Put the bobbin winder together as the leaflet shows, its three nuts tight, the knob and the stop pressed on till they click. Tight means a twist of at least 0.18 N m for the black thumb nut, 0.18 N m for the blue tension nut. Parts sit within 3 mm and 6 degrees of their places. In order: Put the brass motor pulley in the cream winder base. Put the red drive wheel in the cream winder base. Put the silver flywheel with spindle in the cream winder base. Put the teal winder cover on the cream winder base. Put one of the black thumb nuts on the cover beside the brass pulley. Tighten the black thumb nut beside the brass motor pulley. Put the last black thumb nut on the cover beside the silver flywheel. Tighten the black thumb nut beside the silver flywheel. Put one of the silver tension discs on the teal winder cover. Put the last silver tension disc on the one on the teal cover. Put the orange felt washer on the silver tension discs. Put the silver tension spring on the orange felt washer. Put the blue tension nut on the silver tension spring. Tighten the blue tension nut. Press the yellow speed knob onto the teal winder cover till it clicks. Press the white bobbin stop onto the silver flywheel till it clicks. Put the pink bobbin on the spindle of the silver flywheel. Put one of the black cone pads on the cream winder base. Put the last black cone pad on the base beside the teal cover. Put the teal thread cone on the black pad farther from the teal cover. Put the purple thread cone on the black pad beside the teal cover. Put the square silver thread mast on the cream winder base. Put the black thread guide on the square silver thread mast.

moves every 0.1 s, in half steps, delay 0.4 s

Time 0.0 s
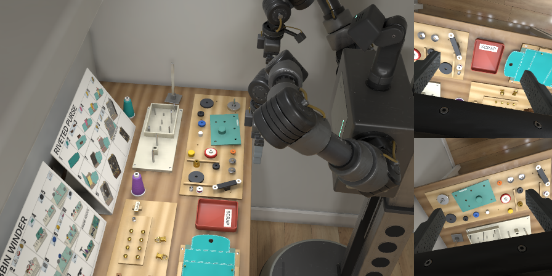C543 R557738584500600500488500401110e582664643 L545751509500600500488500401110e547670447

hold
R500496500 L500496500
R500488500e500490500 L500490500e500490500
R500478500e500478500 L500478500e500478500
R502468499e498466501 L502468499e498466501
R502458499e500458500 L502458499e500458500
R500450500e504454499 L500450500e502454499
R500448500e504454499 L500448500e504454499
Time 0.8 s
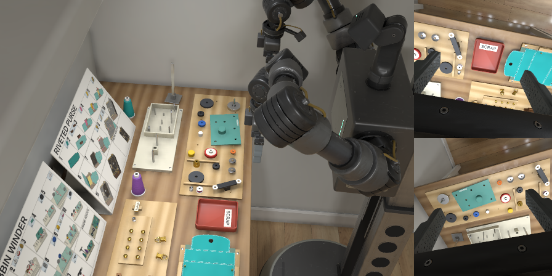C543 R557736584500600500488500401110e582663643 L545750509500600500488500401110e547669447

R500450500e504454499 L500450500e504454499
R500458500e500458500 L500458500e500458500
R500460500e498460501 L500460500e500458500
R500458500e500458500 L500458500e500458500
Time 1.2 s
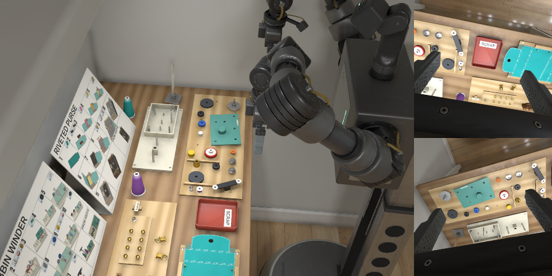C543 R557727584500600500488500401110e582655643 L545740509500600500488500401110e547660447

R500458500e500458500 L500458500e500458500
R502458499e500458500 L500458500e500460500
R502460499e500458500 L500458500e500458500
R500458500e500458500 L500458500e500458500
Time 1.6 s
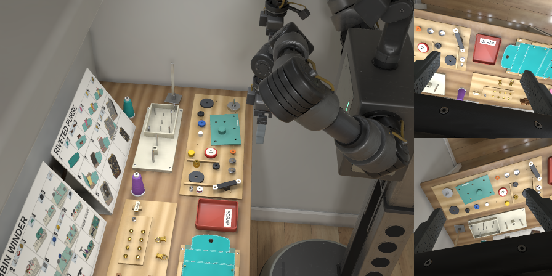C543 R557717584500600500488500401110e582646643 L545731509500600500488500401110e547651447

R500460500e498458501 L500460500e498458501
R500456500e500456500 L500456500e500456500
R500456500e500456500 L502456499e500456500
R500458500e500458500 L502458499e500458500
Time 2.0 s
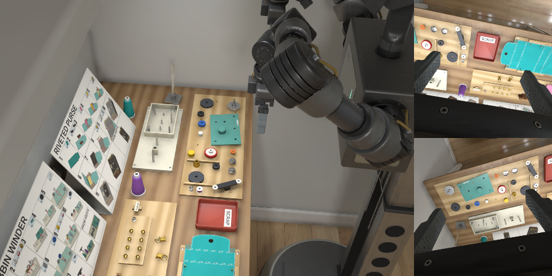C543 R558709584500600500488500401110e582637643 L545722509500600500488500401110e548642447

R500458500e500458500 L500458500e500458500
R500458500e500458500 L500460500e498458501
R500458500e500458500 L500458500e500458500
R500460500e498460501 L500458500e500458500
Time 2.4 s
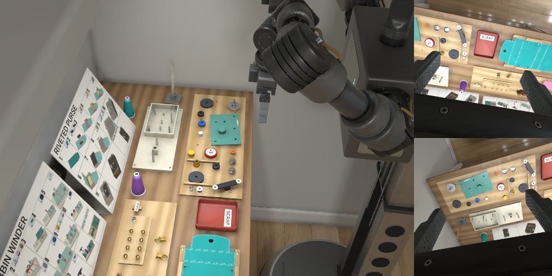C543 R557700584500600500488500401110e582628643 L545713509500600500488500401110e548633447

R502462499e496460501 L500462500e498460501
R502470499e494462502 L500470500e493464503
R500482500e496476501 L500482500e494476502
hold
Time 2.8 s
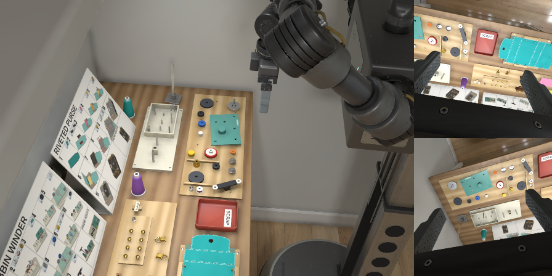C543 R557691584500600500488500401110e582619643 L545704509500600500488500401110e547624447

hold
hold
hold
hold
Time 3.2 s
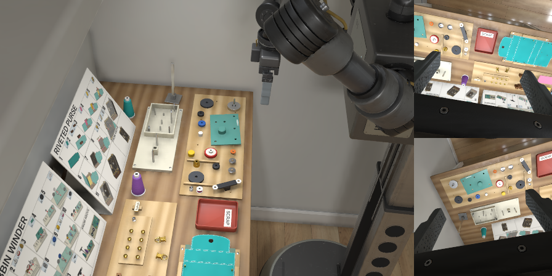C543 R558686584500600500488500401110e581612643 L545699509500600500488500401110e547617447

B500500501
B501500506
R500498500 B502500515
B503500525
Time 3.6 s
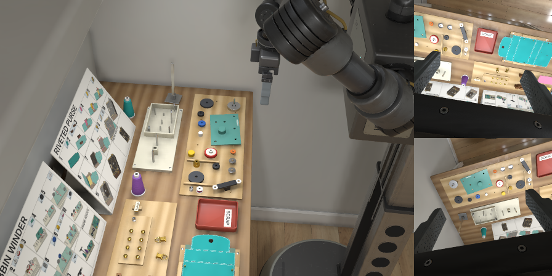C543 R557686584500600500488500401110e582612643 L545699509500600500488500401110e547617447

L499500496 B504500535
R498500494 B506500544
L500500496 B507500552
B508500559
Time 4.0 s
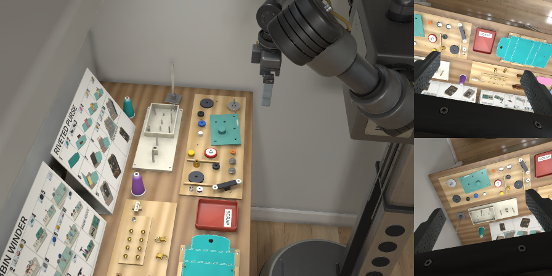C543 R556686582500600500491500400110e579612642 L545699507500600500491500400110e548617445

B508501566
B509501571
R501498497 L503498497 B510501574
B510501577
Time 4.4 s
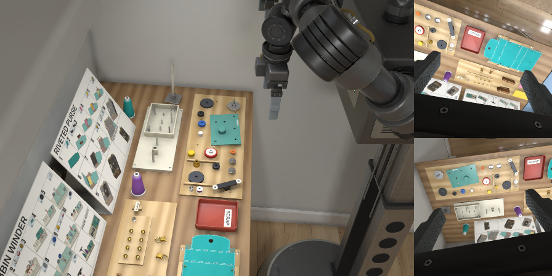C543 R546686569500600500505500400110e563612633 L547699493500600500506500400110e558617434

L501500497 B510501580
B510501578
B510501577
B510501577
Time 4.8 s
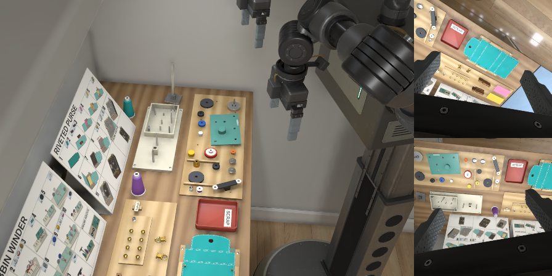C543 R536685548500600500527500404110e539612615 L554699474500600500527500404110e576617419

B510501573
B509501566
B508501561
B507500554
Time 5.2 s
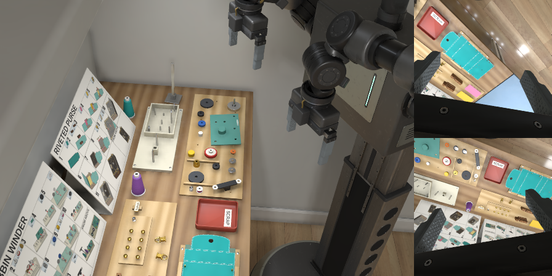C543 R531685523500600500549500413110e518612589 L565699455500600500550500413110e601617407

B506500547
L500498504 B505500539
B504500530
R499500503 B502500519
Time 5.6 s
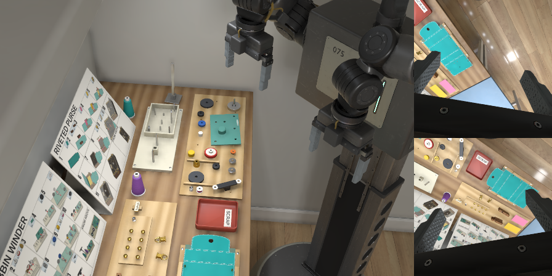C543 R531686501500600500565500424110e504611562 L578699442500600500566500425110e624617402

B501500509
R500500504 L497500503
hold
hold
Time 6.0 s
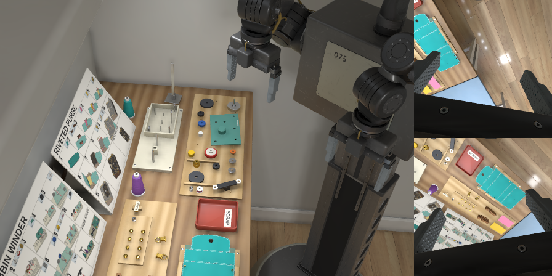C543 R533685490500600500573500432110e499611545 L586699436500600500574500432110e637617401

hold
hold
R500518500500504500500e501500502
R497538503500510500500e496502501
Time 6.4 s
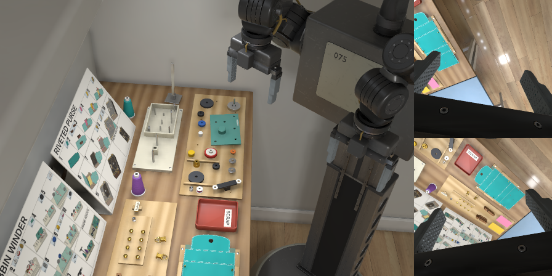C543 R533686489500600500574500433110e499612543 L587699436500600500574500433110e639617401

R491564506500520500500e484518491
R488584507500526500460e470536478
R486602508500532500460e461550466
R488606507500534500460e458554461
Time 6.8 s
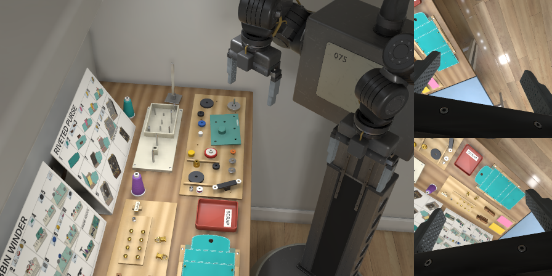C543 R533688489500600500572500431110e499612544 L587699436500600500574500433110e638617401

R488608507500536500460e461558457
R490604506500538500460e465562456
R490600508498538501460e468566459
R488600509498538501463e471570460
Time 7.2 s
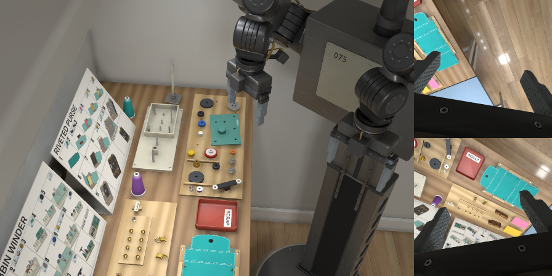C543 R531706491500600500557500418089e494618539 L587699436500600500574500433110e639617401

R488596509500536500500e472572462
R488596509500536500500e474576463
R490594506498538501500e475580469
R490594508498538501500e476580477
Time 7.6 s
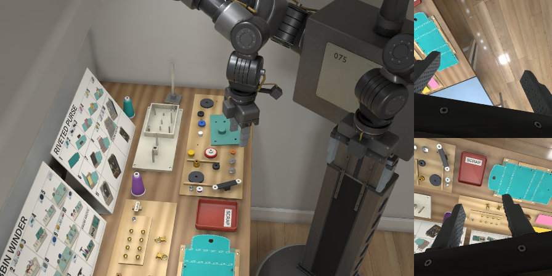C543 R528729492500600500532500405044e486631529 L587699436500600500574500433110e638617401

R487590512500538500500
R487590516500538500500
R486588525498538501500
R482584531498536501500
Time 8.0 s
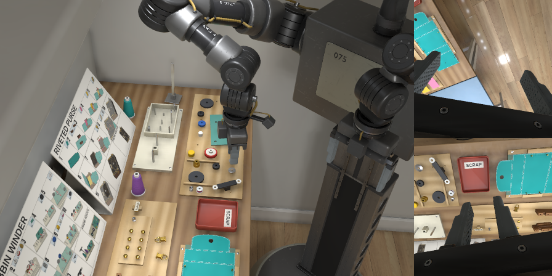C543 R526749494500600500505500400029e481648521 L587699436500600500574500433110e638617401

R481582540500536500500e478572532
R480578547500538500500e478572543
R479572556498538501500e477584572
R475564562498538501500e479576588
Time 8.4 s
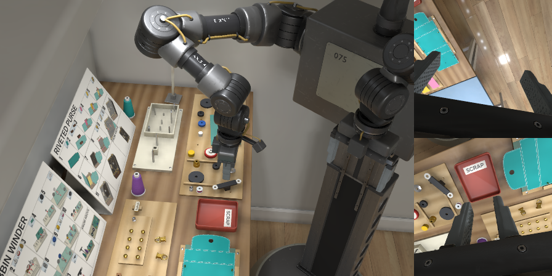C543 R523768498500600500478500402029e477666520 L587699436500600500574500433110e639617401

R473556573500538500500e484560599
R474550579500538500500e489560618
R473542584500536500500e496548629
R471536589500536500500
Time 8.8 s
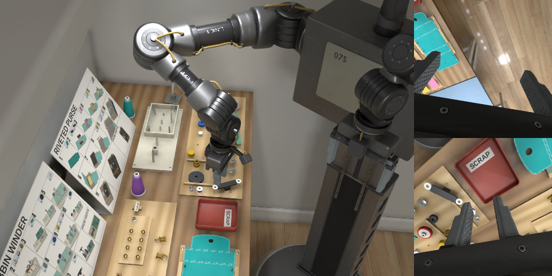C543 R519784508500600500452500412029e472682530 L587699436500600500574500433110e638617401

R471530594500538500500
R470528598500538500500
R469532601500538500500e537506645
R470536596499534503500
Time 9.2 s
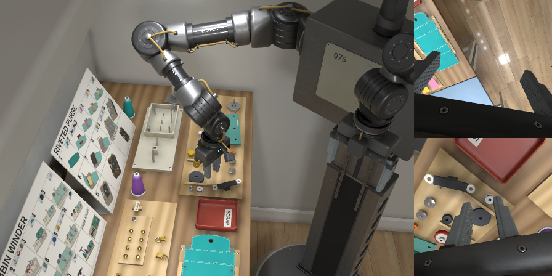C543 R513794525501600500430501429029e469695554 L586699436500600500574500433110e639617401

R473546588499532503500
R479550571500528500500
R486548545500522500500
R493538520500514500500
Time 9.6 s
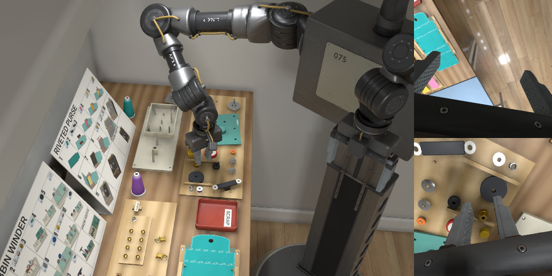C543 R506801545501600500413501450029e473697583 L587699436500600500574500433110e639617401

R498520505500506500500
R500506500
hold
hold
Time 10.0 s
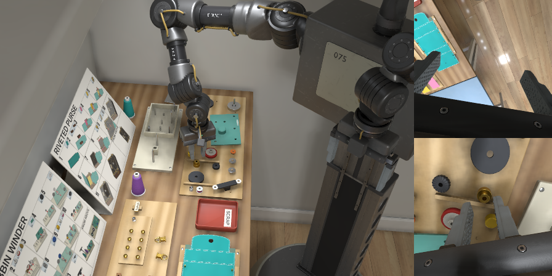C543 R502811558500600500406500467029e479697598 L587699436500600500574500433110e639617401

hold
R500508500
R500516500
R500522500
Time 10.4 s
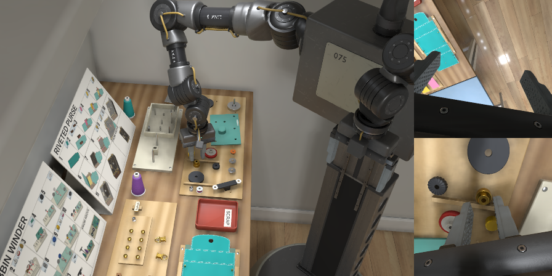C543 R502813559500600500405500469029e480699598 L587699436500600500574500433110e639617401

R500524500
R500520500
R501514502
hold
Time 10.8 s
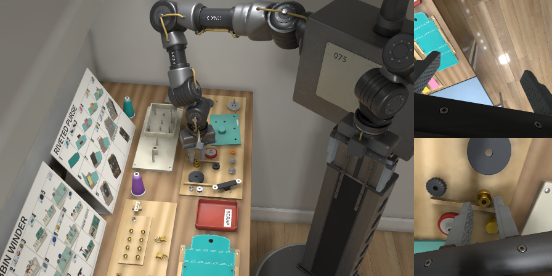C543 R502815559500600500405500469029e479700597 L587699436500600500574500433110e638617401

hold
R499500498
hold
hold
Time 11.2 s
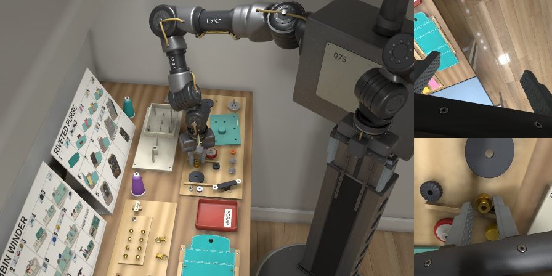C543 R502819559500600500405500469029e479702595 L587699436500600500574500433110e638617401

R500500500500500500481
hold
hold
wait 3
R500488500500502500500
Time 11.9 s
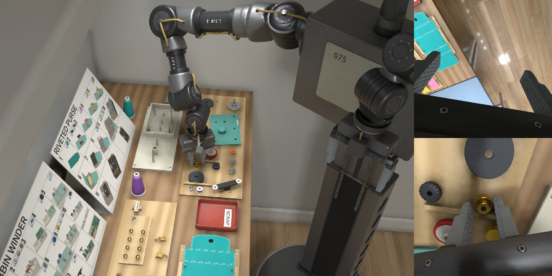C543 R502819559500600500405500469025e479702595 L587699436500600500574500433110e638617401

R500472500
R492456512500508500500
R478450530500514500500
R460454551500522500500
R445468572500528500500
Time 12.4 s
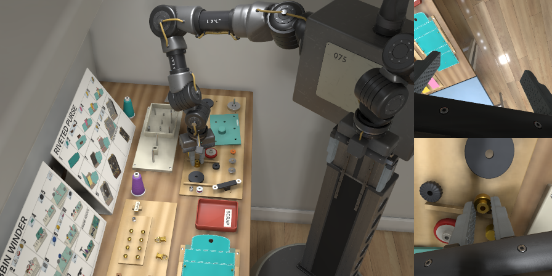C543 R502818559500600500405500469022e479702596 L587699436500600500574500433110e638617401

R434482582500534500500
R432492588500536500500
R432498588500536500500
R431500586501534502500
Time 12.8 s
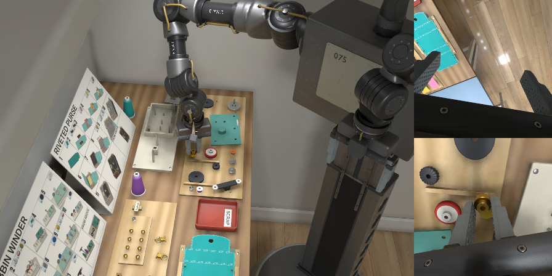C543 R497809564500600500402500478022e483694606 L587699436500600500574500433110e638617401

R431502586501532502500
R435506580501530502500
R447514567500524500500
R464518545500516500500
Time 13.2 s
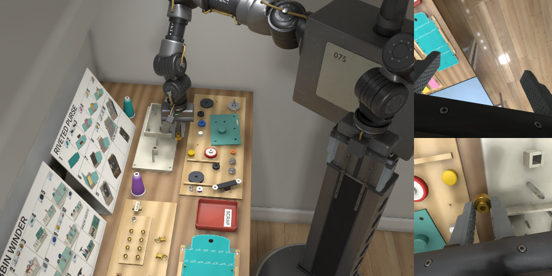C543 R483807582501600500400501504022e490686617 L587699436500600500574500433110e639617401

R481516523501508502500
R495508509501504502500
hold
hold
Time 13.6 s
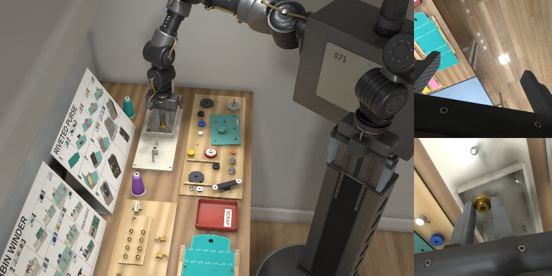C543 R469808599500600500403500525022e492685620 L587699436500600500574500433110e639617401

hold
hold
R500504500
R500510500
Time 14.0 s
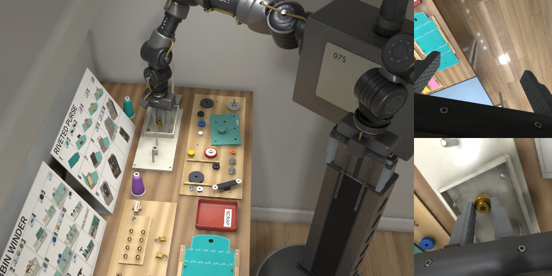C543 R467811602500600500404500529022e492686619 L586699436500600500574500433110e639617401

R502512499
R503510501
R501510502
R500512500
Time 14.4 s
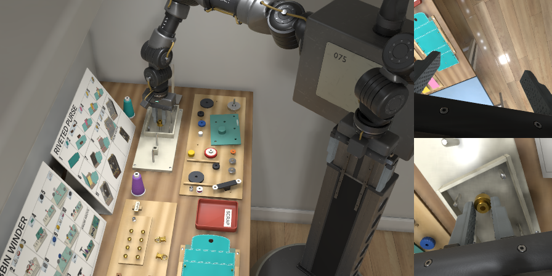C543 R467811602500600500404500529022e491686619 L587699436500600500574500433110e638617401

R500512500
R500512500
R502510499
R502510499
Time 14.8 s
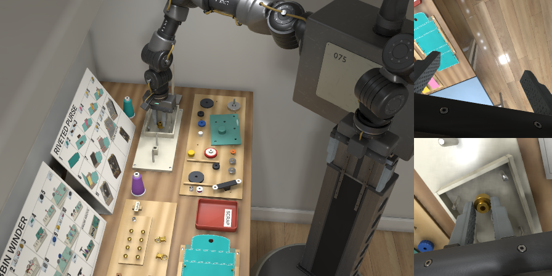C543 R467813602500600500404500529022e490687617 L587699436500600500574500433110e638617401

R502510499
R502508499499500498500
hold
hold
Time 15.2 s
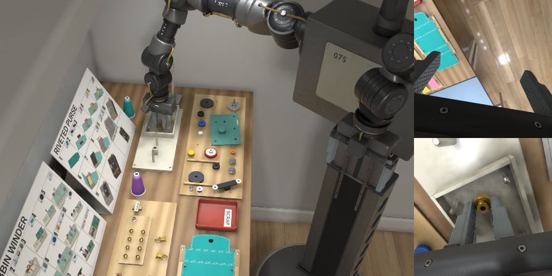C543 R467816602500600500404500529022e489689616 L586699436500600500574500433110e639617401

R502500499500500500515
R502500499500500500509
hold
hold
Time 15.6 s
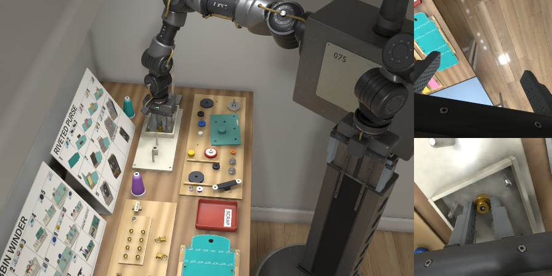C543 R467818602500600500404500529022e489690614 L586699436500600500574500433110e639617401

hold
hold
R500484500
R504466499
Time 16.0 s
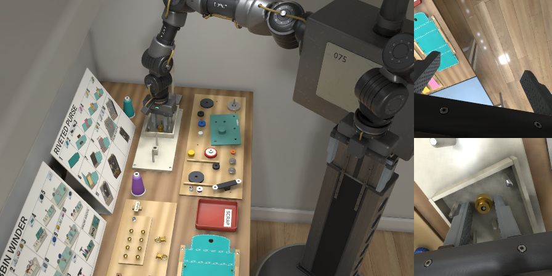C543 R467818602500600500404500529031e488690614 L587699436500600500574500433110e638617401

R515446490
R531438481500500500503
R553446466
R573460456
R582478448500500500495
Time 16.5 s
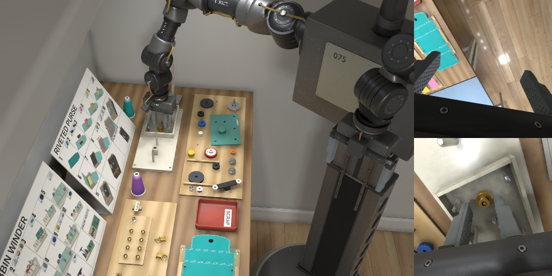C543 R468813601500600500404500529031e490688617 L586699436500600500574500433110e638617401

R586490446
R588498445
R590502445
R590506445
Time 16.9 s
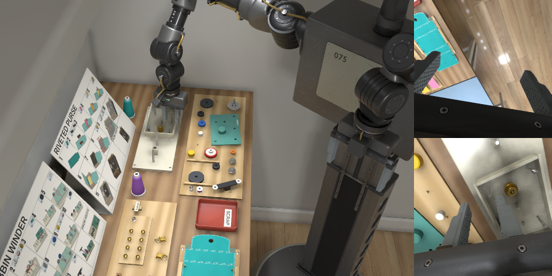C543 R480803594500600500404500529034e496681623 L587699436500600500574500433110e638617401

R586514446
R576528452
R561540463
R538540476
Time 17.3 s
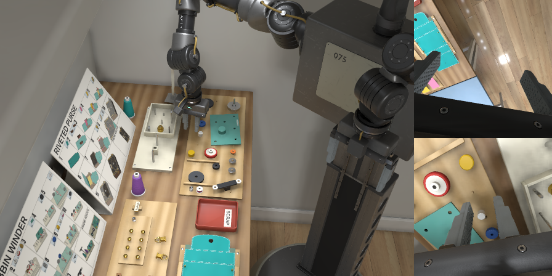C543 R499803583500600500404500529029e494683622 L587699436500600500574500433110e638617401

R517534489
R506520498
hold
hold
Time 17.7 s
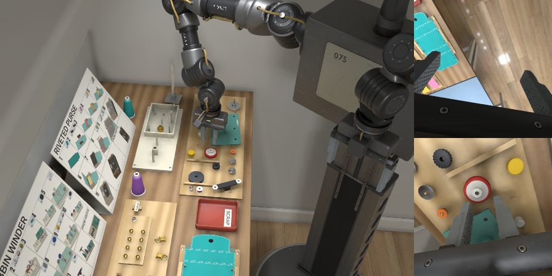C543 R513809574500600500404500529029e488692613 L587699436500600500574500433110e638617401

hold
hold
R499500498
hold
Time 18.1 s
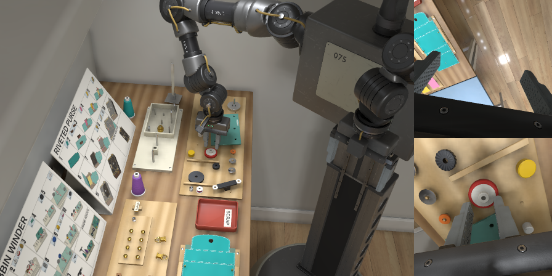C543 R515813573500600500404500529029e486697610 L587699436500600500574500433110e638617401

R499508498
R499516498
R499522498e491514482
R497524497
R497518497
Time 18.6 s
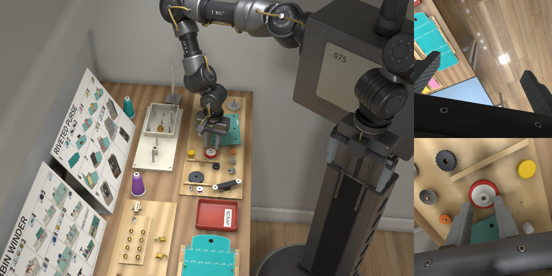C543 R514812573500600500404500529029e486697610 L587699436500600500574500433110e638617401

R501514502
hold
hold
hold
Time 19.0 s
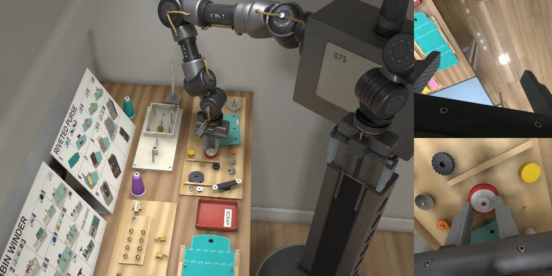C543 R514817572500600500404500529029e485700607 L587699436500600500574500433110e639617401

hold
R499500498500500500480
hold
hold
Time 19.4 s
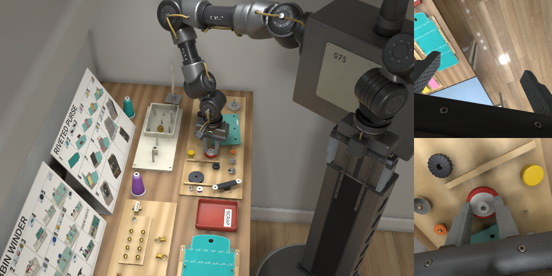C543 R514818573500600500404500529029e485701606 L587699436500600500574500433110e639617401

hold
hold
hold
R500496500500500500494
R500484500
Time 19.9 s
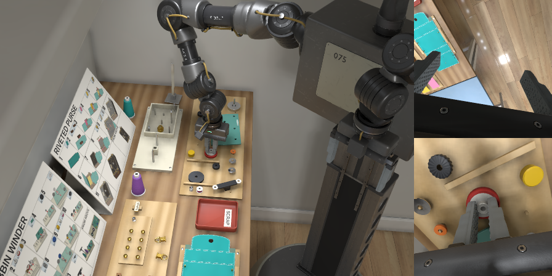C543 R514819572500600500404500529015e485701606 L587699436500600500574500433110e639617401

R494468502
R482452509
R464446519
R439456531
R421474540
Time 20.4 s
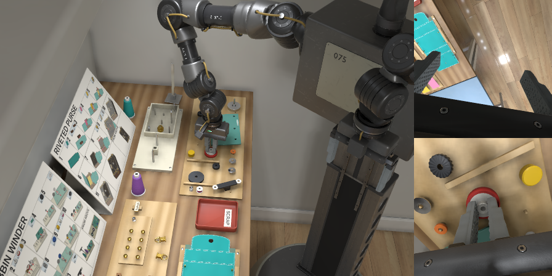C543 R514817572500600500404500529014e485700607 L586699436500600500574500433110e639617401

R412488548
R409496554
R412500561
R418500570
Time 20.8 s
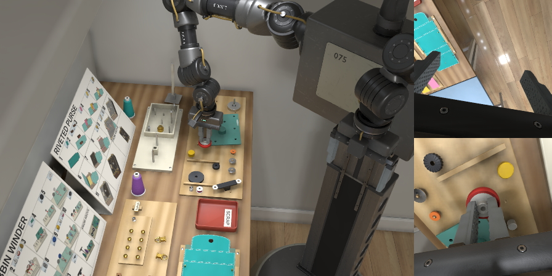C543 R506807576500600500404500529014e489690615 L587699436500600500574500433110e639617401

R427498577
R435500580
R441506578
R447512571
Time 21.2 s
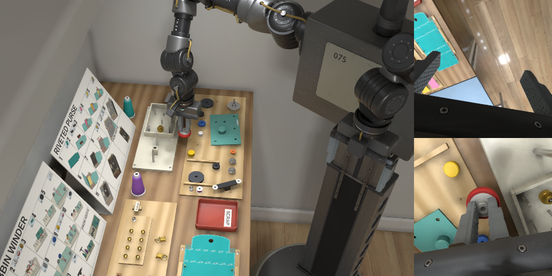C543 R488806587500600500404500529014e493684621 L586699436500600500574500433110e639617401

R462516550
R479520528
R492512512
R499504503
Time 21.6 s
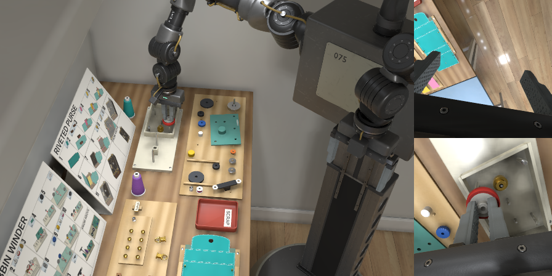C543 R474806603500600500404500529014e495682623 L587699436500600500574500433110e639617401

hold
hold
hold
R500502500
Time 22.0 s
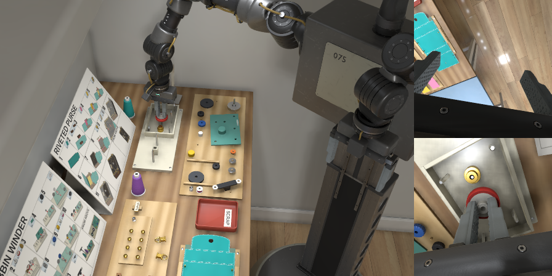C543 R468810610500600500404500529014e493684621 L586699436500600500574500433110e639617401

R499506498
R499510498
R499510498
R500510500
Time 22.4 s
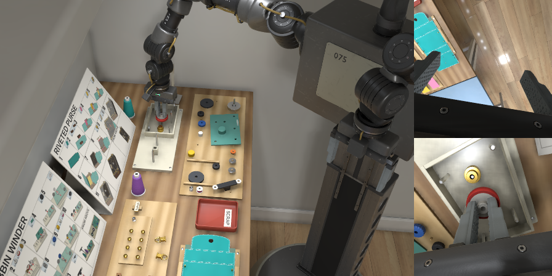C543 R468810610500600500404500529014e493684621 L587699436500600500574500433110e639617401

R502512499
R502512499
R500512500
R500510500
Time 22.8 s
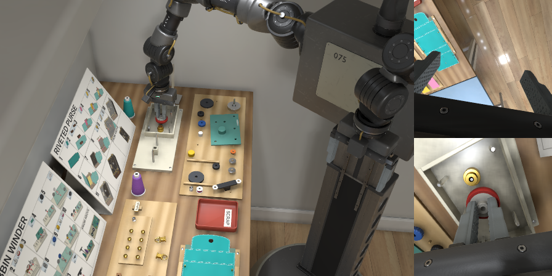C543 R468812610500600500404500529014e492685620 L587699436500600500574500433110e639617401

R502510499
R502510499
R500512500
hold
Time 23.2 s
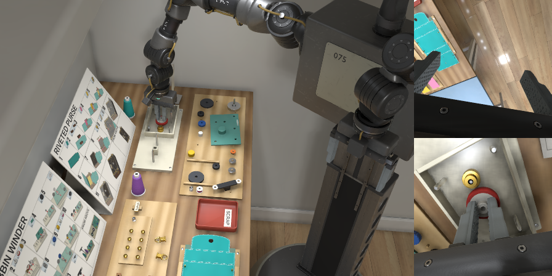C543 R468815610500600500404500529014e491687618 L587699436500600500574500433110e639617401

hold
R500500500500500500514
R502500499500500500508
hold
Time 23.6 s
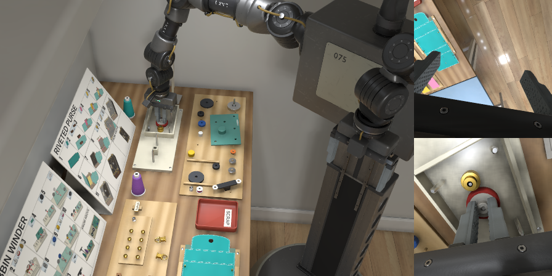C543 R468817610500600500404500529014e490689617 L587699436500600500574500433110e639617401

hold
R500500500
hold
hold
R501480502500502500500
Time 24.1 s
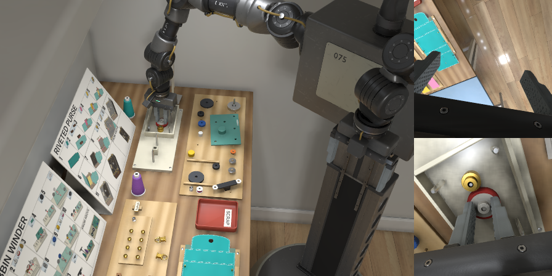C543 R468817610500600500404500529022e490689617 L587699436500600500574500433110e639617401

R502462506
R511452522500506500500
R524454544500510500500e538462541 Le500498500
R542468567500516500500
R559486578500518500508
R580496576500520500500
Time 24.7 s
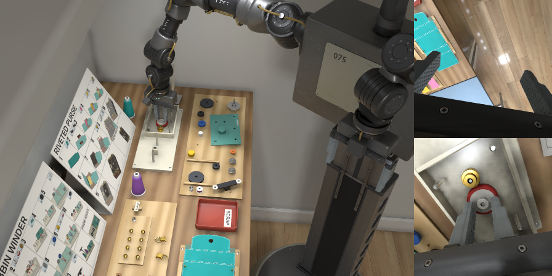C543 R468813611500600500405500530022e492686619 L586699436500600500574500433110e639617401

R595498559500522500500
R604500540500522500500e505478502
R611500529500522500500e489482489
R617498522499522498500e480496482
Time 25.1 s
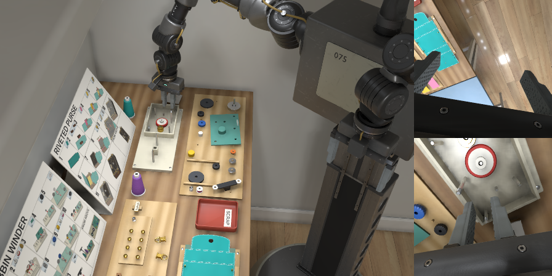C543 R476807623500600500408500539023e499679627 L587699436500600500574500433110e638617401

R614500517500522500500e477512481
R616502514500522500500e477534481
R616502514498520501500e478554483
R611502514498518501500
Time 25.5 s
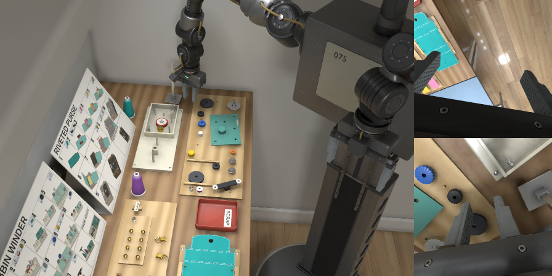C543 R497807633500600500415500553030e501674628 L587699436500600500574500433110e639617401

R602504513500516500500
R575506509500512500500e506564498
R552508505500508500500e513544506
R527504504500504500500
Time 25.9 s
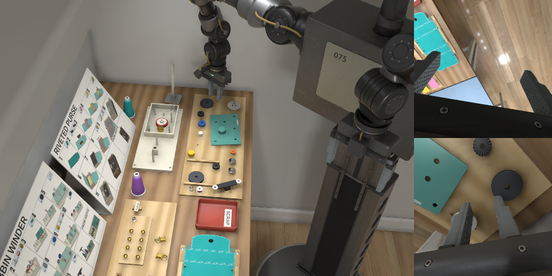C543 R521807637500600500425500566030e497680624 L587699436500600500574500433110e638617401

R509502501
hold
hold
hold
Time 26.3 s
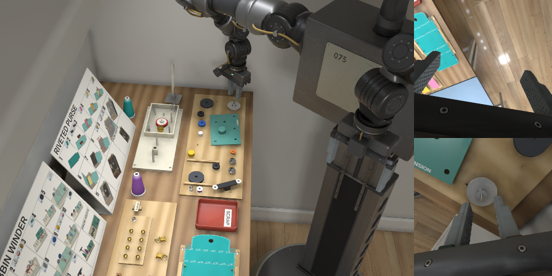C543 R538808639500600500431500573030e497694624 L587699436500600500574500433110e639617401

R493506499
R488514496
R491522495
R497530497
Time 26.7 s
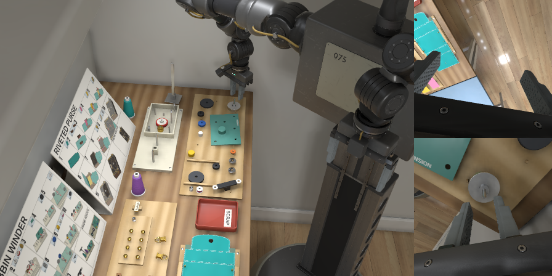C543 R539808639500600500432500573030e498695624 L587699436500600500574500433110e639617401

R499534498e510524503
R500534500e509526501
R503526501e506522500
R500518500
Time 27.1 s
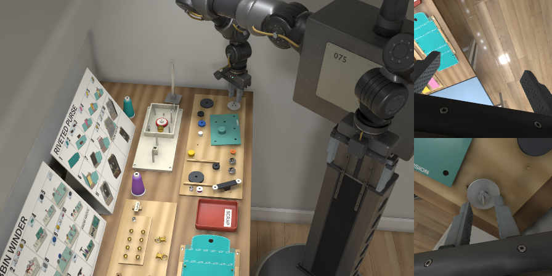C543 R537811638500600500431500573030e498696623 L587699436500600500574500433110e639617401

R500508500
hold
hold
hold
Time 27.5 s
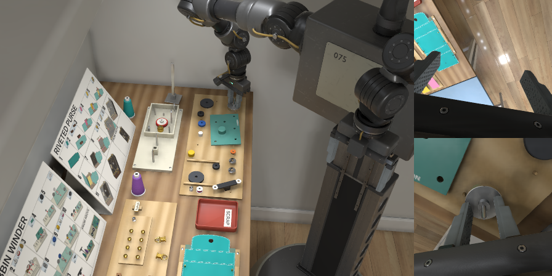C543 R537818638500600500431500573030e499701623 L587699436500600500574500433110e639617401

R500500500500500500480
hold
hold
hold
R500500500500500500493
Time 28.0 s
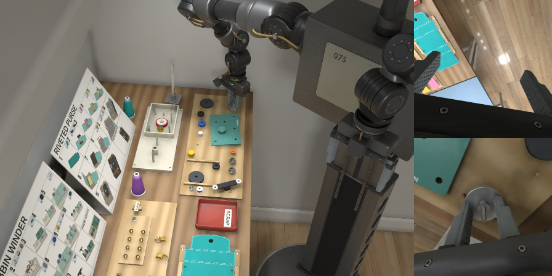C543 R537819638500600500431500573030e499702623 L587699436500600500574500433110e639617401

hold
R500490500
R500476500
R488464496500502500500
R470458489
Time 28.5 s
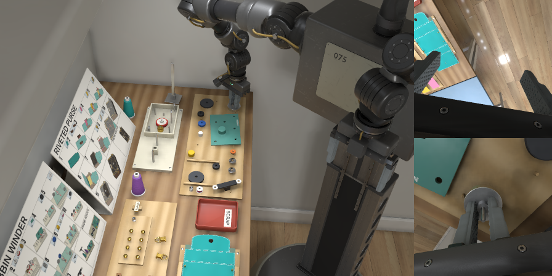C543 R537819638500600500431500573015e499702623 L587699436500600500574500433110e639617401

R444462477500504500500
R422474471500506500500
R407484466500508500500
R402492464500508500500
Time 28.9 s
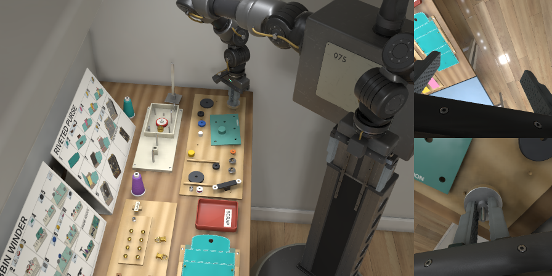C543 R535813638500600500432500573015e498698624 L587699436500600500574500433110e639617401

R402496464499508498500
R402498466500506500500
R403498468500506500500
R401498469500508500500
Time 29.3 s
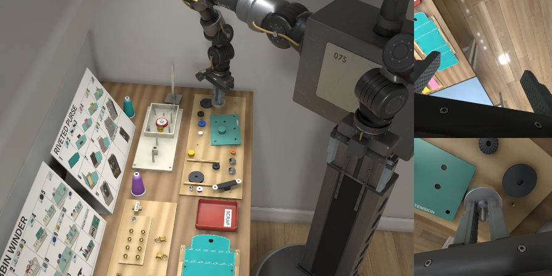C543 R519808631500600500435500576015e495683623 L587699436500600500574500433110e639617401

R398498476500508500500
R397500485500508500500
R401502495501506502500
R410506506501506502500
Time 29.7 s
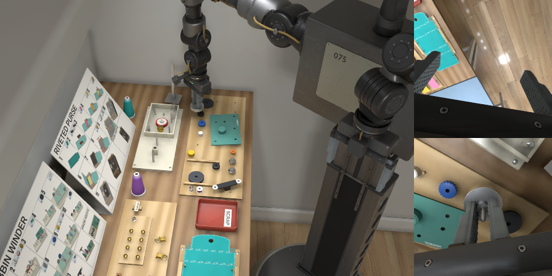C543 R498808624500600500439500579015e495676622 L587699436500600500574500433110e639617401

R433512510
R458520508500502500500
R480520504500502500500
hold
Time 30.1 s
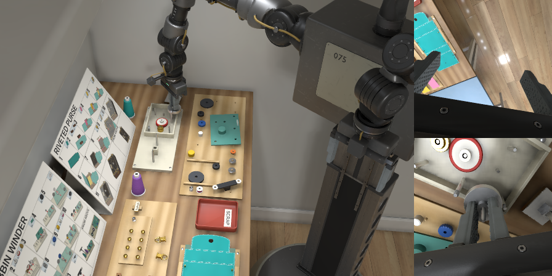C543 R477809621500600500444500583015e494677621 L586699436500600500574500433110e639617401

hold
hold
hold
hold
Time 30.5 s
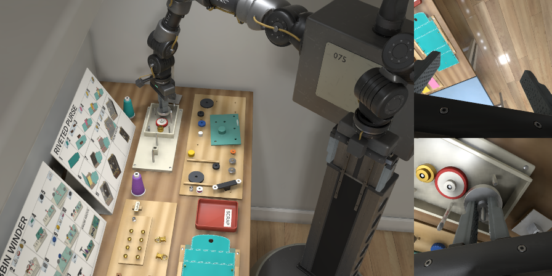C543 R469812623501600500445501584015e492684620 L586699436500600500574500433110e639617401

R500504500
R500508500
R500512500
R500512500
R502512499
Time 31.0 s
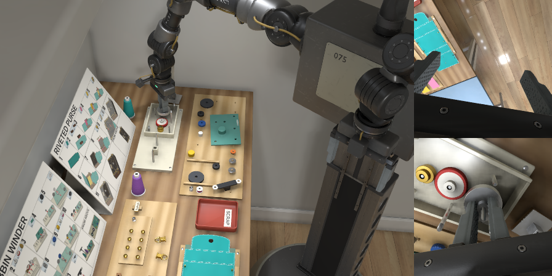C543 R469812623500600500445500584015e492684620 L587699436500600500574500433110e639617401

R500510500
R500510500
R500510500
hold
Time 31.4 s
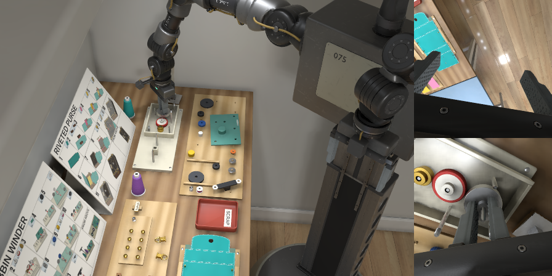C543 R468815623500600500445500584015e492686619 L587699436500600500574500433110e639617401

hold
hold
hold
hold
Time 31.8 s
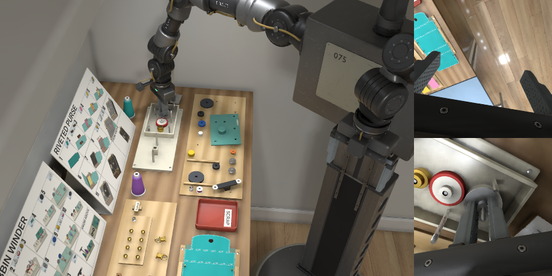C543 R468817623500600500445500584015e492688619 L587699436500600500574500433110e639617401

hold
hold
hold
R502500499500500500514
R502500499500500500508
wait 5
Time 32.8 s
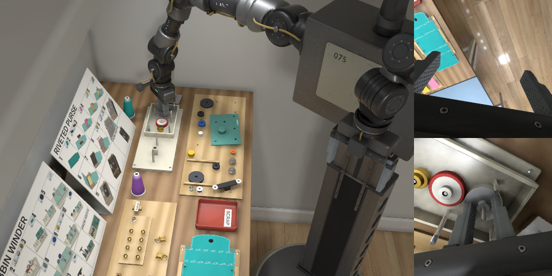C543 R469817623500600500445500584029e492689619 L587699436500600500574500433110e639617401

hold
R500484500
R505470502
R523464508
R546468514500500500521
R571476521499500498500
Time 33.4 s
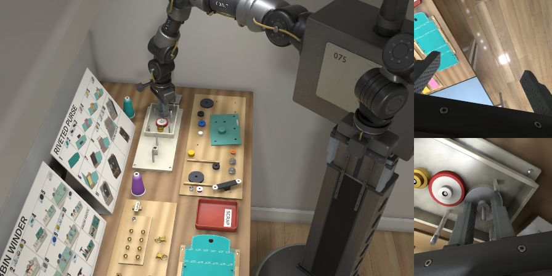C543 R469817623500600500445500584023e492689619 L587699436500600500574500433110e639617401

R588484525
R599492527499500498500
R601498522499500498500
R603500504500500496500
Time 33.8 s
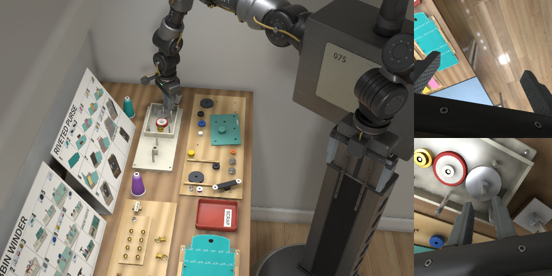C543 R475810625500600500445500584033e493681620 L586699436500600500574500433110e639617401

R598500482
R590500455
R580500436499500498500
R565500420499500496500
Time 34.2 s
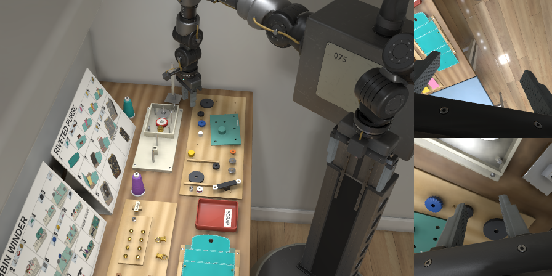C543 R495809630502600500445501584044e494677622 L587699436500600500574500433110e639617401

R553502412
R545508413
R540512423499498498500
R529516448
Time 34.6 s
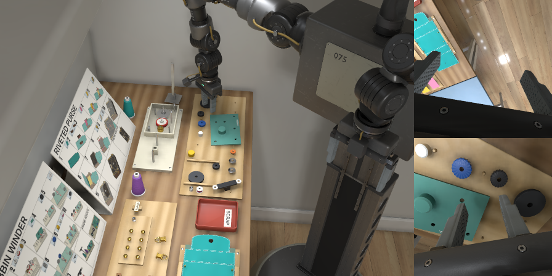C543 R514809620504600500445502584044e494678622 L587699436500600500574500433110e639617401

R517518467499500498500
R507514486
hold
hold
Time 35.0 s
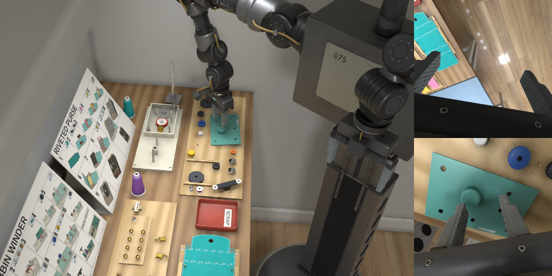C543 R523811603505600500445503583044e494684621 L587699436500600500574500433110e639617401

hold
R500508500
R499516498
R501522497501500497500
R502524499
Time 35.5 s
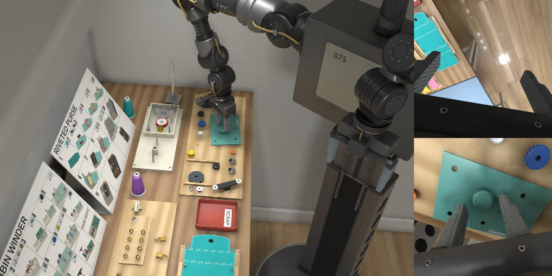C543 R524813600506600499445504584044e493688620 L587699436500600500574500433110e639617401

R500520500500500500500
R502514499
R500508500
hold
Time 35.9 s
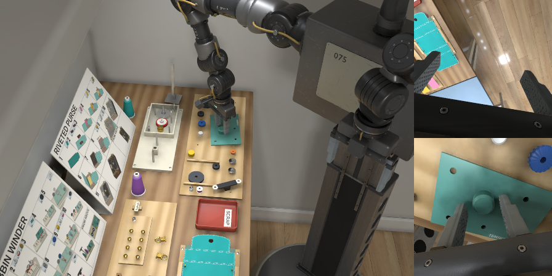C543 R524816600507600500445504583044e493691620 L587699436500600500574500433110e639617401

hold
hold
R500498500500500500480
hold
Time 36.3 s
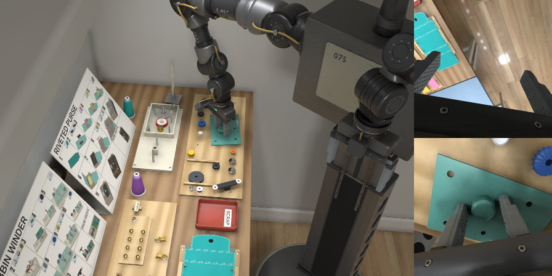C543 R524819600506600500445504583044e493694620 L587699436500600500574500433110e639617401

hold
R502500499
hold
R502500499500500500492
R500492500
R500476500
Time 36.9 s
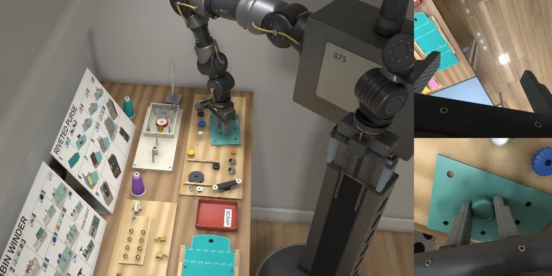C543 R525819600506600500445504583029e493694620 L587699436500600500574500433110e639617401

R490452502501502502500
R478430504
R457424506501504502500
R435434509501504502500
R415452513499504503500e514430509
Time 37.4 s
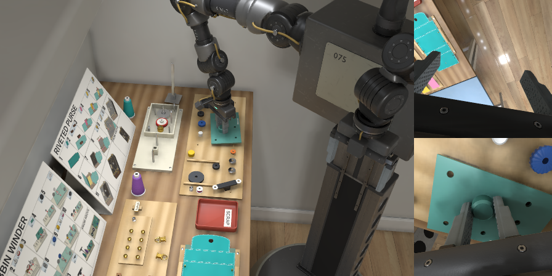C543 R524816600506600500445504584029e493692620 L586699436500600500574500433110e639617401

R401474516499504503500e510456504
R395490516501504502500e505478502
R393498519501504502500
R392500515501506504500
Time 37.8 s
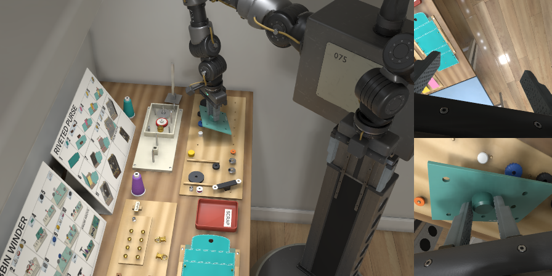C543 R514801602504600500447502585031e494675621 L587699436500600500574500433110e639617401

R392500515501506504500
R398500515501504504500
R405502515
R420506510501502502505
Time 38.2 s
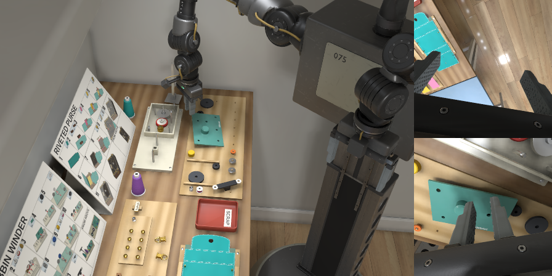C543 R492799605503600500450502587021e495669622 L587699436500600500574500433110e639617401

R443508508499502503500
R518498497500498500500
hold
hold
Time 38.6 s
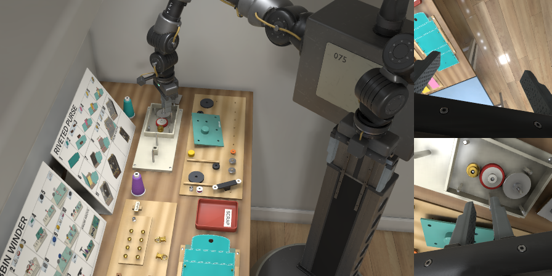C543 R470800608501600500452500588021e494672621 L587699436500600500574500433110e639617401

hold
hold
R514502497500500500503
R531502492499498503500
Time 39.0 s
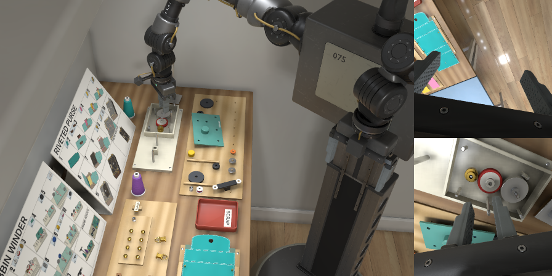C543 R471800608501600500452500588026e494673621 L586699436500600500574500433110e639617401

R556498484500494506495
R576496480502492510515
R589498475501490513500
R593502474501490513500
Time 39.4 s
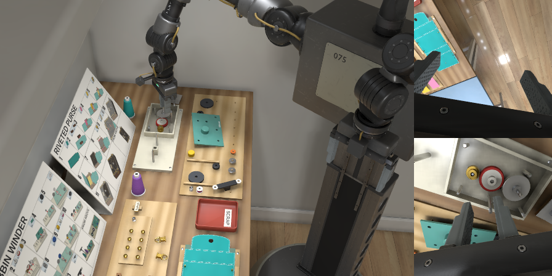C543 R473800607501600500452500588029e494673621 L586699436500600500574500433110e639617401

R593510474501490513500
R590522477501488513500
R576536480500490511500
R559544485499492509500
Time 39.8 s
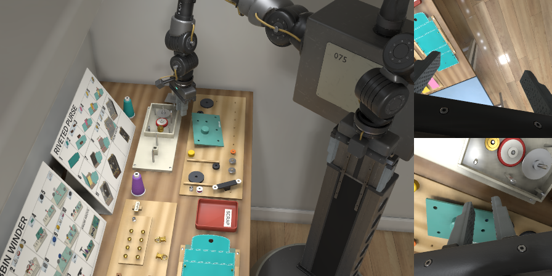C543 R489800603493600501446496584032e495670621 L587699436500600500574500433110e639617401

R535544490500494506500
R516536496
R504520499501498502500
hold
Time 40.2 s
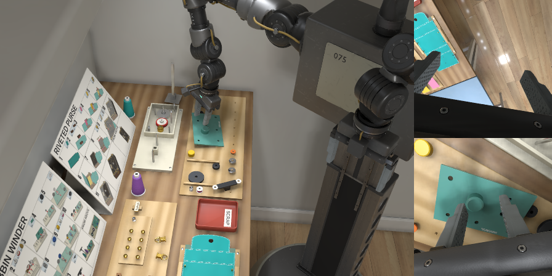C543 R506805599485599500441491580044e494678621 L587699436500600500574500433110e639617401

hold
hold
R499506498
R497514499499500498500
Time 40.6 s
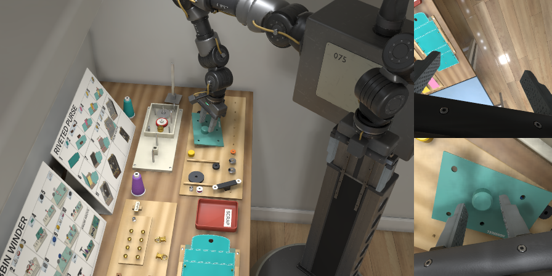C543 R509811598482598501439489579044e493688620 L587699436500600500574500433110e639617401

R495522498
R494524500
R496520500
R498512501
R500506500
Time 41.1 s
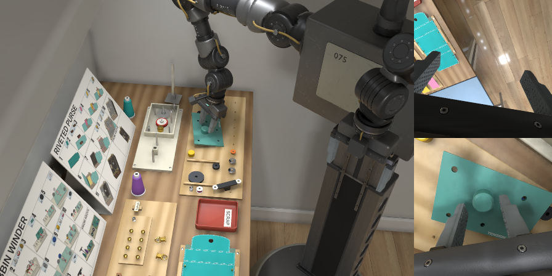C543 R509813598483598500439489579044e493689620 L587699436500600500574500433110e639617401

hold
hold
hold
R500500500500500500478
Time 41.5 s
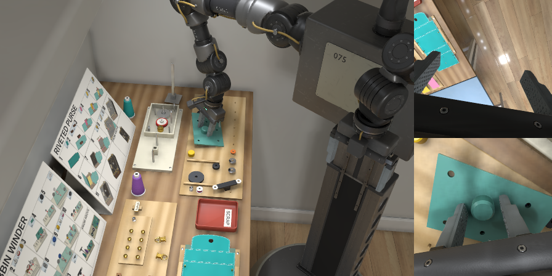C543 R508817598483599500439489579044e493692620 L586699436500600500574500433110e639617401

hold
hold
hold
hold
hold
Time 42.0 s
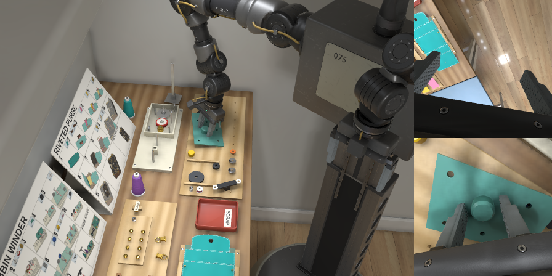C543 R508817598483599500439489579037e493693620 L587699436500600500574500433110e639617401

R500490500500502500490
R500476500
R493456503499502498500
R483438505500504494500
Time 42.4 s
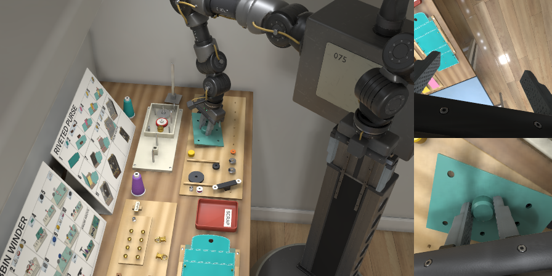C543 R508817598483599500439489579029e493693620 L587699436500600500574500433110e639617401

R461434509499506492500
R439444516499508492500
R420460521499508492500
R408476524498510490500
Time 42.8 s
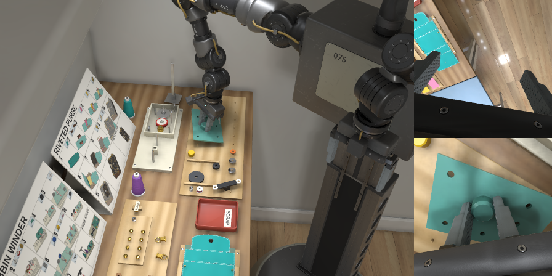C543 R507811598484599500440490580029e493688620 L586699436500600500574500433110e639617401

R405488525500510489500
R405496525500508489500
R406500525501508491500
R414502522500508494500
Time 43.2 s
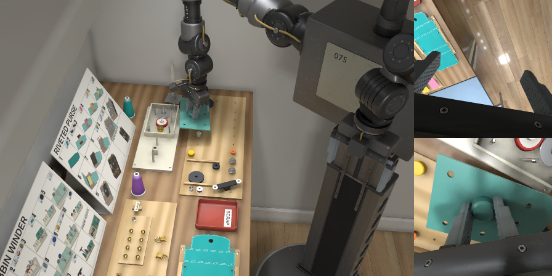C543 R493800601490600500444495583029e494672621 L587699436500600500574500433110e639617401

R431504517500506496500
R451506513501504497500
R474506506
hold
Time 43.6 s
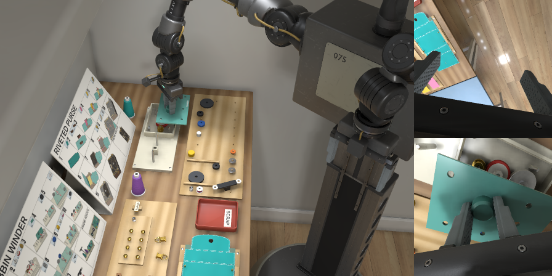C543 R474800606498600500450499587029e494671621 L586699436500600500574500433110e639617401

R498498501500500500500
R500498500
hold
hold
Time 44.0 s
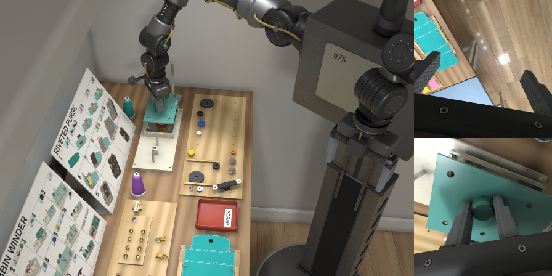C543 R464801609500600500452500588029e492676620 L586699436500600500574500433110e639617401

R500504500
R500508500
R502512499
R502510499
R500510500
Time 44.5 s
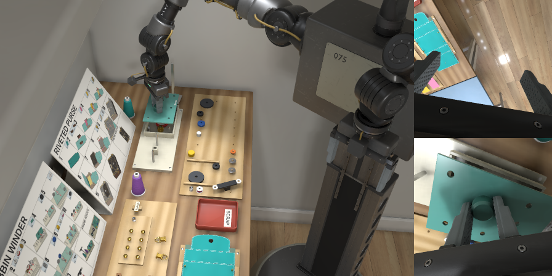C543 R464801609500600500452500588029e492676620 L587699436500600500574500433110e639617401

R500510500
R502512499
R502510499
R500510500
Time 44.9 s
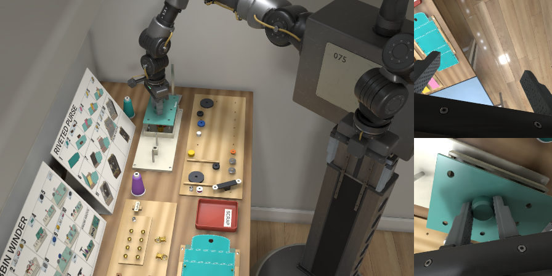C543 R464803609500600500452500588029e492678619 L587699436500600500574500433110e639617401

R500510500
R500510500
R500510500
R502512499
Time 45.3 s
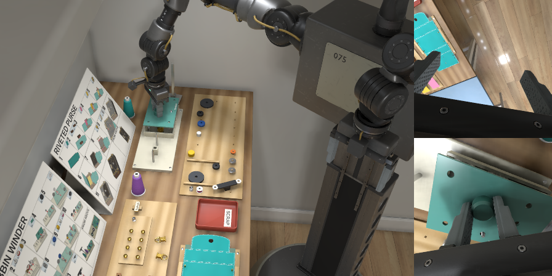C543 R464806609500600500452500588029e492680619 L587699436500600500574500433110e639617401

R502512499
R500510500
R500510500
R500510500
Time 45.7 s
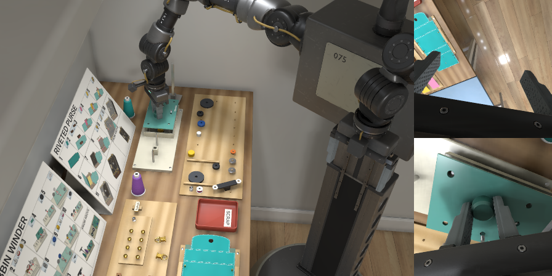C543 R464808609500600500452500588029e491683619 L587699436500600500574500433110e639617401

R500510500
R502510499
R502510499
hold
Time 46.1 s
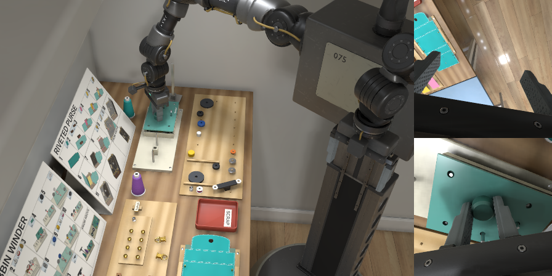C543 R464811609500600500452500588029e491685618 L587699436500600500574500433110e639617401

R500498500
hold
hold
hold
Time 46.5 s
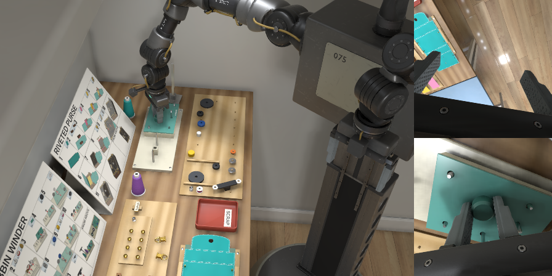C543 R464813609500600500452500588029e491687618 L587699436500600500574500433110e639617401

hold
hold
R500498500500500500514
R500500500500498500508
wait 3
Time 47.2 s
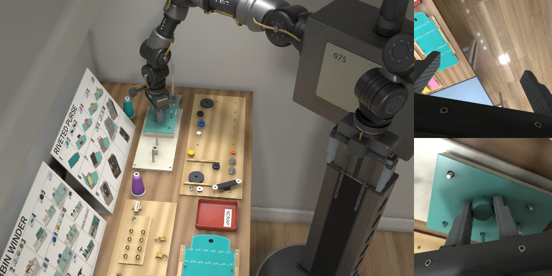C543 R464813609500600500452500588029e491687618 L587699436500600500574500433110e639617401

hold
R500484500
R502470499
R506466493500498500500
R517472484500494500500
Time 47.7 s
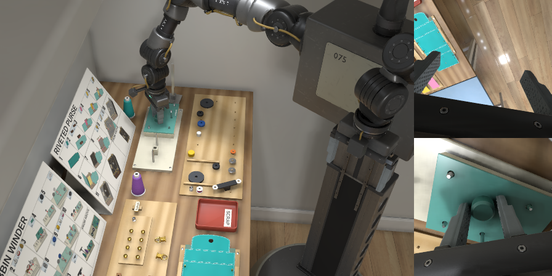C543 R464813609500600500451500587037e491687618 L587699436500600500574500433110e639617401

R534478467500488500500
R552486447500482500500
R565492435500478500500
R572496428500474500500
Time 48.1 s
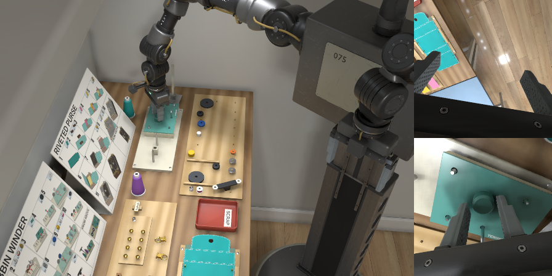C543 R465809608500600500451500587037e491683619 L587699436500600500574500433110e639617401

R577498424499470498500
R575500425499468498500
R573500425500468500500
R577502424500466500500
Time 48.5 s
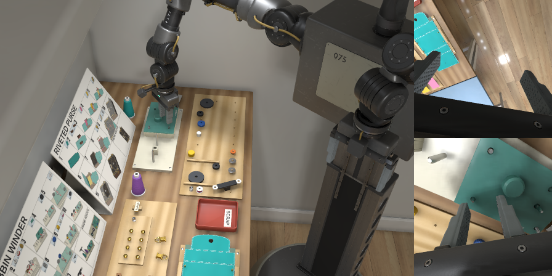C543 R474805599500600500441500581037e492679619 L587699436500600500574500433110e639617401

R576500426500468500500
R575502425500468500500
R575506425500470500500
R573512425499470498500
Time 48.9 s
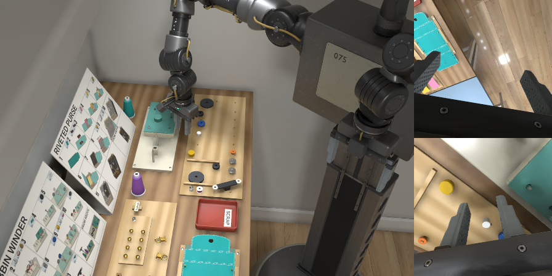C543 R491805583500600500424500565037e491683618 L587699436500600500574500433110e639617401

R564526433501474497500
R554538446502478499500
R534540467500484500500
R517534484500490500500
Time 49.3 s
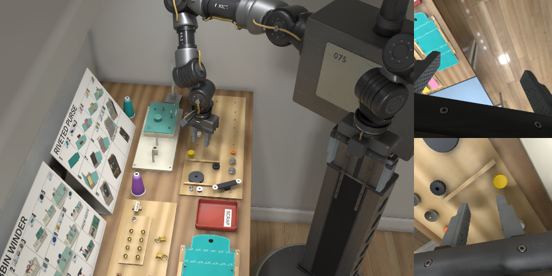C543 R507806567499600500411500546037e489697614 L587699436500600500574500433110e639617401

R506520498
hold
hold
R500500500
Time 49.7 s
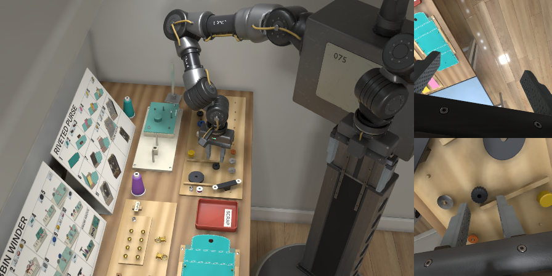C543 R518812556500600500405500530037e489715606 L587699436500600500574500433110e639617401

hold
R500504500
R500512500e499502496
R500518500
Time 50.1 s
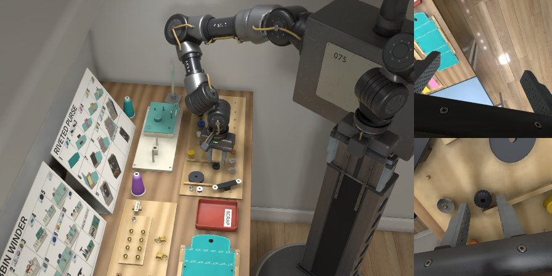C543 R518815556500600500404500529037e490717605 L587699436500600500574500433110e639617401

R500524500
R500522500
R502516499
R500510500
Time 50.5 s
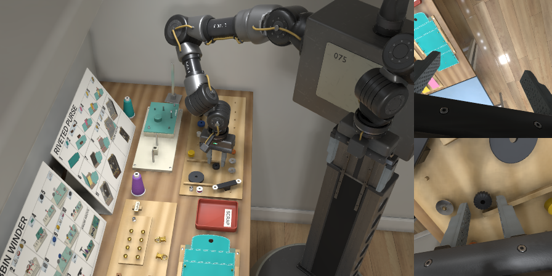C543 R518817556500600500404500529037e490717605 L587699436500600500574500433110e639617401

hold
hold
hold
R502500499500498500482
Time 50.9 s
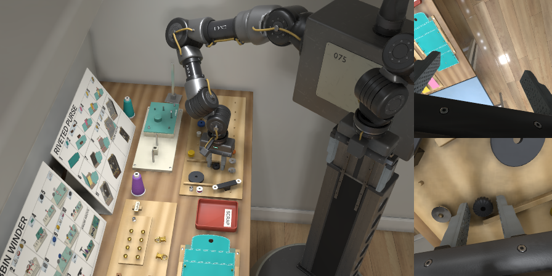C543 R518821556500600500404500529037e491719604 L587699436500600500574500433110e639617401

hold
R500500500500500500500
hold
R500498500
R500498500500500500493
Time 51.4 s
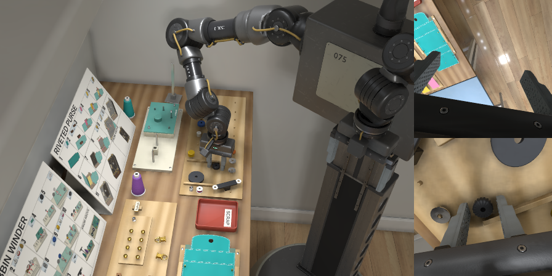C543 R519821556500600500404500528031e491719604 L587699436500600500574500433110e639617401

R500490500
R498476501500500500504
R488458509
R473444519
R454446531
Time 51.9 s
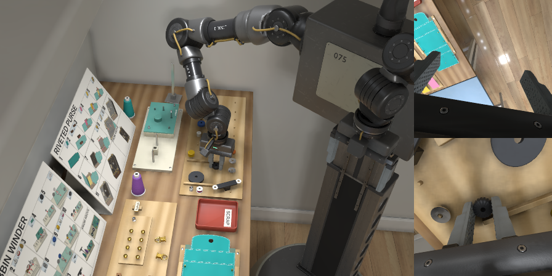C543 R518821556500600500404500528024e491719604 L587699436500600500574500433110e639617401

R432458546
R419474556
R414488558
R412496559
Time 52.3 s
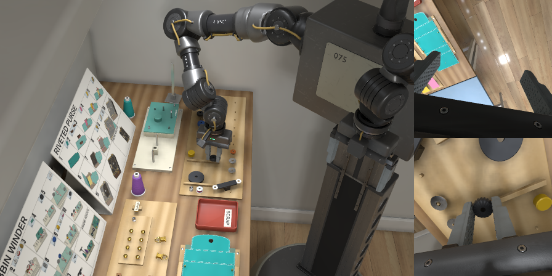C543 R515811558500600500404500529025e489713606 L587699436500600500574500433110e639617401

R412498559
R412498561
R414498560
R414500558
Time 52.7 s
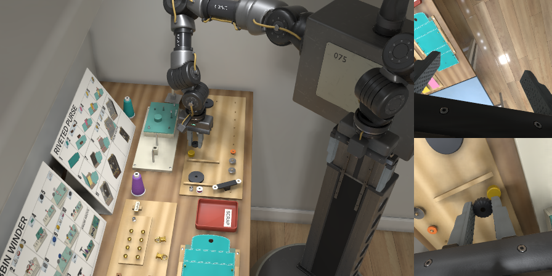C543 R498807570500600500404500528024e489696614 L587699436500600500574500433110e639617401

R412500559
R415502558
R420502554
R434504544
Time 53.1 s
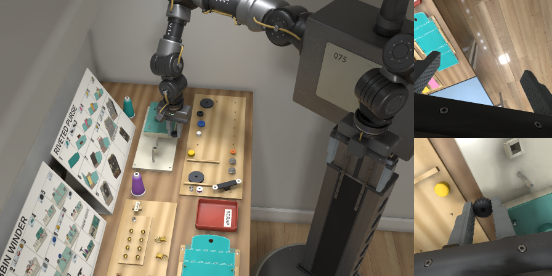C543 R479807582500600500404500528024e490687617 L587699436500600500574500433110e639617401

R454506531
R477506518
R490502508
hold
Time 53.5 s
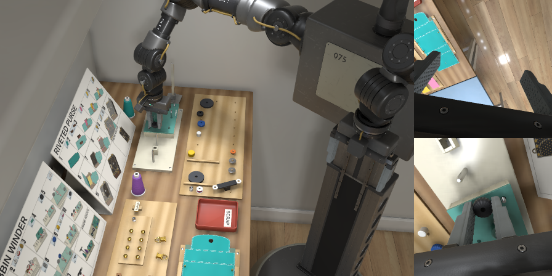C543 R462807594500600500404500528024e490687616 L587699436500600500574500433110e639617401

hold
hold
R502502499
R502506499
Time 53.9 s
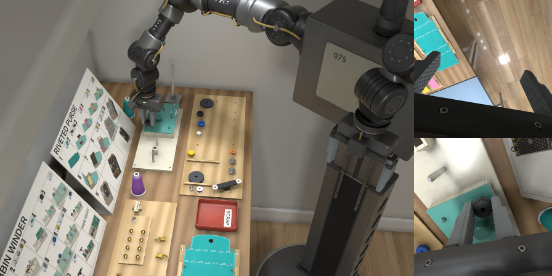C543 R457808597500600500404500528024e489689616 L587699436500600500574500433110e639617401

R500510500
R500510500
R502510499
R500510500
R500512500
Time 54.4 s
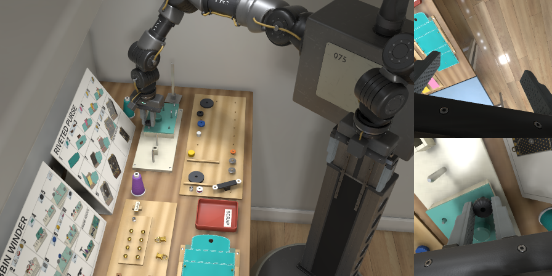C543 R457809597500600500404500528024e489689616 L587699436500600500574500433110e639617401

R500510500
hold
R500500500
hold
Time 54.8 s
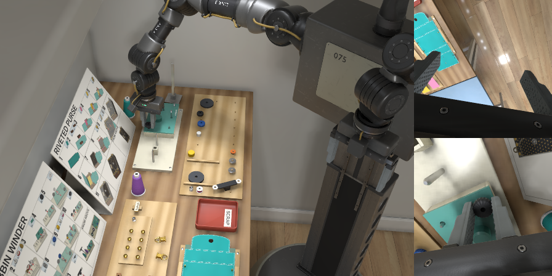C543 R457811597500600500404500528024e489691615 L587699436500600500574500433110e639617401

hold
hold
hold
hold
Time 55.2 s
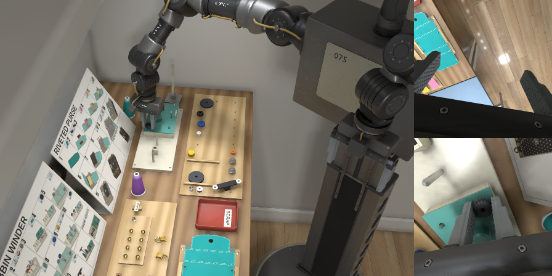C543 R457812597500600500404500528024e489692615 L587699436500600500574500433110e639617401

R500500500500544500500
R500500500500588500500
R500500500500606500500
R500500500500606500500
R500500500500606500500
R500500500500606500500
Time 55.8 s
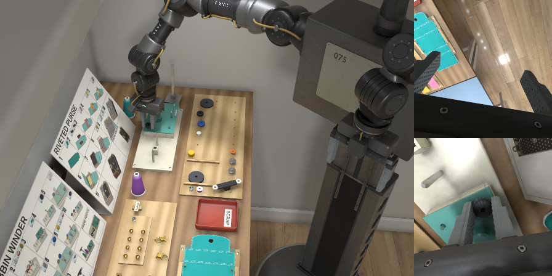C543 R457812597500600500408500539024e489692615 L587699436500600500574500433110e639617401

R500500500500606500500
R500500500500608500500
R500500500500606500500
R502500499500608500500
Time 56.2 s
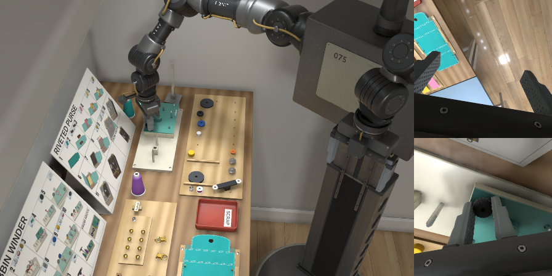C543 R457812597500600500462500592024e489692615 L587699436500600500574500433110e639617401

R502500499500608500500
R500500500500608500500
R500500500500608500500
R500500500500608500500
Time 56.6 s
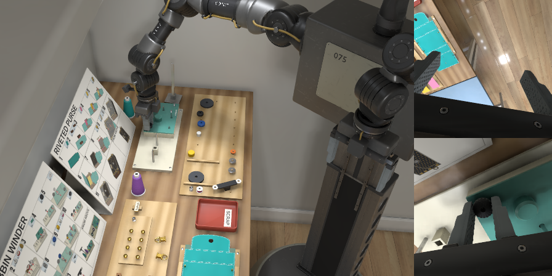C543 R457812597500600500537500593024e489693615 L587699436500600500574500433110e639617401

R500500500500608500500
R500500500500606500500
R500500500500608500500
R500500500500608500500
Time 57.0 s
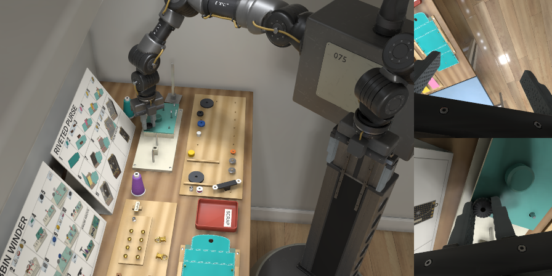C543 R457812597500600500592500540024e490693615 L587699436500600500574500433110e639617401

R500500500500608500500
R500500500500608500500
R500500500500608500500
R500500500500608500500
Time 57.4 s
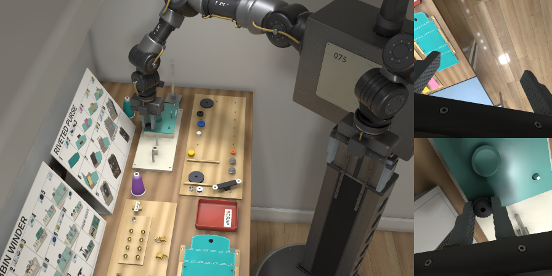C543 R457812597500600500593500464024e490693615 L587699436500600500574500433110e639617401

R500500500500608500500
R500500500500600500515
R500500500500564500509
R500500500500524500500
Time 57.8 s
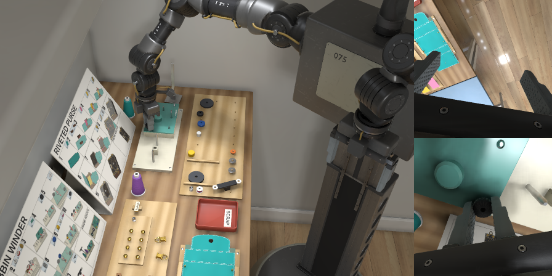C543 R457812597500600500540500408024e490693616 L587699436500600500574500433110e639617401

R499500498500504500500
R500500500500492500500
R500500500500454500500
R500498500500412500500
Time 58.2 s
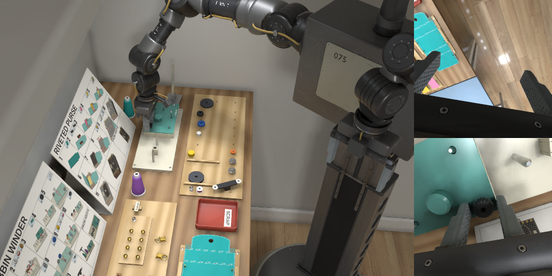C543 R457812597500600500475500403033e490693616 L587699436500600500574500433110e639617401

R500498500500392500500
R500500500500388500500
R502500499500388500500
R502500499500388500500
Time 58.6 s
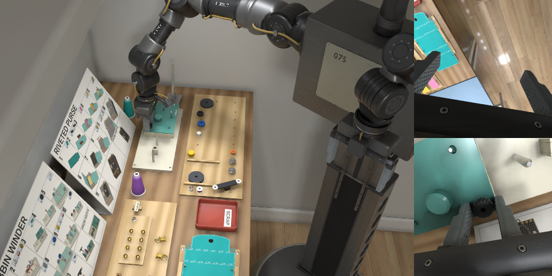C543 R457812597500600500486500401033e490693616 L587699436500600500574500433110e639617401

R500500500500388500500
R500500500500386500500
R500500500500386500500
R500500500500386500500
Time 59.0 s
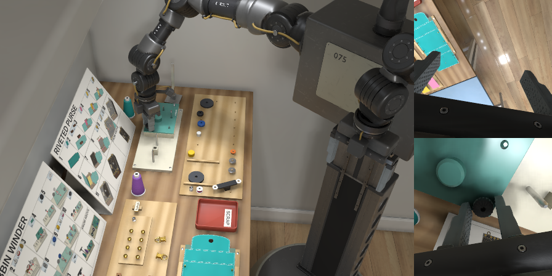C543 R457812597500600500562500421033e490693616 L587699436500600500574500433110e639617401

R502500499500388500500
R500498500501388502500
R500498500501386502500
R500500500500386500500
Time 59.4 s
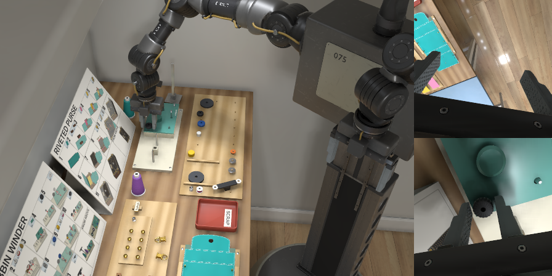C543 R457812597500600500600500492033e490693615 L587699436500600500574500433110e639617401

R502500499500386500500
R500500500500388500500
R500500500500388500500
R500500500500388500500
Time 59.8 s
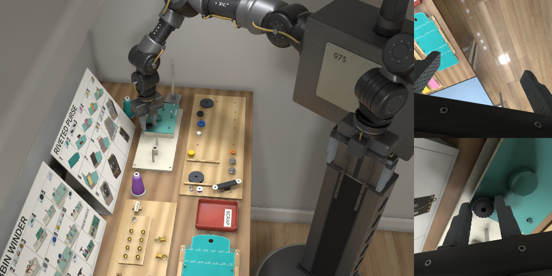C543 R457812597500600500574500567033e490693615 L587699436500600500574500433110e639617401

R500500500500388500500
R500498500500388500500
R502500499500386500500
R500500500500396500500
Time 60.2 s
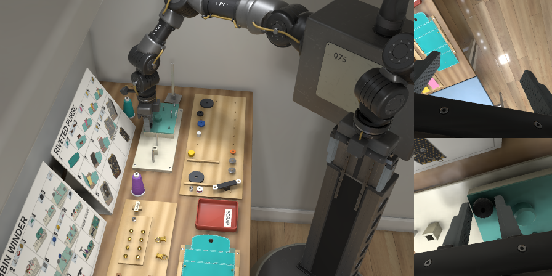C543 R457812597500600500501500600033e490693615 L587699436500600500574500433110e639617401

R500500500500432500500
R500498500500474500500
hold
hold
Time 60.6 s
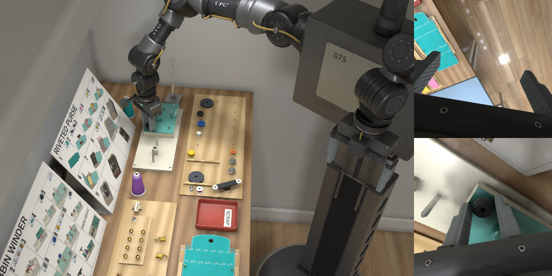C543 R457812597500600500428500569033e489693615 L587699436500600500574500433110e639617401

hold
R500500500500500500488
hold
hold
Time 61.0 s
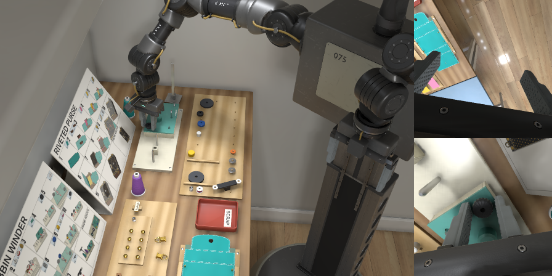C543 R457812597500600500410500544033e489693615 L587699436500600500574500433110e639617401

R500500500
R500500500500524500500
R500500500500568500493
R500500500500602500504
R500500500500612500500
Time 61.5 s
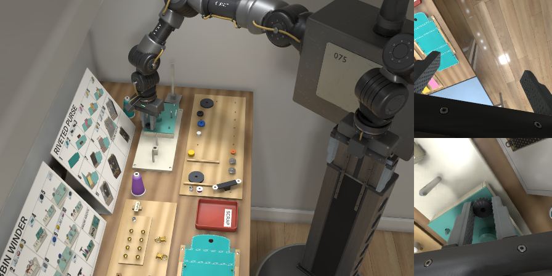C543 R457812597500600500410500544025e489693615 L587699436500600500574500433110e639617401

R500500500500612500500
R502500499500614500500
R502500499500614500500
R502500499500614500500
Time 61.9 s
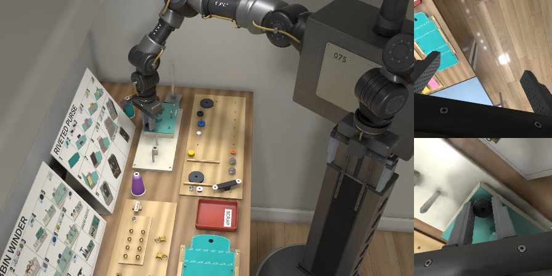C543 R457812597500600500437500577025e489693615 L587699436500600500574500433110e639617401

R502500499500612500500
R502500499500612500500
R502500499500614500500
R502500499500614500500
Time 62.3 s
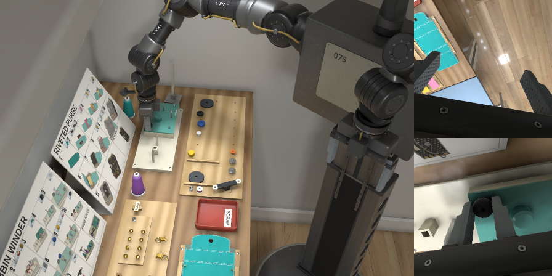C543 R457812597500600500513500599025e490693615 L587699436500600500574500433110e639617401

R502500499500612500500
R502500499500614500500
R502500499500612500500
R502500499500612500500
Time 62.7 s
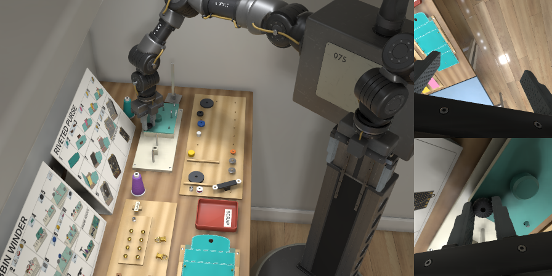C543 R457812597500600500581500558025e490693616 L587699436500600500574500433110e639617401

R500502500500612500500e499498498
R500502500500614500500
R500502500500614500500
R500502500500614500500
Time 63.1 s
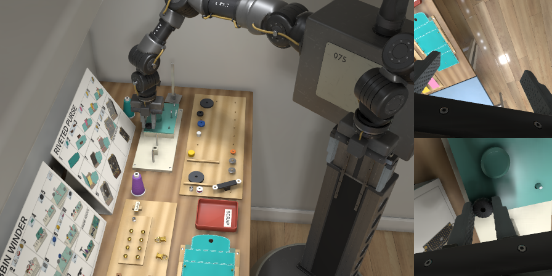C543 R457812597500600500598500480025e490693616 L587699436500600500574500433110e639617401

R500502500500614500500
R500502500500614500500
R500502500500588500515
R500502500500544500507
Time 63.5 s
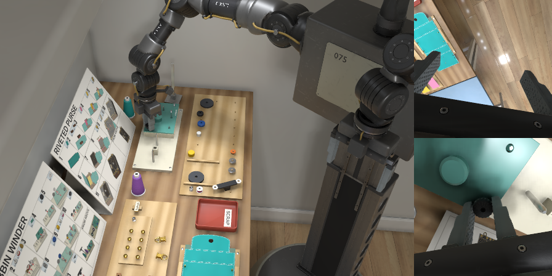C543 R457812597500600500552500415025e490693615 L587699436500600500574500433110e639617401

R500502500500512500500
hold
R498498501500476500500
R500498500500432500500
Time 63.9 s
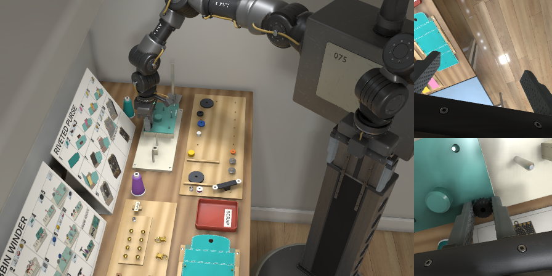C543 R457812597500600500479500402025e490693616 L587699436500600500574500433110e639617401

R500498500500400500500
R500498500500388500500
R500500500500386500500
R500500500500386500500
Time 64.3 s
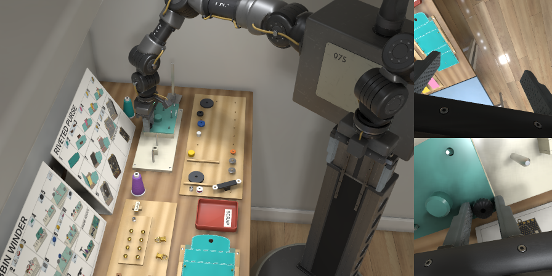C543 R457813597500600500480500402032e490694616 L586699436500600500574500433110e639617401

R500500500500388500500
R500498500500386500500
R502500499500386500500
R502500499500386500500
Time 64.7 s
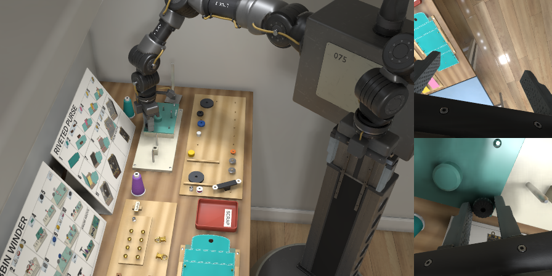C543 R457812597500600500553500415032e490693615 L587699436500600500574500433110e639617401

R500500500498388501500
R500500500498386501500
R500500500500386500500
R500500500501388502500
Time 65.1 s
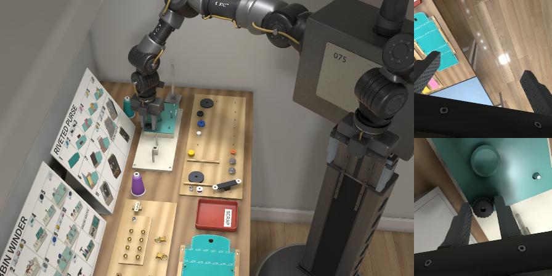C543 R457812597500600500598500482032e490693615 L587699436500600500574500433110e639617401

R500498500501388502500
R500498500500388500500
R502500499500386500500
R502500499500386500500
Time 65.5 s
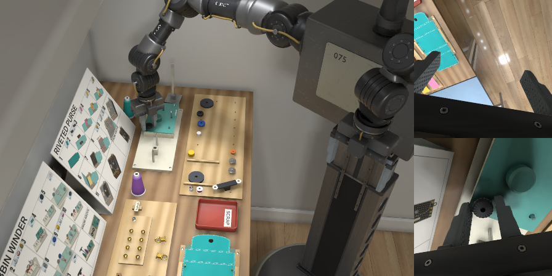C543 R457813597501600500580500559032e490693615 L587699436500600500574500433110e639617401

R500500500500386500500
R500500500500388500500
R500500500500386500500
R500498500500388500500
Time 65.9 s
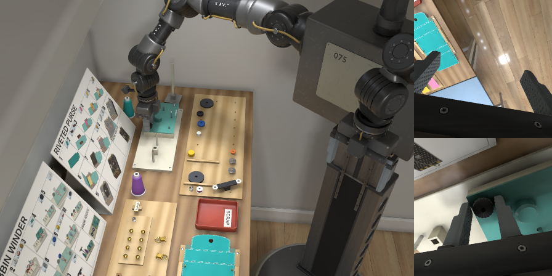C543 R457812597500600500511500599032e490693615 L587699436500600500574500433110e639617401

R500498500500412500500
R502500499500456500500
hold
hold
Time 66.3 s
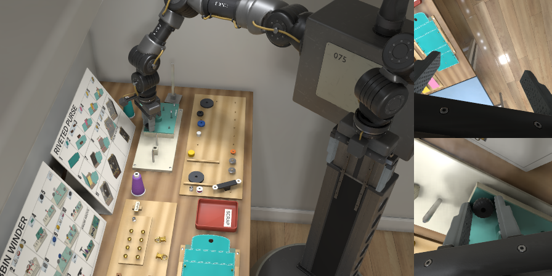C543 R457813597500600500435500576032e489693615 L587699436500600500574500433110e639617401

hold
R500500500500500500489
hold
hold
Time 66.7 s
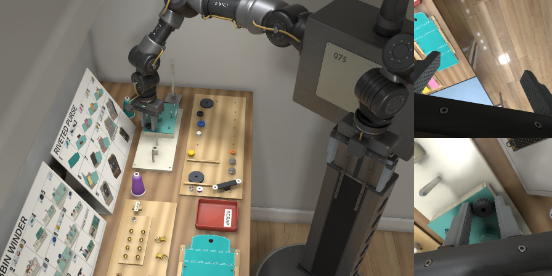C543 R457812597500600500410500544032e489693615 L587699436500600500574500433110e639617401

R500500500500502500494
R500500500500526500500
R500500500500568500500
R500500500500600500500
R500500500500610500500
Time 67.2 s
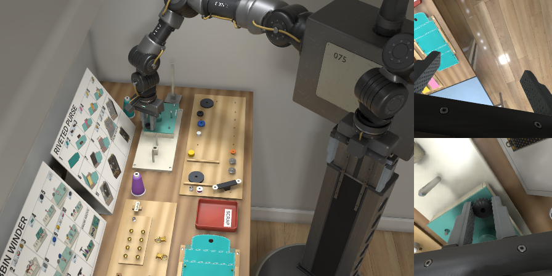C543 R457812597500600500410500544025e489693615 L587699436500600500574500433110e639617401

R500500500500614500500
R500498500500612500500
R500498500500614500500
R500498500500614500500
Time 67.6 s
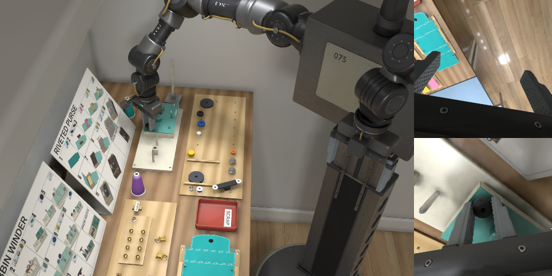C543 R457813597500600500436500577025e489693615 L587699436500600500574500433110e639617401

R500498500500612500500
R500498500500612500500
R500498500500612500500
R500498500500614500500
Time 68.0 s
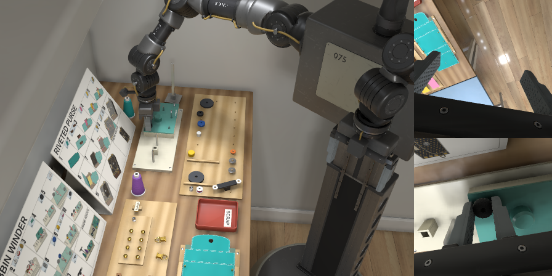C543 R457813597500600500513500599025e490693615 L587699436500600500574500433110e639617401

R500498500500614500500
R500500500500612500500
R500500500500614500500
R500500500500614500500
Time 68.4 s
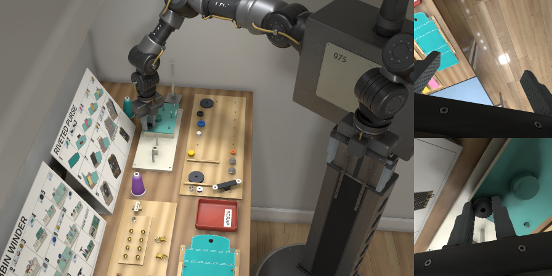C543 R457813597500600500581500559025e490693615 L587699436500600500574500433110e639617401

R500500500500612500500e497494497
R500500500500614500500
R500500500500612500500
R500500500500612500500
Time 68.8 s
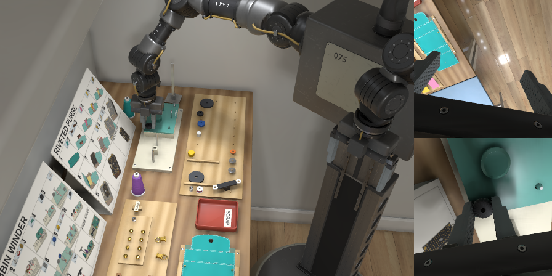C543 R457813597500600500598500480025e490694616 L587699436500600500574500433110e639617401

R500500500500612500500
R500500500500614500500
R500500500500588500514
R500500500500544500508
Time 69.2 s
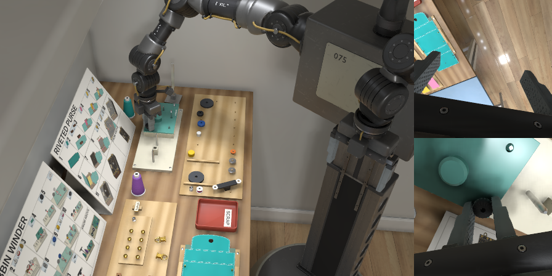C543 R457813597500600500552500414025e490693615 L587699436500600500574500433110e639617401

hold
hold
hold
hold
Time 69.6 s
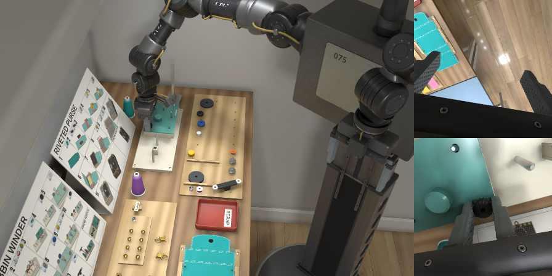C543 R457813597500600500479500402029e490693615 L587699436500600500574500433110e639617401

R500498500500476500500
R500498500500432500500
R500500500500398500500
R502500499500388500500
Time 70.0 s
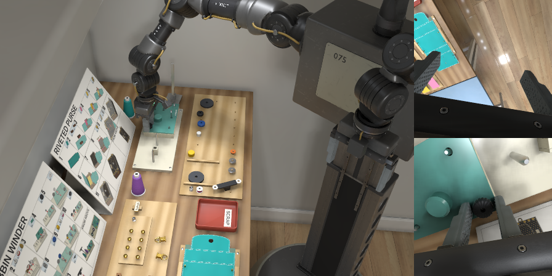C543 R457813597500600500473500404033e490693615 L587699436500600500574500433110e639617401

R502500499500386500500
R500500500500386500500
R500500500500388500500
R502500499500388500500
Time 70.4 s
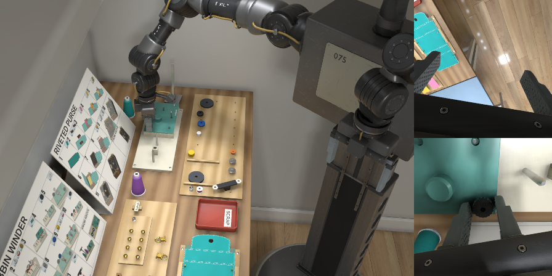C543 R457813597500600500525500403033e490693615 L587699436500600500574500433110e639617401

R500498500500386500500
R500498500500386500500
R500500500500386500500
R503500501500386500500
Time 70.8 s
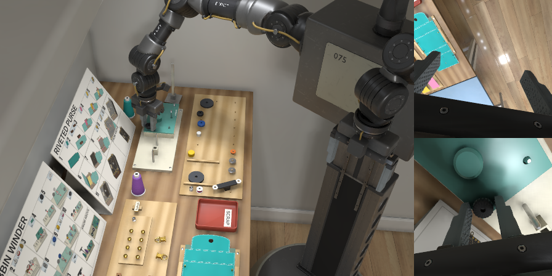C543 R457813597500600500588500452033e490693615 L587699436500600500574500433110e639617401

R500500500500388500500
R500500500501386502500
R500500500501386502500
R500498500500388500500
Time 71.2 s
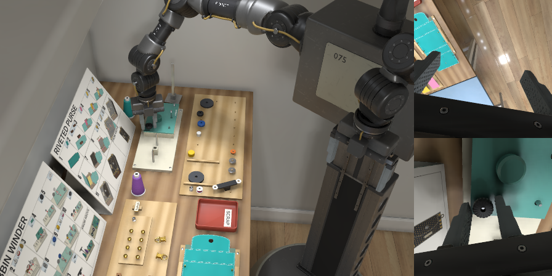C543 R457813597500600500595500532033e489693615 L587699436500600500574500433110e639617401

R500498500500388500500
R502500499500388500500
R500500500500388500500
R500500500500388500500
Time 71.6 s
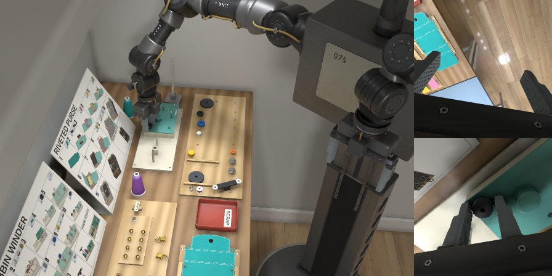C543 R457813597500600500540500591033e489693615 L587699436500600500574500433110e639617401

R500500500500386500500
R502500499500386500500
R500500500500412500500
R500500500500456500500
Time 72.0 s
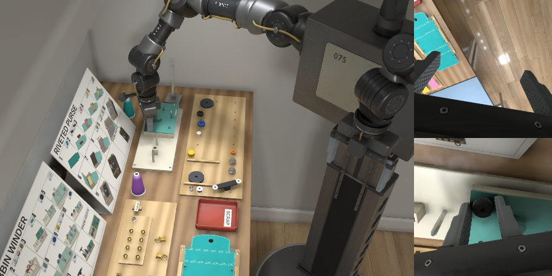C543 R457813597500600500461500592033e489693615 L587699436500600500574500433110e639617401

hold
hold
hold
R500498500500500500488
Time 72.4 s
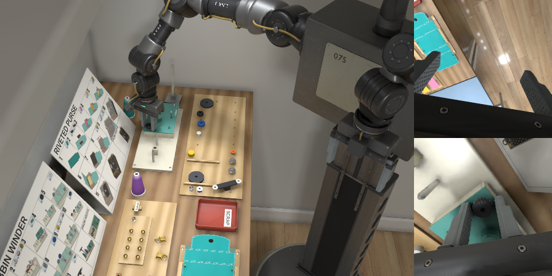C543 R457813597500600500411500546033e489693615 L587699436500600500574500433110e639617401

hold
hold
hold
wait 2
R500500500500524500495
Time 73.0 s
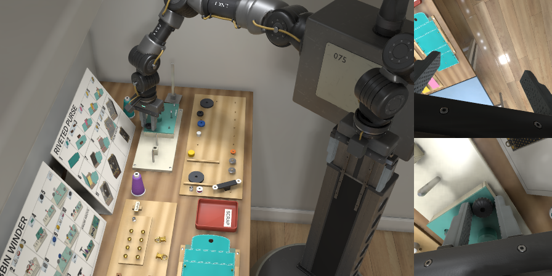C543 R457813597500600500410500544033e489693615 L587699436500600500574500433110e639617401

R500500500500568500500
R500500500500602500500
R500500500500612500500
R500500500500612500500
R500500500500612500500
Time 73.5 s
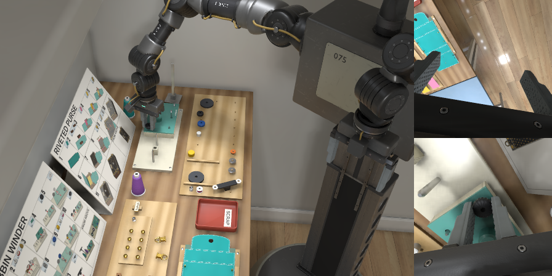C543 R457813597500600500413500549024e489693615 L587699436500600500574500433110e639617401

R500500500500614500500
R500500500500612500500
R500500500500614500500
R500500500500614500500
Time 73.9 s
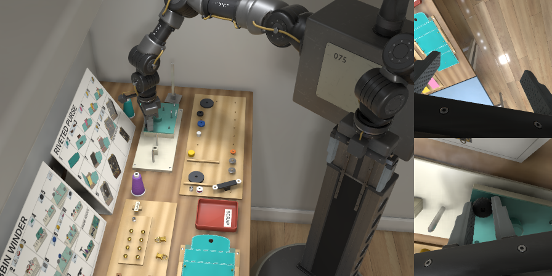C543 R457813597500600500472500596024e489693615 L587699436500600500574500433110e639617401

R500500500500614500500
R500500500500612500500
R500500500500614500500
R500500500500614500500
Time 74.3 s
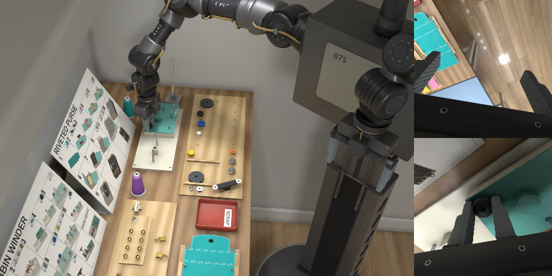C543 R457813597500600500551500586024e490693615 L587699436500600500574500433110e639617401

R500500500500612500500
R501500502500614500500
R501500502500614500500
R501500502500614500500
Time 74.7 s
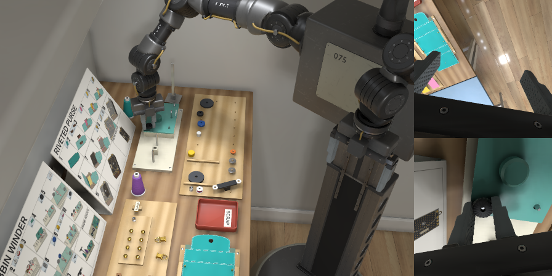C543 R457813597500600500598500520024e490693615 L587699436500600500574500433110e639617401

R501500502500610500500
R500500500500612500500
R500500500500612500500
R500500500500614500500
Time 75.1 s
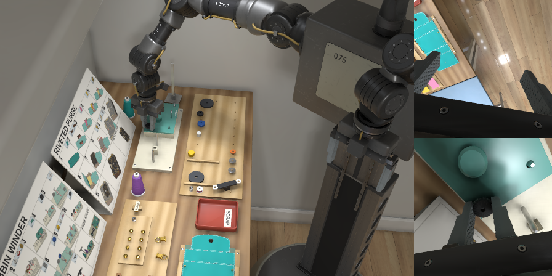C543 R457813597500600500581500442024e490693616 L587699436500600500574500433110e639617401

R500500500500588500515
R500500500500544500508
hold
hold
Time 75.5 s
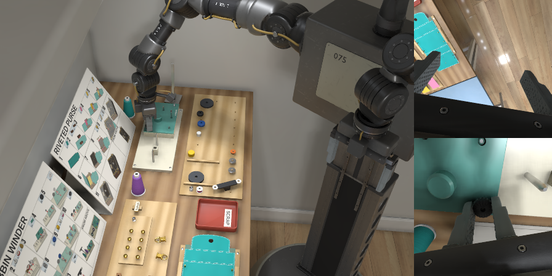C543 R457813597500600500513500401024e490694616 L587699436500600500574500433110e639617401

hold
hold
R502498499500476500500
R502498499500432500500
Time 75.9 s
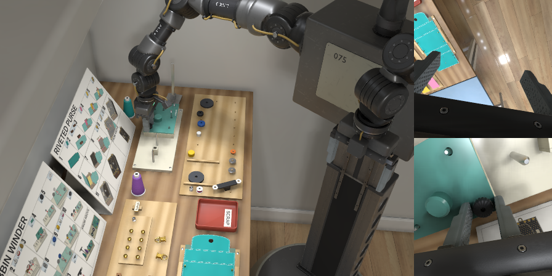C543 R457813597500600501473500404032e490694616 L587699436500600500574500433110e639617401

R500500500500400500500
R500500500500388500500
R500500500500388500500
R500498500500386500500
R500500500500388500500
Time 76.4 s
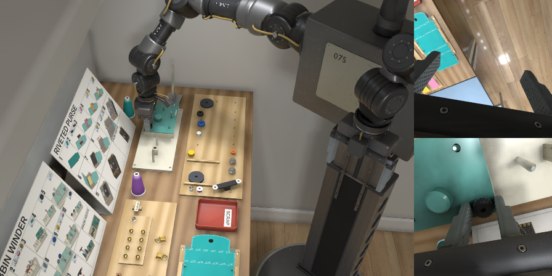C543 R457813597500600500495500400032e490694616 L587699436500600500574500433110e639617401

R500500500500388500500
R502500499500388500500
R500498500500388500500
R500500500500388500500
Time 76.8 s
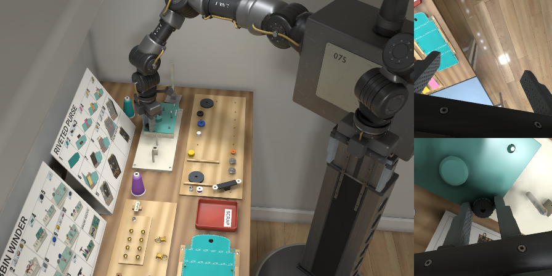C543 R457813597500600500570500428032e490694616 L587699436500600500574500433110e639617401

R500500500500388500500
R502500499500386500500
R500500500500388500500
R500500500500388500500
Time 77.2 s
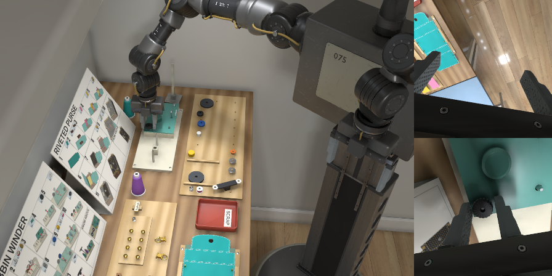C543 R457813597500600500600500502032e490693616 L587699436500600500574500433110e639617401

R500500500500388500500
R500498500501386502500
R500498500501388502500
R500500500500388500500
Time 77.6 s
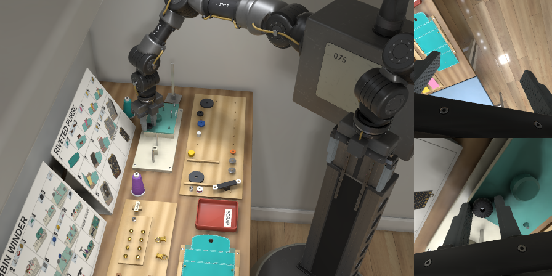C543 R457813597500600500567500575032e490694615 L587699436500600500574500433110e639617401

R502500499500386500500
R502500499500386500500
R500500500500388500500
R500500500500412500500
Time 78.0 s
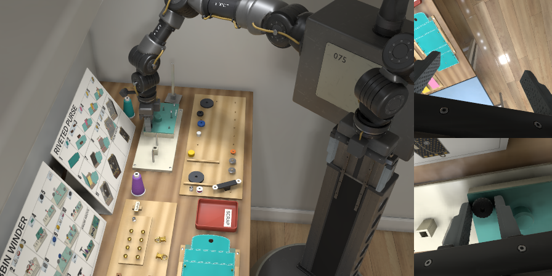C543 R457813597500600500491500600032e490693615 L587699436500600500574500433110e639617401

R500500500500456500500
hold
hold
R502498499500500500489
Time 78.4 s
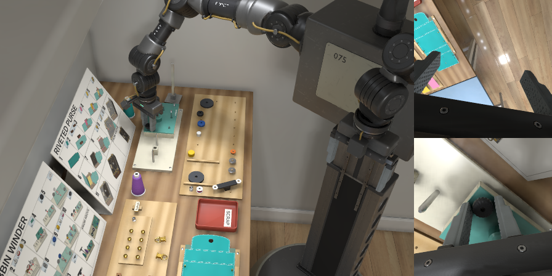C543 R457813597500600500421500561032e490693615 L587699436500600500574500433110e639617401

hold
hold
R500500500
R500500500500508500500
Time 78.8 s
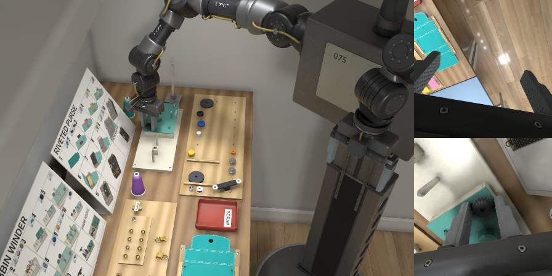C543 R457813597500600500410500544032e490693615 L587699436500600500574500433110e639617401

R500500500500546500494
R500500500500588500500
R500500500500610500500
R500500500500612500500
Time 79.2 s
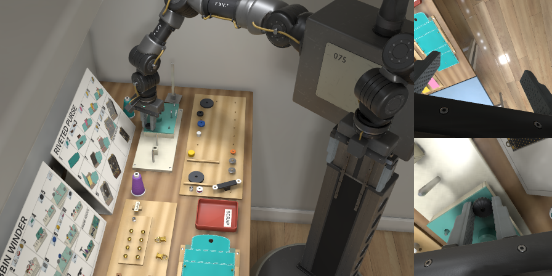C543 R457813597500600500410500544025e490693615 L587699436500600500574500433110e639617401

R502500499500612500500
R502500499500612500500
R502500499500612500500
R502500499498612501500
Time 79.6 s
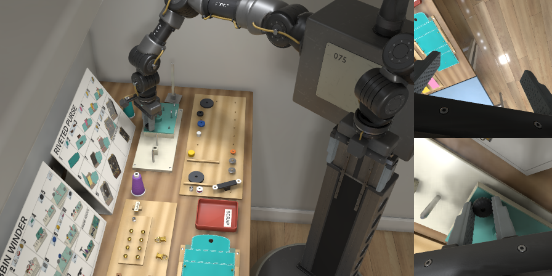C543 R457813597500600500444500583025e490693615 L587699436500600500574500433110e639617401

R502500499498614501500
R502500499500614500500
R502500499500612500500
R502500499500614500500
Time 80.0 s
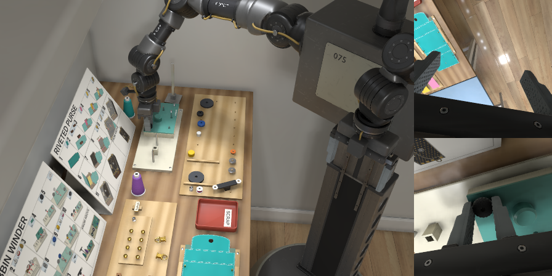C543 R457813597500600500522499598025e490694615 L586699436500600500574500433110e639617401

R502500499500614500500
R502500499500614500500
R502500499500614500500
R502500499500614500500
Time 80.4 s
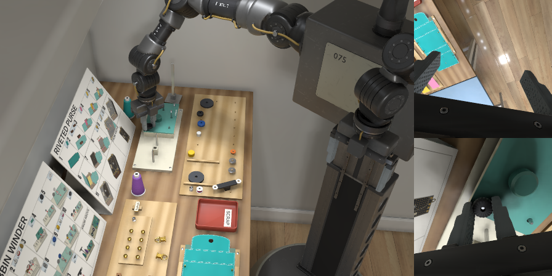C543 R457813597500600500587500550025e490694616 L587699436500600500574500433110e639617401

R502500499500614500500
R502500499500612500500
R502500499498612501500
R502500499498612501500
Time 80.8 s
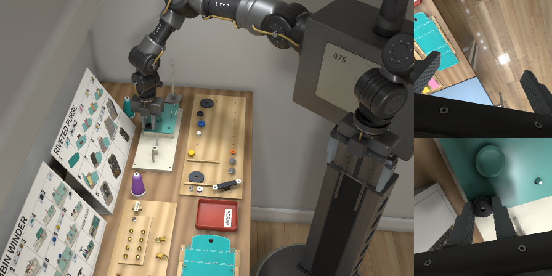C543 R457813597500600500596500471025e490694616 L586699436500600500574500433110e639617401

R502500499500614500500
R502500499499604498500
R502500499499568498500
R502500499500526500500
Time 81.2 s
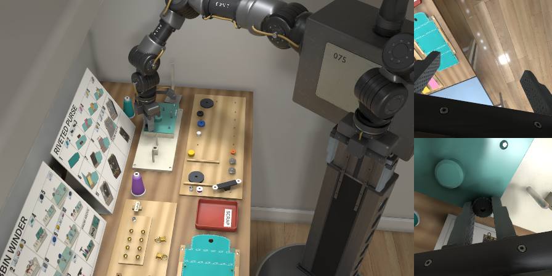C543 R457813597500600500544500410025e490694616 L586699436500600500574500433110e639617401

hold
R502500499500500500500
hold
R502500499500500500514
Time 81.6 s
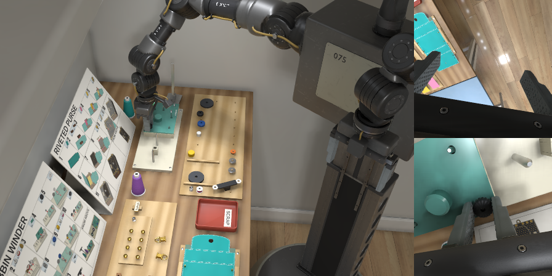C543 R457813597500600500476500403025e491695616 L586699436500600500574500433110e639617401

R502500499500500500507
hold
hold
hold
hold
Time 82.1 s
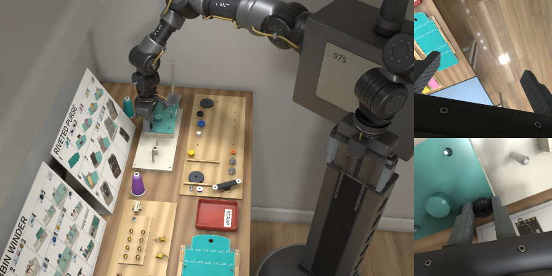C543 R457813597500600500473500404025e491694616 L587699436500600500574500433110e639617401

R500500500500476500500
R500500500500434500500
R500498500500402500500
R500498500500394500500
R500500500500392500500
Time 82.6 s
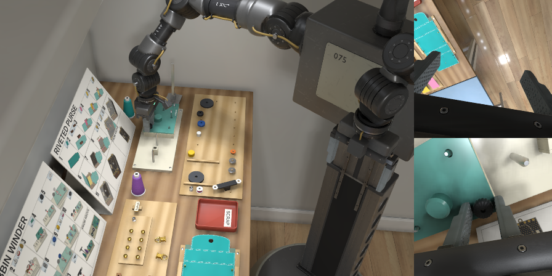C543 R457813597500600500473500404032e491695616 L587699436500600500574500433110e639617401

R500500500500392500500
R500500500500392500500
R500500500500392500500
R500500500500394500500
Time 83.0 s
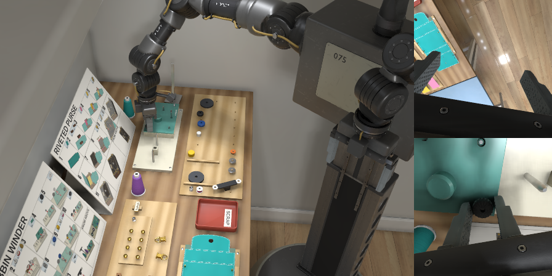C543 R457813597500600500533500405032e490694616 L587699436500600500574500433110e639617401

R502500499500392500500
R502498499500392500500
R500498500500392500500
R500500500501394502500
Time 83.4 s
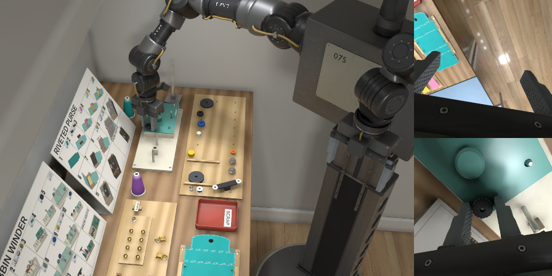C543 R457813597500600500590500456032e490694616 L587699436500600500574500433110e639617401

R500500500500394500500
R500500500500392500500
R500500500500392500500
R502500499500392500500
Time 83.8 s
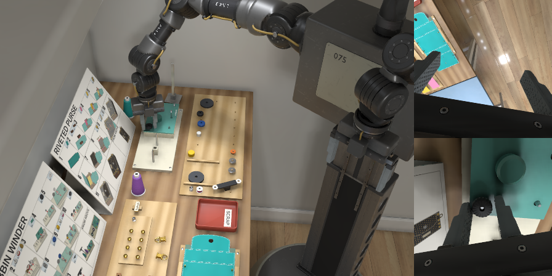C543 R457813597501600500594500533032e490694616 L587699436500600500574500433110e639617401

R500498500500394500500
R500498500500392500500
R500500500500392500500
R500500500500392500500
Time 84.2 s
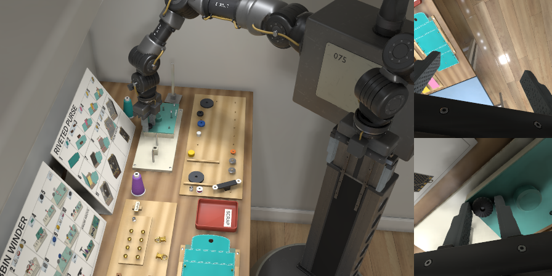C543 R457813597500600500544500590032e490694616 L587699436500600500574500433110e639617401

R500500500498392501500
R500500500498392501500
R500500500500392500500
R500500500500416500500
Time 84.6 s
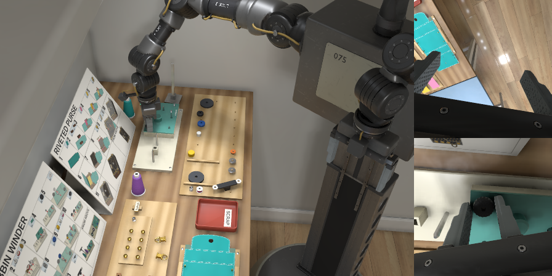C543 R457813597500600501468500595032e490694615 L587699436500600500574500433110e639617401

R502500499500458500500
R500498500
R500498500
R500500500500502500487
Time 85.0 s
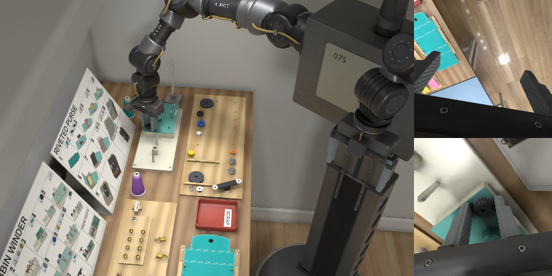C543 R457813597500600500410500543032e490694615 L587699436500600500574500433110e639617401

hold
hold
hold
hold
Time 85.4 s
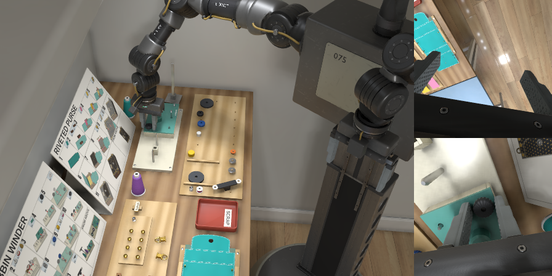C543 R457813597500600500403500526032e490694615 L587699436500600500574500433110e639617401

hold
R502498499500500500490
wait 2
R502498499500540500500
R502498499500582500500
R502498499500600500500
R502498499500600500500
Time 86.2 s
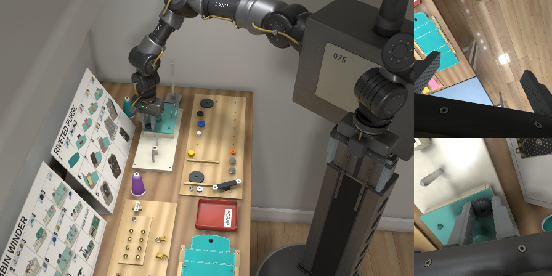C543 R457813597500600500404500527025e490694615 L586699436500600500574500433110e639617401

R502498499500600500500
R502498499500600500500
R502498499500600500500
R502498499500602500500
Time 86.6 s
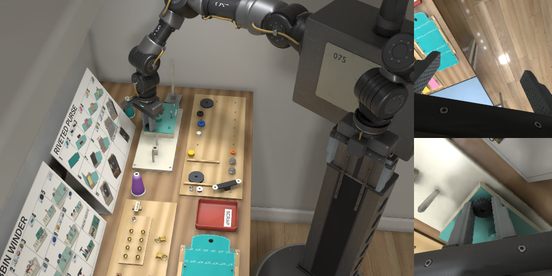C543 R457813597500600500432500573025e490694615 L586699436500600500574500433110e639617401

R502498499500600500500
R502498499500598500500
R502498499500586500500
R502498499500574500500
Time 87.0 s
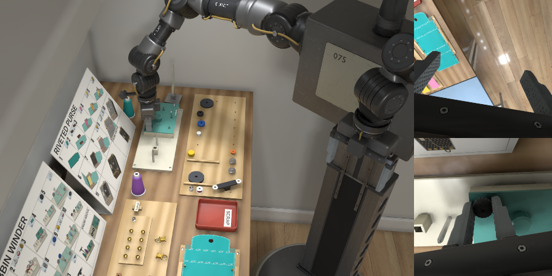C543 R457813597500600500499500600025e490694616 L586699436500600500574500433110e639617401

R502498499500568500500
R502498499500566500500
R502498499500566500500
R502498499500566500500
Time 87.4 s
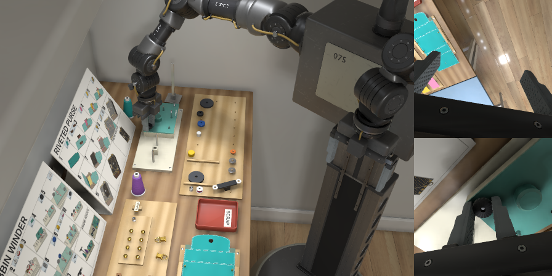C543 R457813597500600500561500579025e490694616 L586699436500600500574500433110e639617401

R502498499500566500500
R502498499500562500500
R502498499500546500500
R502498499500532500500
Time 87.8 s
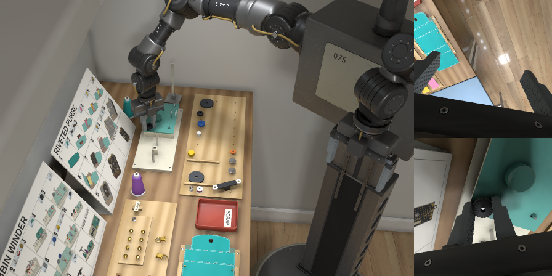C543 R457813597500600500591500542025e490694616 L586699436500600500574500433110e639617401

R502498499500496500500
hold
hold
hold
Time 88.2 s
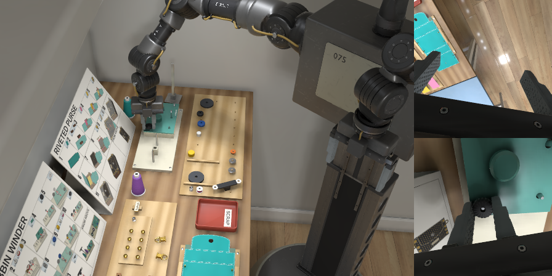C543 R457813597500600500600500505025e490695616 L586699436500600500574500433110e639617401

hold
R502498499500512500500
R502498499500524500500
R502498499500530500500
R502498499500532500500
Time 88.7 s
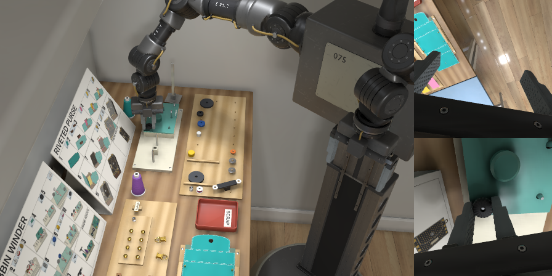C543 R457813597500600500600500508024e490695616 L586699436500600500574500433110e639617401

R502498499500532500500
R502498499500530500500
R502498499500520500500
hold
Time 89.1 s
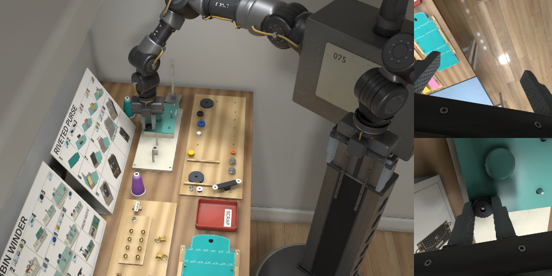C543 R457813597500600500600500496024e490694616 L586699436500600500574500433110e639617401

hold
R502498499500504500515
R502498499500504500509
hold
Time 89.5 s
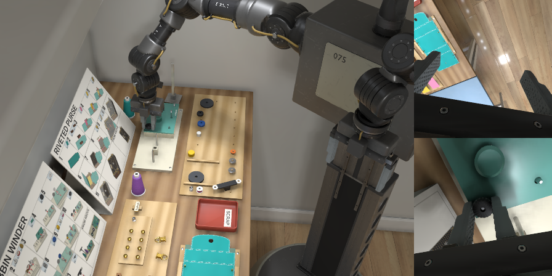C543 R457813597500600500598500478024e490695616 L586699436500600500574500433110e639617401

hold
hold
hold
hold
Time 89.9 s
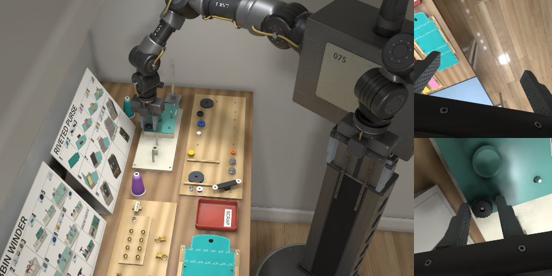C543 R457813597500600500597500476039e490694616 L587699436500600500574500433110e639617401

R500500500
hold
hold
R500484500
R503472501500498500500
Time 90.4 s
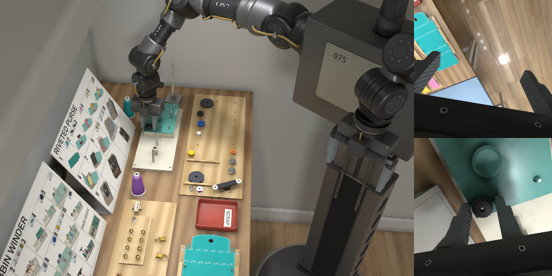C543 R457813597500600500597500476033e490694616 L587699436500600500574500433110e639617401

R517470506500494500500
R539476510500486500507
R566482519500478500500
R588490525500470500500
R598496534499464498500
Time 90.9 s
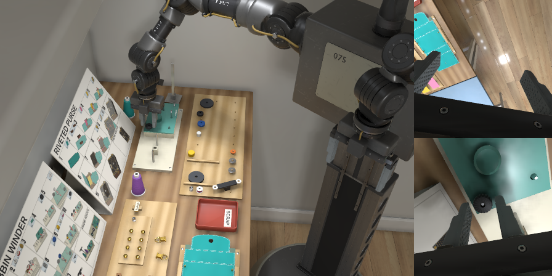C543 R457809597500600500597500477033e490691616 L586699436500600500574500433110e639617401

R595498539499462498500
R588500549500462500500
R582502555498464501500
R577502564498464501500
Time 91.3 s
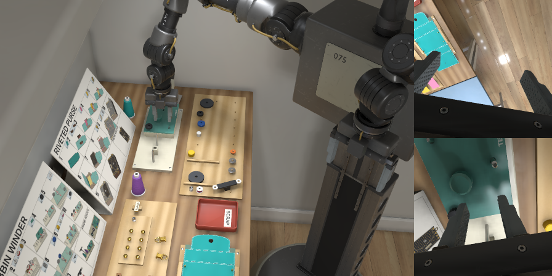C543 R472806601500600501600500494040e490680617 L587699436500600500574500433110e639617402

R574506567500462500500
R565518565500466500500
R555532556499472498500
R534538536500480500500
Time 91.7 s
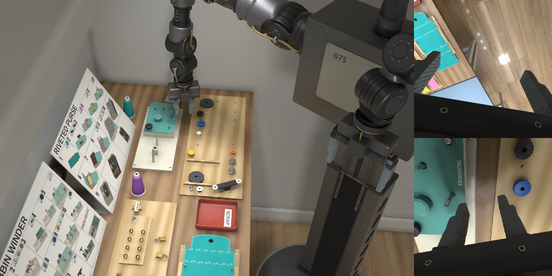C543 R491806612500600500598500522040e489674616 L587699436500600500574500433110e639617401

R515536516500486500500
R503522503
hold
R500500500
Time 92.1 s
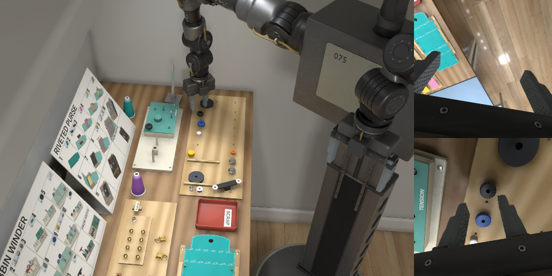C543 R503811625500600500590500544040e491679618 L587699436500600500574500433110e639617401

hold
hold
R500508500
R499516498
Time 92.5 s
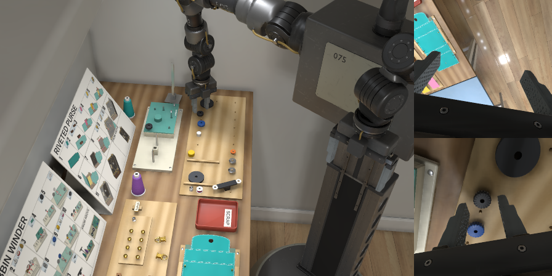C543 R504815626500600500588500548040e492684620 L586699436500600500574500433110e639617401

R499522498
R499522498
R500520500
R500514500
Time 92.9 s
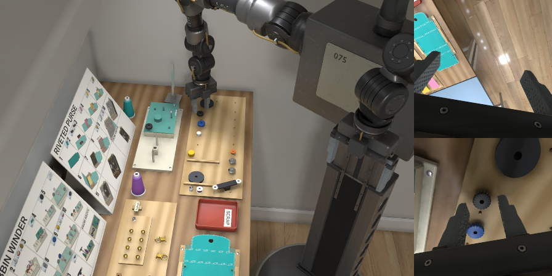C543 R504816626500600500588500548040e493684620 L587699436500600500574500433110e639617401

hold
hold
hold
R500500500500500500479
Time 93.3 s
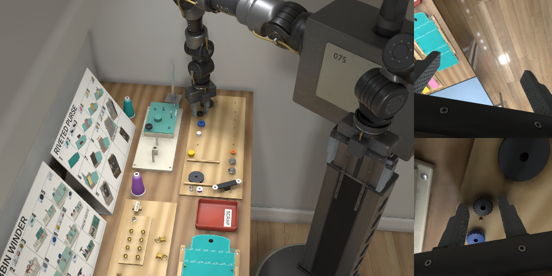C543 R504820626500600500588500548040e494688621 L587699436500600500574500433110e639617401

hold
hold
hold
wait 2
R500490500500498500492
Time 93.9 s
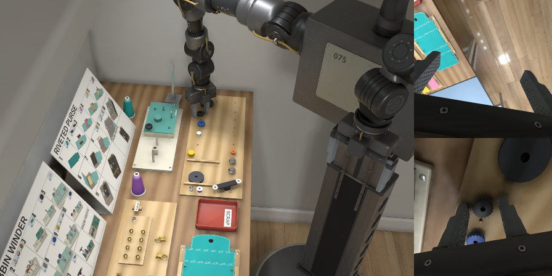C543 R504821626500600500588500548036e494689621 L587699436500600500574500433110e639617401

R500476500500492500500
R496460501500484500500
R492448501500474500500
R484442502500470500500
R475450503500468500500
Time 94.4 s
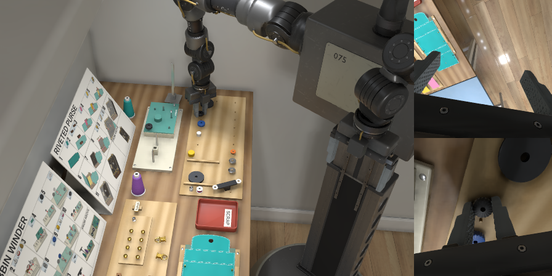C543 R504820626500600500588500548025e494689621 L587699436500600500574500433110e639617401

R465464505500468500500
R457474506500470500500
R447482508500468500500
R442494510500464500500
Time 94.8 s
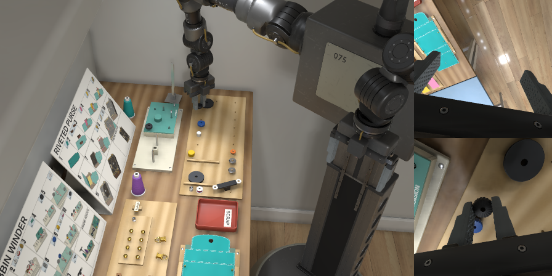C543 R502810626500600500579500562024e491679618 L587699436500600500574500433110e639617402

R437502510500464500500
R441508509500468500500
R451514507500472500500
R467518504501480502500
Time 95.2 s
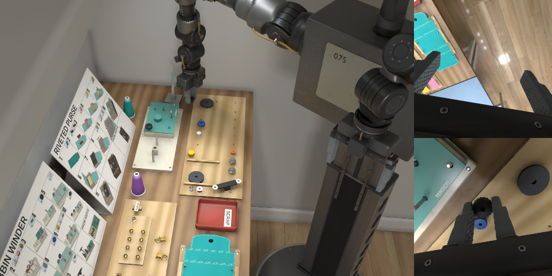C543 R493804627500600500562500578024e489673616 L587699436500600500574500433110e639617401

R484516502501488502500
hold
hold
hold
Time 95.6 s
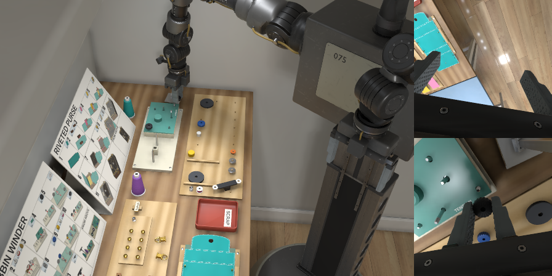C543 R481806629500600500541500591024e489675616 L587699436500600500574500433110e639617401

hold
hold
R500506500
R498510501
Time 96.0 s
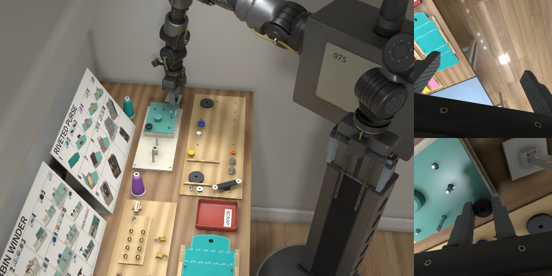C543 R479808630500600500537500593024e490677617 L587699436500600500574500433110e639617401

R500512500
R501512502
R500512500
R500510500
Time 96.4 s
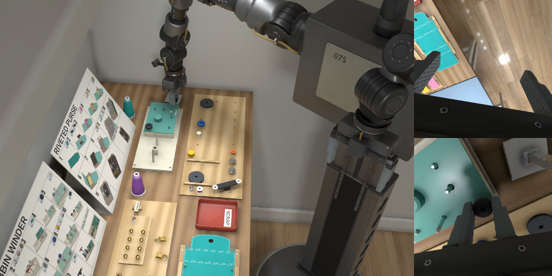C543 R479809630500600500537500593024e490677617 L587699436500600500574500433110e639617401

R500508500
hold
R500500500
hold
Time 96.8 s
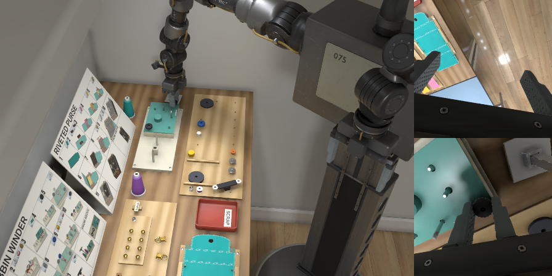C543 R479811630500600500537500593024e491680618 L587699436500600500574500433110e639617401

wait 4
R500500500500546500500
R500500500500584500514
R500500500500566500508
R501500502500526500500
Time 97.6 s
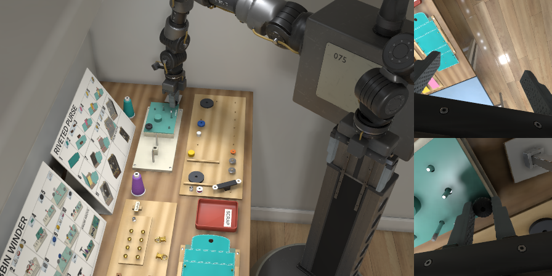C543 R479812630500600500537500593024e491681618 L587699436500600500574500433110e639617401

hold
R500500500500492500500
R500500500500454500500
R502498499500414500500
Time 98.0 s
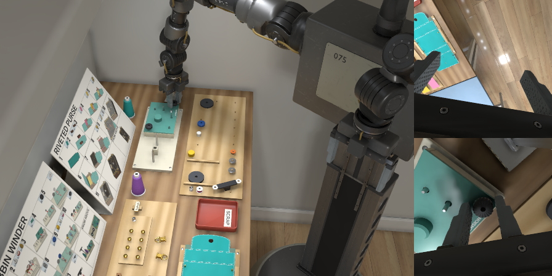C543 R479812630500600500571500571032e491681618 L587699436500600500574500433110e639617401

R502498499500394500500
R500500500500390500500
R500500500500388500500
R500500500500386500500
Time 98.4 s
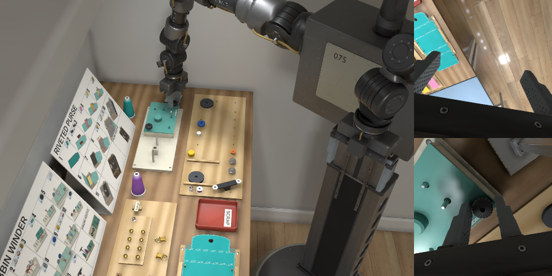C543 R479812630500600500554500584032e491681618 L587699436500600500574500433110e639617401

R500500500500388500500
R500500500500390500500
R499500498500390500500
R500498500500386500500
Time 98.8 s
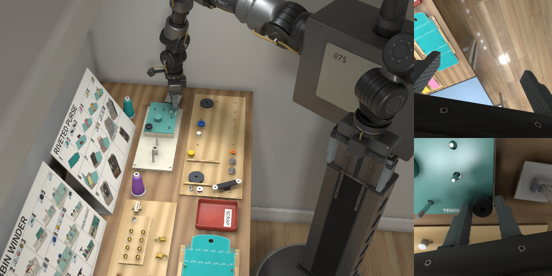C543 R479812630500600500477500597032e491681618 L587699436500600500574500433110e639617401

R500498500500388500500
R500500500500396500500
R502500499500432500500
hold
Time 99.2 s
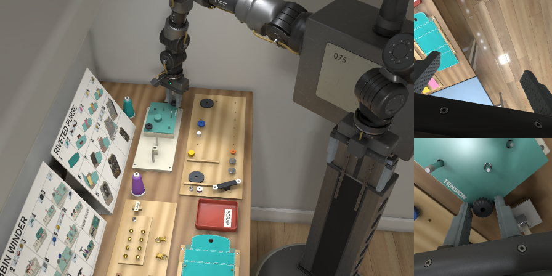C543 R479812630500600500414500550032e490681618 L587699436500600500574500433110e639617401

hold
R500500500500500500488
hold
hold
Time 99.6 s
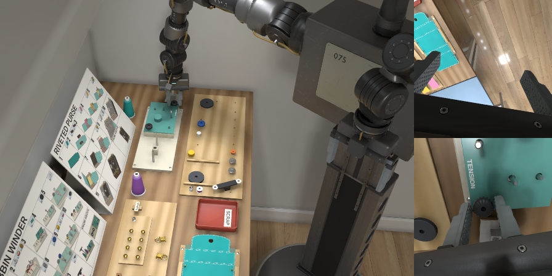C543 R479812630500600500400500492032e490681617 L587699436500600500574500433110e639617401

hold
R502500499500508500500
R502500499500546500494
R502500499500586500500
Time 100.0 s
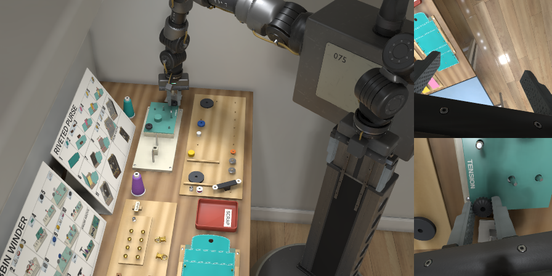C543 R479812630500600500400500492025e490681617 L587699436500600500574500433110e639617401

R502500499500608500500
R502500499500612500500
R500500500500612500500
R500500500500610500500
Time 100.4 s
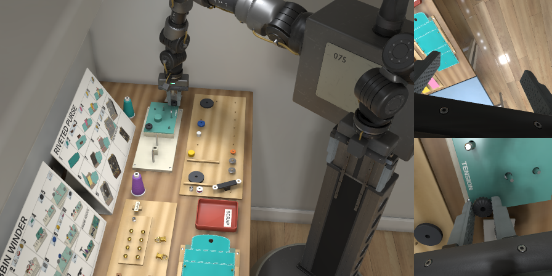C543 R479812630500600500401500514025e490681617 L587699436500600500574500433110e639617401

R500500500500610500500
R500500500500610500500
R500500500500612500500
R500500500500614500500
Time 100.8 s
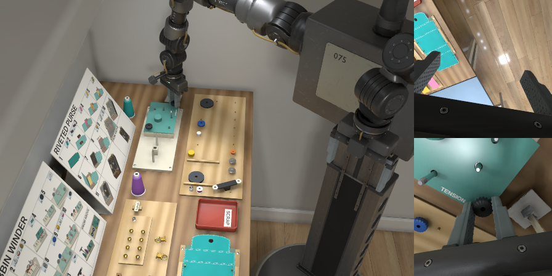C543 R479812630500600500442500581025e490681618 L587699436500600500574500433110e639617401

R500500500500612500500
R500500500500602500514
R500500500500566500508
R501500502500526500500
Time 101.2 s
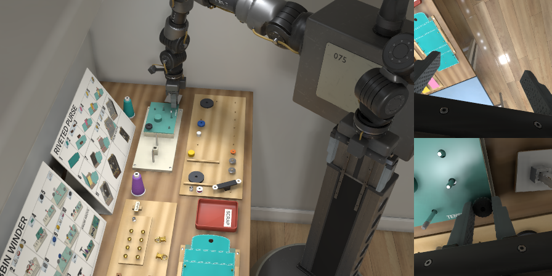C543 R479812630500600500519500598025e491681618 L587699436500600500574500433110e639617401

hold
R500500500500492500500
R500500500500454500500
R500500500500414500500
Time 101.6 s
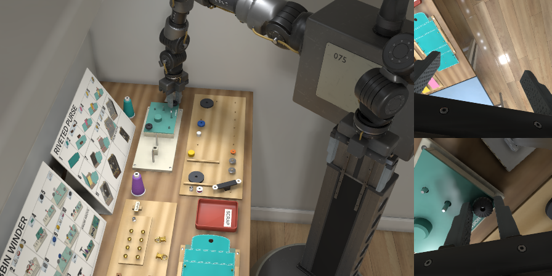C543 R479812630500600500571500571033e491681618 L587699436500600500574500433110e639617401

R500500500500392500500
R500500500500388500500
R500498500500390500500
R500498500500388500500
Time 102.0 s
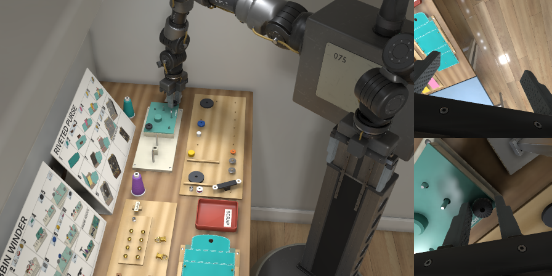C543 R479812630500600500555500584033e491681618 L587699436500600500574500433110e639617401

R502500499500386500500
R502500499500388500500
R500500500498388501500
R500500500498388501500
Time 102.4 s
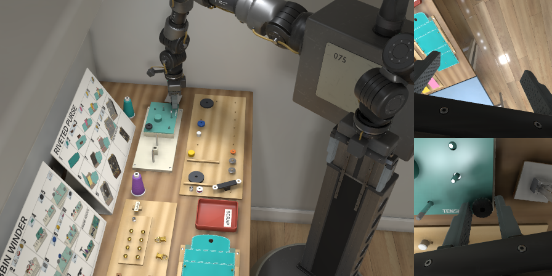C543 R479812630500600500477500597033e491681618 L587699436500600500574500433110e639617401

R500500500500388500500
R500500500500394500500
R499498498500434500500
R501498497500474500500
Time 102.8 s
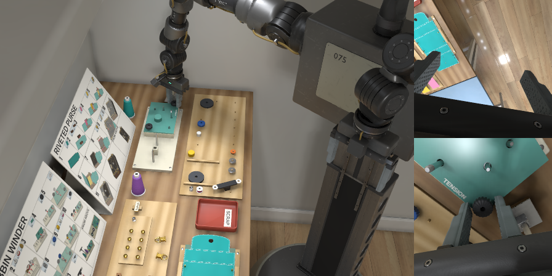C543 R479812630500600500414500550033e491681618 L587699436500600500574500433110e639617401

hold
R501500502
hold
R500500500500500500488
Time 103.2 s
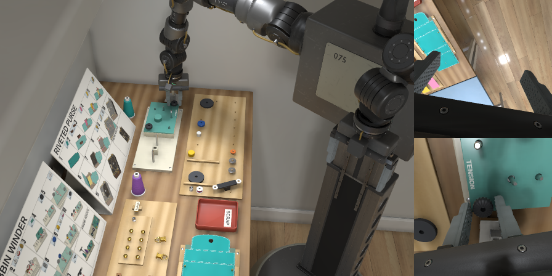C543 R479812630500600500400500493033e490681618 L587699436500600500574500433110e639617401

hold
hold
hold
hold
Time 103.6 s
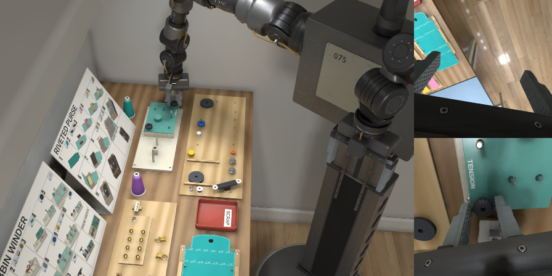C543 R479812630500600500400500492033e490681617 L587699436500600500574500433110e639617401

R502500499500500500494
R502500499500526500500
R502500499500568500500
R502500499500600500500
R502500499500610500500
R500500500500612500500
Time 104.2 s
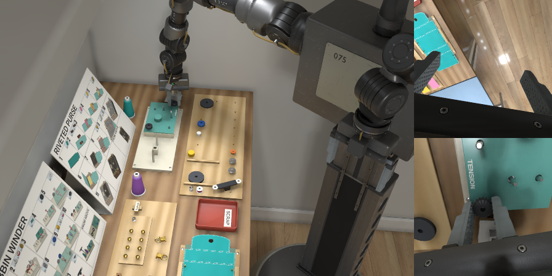C543 R479812630500600500400500492025e490681617 L587699436500600500574500433110e639617401

R500500500500610500500
R500500500500610500500
R500500500500612500500
R500500500500612500500
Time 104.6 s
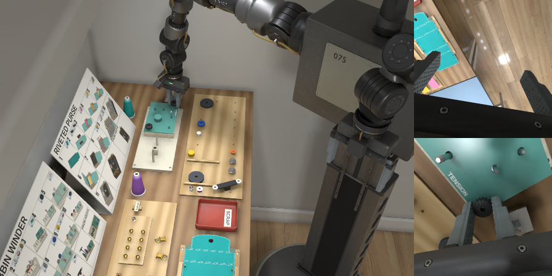C543 R479812630500600500414500552025e490681618 L587699436500600500574500433110e639617401

R500500500500614500500
R500500500500612500500
R500500500500610500500
R500500500500588500515
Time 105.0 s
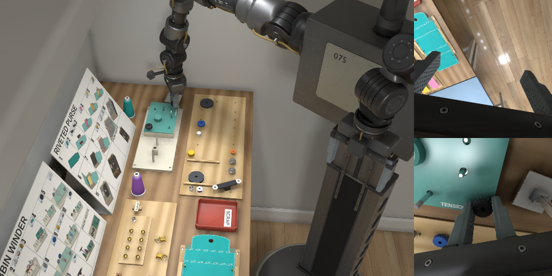C543 R479812630500600500477500597025e491681618 L587699436500600500574500433110e639617401

R500500500500544500507
hold
hold
R500500500500476500500
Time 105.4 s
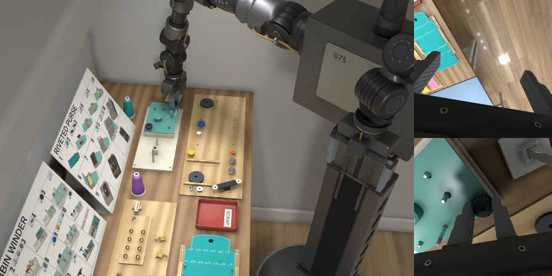C543 R479812630500600500556500583025e491681618 L587699436500600500574500433110e639617401

R500500500500432500500
R500500500500400500500
R500500500500388500500
R503500501500390500500
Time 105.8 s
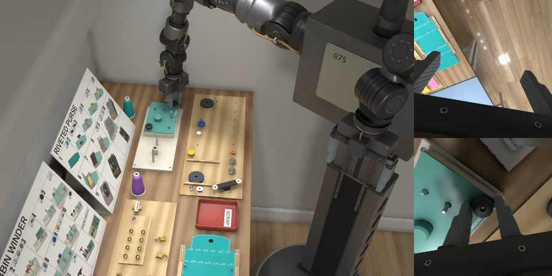C543 R479812630500600500571500570032e491681618 L587699436500600500574500433110e639617401

R502498499500388500500
R500498500500388500500
R500500500500388500500
R500500500500388500500
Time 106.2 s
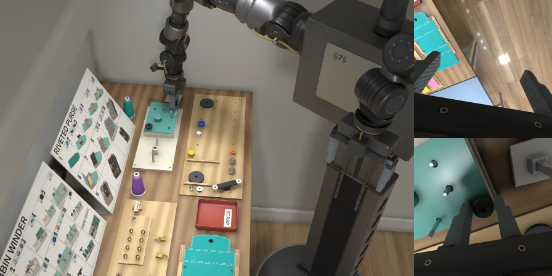C543 R479812630500600500517500599032e491681618 L587699436500600500574500433110e639617401

R500500500500388500500
R500500500500388500500
R500500500500388500500
R500498500500412500500
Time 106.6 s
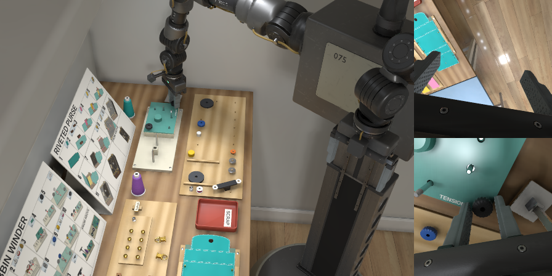C543 R479812630500600500440500580032e491681618 L587699436500600500574500433110e639617401

R500498500500454500500
hold
hold
R502500499500502500489
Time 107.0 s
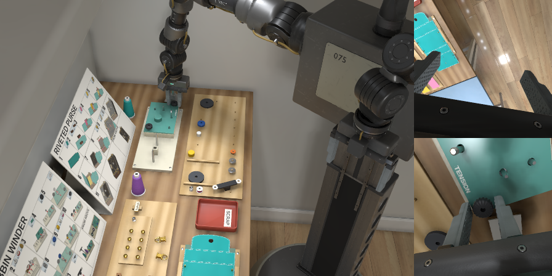C543 R479812630500600500401500512032e490681618 L587699436500600500574500433110e639617401

hold
hold
hold
R502500499500524500500
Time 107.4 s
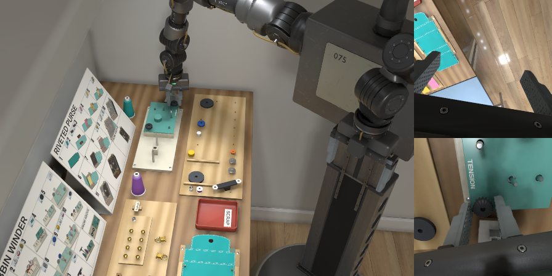C543 R479812630500600500400500492032e490681618 L587699436500600500574500433110e639617401

R502500499500566500494
R502500499500600500500
R502500499498612501500
R500500500500612500500
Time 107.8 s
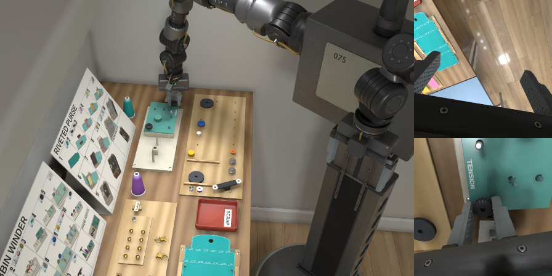C543 R479812630500600500400500492025e490681618 L586699436500600500574500433110e639617401

R500500500500612500500
R500500500500610500500
R500500500500612500500
R500500500500614500500
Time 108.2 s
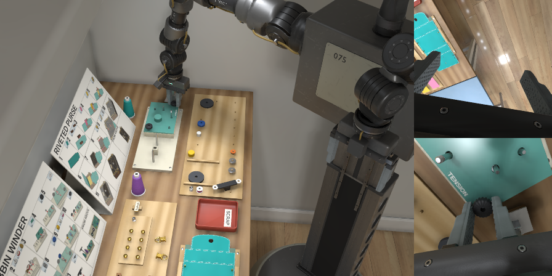C543 R479812630500600500414500551025e491681618 L587699436500600500574500433110e639617401

R500500500500610500500
R500500500500610500500
R500500500500612500500
R500500500500586500500
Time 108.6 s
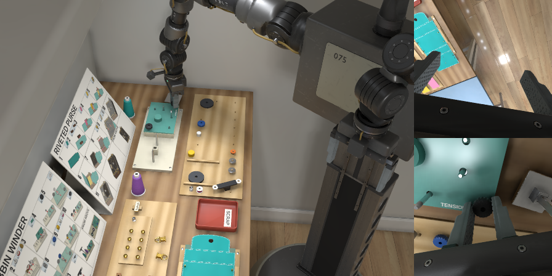C543 R479812630500600500479500598025e491681618 L587699436500600500574500433110e639617401

R500500500500544500500
hold
hold
hold
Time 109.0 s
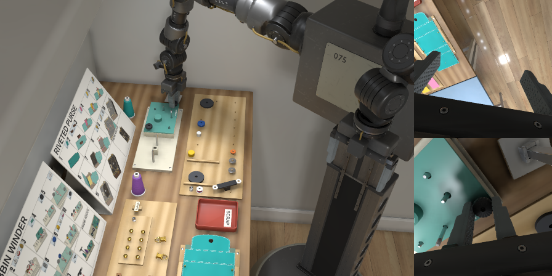C543 R479812630500600500556500583025e491681618 L587699436500600500574500433110e639617401

R501500502500500500514
R501500502500500500507
hold
hold
hold
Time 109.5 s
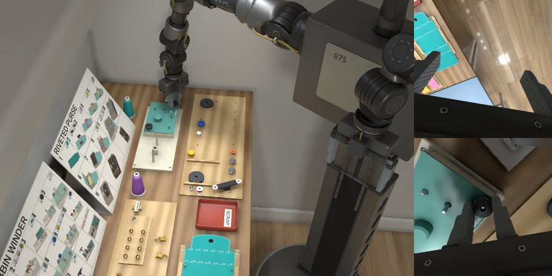C543 R479812630500600500571500570025e491681618 L587699436500600500574500433110e639617401

hold
R501500497500476500500
R501500497500432500500
R500500500500400500500
R498500501500390500500
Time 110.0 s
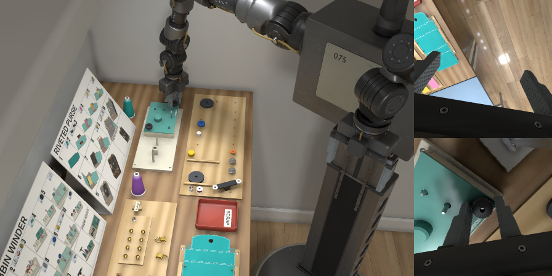C543 R479812630500600500571500570032e491681618 L587699436500600500574500433110e639617401

R500500500500390500500
R502500499500390500500
R500498500500388500500
R500498500500388500500
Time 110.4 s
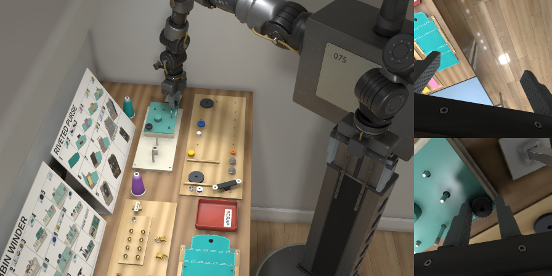C543 R479812630500600500536500593032e491681618 L587699436500600500574500433110e639617401

R500500500500388500500
R500500500500388500500
R500500500500388500500
R500500500500386500500
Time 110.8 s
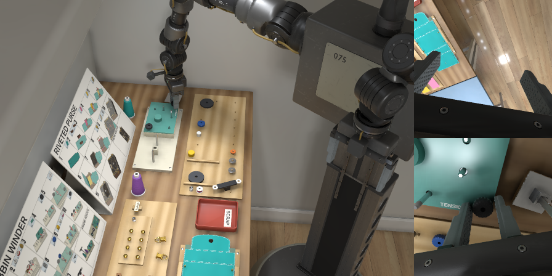C543 R479812630500600500458500591032e491681618 L587699436500600500574500433110e639617401

R500500500500412500500
R500498500500456500500
R502498499500488500500
hold
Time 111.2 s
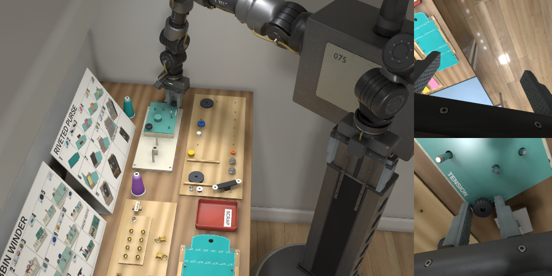C543 R479812630500600500405500532032e491681618 L587699436500600500574500433110e639617401

R500500500500500500489
hold
hold
hold
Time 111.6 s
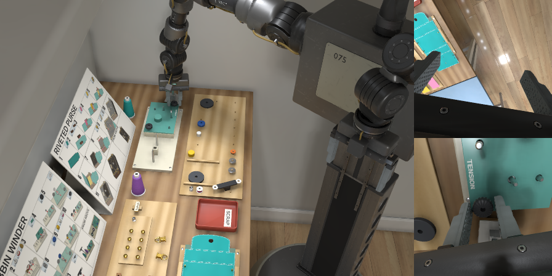C543 R479812630500600500400500492032e490681618 L587699436500600500574500433110e639617401

R502500499500526500500
R502500499498568501493
R502500499498600501504
R502500499500608500500
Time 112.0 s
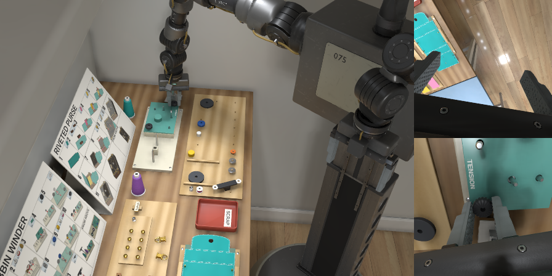C543 R479812630500600500400500492025e490681618 L587699436500600500574500433110e639617401

R500500500500610500500
R500500500500612500500
R500500500500614500500
R500500500500612500500
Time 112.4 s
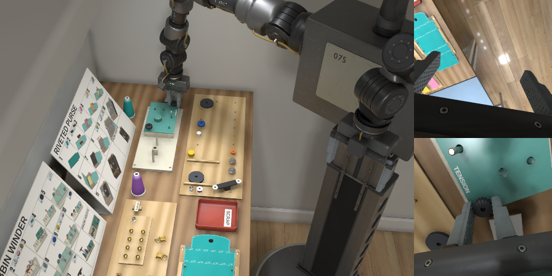C543 R479812630500600500406500534025e491681618 L586699436500600500574500433110e639617401

R500500500500612500500
R500500500500612500500
R500500500500612500500
R500500500500612500500
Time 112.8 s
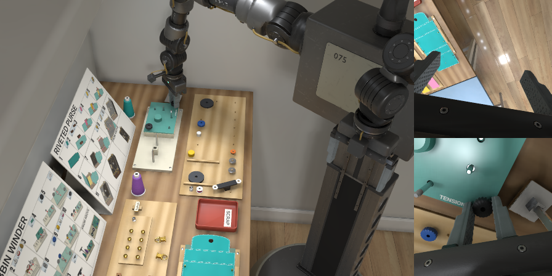C543 R479812630500600500459500591025e491681618 L587699436500600500574500433110e639617401

R500500500500588500515
R500500500500544500507
R501500502500512500500
hold
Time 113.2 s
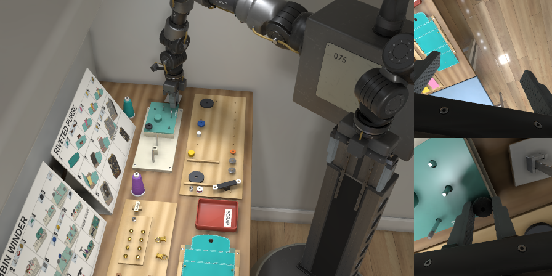C543 R479812630500600500538500593025e491681618 L587699436500600500574500433110e639617401

hold
hold
R500500500500476500500
R500500500500432500500
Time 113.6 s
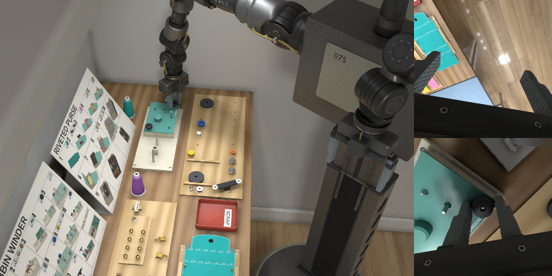C543 R479812630500600500571500570032e491681618 L587699436500600500574500433110e639617401

R500500500500400500500
R499500498500390500500
R499500498500390500500
R502500499500388500500
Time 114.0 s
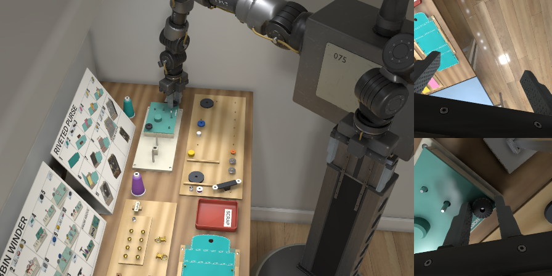C543 R479812630500600500562500579032e491681618 L587699436500600500574500433110e639617401

R502498499500388500500
R500498500500388500500
R500500500500390500500
R500500500500388500500
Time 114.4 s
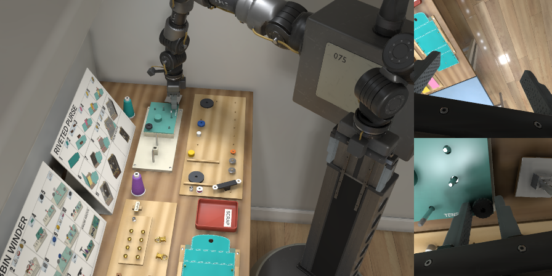C543 R479813630500600500487500599032e491682618 L587699436500600500574500433110e639617401

R500500500500388500500
R500500500500388500500
R500500500500412500500
R500500500500456500500
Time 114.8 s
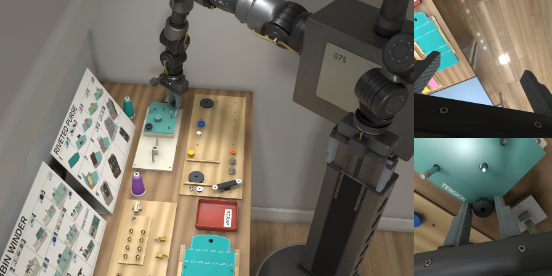C543 R479812630500600500419500559032e491681618 L587699436500600500574500433110e639617401

hold
hold
hold
R502498499500500500489
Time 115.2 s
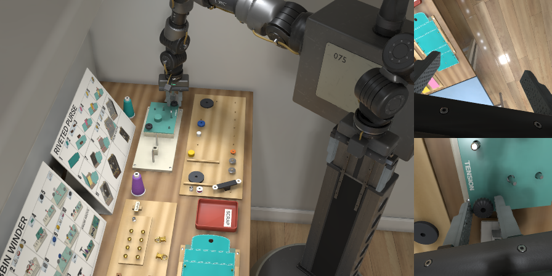C543 R479812630500600500400500494032e491682618 L587699436500600500574500433110e639617401

hold
hold
R500500500
R501500502500500500493
hold
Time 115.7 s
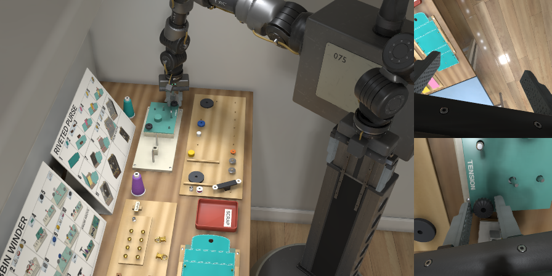C543 R479812630500600500400500492032e491682618 L587699436500600500574500433110e639617401

R501500502500524500500
R501500502500568500500
R500500500499600498500
R500500500500612500500
R500500500500610500500
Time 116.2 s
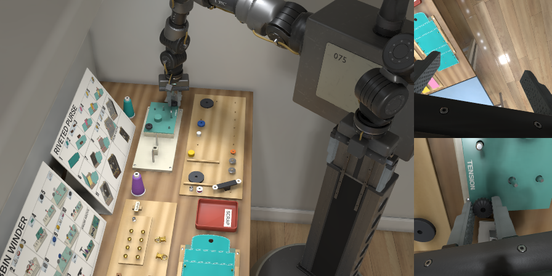C543 R479812630500600500400500494025e491681618 L587699436500600500574500433110e639617401

R501500502500612500500
R503500501500610500500
R503500501500612500500
R502500499500612500500
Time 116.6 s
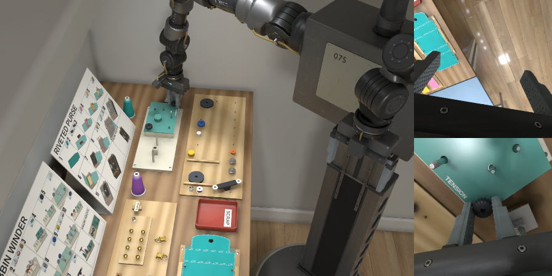C543 R479812630500600500420500560025e491681618 L587699436500600500574500433110e639617401

R502500499500612500500
R502500499500612500500
R502500499500612500500
R502500499500588500514
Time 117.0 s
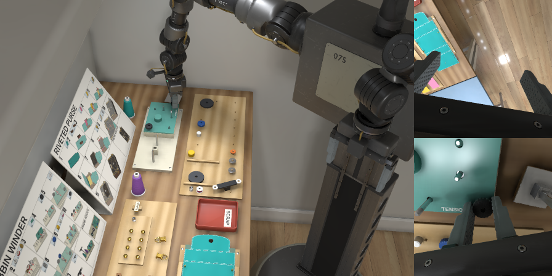C543 R479812630500600500488500599025e491681618 L586699436500600500574500433110e639617401

R502500499500544500507
hold
R500498500
R498498501500476500500
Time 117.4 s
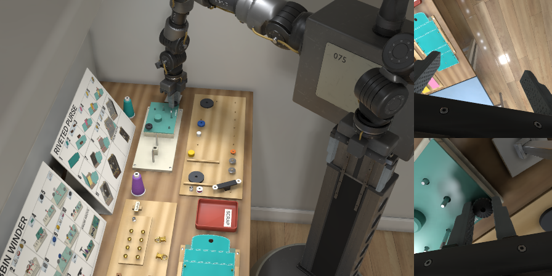C543 R479812630500600500563500578025e491681618 L586699436500600500574500433110e639617401

R500500500500432500500
R500500500500400500500
R500500500500390500500
R500498500498388501500
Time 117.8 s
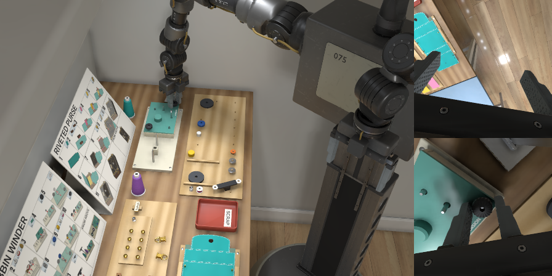C543 R479812630500600500570500572032e491682618 L587699436500600500574500433110e639617401

R500500500500388500500
R500500500500388500500
R500500500500390500500
R500498500500388500500
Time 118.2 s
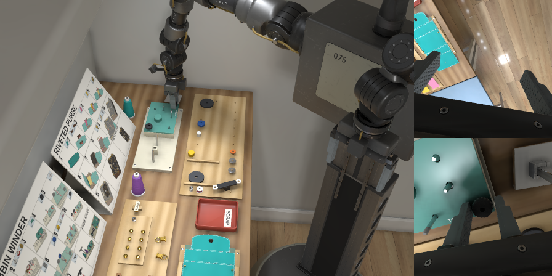C543 R479812630500600500507500600032e491682618 L587699436500600500574500433110e639617401

R500498500500388500500
R500500500500388500500
R500500500500388500500
R502500499500414500500
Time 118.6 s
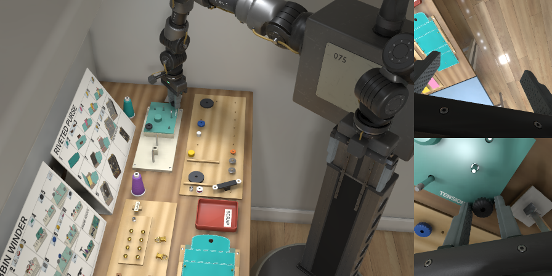C543 R479812630500600500433500574032e491682618 L587699436500600500574500433110e639617401

R500500500500458500500
R500500500500488500500
hold
R502500499500500500489
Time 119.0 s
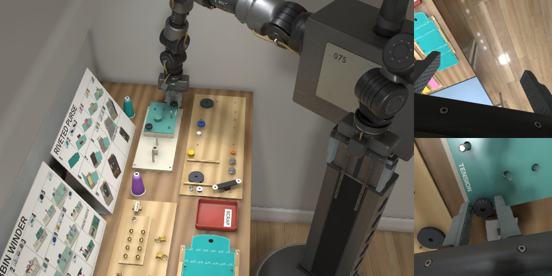C543 R479812630500600500400500503032e491682618 L587699436500600500574500433110e639617401

hold
hold
hold
R502498499500524500500
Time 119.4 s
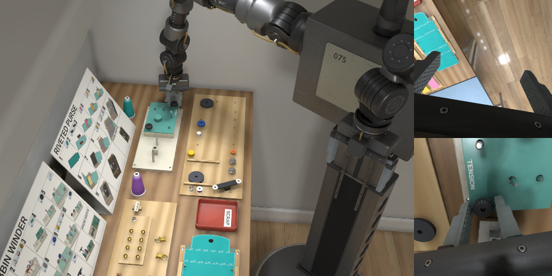C543 R479812630500600500400500492032e491682618 L587699436500600500574500433110e639617401

R502498499500568500493
R502498499500600500504
R502500499500610500500
R500500500500612500500
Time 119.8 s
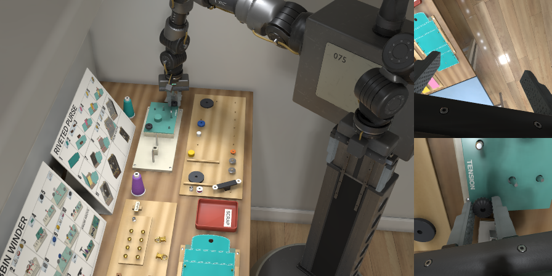C543 R479812630500600500400500494025e491682618 L587699436500600500574500433110e639617401

R500500500500612500500
R500500500500612500500
R500500500500612500500
R500500500500610500500
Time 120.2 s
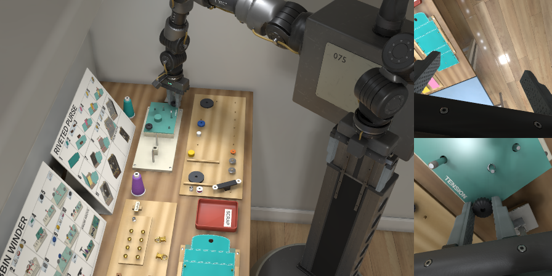C543 R479812630500600500420500560025e491681618 L587699436500600500574500433110e639617401

R500500500500610500500
R500500500500610500500
R500500500500612500500
R500500500500586500500
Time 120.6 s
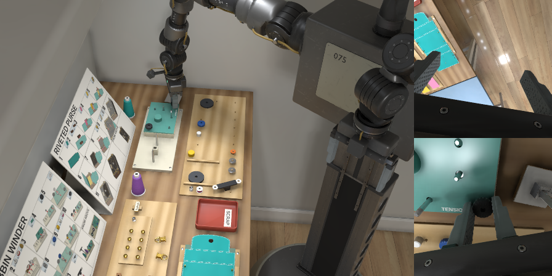C543 R479813630500600500489500599025e491682618 L587699436500600500574500433110e639617401

R500500500500546500500
hold
hold
hold
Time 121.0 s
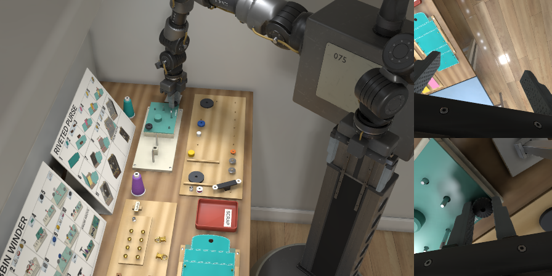C543 R479813630500600500563500578025e491682618 L587699436500600500574500433110e639617401

R501500502500500500515
R501500502500500500507
hold
hold
R502498499500474500500
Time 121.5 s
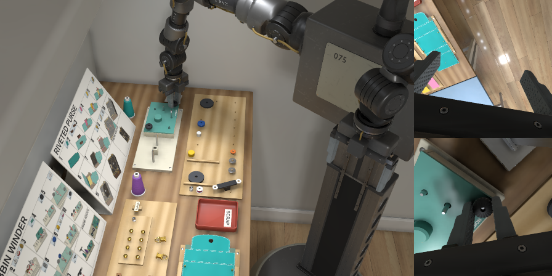C543 R479813630500600500571500570025e491682619 L587699436500600500574500433110e639617401

R501498497500432500500
R499498498500400500500
R500500500500390500500
R500500500498390501500
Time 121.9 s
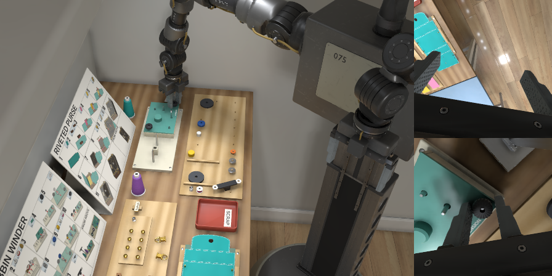C543 R479813630500600500570499571032e491682619 L587699436500600500574500433110e639617401

R500500500498390501500
R500500500500388500500
R500498500500388500500
R500498500500390500500
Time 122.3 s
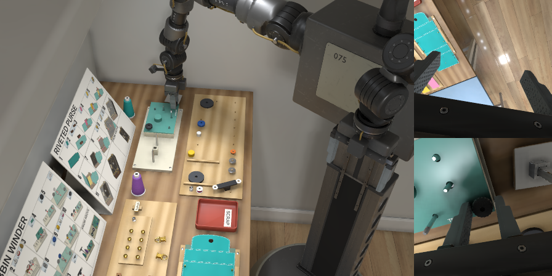C543 R479812630500600500507500600032e491682618 L587699436500600500574500433110e639617401

R500500500500390500500
R500500500500388500500
R500500500500390500500
R500500500500414500500
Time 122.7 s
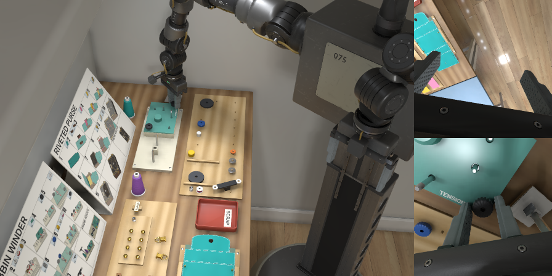C543 R479812630500600500432500574032e491682618 L587699436500600500574500433110e639617401

R502500499500456500500
hold
R500498500500498500500
R500498500500500500489
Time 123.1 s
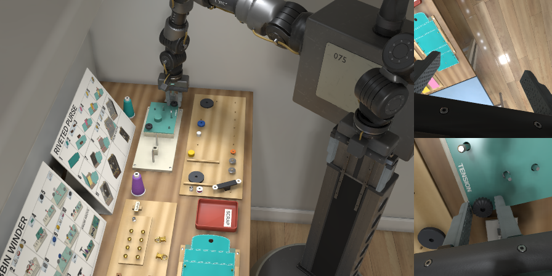C543 R479812630500600500400500504032e491682618 L587699436500600500574500433110e639617401

hold
hold
R500500500500500500493
R500500500500524500500
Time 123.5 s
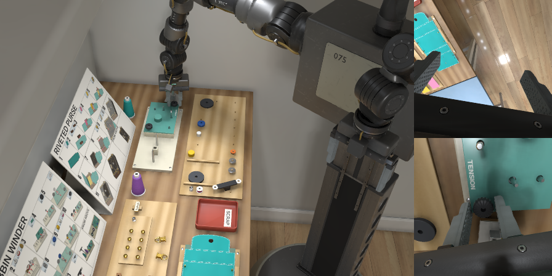C543 R479812630500600500400500492032e491682618 L587699436500600500574500433110e639617401

R500500500500568500500
R500500500500600500500
R500500500500610500500
R500500500500610500500
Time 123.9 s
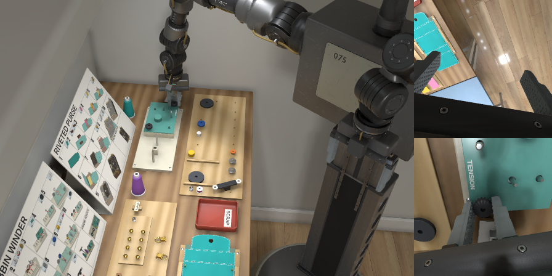C543 R479812630500600500400500494025e491681618 L587699436500600500574500433110e639617401

R500500500500612500500
R500500500500612500500
R500500500500610500500
R500502500500612500500
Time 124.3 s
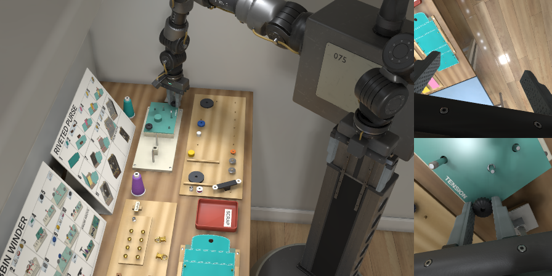C543 R479812630500600500420500560025e491681618 L587699436500600500574500433110e639617401

R500502500500612500500
R500502500500612500500
R500502500500612500500
R500502500500588500514
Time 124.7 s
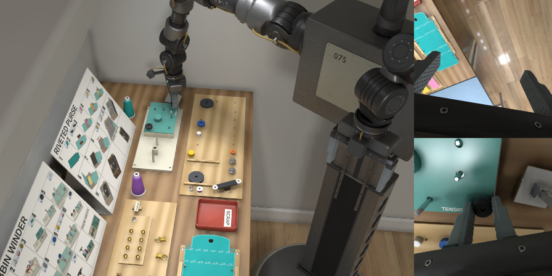C543 R479812630500600500488500599025e491682618 L587699436500600500574500433110e639617401

R500502500500544500507
hold
R502500499
R502498499
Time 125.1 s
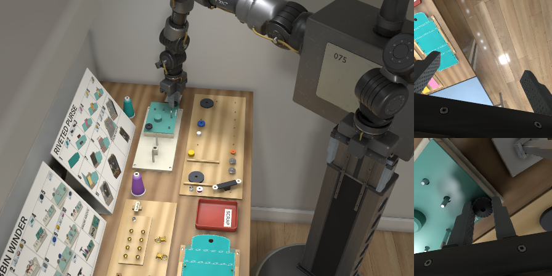C543 R479812630500600500563500578025e491682618 L587699436500600500574500433110e639617401

hold
R500498500500476500500
R500500500500432500500
R500500500500400500500
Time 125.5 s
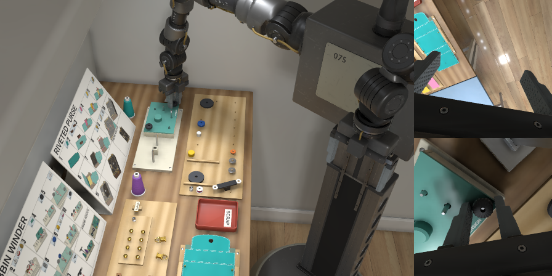C543 R479813630500600500571500570032e491682619 L586699436500600500574500433110e639617401

R500500500500388500500
R500500500500390500500
R500500500500390500500
R500500500500388500500
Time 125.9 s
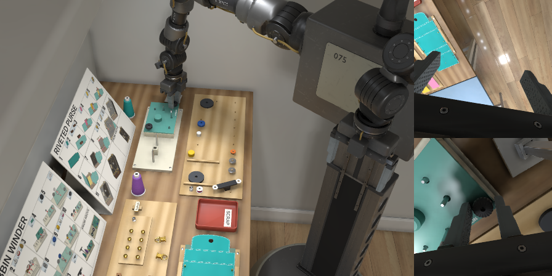C543 R479813630500600500546500589032e491682618 L587699436500600500574500433110e639617401

R500500500500388500500
R500498500498388501500
R502498499498388501500
R500500500500388500500
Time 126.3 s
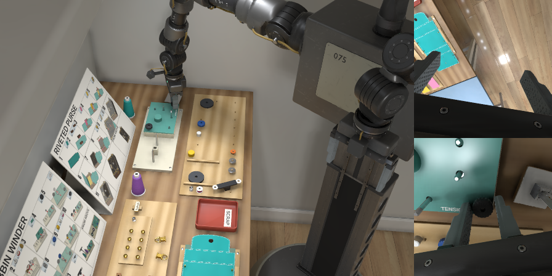C543 R479813630500600500467500595032e491682618 L587699436500600500574500433110e639617401

R500500500500388500500
R500500500500412500500
R502500499500456500500
hold
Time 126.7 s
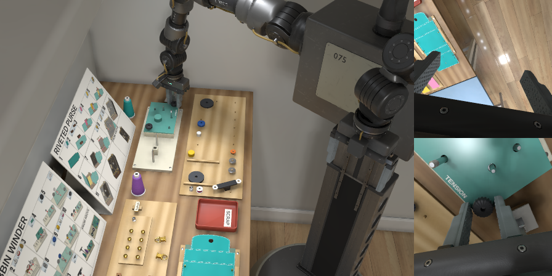C543 R479812630500600500409500541032e491682618 L587699436500600500574500433110e639617401

hold
hold
R500498500500500500489
hold
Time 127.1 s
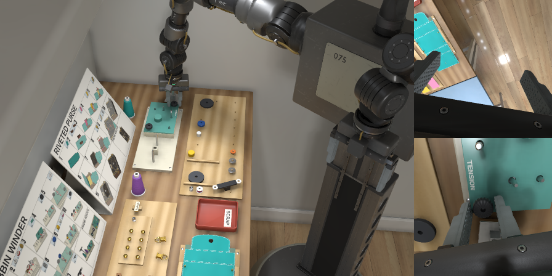C543 R479813630500600500400500492032e491682618 L587699436500600500574500433110e639617401

hold
hold
hold
hold
R501500502500524500494
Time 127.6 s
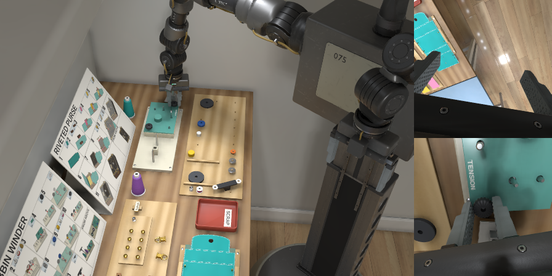C543 R479812630500600500400500492025e491682618 L587699436500600500574500433110e639617401

R501500502500568500500
R500500500500600500500
R500500500500610500500
R500500500500612500500
R500500500500610500500
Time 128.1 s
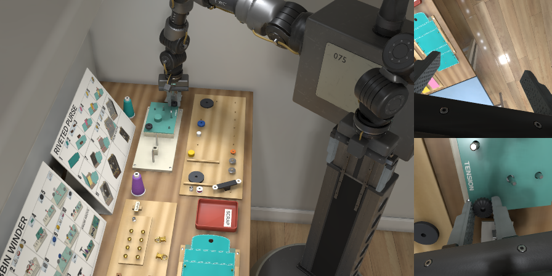C543 R479812630500600500400500505025e491682618 L587699436500600500574500433110e639617401

R503500501500612500500
R503500501500610500500
R503500501500610500500
R502500499500612500500
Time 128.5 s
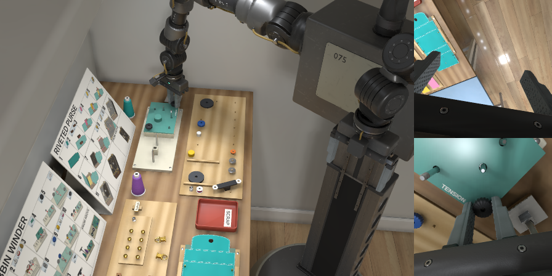C543 R479813630500600500434500575025e491682618 L587699436500600500574500433110e639617401

R502500499500612500500
R502500499500612500500
R502500499500586500515
R502500499500544500507
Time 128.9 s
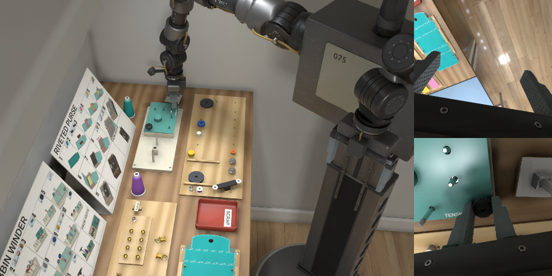C543 R479813630500600500508500600025e491682618 L586699436500600500574500433110e639617401

hold
hold
R498500501498476501500
R498500501498434501500
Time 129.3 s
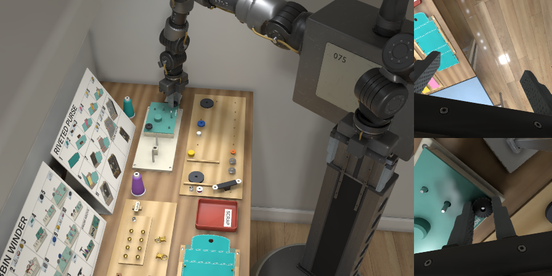C543 R479813630500600501570500572025e491682618 L586699436500600500574500433110e639617401

R500500500500402500500
R500498500502390499500
R500498500500388500500
R499498498500388500500
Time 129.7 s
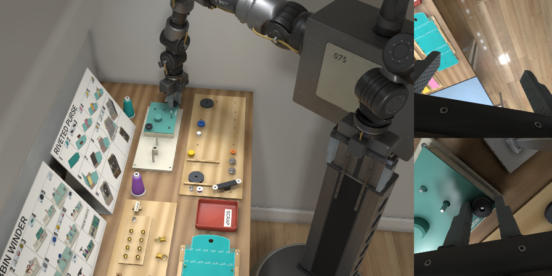C543 R479813630500600500561500579032e491682619 L587699436500600500574500433110e639617401

R500500500500388500500
R501500502500388500500
R500500500500388500500
R502500499500390500500
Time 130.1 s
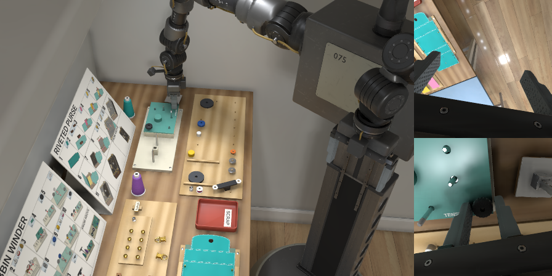C543 R479813630500600500487500599032e491682618 L587699436500600500574500433110e639617401

R502500499500388500500
R500500500500388500500
R500498500500412500500
R500498500500456500500
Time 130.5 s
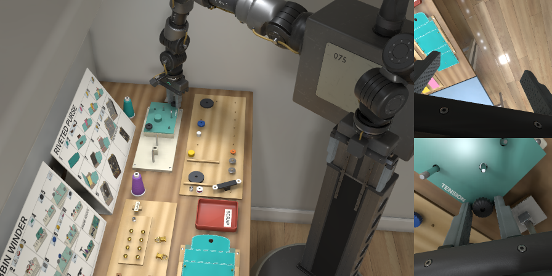C543 R479813630500600500419500559032e491682618 L587699436500600500574500433110e639617401

hold
hold
R500500500500500500489
hold
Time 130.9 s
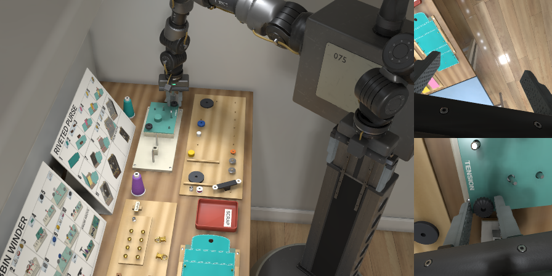C543 R479813630500600500400500494032e491682618 L587699436500600500574500433110e639617401

hold
hold
hold
hold
R502500499500526500494
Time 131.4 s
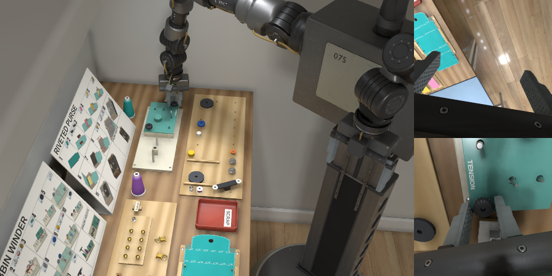C543 R479813630500600500400500492026e491682618 L587699436500600500574500433110e639617401

R502500499500568500500
R502500499500598500500
R502500499500610500500
R500500500500612500500
R500500500500612500500
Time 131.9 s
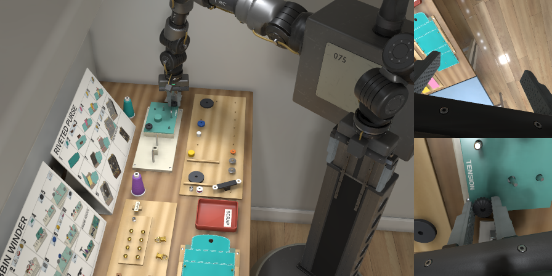C543 R479813630500600500400500499024e491682618 L587699436500600500574500433110e639617401

R500500500500610500500
R500500500500612500500
R500500500500612500500
R500500500500612500500
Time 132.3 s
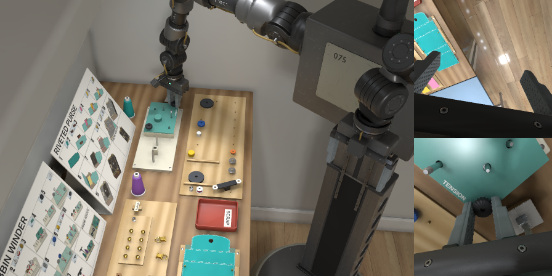C543 R479813630500600500427500568024e491682618 L587699436500600500574500433110e639617401

R500500500500614500500
R500500500500612500500
R500500500500586500500
R500500500500542500500
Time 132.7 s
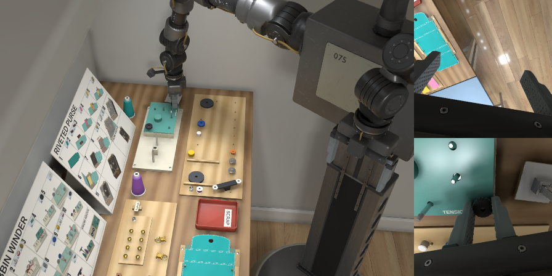C543 R479813630500600500498500600024e491682618 L587699436500600500574500433110e639617401

hold
hold
R500500500500500500514
R500500500500500500508
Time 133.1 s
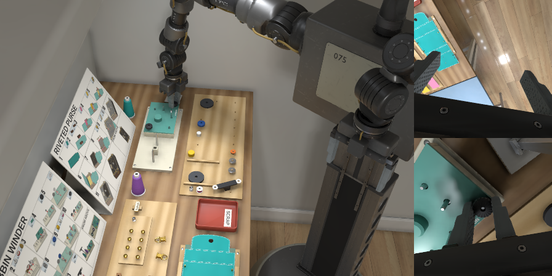C543 R479813630500600500567500574024e491682619 L587699436500600500574500433110e639617401

hold
hold
hold
hold
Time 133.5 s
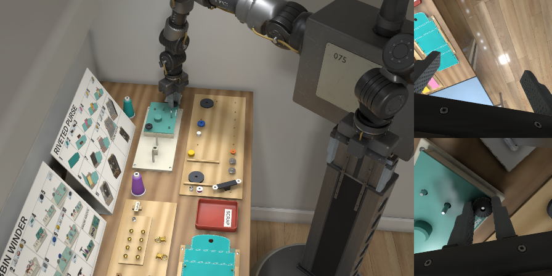C543 R479813630501600500571499571027e491682619 L587699436500600500574500433110e639617401

R502500499501494502500
R503500501500456500500
R501500502500414500500
R498500501500392500500
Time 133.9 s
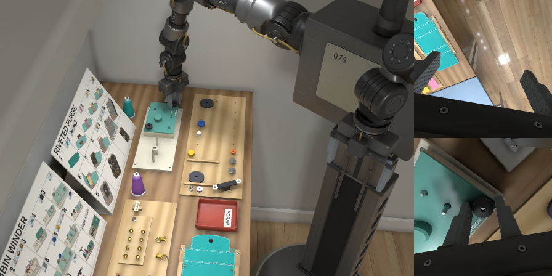C543 R479813630501600500571499571032e491682619 L587699436500600500574500433110e639617401

R500500500500388500500
R500498500500388500500
R500498500498388501500
R500500500500390500500
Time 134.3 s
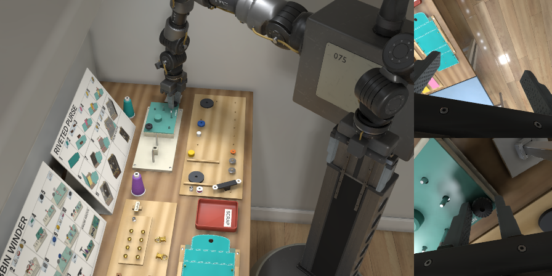C543 R479813630500600500546500589032e491682619 L587699436500600500574500433110e639617401

R500500500500388500500
R502500499500388500500
R500500500500388500500
R500500500500390500500
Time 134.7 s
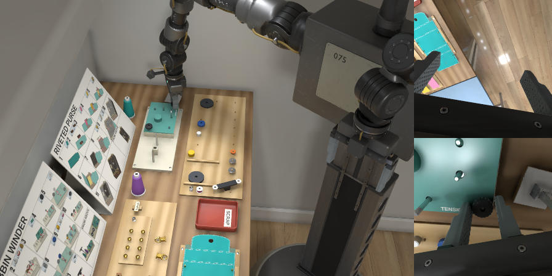C543 R479813630500600500467500595032e491682618 L587699436500600500574500433110e639617401

R500500500500398500500
R502498499500434500500
hold
R500500500
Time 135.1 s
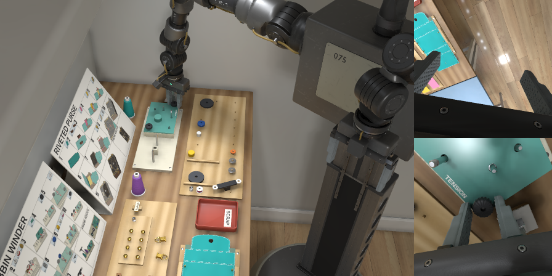C543 R479813630500600500409500540032e491682618 L587699436500600500574500433110e639617401

R500500500500500500488
hold
hold
hold
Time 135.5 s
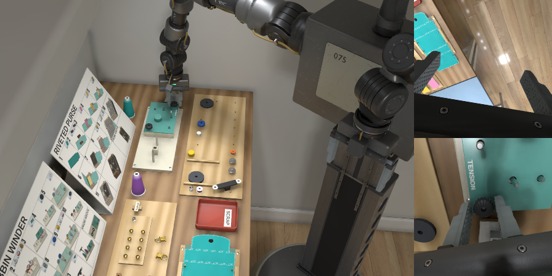C543 R479813630500600500400500492032e491682618 L587699436500600500574500433110e639617401

R502500499500508500500
R502500499500546500495
R500500500500586500500
R500500500500608500500
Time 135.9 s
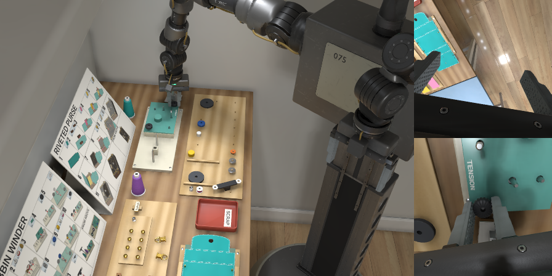C543 R479813630500600500400500492024e491682618 L586699436500600500574500433110e639617401

R500500500500610500500
R500500500500612500500
R500500500500612500500
R500500500500612500500
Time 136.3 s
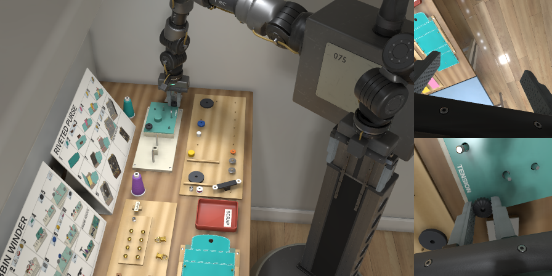C543 R479813630500600500403500524024e491682618 L587699436500600500574500433110e639617401

R500500500500610500500
R500500500500612500500
R500500500500610500500
R500500500500610500500
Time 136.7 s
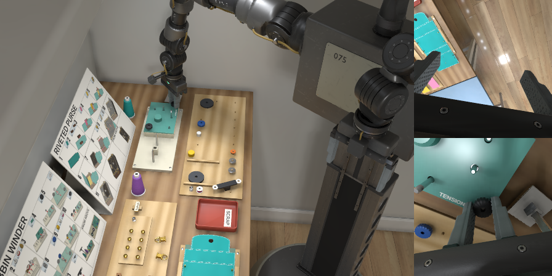C543 R479813630500600500450500587024e491682618 L587699436500600500574500433110e639617401

R500500500500604500514
R500500500500568500508
hold
hold
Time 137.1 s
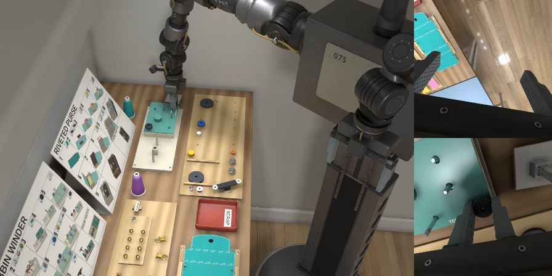C543 R479813630500600500528500596024e491682618 L587699436500600500574500433110e639617401

R502500499500492500500
R502500499500456500500
R502500499500418500500
R500500500500398500500
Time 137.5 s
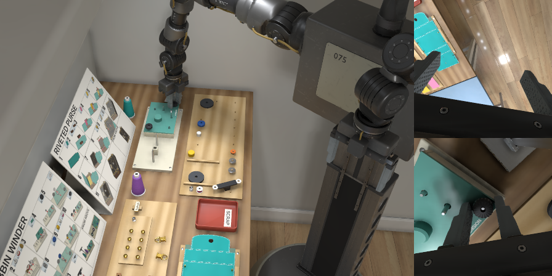C543 R479813630500600500571500570032e491682619 L587699436500600500574500433110e639617401

R500500500500394500500
R500498500500394500500
R500498500500394500500
R500500500500394500500
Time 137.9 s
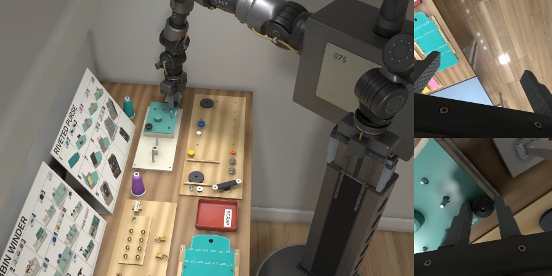C543 R479813630500600500547500588032e491682619 L587699436500600500574500433110e639617401

R500500500498394501500
R500500500498394501500
R500500500500394500500
R500500500500396500500
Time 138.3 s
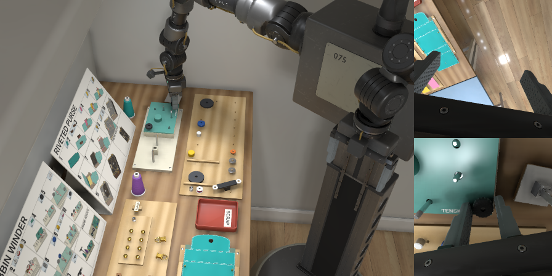C543 R479813630500600500472500596032e491682618 L587699436500600500574500433110e639617401

R502498499500394500500
R500498500500394500500
R500500500500400500500
R501500502500436500500
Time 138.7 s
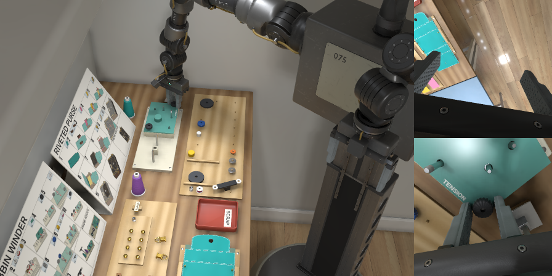C543 R479813630500600500413500549032e491682618 L587699436500600500574500433110e639617401

hold
hold
R502500499500500500487
hold
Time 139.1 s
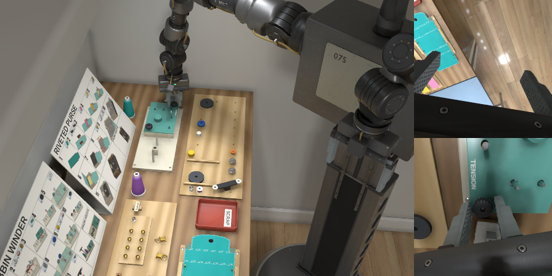C543 R479813630500600500403500476032e491682618 L587699436500600500574500433110e639617401

hold
hold
hold
hold
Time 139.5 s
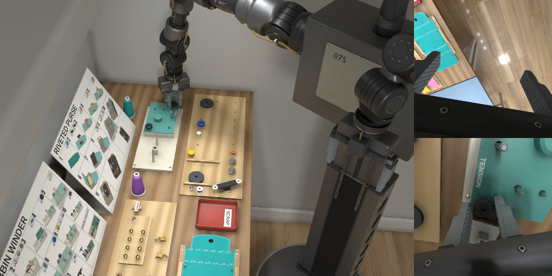C543 R479813630500600500406500466032e491682618 L587699436500600500574500433110e639617401

R502500499500526500490
R502500499500550500500
R502498499500562500500
R502498499500564500500
R502498499500562500500
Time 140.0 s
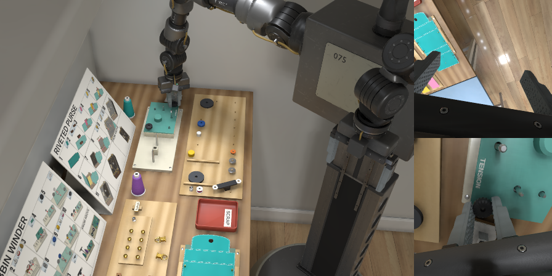C543 R479813630500600500405500467025e491682618 L587699436500600500574500433110e639617401

R502498499500560500500
R502498499500562500500
R502498499500562500500
R502498499500562500500
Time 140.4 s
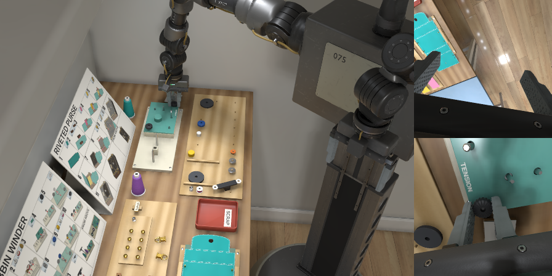C543 R479813630500600500401500511025e491682618 L586699436500600500574500433110e639617401

R502498499500560500500
R502498499500546500500
R502498499500530500500
R502498499500500500504
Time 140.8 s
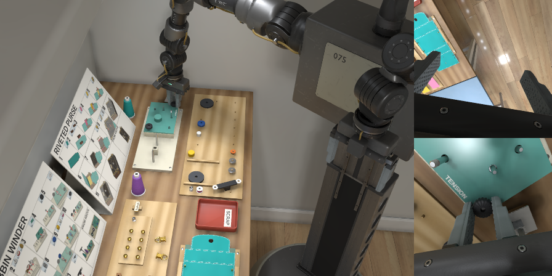C543 R479813630500600500415500553024e491682618 L586699436500600500574500433110e639617401

hold
hold
hold
hold
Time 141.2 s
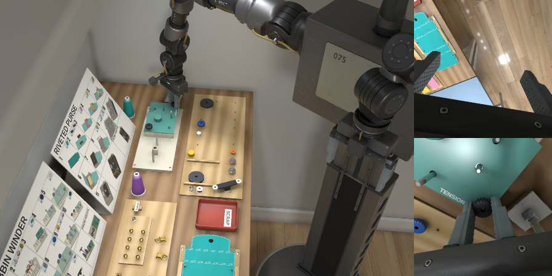C543 R479813630500600500433500574023e491682618 L586699436500600500574500433110e639617401

R502498499500500500500
R502498499500510500500
R502498499500522500500
R502498499500530500500
R502498499500532500500
R502498499500532500500
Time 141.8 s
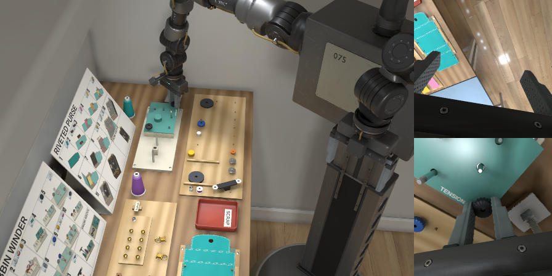C543 R479813630500600500430500572024e491682618 L586699436500600500574500433110e639617401

R502498499500532500500
R500498500500522500500
hold
hold
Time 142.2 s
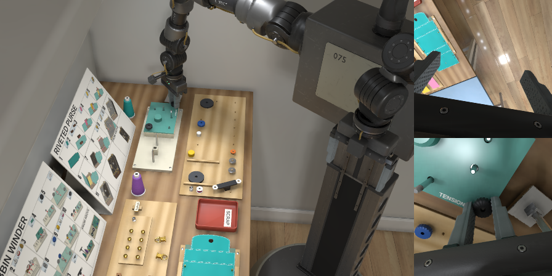C543 R479813630500600500444500583024e491682618 L586699436500600500574500433110e639617401

hold
hold
hold
hold
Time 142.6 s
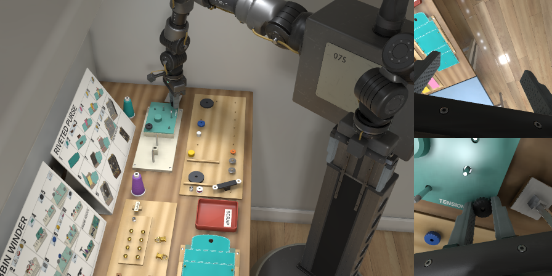C543 R479813630500600500456500590024e491682618 L587699436500600500574500433110e639617401

hold
R500496500500514500500
R500496500500526500500
R500496500500524500500
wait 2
R500496500500504500515
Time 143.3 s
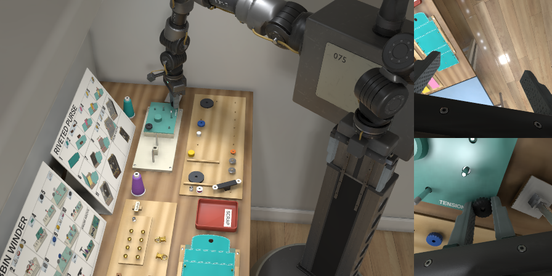C543 R479813630500600500462500592024e491682618 L586699436500600500574500433110e639617401

R500496500500502500510
hold
hold
hold
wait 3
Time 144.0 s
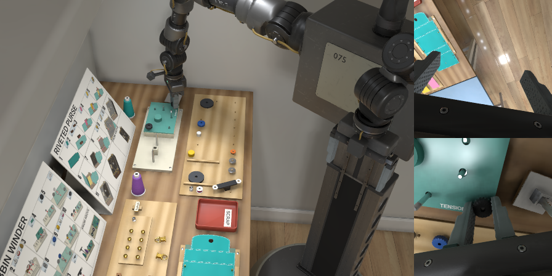C543 R479813630500600500468500595024e491682618 L586699436500600500574500433110e639617402

hold
hold
R502502499
hold
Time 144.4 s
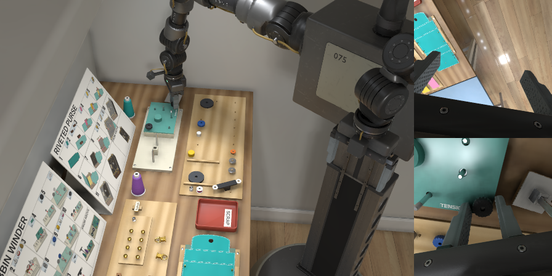C543 R479812630500600500469500595034e491682618 L587699436500600500574500433110e639617401

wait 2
R500486500
R503474497
R509470486
R522476468500500500505
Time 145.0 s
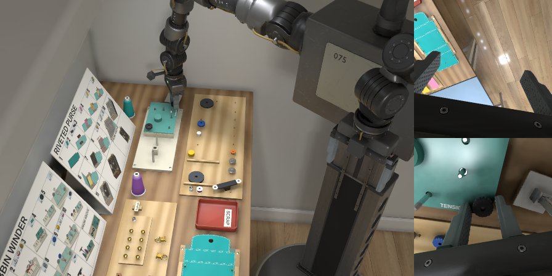C543 R479813630500600500469500595034e491682618 L587699436500600500574500433110e639617401

R536484445
R548490427
R556494415
R561498411
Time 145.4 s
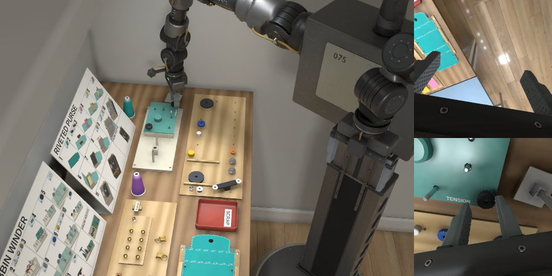C543 R480808628500600500469500595034e490678617 L587699436500600500574500433110e639617401

R560500409
R562500408
R560500409
R560500409
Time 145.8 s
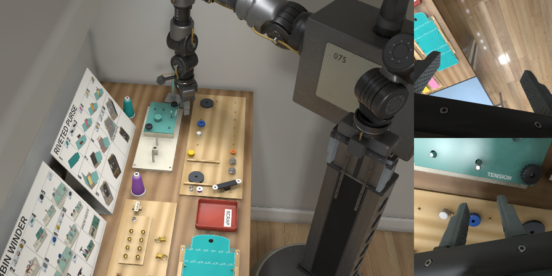C543 R491806612500600500469500595039e489674616 L587699436500600500574500433110e639617402

R560500409
R561500411
R562500408
R562500408
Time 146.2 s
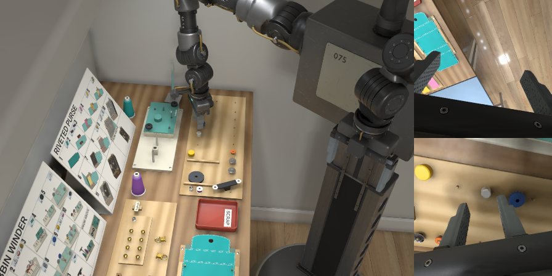C543 R504806593500600500469500595039e490678617 L587699436500600500574500433110e639617402

R560502409
R559508412
R555518416
R547528425e499620406
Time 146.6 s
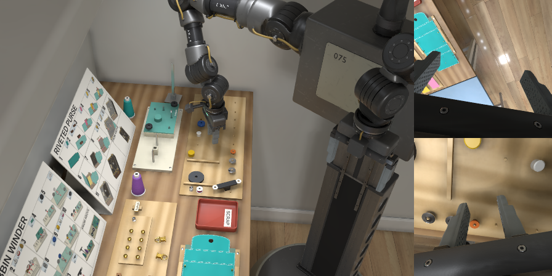C543 R517806574500600500469500595039e492693618 L587699436500600500574500433110e639617402

R532534451e492570426
R514532477502498499500e493528462
R507520495e497510488
R503508501e500502496
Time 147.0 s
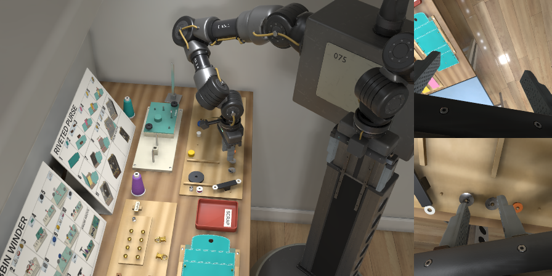C543 R529809556500600499469501595039e496721609 L587699436500600500574500433110e639617402

hold
hold
hold
R500508500
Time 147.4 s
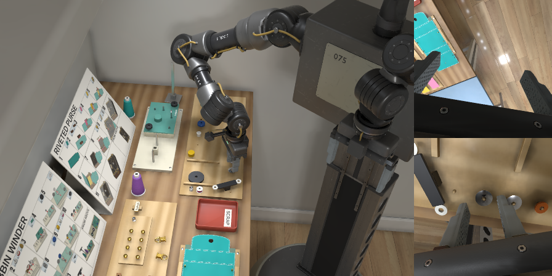C543 R532814551500600500468500595039e495731599 L587699436500600500574500433110e639617402

R500516500
R501522502
R501522502
R500520500
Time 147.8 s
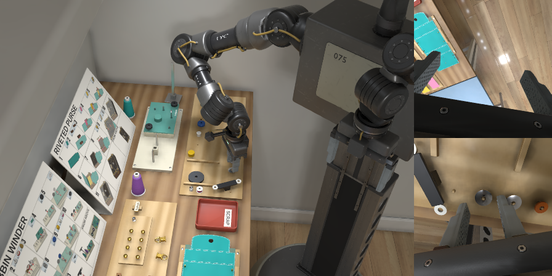C543 R532814551500600500468500595039e495731599 L587699436500600500574500433110e639617401

R499512498
R500506500
hold
hold
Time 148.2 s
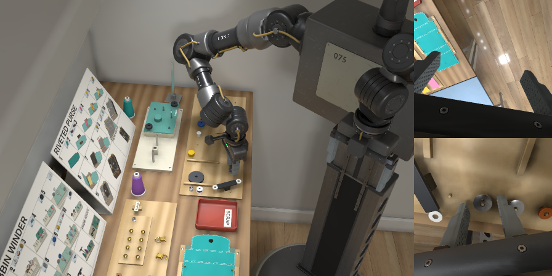C543 R532819551500600500468500595039e497732601 L587699436500600500574500433110e639617401

R500500500500500500481
hold
hold
hold
hold
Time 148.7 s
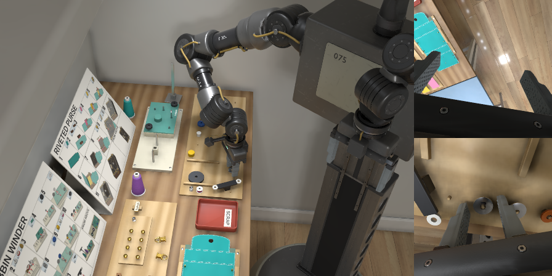C543 R532820551500600500468500595039e497732602 L587699436500600500574500433110e639617401

hold
R500496500500500500492
R500482500
R499464503
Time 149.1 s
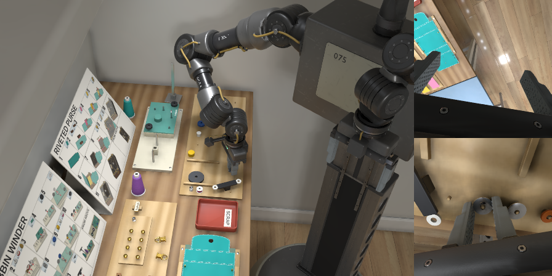C543 R532820551500600500468500595025e497732602 L587699436500600500574500433110e639617401

R491444510
R481430523e460444497
R463434543e465408531
R449448561e485380571
R441466573
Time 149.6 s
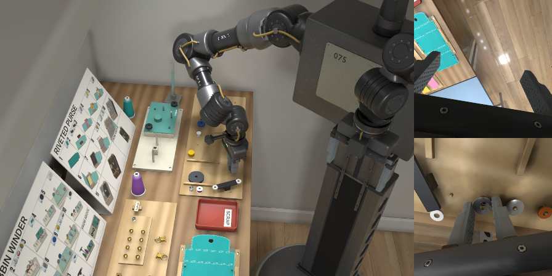C543 R532816551500600500468500595025e496731601 L587699436500600500574500433110e639617401

R434482576
R428492578
R425496577
R424498578
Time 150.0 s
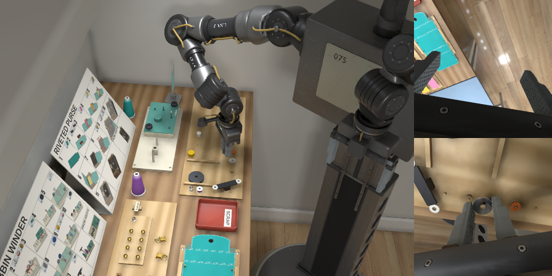C543 R525803559500600501468499595025e490714607 L587699435500600500574500433110e639617401

R424498580
R429500580
R429500580
R429500580
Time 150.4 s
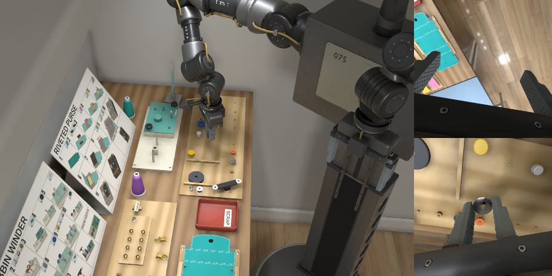C543 R511801575501600500468500595025e491687617 L587699436500600500574500433110e639617401

R431500580
R434502576
R441502567
R455506550
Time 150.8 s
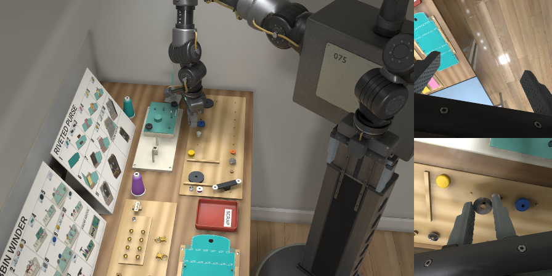C543 R495801592501600500468500595025e491674618 L587699436500600500574500433110e639617401

R472508533
R487506516
hold
hold
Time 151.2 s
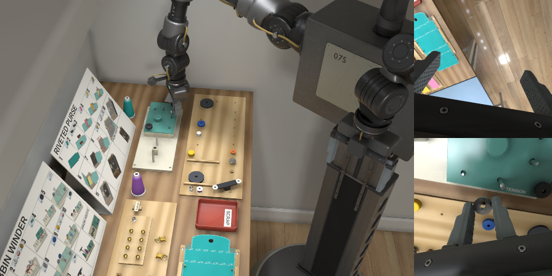C543 R481801607501600500468500595025e491670618 L587699436500600500574500433110e639617401

hold
hold
hold
R500504500
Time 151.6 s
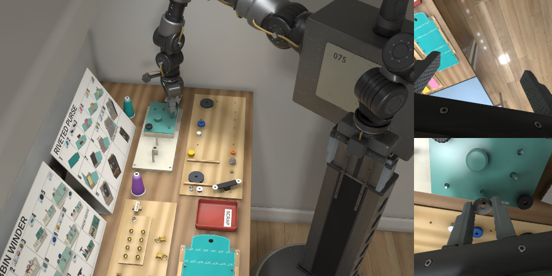C543 R477802612500600500468500595025e491671618 L587699436500600500574500433110e639617401

R500510500
R500512500
R500510500
R500512500
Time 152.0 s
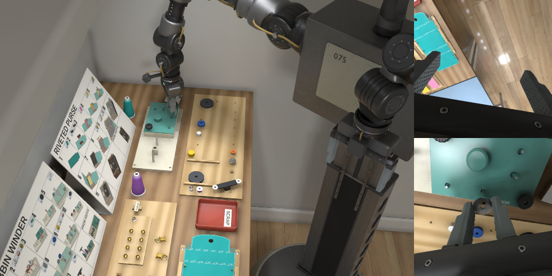C543 R477802612500600500468500595025e491671618 L587699436500600500574500433110e639617401

R500512500
R500512500
R500510500
R502510499
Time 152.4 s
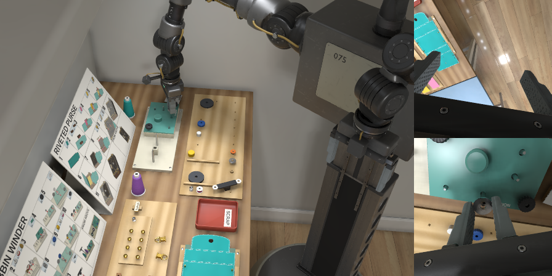C543 R477805612500600500468500595025e491674618 L587699436500600500574500433110e639617401

R502512499
R500512500
R500512500
R500512500
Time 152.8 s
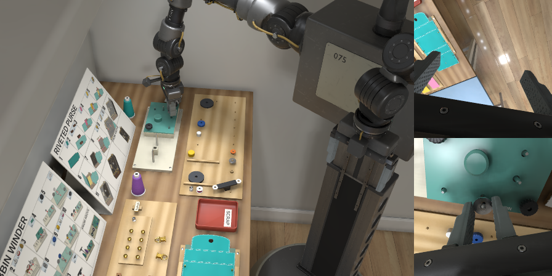C543 R477807612500600500468500595025e491676618 L587699436500600500574500433110e639617401

R502512499
R502510499
R500510500
R500512500
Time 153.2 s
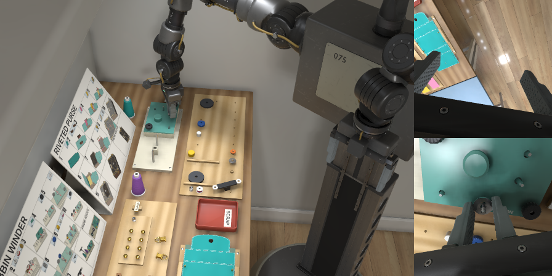C543 R477810612500600500468500595025e491679618 L587699436500600500574500433110e639617401

R500512500
hold
R502502499
hold
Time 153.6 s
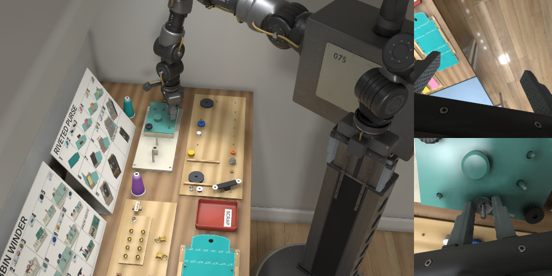C543 R477812612500600500468500595025e491681619 L587699436500600500574500433110e639617401

hold
R500500500500500500515
R500500500500500500508
hold
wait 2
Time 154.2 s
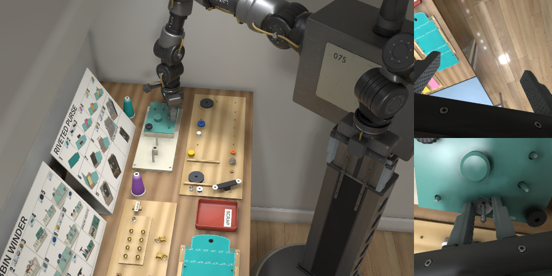C543 R477813612500600500468500595025e491683619 L587699436500600500574500433110e639617401

hold
R504488500
R513476499
R539476500
R566484497500500500505
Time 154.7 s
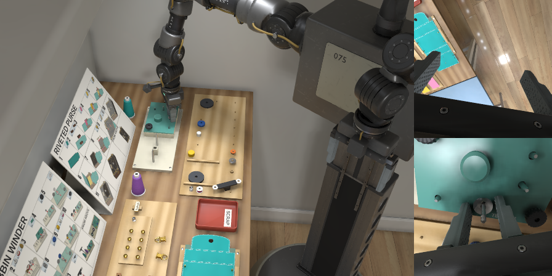C543 R477814612500600500468500595033e491683619 L587699436500600500574500433110e639617401

R587492487
R595496475
R594498456
R587500437
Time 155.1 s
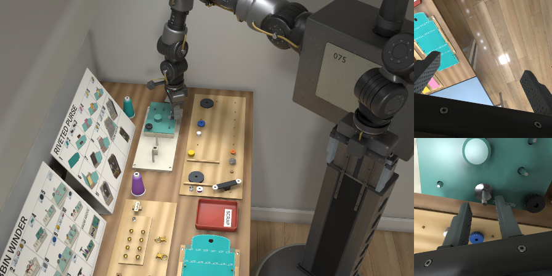C543 R482810612500600500468500595033e491679618 L586699436500600500574500433110e639617402

R578500421
R573500413
R565500409
R562500408
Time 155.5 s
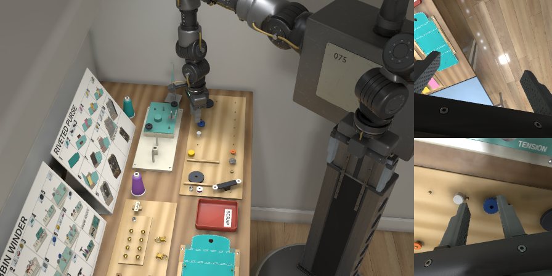C543 R501809605500600500468500595038e491678619 L587699436500600500574500433110e639617402

R560502409
R560504409
R558510412
R552514419
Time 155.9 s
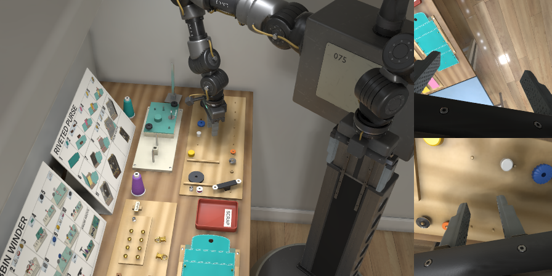C543 R517809587500600500468500595038e492686619 L587699436500600500574500433110e639617402

R535520443e502586456
R521524466
R508516488
R504506499
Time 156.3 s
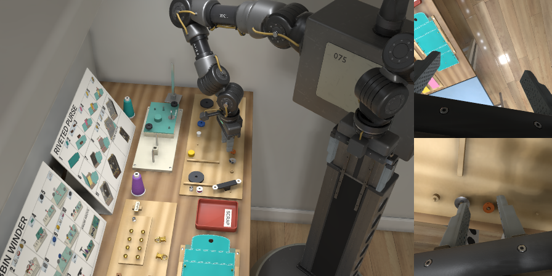C543 R529810569500600500468500595038e493705616 L587699436500600500574500433110e639617402

R501500502
hold
hold
R502508499
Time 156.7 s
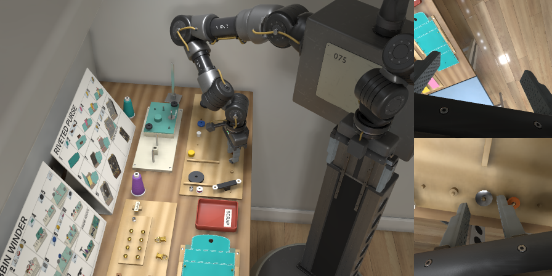C543 R533814562500600500468500595038e494718609 L587699436500600500574500433110e639617401

R500516500
R501522502
R500524500
R500520500
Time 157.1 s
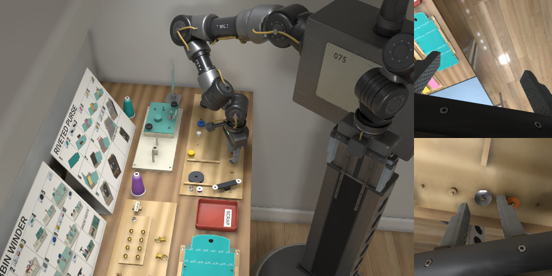C543 R533814562500600500468500595038e494718609 L587699436500600500574500433110e639617401

R500514500
hold
hold
hold
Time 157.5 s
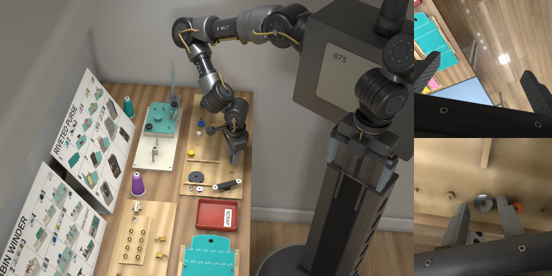C543 R533819563500600500468500595038e495720610 L587699436500600500574500433110e639617401

R500500500500500500482
hold
hold
hold
R500496500
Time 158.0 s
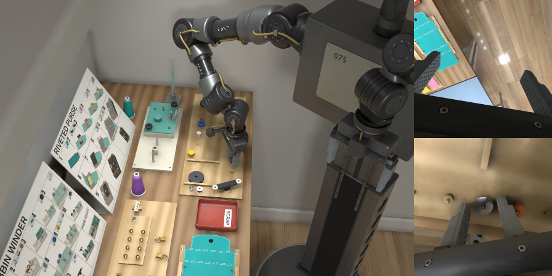C543 R533820563500600500468500595038e496721610 L587699436500600500574500433110e639617401

R500482500500500500492
R496462501
R487440512
R477428522
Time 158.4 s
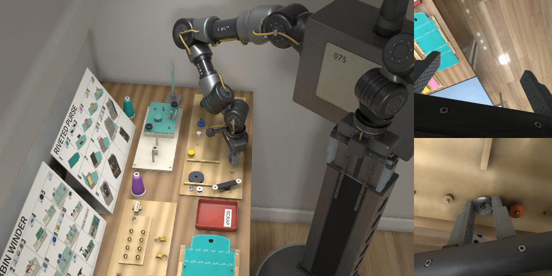C543 R533820563500600500468500595025e496721610 L587699436500600500574500433110e639617401

R456434541500500500500
R439448557
R426468568
R419484571
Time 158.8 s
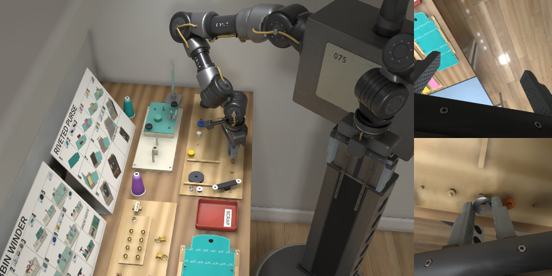C543 R531810564500600500468500595025e494716610 L587699436500600500574500433110e639617401

R416494575
R416498575
R418498574
R418498574
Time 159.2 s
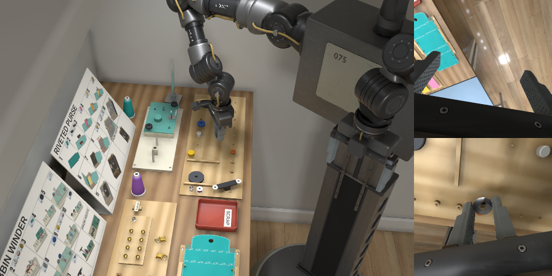C543 R518801576500600500468500595025e491693617 L587699436500600500574500433110e639617401

R418500574
R420502575
R423502572
R429502565
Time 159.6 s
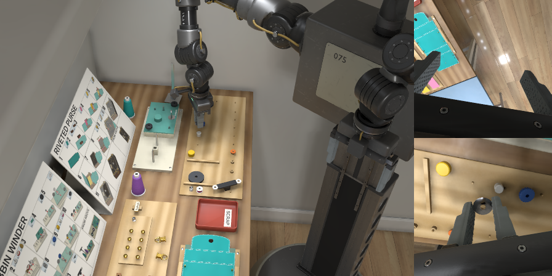C543 R500801591500600500468500595025e491676619 L587699436500600500574500433110e639617401

R447506549
R465508531
R484506513
R495500504
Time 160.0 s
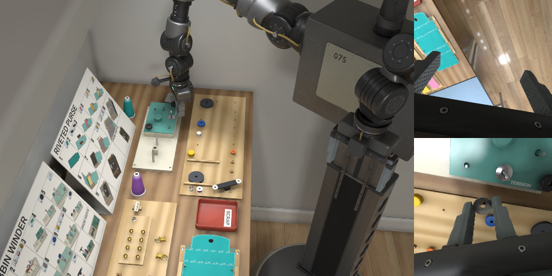C543 R484801606500600500468500595025e492670618 L587699436500600500574500433110e639617401

R500498500
hold
hold
R500502500
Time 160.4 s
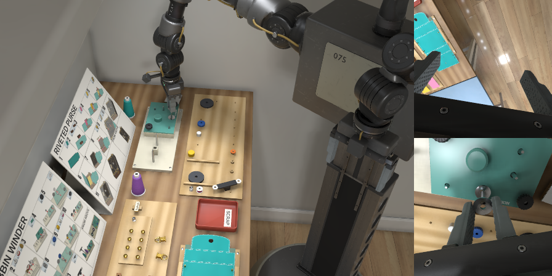C543 R477802612500600500468500595025e492672618 L586699436500600500574500433110e639617401

R500508500
R500512500
R500512500
R500510500
R502510499
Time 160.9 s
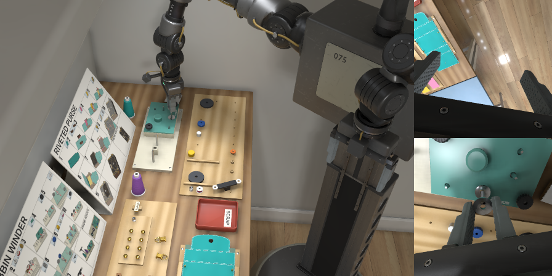C543 R477802612500600500468500595025e492672618 L587699436500600500574500433110e639617401

R502512499
R500512500
R500512500
R500510500
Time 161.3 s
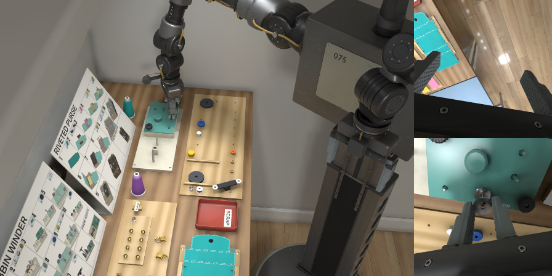C543 R477805612500600500468500595025e492674619 L587699436500600500574500433110e639617401

R502510499
R500510500
R500512500
R500512500
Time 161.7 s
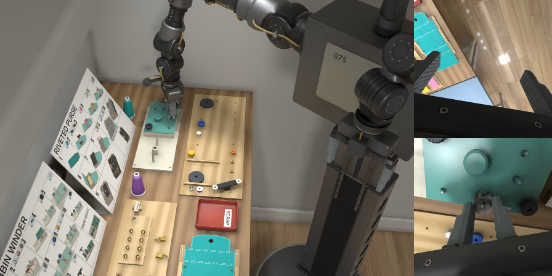C543 R477807612500600500468500595025e491677619 L587699436500600500574500433110e639617401

R500512500
R500512500
R502510499
R502508499
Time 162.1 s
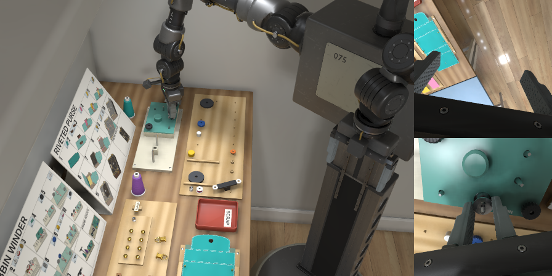C543 R477810612500600500468500595025e491679619 L587699436500600500574500433110e639617401

R500504500
R500500500
hold
hold
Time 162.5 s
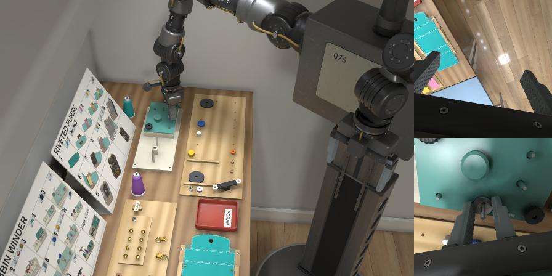C543 R477812612500600500468500595025e491682619 L587699436500600500574500433110e639617401

hold
hold
hold
R500500500500500500514
R500500500500500500508
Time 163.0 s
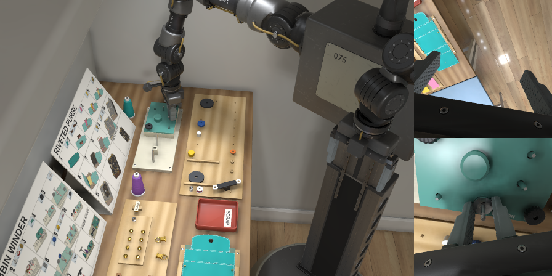C543 R477813612500600500468500595025e491682619 L587699436500600500574500433110e639617401

hold
hold
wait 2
R504488499
R512480497
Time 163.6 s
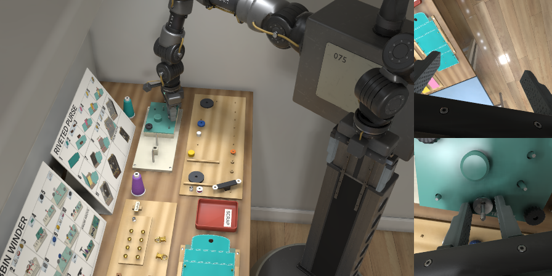C543 R477813612500600500468500595033e491682619 L587699436500600500574500433110e639617401

R533478496
R555484491500498500494
R578490486
R595494484500498500500
R602496476500496500500
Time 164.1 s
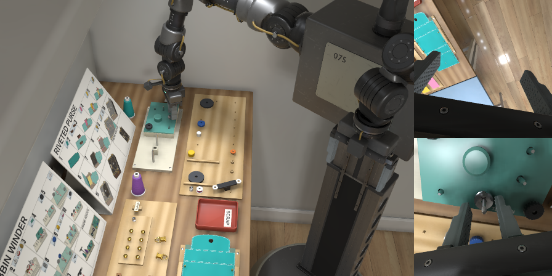C543 R479810612500600500468500595033e491680619 L586699436500600500574500433110e639617401

R600498471
R596500459500498500500
R590502451500496500500
R582500437
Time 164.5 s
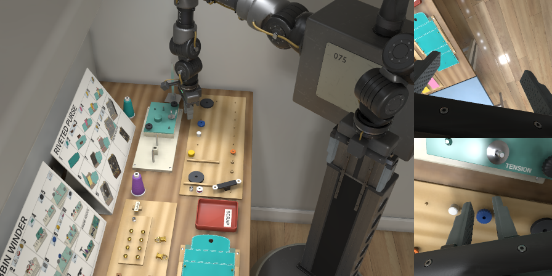C543 R496808609500600500466500594027e492676619 L587699436500600500574500433110e639617402

R574500427499496498500
R567502419
R559504416500498500500
R552512419498496501500
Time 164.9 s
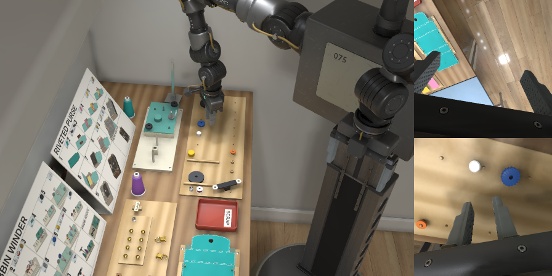C543 R515808600500600501464499593027e492681620 L587699436500600500574500433110e639617402

R545520428
R531526453
R517524474
R507516491
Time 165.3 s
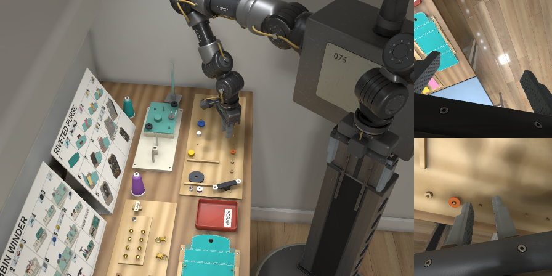C543 R529809583500600500462500593027e493693620 L587699436500600500574500433110e639617401

hold
hold
R500500500
hold
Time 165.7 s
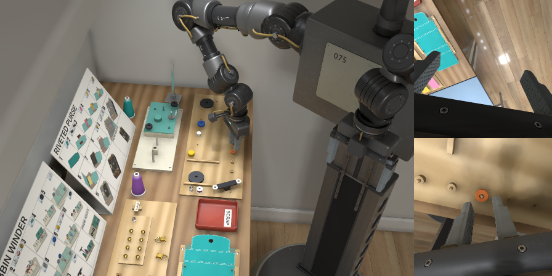C543 R535813574500600500461500592027e495707618 L587699436500600500574500433110e639617401

R499504498
R497512499
R497518497
R497522497
R497522497
R497516499
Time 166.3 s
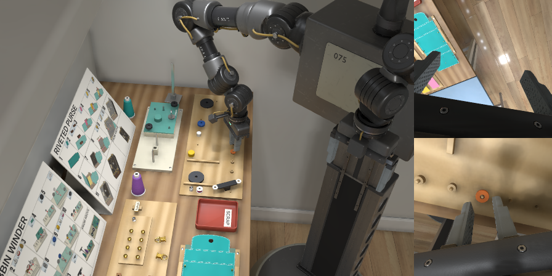C543 R535814574500600500461500592027e496708617 L587699436500600500574500433110e639617401

R500510500
hold
hold
R500500500
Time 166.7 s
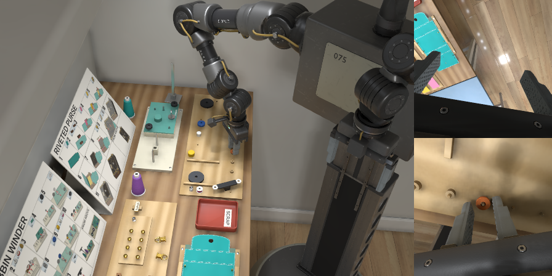C543 R534818574500600500461500592027e496711617 L587699436500600500574500433110e639617401

hold
R500500500500500500487
hold
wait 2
R500498500
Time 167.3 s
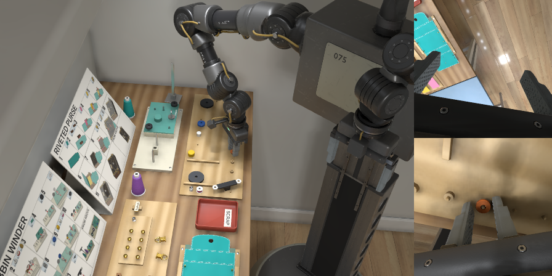C543 R534820574500600500461500592027e497712616 L587699436500600500574500433110e639617401

R500484500500500500492
R498466501
R490444506500504500500
R478430515500506500500
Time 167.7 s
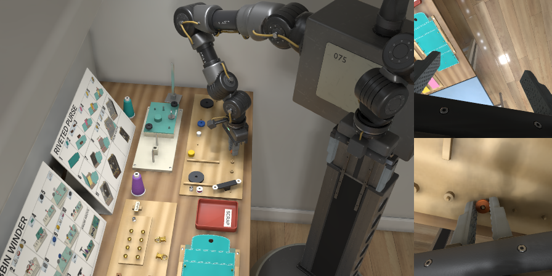C543 R534820574500600500461500592019e497712616 L587699436500600500574500433110e639617401

R460434529502508499500
R441446541502510499500
R426466551500510500500
R415480558500510500500
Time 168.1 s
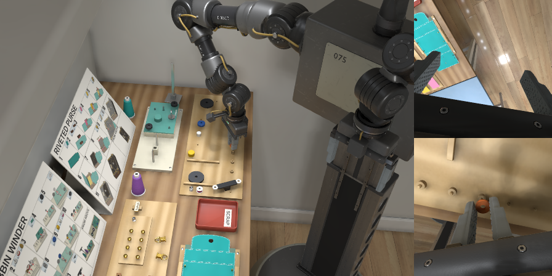C543 R532811575500600500463500593019e495706617 L587699436500600500574500433110e639617401

R415492558500510500500
R414498558500512500500
R414500558500512500500
R415500558500510500500
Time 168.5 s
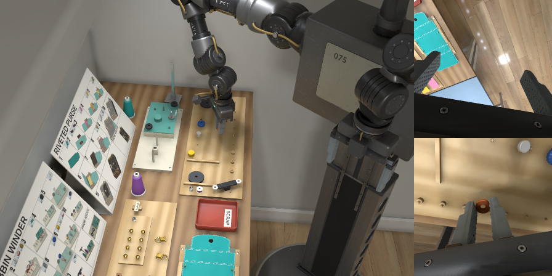C543 R519801584500600500469500595019e492686619 L587699436500600500574500433110e639617402

R414500558500510500500
R414500558500510500500
R419500556501510502500
R428502551501508502500
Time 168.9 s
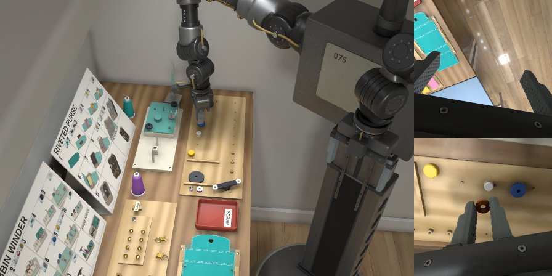C543 R501801596500600500477500597019e492673619 L587699436500600500574500433110e639617401

R446506537
R466508522500504500500
R485506510
hold
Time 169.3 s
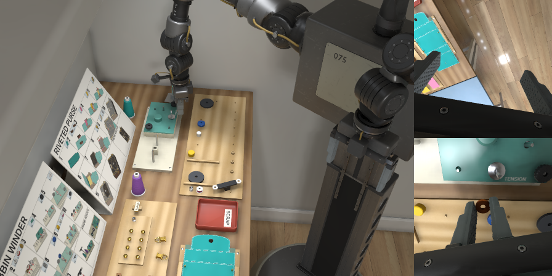C543 R483801608500600500484500599019e492670618 L587699436500600500574500433110e639617401

R500498500
R500498500
hold
R500502500
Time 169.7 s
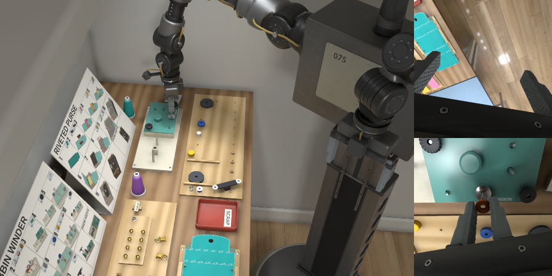C543 R477802612500600500486500599019e492672618 L586699436500600500574500433110e639617401

R500508500
R500512500
R500512500
R500510500
R500510500
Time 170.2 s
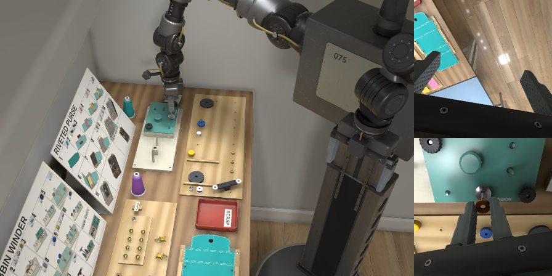C543 R477802612500600500486500599019e492672618 L587699436500600500574500433110e639617401

R500512500
R500512500
R500512500
R502512499
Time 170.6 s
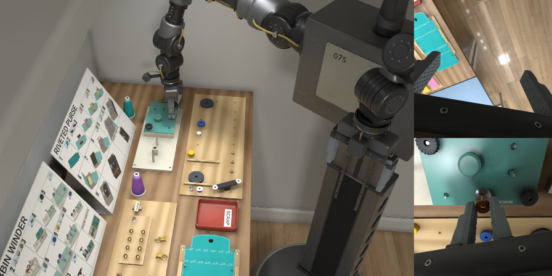C543 R477805612500600500486500599019e491674619 L587699436500600500574500433110e639617401

R502512499
R500510500
R500510500
R500512500
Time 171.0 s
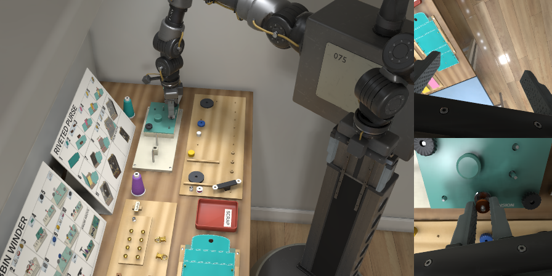C543 R477807612500600500486500599019e491677619 L587699436500600500574500433110e639617401

R500512500
R500508500
hold
hold
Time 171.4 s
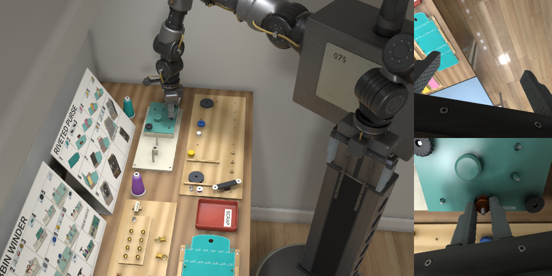C543 R477810612500600500486500599019e491679619 L587699436500600500574500433110e639617401

R502500499500500500514
R500500500500500500508
hold
hold
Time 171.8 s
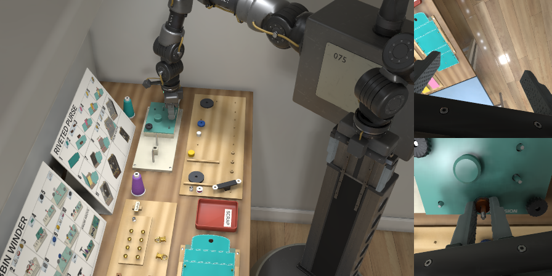C543 R477812612500600500486500599019e491681619 L587699436500600500574500433110e639617401

hold
hold
R502482499
R503462497
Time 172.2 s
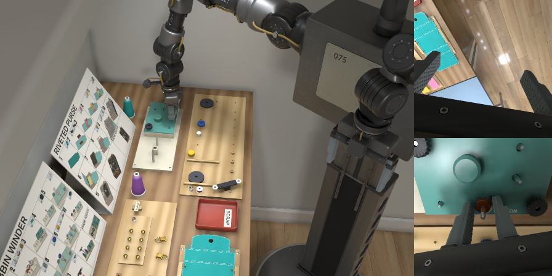C543 R477812612500600500486500599027e491681619 L587699436500600500574500433110e639617401

R504440483500502500500
R509432464500504500492e507442501
R516436438500506500500
R522452416500508500500
R525474402500508500500
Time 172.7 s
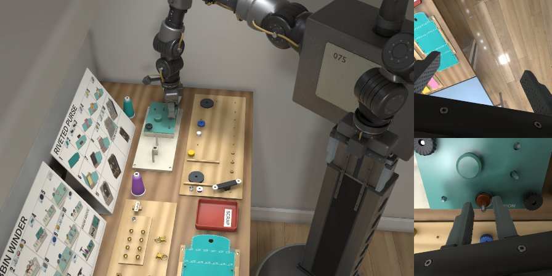C543 R477806612500600500486500599027e491677619 L586699436500600500574500433110e639617402

R525490395500508500500
R525498395499508498500
R525500395499508498500
R527500395500508500500
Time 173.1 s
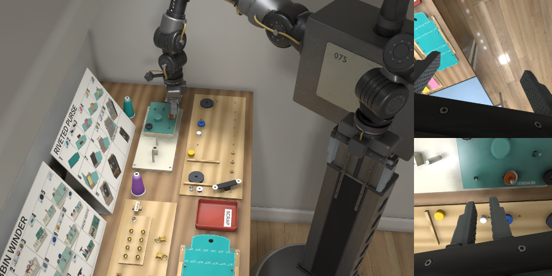C543 R481794597499600500491500600019e493667619 L587699436500600500574500433110e639617401

R528500392500508500500
R528500392500508500500
R526502393500510500500
R525506395500508500500e475606426
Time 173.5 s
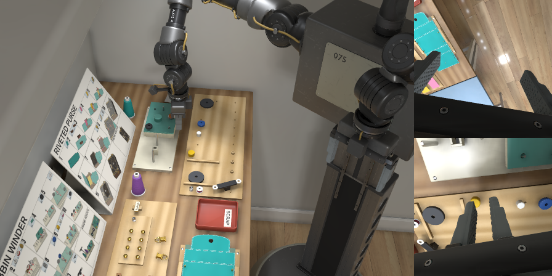C543 R486794575500600500497500600019e491677618 L586699436500600500574500433110e639617401

R526514397502508499500e468592405
R524532404502508499500e469572400
R521552414500508500500e475554406
R516570438500506500500e485540424
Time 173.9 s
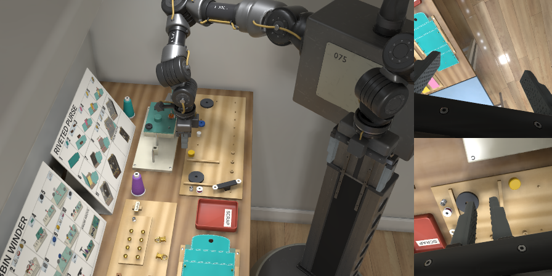C543 R492794553500600499504501600019e487699610 L587699436500600500574500433110e639617401

R510578461500506500500e494532448
R506566483
R503544497
R503524501
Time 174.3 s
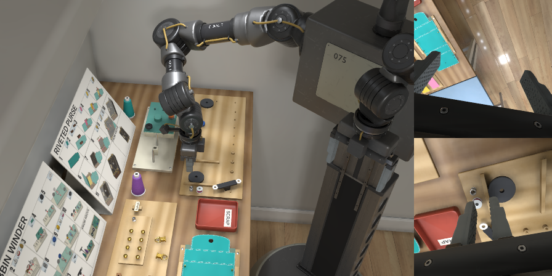C543 R497802533500600500509500600019e481715591 L587699436500600500574500433110e639617402

hold
hold
hold
hold
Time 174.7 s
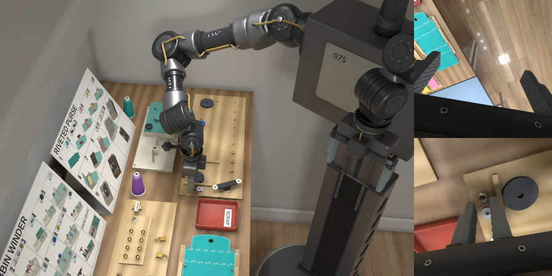C543 R498815530500600500511500599019e481721583 L586699436500600500574500433110e639617401

R498506501
R497516499
R499522498
R499524498
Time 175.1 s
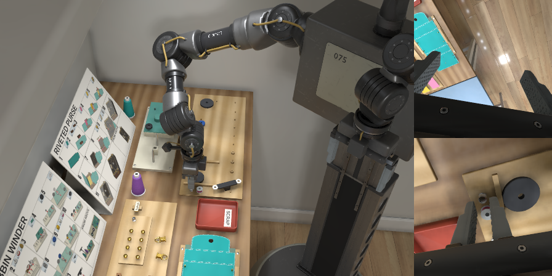C543 R498815530500600500512500599019e482721583 L587699436500600500574500433110e639617401

R500520500
R500512500
R500506500
hold
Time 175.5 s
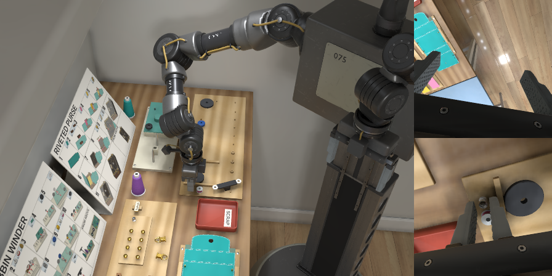C543 R497819530500600500512500599019e482723583 L587699436500600500574500433110e639617401

hold
hold
R502500499500502500490
hold
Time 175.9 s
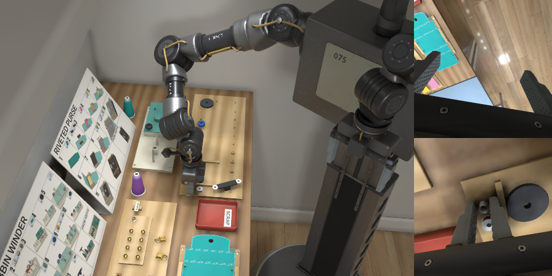C543 R497821529500600500512500599019e483724583 L587699436500600500574500433110e639617401

hold
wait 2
R500500500500500500495
R500500500500500500495
hold
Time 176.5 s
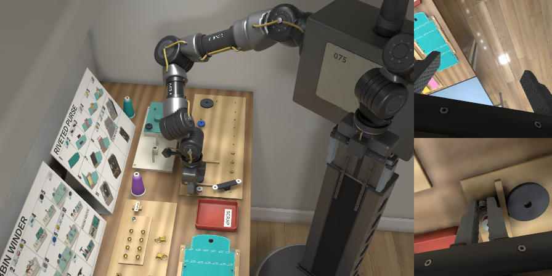C543 R497821529500600500512500599013e483724583 L587699436500600500574500433110e639617401

R501490502
R499472503500498500500
R497450508500496500500
R495428519500494500500
R489422541500490500500
R486432566502490499500
R479450588502490499500
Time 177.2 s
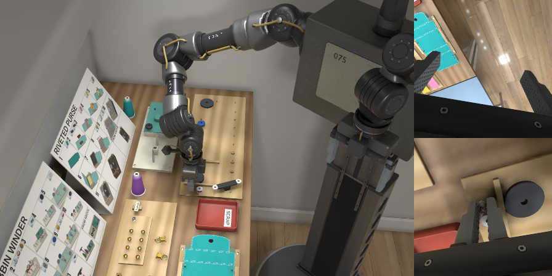C543 R497817530500600500512500599012e482723583 L587699436500600500574500433110e639617401

R476472600500488500500
R475488605500488500500
R475496609500488500500
R475500609500486500500
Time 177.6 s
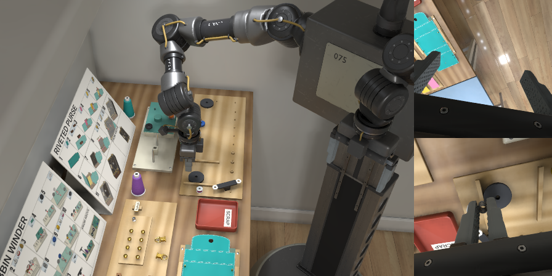C543 R495802540500600500505500600012e481712592 L587699436500600500574500433110e639617401

R474500607500486500500
R473498605500488500500
R472498608498488501500
R474500607498488501500
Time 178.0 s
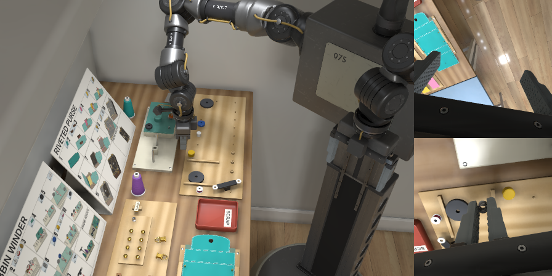C543 R489800562500600501496499600012e486696610 L587699436500600500574500433110e639617401

R474500607500488500500
R476500602500490500500
R477502598500490500500
R481504581500492500500
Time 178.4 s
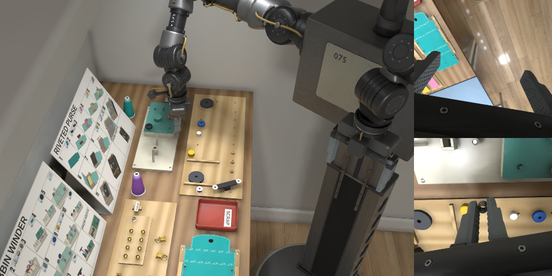C543 R483800585500600500487500599012e492681619 L587699436500600500574500433110e639617401

R486508557
R492506533501498502500
hold
hold
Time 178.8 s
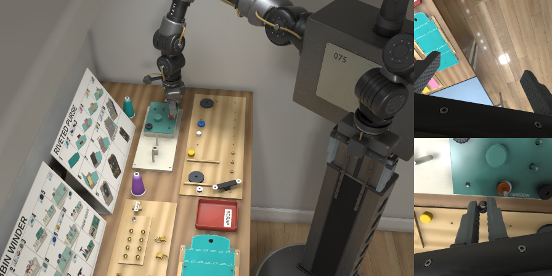C543 R478800606500600500479500598012e494673622 L587699436500600500574500433110e639617401

hold
hold
R500502500
R500506500
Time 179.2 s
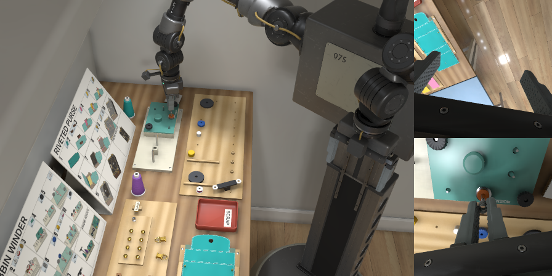C543 R476801612499600500477500597012e495672622 L587699436500600500574500433110e639617401

R503510501
R503510501
R500510500
R499512498
R500512500
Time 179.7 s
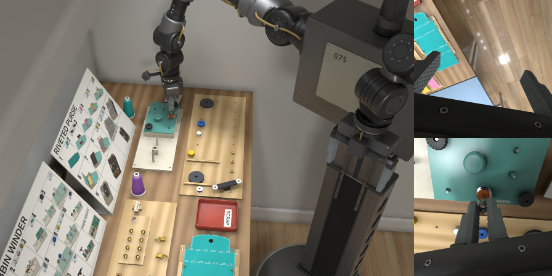C543 R476802612499600500477500597012e495673622 L587699436500600500574500433110e639617401

R500512500
R500512500
R500512500
R500500500
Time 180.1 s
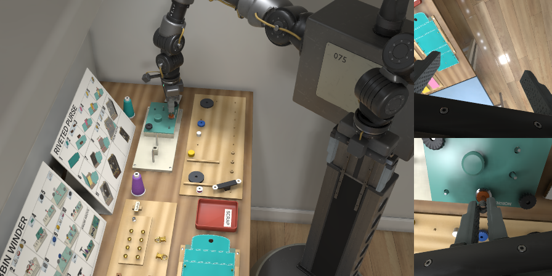C543 R477804612500600500477500597012e494675621 L587699436500600500574500433110e639617401

hold
hold
hold
hold
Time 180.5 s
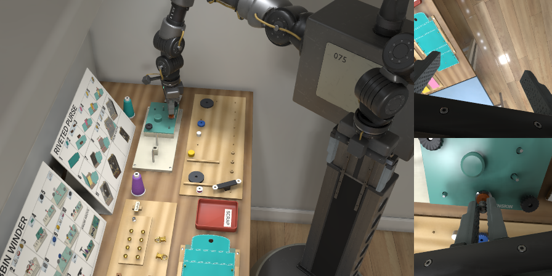C543 R477806612499600500477500597012e494677621 L587699436500600500574500433110e639617401

hold
hold
R500502500
R500508500
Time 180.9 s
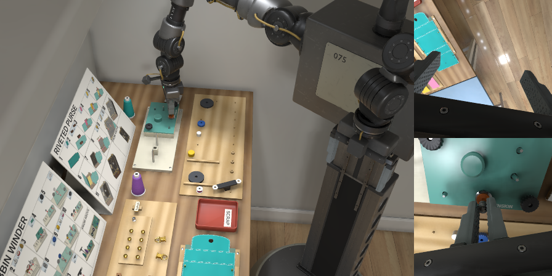C543 R477806612500600500477500597012e494676621 L587699436500600500574500433110e639617401

R500512500
R500500500
hold
hold
hold
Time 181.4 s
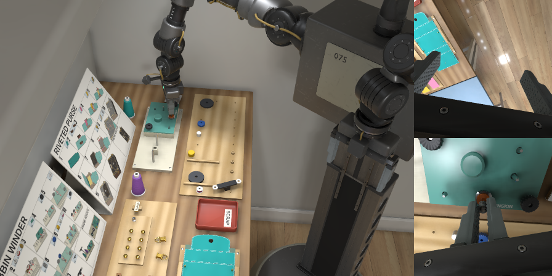C543 R477807612499600500477500597012e494677621 L587699436500600500574500433110e639617401

hold
hold
R500498500
R500496500
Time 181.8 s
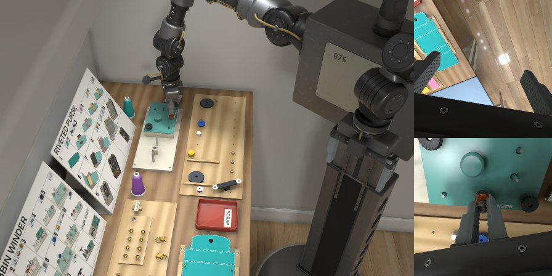C543 R477806612500600500477500597012e494677621 L587699436500600500574500433110e639617401

hold
hold
hold
R503502501
R503506501
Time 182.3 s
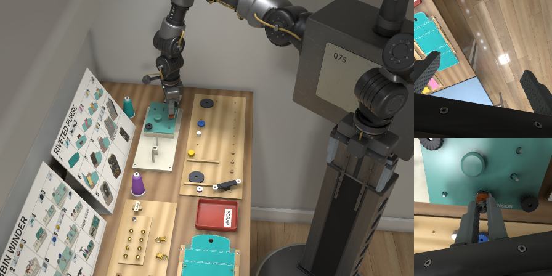C543 R477806612500600500477500597012e494676621 L587699436500600500574500433110e639617401

R503510501
R501512502
R500512500
R502512499
R502510499
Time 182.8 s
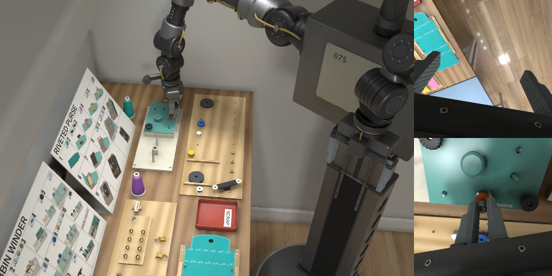C543 R477806612499600500477500597012e494676621 L587699436500600500574500433110e639617401

R500508500
hold
hold
R500500500
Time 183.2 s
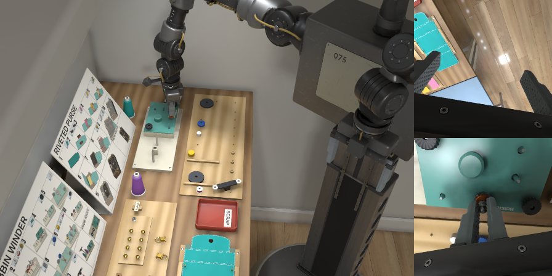C543 R477809612500600500477500597012e493679621 L587699436500600500574500433110e639617401

hold
hold
hold
hold
hold
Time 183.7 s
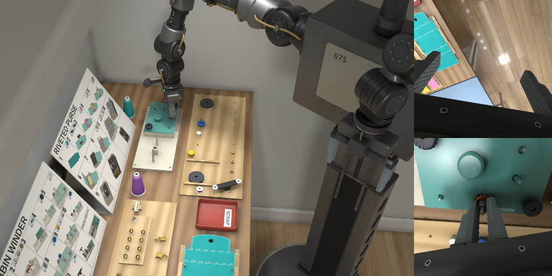C543 R477810612499600500477500597012e493680620 L587699436500600500574500433110e639617401

R500500500500500500515
R500500500500500500508
hold
hold
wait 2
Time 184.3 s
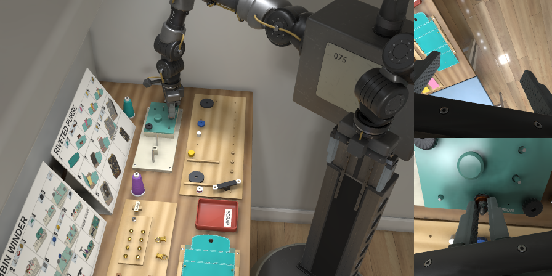C543 R477810612499600500477500597022e493680620 L587699436500600500574500433110e639617401

R500486500
R502474499
R513470499500494500500
R527474498502488499500
R547482498502480499500
R563490496500474500523
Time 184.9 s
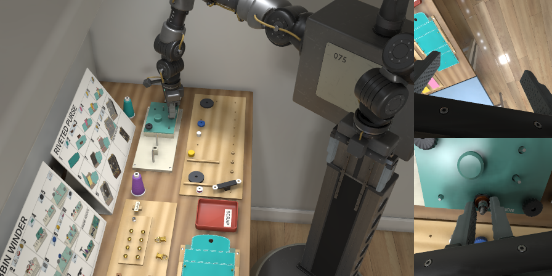C543 R477809612500600500477500597020e493679621 L587699436500600500574500433110e639617401

R571496495499470498500
R572502497499468498500
R570512498500466500500
R563524496500468500500
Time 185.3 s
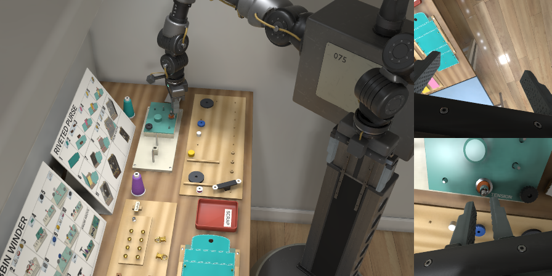C543 R482804612500600501469499595020e494673622 L587699436500600500574500433110e639617401

R549536498500472500500
R534546499499476498500
R519544499500482500500
R508534499500486500500
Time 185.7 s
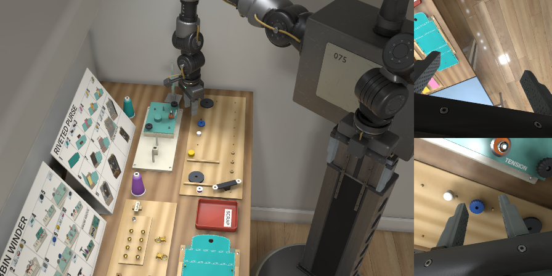C543 R497804611500600500448500586043e495672622 L587699436500600500574500433110e639617401

R502518499
hold
hold
hold
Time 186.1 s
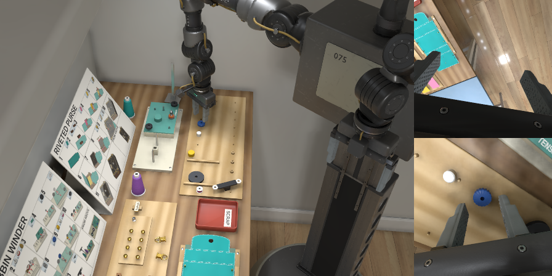C543 R505813611500600500434500575043e493681621 L587699436500600500574500433110e639617401

R500500500
R500504500
R501512502
R501518502
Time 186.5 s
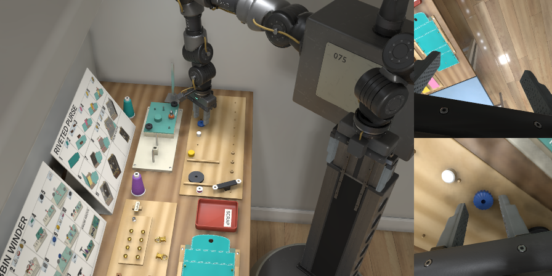C543 R505815611500600500432500573043e493684621 L587699436500600500574500433110e639617401

R503524501
R502522499
R500516500
R500510500
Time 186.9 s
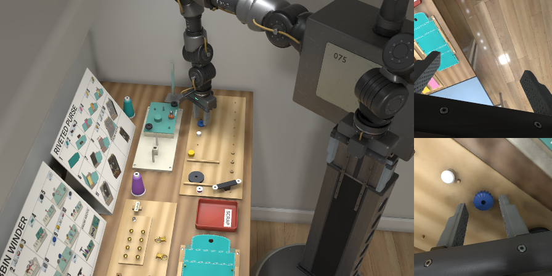C543 R505816611500600500432500573043e493685621 L587699436500600500574500433110e639617401

hold
hold
hold
R500500500500500500478
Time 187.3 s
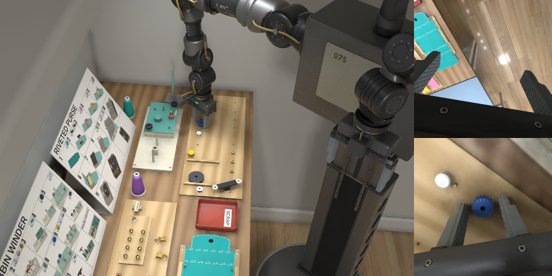C543 R505820611500600500432500573043e493689620 L587699436500600500574500433110e639617401

hold
hold
hold
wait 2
R500488500500498500500
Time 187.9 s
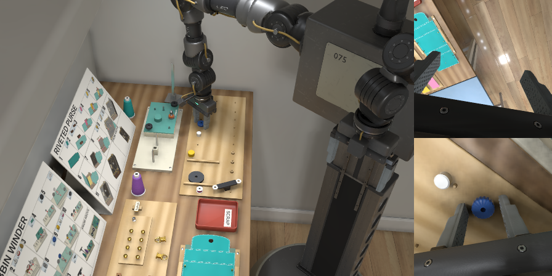C543 R505821611500600500432500573039e493690620 L587699436500600500574500433110e639617401

R500472500500492500490
R496450500500484500500
R489430500500474500500
R477424501500468500500
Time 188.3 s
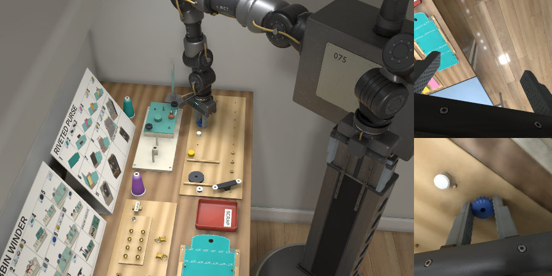C543 R505821611500600500432500573028e493690620 L587699436500600500574500433110e639617401

R464434502500466500500
R446452500500464500500
R432470502499464498500
R423486503499464498500
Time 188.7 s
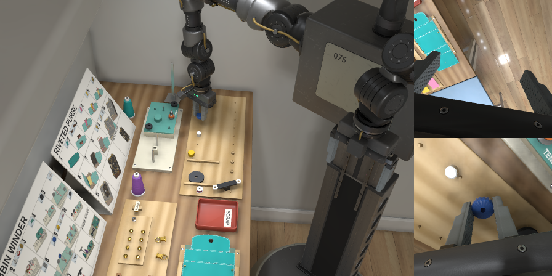C543 R503809611500600501422499562028e493680621 L587699436500600500574500433110e639617401

R418498505500466500500
R427504501501470502500
R444508501501478502500
R468506500500488500500
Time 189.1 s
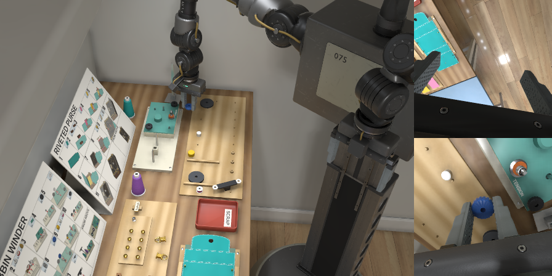C543 R491800612500600500408500540028e495669621 L587699436500600500574500433110e639617401

R487504499500496500500
hold
R500500500
hold
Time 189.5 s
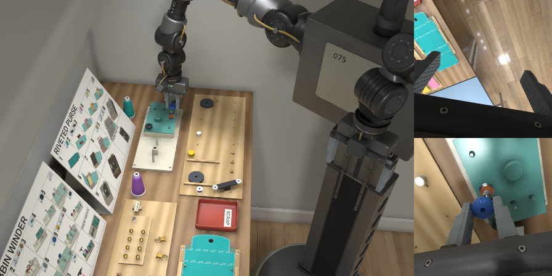C543 R478801612500600500402500522028e494671621 L586699436500600500574500433110e639617401

hold
R500504500
R502508499
R502512499
R500512500
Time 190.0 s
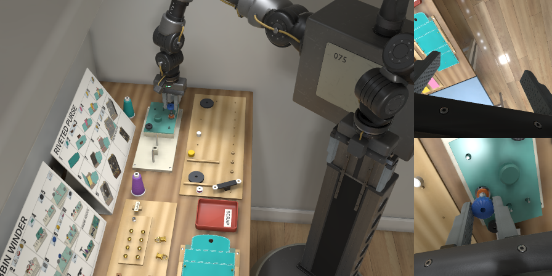C543 R477802612500600500402500521028e493672620 L587699436500600500574500433110e639617401

R500512500
R500512500
R500496500
hold
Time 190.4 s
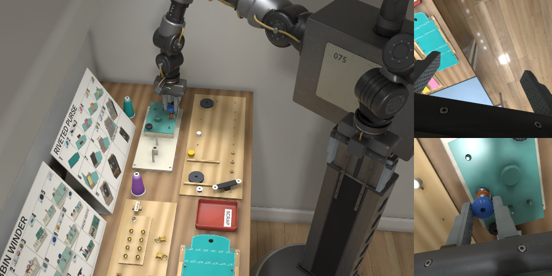C543 R477804612500600500402500521028e493673620 L587699436500600500574500433110e639617401

hold
hold
hold
hold
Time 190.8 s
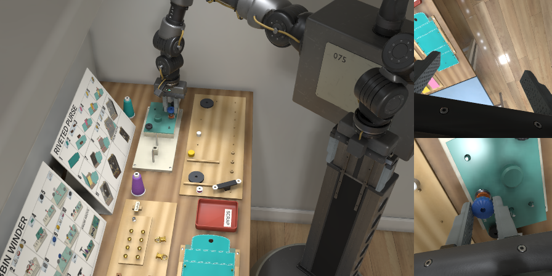C543 R477805612500600500402500521028e493675620 L586699436500600500574500433110e639617401

R500502500
R500506500
R502508499
R502508499
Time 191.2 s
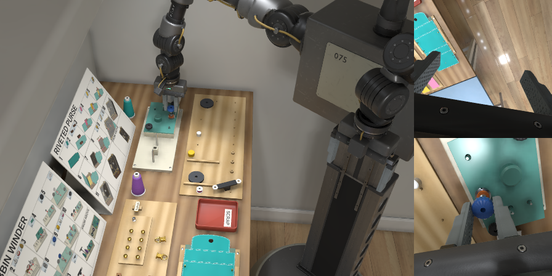C543 R477804612500600500402500521028e493674620 L587699436500600500574500433110e639617401

R502506499
hold
R502498499
hold
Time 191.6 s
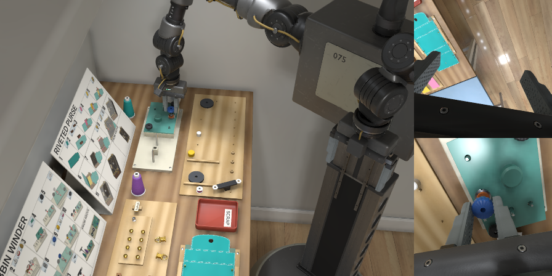C543 R477805612500600500402500521028e493675620 L586699436500600500574500433110e639617401

hold
hold
hold
hold
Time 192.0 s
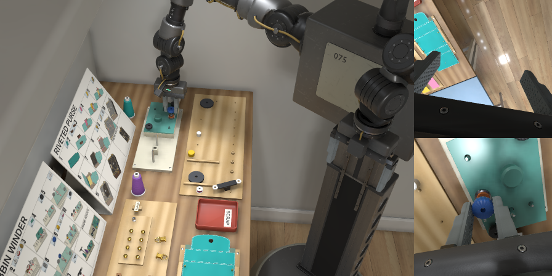C543 R477805612500600500402500521028e493675620 L586699436500600500574500433110e639617401

R502498499500542500500
R502498499500586500500
R502498499500606500500
R502498499500606500500
R502498499500606500500
R502498499500608500500
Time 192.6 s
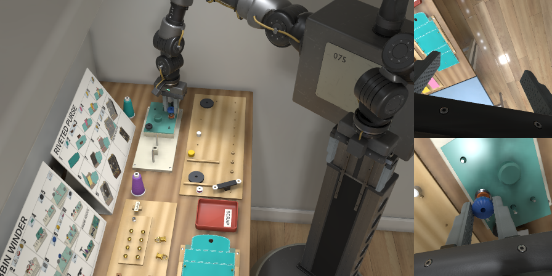C543 R477805612500600500409500540028e493675620 L586699436500600500574500433110e639617401

R502498499500606500500
R502498499500608500500
R502498499500606500500
R504498499500608500500
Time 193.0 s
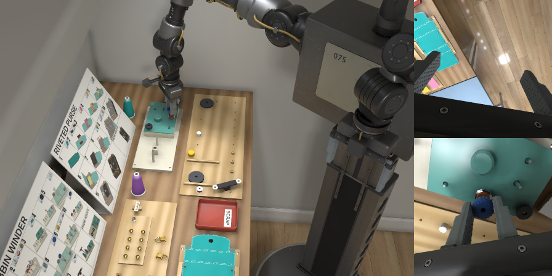C543 R477805612500600500463500593028e493676620 L586699436500600500574500433110e639617401

R504498499500608500500
R503498497500608500500
R501500497500606500500
R501500497500608500500
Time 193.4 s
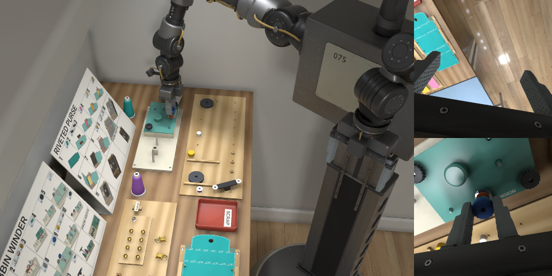C543 R477805612500600500539500592028e493676621 L586699436500600500574500433110e639617401

R501500497500608500500
R501500497498606501500
R501500497498606501500
R501500497500608500500
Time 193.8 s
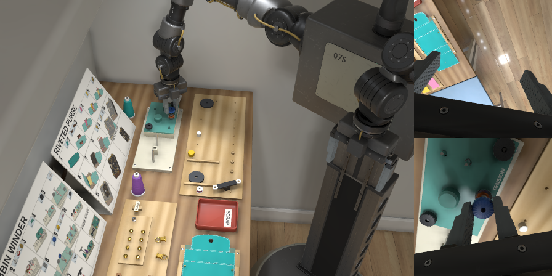C543 R477805612500600500593500538028e493676621 L587699436500600500574500433110e639617401

R501500497500608500500
R501500497500606500500
R499500498500608500500e504504505
R499500498500608500500
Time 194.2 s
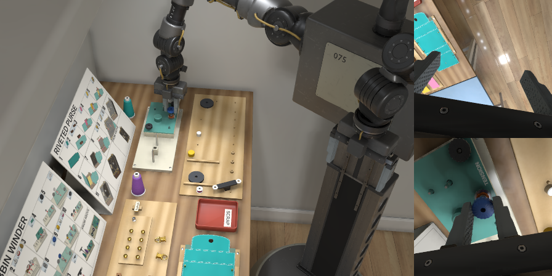C543 R477805612500600500592500462028e494676621 L586699436500600500574500433110e639617401

R499500498500606500500
R499500498500598500515
R499500498500566500508
hold
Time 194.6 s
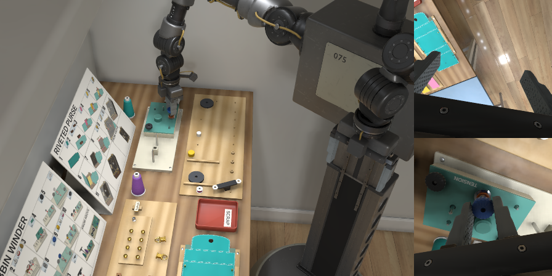C543 R477806612500600500538500407028e494676622 L587699436500600500574500433110e639617401

R500500500500504500500
R501498502500492500500
R501498502500454500500
R500500500500412500500
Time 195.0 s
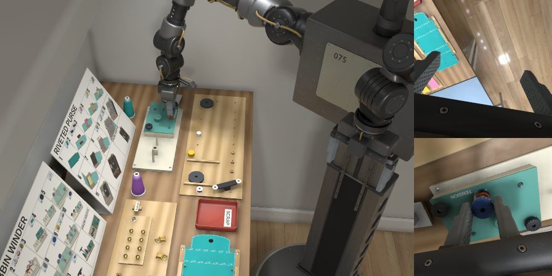C543 R477806612500600500482500402035e495676622 L587699436500600500574500433110e639617401

R500500500500392500500
R500500500500388500500
R500500500501388502500
R502500499500388500500
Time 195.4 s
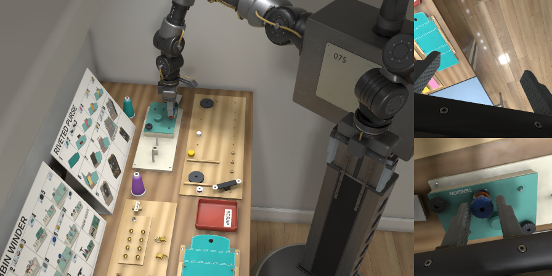C543 R477805612500600500503500400036e494676622 L587699436500600500574500433110e639617401

R502498499500386500500
R500498500500388500500
R500500500500388500500
R500500500500386500500
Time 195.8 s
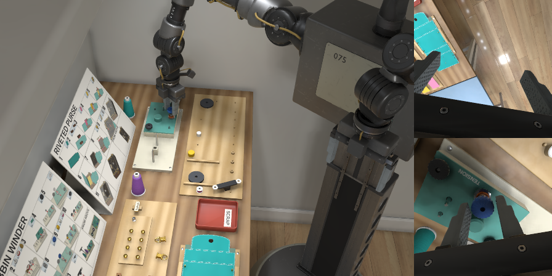C543 R477806612500600500575500434036e494676621 L587699436500600500574500433110e639617401

R500500500500386500500
R500500500500386500500e504500505
R500500500500386500500
R500500500500388500500
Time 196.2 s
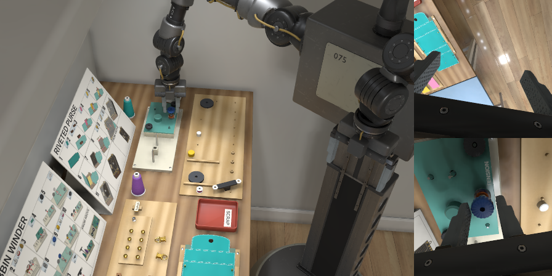C543 R477806612501600500600499509036e493676621 L587699436500600500574500433110e639617401

R503500501500388500500
R502500499498388501500
R500498500500386500500
R500498500500388500500
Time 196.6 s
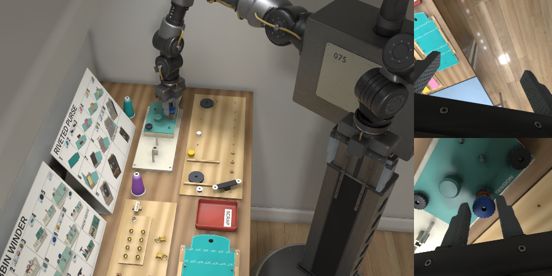C543 R477806612501600500560499580036e494676621 L587699436500600500574500433110e639617401

R500500500500386500500
R500500500500388500500
R500500500500388500500
R500500500498394501500
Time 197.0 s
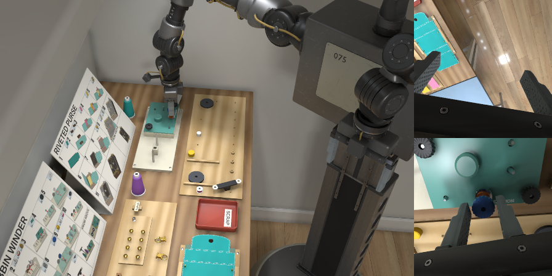C543 R477805612501600500482500598036e493676621 L587699436500600500574500433110e639617401

R500500500500434500500
R500498500500476500500
hold
hold
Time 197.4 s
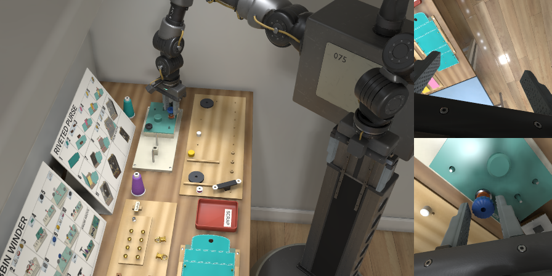C543 R477806612500600501416500554036e493676620 L587699436500600500574500433110e639617401

hold
R500500500500500500487
hold
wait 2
R502500499500524500500
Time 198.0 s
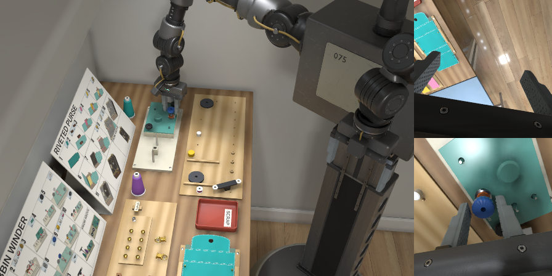C543 R477805612500600500407500537036e493675620 L587699436500600500574500433110e639617401

R502500499500568500492
R502500499500602500500
R502500499500612500500
R502500499500614500500
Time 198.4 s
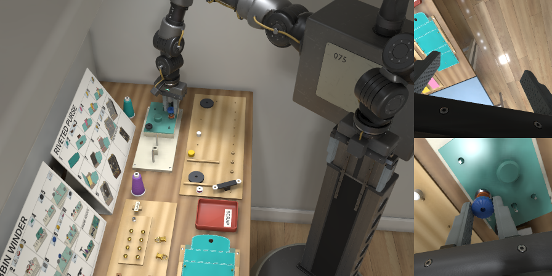C543 R477805612500600500407500537028e493675620 L587699436500600500574500433110e639617401

R502500499500612500500
R502500499500614500500
R502500499500614500500
R502500499500612500500
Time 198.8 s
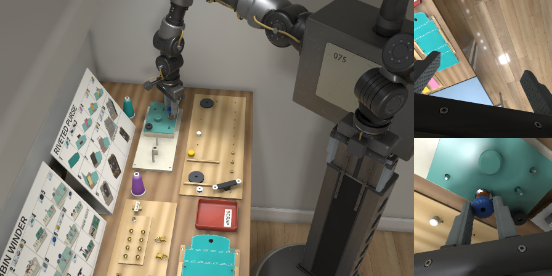C543 R477805612500600500446500584028e493676620 L586699436500600500574500433110e639617401

R502500499500612500500
R502500499500614500500
R502500499500612500500
R502500499500612500500
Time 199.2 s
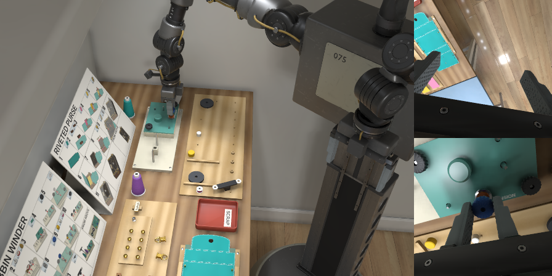C543 R477806612500600500525500597028e493676620 L586699436500600500574500433110e639617401

R502500499500612500500e504504505
R502500499500614500500
R502500499500616500500
R502500499500614500500
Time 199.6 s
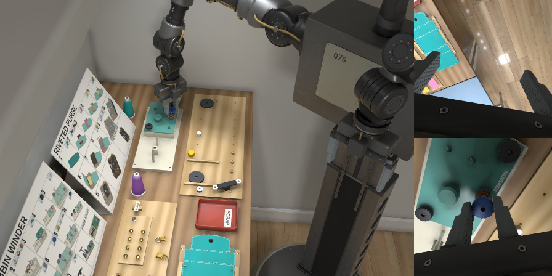C543 R477806612500600500588500548028e493676621 L586699436500600500574500433110e639617401

R502500499500614500500
R502500499500614500500
R502500499500612500500
R500500500500612500500
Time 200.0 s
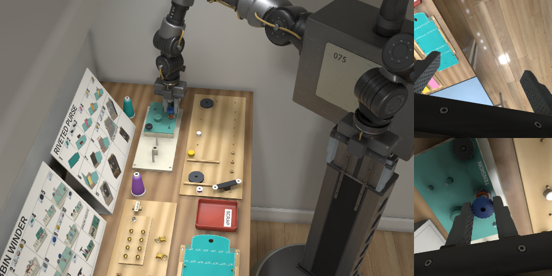C543 R477806612500600500595500468028e494676621 L587699436500600500574500433110e639617401

R500500500500612500500
R500500500500588500515
R500500500500546500507
hold
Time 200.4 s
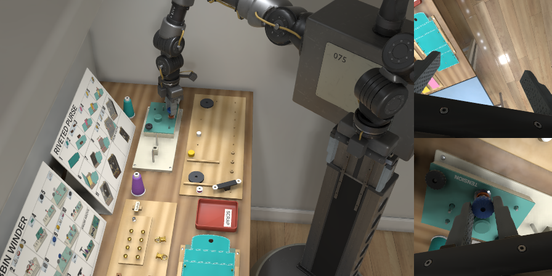C543 R477806612500600500541500409028e494676622 L586699436500600500574500433110e639617401

R500500500
hold
hold
R500500500500476500500
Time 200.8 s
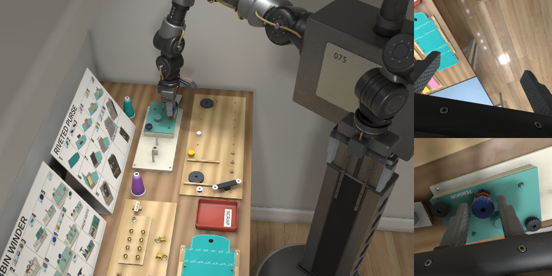C543 R477806612500600500482500402043e494676622 L587699436500600500574500433110e639617401

R500500500500432500500
R500500500500400500500
R502500499500388500500
R502500499500388500500
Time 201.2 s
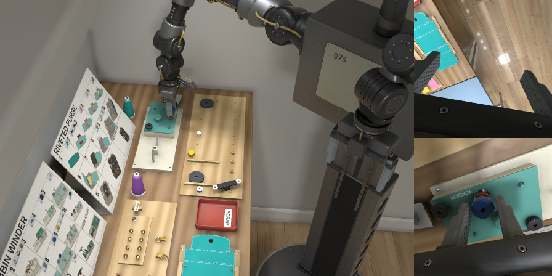C543 R477806612500600500483500401035e494676622 L587699436500600500574500433110e639617401

R499498498498388501500e504500505
R500498500500386500500
R500500500500386500500
R503500501500388500500
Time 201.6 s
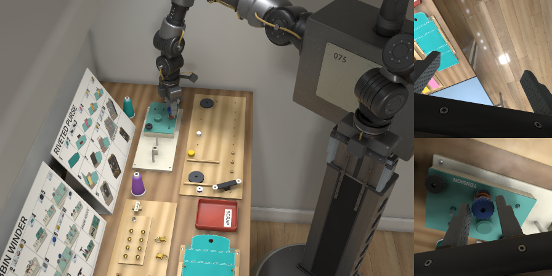C543 R477806612500600500551500414035e494676621 L587699436500600500574500433110e639617401

R500500500500388500500
R500500500500388500500
R500500500500388500500
R500500500500386500500
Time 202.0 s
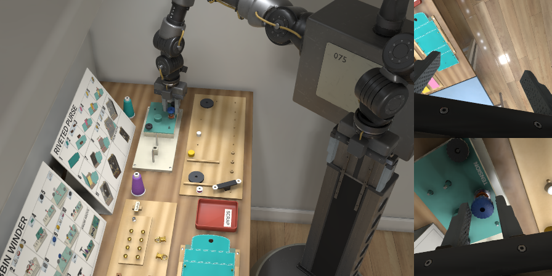C543 R477806612500600500598499480035e494676622 L587699436500600500574500433110e639617401

R500500500500386500500
R502500499500386500500
R501498497498388501500
R500498500498386501500
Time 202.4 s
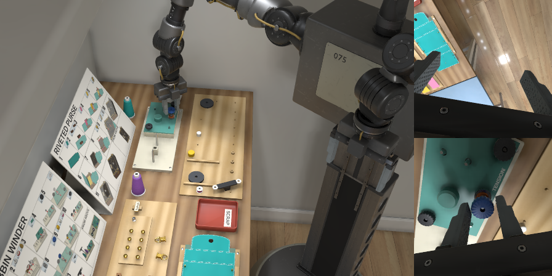C543 R477806612501600500582499557035e494676621 L587699436500600500574500433110e639617401

R500500500501388502500
R501500502501388502500
R500500500500386500500
R500500500500388500500
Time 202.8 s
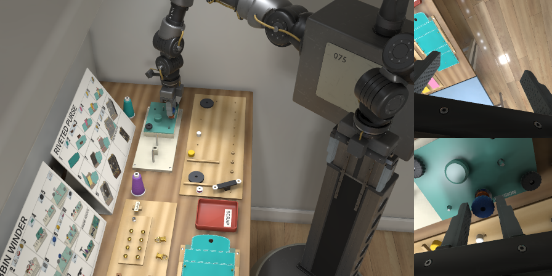C543 R477806612501600500513500599035e493676621 L587699436500600500574500433110e639617401

R500500500500388500500
R500500500500412500500
R500498500500456500500
R500500500500488500500
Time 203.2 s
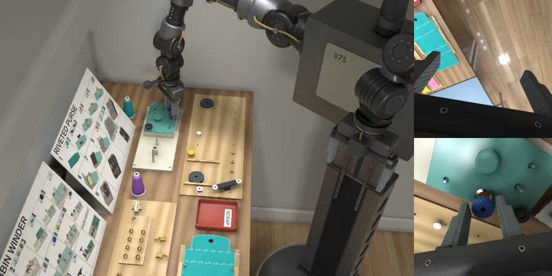C543 R477806612500600500436500577035e493676620 L587699436500600500574500433110e639617401

hold
R500500500500500500500
hold
R502498499500500500488
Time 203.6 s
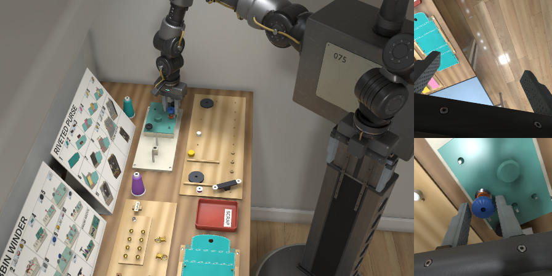C543 R477806612500600500407500537035e492676620 L587699436500600500574500433110e639617401

hold
R500500500
hold
R502500499500508500500
R502500499500546500494
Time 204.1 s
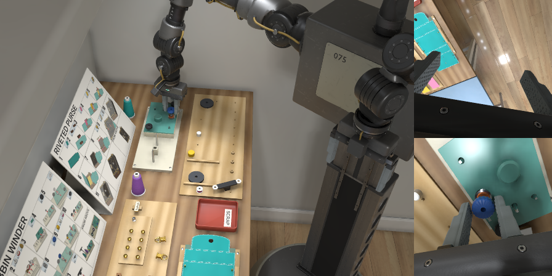C543 R477806612500600500407500537027e492676620 L587699436500600500574500433110e639617401

R502500499500586500500
R502500499500608500500
R502500499500614500500
R502500499500614500500
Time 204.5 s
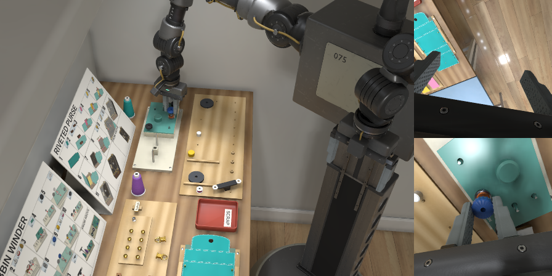C543 R477806612500600500409500542027e492676620 L587699436500600500574500433110e639617401

R502500499500612500500
R502500499500612500500e504504505
R502500499500612500500
R502500499500612500500
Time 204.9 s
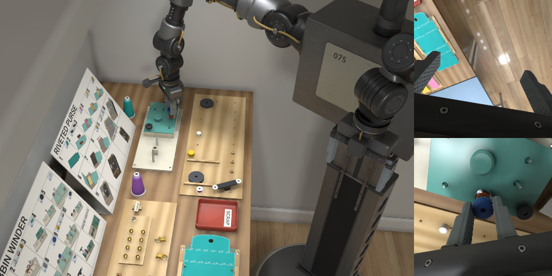C543 R477806612500600500465500594026e493676620 L586699436500600500574500433110e639617401

R502500499500612500500
R502500499500612500500
R502500499500614500500
R502500499500614500500
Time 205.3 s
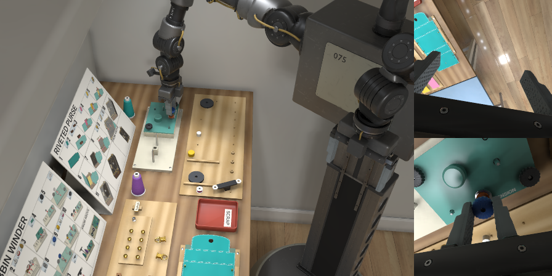C543 R477806612500600500544500590026e493676621 L586699436500600500574500433110e639617401

R501500497498612501500
R501500497498612501500
R501500497498612501500
R501500497500612500500
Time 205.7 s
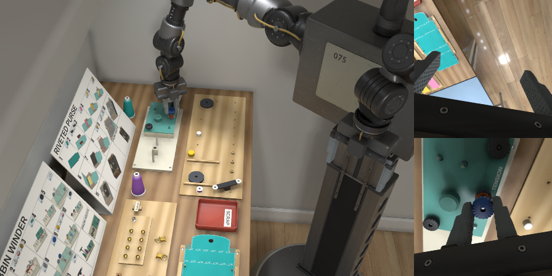C543 R477806612500600500596500529026e493676621 L586699436500600500574500433110e639617401

R501500497500612500500
R499500498498612501500
R499500498498614501500
R499500498500612500500e504504505
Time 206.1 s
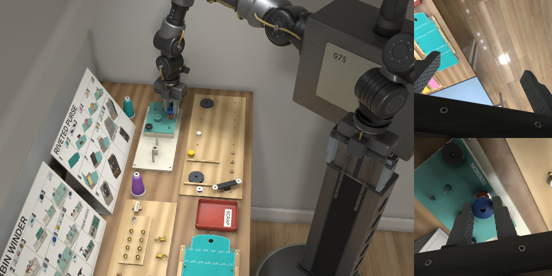C543 R477806612500600500586500449026e494676621 L587699436500600500574500433110e639617401

R500500500500604500515
R500500500500568500509
hold
hold
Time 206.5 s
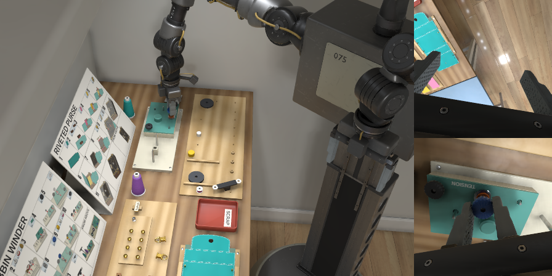C543 R477806612500600500521500402026e494676621 L587699436500600500574500433110e639617401

R500500500500492500500
R500500500500454500500
R500498500500412500500
R500498500500392500500
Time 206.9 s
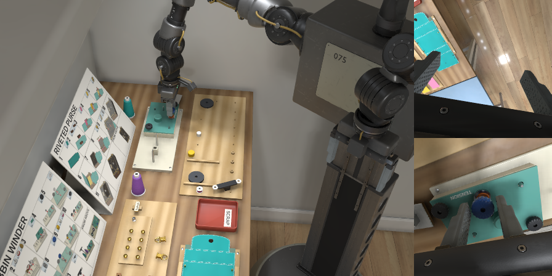C543 R477806612500600500481500402035e494677622 L587699436500600500574500433110e639617402

R500500500500388500500
R502500499500388500500
R502500499500388500500
R500500500500386500500
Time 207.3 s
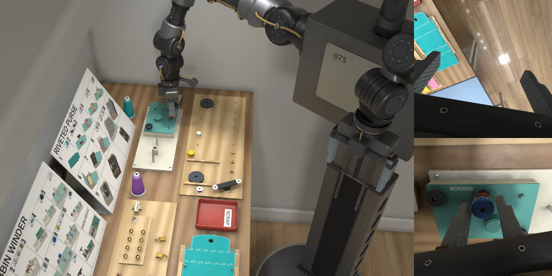C543 R477806612500600500523500403035e494677622 L587699436500600500574500433110e639617402

R500500500500386500500
R500500500500386500500
R500500500500386500500
R500498500500388500500
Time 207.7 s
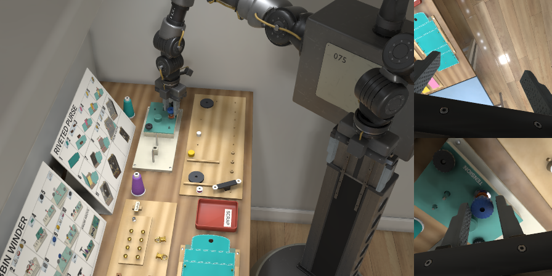C543 R477806612500600500587500450035e494676621 L587699436500600500574500433110e639617402

R502498499500388500500
R500500500500388500500
R500500500500388500500e504500505
R500500500500386500500
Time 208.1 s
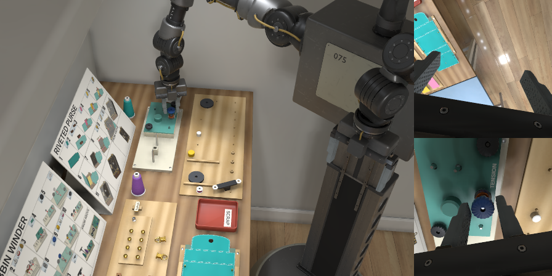C543 R477806612501600500595500531035e493676621 L587699436500600500574500433110e639617402

R499500498498386501500
R503500501500388500500
R500500500500386500500
R500500500500388500500
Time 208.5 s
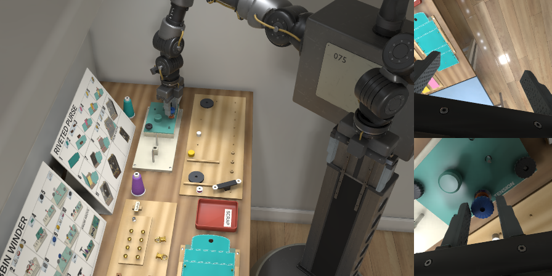C543 R477806612501600500543499590035e493676621 L587699436500600500574500433110e639617402

R500500500500386500500
R501498502500388500500
R500498500500396500500
R500500500500434500500
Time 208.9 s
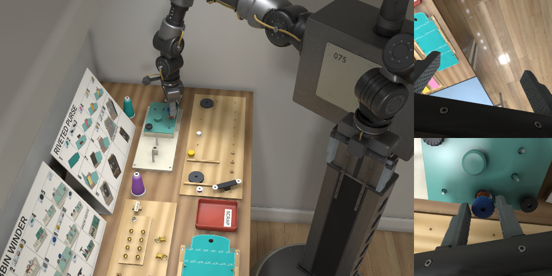C543 R477806612501600501463500593035e493676621 L587699436500600500574500433110e639617401

R500500500500474500500
hold
hold
R502500499500500500488
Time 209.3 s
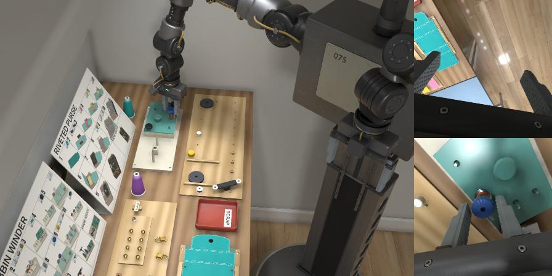C543 R477806612500600501409500541035e493676620 L587699436500600500574500433110e639617401

hold
hold
hold
R502500499500508500493
R502500499500546500500
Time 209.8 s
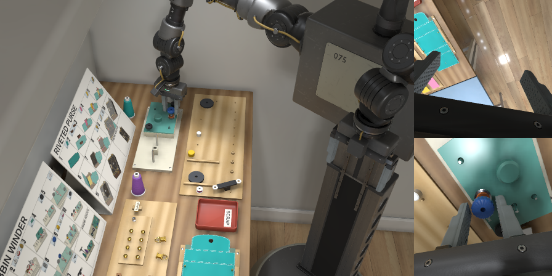C543 R477806612500600501407500537035e493676620 L587699436500600500574500433110e639617401

R502500499500588500500
R502500499500610500500
R502500499500612500500
R502500499500614500500
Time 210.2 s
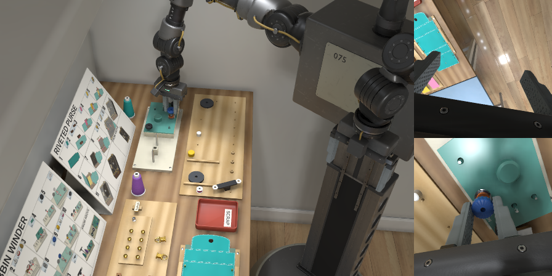C543 R477806612500600501408500538028e493676620 L587699436500600500574500433110e639617401

R502500499500614500500
R502500499500612500500
R502500499500612500500
R502500499500614500500
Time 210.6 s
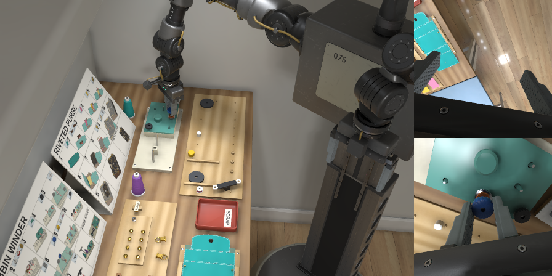C543 R477806612500600501455500589027e493676620 L586699436500600500574500433110e639617401

R502500499500612500500
R502500499500612500500
R502500499500614500500
R502500499500612500500
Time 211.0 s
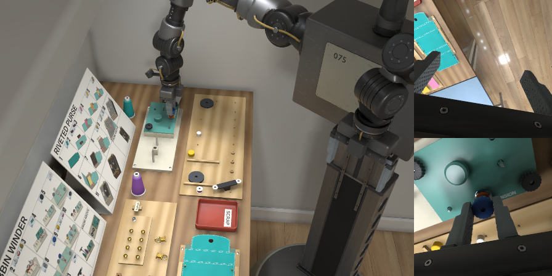C543 R477806612501600500535500594027e493676620 L586699436500600500574500433110e639617401

R502500499500614500500
R502500499500614500500e504502505
R502500499500614500500
R502500499500612500500
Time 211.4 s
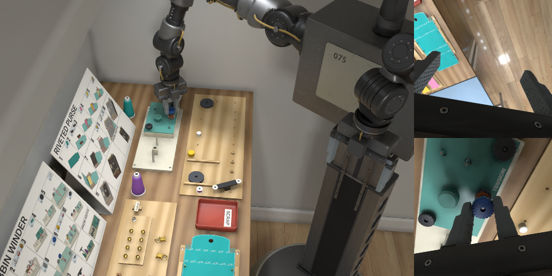C543 R477806612500600500592500538027e493676621 L586699436500600500574500433110e639617401

R502500499500612500500
R502500499500614500500
R502500499500614500500
R502500499500614500500
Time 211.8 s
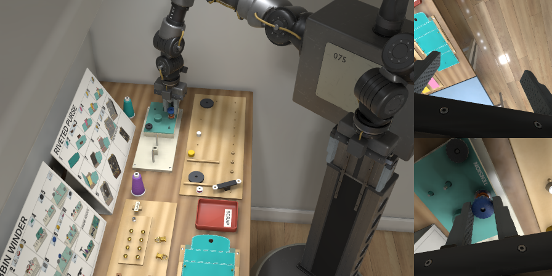C543 R477806612500600500591500458027e494677621 L586699436500600500574500433110e639617401

R502500499500606500514
R502500499500568500508
hold
hold
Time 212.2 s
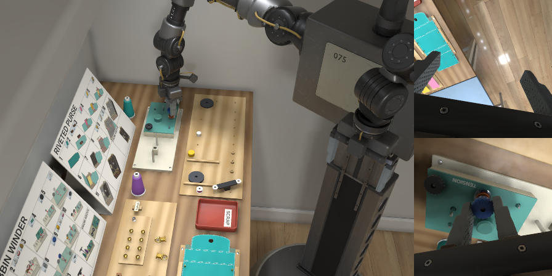C543 R477806612500600500532500405027e494677622 L586699436500600500574500433110e639617401

R498498501500492500500
R498498501500454500500
R500500500500412500500
R500500500500392500500
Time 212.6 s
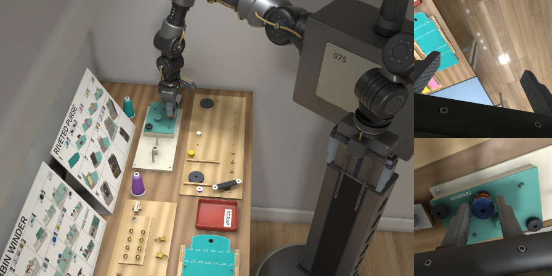C543 R477806612500600500481500402035e494677622 L587699436500600500574500433110e639617401

R500500500500390500500
R500500500500388500500
R500500500500386500500e504500505
R500500500500388500500
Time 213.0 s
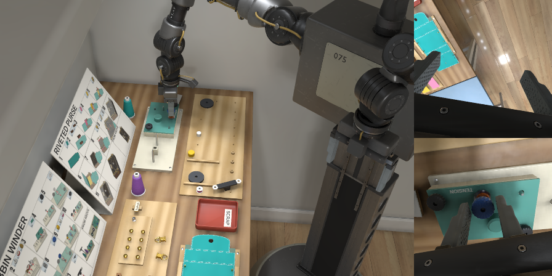C543 R477806612500600500514500401035e494677621 L587699436500600500574500433110e639617401

R499498498500388500500
R503498501500388500500
R502500499500386500500
R500500500501386502500
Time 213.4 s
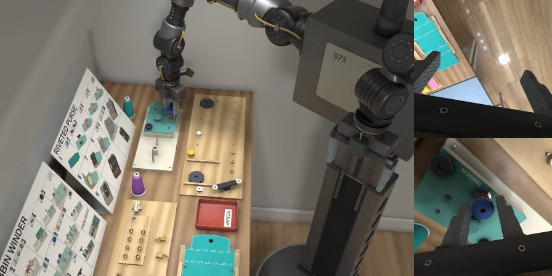C543 R477806612500600500582499442035e494677621 L587699436500600500574500433110e639617401

R500500500500386500500
R500500500500388500500
R500500500500388500500
R502500499500388500500
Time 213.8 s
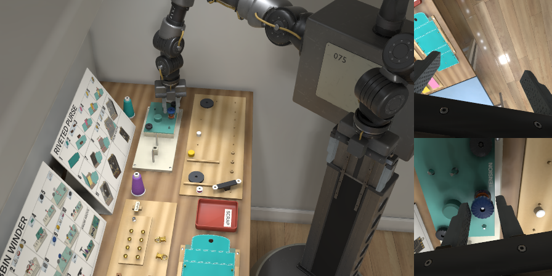C543 R477806612501600500598499520035e494677621 L587699436500600500574500433110e639617402

R500500500500386500500
R500500500500386500500
R500498500498386501500
R502498499500388500500
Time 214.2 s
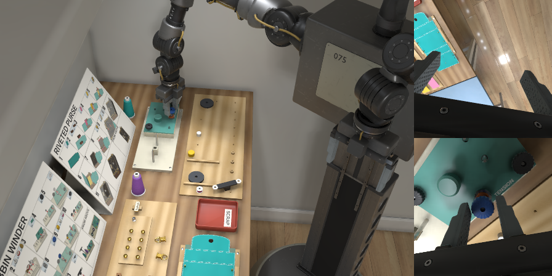C543 R477806612501600500552499585035e493677621 L587699436500600500574500433110e639617402

R500500500500388500500
R500500500500388500500
R500500500500396500500
R500500500500434500500
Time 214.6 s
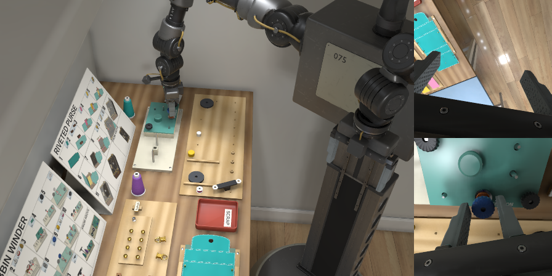C543 R477806612501600500472500596035e493676620 L587699436500600500574500433110e639617402

R500500500500474500500
hold
hold
R500500500500500500488
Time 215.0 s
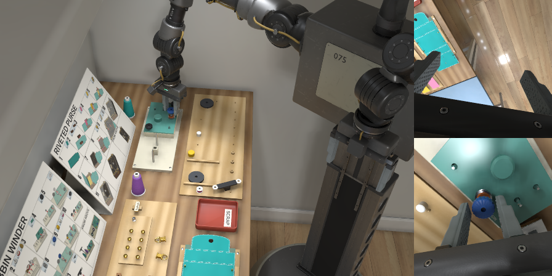C543 R477806612500600501412500547035e492676620 L587699436500600500574500433110e639617402

hold
hold
hold
R502498499500500500492
hold
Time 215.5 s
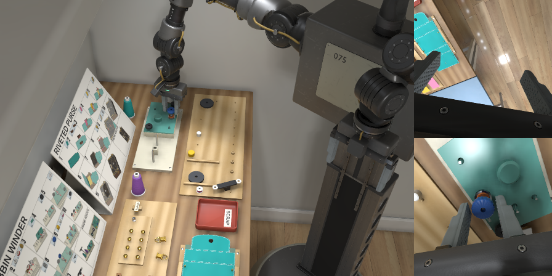C543 R477806612500600501407500537035e492676620 L587699436500600500574500433110e639617402

R502498499500508500500
R502498499500546500500
R502498499500588500500
R502498499500608500500
R502498499500614500500
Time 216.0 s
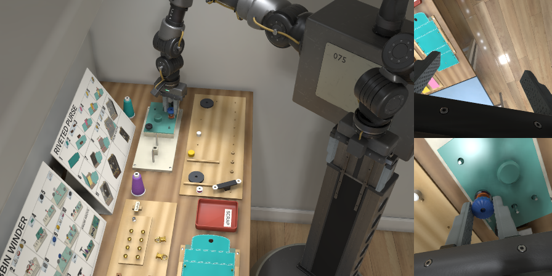C543 R477806612500600501407500537028e492676620 L586699436500600500574500433110e639617402

R502498499500614500500
R502498499500612500500
R502498499500612500500
R502498499500612500500e508504510
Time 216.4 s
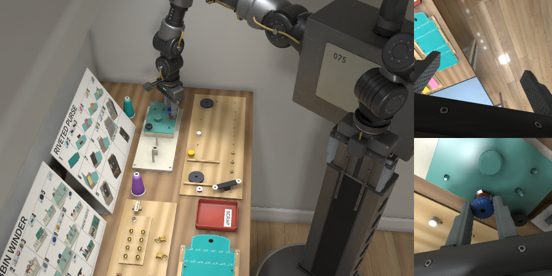C543 R477806612500600501446500584028e492676620 L586699436500600500574500433110e639617402

R502498499500614500500
R502498499500612500500
R502498499500614500500
R502498499500612500500
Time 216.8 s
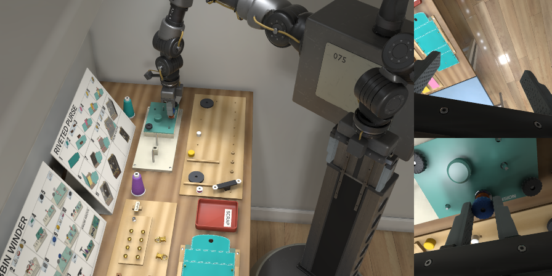C543 R477806612501600500525500597028e493676620 L586699436500600500574500433110e639617402

R502498499500612500500
R502498499500614500500
R502498499500614500500
R502498499500614500500
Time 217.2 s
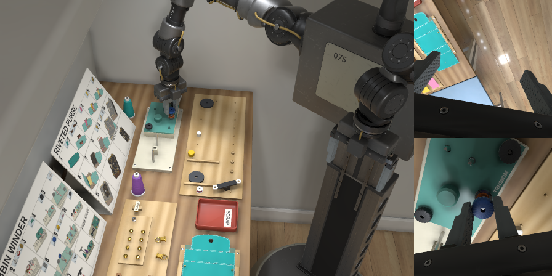C543 R477806612501600500588500547028e494677621 L586699436500600500574500433110e639617401

R502498499500612500500
R500498500500612500500
R500498500500614500500
R500498500500614500500
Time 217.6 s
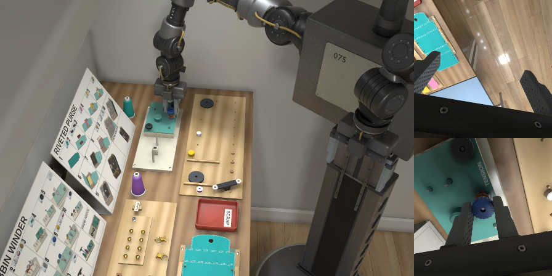C543 R477806612500600499595500468028e494677622 L586699436500600500574500433110e639617401

R500498500500614500500
R500498500500606500500
R500498500500568500500
hold
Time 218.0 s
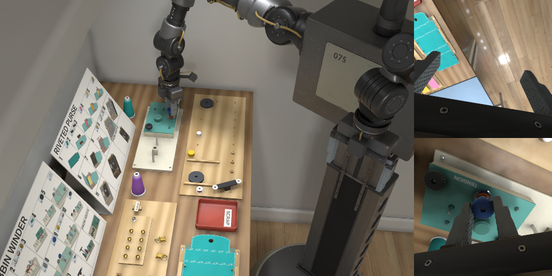C543 R477806612500600500541500409028e494677622 L587699436500600500574500433110e639617401

R500498500500504500500
hold
hold
hold
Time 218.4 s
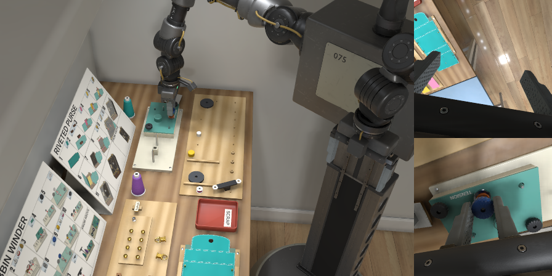C543 R477806612500600500482500402028e494677622 L587699436500600500574500433110e639617401

hold
hold
R500496500
hold
hold
R500496500500500500515
R500496500500500500507
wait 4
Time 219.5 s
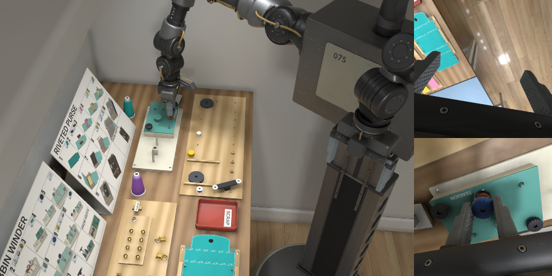C543 R477806612500600500482500402029e494677622 L586699436500600500574500433110e639617401

R500500500500476500500
R500500500500434500500
R500500500500406500500
R500500500500394500500
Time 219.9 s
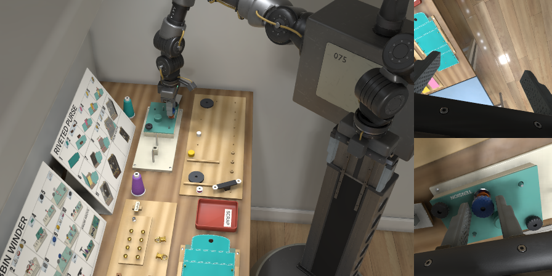C543 R477806612500600500482500402035e494677622 L587699436500600500574500433110e639617401

R500500500500392500500
R500500500500392500500
R502498499500392500500
R502498499500392500500
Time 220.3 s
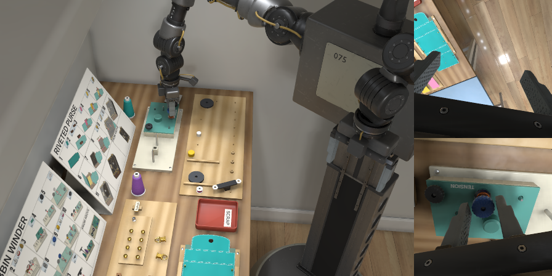C543 R477806612500600500530500405035e494677622 L587699436500600500574500433110e639617401

R500500500500394500500
R500500500500392500500
R500500500500392500500
R500500500500394500500
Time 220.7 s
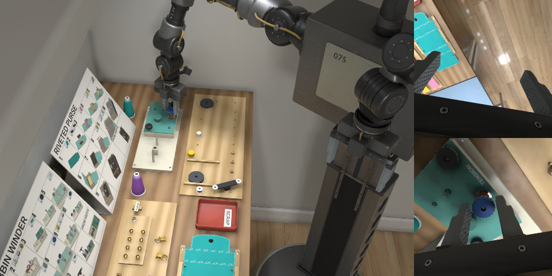C543 R477806612500600499589500455035e494676621 L587699436500600500574500433110e639617401

R500500500500392500500
R502500499500392500500
R501498497500392500500
R502498499500392500500e504502505
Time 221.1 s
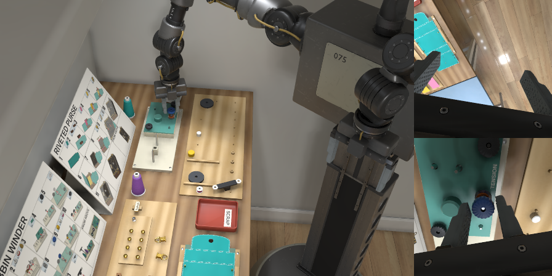C543 R477806612501600500595499531035e493676621 L587699436500600500574500433110e639617401

R500498500498392501500
R500500500498392501500
R501500504501394502500
R500500500501392502500
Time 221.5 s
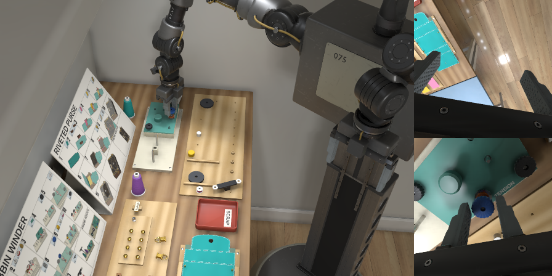C543 R477806612501600500545499589035e493676620 L587699436500600500574500433110e639617401

R500500500500392500500
R499500498500392500500
R500500500500392500500
R500500500500392500500
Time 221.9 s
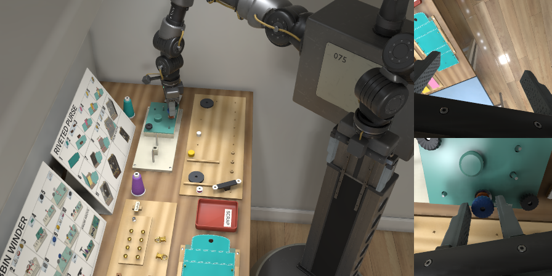C543 R477806612500600500469500595035e493676621 L587699436500600500574500433110e639617401

R501500502500416500500
R500498500500458500500
R500498500500488500500
hold
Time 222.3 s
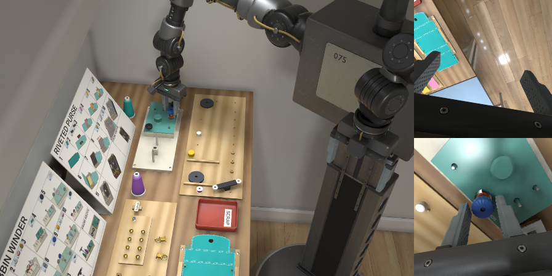C543 R477806612500600500411500545035e493676620 L587699436500600500574500433110e639617401

R500500500500500500486
hold
hold
hold
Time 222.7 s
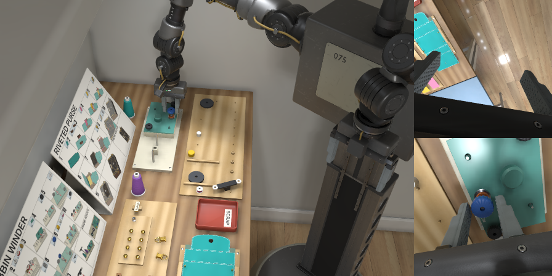C543 R477806612500600500402500518035e493676620 L587699436500600500574500433110e639617401

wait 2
R500500500500542500490
R500500500500582500500
R500500500500600500500
R500500500500600500500
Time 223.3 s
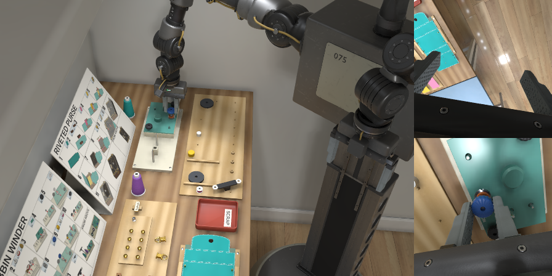C543 R477806612500600500402500518028e493676620 L587699436500600500574500433110e639617401

R500500500500602500500
R500500500500602500500
R500500500500598500500
R500502500500600500500
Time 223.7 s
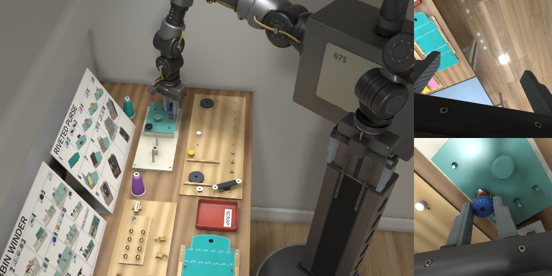C543 R477806612500600500420500560028e493676620 L587699436500600500574500433110e639617401

R500502500500600500500
R500502500500598500500
R500502500500588500500
R498502501500574500500
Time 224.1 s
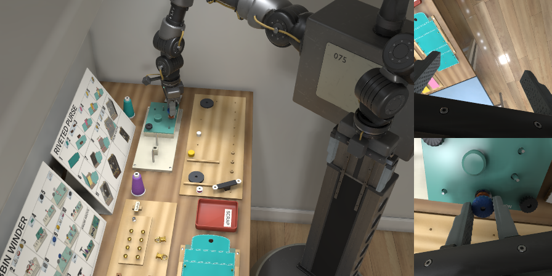C543 R477806612500600500481500598028e493676620 L587699436500600500574500433110e639617401

R498500501500566500500
R500500500500566500500
R500500500500566500500
R500500500500566500500
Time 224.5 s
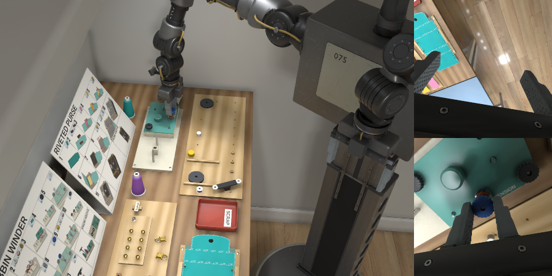C543 R477806612500600500549500587028e493676620 L587699436500600500574500433110e639617401

R500500500500566500500
R500500500500566500500
R500500500500566500500
R500500500500564500500
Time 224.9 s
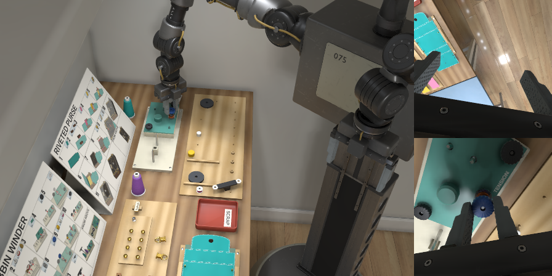C543 R477806612500600500584500555028e493676621 L587699436500600500574500433110e639617401

R500500500500548500500
R500500500500488500500
hold
hold
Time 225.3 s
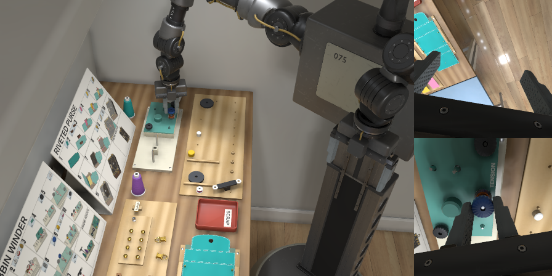C543 R477806612500600500599500510028e493676621 L587699436500600500574500433110e639617401

hold
hold
R500500500500514500500
R500500500500532500500
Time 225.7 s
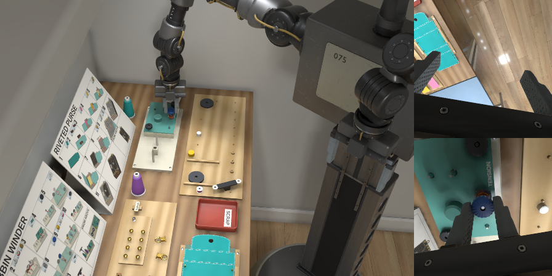C543 R477806612500600500600500503028e493676621 L587699436500600500574500433110e639617401

R500500500500542500500
R500500500500540500500
R500500500500526500500
hold
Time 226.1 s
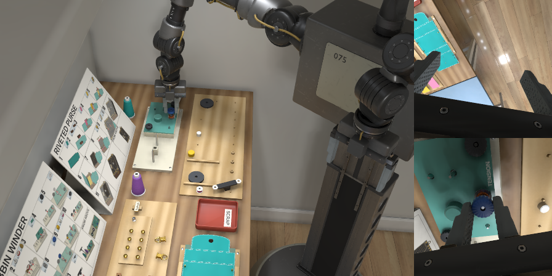C543 R477806612500600500600500497028e493676621 L587699436500600500574500433110e639617401

hold
hold
hold
hold
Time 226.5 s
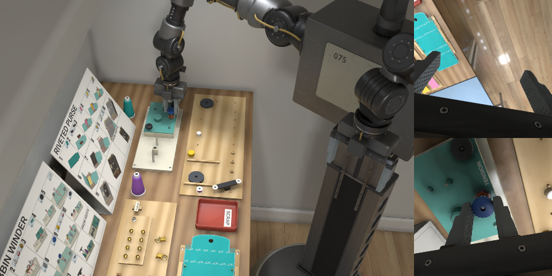C543 R477806612500600500597500476028e493676621 L587699436500600500574500433110e639617401

R500502500
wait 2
R500502500500510500500
R500502500500518500500
R500502500500522500500
R500502500500522500500
R500502500500516500500
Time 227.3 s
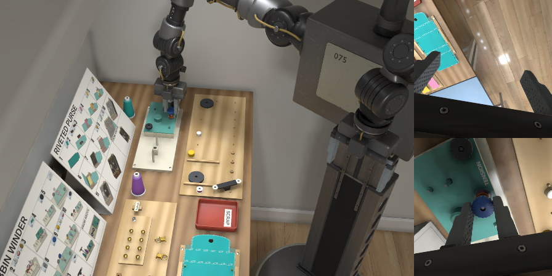C543 R477806612500600500597500475028e493676621 L587699436500600500574500433110e639617401

hold
hold
hold
hold
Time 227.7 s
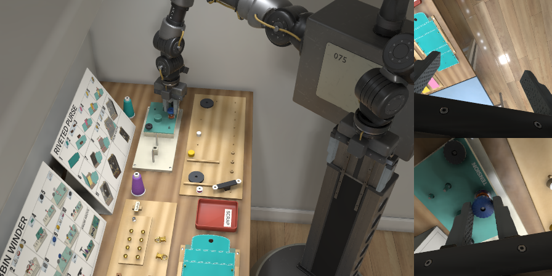C543 R477806612500600500592500461028e493676621 L587699436500600500574500433110e639617401

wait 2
R499502498500510500500
R499502498500520500500
R500502500500526500500
R500502500500524500500
R500500500500516500500
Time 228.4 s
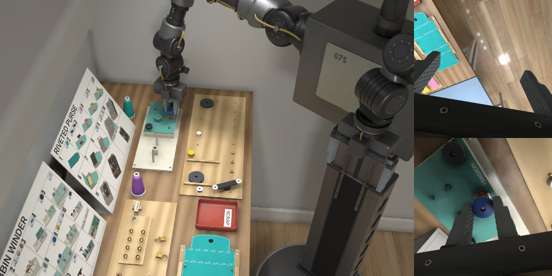C543 R477806612500600500591500459027e493677621 L587699436500600500574500433110e639617401

hold
hold
R500500500500512500500
R500500500500518500500
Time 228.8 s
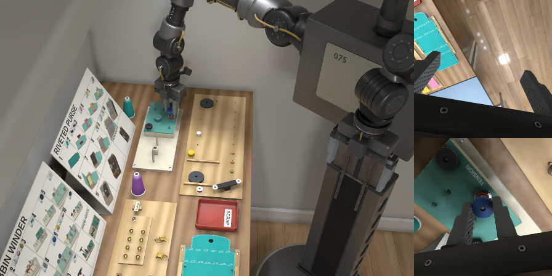C543 R477806612500600500584500445026e493677621 L587699436500600500574500433110e639617401

R500500500500514500500
R500500500500508500500
hold
hold
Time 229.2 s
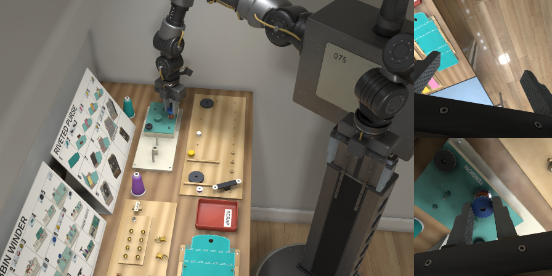C543 R477806612500600500581500441026e493677621 L587699436500600500574500433110e639617401

R500500500500502500515
R500500500500502500510
hold
hold
hold
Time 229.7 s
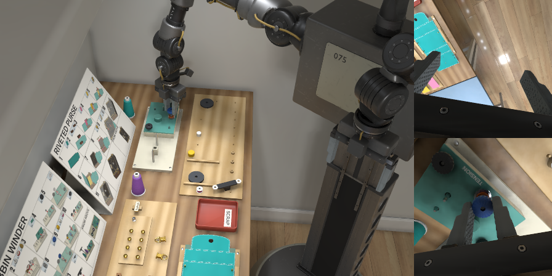C543 R477806612500600500578500438026e493677621 L587699436500600500574500433110e639617401

R502500499
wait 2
R500500500
hold
R500492500
R500480500
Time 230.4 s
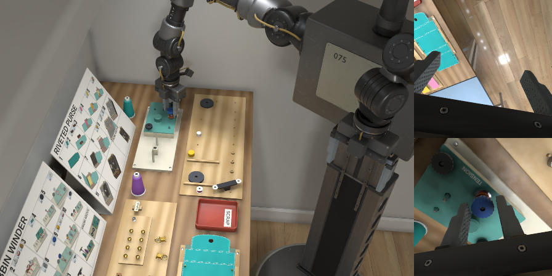C543 R477806612500600500578500437036e493677621 L587699436500600500574500433110e639617401

R504474490
R514476471
R528482446500498500500
R539488424
R543494407500498500500
R547498402500496500500
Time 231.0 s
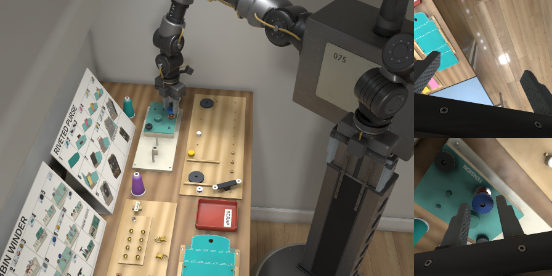C543 R477803611500600500578500437036e494674621 L586699436500600500574500433110e639617401

R547508402
R546520404500498500500
R540538413500496500500
R533556431
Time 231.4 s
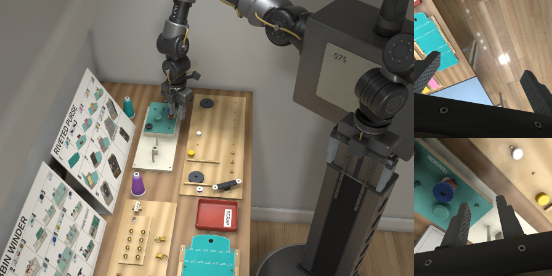C543 R484800597500600500578500438036e494674621 L587699436500600500574500433110e639617402

R520560458
R511552480
R505532496
R502514499
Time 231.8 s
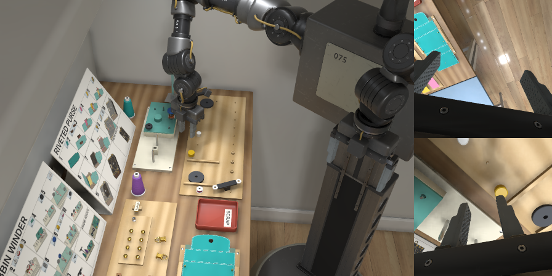C543 R494804577500600500580500440036e490687617 L587699436500600500574500433110e639617402

hold
hold
hold
R500506500
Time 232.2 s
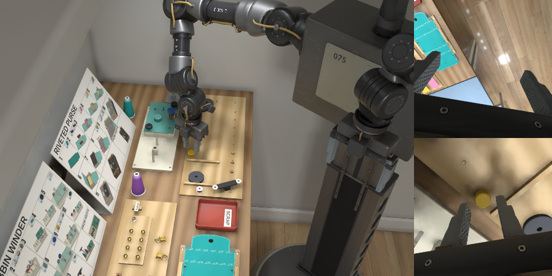C543 R497815571500600500580500440036e489699613 L586699436500600500574500433110e639617401

R498514501
R500522500
R500524500
R500520500
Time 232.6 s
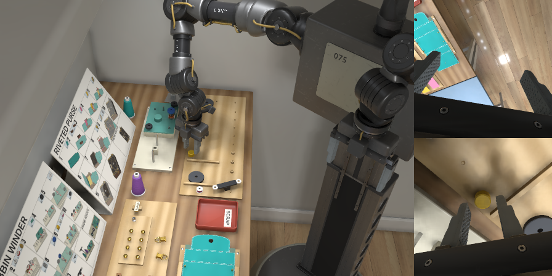C543 R497815571500600500580500440036e489699613 L587699436500600500574500433110e639617401

R500514500
hold
hold
hold
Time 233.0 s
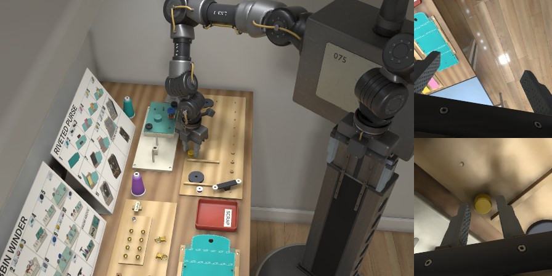C543 R496819571500600500580500440036e489702612 L587699436500600500574500433110e639617401

R500500500500498500482
hold
hold
hold
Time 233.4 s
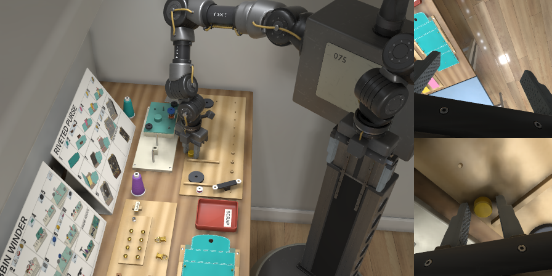C543 R496821571500600500580500440036e489703611 L587699436500600500574500433110e639617401

R500488500
R499470503500500500492
R490454513
R478442530
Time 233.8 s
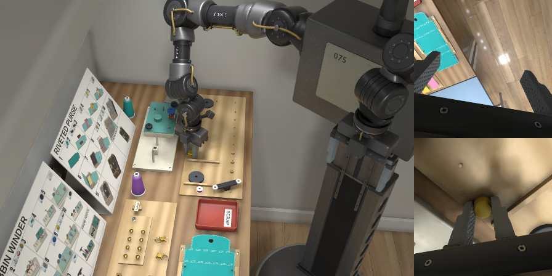C543 R496821571500600500581500441023e489703611 L587699436500600500574500433110e639617401

R461446552
R445464572
R434484582
R433496585
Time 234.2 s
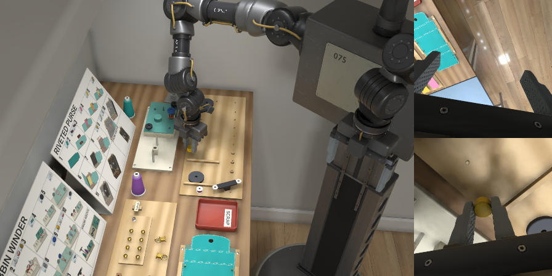C543 R495814573500600500581500441023e489699613 L587699436500600500574500433110e639617401

R442504571
R461508548
R479506528
R492502512
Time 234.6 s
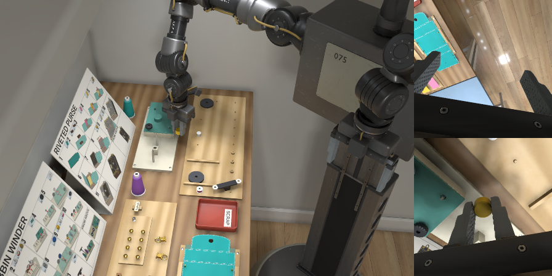C543 R483808588500600500581500441023e491685618 L587699436500600500574500433110e639617401

hold
hold
hold
R500502500
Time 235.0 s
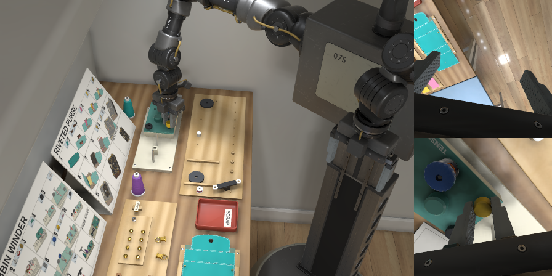C543 R476809597500600500581500441023e491683619 L586699436500600500574500433110e639617401

R502506499
R503508501
R503510501
R500512500
R500512500
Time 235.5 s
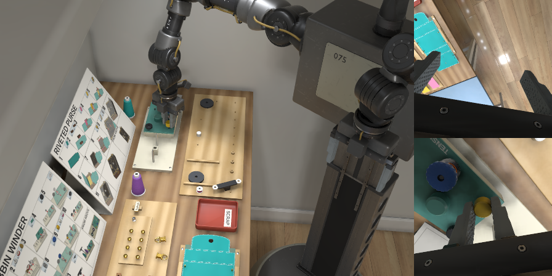C543 R475809597500600500581500441023e491683618 L587699436500600500574500433110e639617401

R500512500
R500512500
R500508500
hold
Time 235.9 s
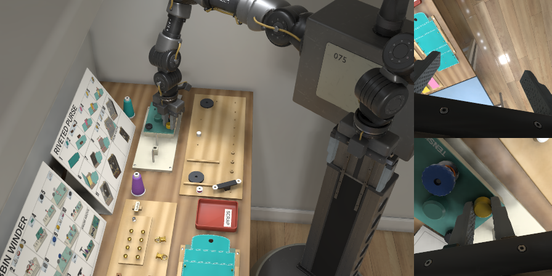C543 R476812597500600500581500441023e491685618 L587699436500600500574500433110e639617401

hold
hold
R502502499
R502498499
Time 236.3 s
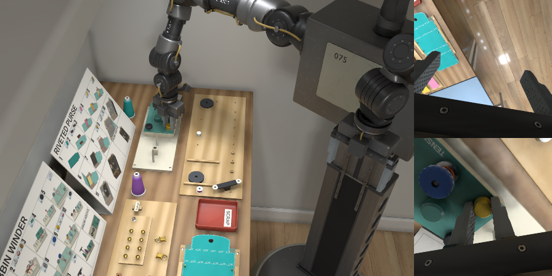C543 R476813597500600500581501441023e491686618 L587699436500600500574500433110e639617401

hold
hold
hold
hold
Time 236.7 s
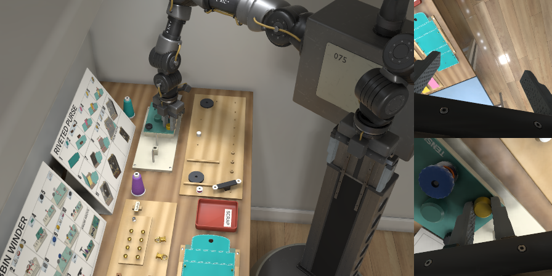C543 R476813597500600500581500441023e491686618 L587699436500600500574500433110e639617401

R502500499500500500515
R500500500500500500508
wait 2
R500500500
hold
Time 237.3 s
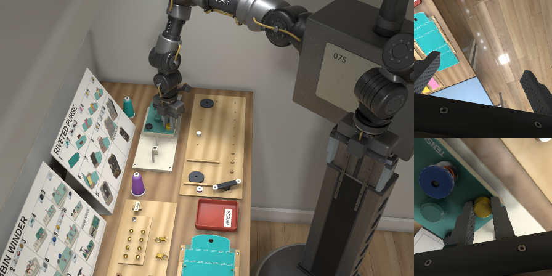C543 R476813597500600500581500441023e491686618 L586699436500600500574500433110e639617402

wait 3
R500486500
R502472499
R513466499500496500500
R530472499500490500500
R551482499500480500500
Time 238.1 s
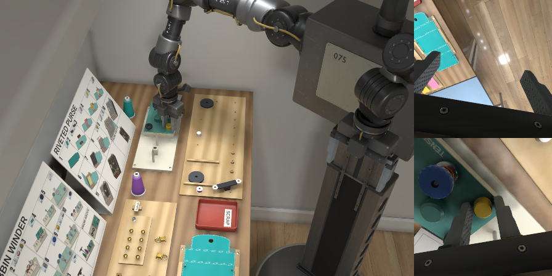C543 R476813597500600500581500441031e491686618 L587699436500600500574500433110e639617401

R573490499500472500503
R584498499500466500500
R584508499500464500500
R573524499499468498495
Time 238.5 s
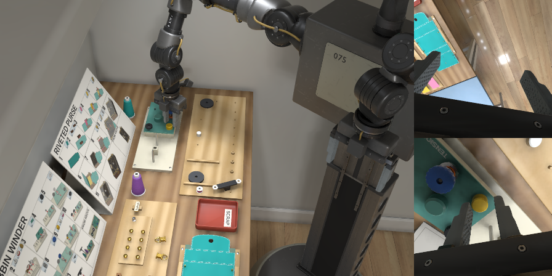C543 R478807597500600500583500444031e492681619 L587699436500600500574500433110e639617401

R558536498499472498500
R536540498500480500500
R517536500500486500500
R506522500
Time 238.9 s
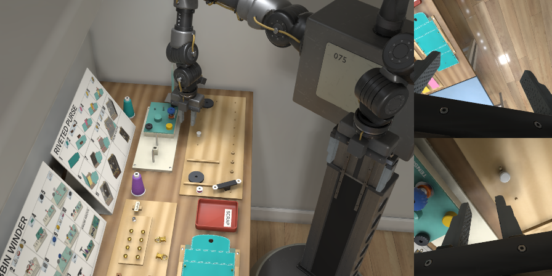C543 R494807597500600501593501464034e492678620 L587699436500600500574500433110e639617401

R500506500500498500500
hold
hold
R502500499
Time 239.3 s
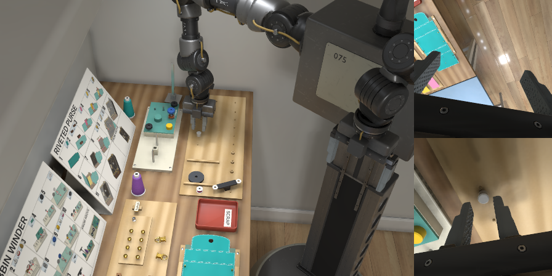C543 R503814597500600500598500479029e492686619 L587699436500600500574500433110e639617401

R500504500
R500512500
R500520500
R500524500
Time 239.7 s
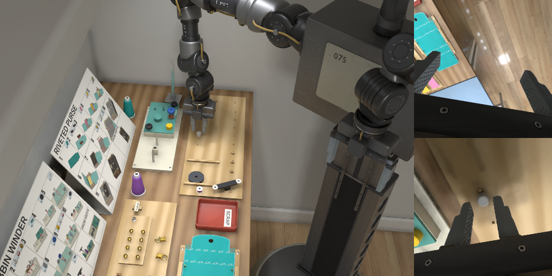C543 R503815597500600500598500480029e492687619 L587699436500600500574500433110e639617401

R500522500
R500516500
R500510500
hold
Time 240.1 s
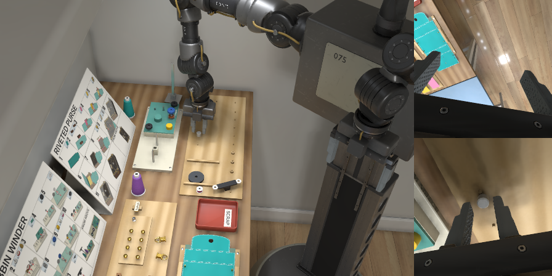C543 R503818597500600500598500480029e492689619 L587699436500600500574500433110e639617401

hold
hold
R502498499500500500482
hold
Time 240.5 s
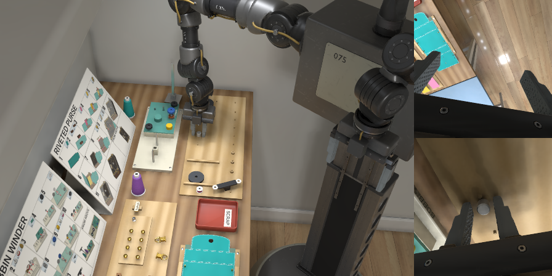C543 R503821597500600500598500480029e492693618 L587699436500600500574500433110e639617401

R500500500
hold
hold
R500500500500500500493
R500492500
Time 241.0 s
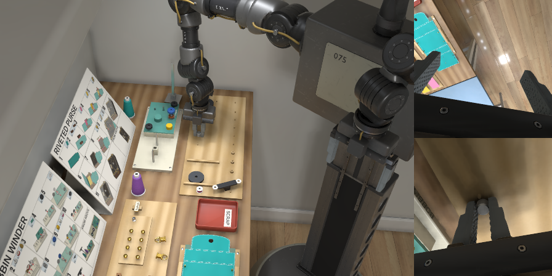C543 R503821597500600500598500480016e492693618 L587699436500600500574500433110e639617401

R500476500
R494454502500502500500
R488432507500504500500
R474424517500506500500e510422513
R457426528500506500500
R438442540498508501500
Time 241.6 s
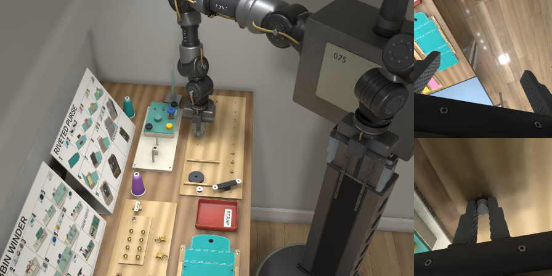C543 R503819597500600500598500480016e492691619 L586699436500600500574500433110e639617401

R424462552500508500500
R416482555500508500500
R414494554500508500500
R412502555500510500500
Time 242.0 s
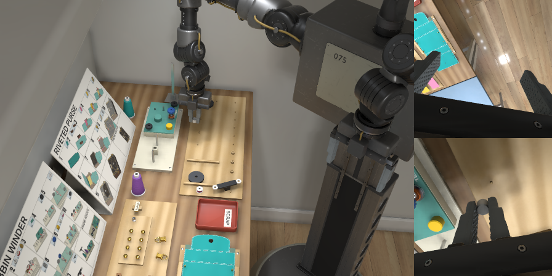C543 R497804600500600500597500476016e494675621 L587699436500600500574500433110e639617402

R415510556500508500500
R421520551501508502500
R435534541501506502500
R454542529503506501500
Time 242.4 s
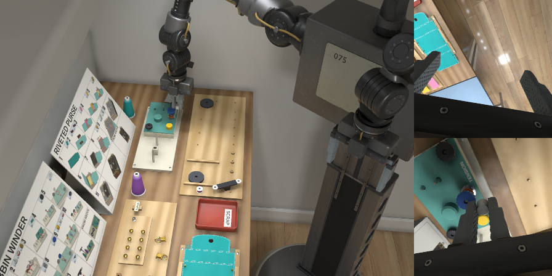C543 R480799611500600500596500471016e495669622 L587699436500600500574500433110e639617402

R476540516
R490528506500502500500
R499512503
hold
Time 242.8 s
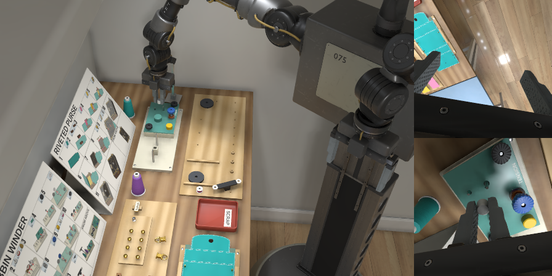C543 R464803622500600500594500465016e493677620 L587699436500600500574500433110e639617402

hold
hold
hold
R497504499
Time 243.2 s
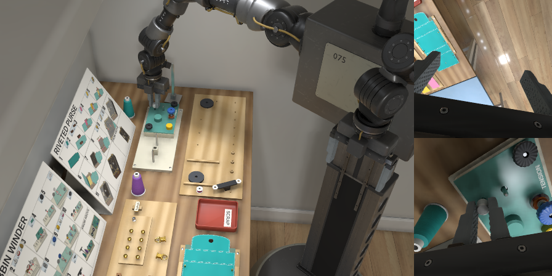C543 R460809624500600500593500463016e492684619 L586699436500600500574500433110e639617402

R497508499
R499512498
R501512497
R502512499
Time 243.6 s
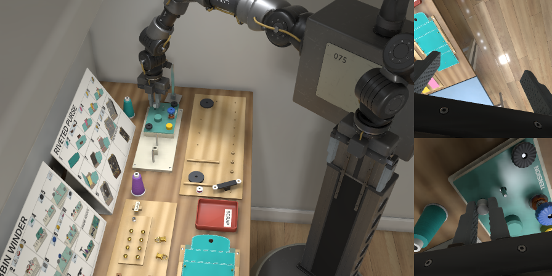C543 R461809624500600500593500463016e492684619 L587699436500600500574500433110e639617402

R500510500
R500512500
hold
R500508500
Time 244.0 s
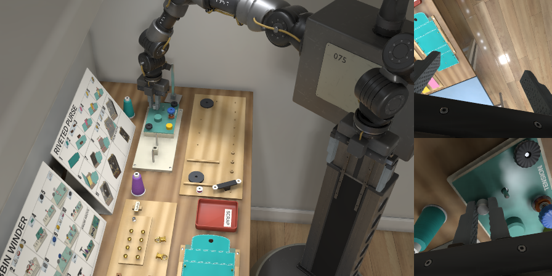C543 R460811623500600500593500464016e491686619 L587699436500600500574500433110e639617402

hold
hold
R500502500
R500498500
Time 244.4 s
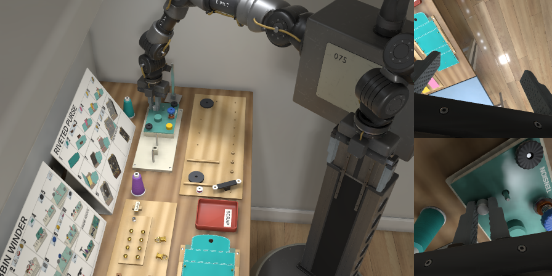C543 R460813624500600500593500463016e491688618 L587699436500600500574500433110e639617402

hold
hold
hold
R500498500501500502514
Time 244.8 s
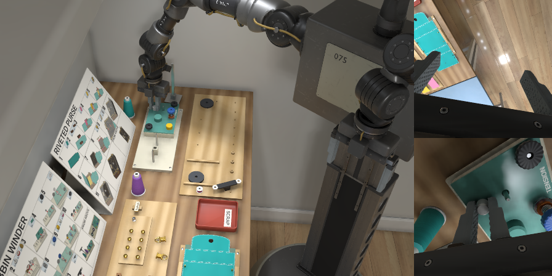C543 R460813624500600500593500464016e491688618 L587699436500600500574500433110e639617402

R500500500500500500508
hold
R500502500500500500500
hold
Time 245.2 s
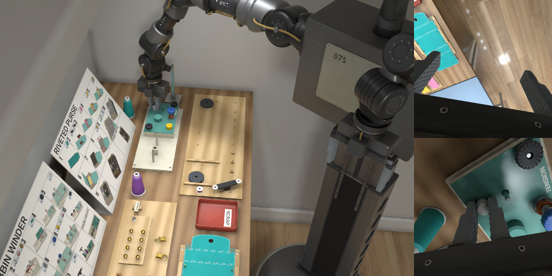C543 R460813624500600500593500464016e491688618 L587699436500600500574500433110e639617402

R502500499
hold
hold
hold
hold
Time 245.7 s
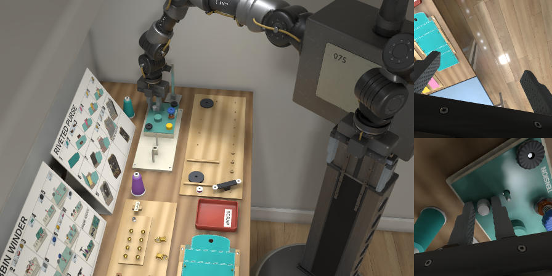C543 R460813624500600500593500464024e491688618 L587699436500600500574500433110e639617402

hold
R500486500
R501472497
R507470484
R514476466
R526484442
R538490422
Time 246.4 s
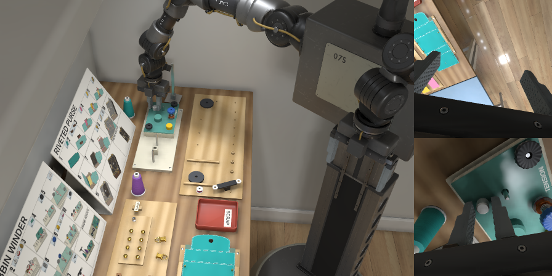C543 R460811624500600500593500464024e491687618 L586699436500600500574500433110e639617402

R543494407
R545496402500500500508
R545500402
R547500402
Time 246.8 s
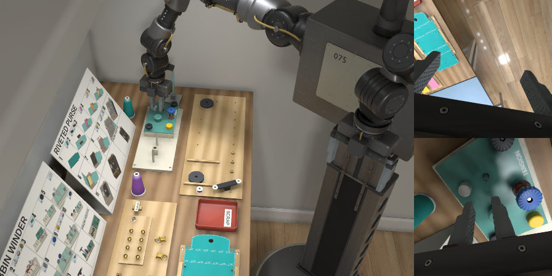C543 R464807615500600500593500463024e492681619 L587699436500600500574500433110e639617402

R546500400
R544500400
R545500402
R545500402
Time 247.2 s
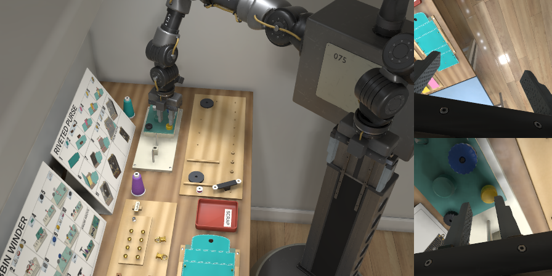C543 R474806595499600500593501463032e492681619 L587699436500600500574500433110e639617402

R545500402
R545500402
R546500400e477568442
R547502402
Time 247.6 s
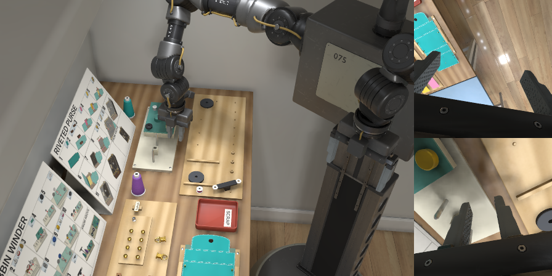C543 R484806574500600500593500463032e489689616 L587699436500600500574500433110e639617402

R546504400
R545510402
R542522410
R535536426
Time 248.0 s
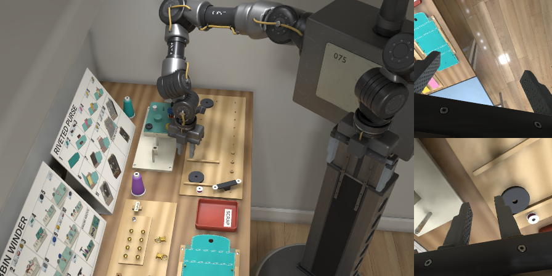C543 R493806553500600500593500463032e486703607 L587699436500600500574500433110e639617402

R523538454
R511534478
R504522494
hold
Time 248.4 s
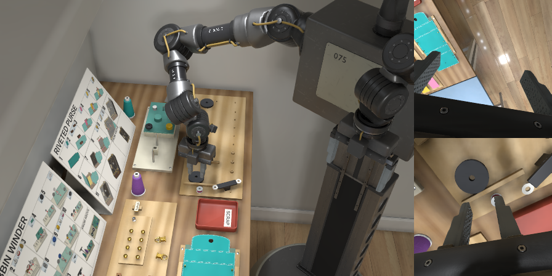C543 R503810534500600500593500464032e482718589 L587699436500600500574500433110e639617402

hold
hold
hold
R500508500
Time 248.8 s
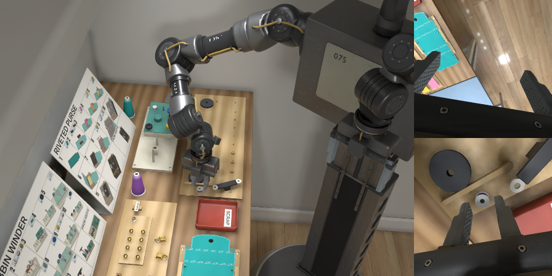C543 R505816529500600500593500463032e484726582 L587699436500600500574500433110e639617401

R498516501
R498522501
R500524500
R500520500
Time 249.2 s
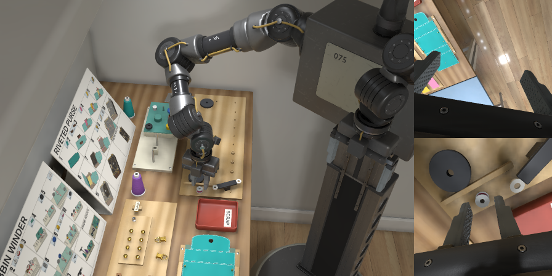C543 R505816529500600500593500463032e484726582 L587699436500600500574500433110e639617401

R500512500
hold
R500502500
hold
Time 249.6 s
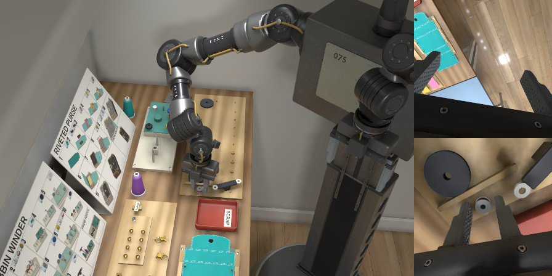C543 R504820529500600500593500463032e485728582 L587699436500600500574500433110e639617401

hold
hold
R502500499500500500483
hold
hold
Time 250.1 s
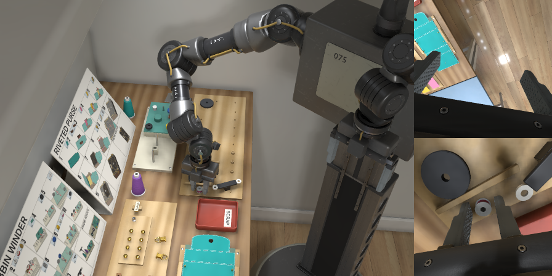C543 R504822529500600500593500463032e485728582 L587699436500600500574500433110e639617401

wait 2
R500498500500500500492
R498488501
R499470503500502500500
R497448510500506500500
R492424523500510500500e475444519
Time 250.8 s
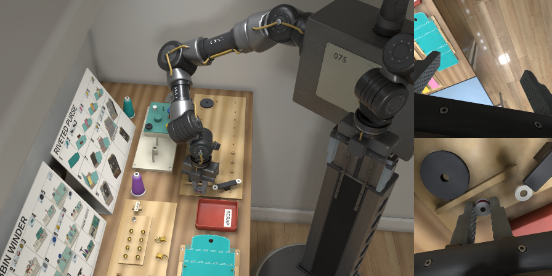C543 R505822529500600500593500463020e485729582 L587699436500600500574500433110e639617401

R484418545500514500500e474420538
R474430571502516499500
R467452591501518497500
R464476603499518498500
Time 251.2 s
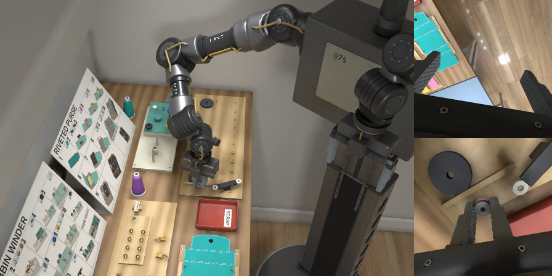C543 R504816530500600500592500462020e484725584 L587699436500600500574500433110e639617401

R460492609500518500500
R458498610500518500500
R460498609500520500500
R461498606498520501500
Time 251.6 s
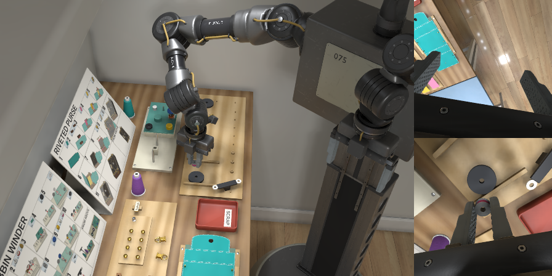C543 R499801543500600500587500451020e481709596 L587699436500600500574500433110e639617401

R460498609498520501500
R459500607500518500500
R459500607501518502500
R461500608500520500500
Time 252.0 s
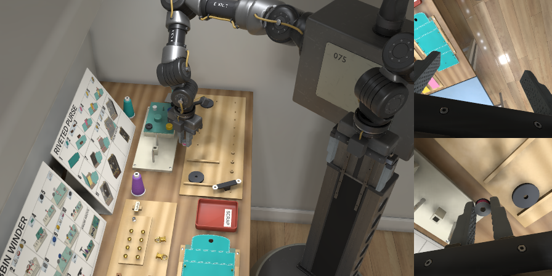C543 R491800566501600500580500440021e488691613 L587699436500600500574500433110e639617401

R462500610500518500500
R461502608500518500500
R461506606501516502500
R462516599501516502500
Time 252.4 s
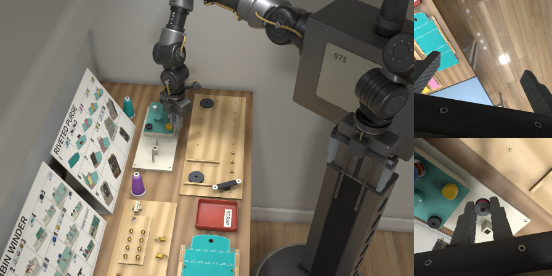C543 R482800588500600500571500429020e493678620 L587699436500600500574500433110e639617401

R471524578500512500500
R483530548500508500500
R492526523
hold
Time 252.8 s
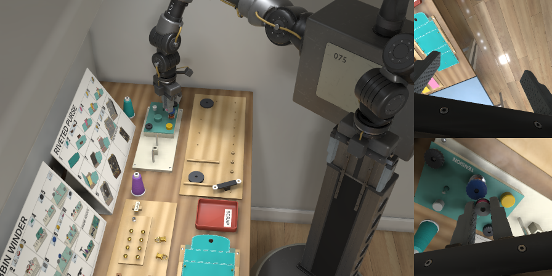C543 R473801611500600500561500421020e494673622 L587699436500600500574500433110e639617401

hold
hold
hold
hold
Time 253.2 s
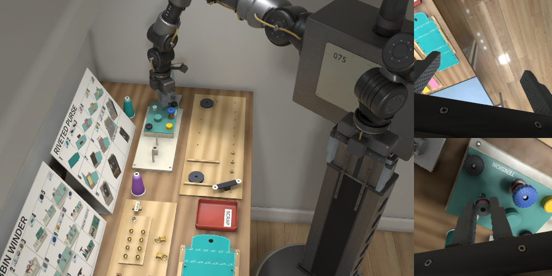C543 R469806623500600500556499417020e493678621 L586699436500600500574500433110e639617401

R500506500500502500500
R500510500
R500512500
R502512499
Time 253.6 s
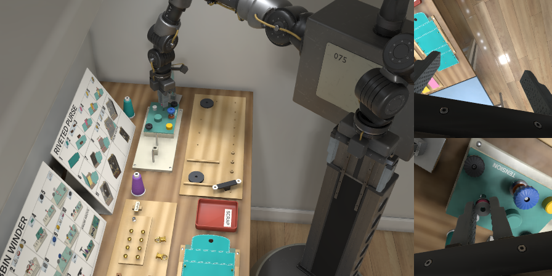C543 R469806623500600500556500417020e493678621 L587699436500600500574500433110e639617401

R502512499
R500510500
R500510500
R500512500
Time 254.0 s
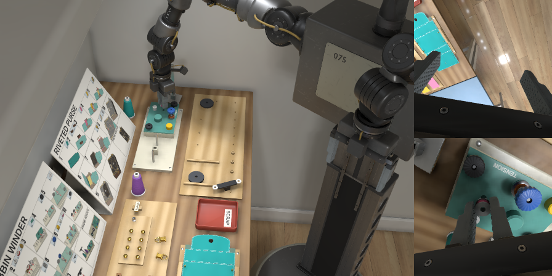C543 R468808623500600500555500417020e493680621 L587699436500600500574500433110e639617401

R500512500
R502512499
R500510500
R500506500
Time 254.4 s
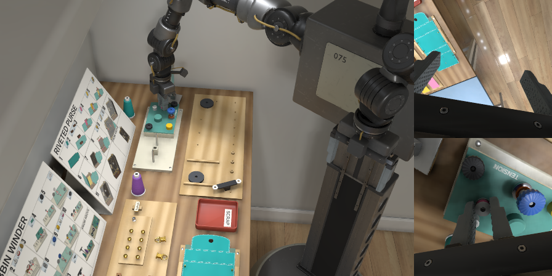C543 R469811623500600500555500417020e493682620 L587699436500600500574500433110e639617401

hold
hold
R502502499500500500515
R502502499500500500508
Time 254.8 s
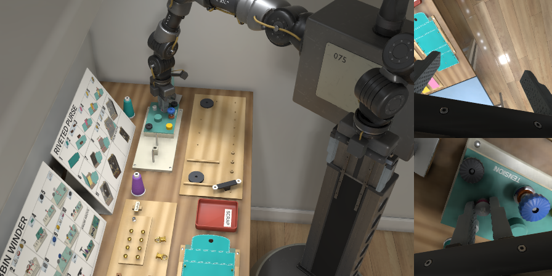C543 R469813623500600500555500417020e492685620 L587699436500600500574500433110e639617401

hold
hold
hold
hold
hold
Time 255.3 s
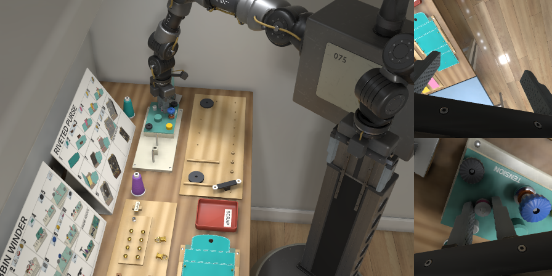C543 R469813623500600500555500417033e492685620 L587699436500600500574500433110e639617401

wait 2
R500482500
R501464497500498500500
R506446487500494500500
R513440469500490500538
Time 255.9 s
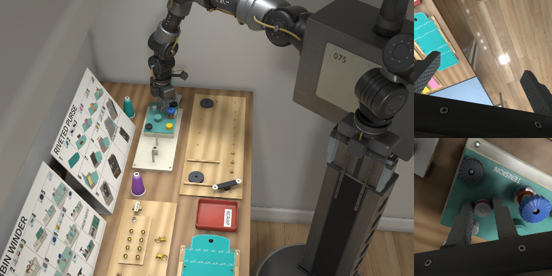C543 R469813623500600500555500417028e492685619 L587699436500600500574500433110e639617401

R522446442500486500500
R532462418500484500500
R539478403500482500500
R540490402499482498500
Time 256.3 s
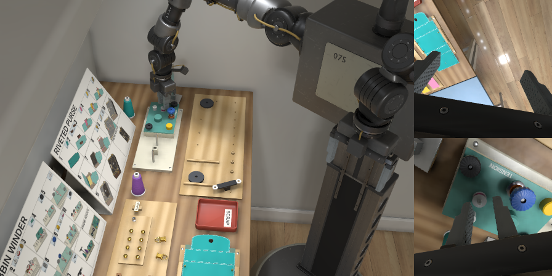C543 R470805621500600500557500418028e493679621 L586699436500600500574500433110e639617401

R542498399499480498500
R540500400500480500500
R540500400500480500500
R542500399500480500500
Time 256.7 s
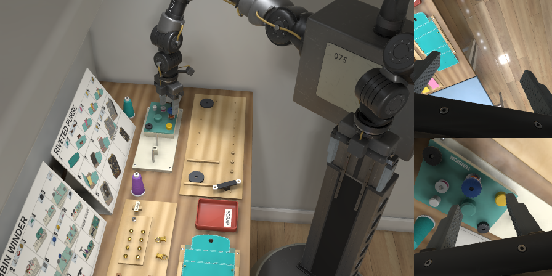C543 R477798604499600500567501426066e495671622 L587699436500600500574500433110e639617402

R541500397500478500500
R541500397499478498500
R539502398499480498500
R539508403500482500500
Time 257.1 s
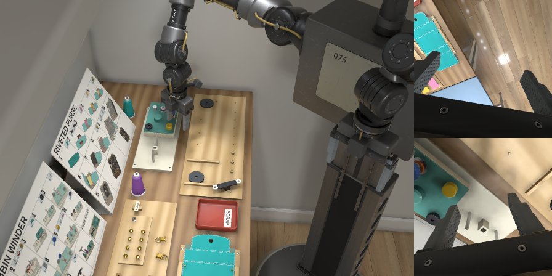C543 R485798583500600500577500436066e492677620 L587699436500600500574500433110e639617402

R539522405500482500500e472592431
R537538410500482500500
R526556431500484500500
R519568456502486499500
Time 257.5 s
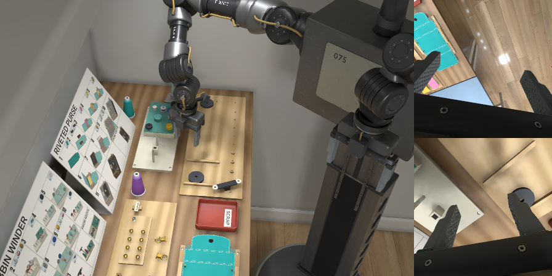C543 R494798562500600500586500449066e488691614 L587699436500600500574500433110e639617402

R512562476500490500500
R505542491500494500500
R503522501
hold
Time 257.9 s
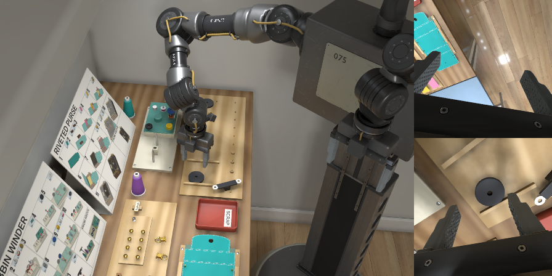C543 R501808545500600500592500460066e484710600 L587699436500600500574500433110e639617402

R500500500
hold
hold
R500508500
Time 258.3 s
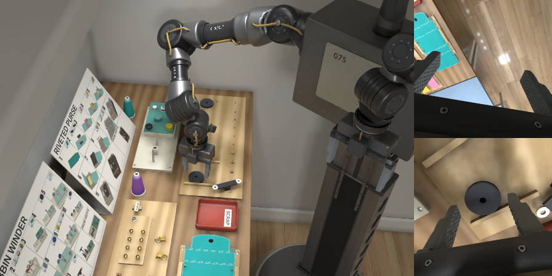C543 R502815543500600500593500463066e485718595 L587699436500600500574500433110e639617401

R500516500
R500522500
R500524500
R502520499
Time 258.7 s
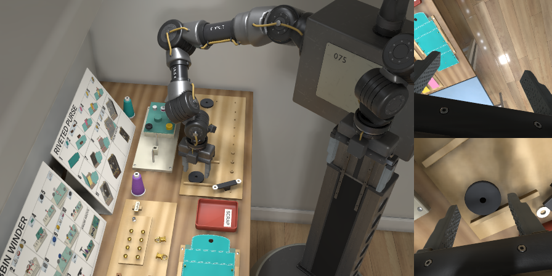C543 R501816543500600500593500463066e485718595 L587699436500600500574500433110e639617401

R500512500
R500506500
hold
hold
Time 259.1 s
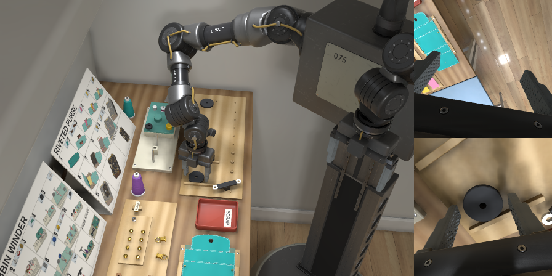C543 R501820543500600500593500463066e486720595 L587699436500600500574500433110e639617401

hold
R500498500500500500482
hold
hold
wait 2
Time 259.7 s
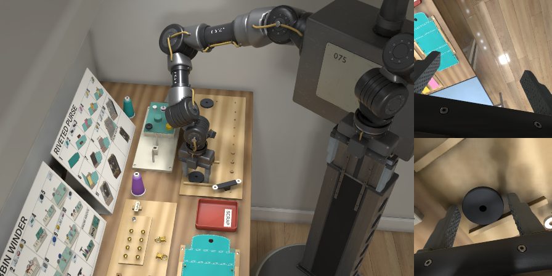C543 R501822543500600500593500463066e486721595 L587699436500600500574500433110e639617401

hold
R500490500500500500492
R500472500
R493450503500498500500
R478428511500496500500
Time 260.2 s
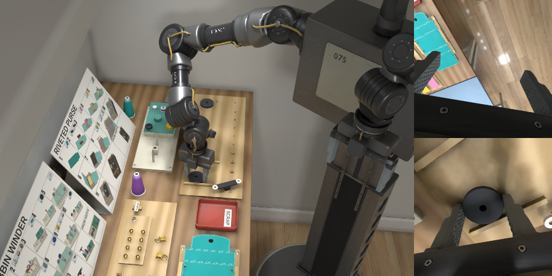C543 R501821543500600500593500463053e486721595 L587699436500600500574500433110e639617401

R456426520500496500500
R431440532500494500500
R413462541500494500500
R401482548500494500500
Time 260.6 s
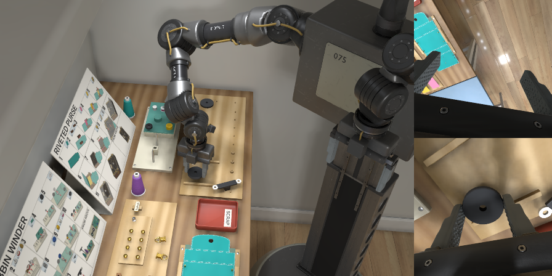C543 R500814544500600500593500464053e485718596 L587699436500600500574500433110e639617401

R399496549500494500500
R404500545500494500500
R418504537501496502500
R443506525
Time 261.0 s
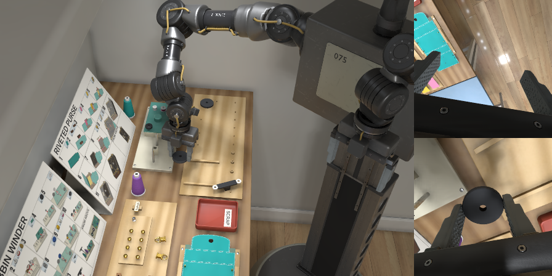C543 R485803551500600500595500468053e484705603 L587699436500600500574500433110e639617401

R469506515
R488504507
hold
hold
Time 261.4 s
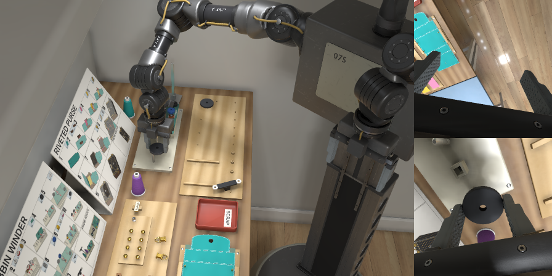C543 R466803559500600500596500471053e484699606 L586699436500600500574500433110e639617401

hold
R499502498
R499506498
R502510499
R502512499
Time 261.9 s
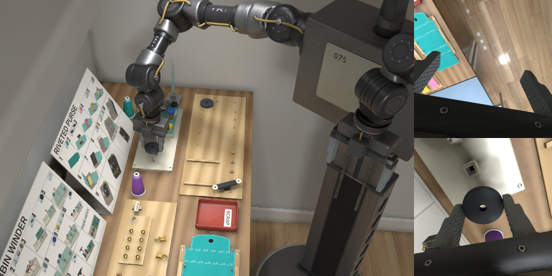C543 R464804561500600500596500471053e484700606 L587699436500600500574500433110e639617401

R500512500
R501510502
R501510502
R500512500
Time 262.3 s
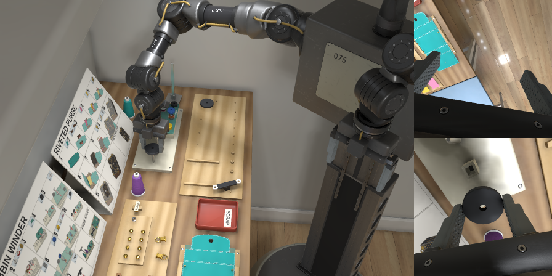C543 R464806560500600500596500471053e484700606 L587699436500600500574500433110e639617401

R500512500
R502512499
R502510499
R500512500500498500500
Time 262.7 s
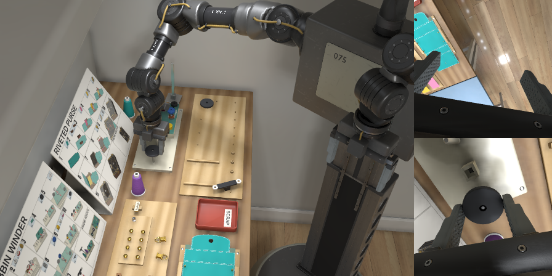C543 R464808561500600500596500471053e484702605 L587699436500600500574500433110e639617401

R500512500
R500512500
R500510500
R500510500
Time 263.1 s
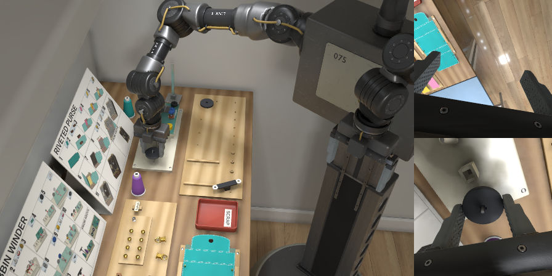C543 R464811560500600500596500471053e484703604 L587699436500600500574500433110e639617401

R502512499
R502512499
R500512500
R500510500
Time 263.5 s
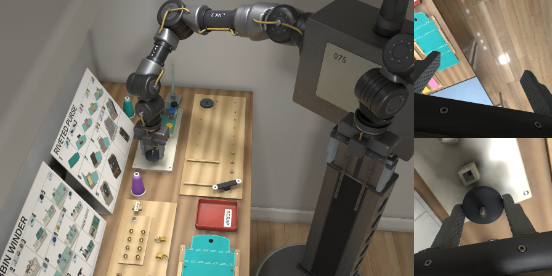C543 R464813560500600500596500472053e484705604 L587699436500600500574500433110e639617401

R500510500
R500510500
R500512500
R500512500e497502493
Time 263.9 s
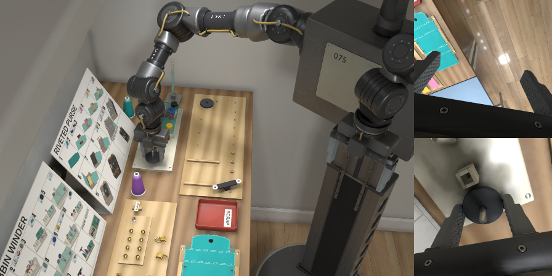C543 R464816560500600500596500472053e484707603 L587699436500600500574500433110e639617401

R502512499
R499510498
R501508502
R501504502
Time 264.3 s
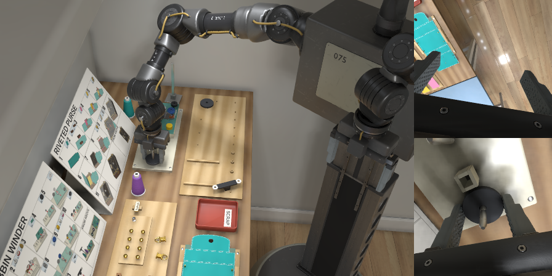C543 R464818561500600500596500472053e484708602 L587699436500600500574500433110e639617401

R500500500
hold
R500500500
hold
hold
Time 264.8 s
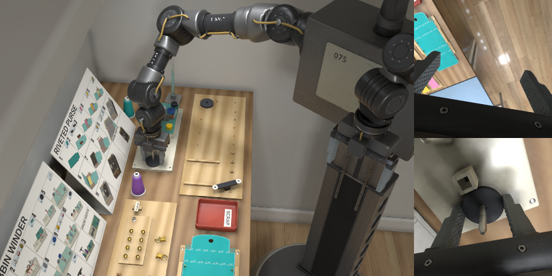C543 R464820560500600500596500472053e484709601 L587699436500600500574500433110e639617401

hold
R500500500500500500514
R501500502500500500509
hold
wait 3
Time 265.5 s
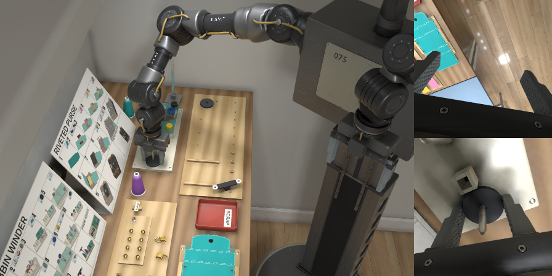C543 R464820560500600500596500472058e484709601 L587699436500600500574500433110e639617401

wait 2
R500480500
R501458504
R509438516500498500500
R519426531500498500506
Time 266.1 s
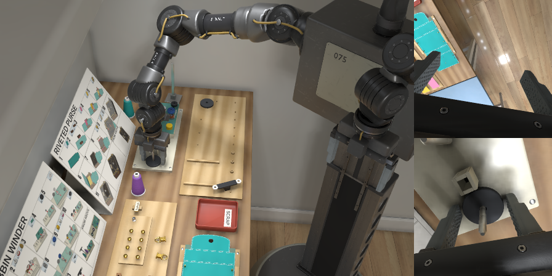C543 R464820561500600500596500472062e484709601 L587699436500600500574500433110e639617401

R533434556500496500500
R547452580499496498500
R556474596499494498500
R557490598
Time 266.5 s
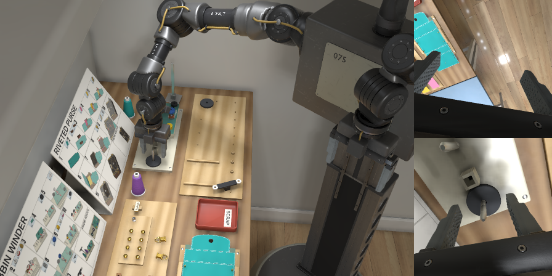C543 R465810563500600500596500473062e484703604 L586699436500600500574500433110e639617401

R558498597500496500500
R557498600500494500500
R557498600500494500500
R557500598499494498500
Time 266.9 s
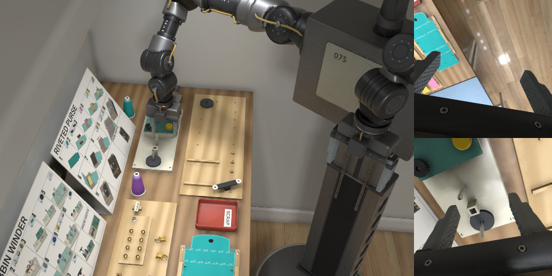C543 R475802580500600500597500476068e489687616 L587699436500600500574500433110e639617401

R557500600499494498500
R557500598498494501500
R557500600e509488507
R557502598500496500500e507500508
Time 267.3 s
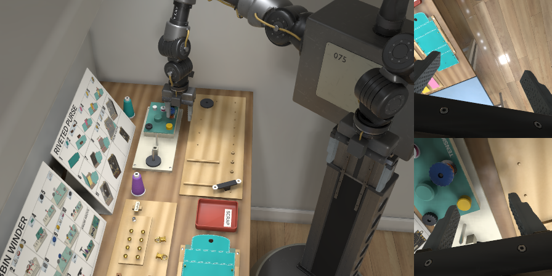C543 R486801601500600501598500480068e493674621 L587699436500600500574500433110e639617401

R557510598500494500500e506518509
R556522596500494500500e496540501
R547542580500496500500e494566500
R535556559
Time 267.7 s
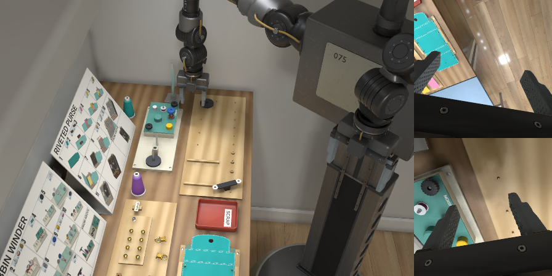C543 R498802622500600500599500483068e495669622 L587699436500600500574500433110e639617401

R517556532500498500500
R510546515
R503524503
R502508499501500502500
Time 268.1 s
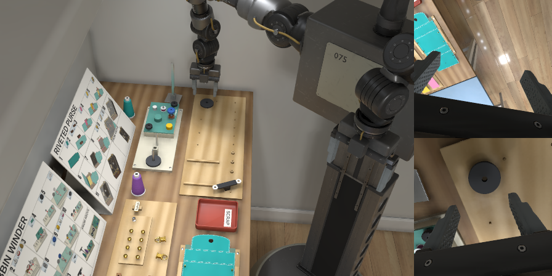C543 R509808640500600500599500487068e495677623 L587699436500600500574500433110e639617401

hold
hold
hold
R500508500
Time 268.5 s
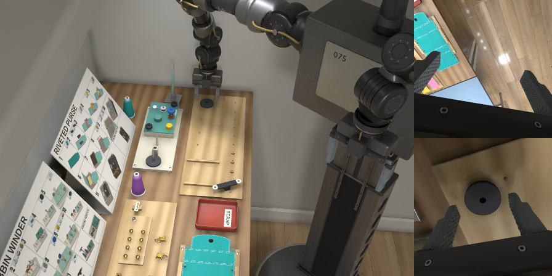C543 R510816643501600500599499488068e495689622 L586699436500600500574500433110e638617401

R499516498
R499522498
R500522500
R500518500
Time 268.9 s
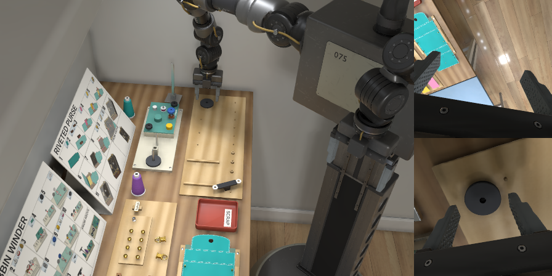C543 R510816643500600500599500488068e495689622 L587699436500600500574500433110e638617401

R502514499
hold
R500502500
hold
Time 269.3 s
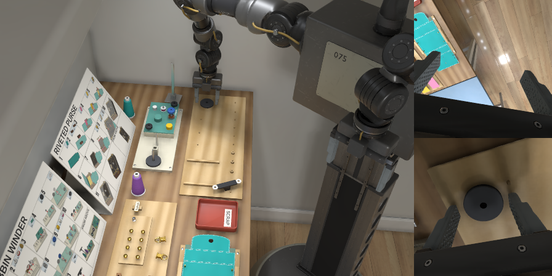C543 R510820643500600500599500488068e496693622 L587699436500600500574500433110e638617401

hold
R500500500500500500480
hold
hold
hold
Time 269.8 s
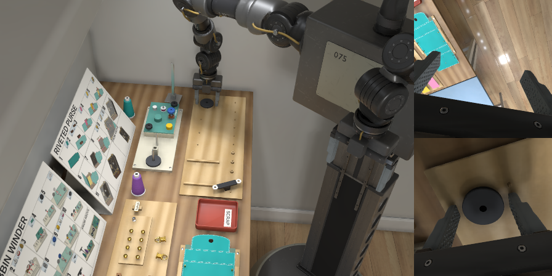C543 R510821643500600500599500488068e496695622 L587699436500600500574500433110e638617401

hold
R502498499500500500493
R501490497500498500504
R499472498500496500500
R493450492500494500500
R486430480500490500500
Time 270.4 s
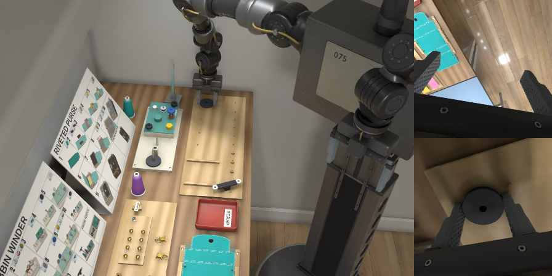C543 R510821643500600500599500488053e496695622 L587699436500600500574500433110e638617401

R471426460500486500500
R453438437499482498500
R443458422499480498500
R438480415500480500500
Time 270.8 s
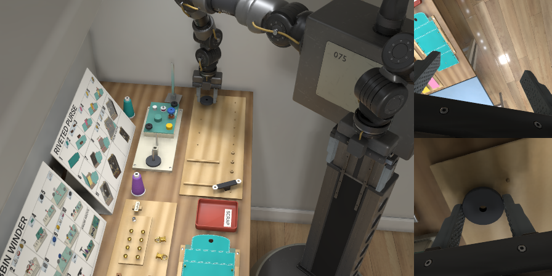C543 R510816643500600500600500490052e495689622 L586699436500600500574500433110e638617401

R432494411500478500500
R429498410500478500500
R432500411500478500500
R434500410500480500500
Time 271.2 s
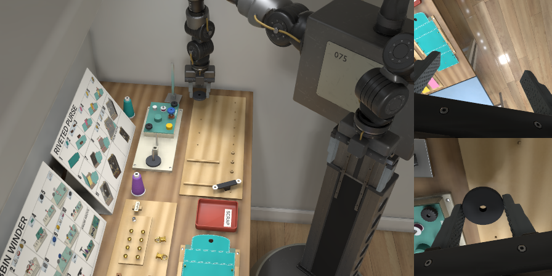C543 R501803631500600500600500502052e496671623 L587699436500600500574500433110e638617401

R434500410500480500500
R434500410500480500500
R435502414500482500500
R439502417500484500500
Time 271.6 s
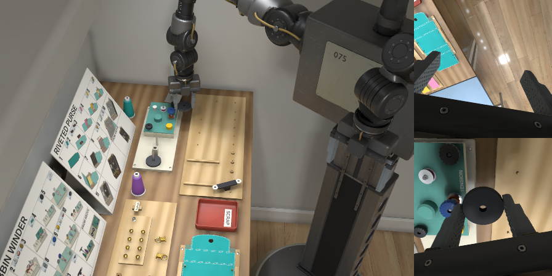C543 R487802612500600500598500518052e495671622 L586699436500600500574500433110e638617401

R449504432500486500500
R465508450500490500500
R480508471
hold
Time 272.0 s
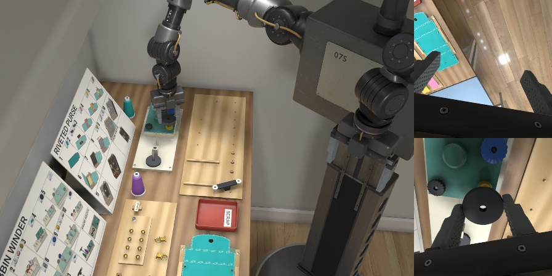C543 R474803593500600500595500532052e492679619 L587699436500600500574500433110e638617401

R499500498501500502500
hold
hold
hold
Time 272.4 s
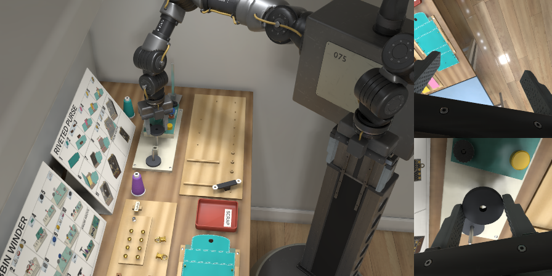C543 R465804582501600500592500539052e489688615 L586699436500600500574500433110e638617401

R500504500
R502508499
R502512499
R500512500
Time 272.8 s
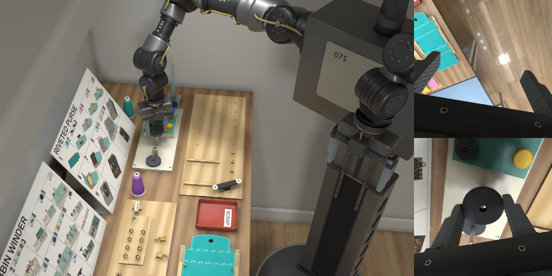C543 R465804582500600500592500539052e489688615 L587699436500600500574500433110e638617401

R500512500
R500512500
R500512500
R502510499
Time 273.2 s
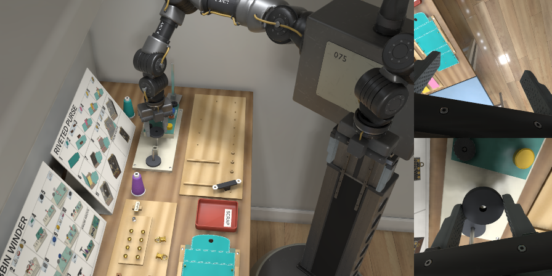C543 R465806582500600500592500539052e489689615 L587699436500600500574500433110e638617401

R502510499
R500512500
R500512500
R500510500
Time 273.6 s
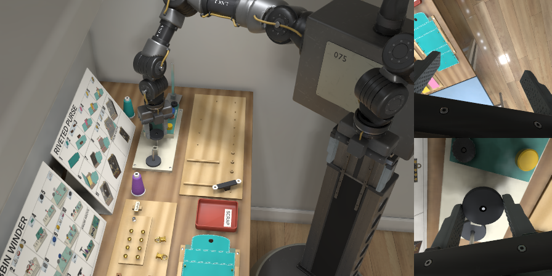C543 R465808582500600500592500539052e488691614 L587699436500600500574500433110e638617401

R500510500
R500512500
R502512499
R502512499
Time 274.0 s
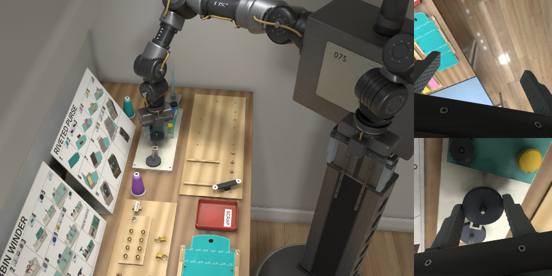C543 R465811582500600500592500539052e488693613 L587699436500600500574500433110e638617401

R500510500
R498510501
R500512500
R502512499
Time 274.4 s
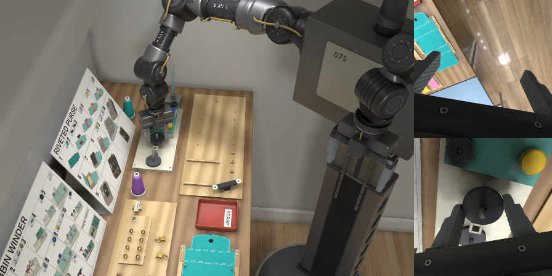C543 R465813581500600500592500539052e488695613 L587699436500600500574500433110e638617401

R502512499
R500510500
R500510500
R500512500
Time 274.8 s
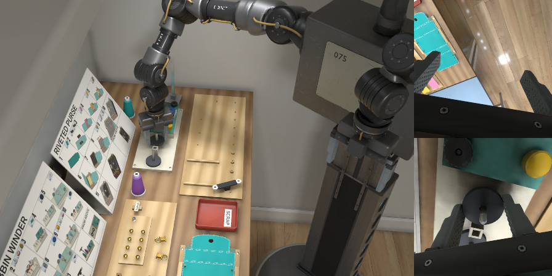C543 R465816582500600500592500539052e488697612 L587699436500600500574500433110e638617401

R500512500
R500510500
R500506500
hold
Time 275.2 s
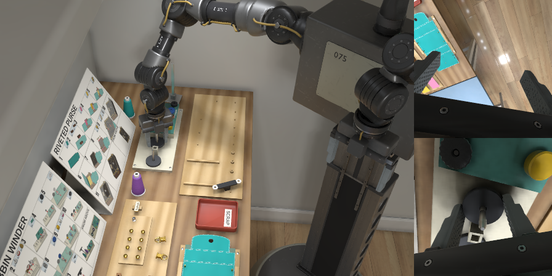C543 R465818582500600500592500539052e488699611 L587699436500600500574500433110e638617401

hold
R500500500500500500515
R500500500500500500509
hold
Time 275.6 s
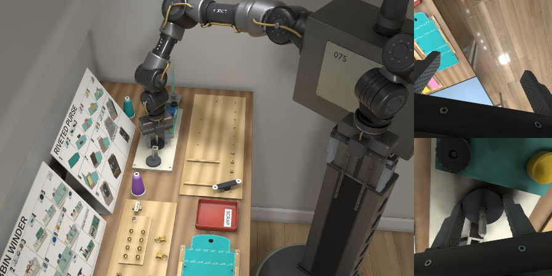C543 R465820582500600500592500539052e488700611 L587699436500600500574500433110e638617401

hold
hold
hold
R500484500
R500464500
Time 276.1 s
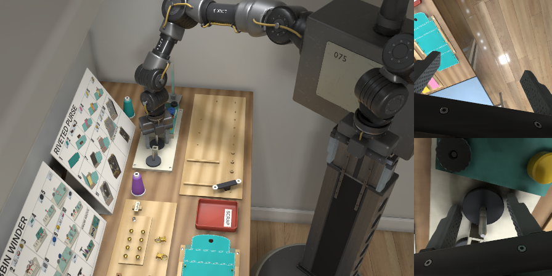C543 R465820582500600500592500539061e488700611 L587699436500600500574500433110e638617401

R496440506
R490424517500500500470
R477420535
R469430551
R456448567
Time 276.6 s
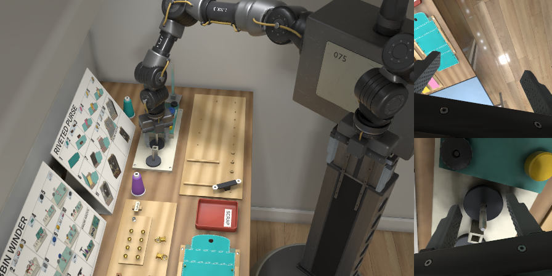C543 R465817582500600500592500539061e488698612 L586699436500600500574500433110e638617401

R446468580
R444486585
R442496588
R444500587
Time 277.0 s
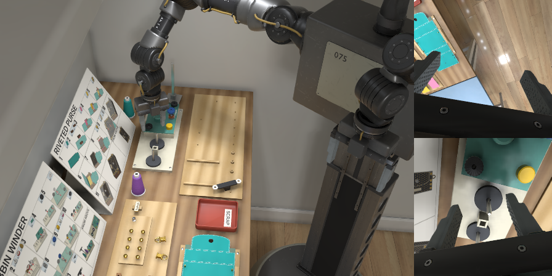C543 R461801588500600500592500539061e490685616 L587699436500600500574500433110e638617401

R442500586
R446502580
R451504571
R465508553
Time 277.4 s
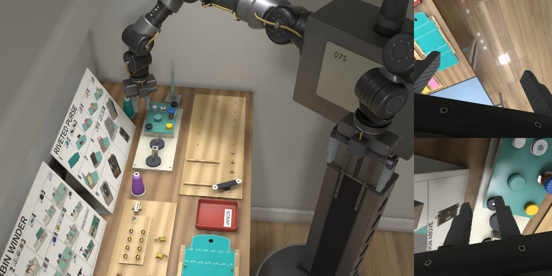C543 R449797605500600500592500539031e490682617 L587699436500600500574500433110e638617401

R477508535
R490504517
R496500506
hold
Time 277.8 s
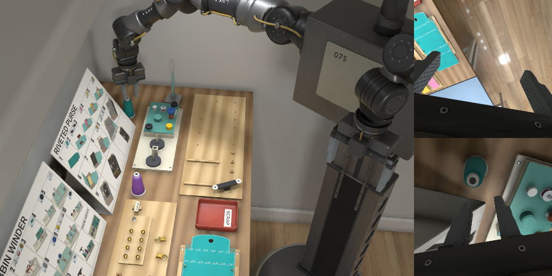C543 R438797622500600500592500539031e488691614 L587699436500600500574500433110e638617401

hold
hold
R500508500
R499516498
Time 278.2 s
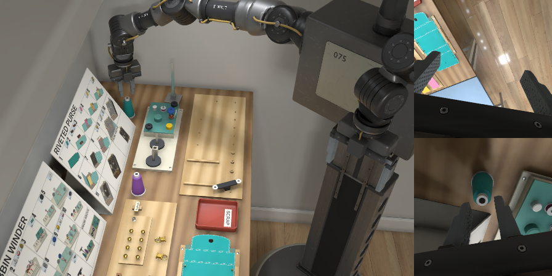C543 R434798627500600500592500539031e487697611 L586699436500600500574500433110e638617401

R499522498
R499524498
R499520498
R499514498e495512493
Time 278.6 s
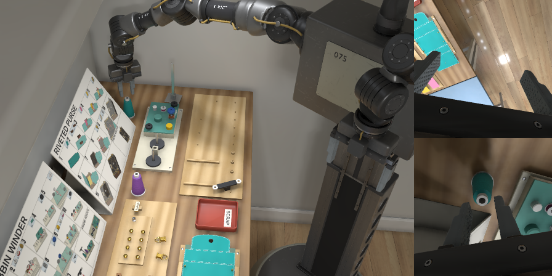C543 R435799627500600500592500539031e487697610 L587699436500600500574500433110e638617401

Re497504499
hold
R501498502500500500500
hold
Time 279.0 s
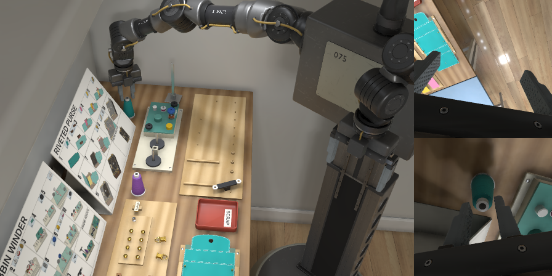C543 R434804627500600500592500539031e486702608 L587699436500600500574500433110e638617401

hold
R500498500500500500479
hold
hold
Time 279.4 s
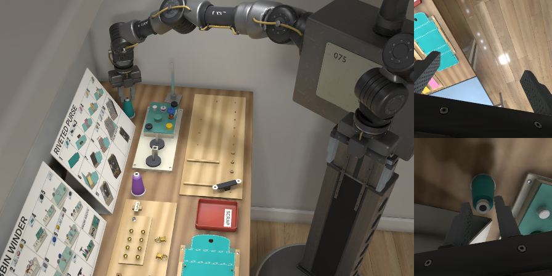C543 R434804627500600500592500539031e486703607 L587699436500600500574500433110e639617401

R500500500
hold
hold
R499490498500500500493
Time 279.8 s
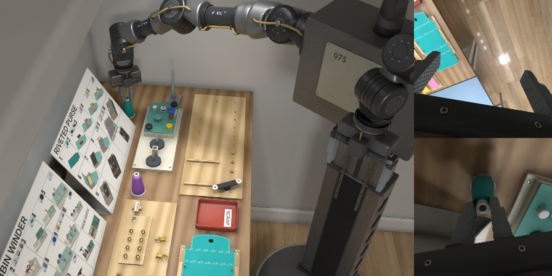C543 R434804627500600500592500539016e486703607 L587699436500600500574500433110e639617401

R501472497500498500500
R504448494500496500500
R509424486500494500500
R516412465500492500500
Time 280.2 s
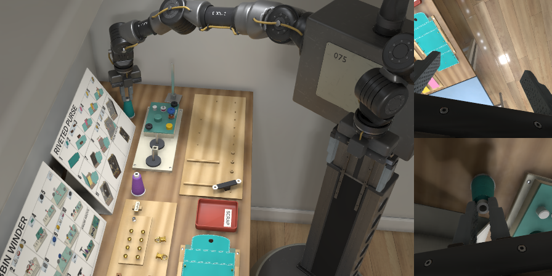C543 R434804627500600500592500539016e486703607 L587699436500600500574500433110e639617401

R527418439500492500500
R536440419499490498500
R540462406497490499500
R542484401497490499500
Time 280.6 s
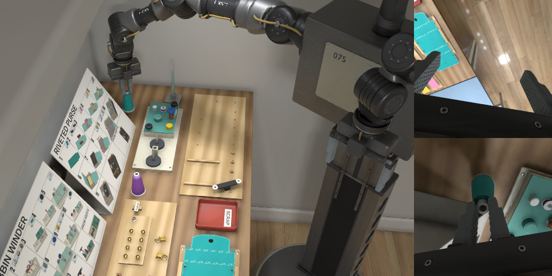C543 R435792624500600500591500542016e488692613 L586699436500600500574500433110e639617401

R543496399499490498500
R544500396499488498500
R546500395500488500500
R544500396500490500500
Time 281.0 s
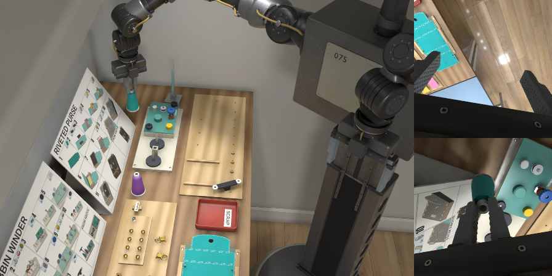C543 R443781607500600500588500548016e492676619 L587699436500600500574500433110e639617401

R546500395499490498500
R544504400499490498500
R541510404498492501500
R532516423500494500500
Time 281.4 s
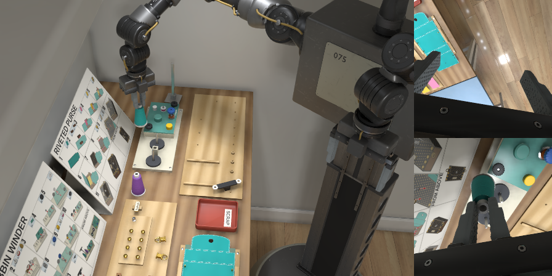C543 R452781586500600501583500555016e491676619 L586699436500600500574500433110e639617401

R521520451499496498500
R512516471
R506508489500498500500
hold
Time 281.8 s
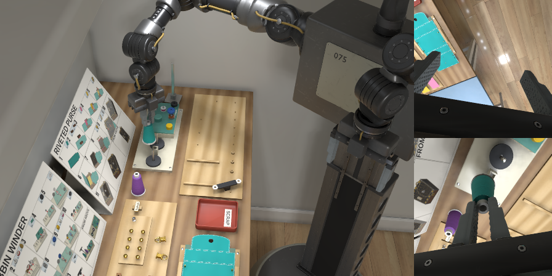C543 R461782566500600500580500560016e488685614 L587699436500600500574500433110e639617401

hold
hold
hold
R500504500
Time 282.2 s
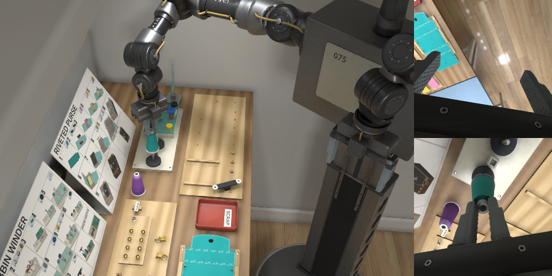C543 R464785560500600500579500562016e486691610 L586699436500600500574500433110e639617401

R500508500
R502512499
R502512499
R502512499
R501510502
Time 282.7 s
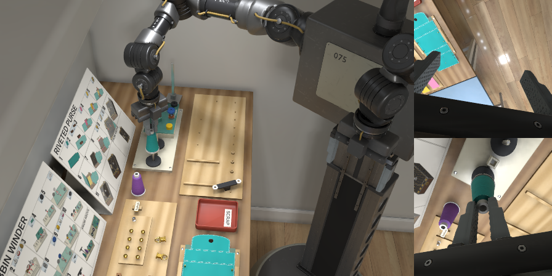C543 R464786560500600500579500562016e486691610 L587699436500600500574500433110e639617401

R501510502
R500512500
R500512500
R500512500
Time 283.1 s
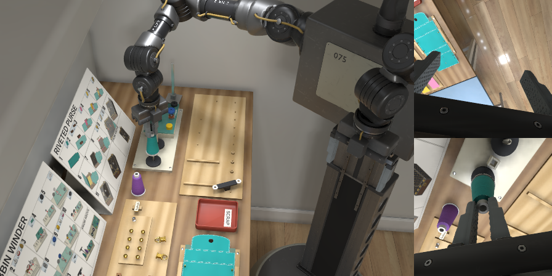C543 R464788560500600500579500562016e485692610 L587699436500600500574500433110e639617401

R502510499
R502510499
R500510500e496496495
R500512500e496496495
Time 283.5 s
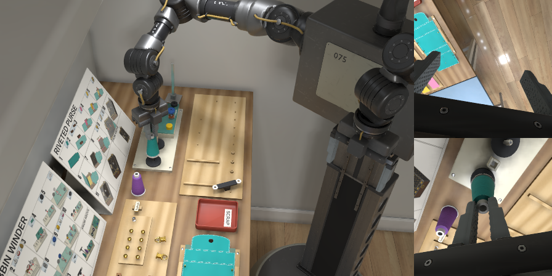C543 R464791561500600500579500562016e485693609 L587699436500600500574500433110e639617401

R500510500e499504498
R502512499
R500510500
R500510500
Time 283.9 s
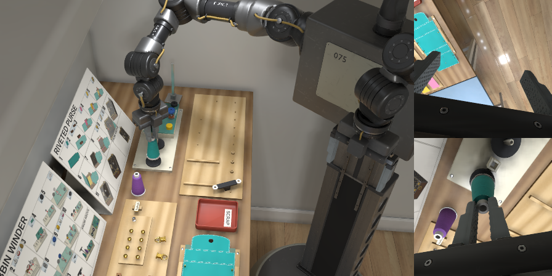C543 R464793560500600500579500562016e485694609 L587699436500600500574500433110e639617401

R500510500
R500512500
R500512500
R503512501
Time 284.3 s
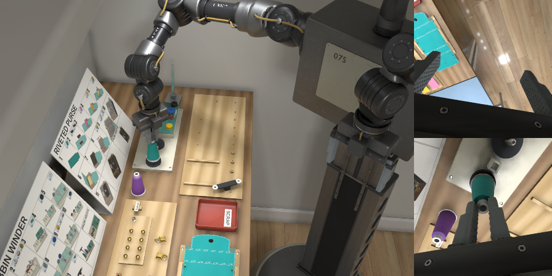C543 R464796560500600500579500562016e485695608 L587699436500600500574500433110e639617401

R502508499
hold
R500500500
hold
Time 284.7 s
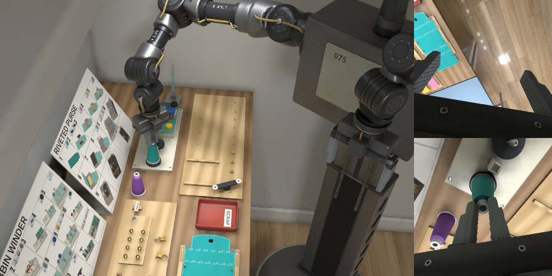C543 R464798560500600500579500562016e485697607 L587699436500600500574500433110e639617401

hold
hold
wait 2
R500500500500500500515
R500500500500500500508
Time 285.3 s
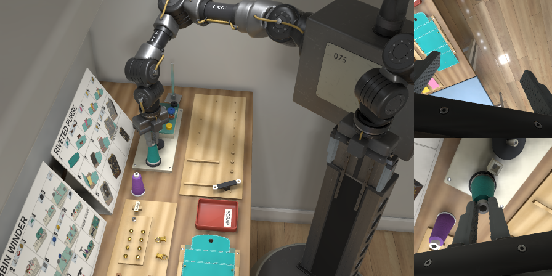C543 R464799561500600500579500562016e485697607 L587699436500600500574500433110e639617401

hold
hold
hold
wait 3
R501486497
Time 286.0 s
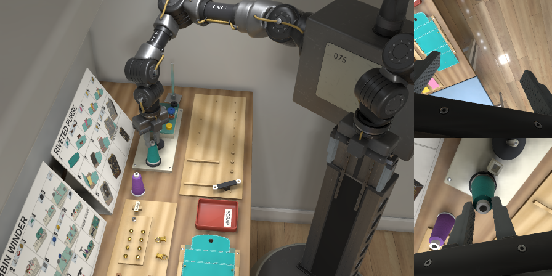C543 R464799561500600500579500562024e485697607 L587699436500600500574500433110e639617401

R499474492
R491472471
R483480447500500500507
R471488417
R464496400e467546418
R464506394e464534405
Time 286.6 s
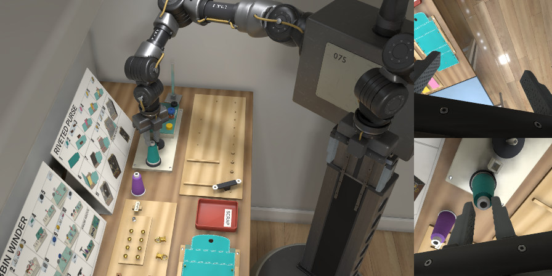C543 R464796560500600500579500562024e485696608 L587699436500600500574500433110e639617401

R468514405e467516408
R478520434e478510429
R487524462e489508457
R497518486
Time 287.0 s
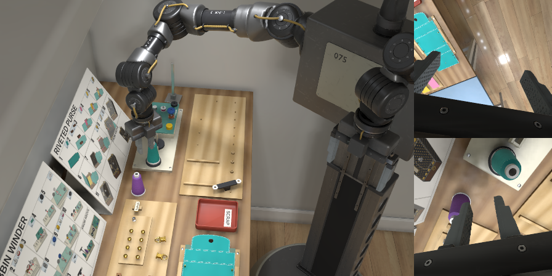C543 R459793545500600500579500562031e480703596 L587699436500600500574500433110e639617402

hold
hold
hold
hold
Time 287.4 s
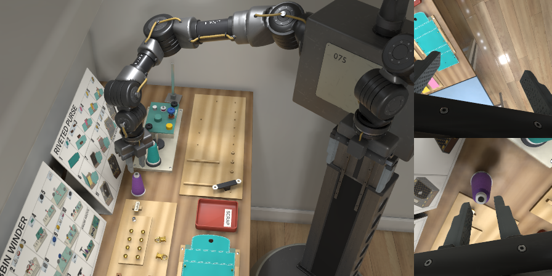C543 R453798529501600500579499562031e475706581 L586699435500600500574500433110e639617401

R500506500
R500514500
R500522500
R498524501
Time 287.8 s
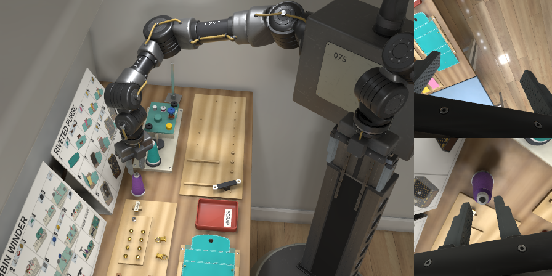C543 R453798529500600500579500562031e475706580 L587699436500600500574500433110e639617401

R500520500
R500514500
hold
R500502500
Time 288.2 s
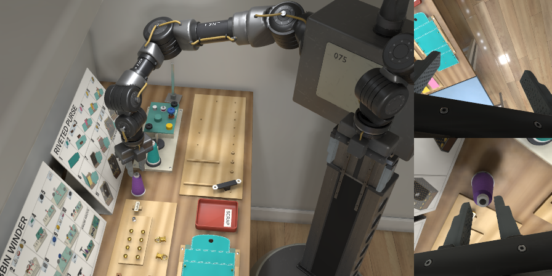C543 R453801529500600500579500562031e475708579 L587699436500600500574500433110e639617401

hold
hold
hold
R500498500500500500480
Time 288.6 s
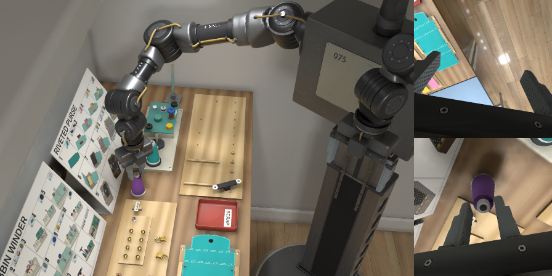C543 R453804529500600500579500562031e475709579 L587699436500600500574500433110e639617401

hold
hold
hold
hold
R500500500500500500493
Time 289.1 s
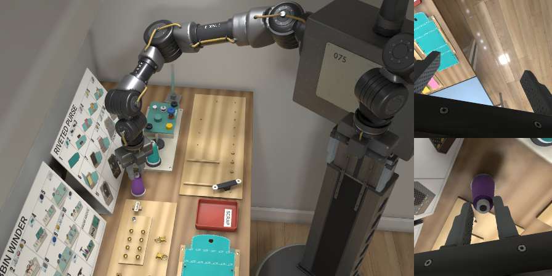C543 R453804529500600500579500562021e475709579 L587699436500600500574500433110e639617401

R500490500
R500474500
R499450507
R498426516500498500500e494452528
R494418533500496500500e495440536
R487428553
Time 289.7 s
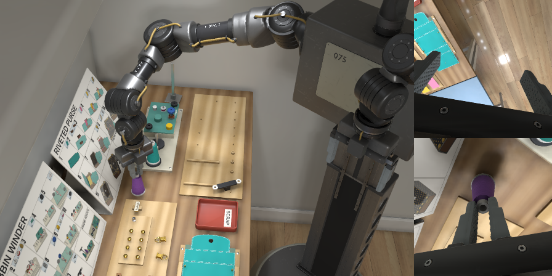C543 R453803529500600500579500562016e475709579 L587699436500600500574500433110e639617401

R483450576500496500500
R479476592500496500500
R486492605499496498500
R500498608500496500500
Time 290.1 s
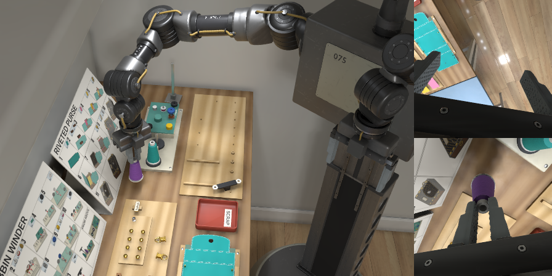C543 R452788534500600500578500563016e474700584 L587699436500600500574500433110e639617402

R525498604500496500500
R549498597500496500500
R562498585500496500500
R565500575500496500500
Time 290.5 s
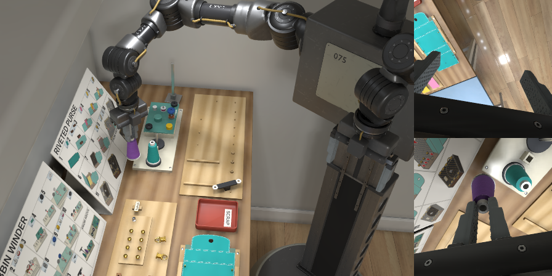C543 R448784554500600500576500565016e479693598 L586699436500600500574500433110e639617402

R557504561
R540508540
R522508522
R508504510
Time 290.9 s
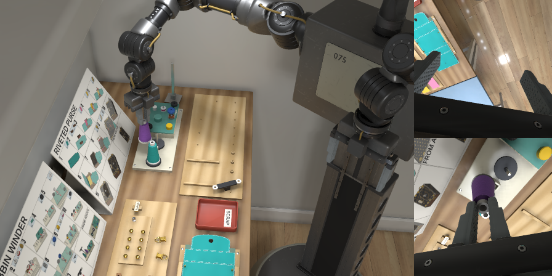C543 R458784573500600500574500567016e488685614 L587699436500600500574500433110e639617401

hold
hold
hold
R500500500
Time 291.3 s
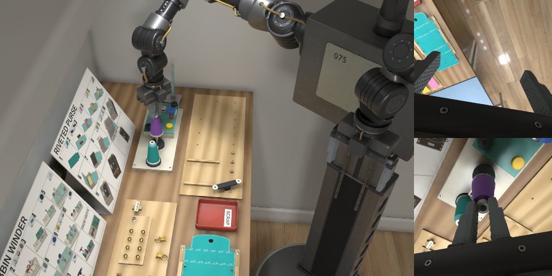C543 R466785581500600500573500568016e493679621 L587699436500600500574500433110e639617402

R500504500
R500510500500498500500
R500512500
R500512500
R500510500
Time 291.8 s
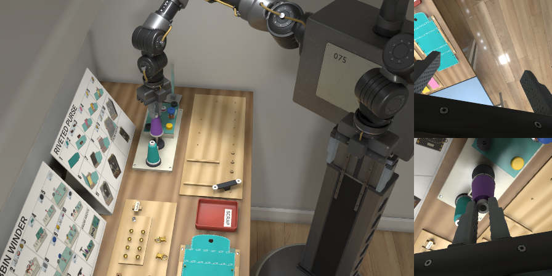C543 R466785581500600500573500568016e494679621 L587699436500600500574500433110e639617402

R500510500
R500510500
R500512500
R500512500
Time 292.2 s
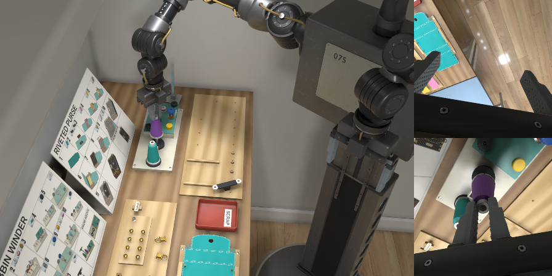C543 R465787581500600500573500568016e493679620 L587699436500600500574500433110e639617402

R500510500
R501510502
R503510501
R502512499
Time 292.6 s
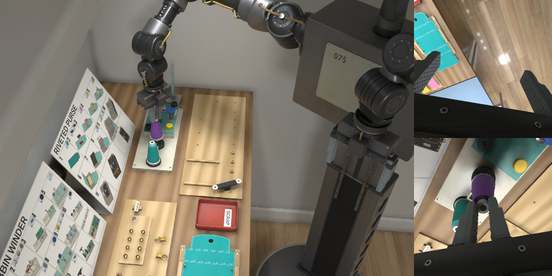C543 R465790581500600500573500569016e492681620 L587699436500600500574500433110e639617402

R499512498
R500512500
R500510500
R500510500
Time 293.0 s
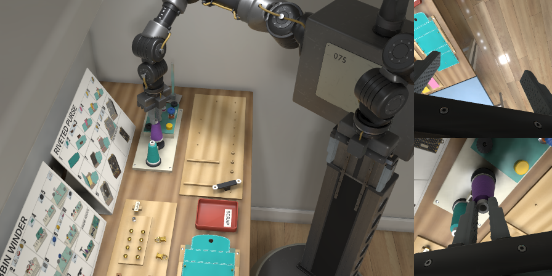C543 R465792581500600500573500568016e492682619 L587699436500600500574500433110e639617402

R500510500
R502510499
R502510499
R500512500
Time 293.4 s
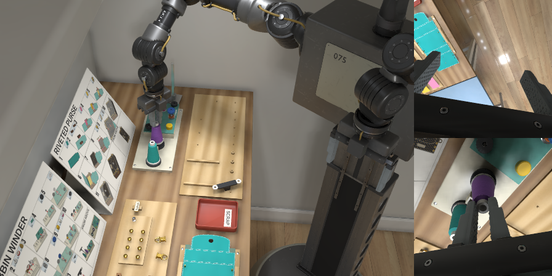C543 R465795581500600500573500568016e491683618 L587699436500600500574500433110e639617402

R500512500
R500508500
hold
R500500500
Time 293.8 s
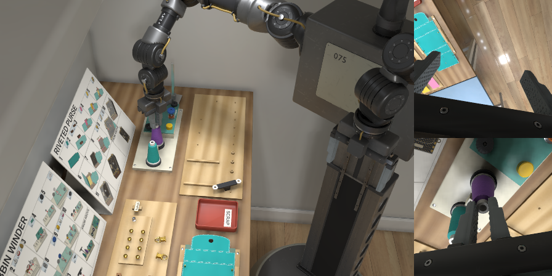C543 R465797581500600500573500568016e490684617 L587699436500600500574500433110e639617402

hold
hold
hold
hold
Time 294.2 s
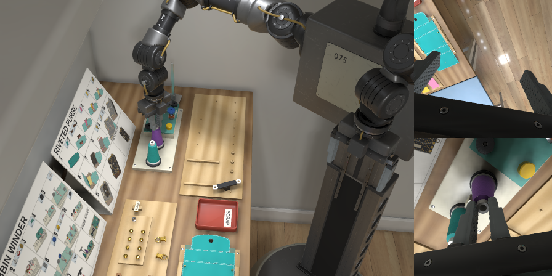C543 R465799581500600500573500569016e490685617 L587699436500600500574500433110e639617402

hold
R500500500500500500514
R500500500500500500508
hold
hold
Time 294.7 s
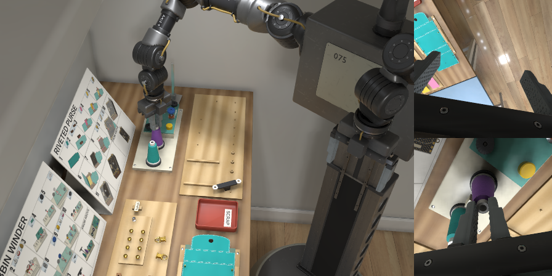C543 R465799581500600500573500568016e490685617 L587699436500600500574500433110e639617402

hold
hold
R503482501
R501460502500498500500
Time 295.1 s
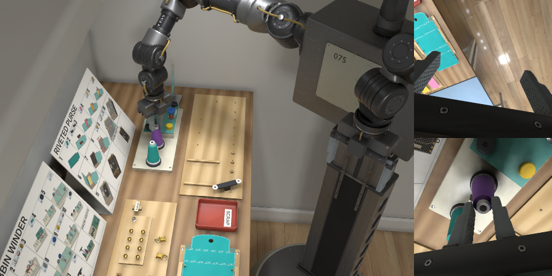C543 R465799581500600500573500568024e490685617 L587699436500600500574500433110e639617402

R502434510500492500500
R504418522500486500500
R510416546500482500500
R515428569500478500500
R517452590500476500500
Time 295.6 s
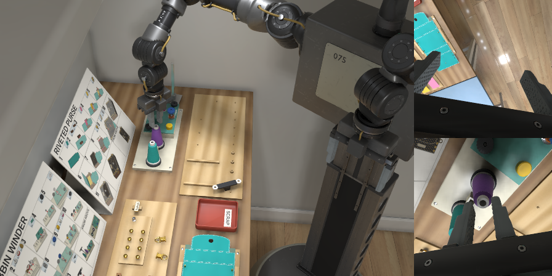C543 R465793582500600500572500569024e491683618 L586699436500600500574500433110e639617402

R518472603500476500500
R516488605500478500500e548460528
R517496607500478500500e541470522
R519500607500476500500e535472516
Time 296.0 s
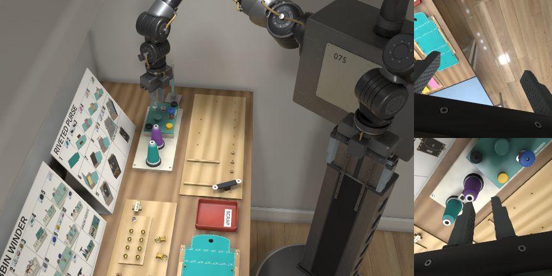C543 R467777593499600500561501579024e499671626 L587699436500600500574500433110e639617402

R520500608502476499500e529476512
R520500608500476500500e526482511
R517500607500478500500e523486510
R518500605501480502500
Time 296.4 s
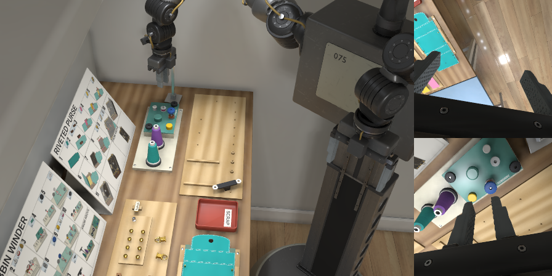C543 R471775615500600500547501588024e510661633 L587699436500600500574500433110e639617401

R516502595501482502500
R512506568500488500500
R507508545502492499500
R504506522
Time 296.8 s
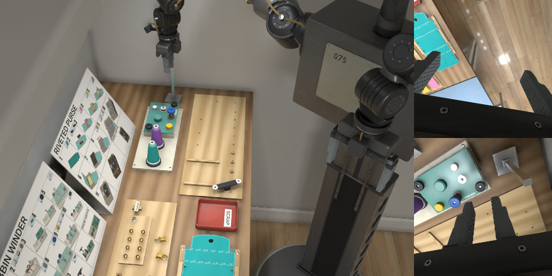C543 R475775638500600500532500595024e515657635 L587699436500600500574500433110e639617402

hold
hold
hold
hold
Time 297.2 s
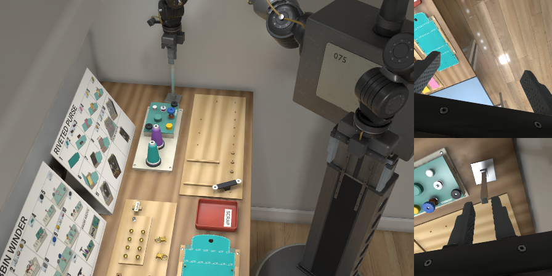C543 R477776651500600500523500597024e516658636 L587699436500600500574500433110e639617402

R498508501500506500500
R497520499500510500500
R497534499500508500500
R499546498
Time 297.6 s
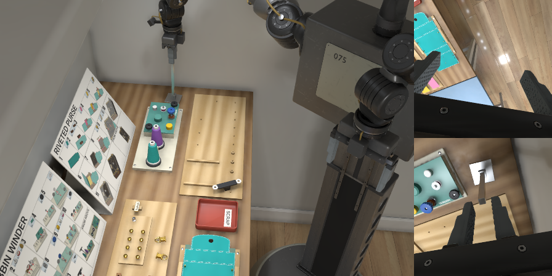C543 R477776651500600500524500597024e516658636 L587699436500600500574500433110e639617402

R499554498
R501556497
R500550500
R501542502
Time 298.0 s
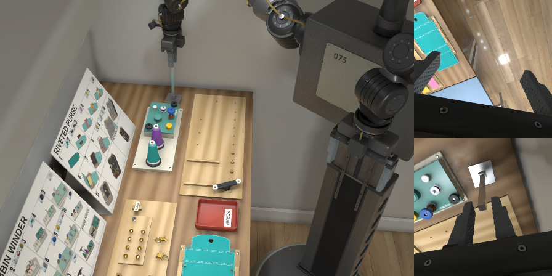C543 R477781651500600500528500596024e515661636 L587699436500600500574500433110e639617402

R500532500e492524497
R502520499
hold
hold
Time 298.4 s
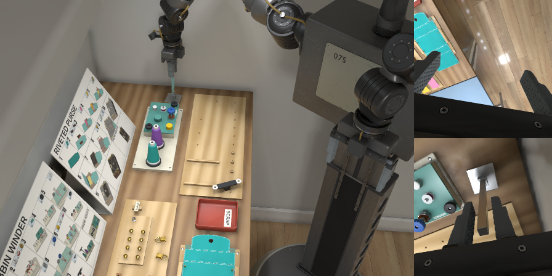C543 R477793651500600500528500596024e510669634 L587699436500600500574500433110e639617402

hold
R500500500
R500500500500500500483
hold
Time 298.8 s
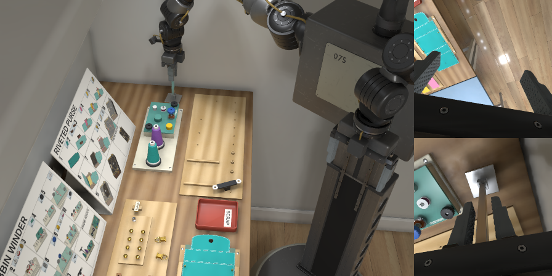C543 R477796651500600500528500596024e508673633 L587699436500600500574500433110e639617402

hold
hold
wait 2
R500496500
R500482500
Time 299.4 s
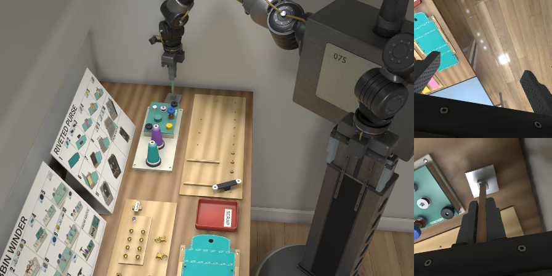C543 R477796651500600500528500596010e508673633 L587699436500600500574500433110e639617402

R499466498
R498452494
R493448483500498500500
R477454460500496500500
R461466434500496500500
R449480415500494500500
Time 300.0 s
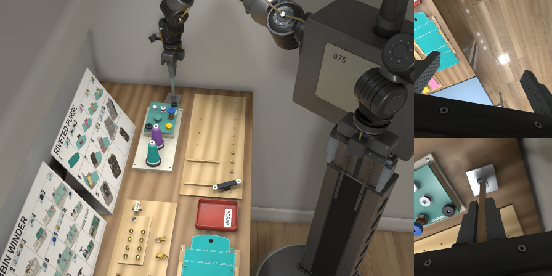C543 R476793651500600500528500596010e510671634 L586699436500600500574500433110e639617402

R446492408500494500500
R444498404500494500500e469522482
R443500402498494501500e467532481
R447500405498492501500
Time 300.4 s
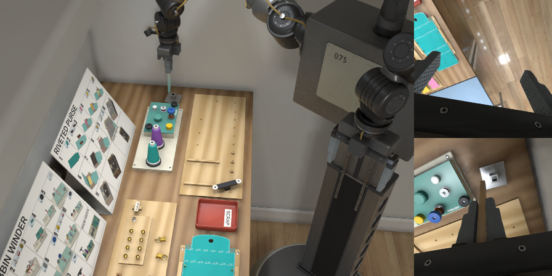C543 R472783643500600500526500596010e511664634 L587699436500600500574500433110e639617402

R447500405500492500500
R451500403500492500500
R457500399499494498500
R473498395500494500500
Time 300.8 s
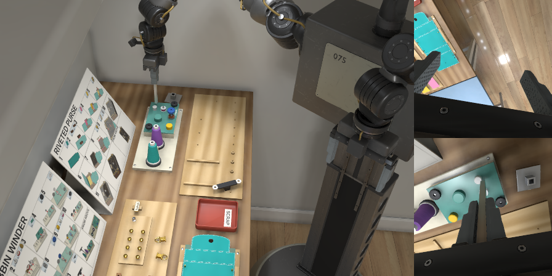C543 R461782623499600500522500598010e504668630 L586699436500600500574500433110e639617402

R492498393500492500500
R524500398500492500500
R550500409500494500500
R563504421500494500500
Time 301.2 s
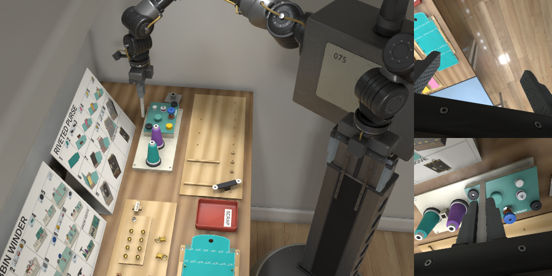C543 R450782603500600500517500599010e496676623 L587699436500600500574500433110e639617402

R565510435500494500500
R549516455
R529520471
R513516488
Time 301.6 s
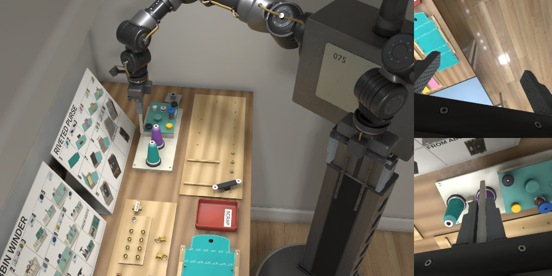C543 R454783582500600500512500599010e491681618 L586699436500600500574500433110e639617402

hold
hold
hold
hold
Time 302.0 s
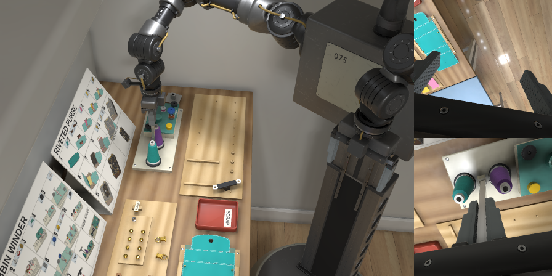C543 R464786571499600500509500600010e489683616 L587699436500600500574500433110e639617402

R500502500500498500500
R497506499
R497510499500496500500
R500512500
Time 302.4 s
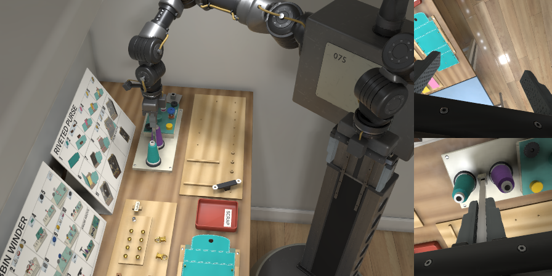C543 R465786571500600500509500600010e489684616 L587699436500600500574500433110e639617401

R503512501
R503510501
R502510499
R500512500
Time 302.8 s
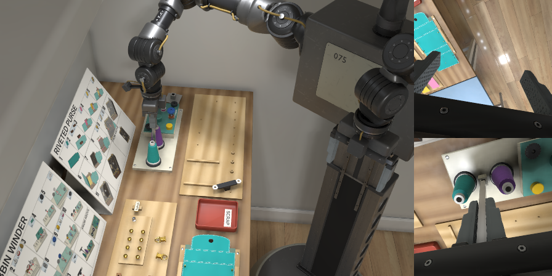C543 R464788571500600500507500600010e489684615 L587699436500600500574500433110e639617401

R500512500
R500510500
R500510500
R500510500
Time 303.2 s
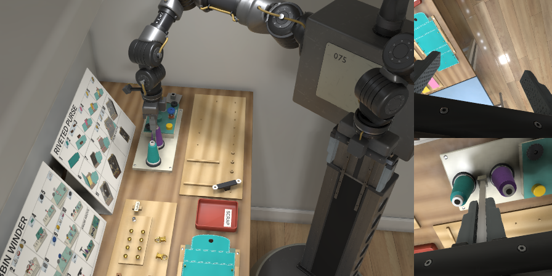C543 R465790571500600500507500600010e488685615 L587699436500600500574500433110e639617401

R502510499
R502512499
R500512500
R500508500
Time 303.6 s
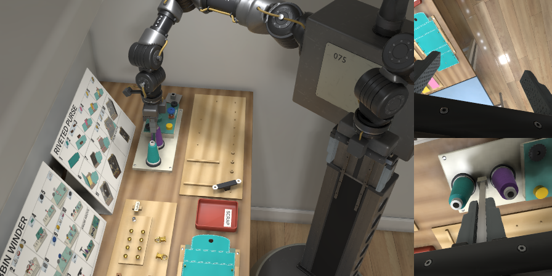C543 R464793571500600500507500600010e488687614 L587699436500600500574500433110e639617401

hold
hold
hold
hold
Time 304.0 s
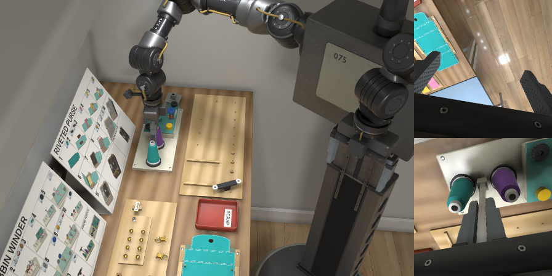C543 R465795571500600500507500600010e487688613 L587699436500600500574500433110e639617401

hold
hold
hold
R500500500500500500508
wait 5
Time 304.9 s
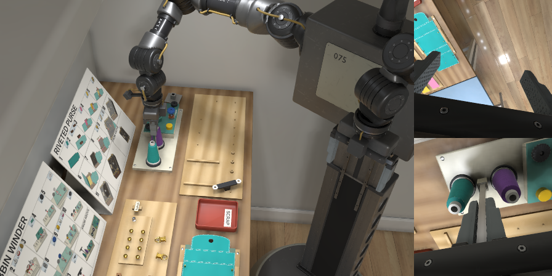C543 R465796571500600500507500600010e487688613 L587699436500600500574500433110e639617401

R500496500
R500482500
R500462500
R502434499
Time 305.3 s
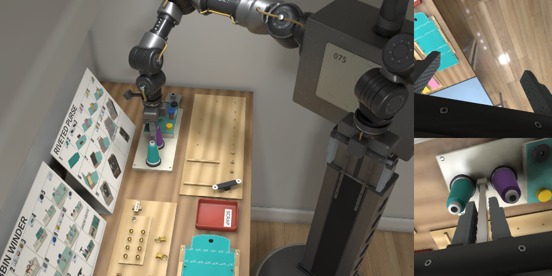C543 R464796571500600500507500600018e487688613 L587699436500600500574500433110e639617401

R502414499
R502416499
R506430498
R521454487
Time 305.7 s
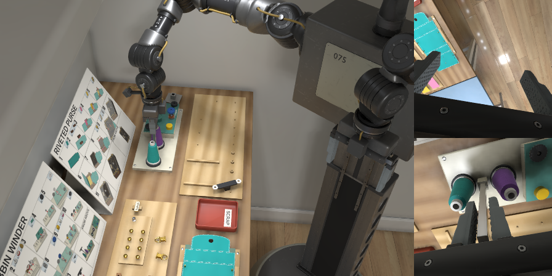C543 R464792571500600500507500600018e488686614 L586699436500600500574500433110e639617402

R538480476
R558508462500494500500
R572530454500490500515
R581548448499486498500
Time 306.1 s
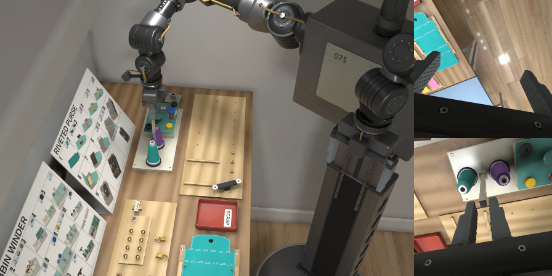C543 R465775571499600500507500600018e491680618 L587699436500600500574500433110e639617402

R581554448499484498500
R582556448499484498500
R579556451500484500500
R579556451500482500500
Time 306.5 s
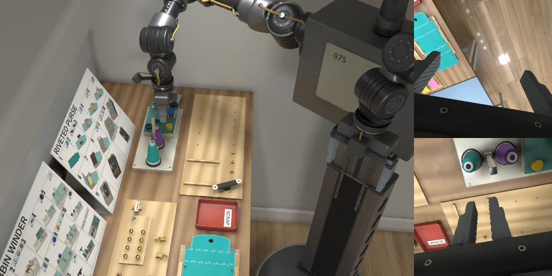C543 R476776564499600500503500600018e490681617 L587699436500600500574500433110e639617402

R581558450500482500500
R581556448500482500500e480582424
R581554448500482500500e484580416
R582550446500482500500e485576403
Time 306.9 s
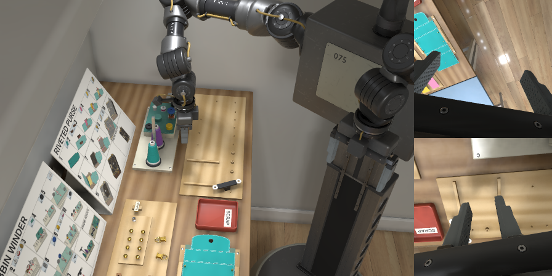C543 R493787553500600500491500600033e484693608 L587699436500600500574500433110e639617402

R582548448500484500500e488568389
R570542455500486500500e491548392
R555538465500490500500e498540415
R533536480500492500500e508532456
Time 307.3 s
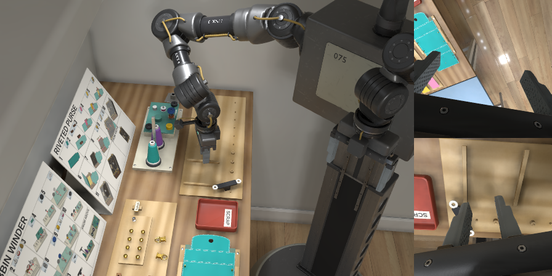C543 R510799543500600500478500598033e480710592 L587699436500600500574500433110e639617402

R517536493
R504522500
hold
R500500500
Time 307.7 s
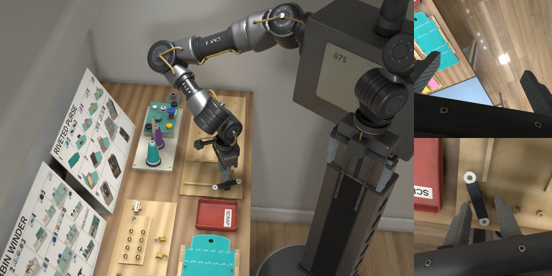C543 R525808533500600500468500595033e479722571 L587699436500600500574500433110e639617402

R501498497500498500500
hold
R500500500
hold
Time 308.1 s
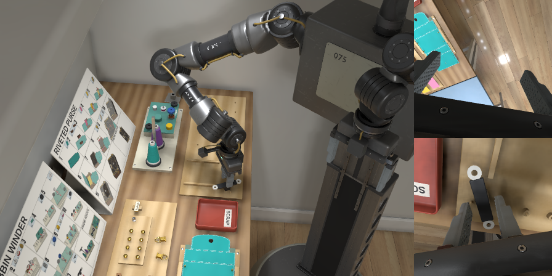C543 R527813533500600500467500594033e480726569 L587699436500600500574500433110e639617401

hold
R500506500
R500514500
R500522500
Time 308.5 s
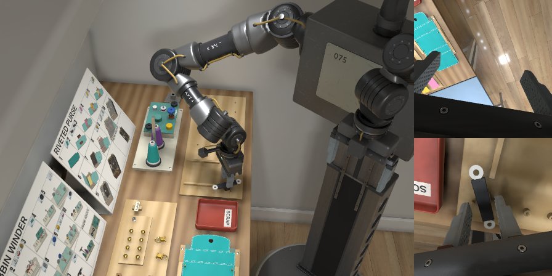C543 R527813532500600500466500594033e480726569 L587699436500600500574500433110e639617401

R500524500
R500520500
R500514500
hold
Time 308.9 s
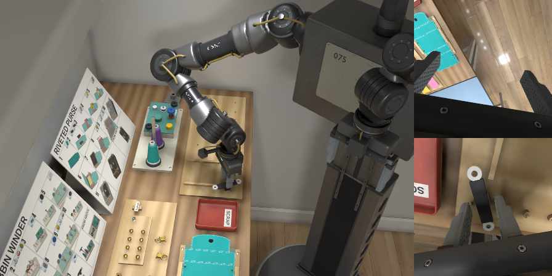C543 R527815532500600500466500594033e481726570 L587699436500600500574500433110e639617401

hold
hold
R500500500500500500480
hold
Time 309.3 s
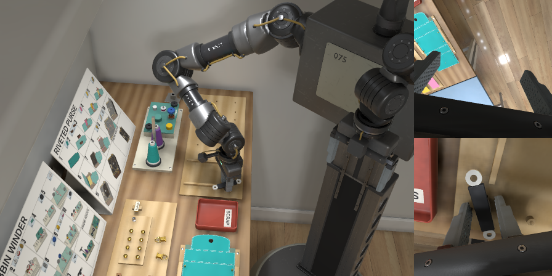C543 R527819532500600500466500594033e482728571 L587699436500600500574500433110e639617401

R500500500
hold
hold
hold
R500490500500500500492
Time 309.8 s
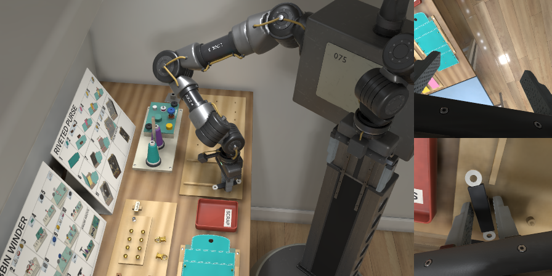C543 R527819532500600500466500594021e482728571 L587699436500600500574500433110e639617401

R500474500
R495458504500496500500
R483446511500490500500
R466438522500482500500
R447436534502472499500
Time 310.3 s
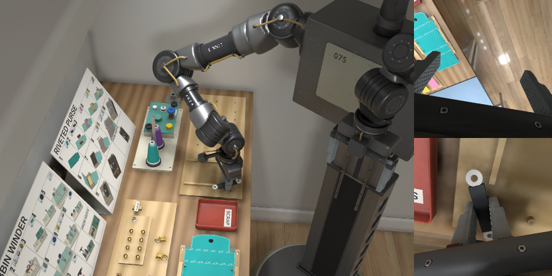C543 R527819532500600500466500594018e482728571 L587699436500600500574500433110e639617401

R435436541502466499500
R433438542500464500500
R435440543500464500500
R437442541500464500500
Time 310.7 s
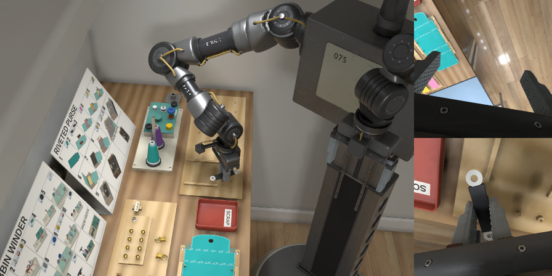C543 R523808534500600499459501591018e479721574 L587699436500600500574500433110e639617401

R438444540500462500500
R440444539500462500500
R440444539500464500500
R439446537500464500500
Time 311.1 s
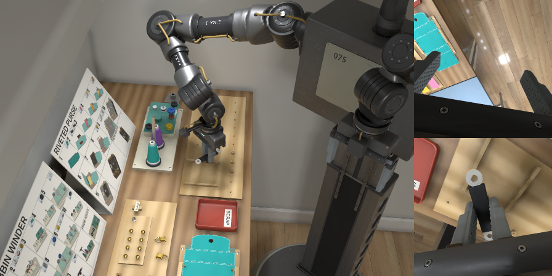C543 R509795543500600500437500578018e478704590 L586699436500600500574500433110e639617401

R436446539501462502500
R435448541501462502500
R432456545502464499500
R424468548502464499500
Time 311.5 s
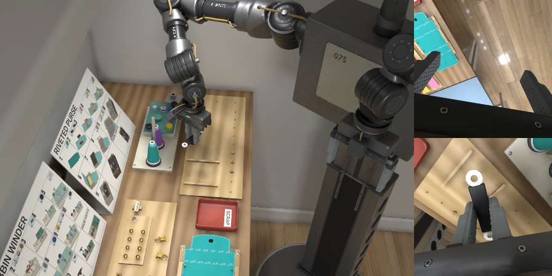C543 R497783551501600500419501559018e482691605 L587699436500600500574500433110e639617401

R421484549500464500500
R421496551500468500500
R437508541501474502500
R460518525501482502500
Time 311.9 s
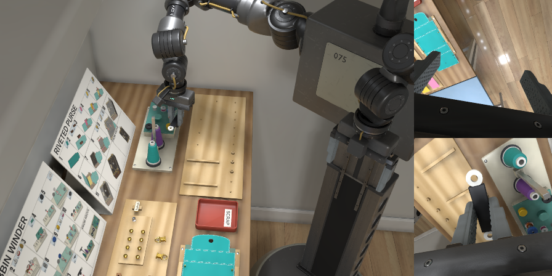C543 R483772560500600500406500535018e489682615 L587699436500600500574500433110e639617401

R483520511501490502500
R495510504
R500502500
hold
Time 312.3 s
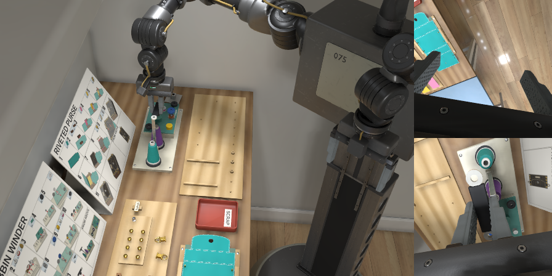C543 R467771570501600500401501512018e492680619 L587699436500600500574500433110e639617401

hold
hold
R502504499
R501508497
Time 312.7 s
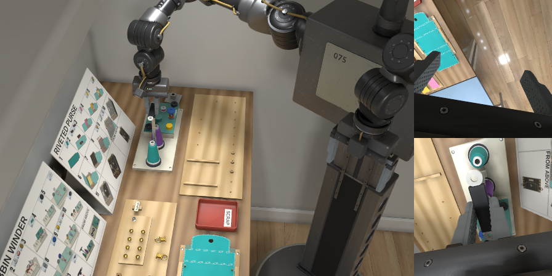C543 R464773571500600500400500508018e492680619 L587699436500600500574500433110e639617401

R501512497
R502512499
R501512502
R500510500
R500510500
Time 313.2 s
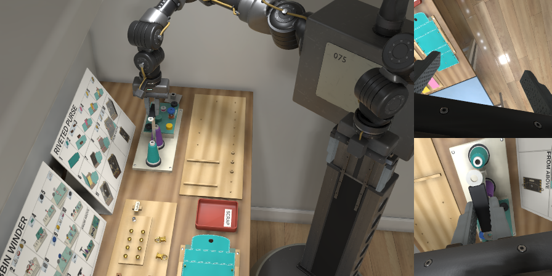C543 R465774571500600500400500508018e491680619 L587699436500600500574500433110e639617401

R500510500
R500512500
R500512500
R500510500
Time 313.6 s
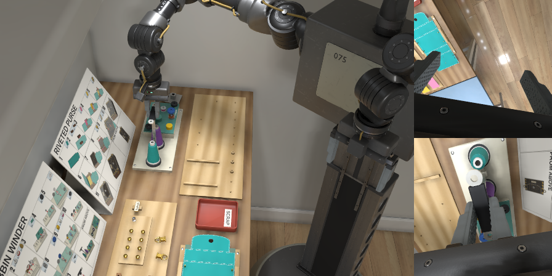C543 R465777571500600500400500508018e491681618 L587699436500600500574500433110e639617401

R500506500
hold
R502500499
hold
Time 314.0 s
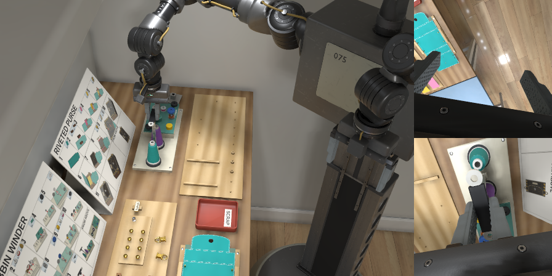C543 R465779571500600500400500508018e490682617 L587699436500600500574500433110e639617401

R500500500
hold
hold
hold
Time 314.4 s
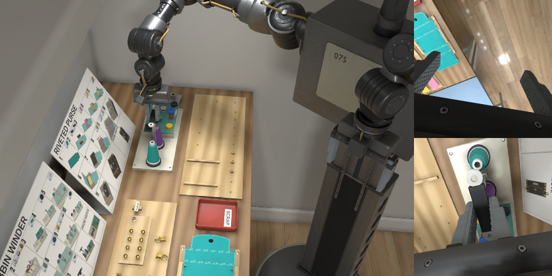C543 R465780571500600500400500508018e490682617 L587699436500600500574500433110e639617401

R500500500500500500514
R500500500500500500508
hold
hold
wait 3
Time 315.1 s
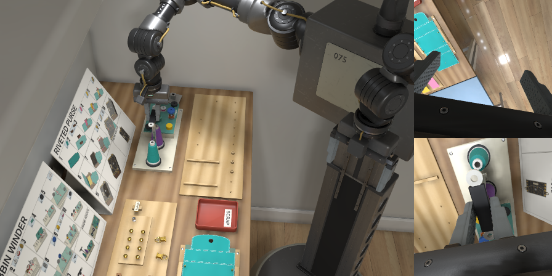C543 R465780571500600500400500508028e490682617 L587699436500600500574500433110e639617401

hold
R500482500
R502460499
R506436500
R515422500500500500540
R535430497500500500540
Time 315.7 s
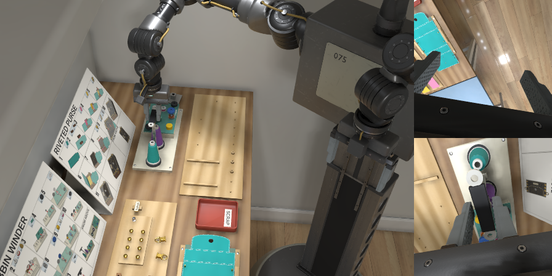C543 R465780571500600500400500508026e490682617 L587699436500600500574500433110e639617401

R559450496500500500540
R579474494499500498540e520476518
R587492491499500498540e516472513
R572504493501500497540e504478500
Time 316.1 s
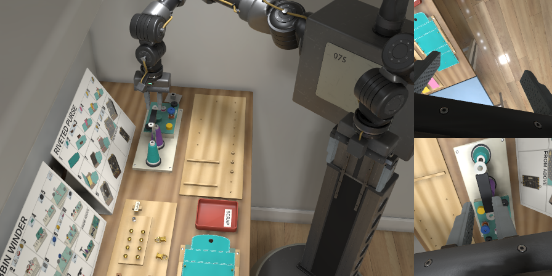C543 R467766571500600500400500508032e493679620 L586699436500600500574500433110e639617401

R548510496501500497528
R523506497500500500500
hold
hold
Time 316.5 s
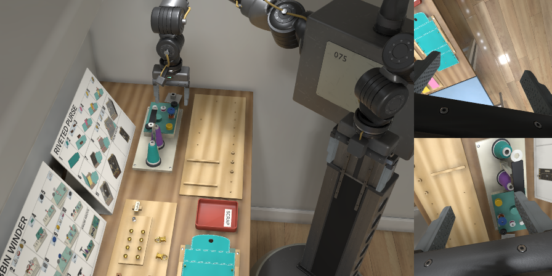C543 R483761569500600500400500508090e497673624 L587699436500600500574500433110e638617401

hold
hold
R502500499
hold
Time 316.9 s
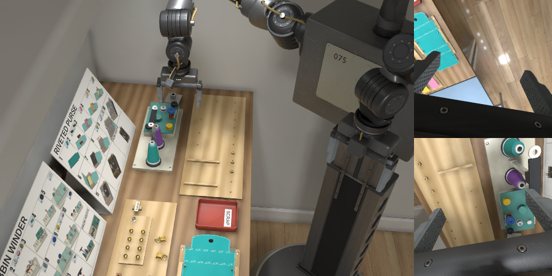C543 R487762569500600500400500508110e497672624 L587699436500600500574500433110e639617402

hold
hold
hold
hold
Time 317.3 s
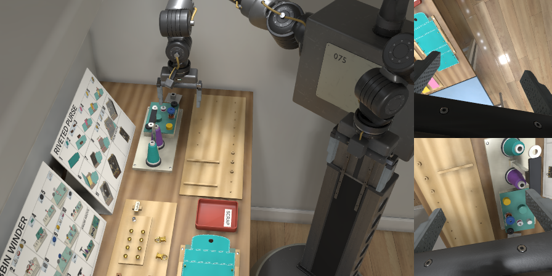C543 R487762569500600500400500508110e497672624 L587699436500600500574500433110e639617402

hold
hold
hold
hold
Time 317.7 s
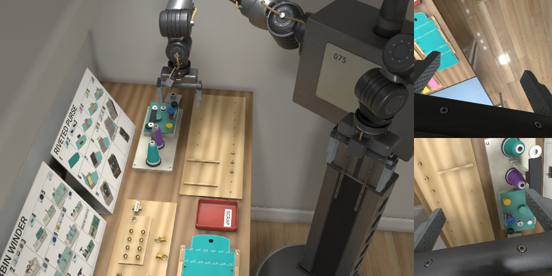C543 R487762569500600500400500508110e497672624 L587699436500600500574500433110e639617402

done
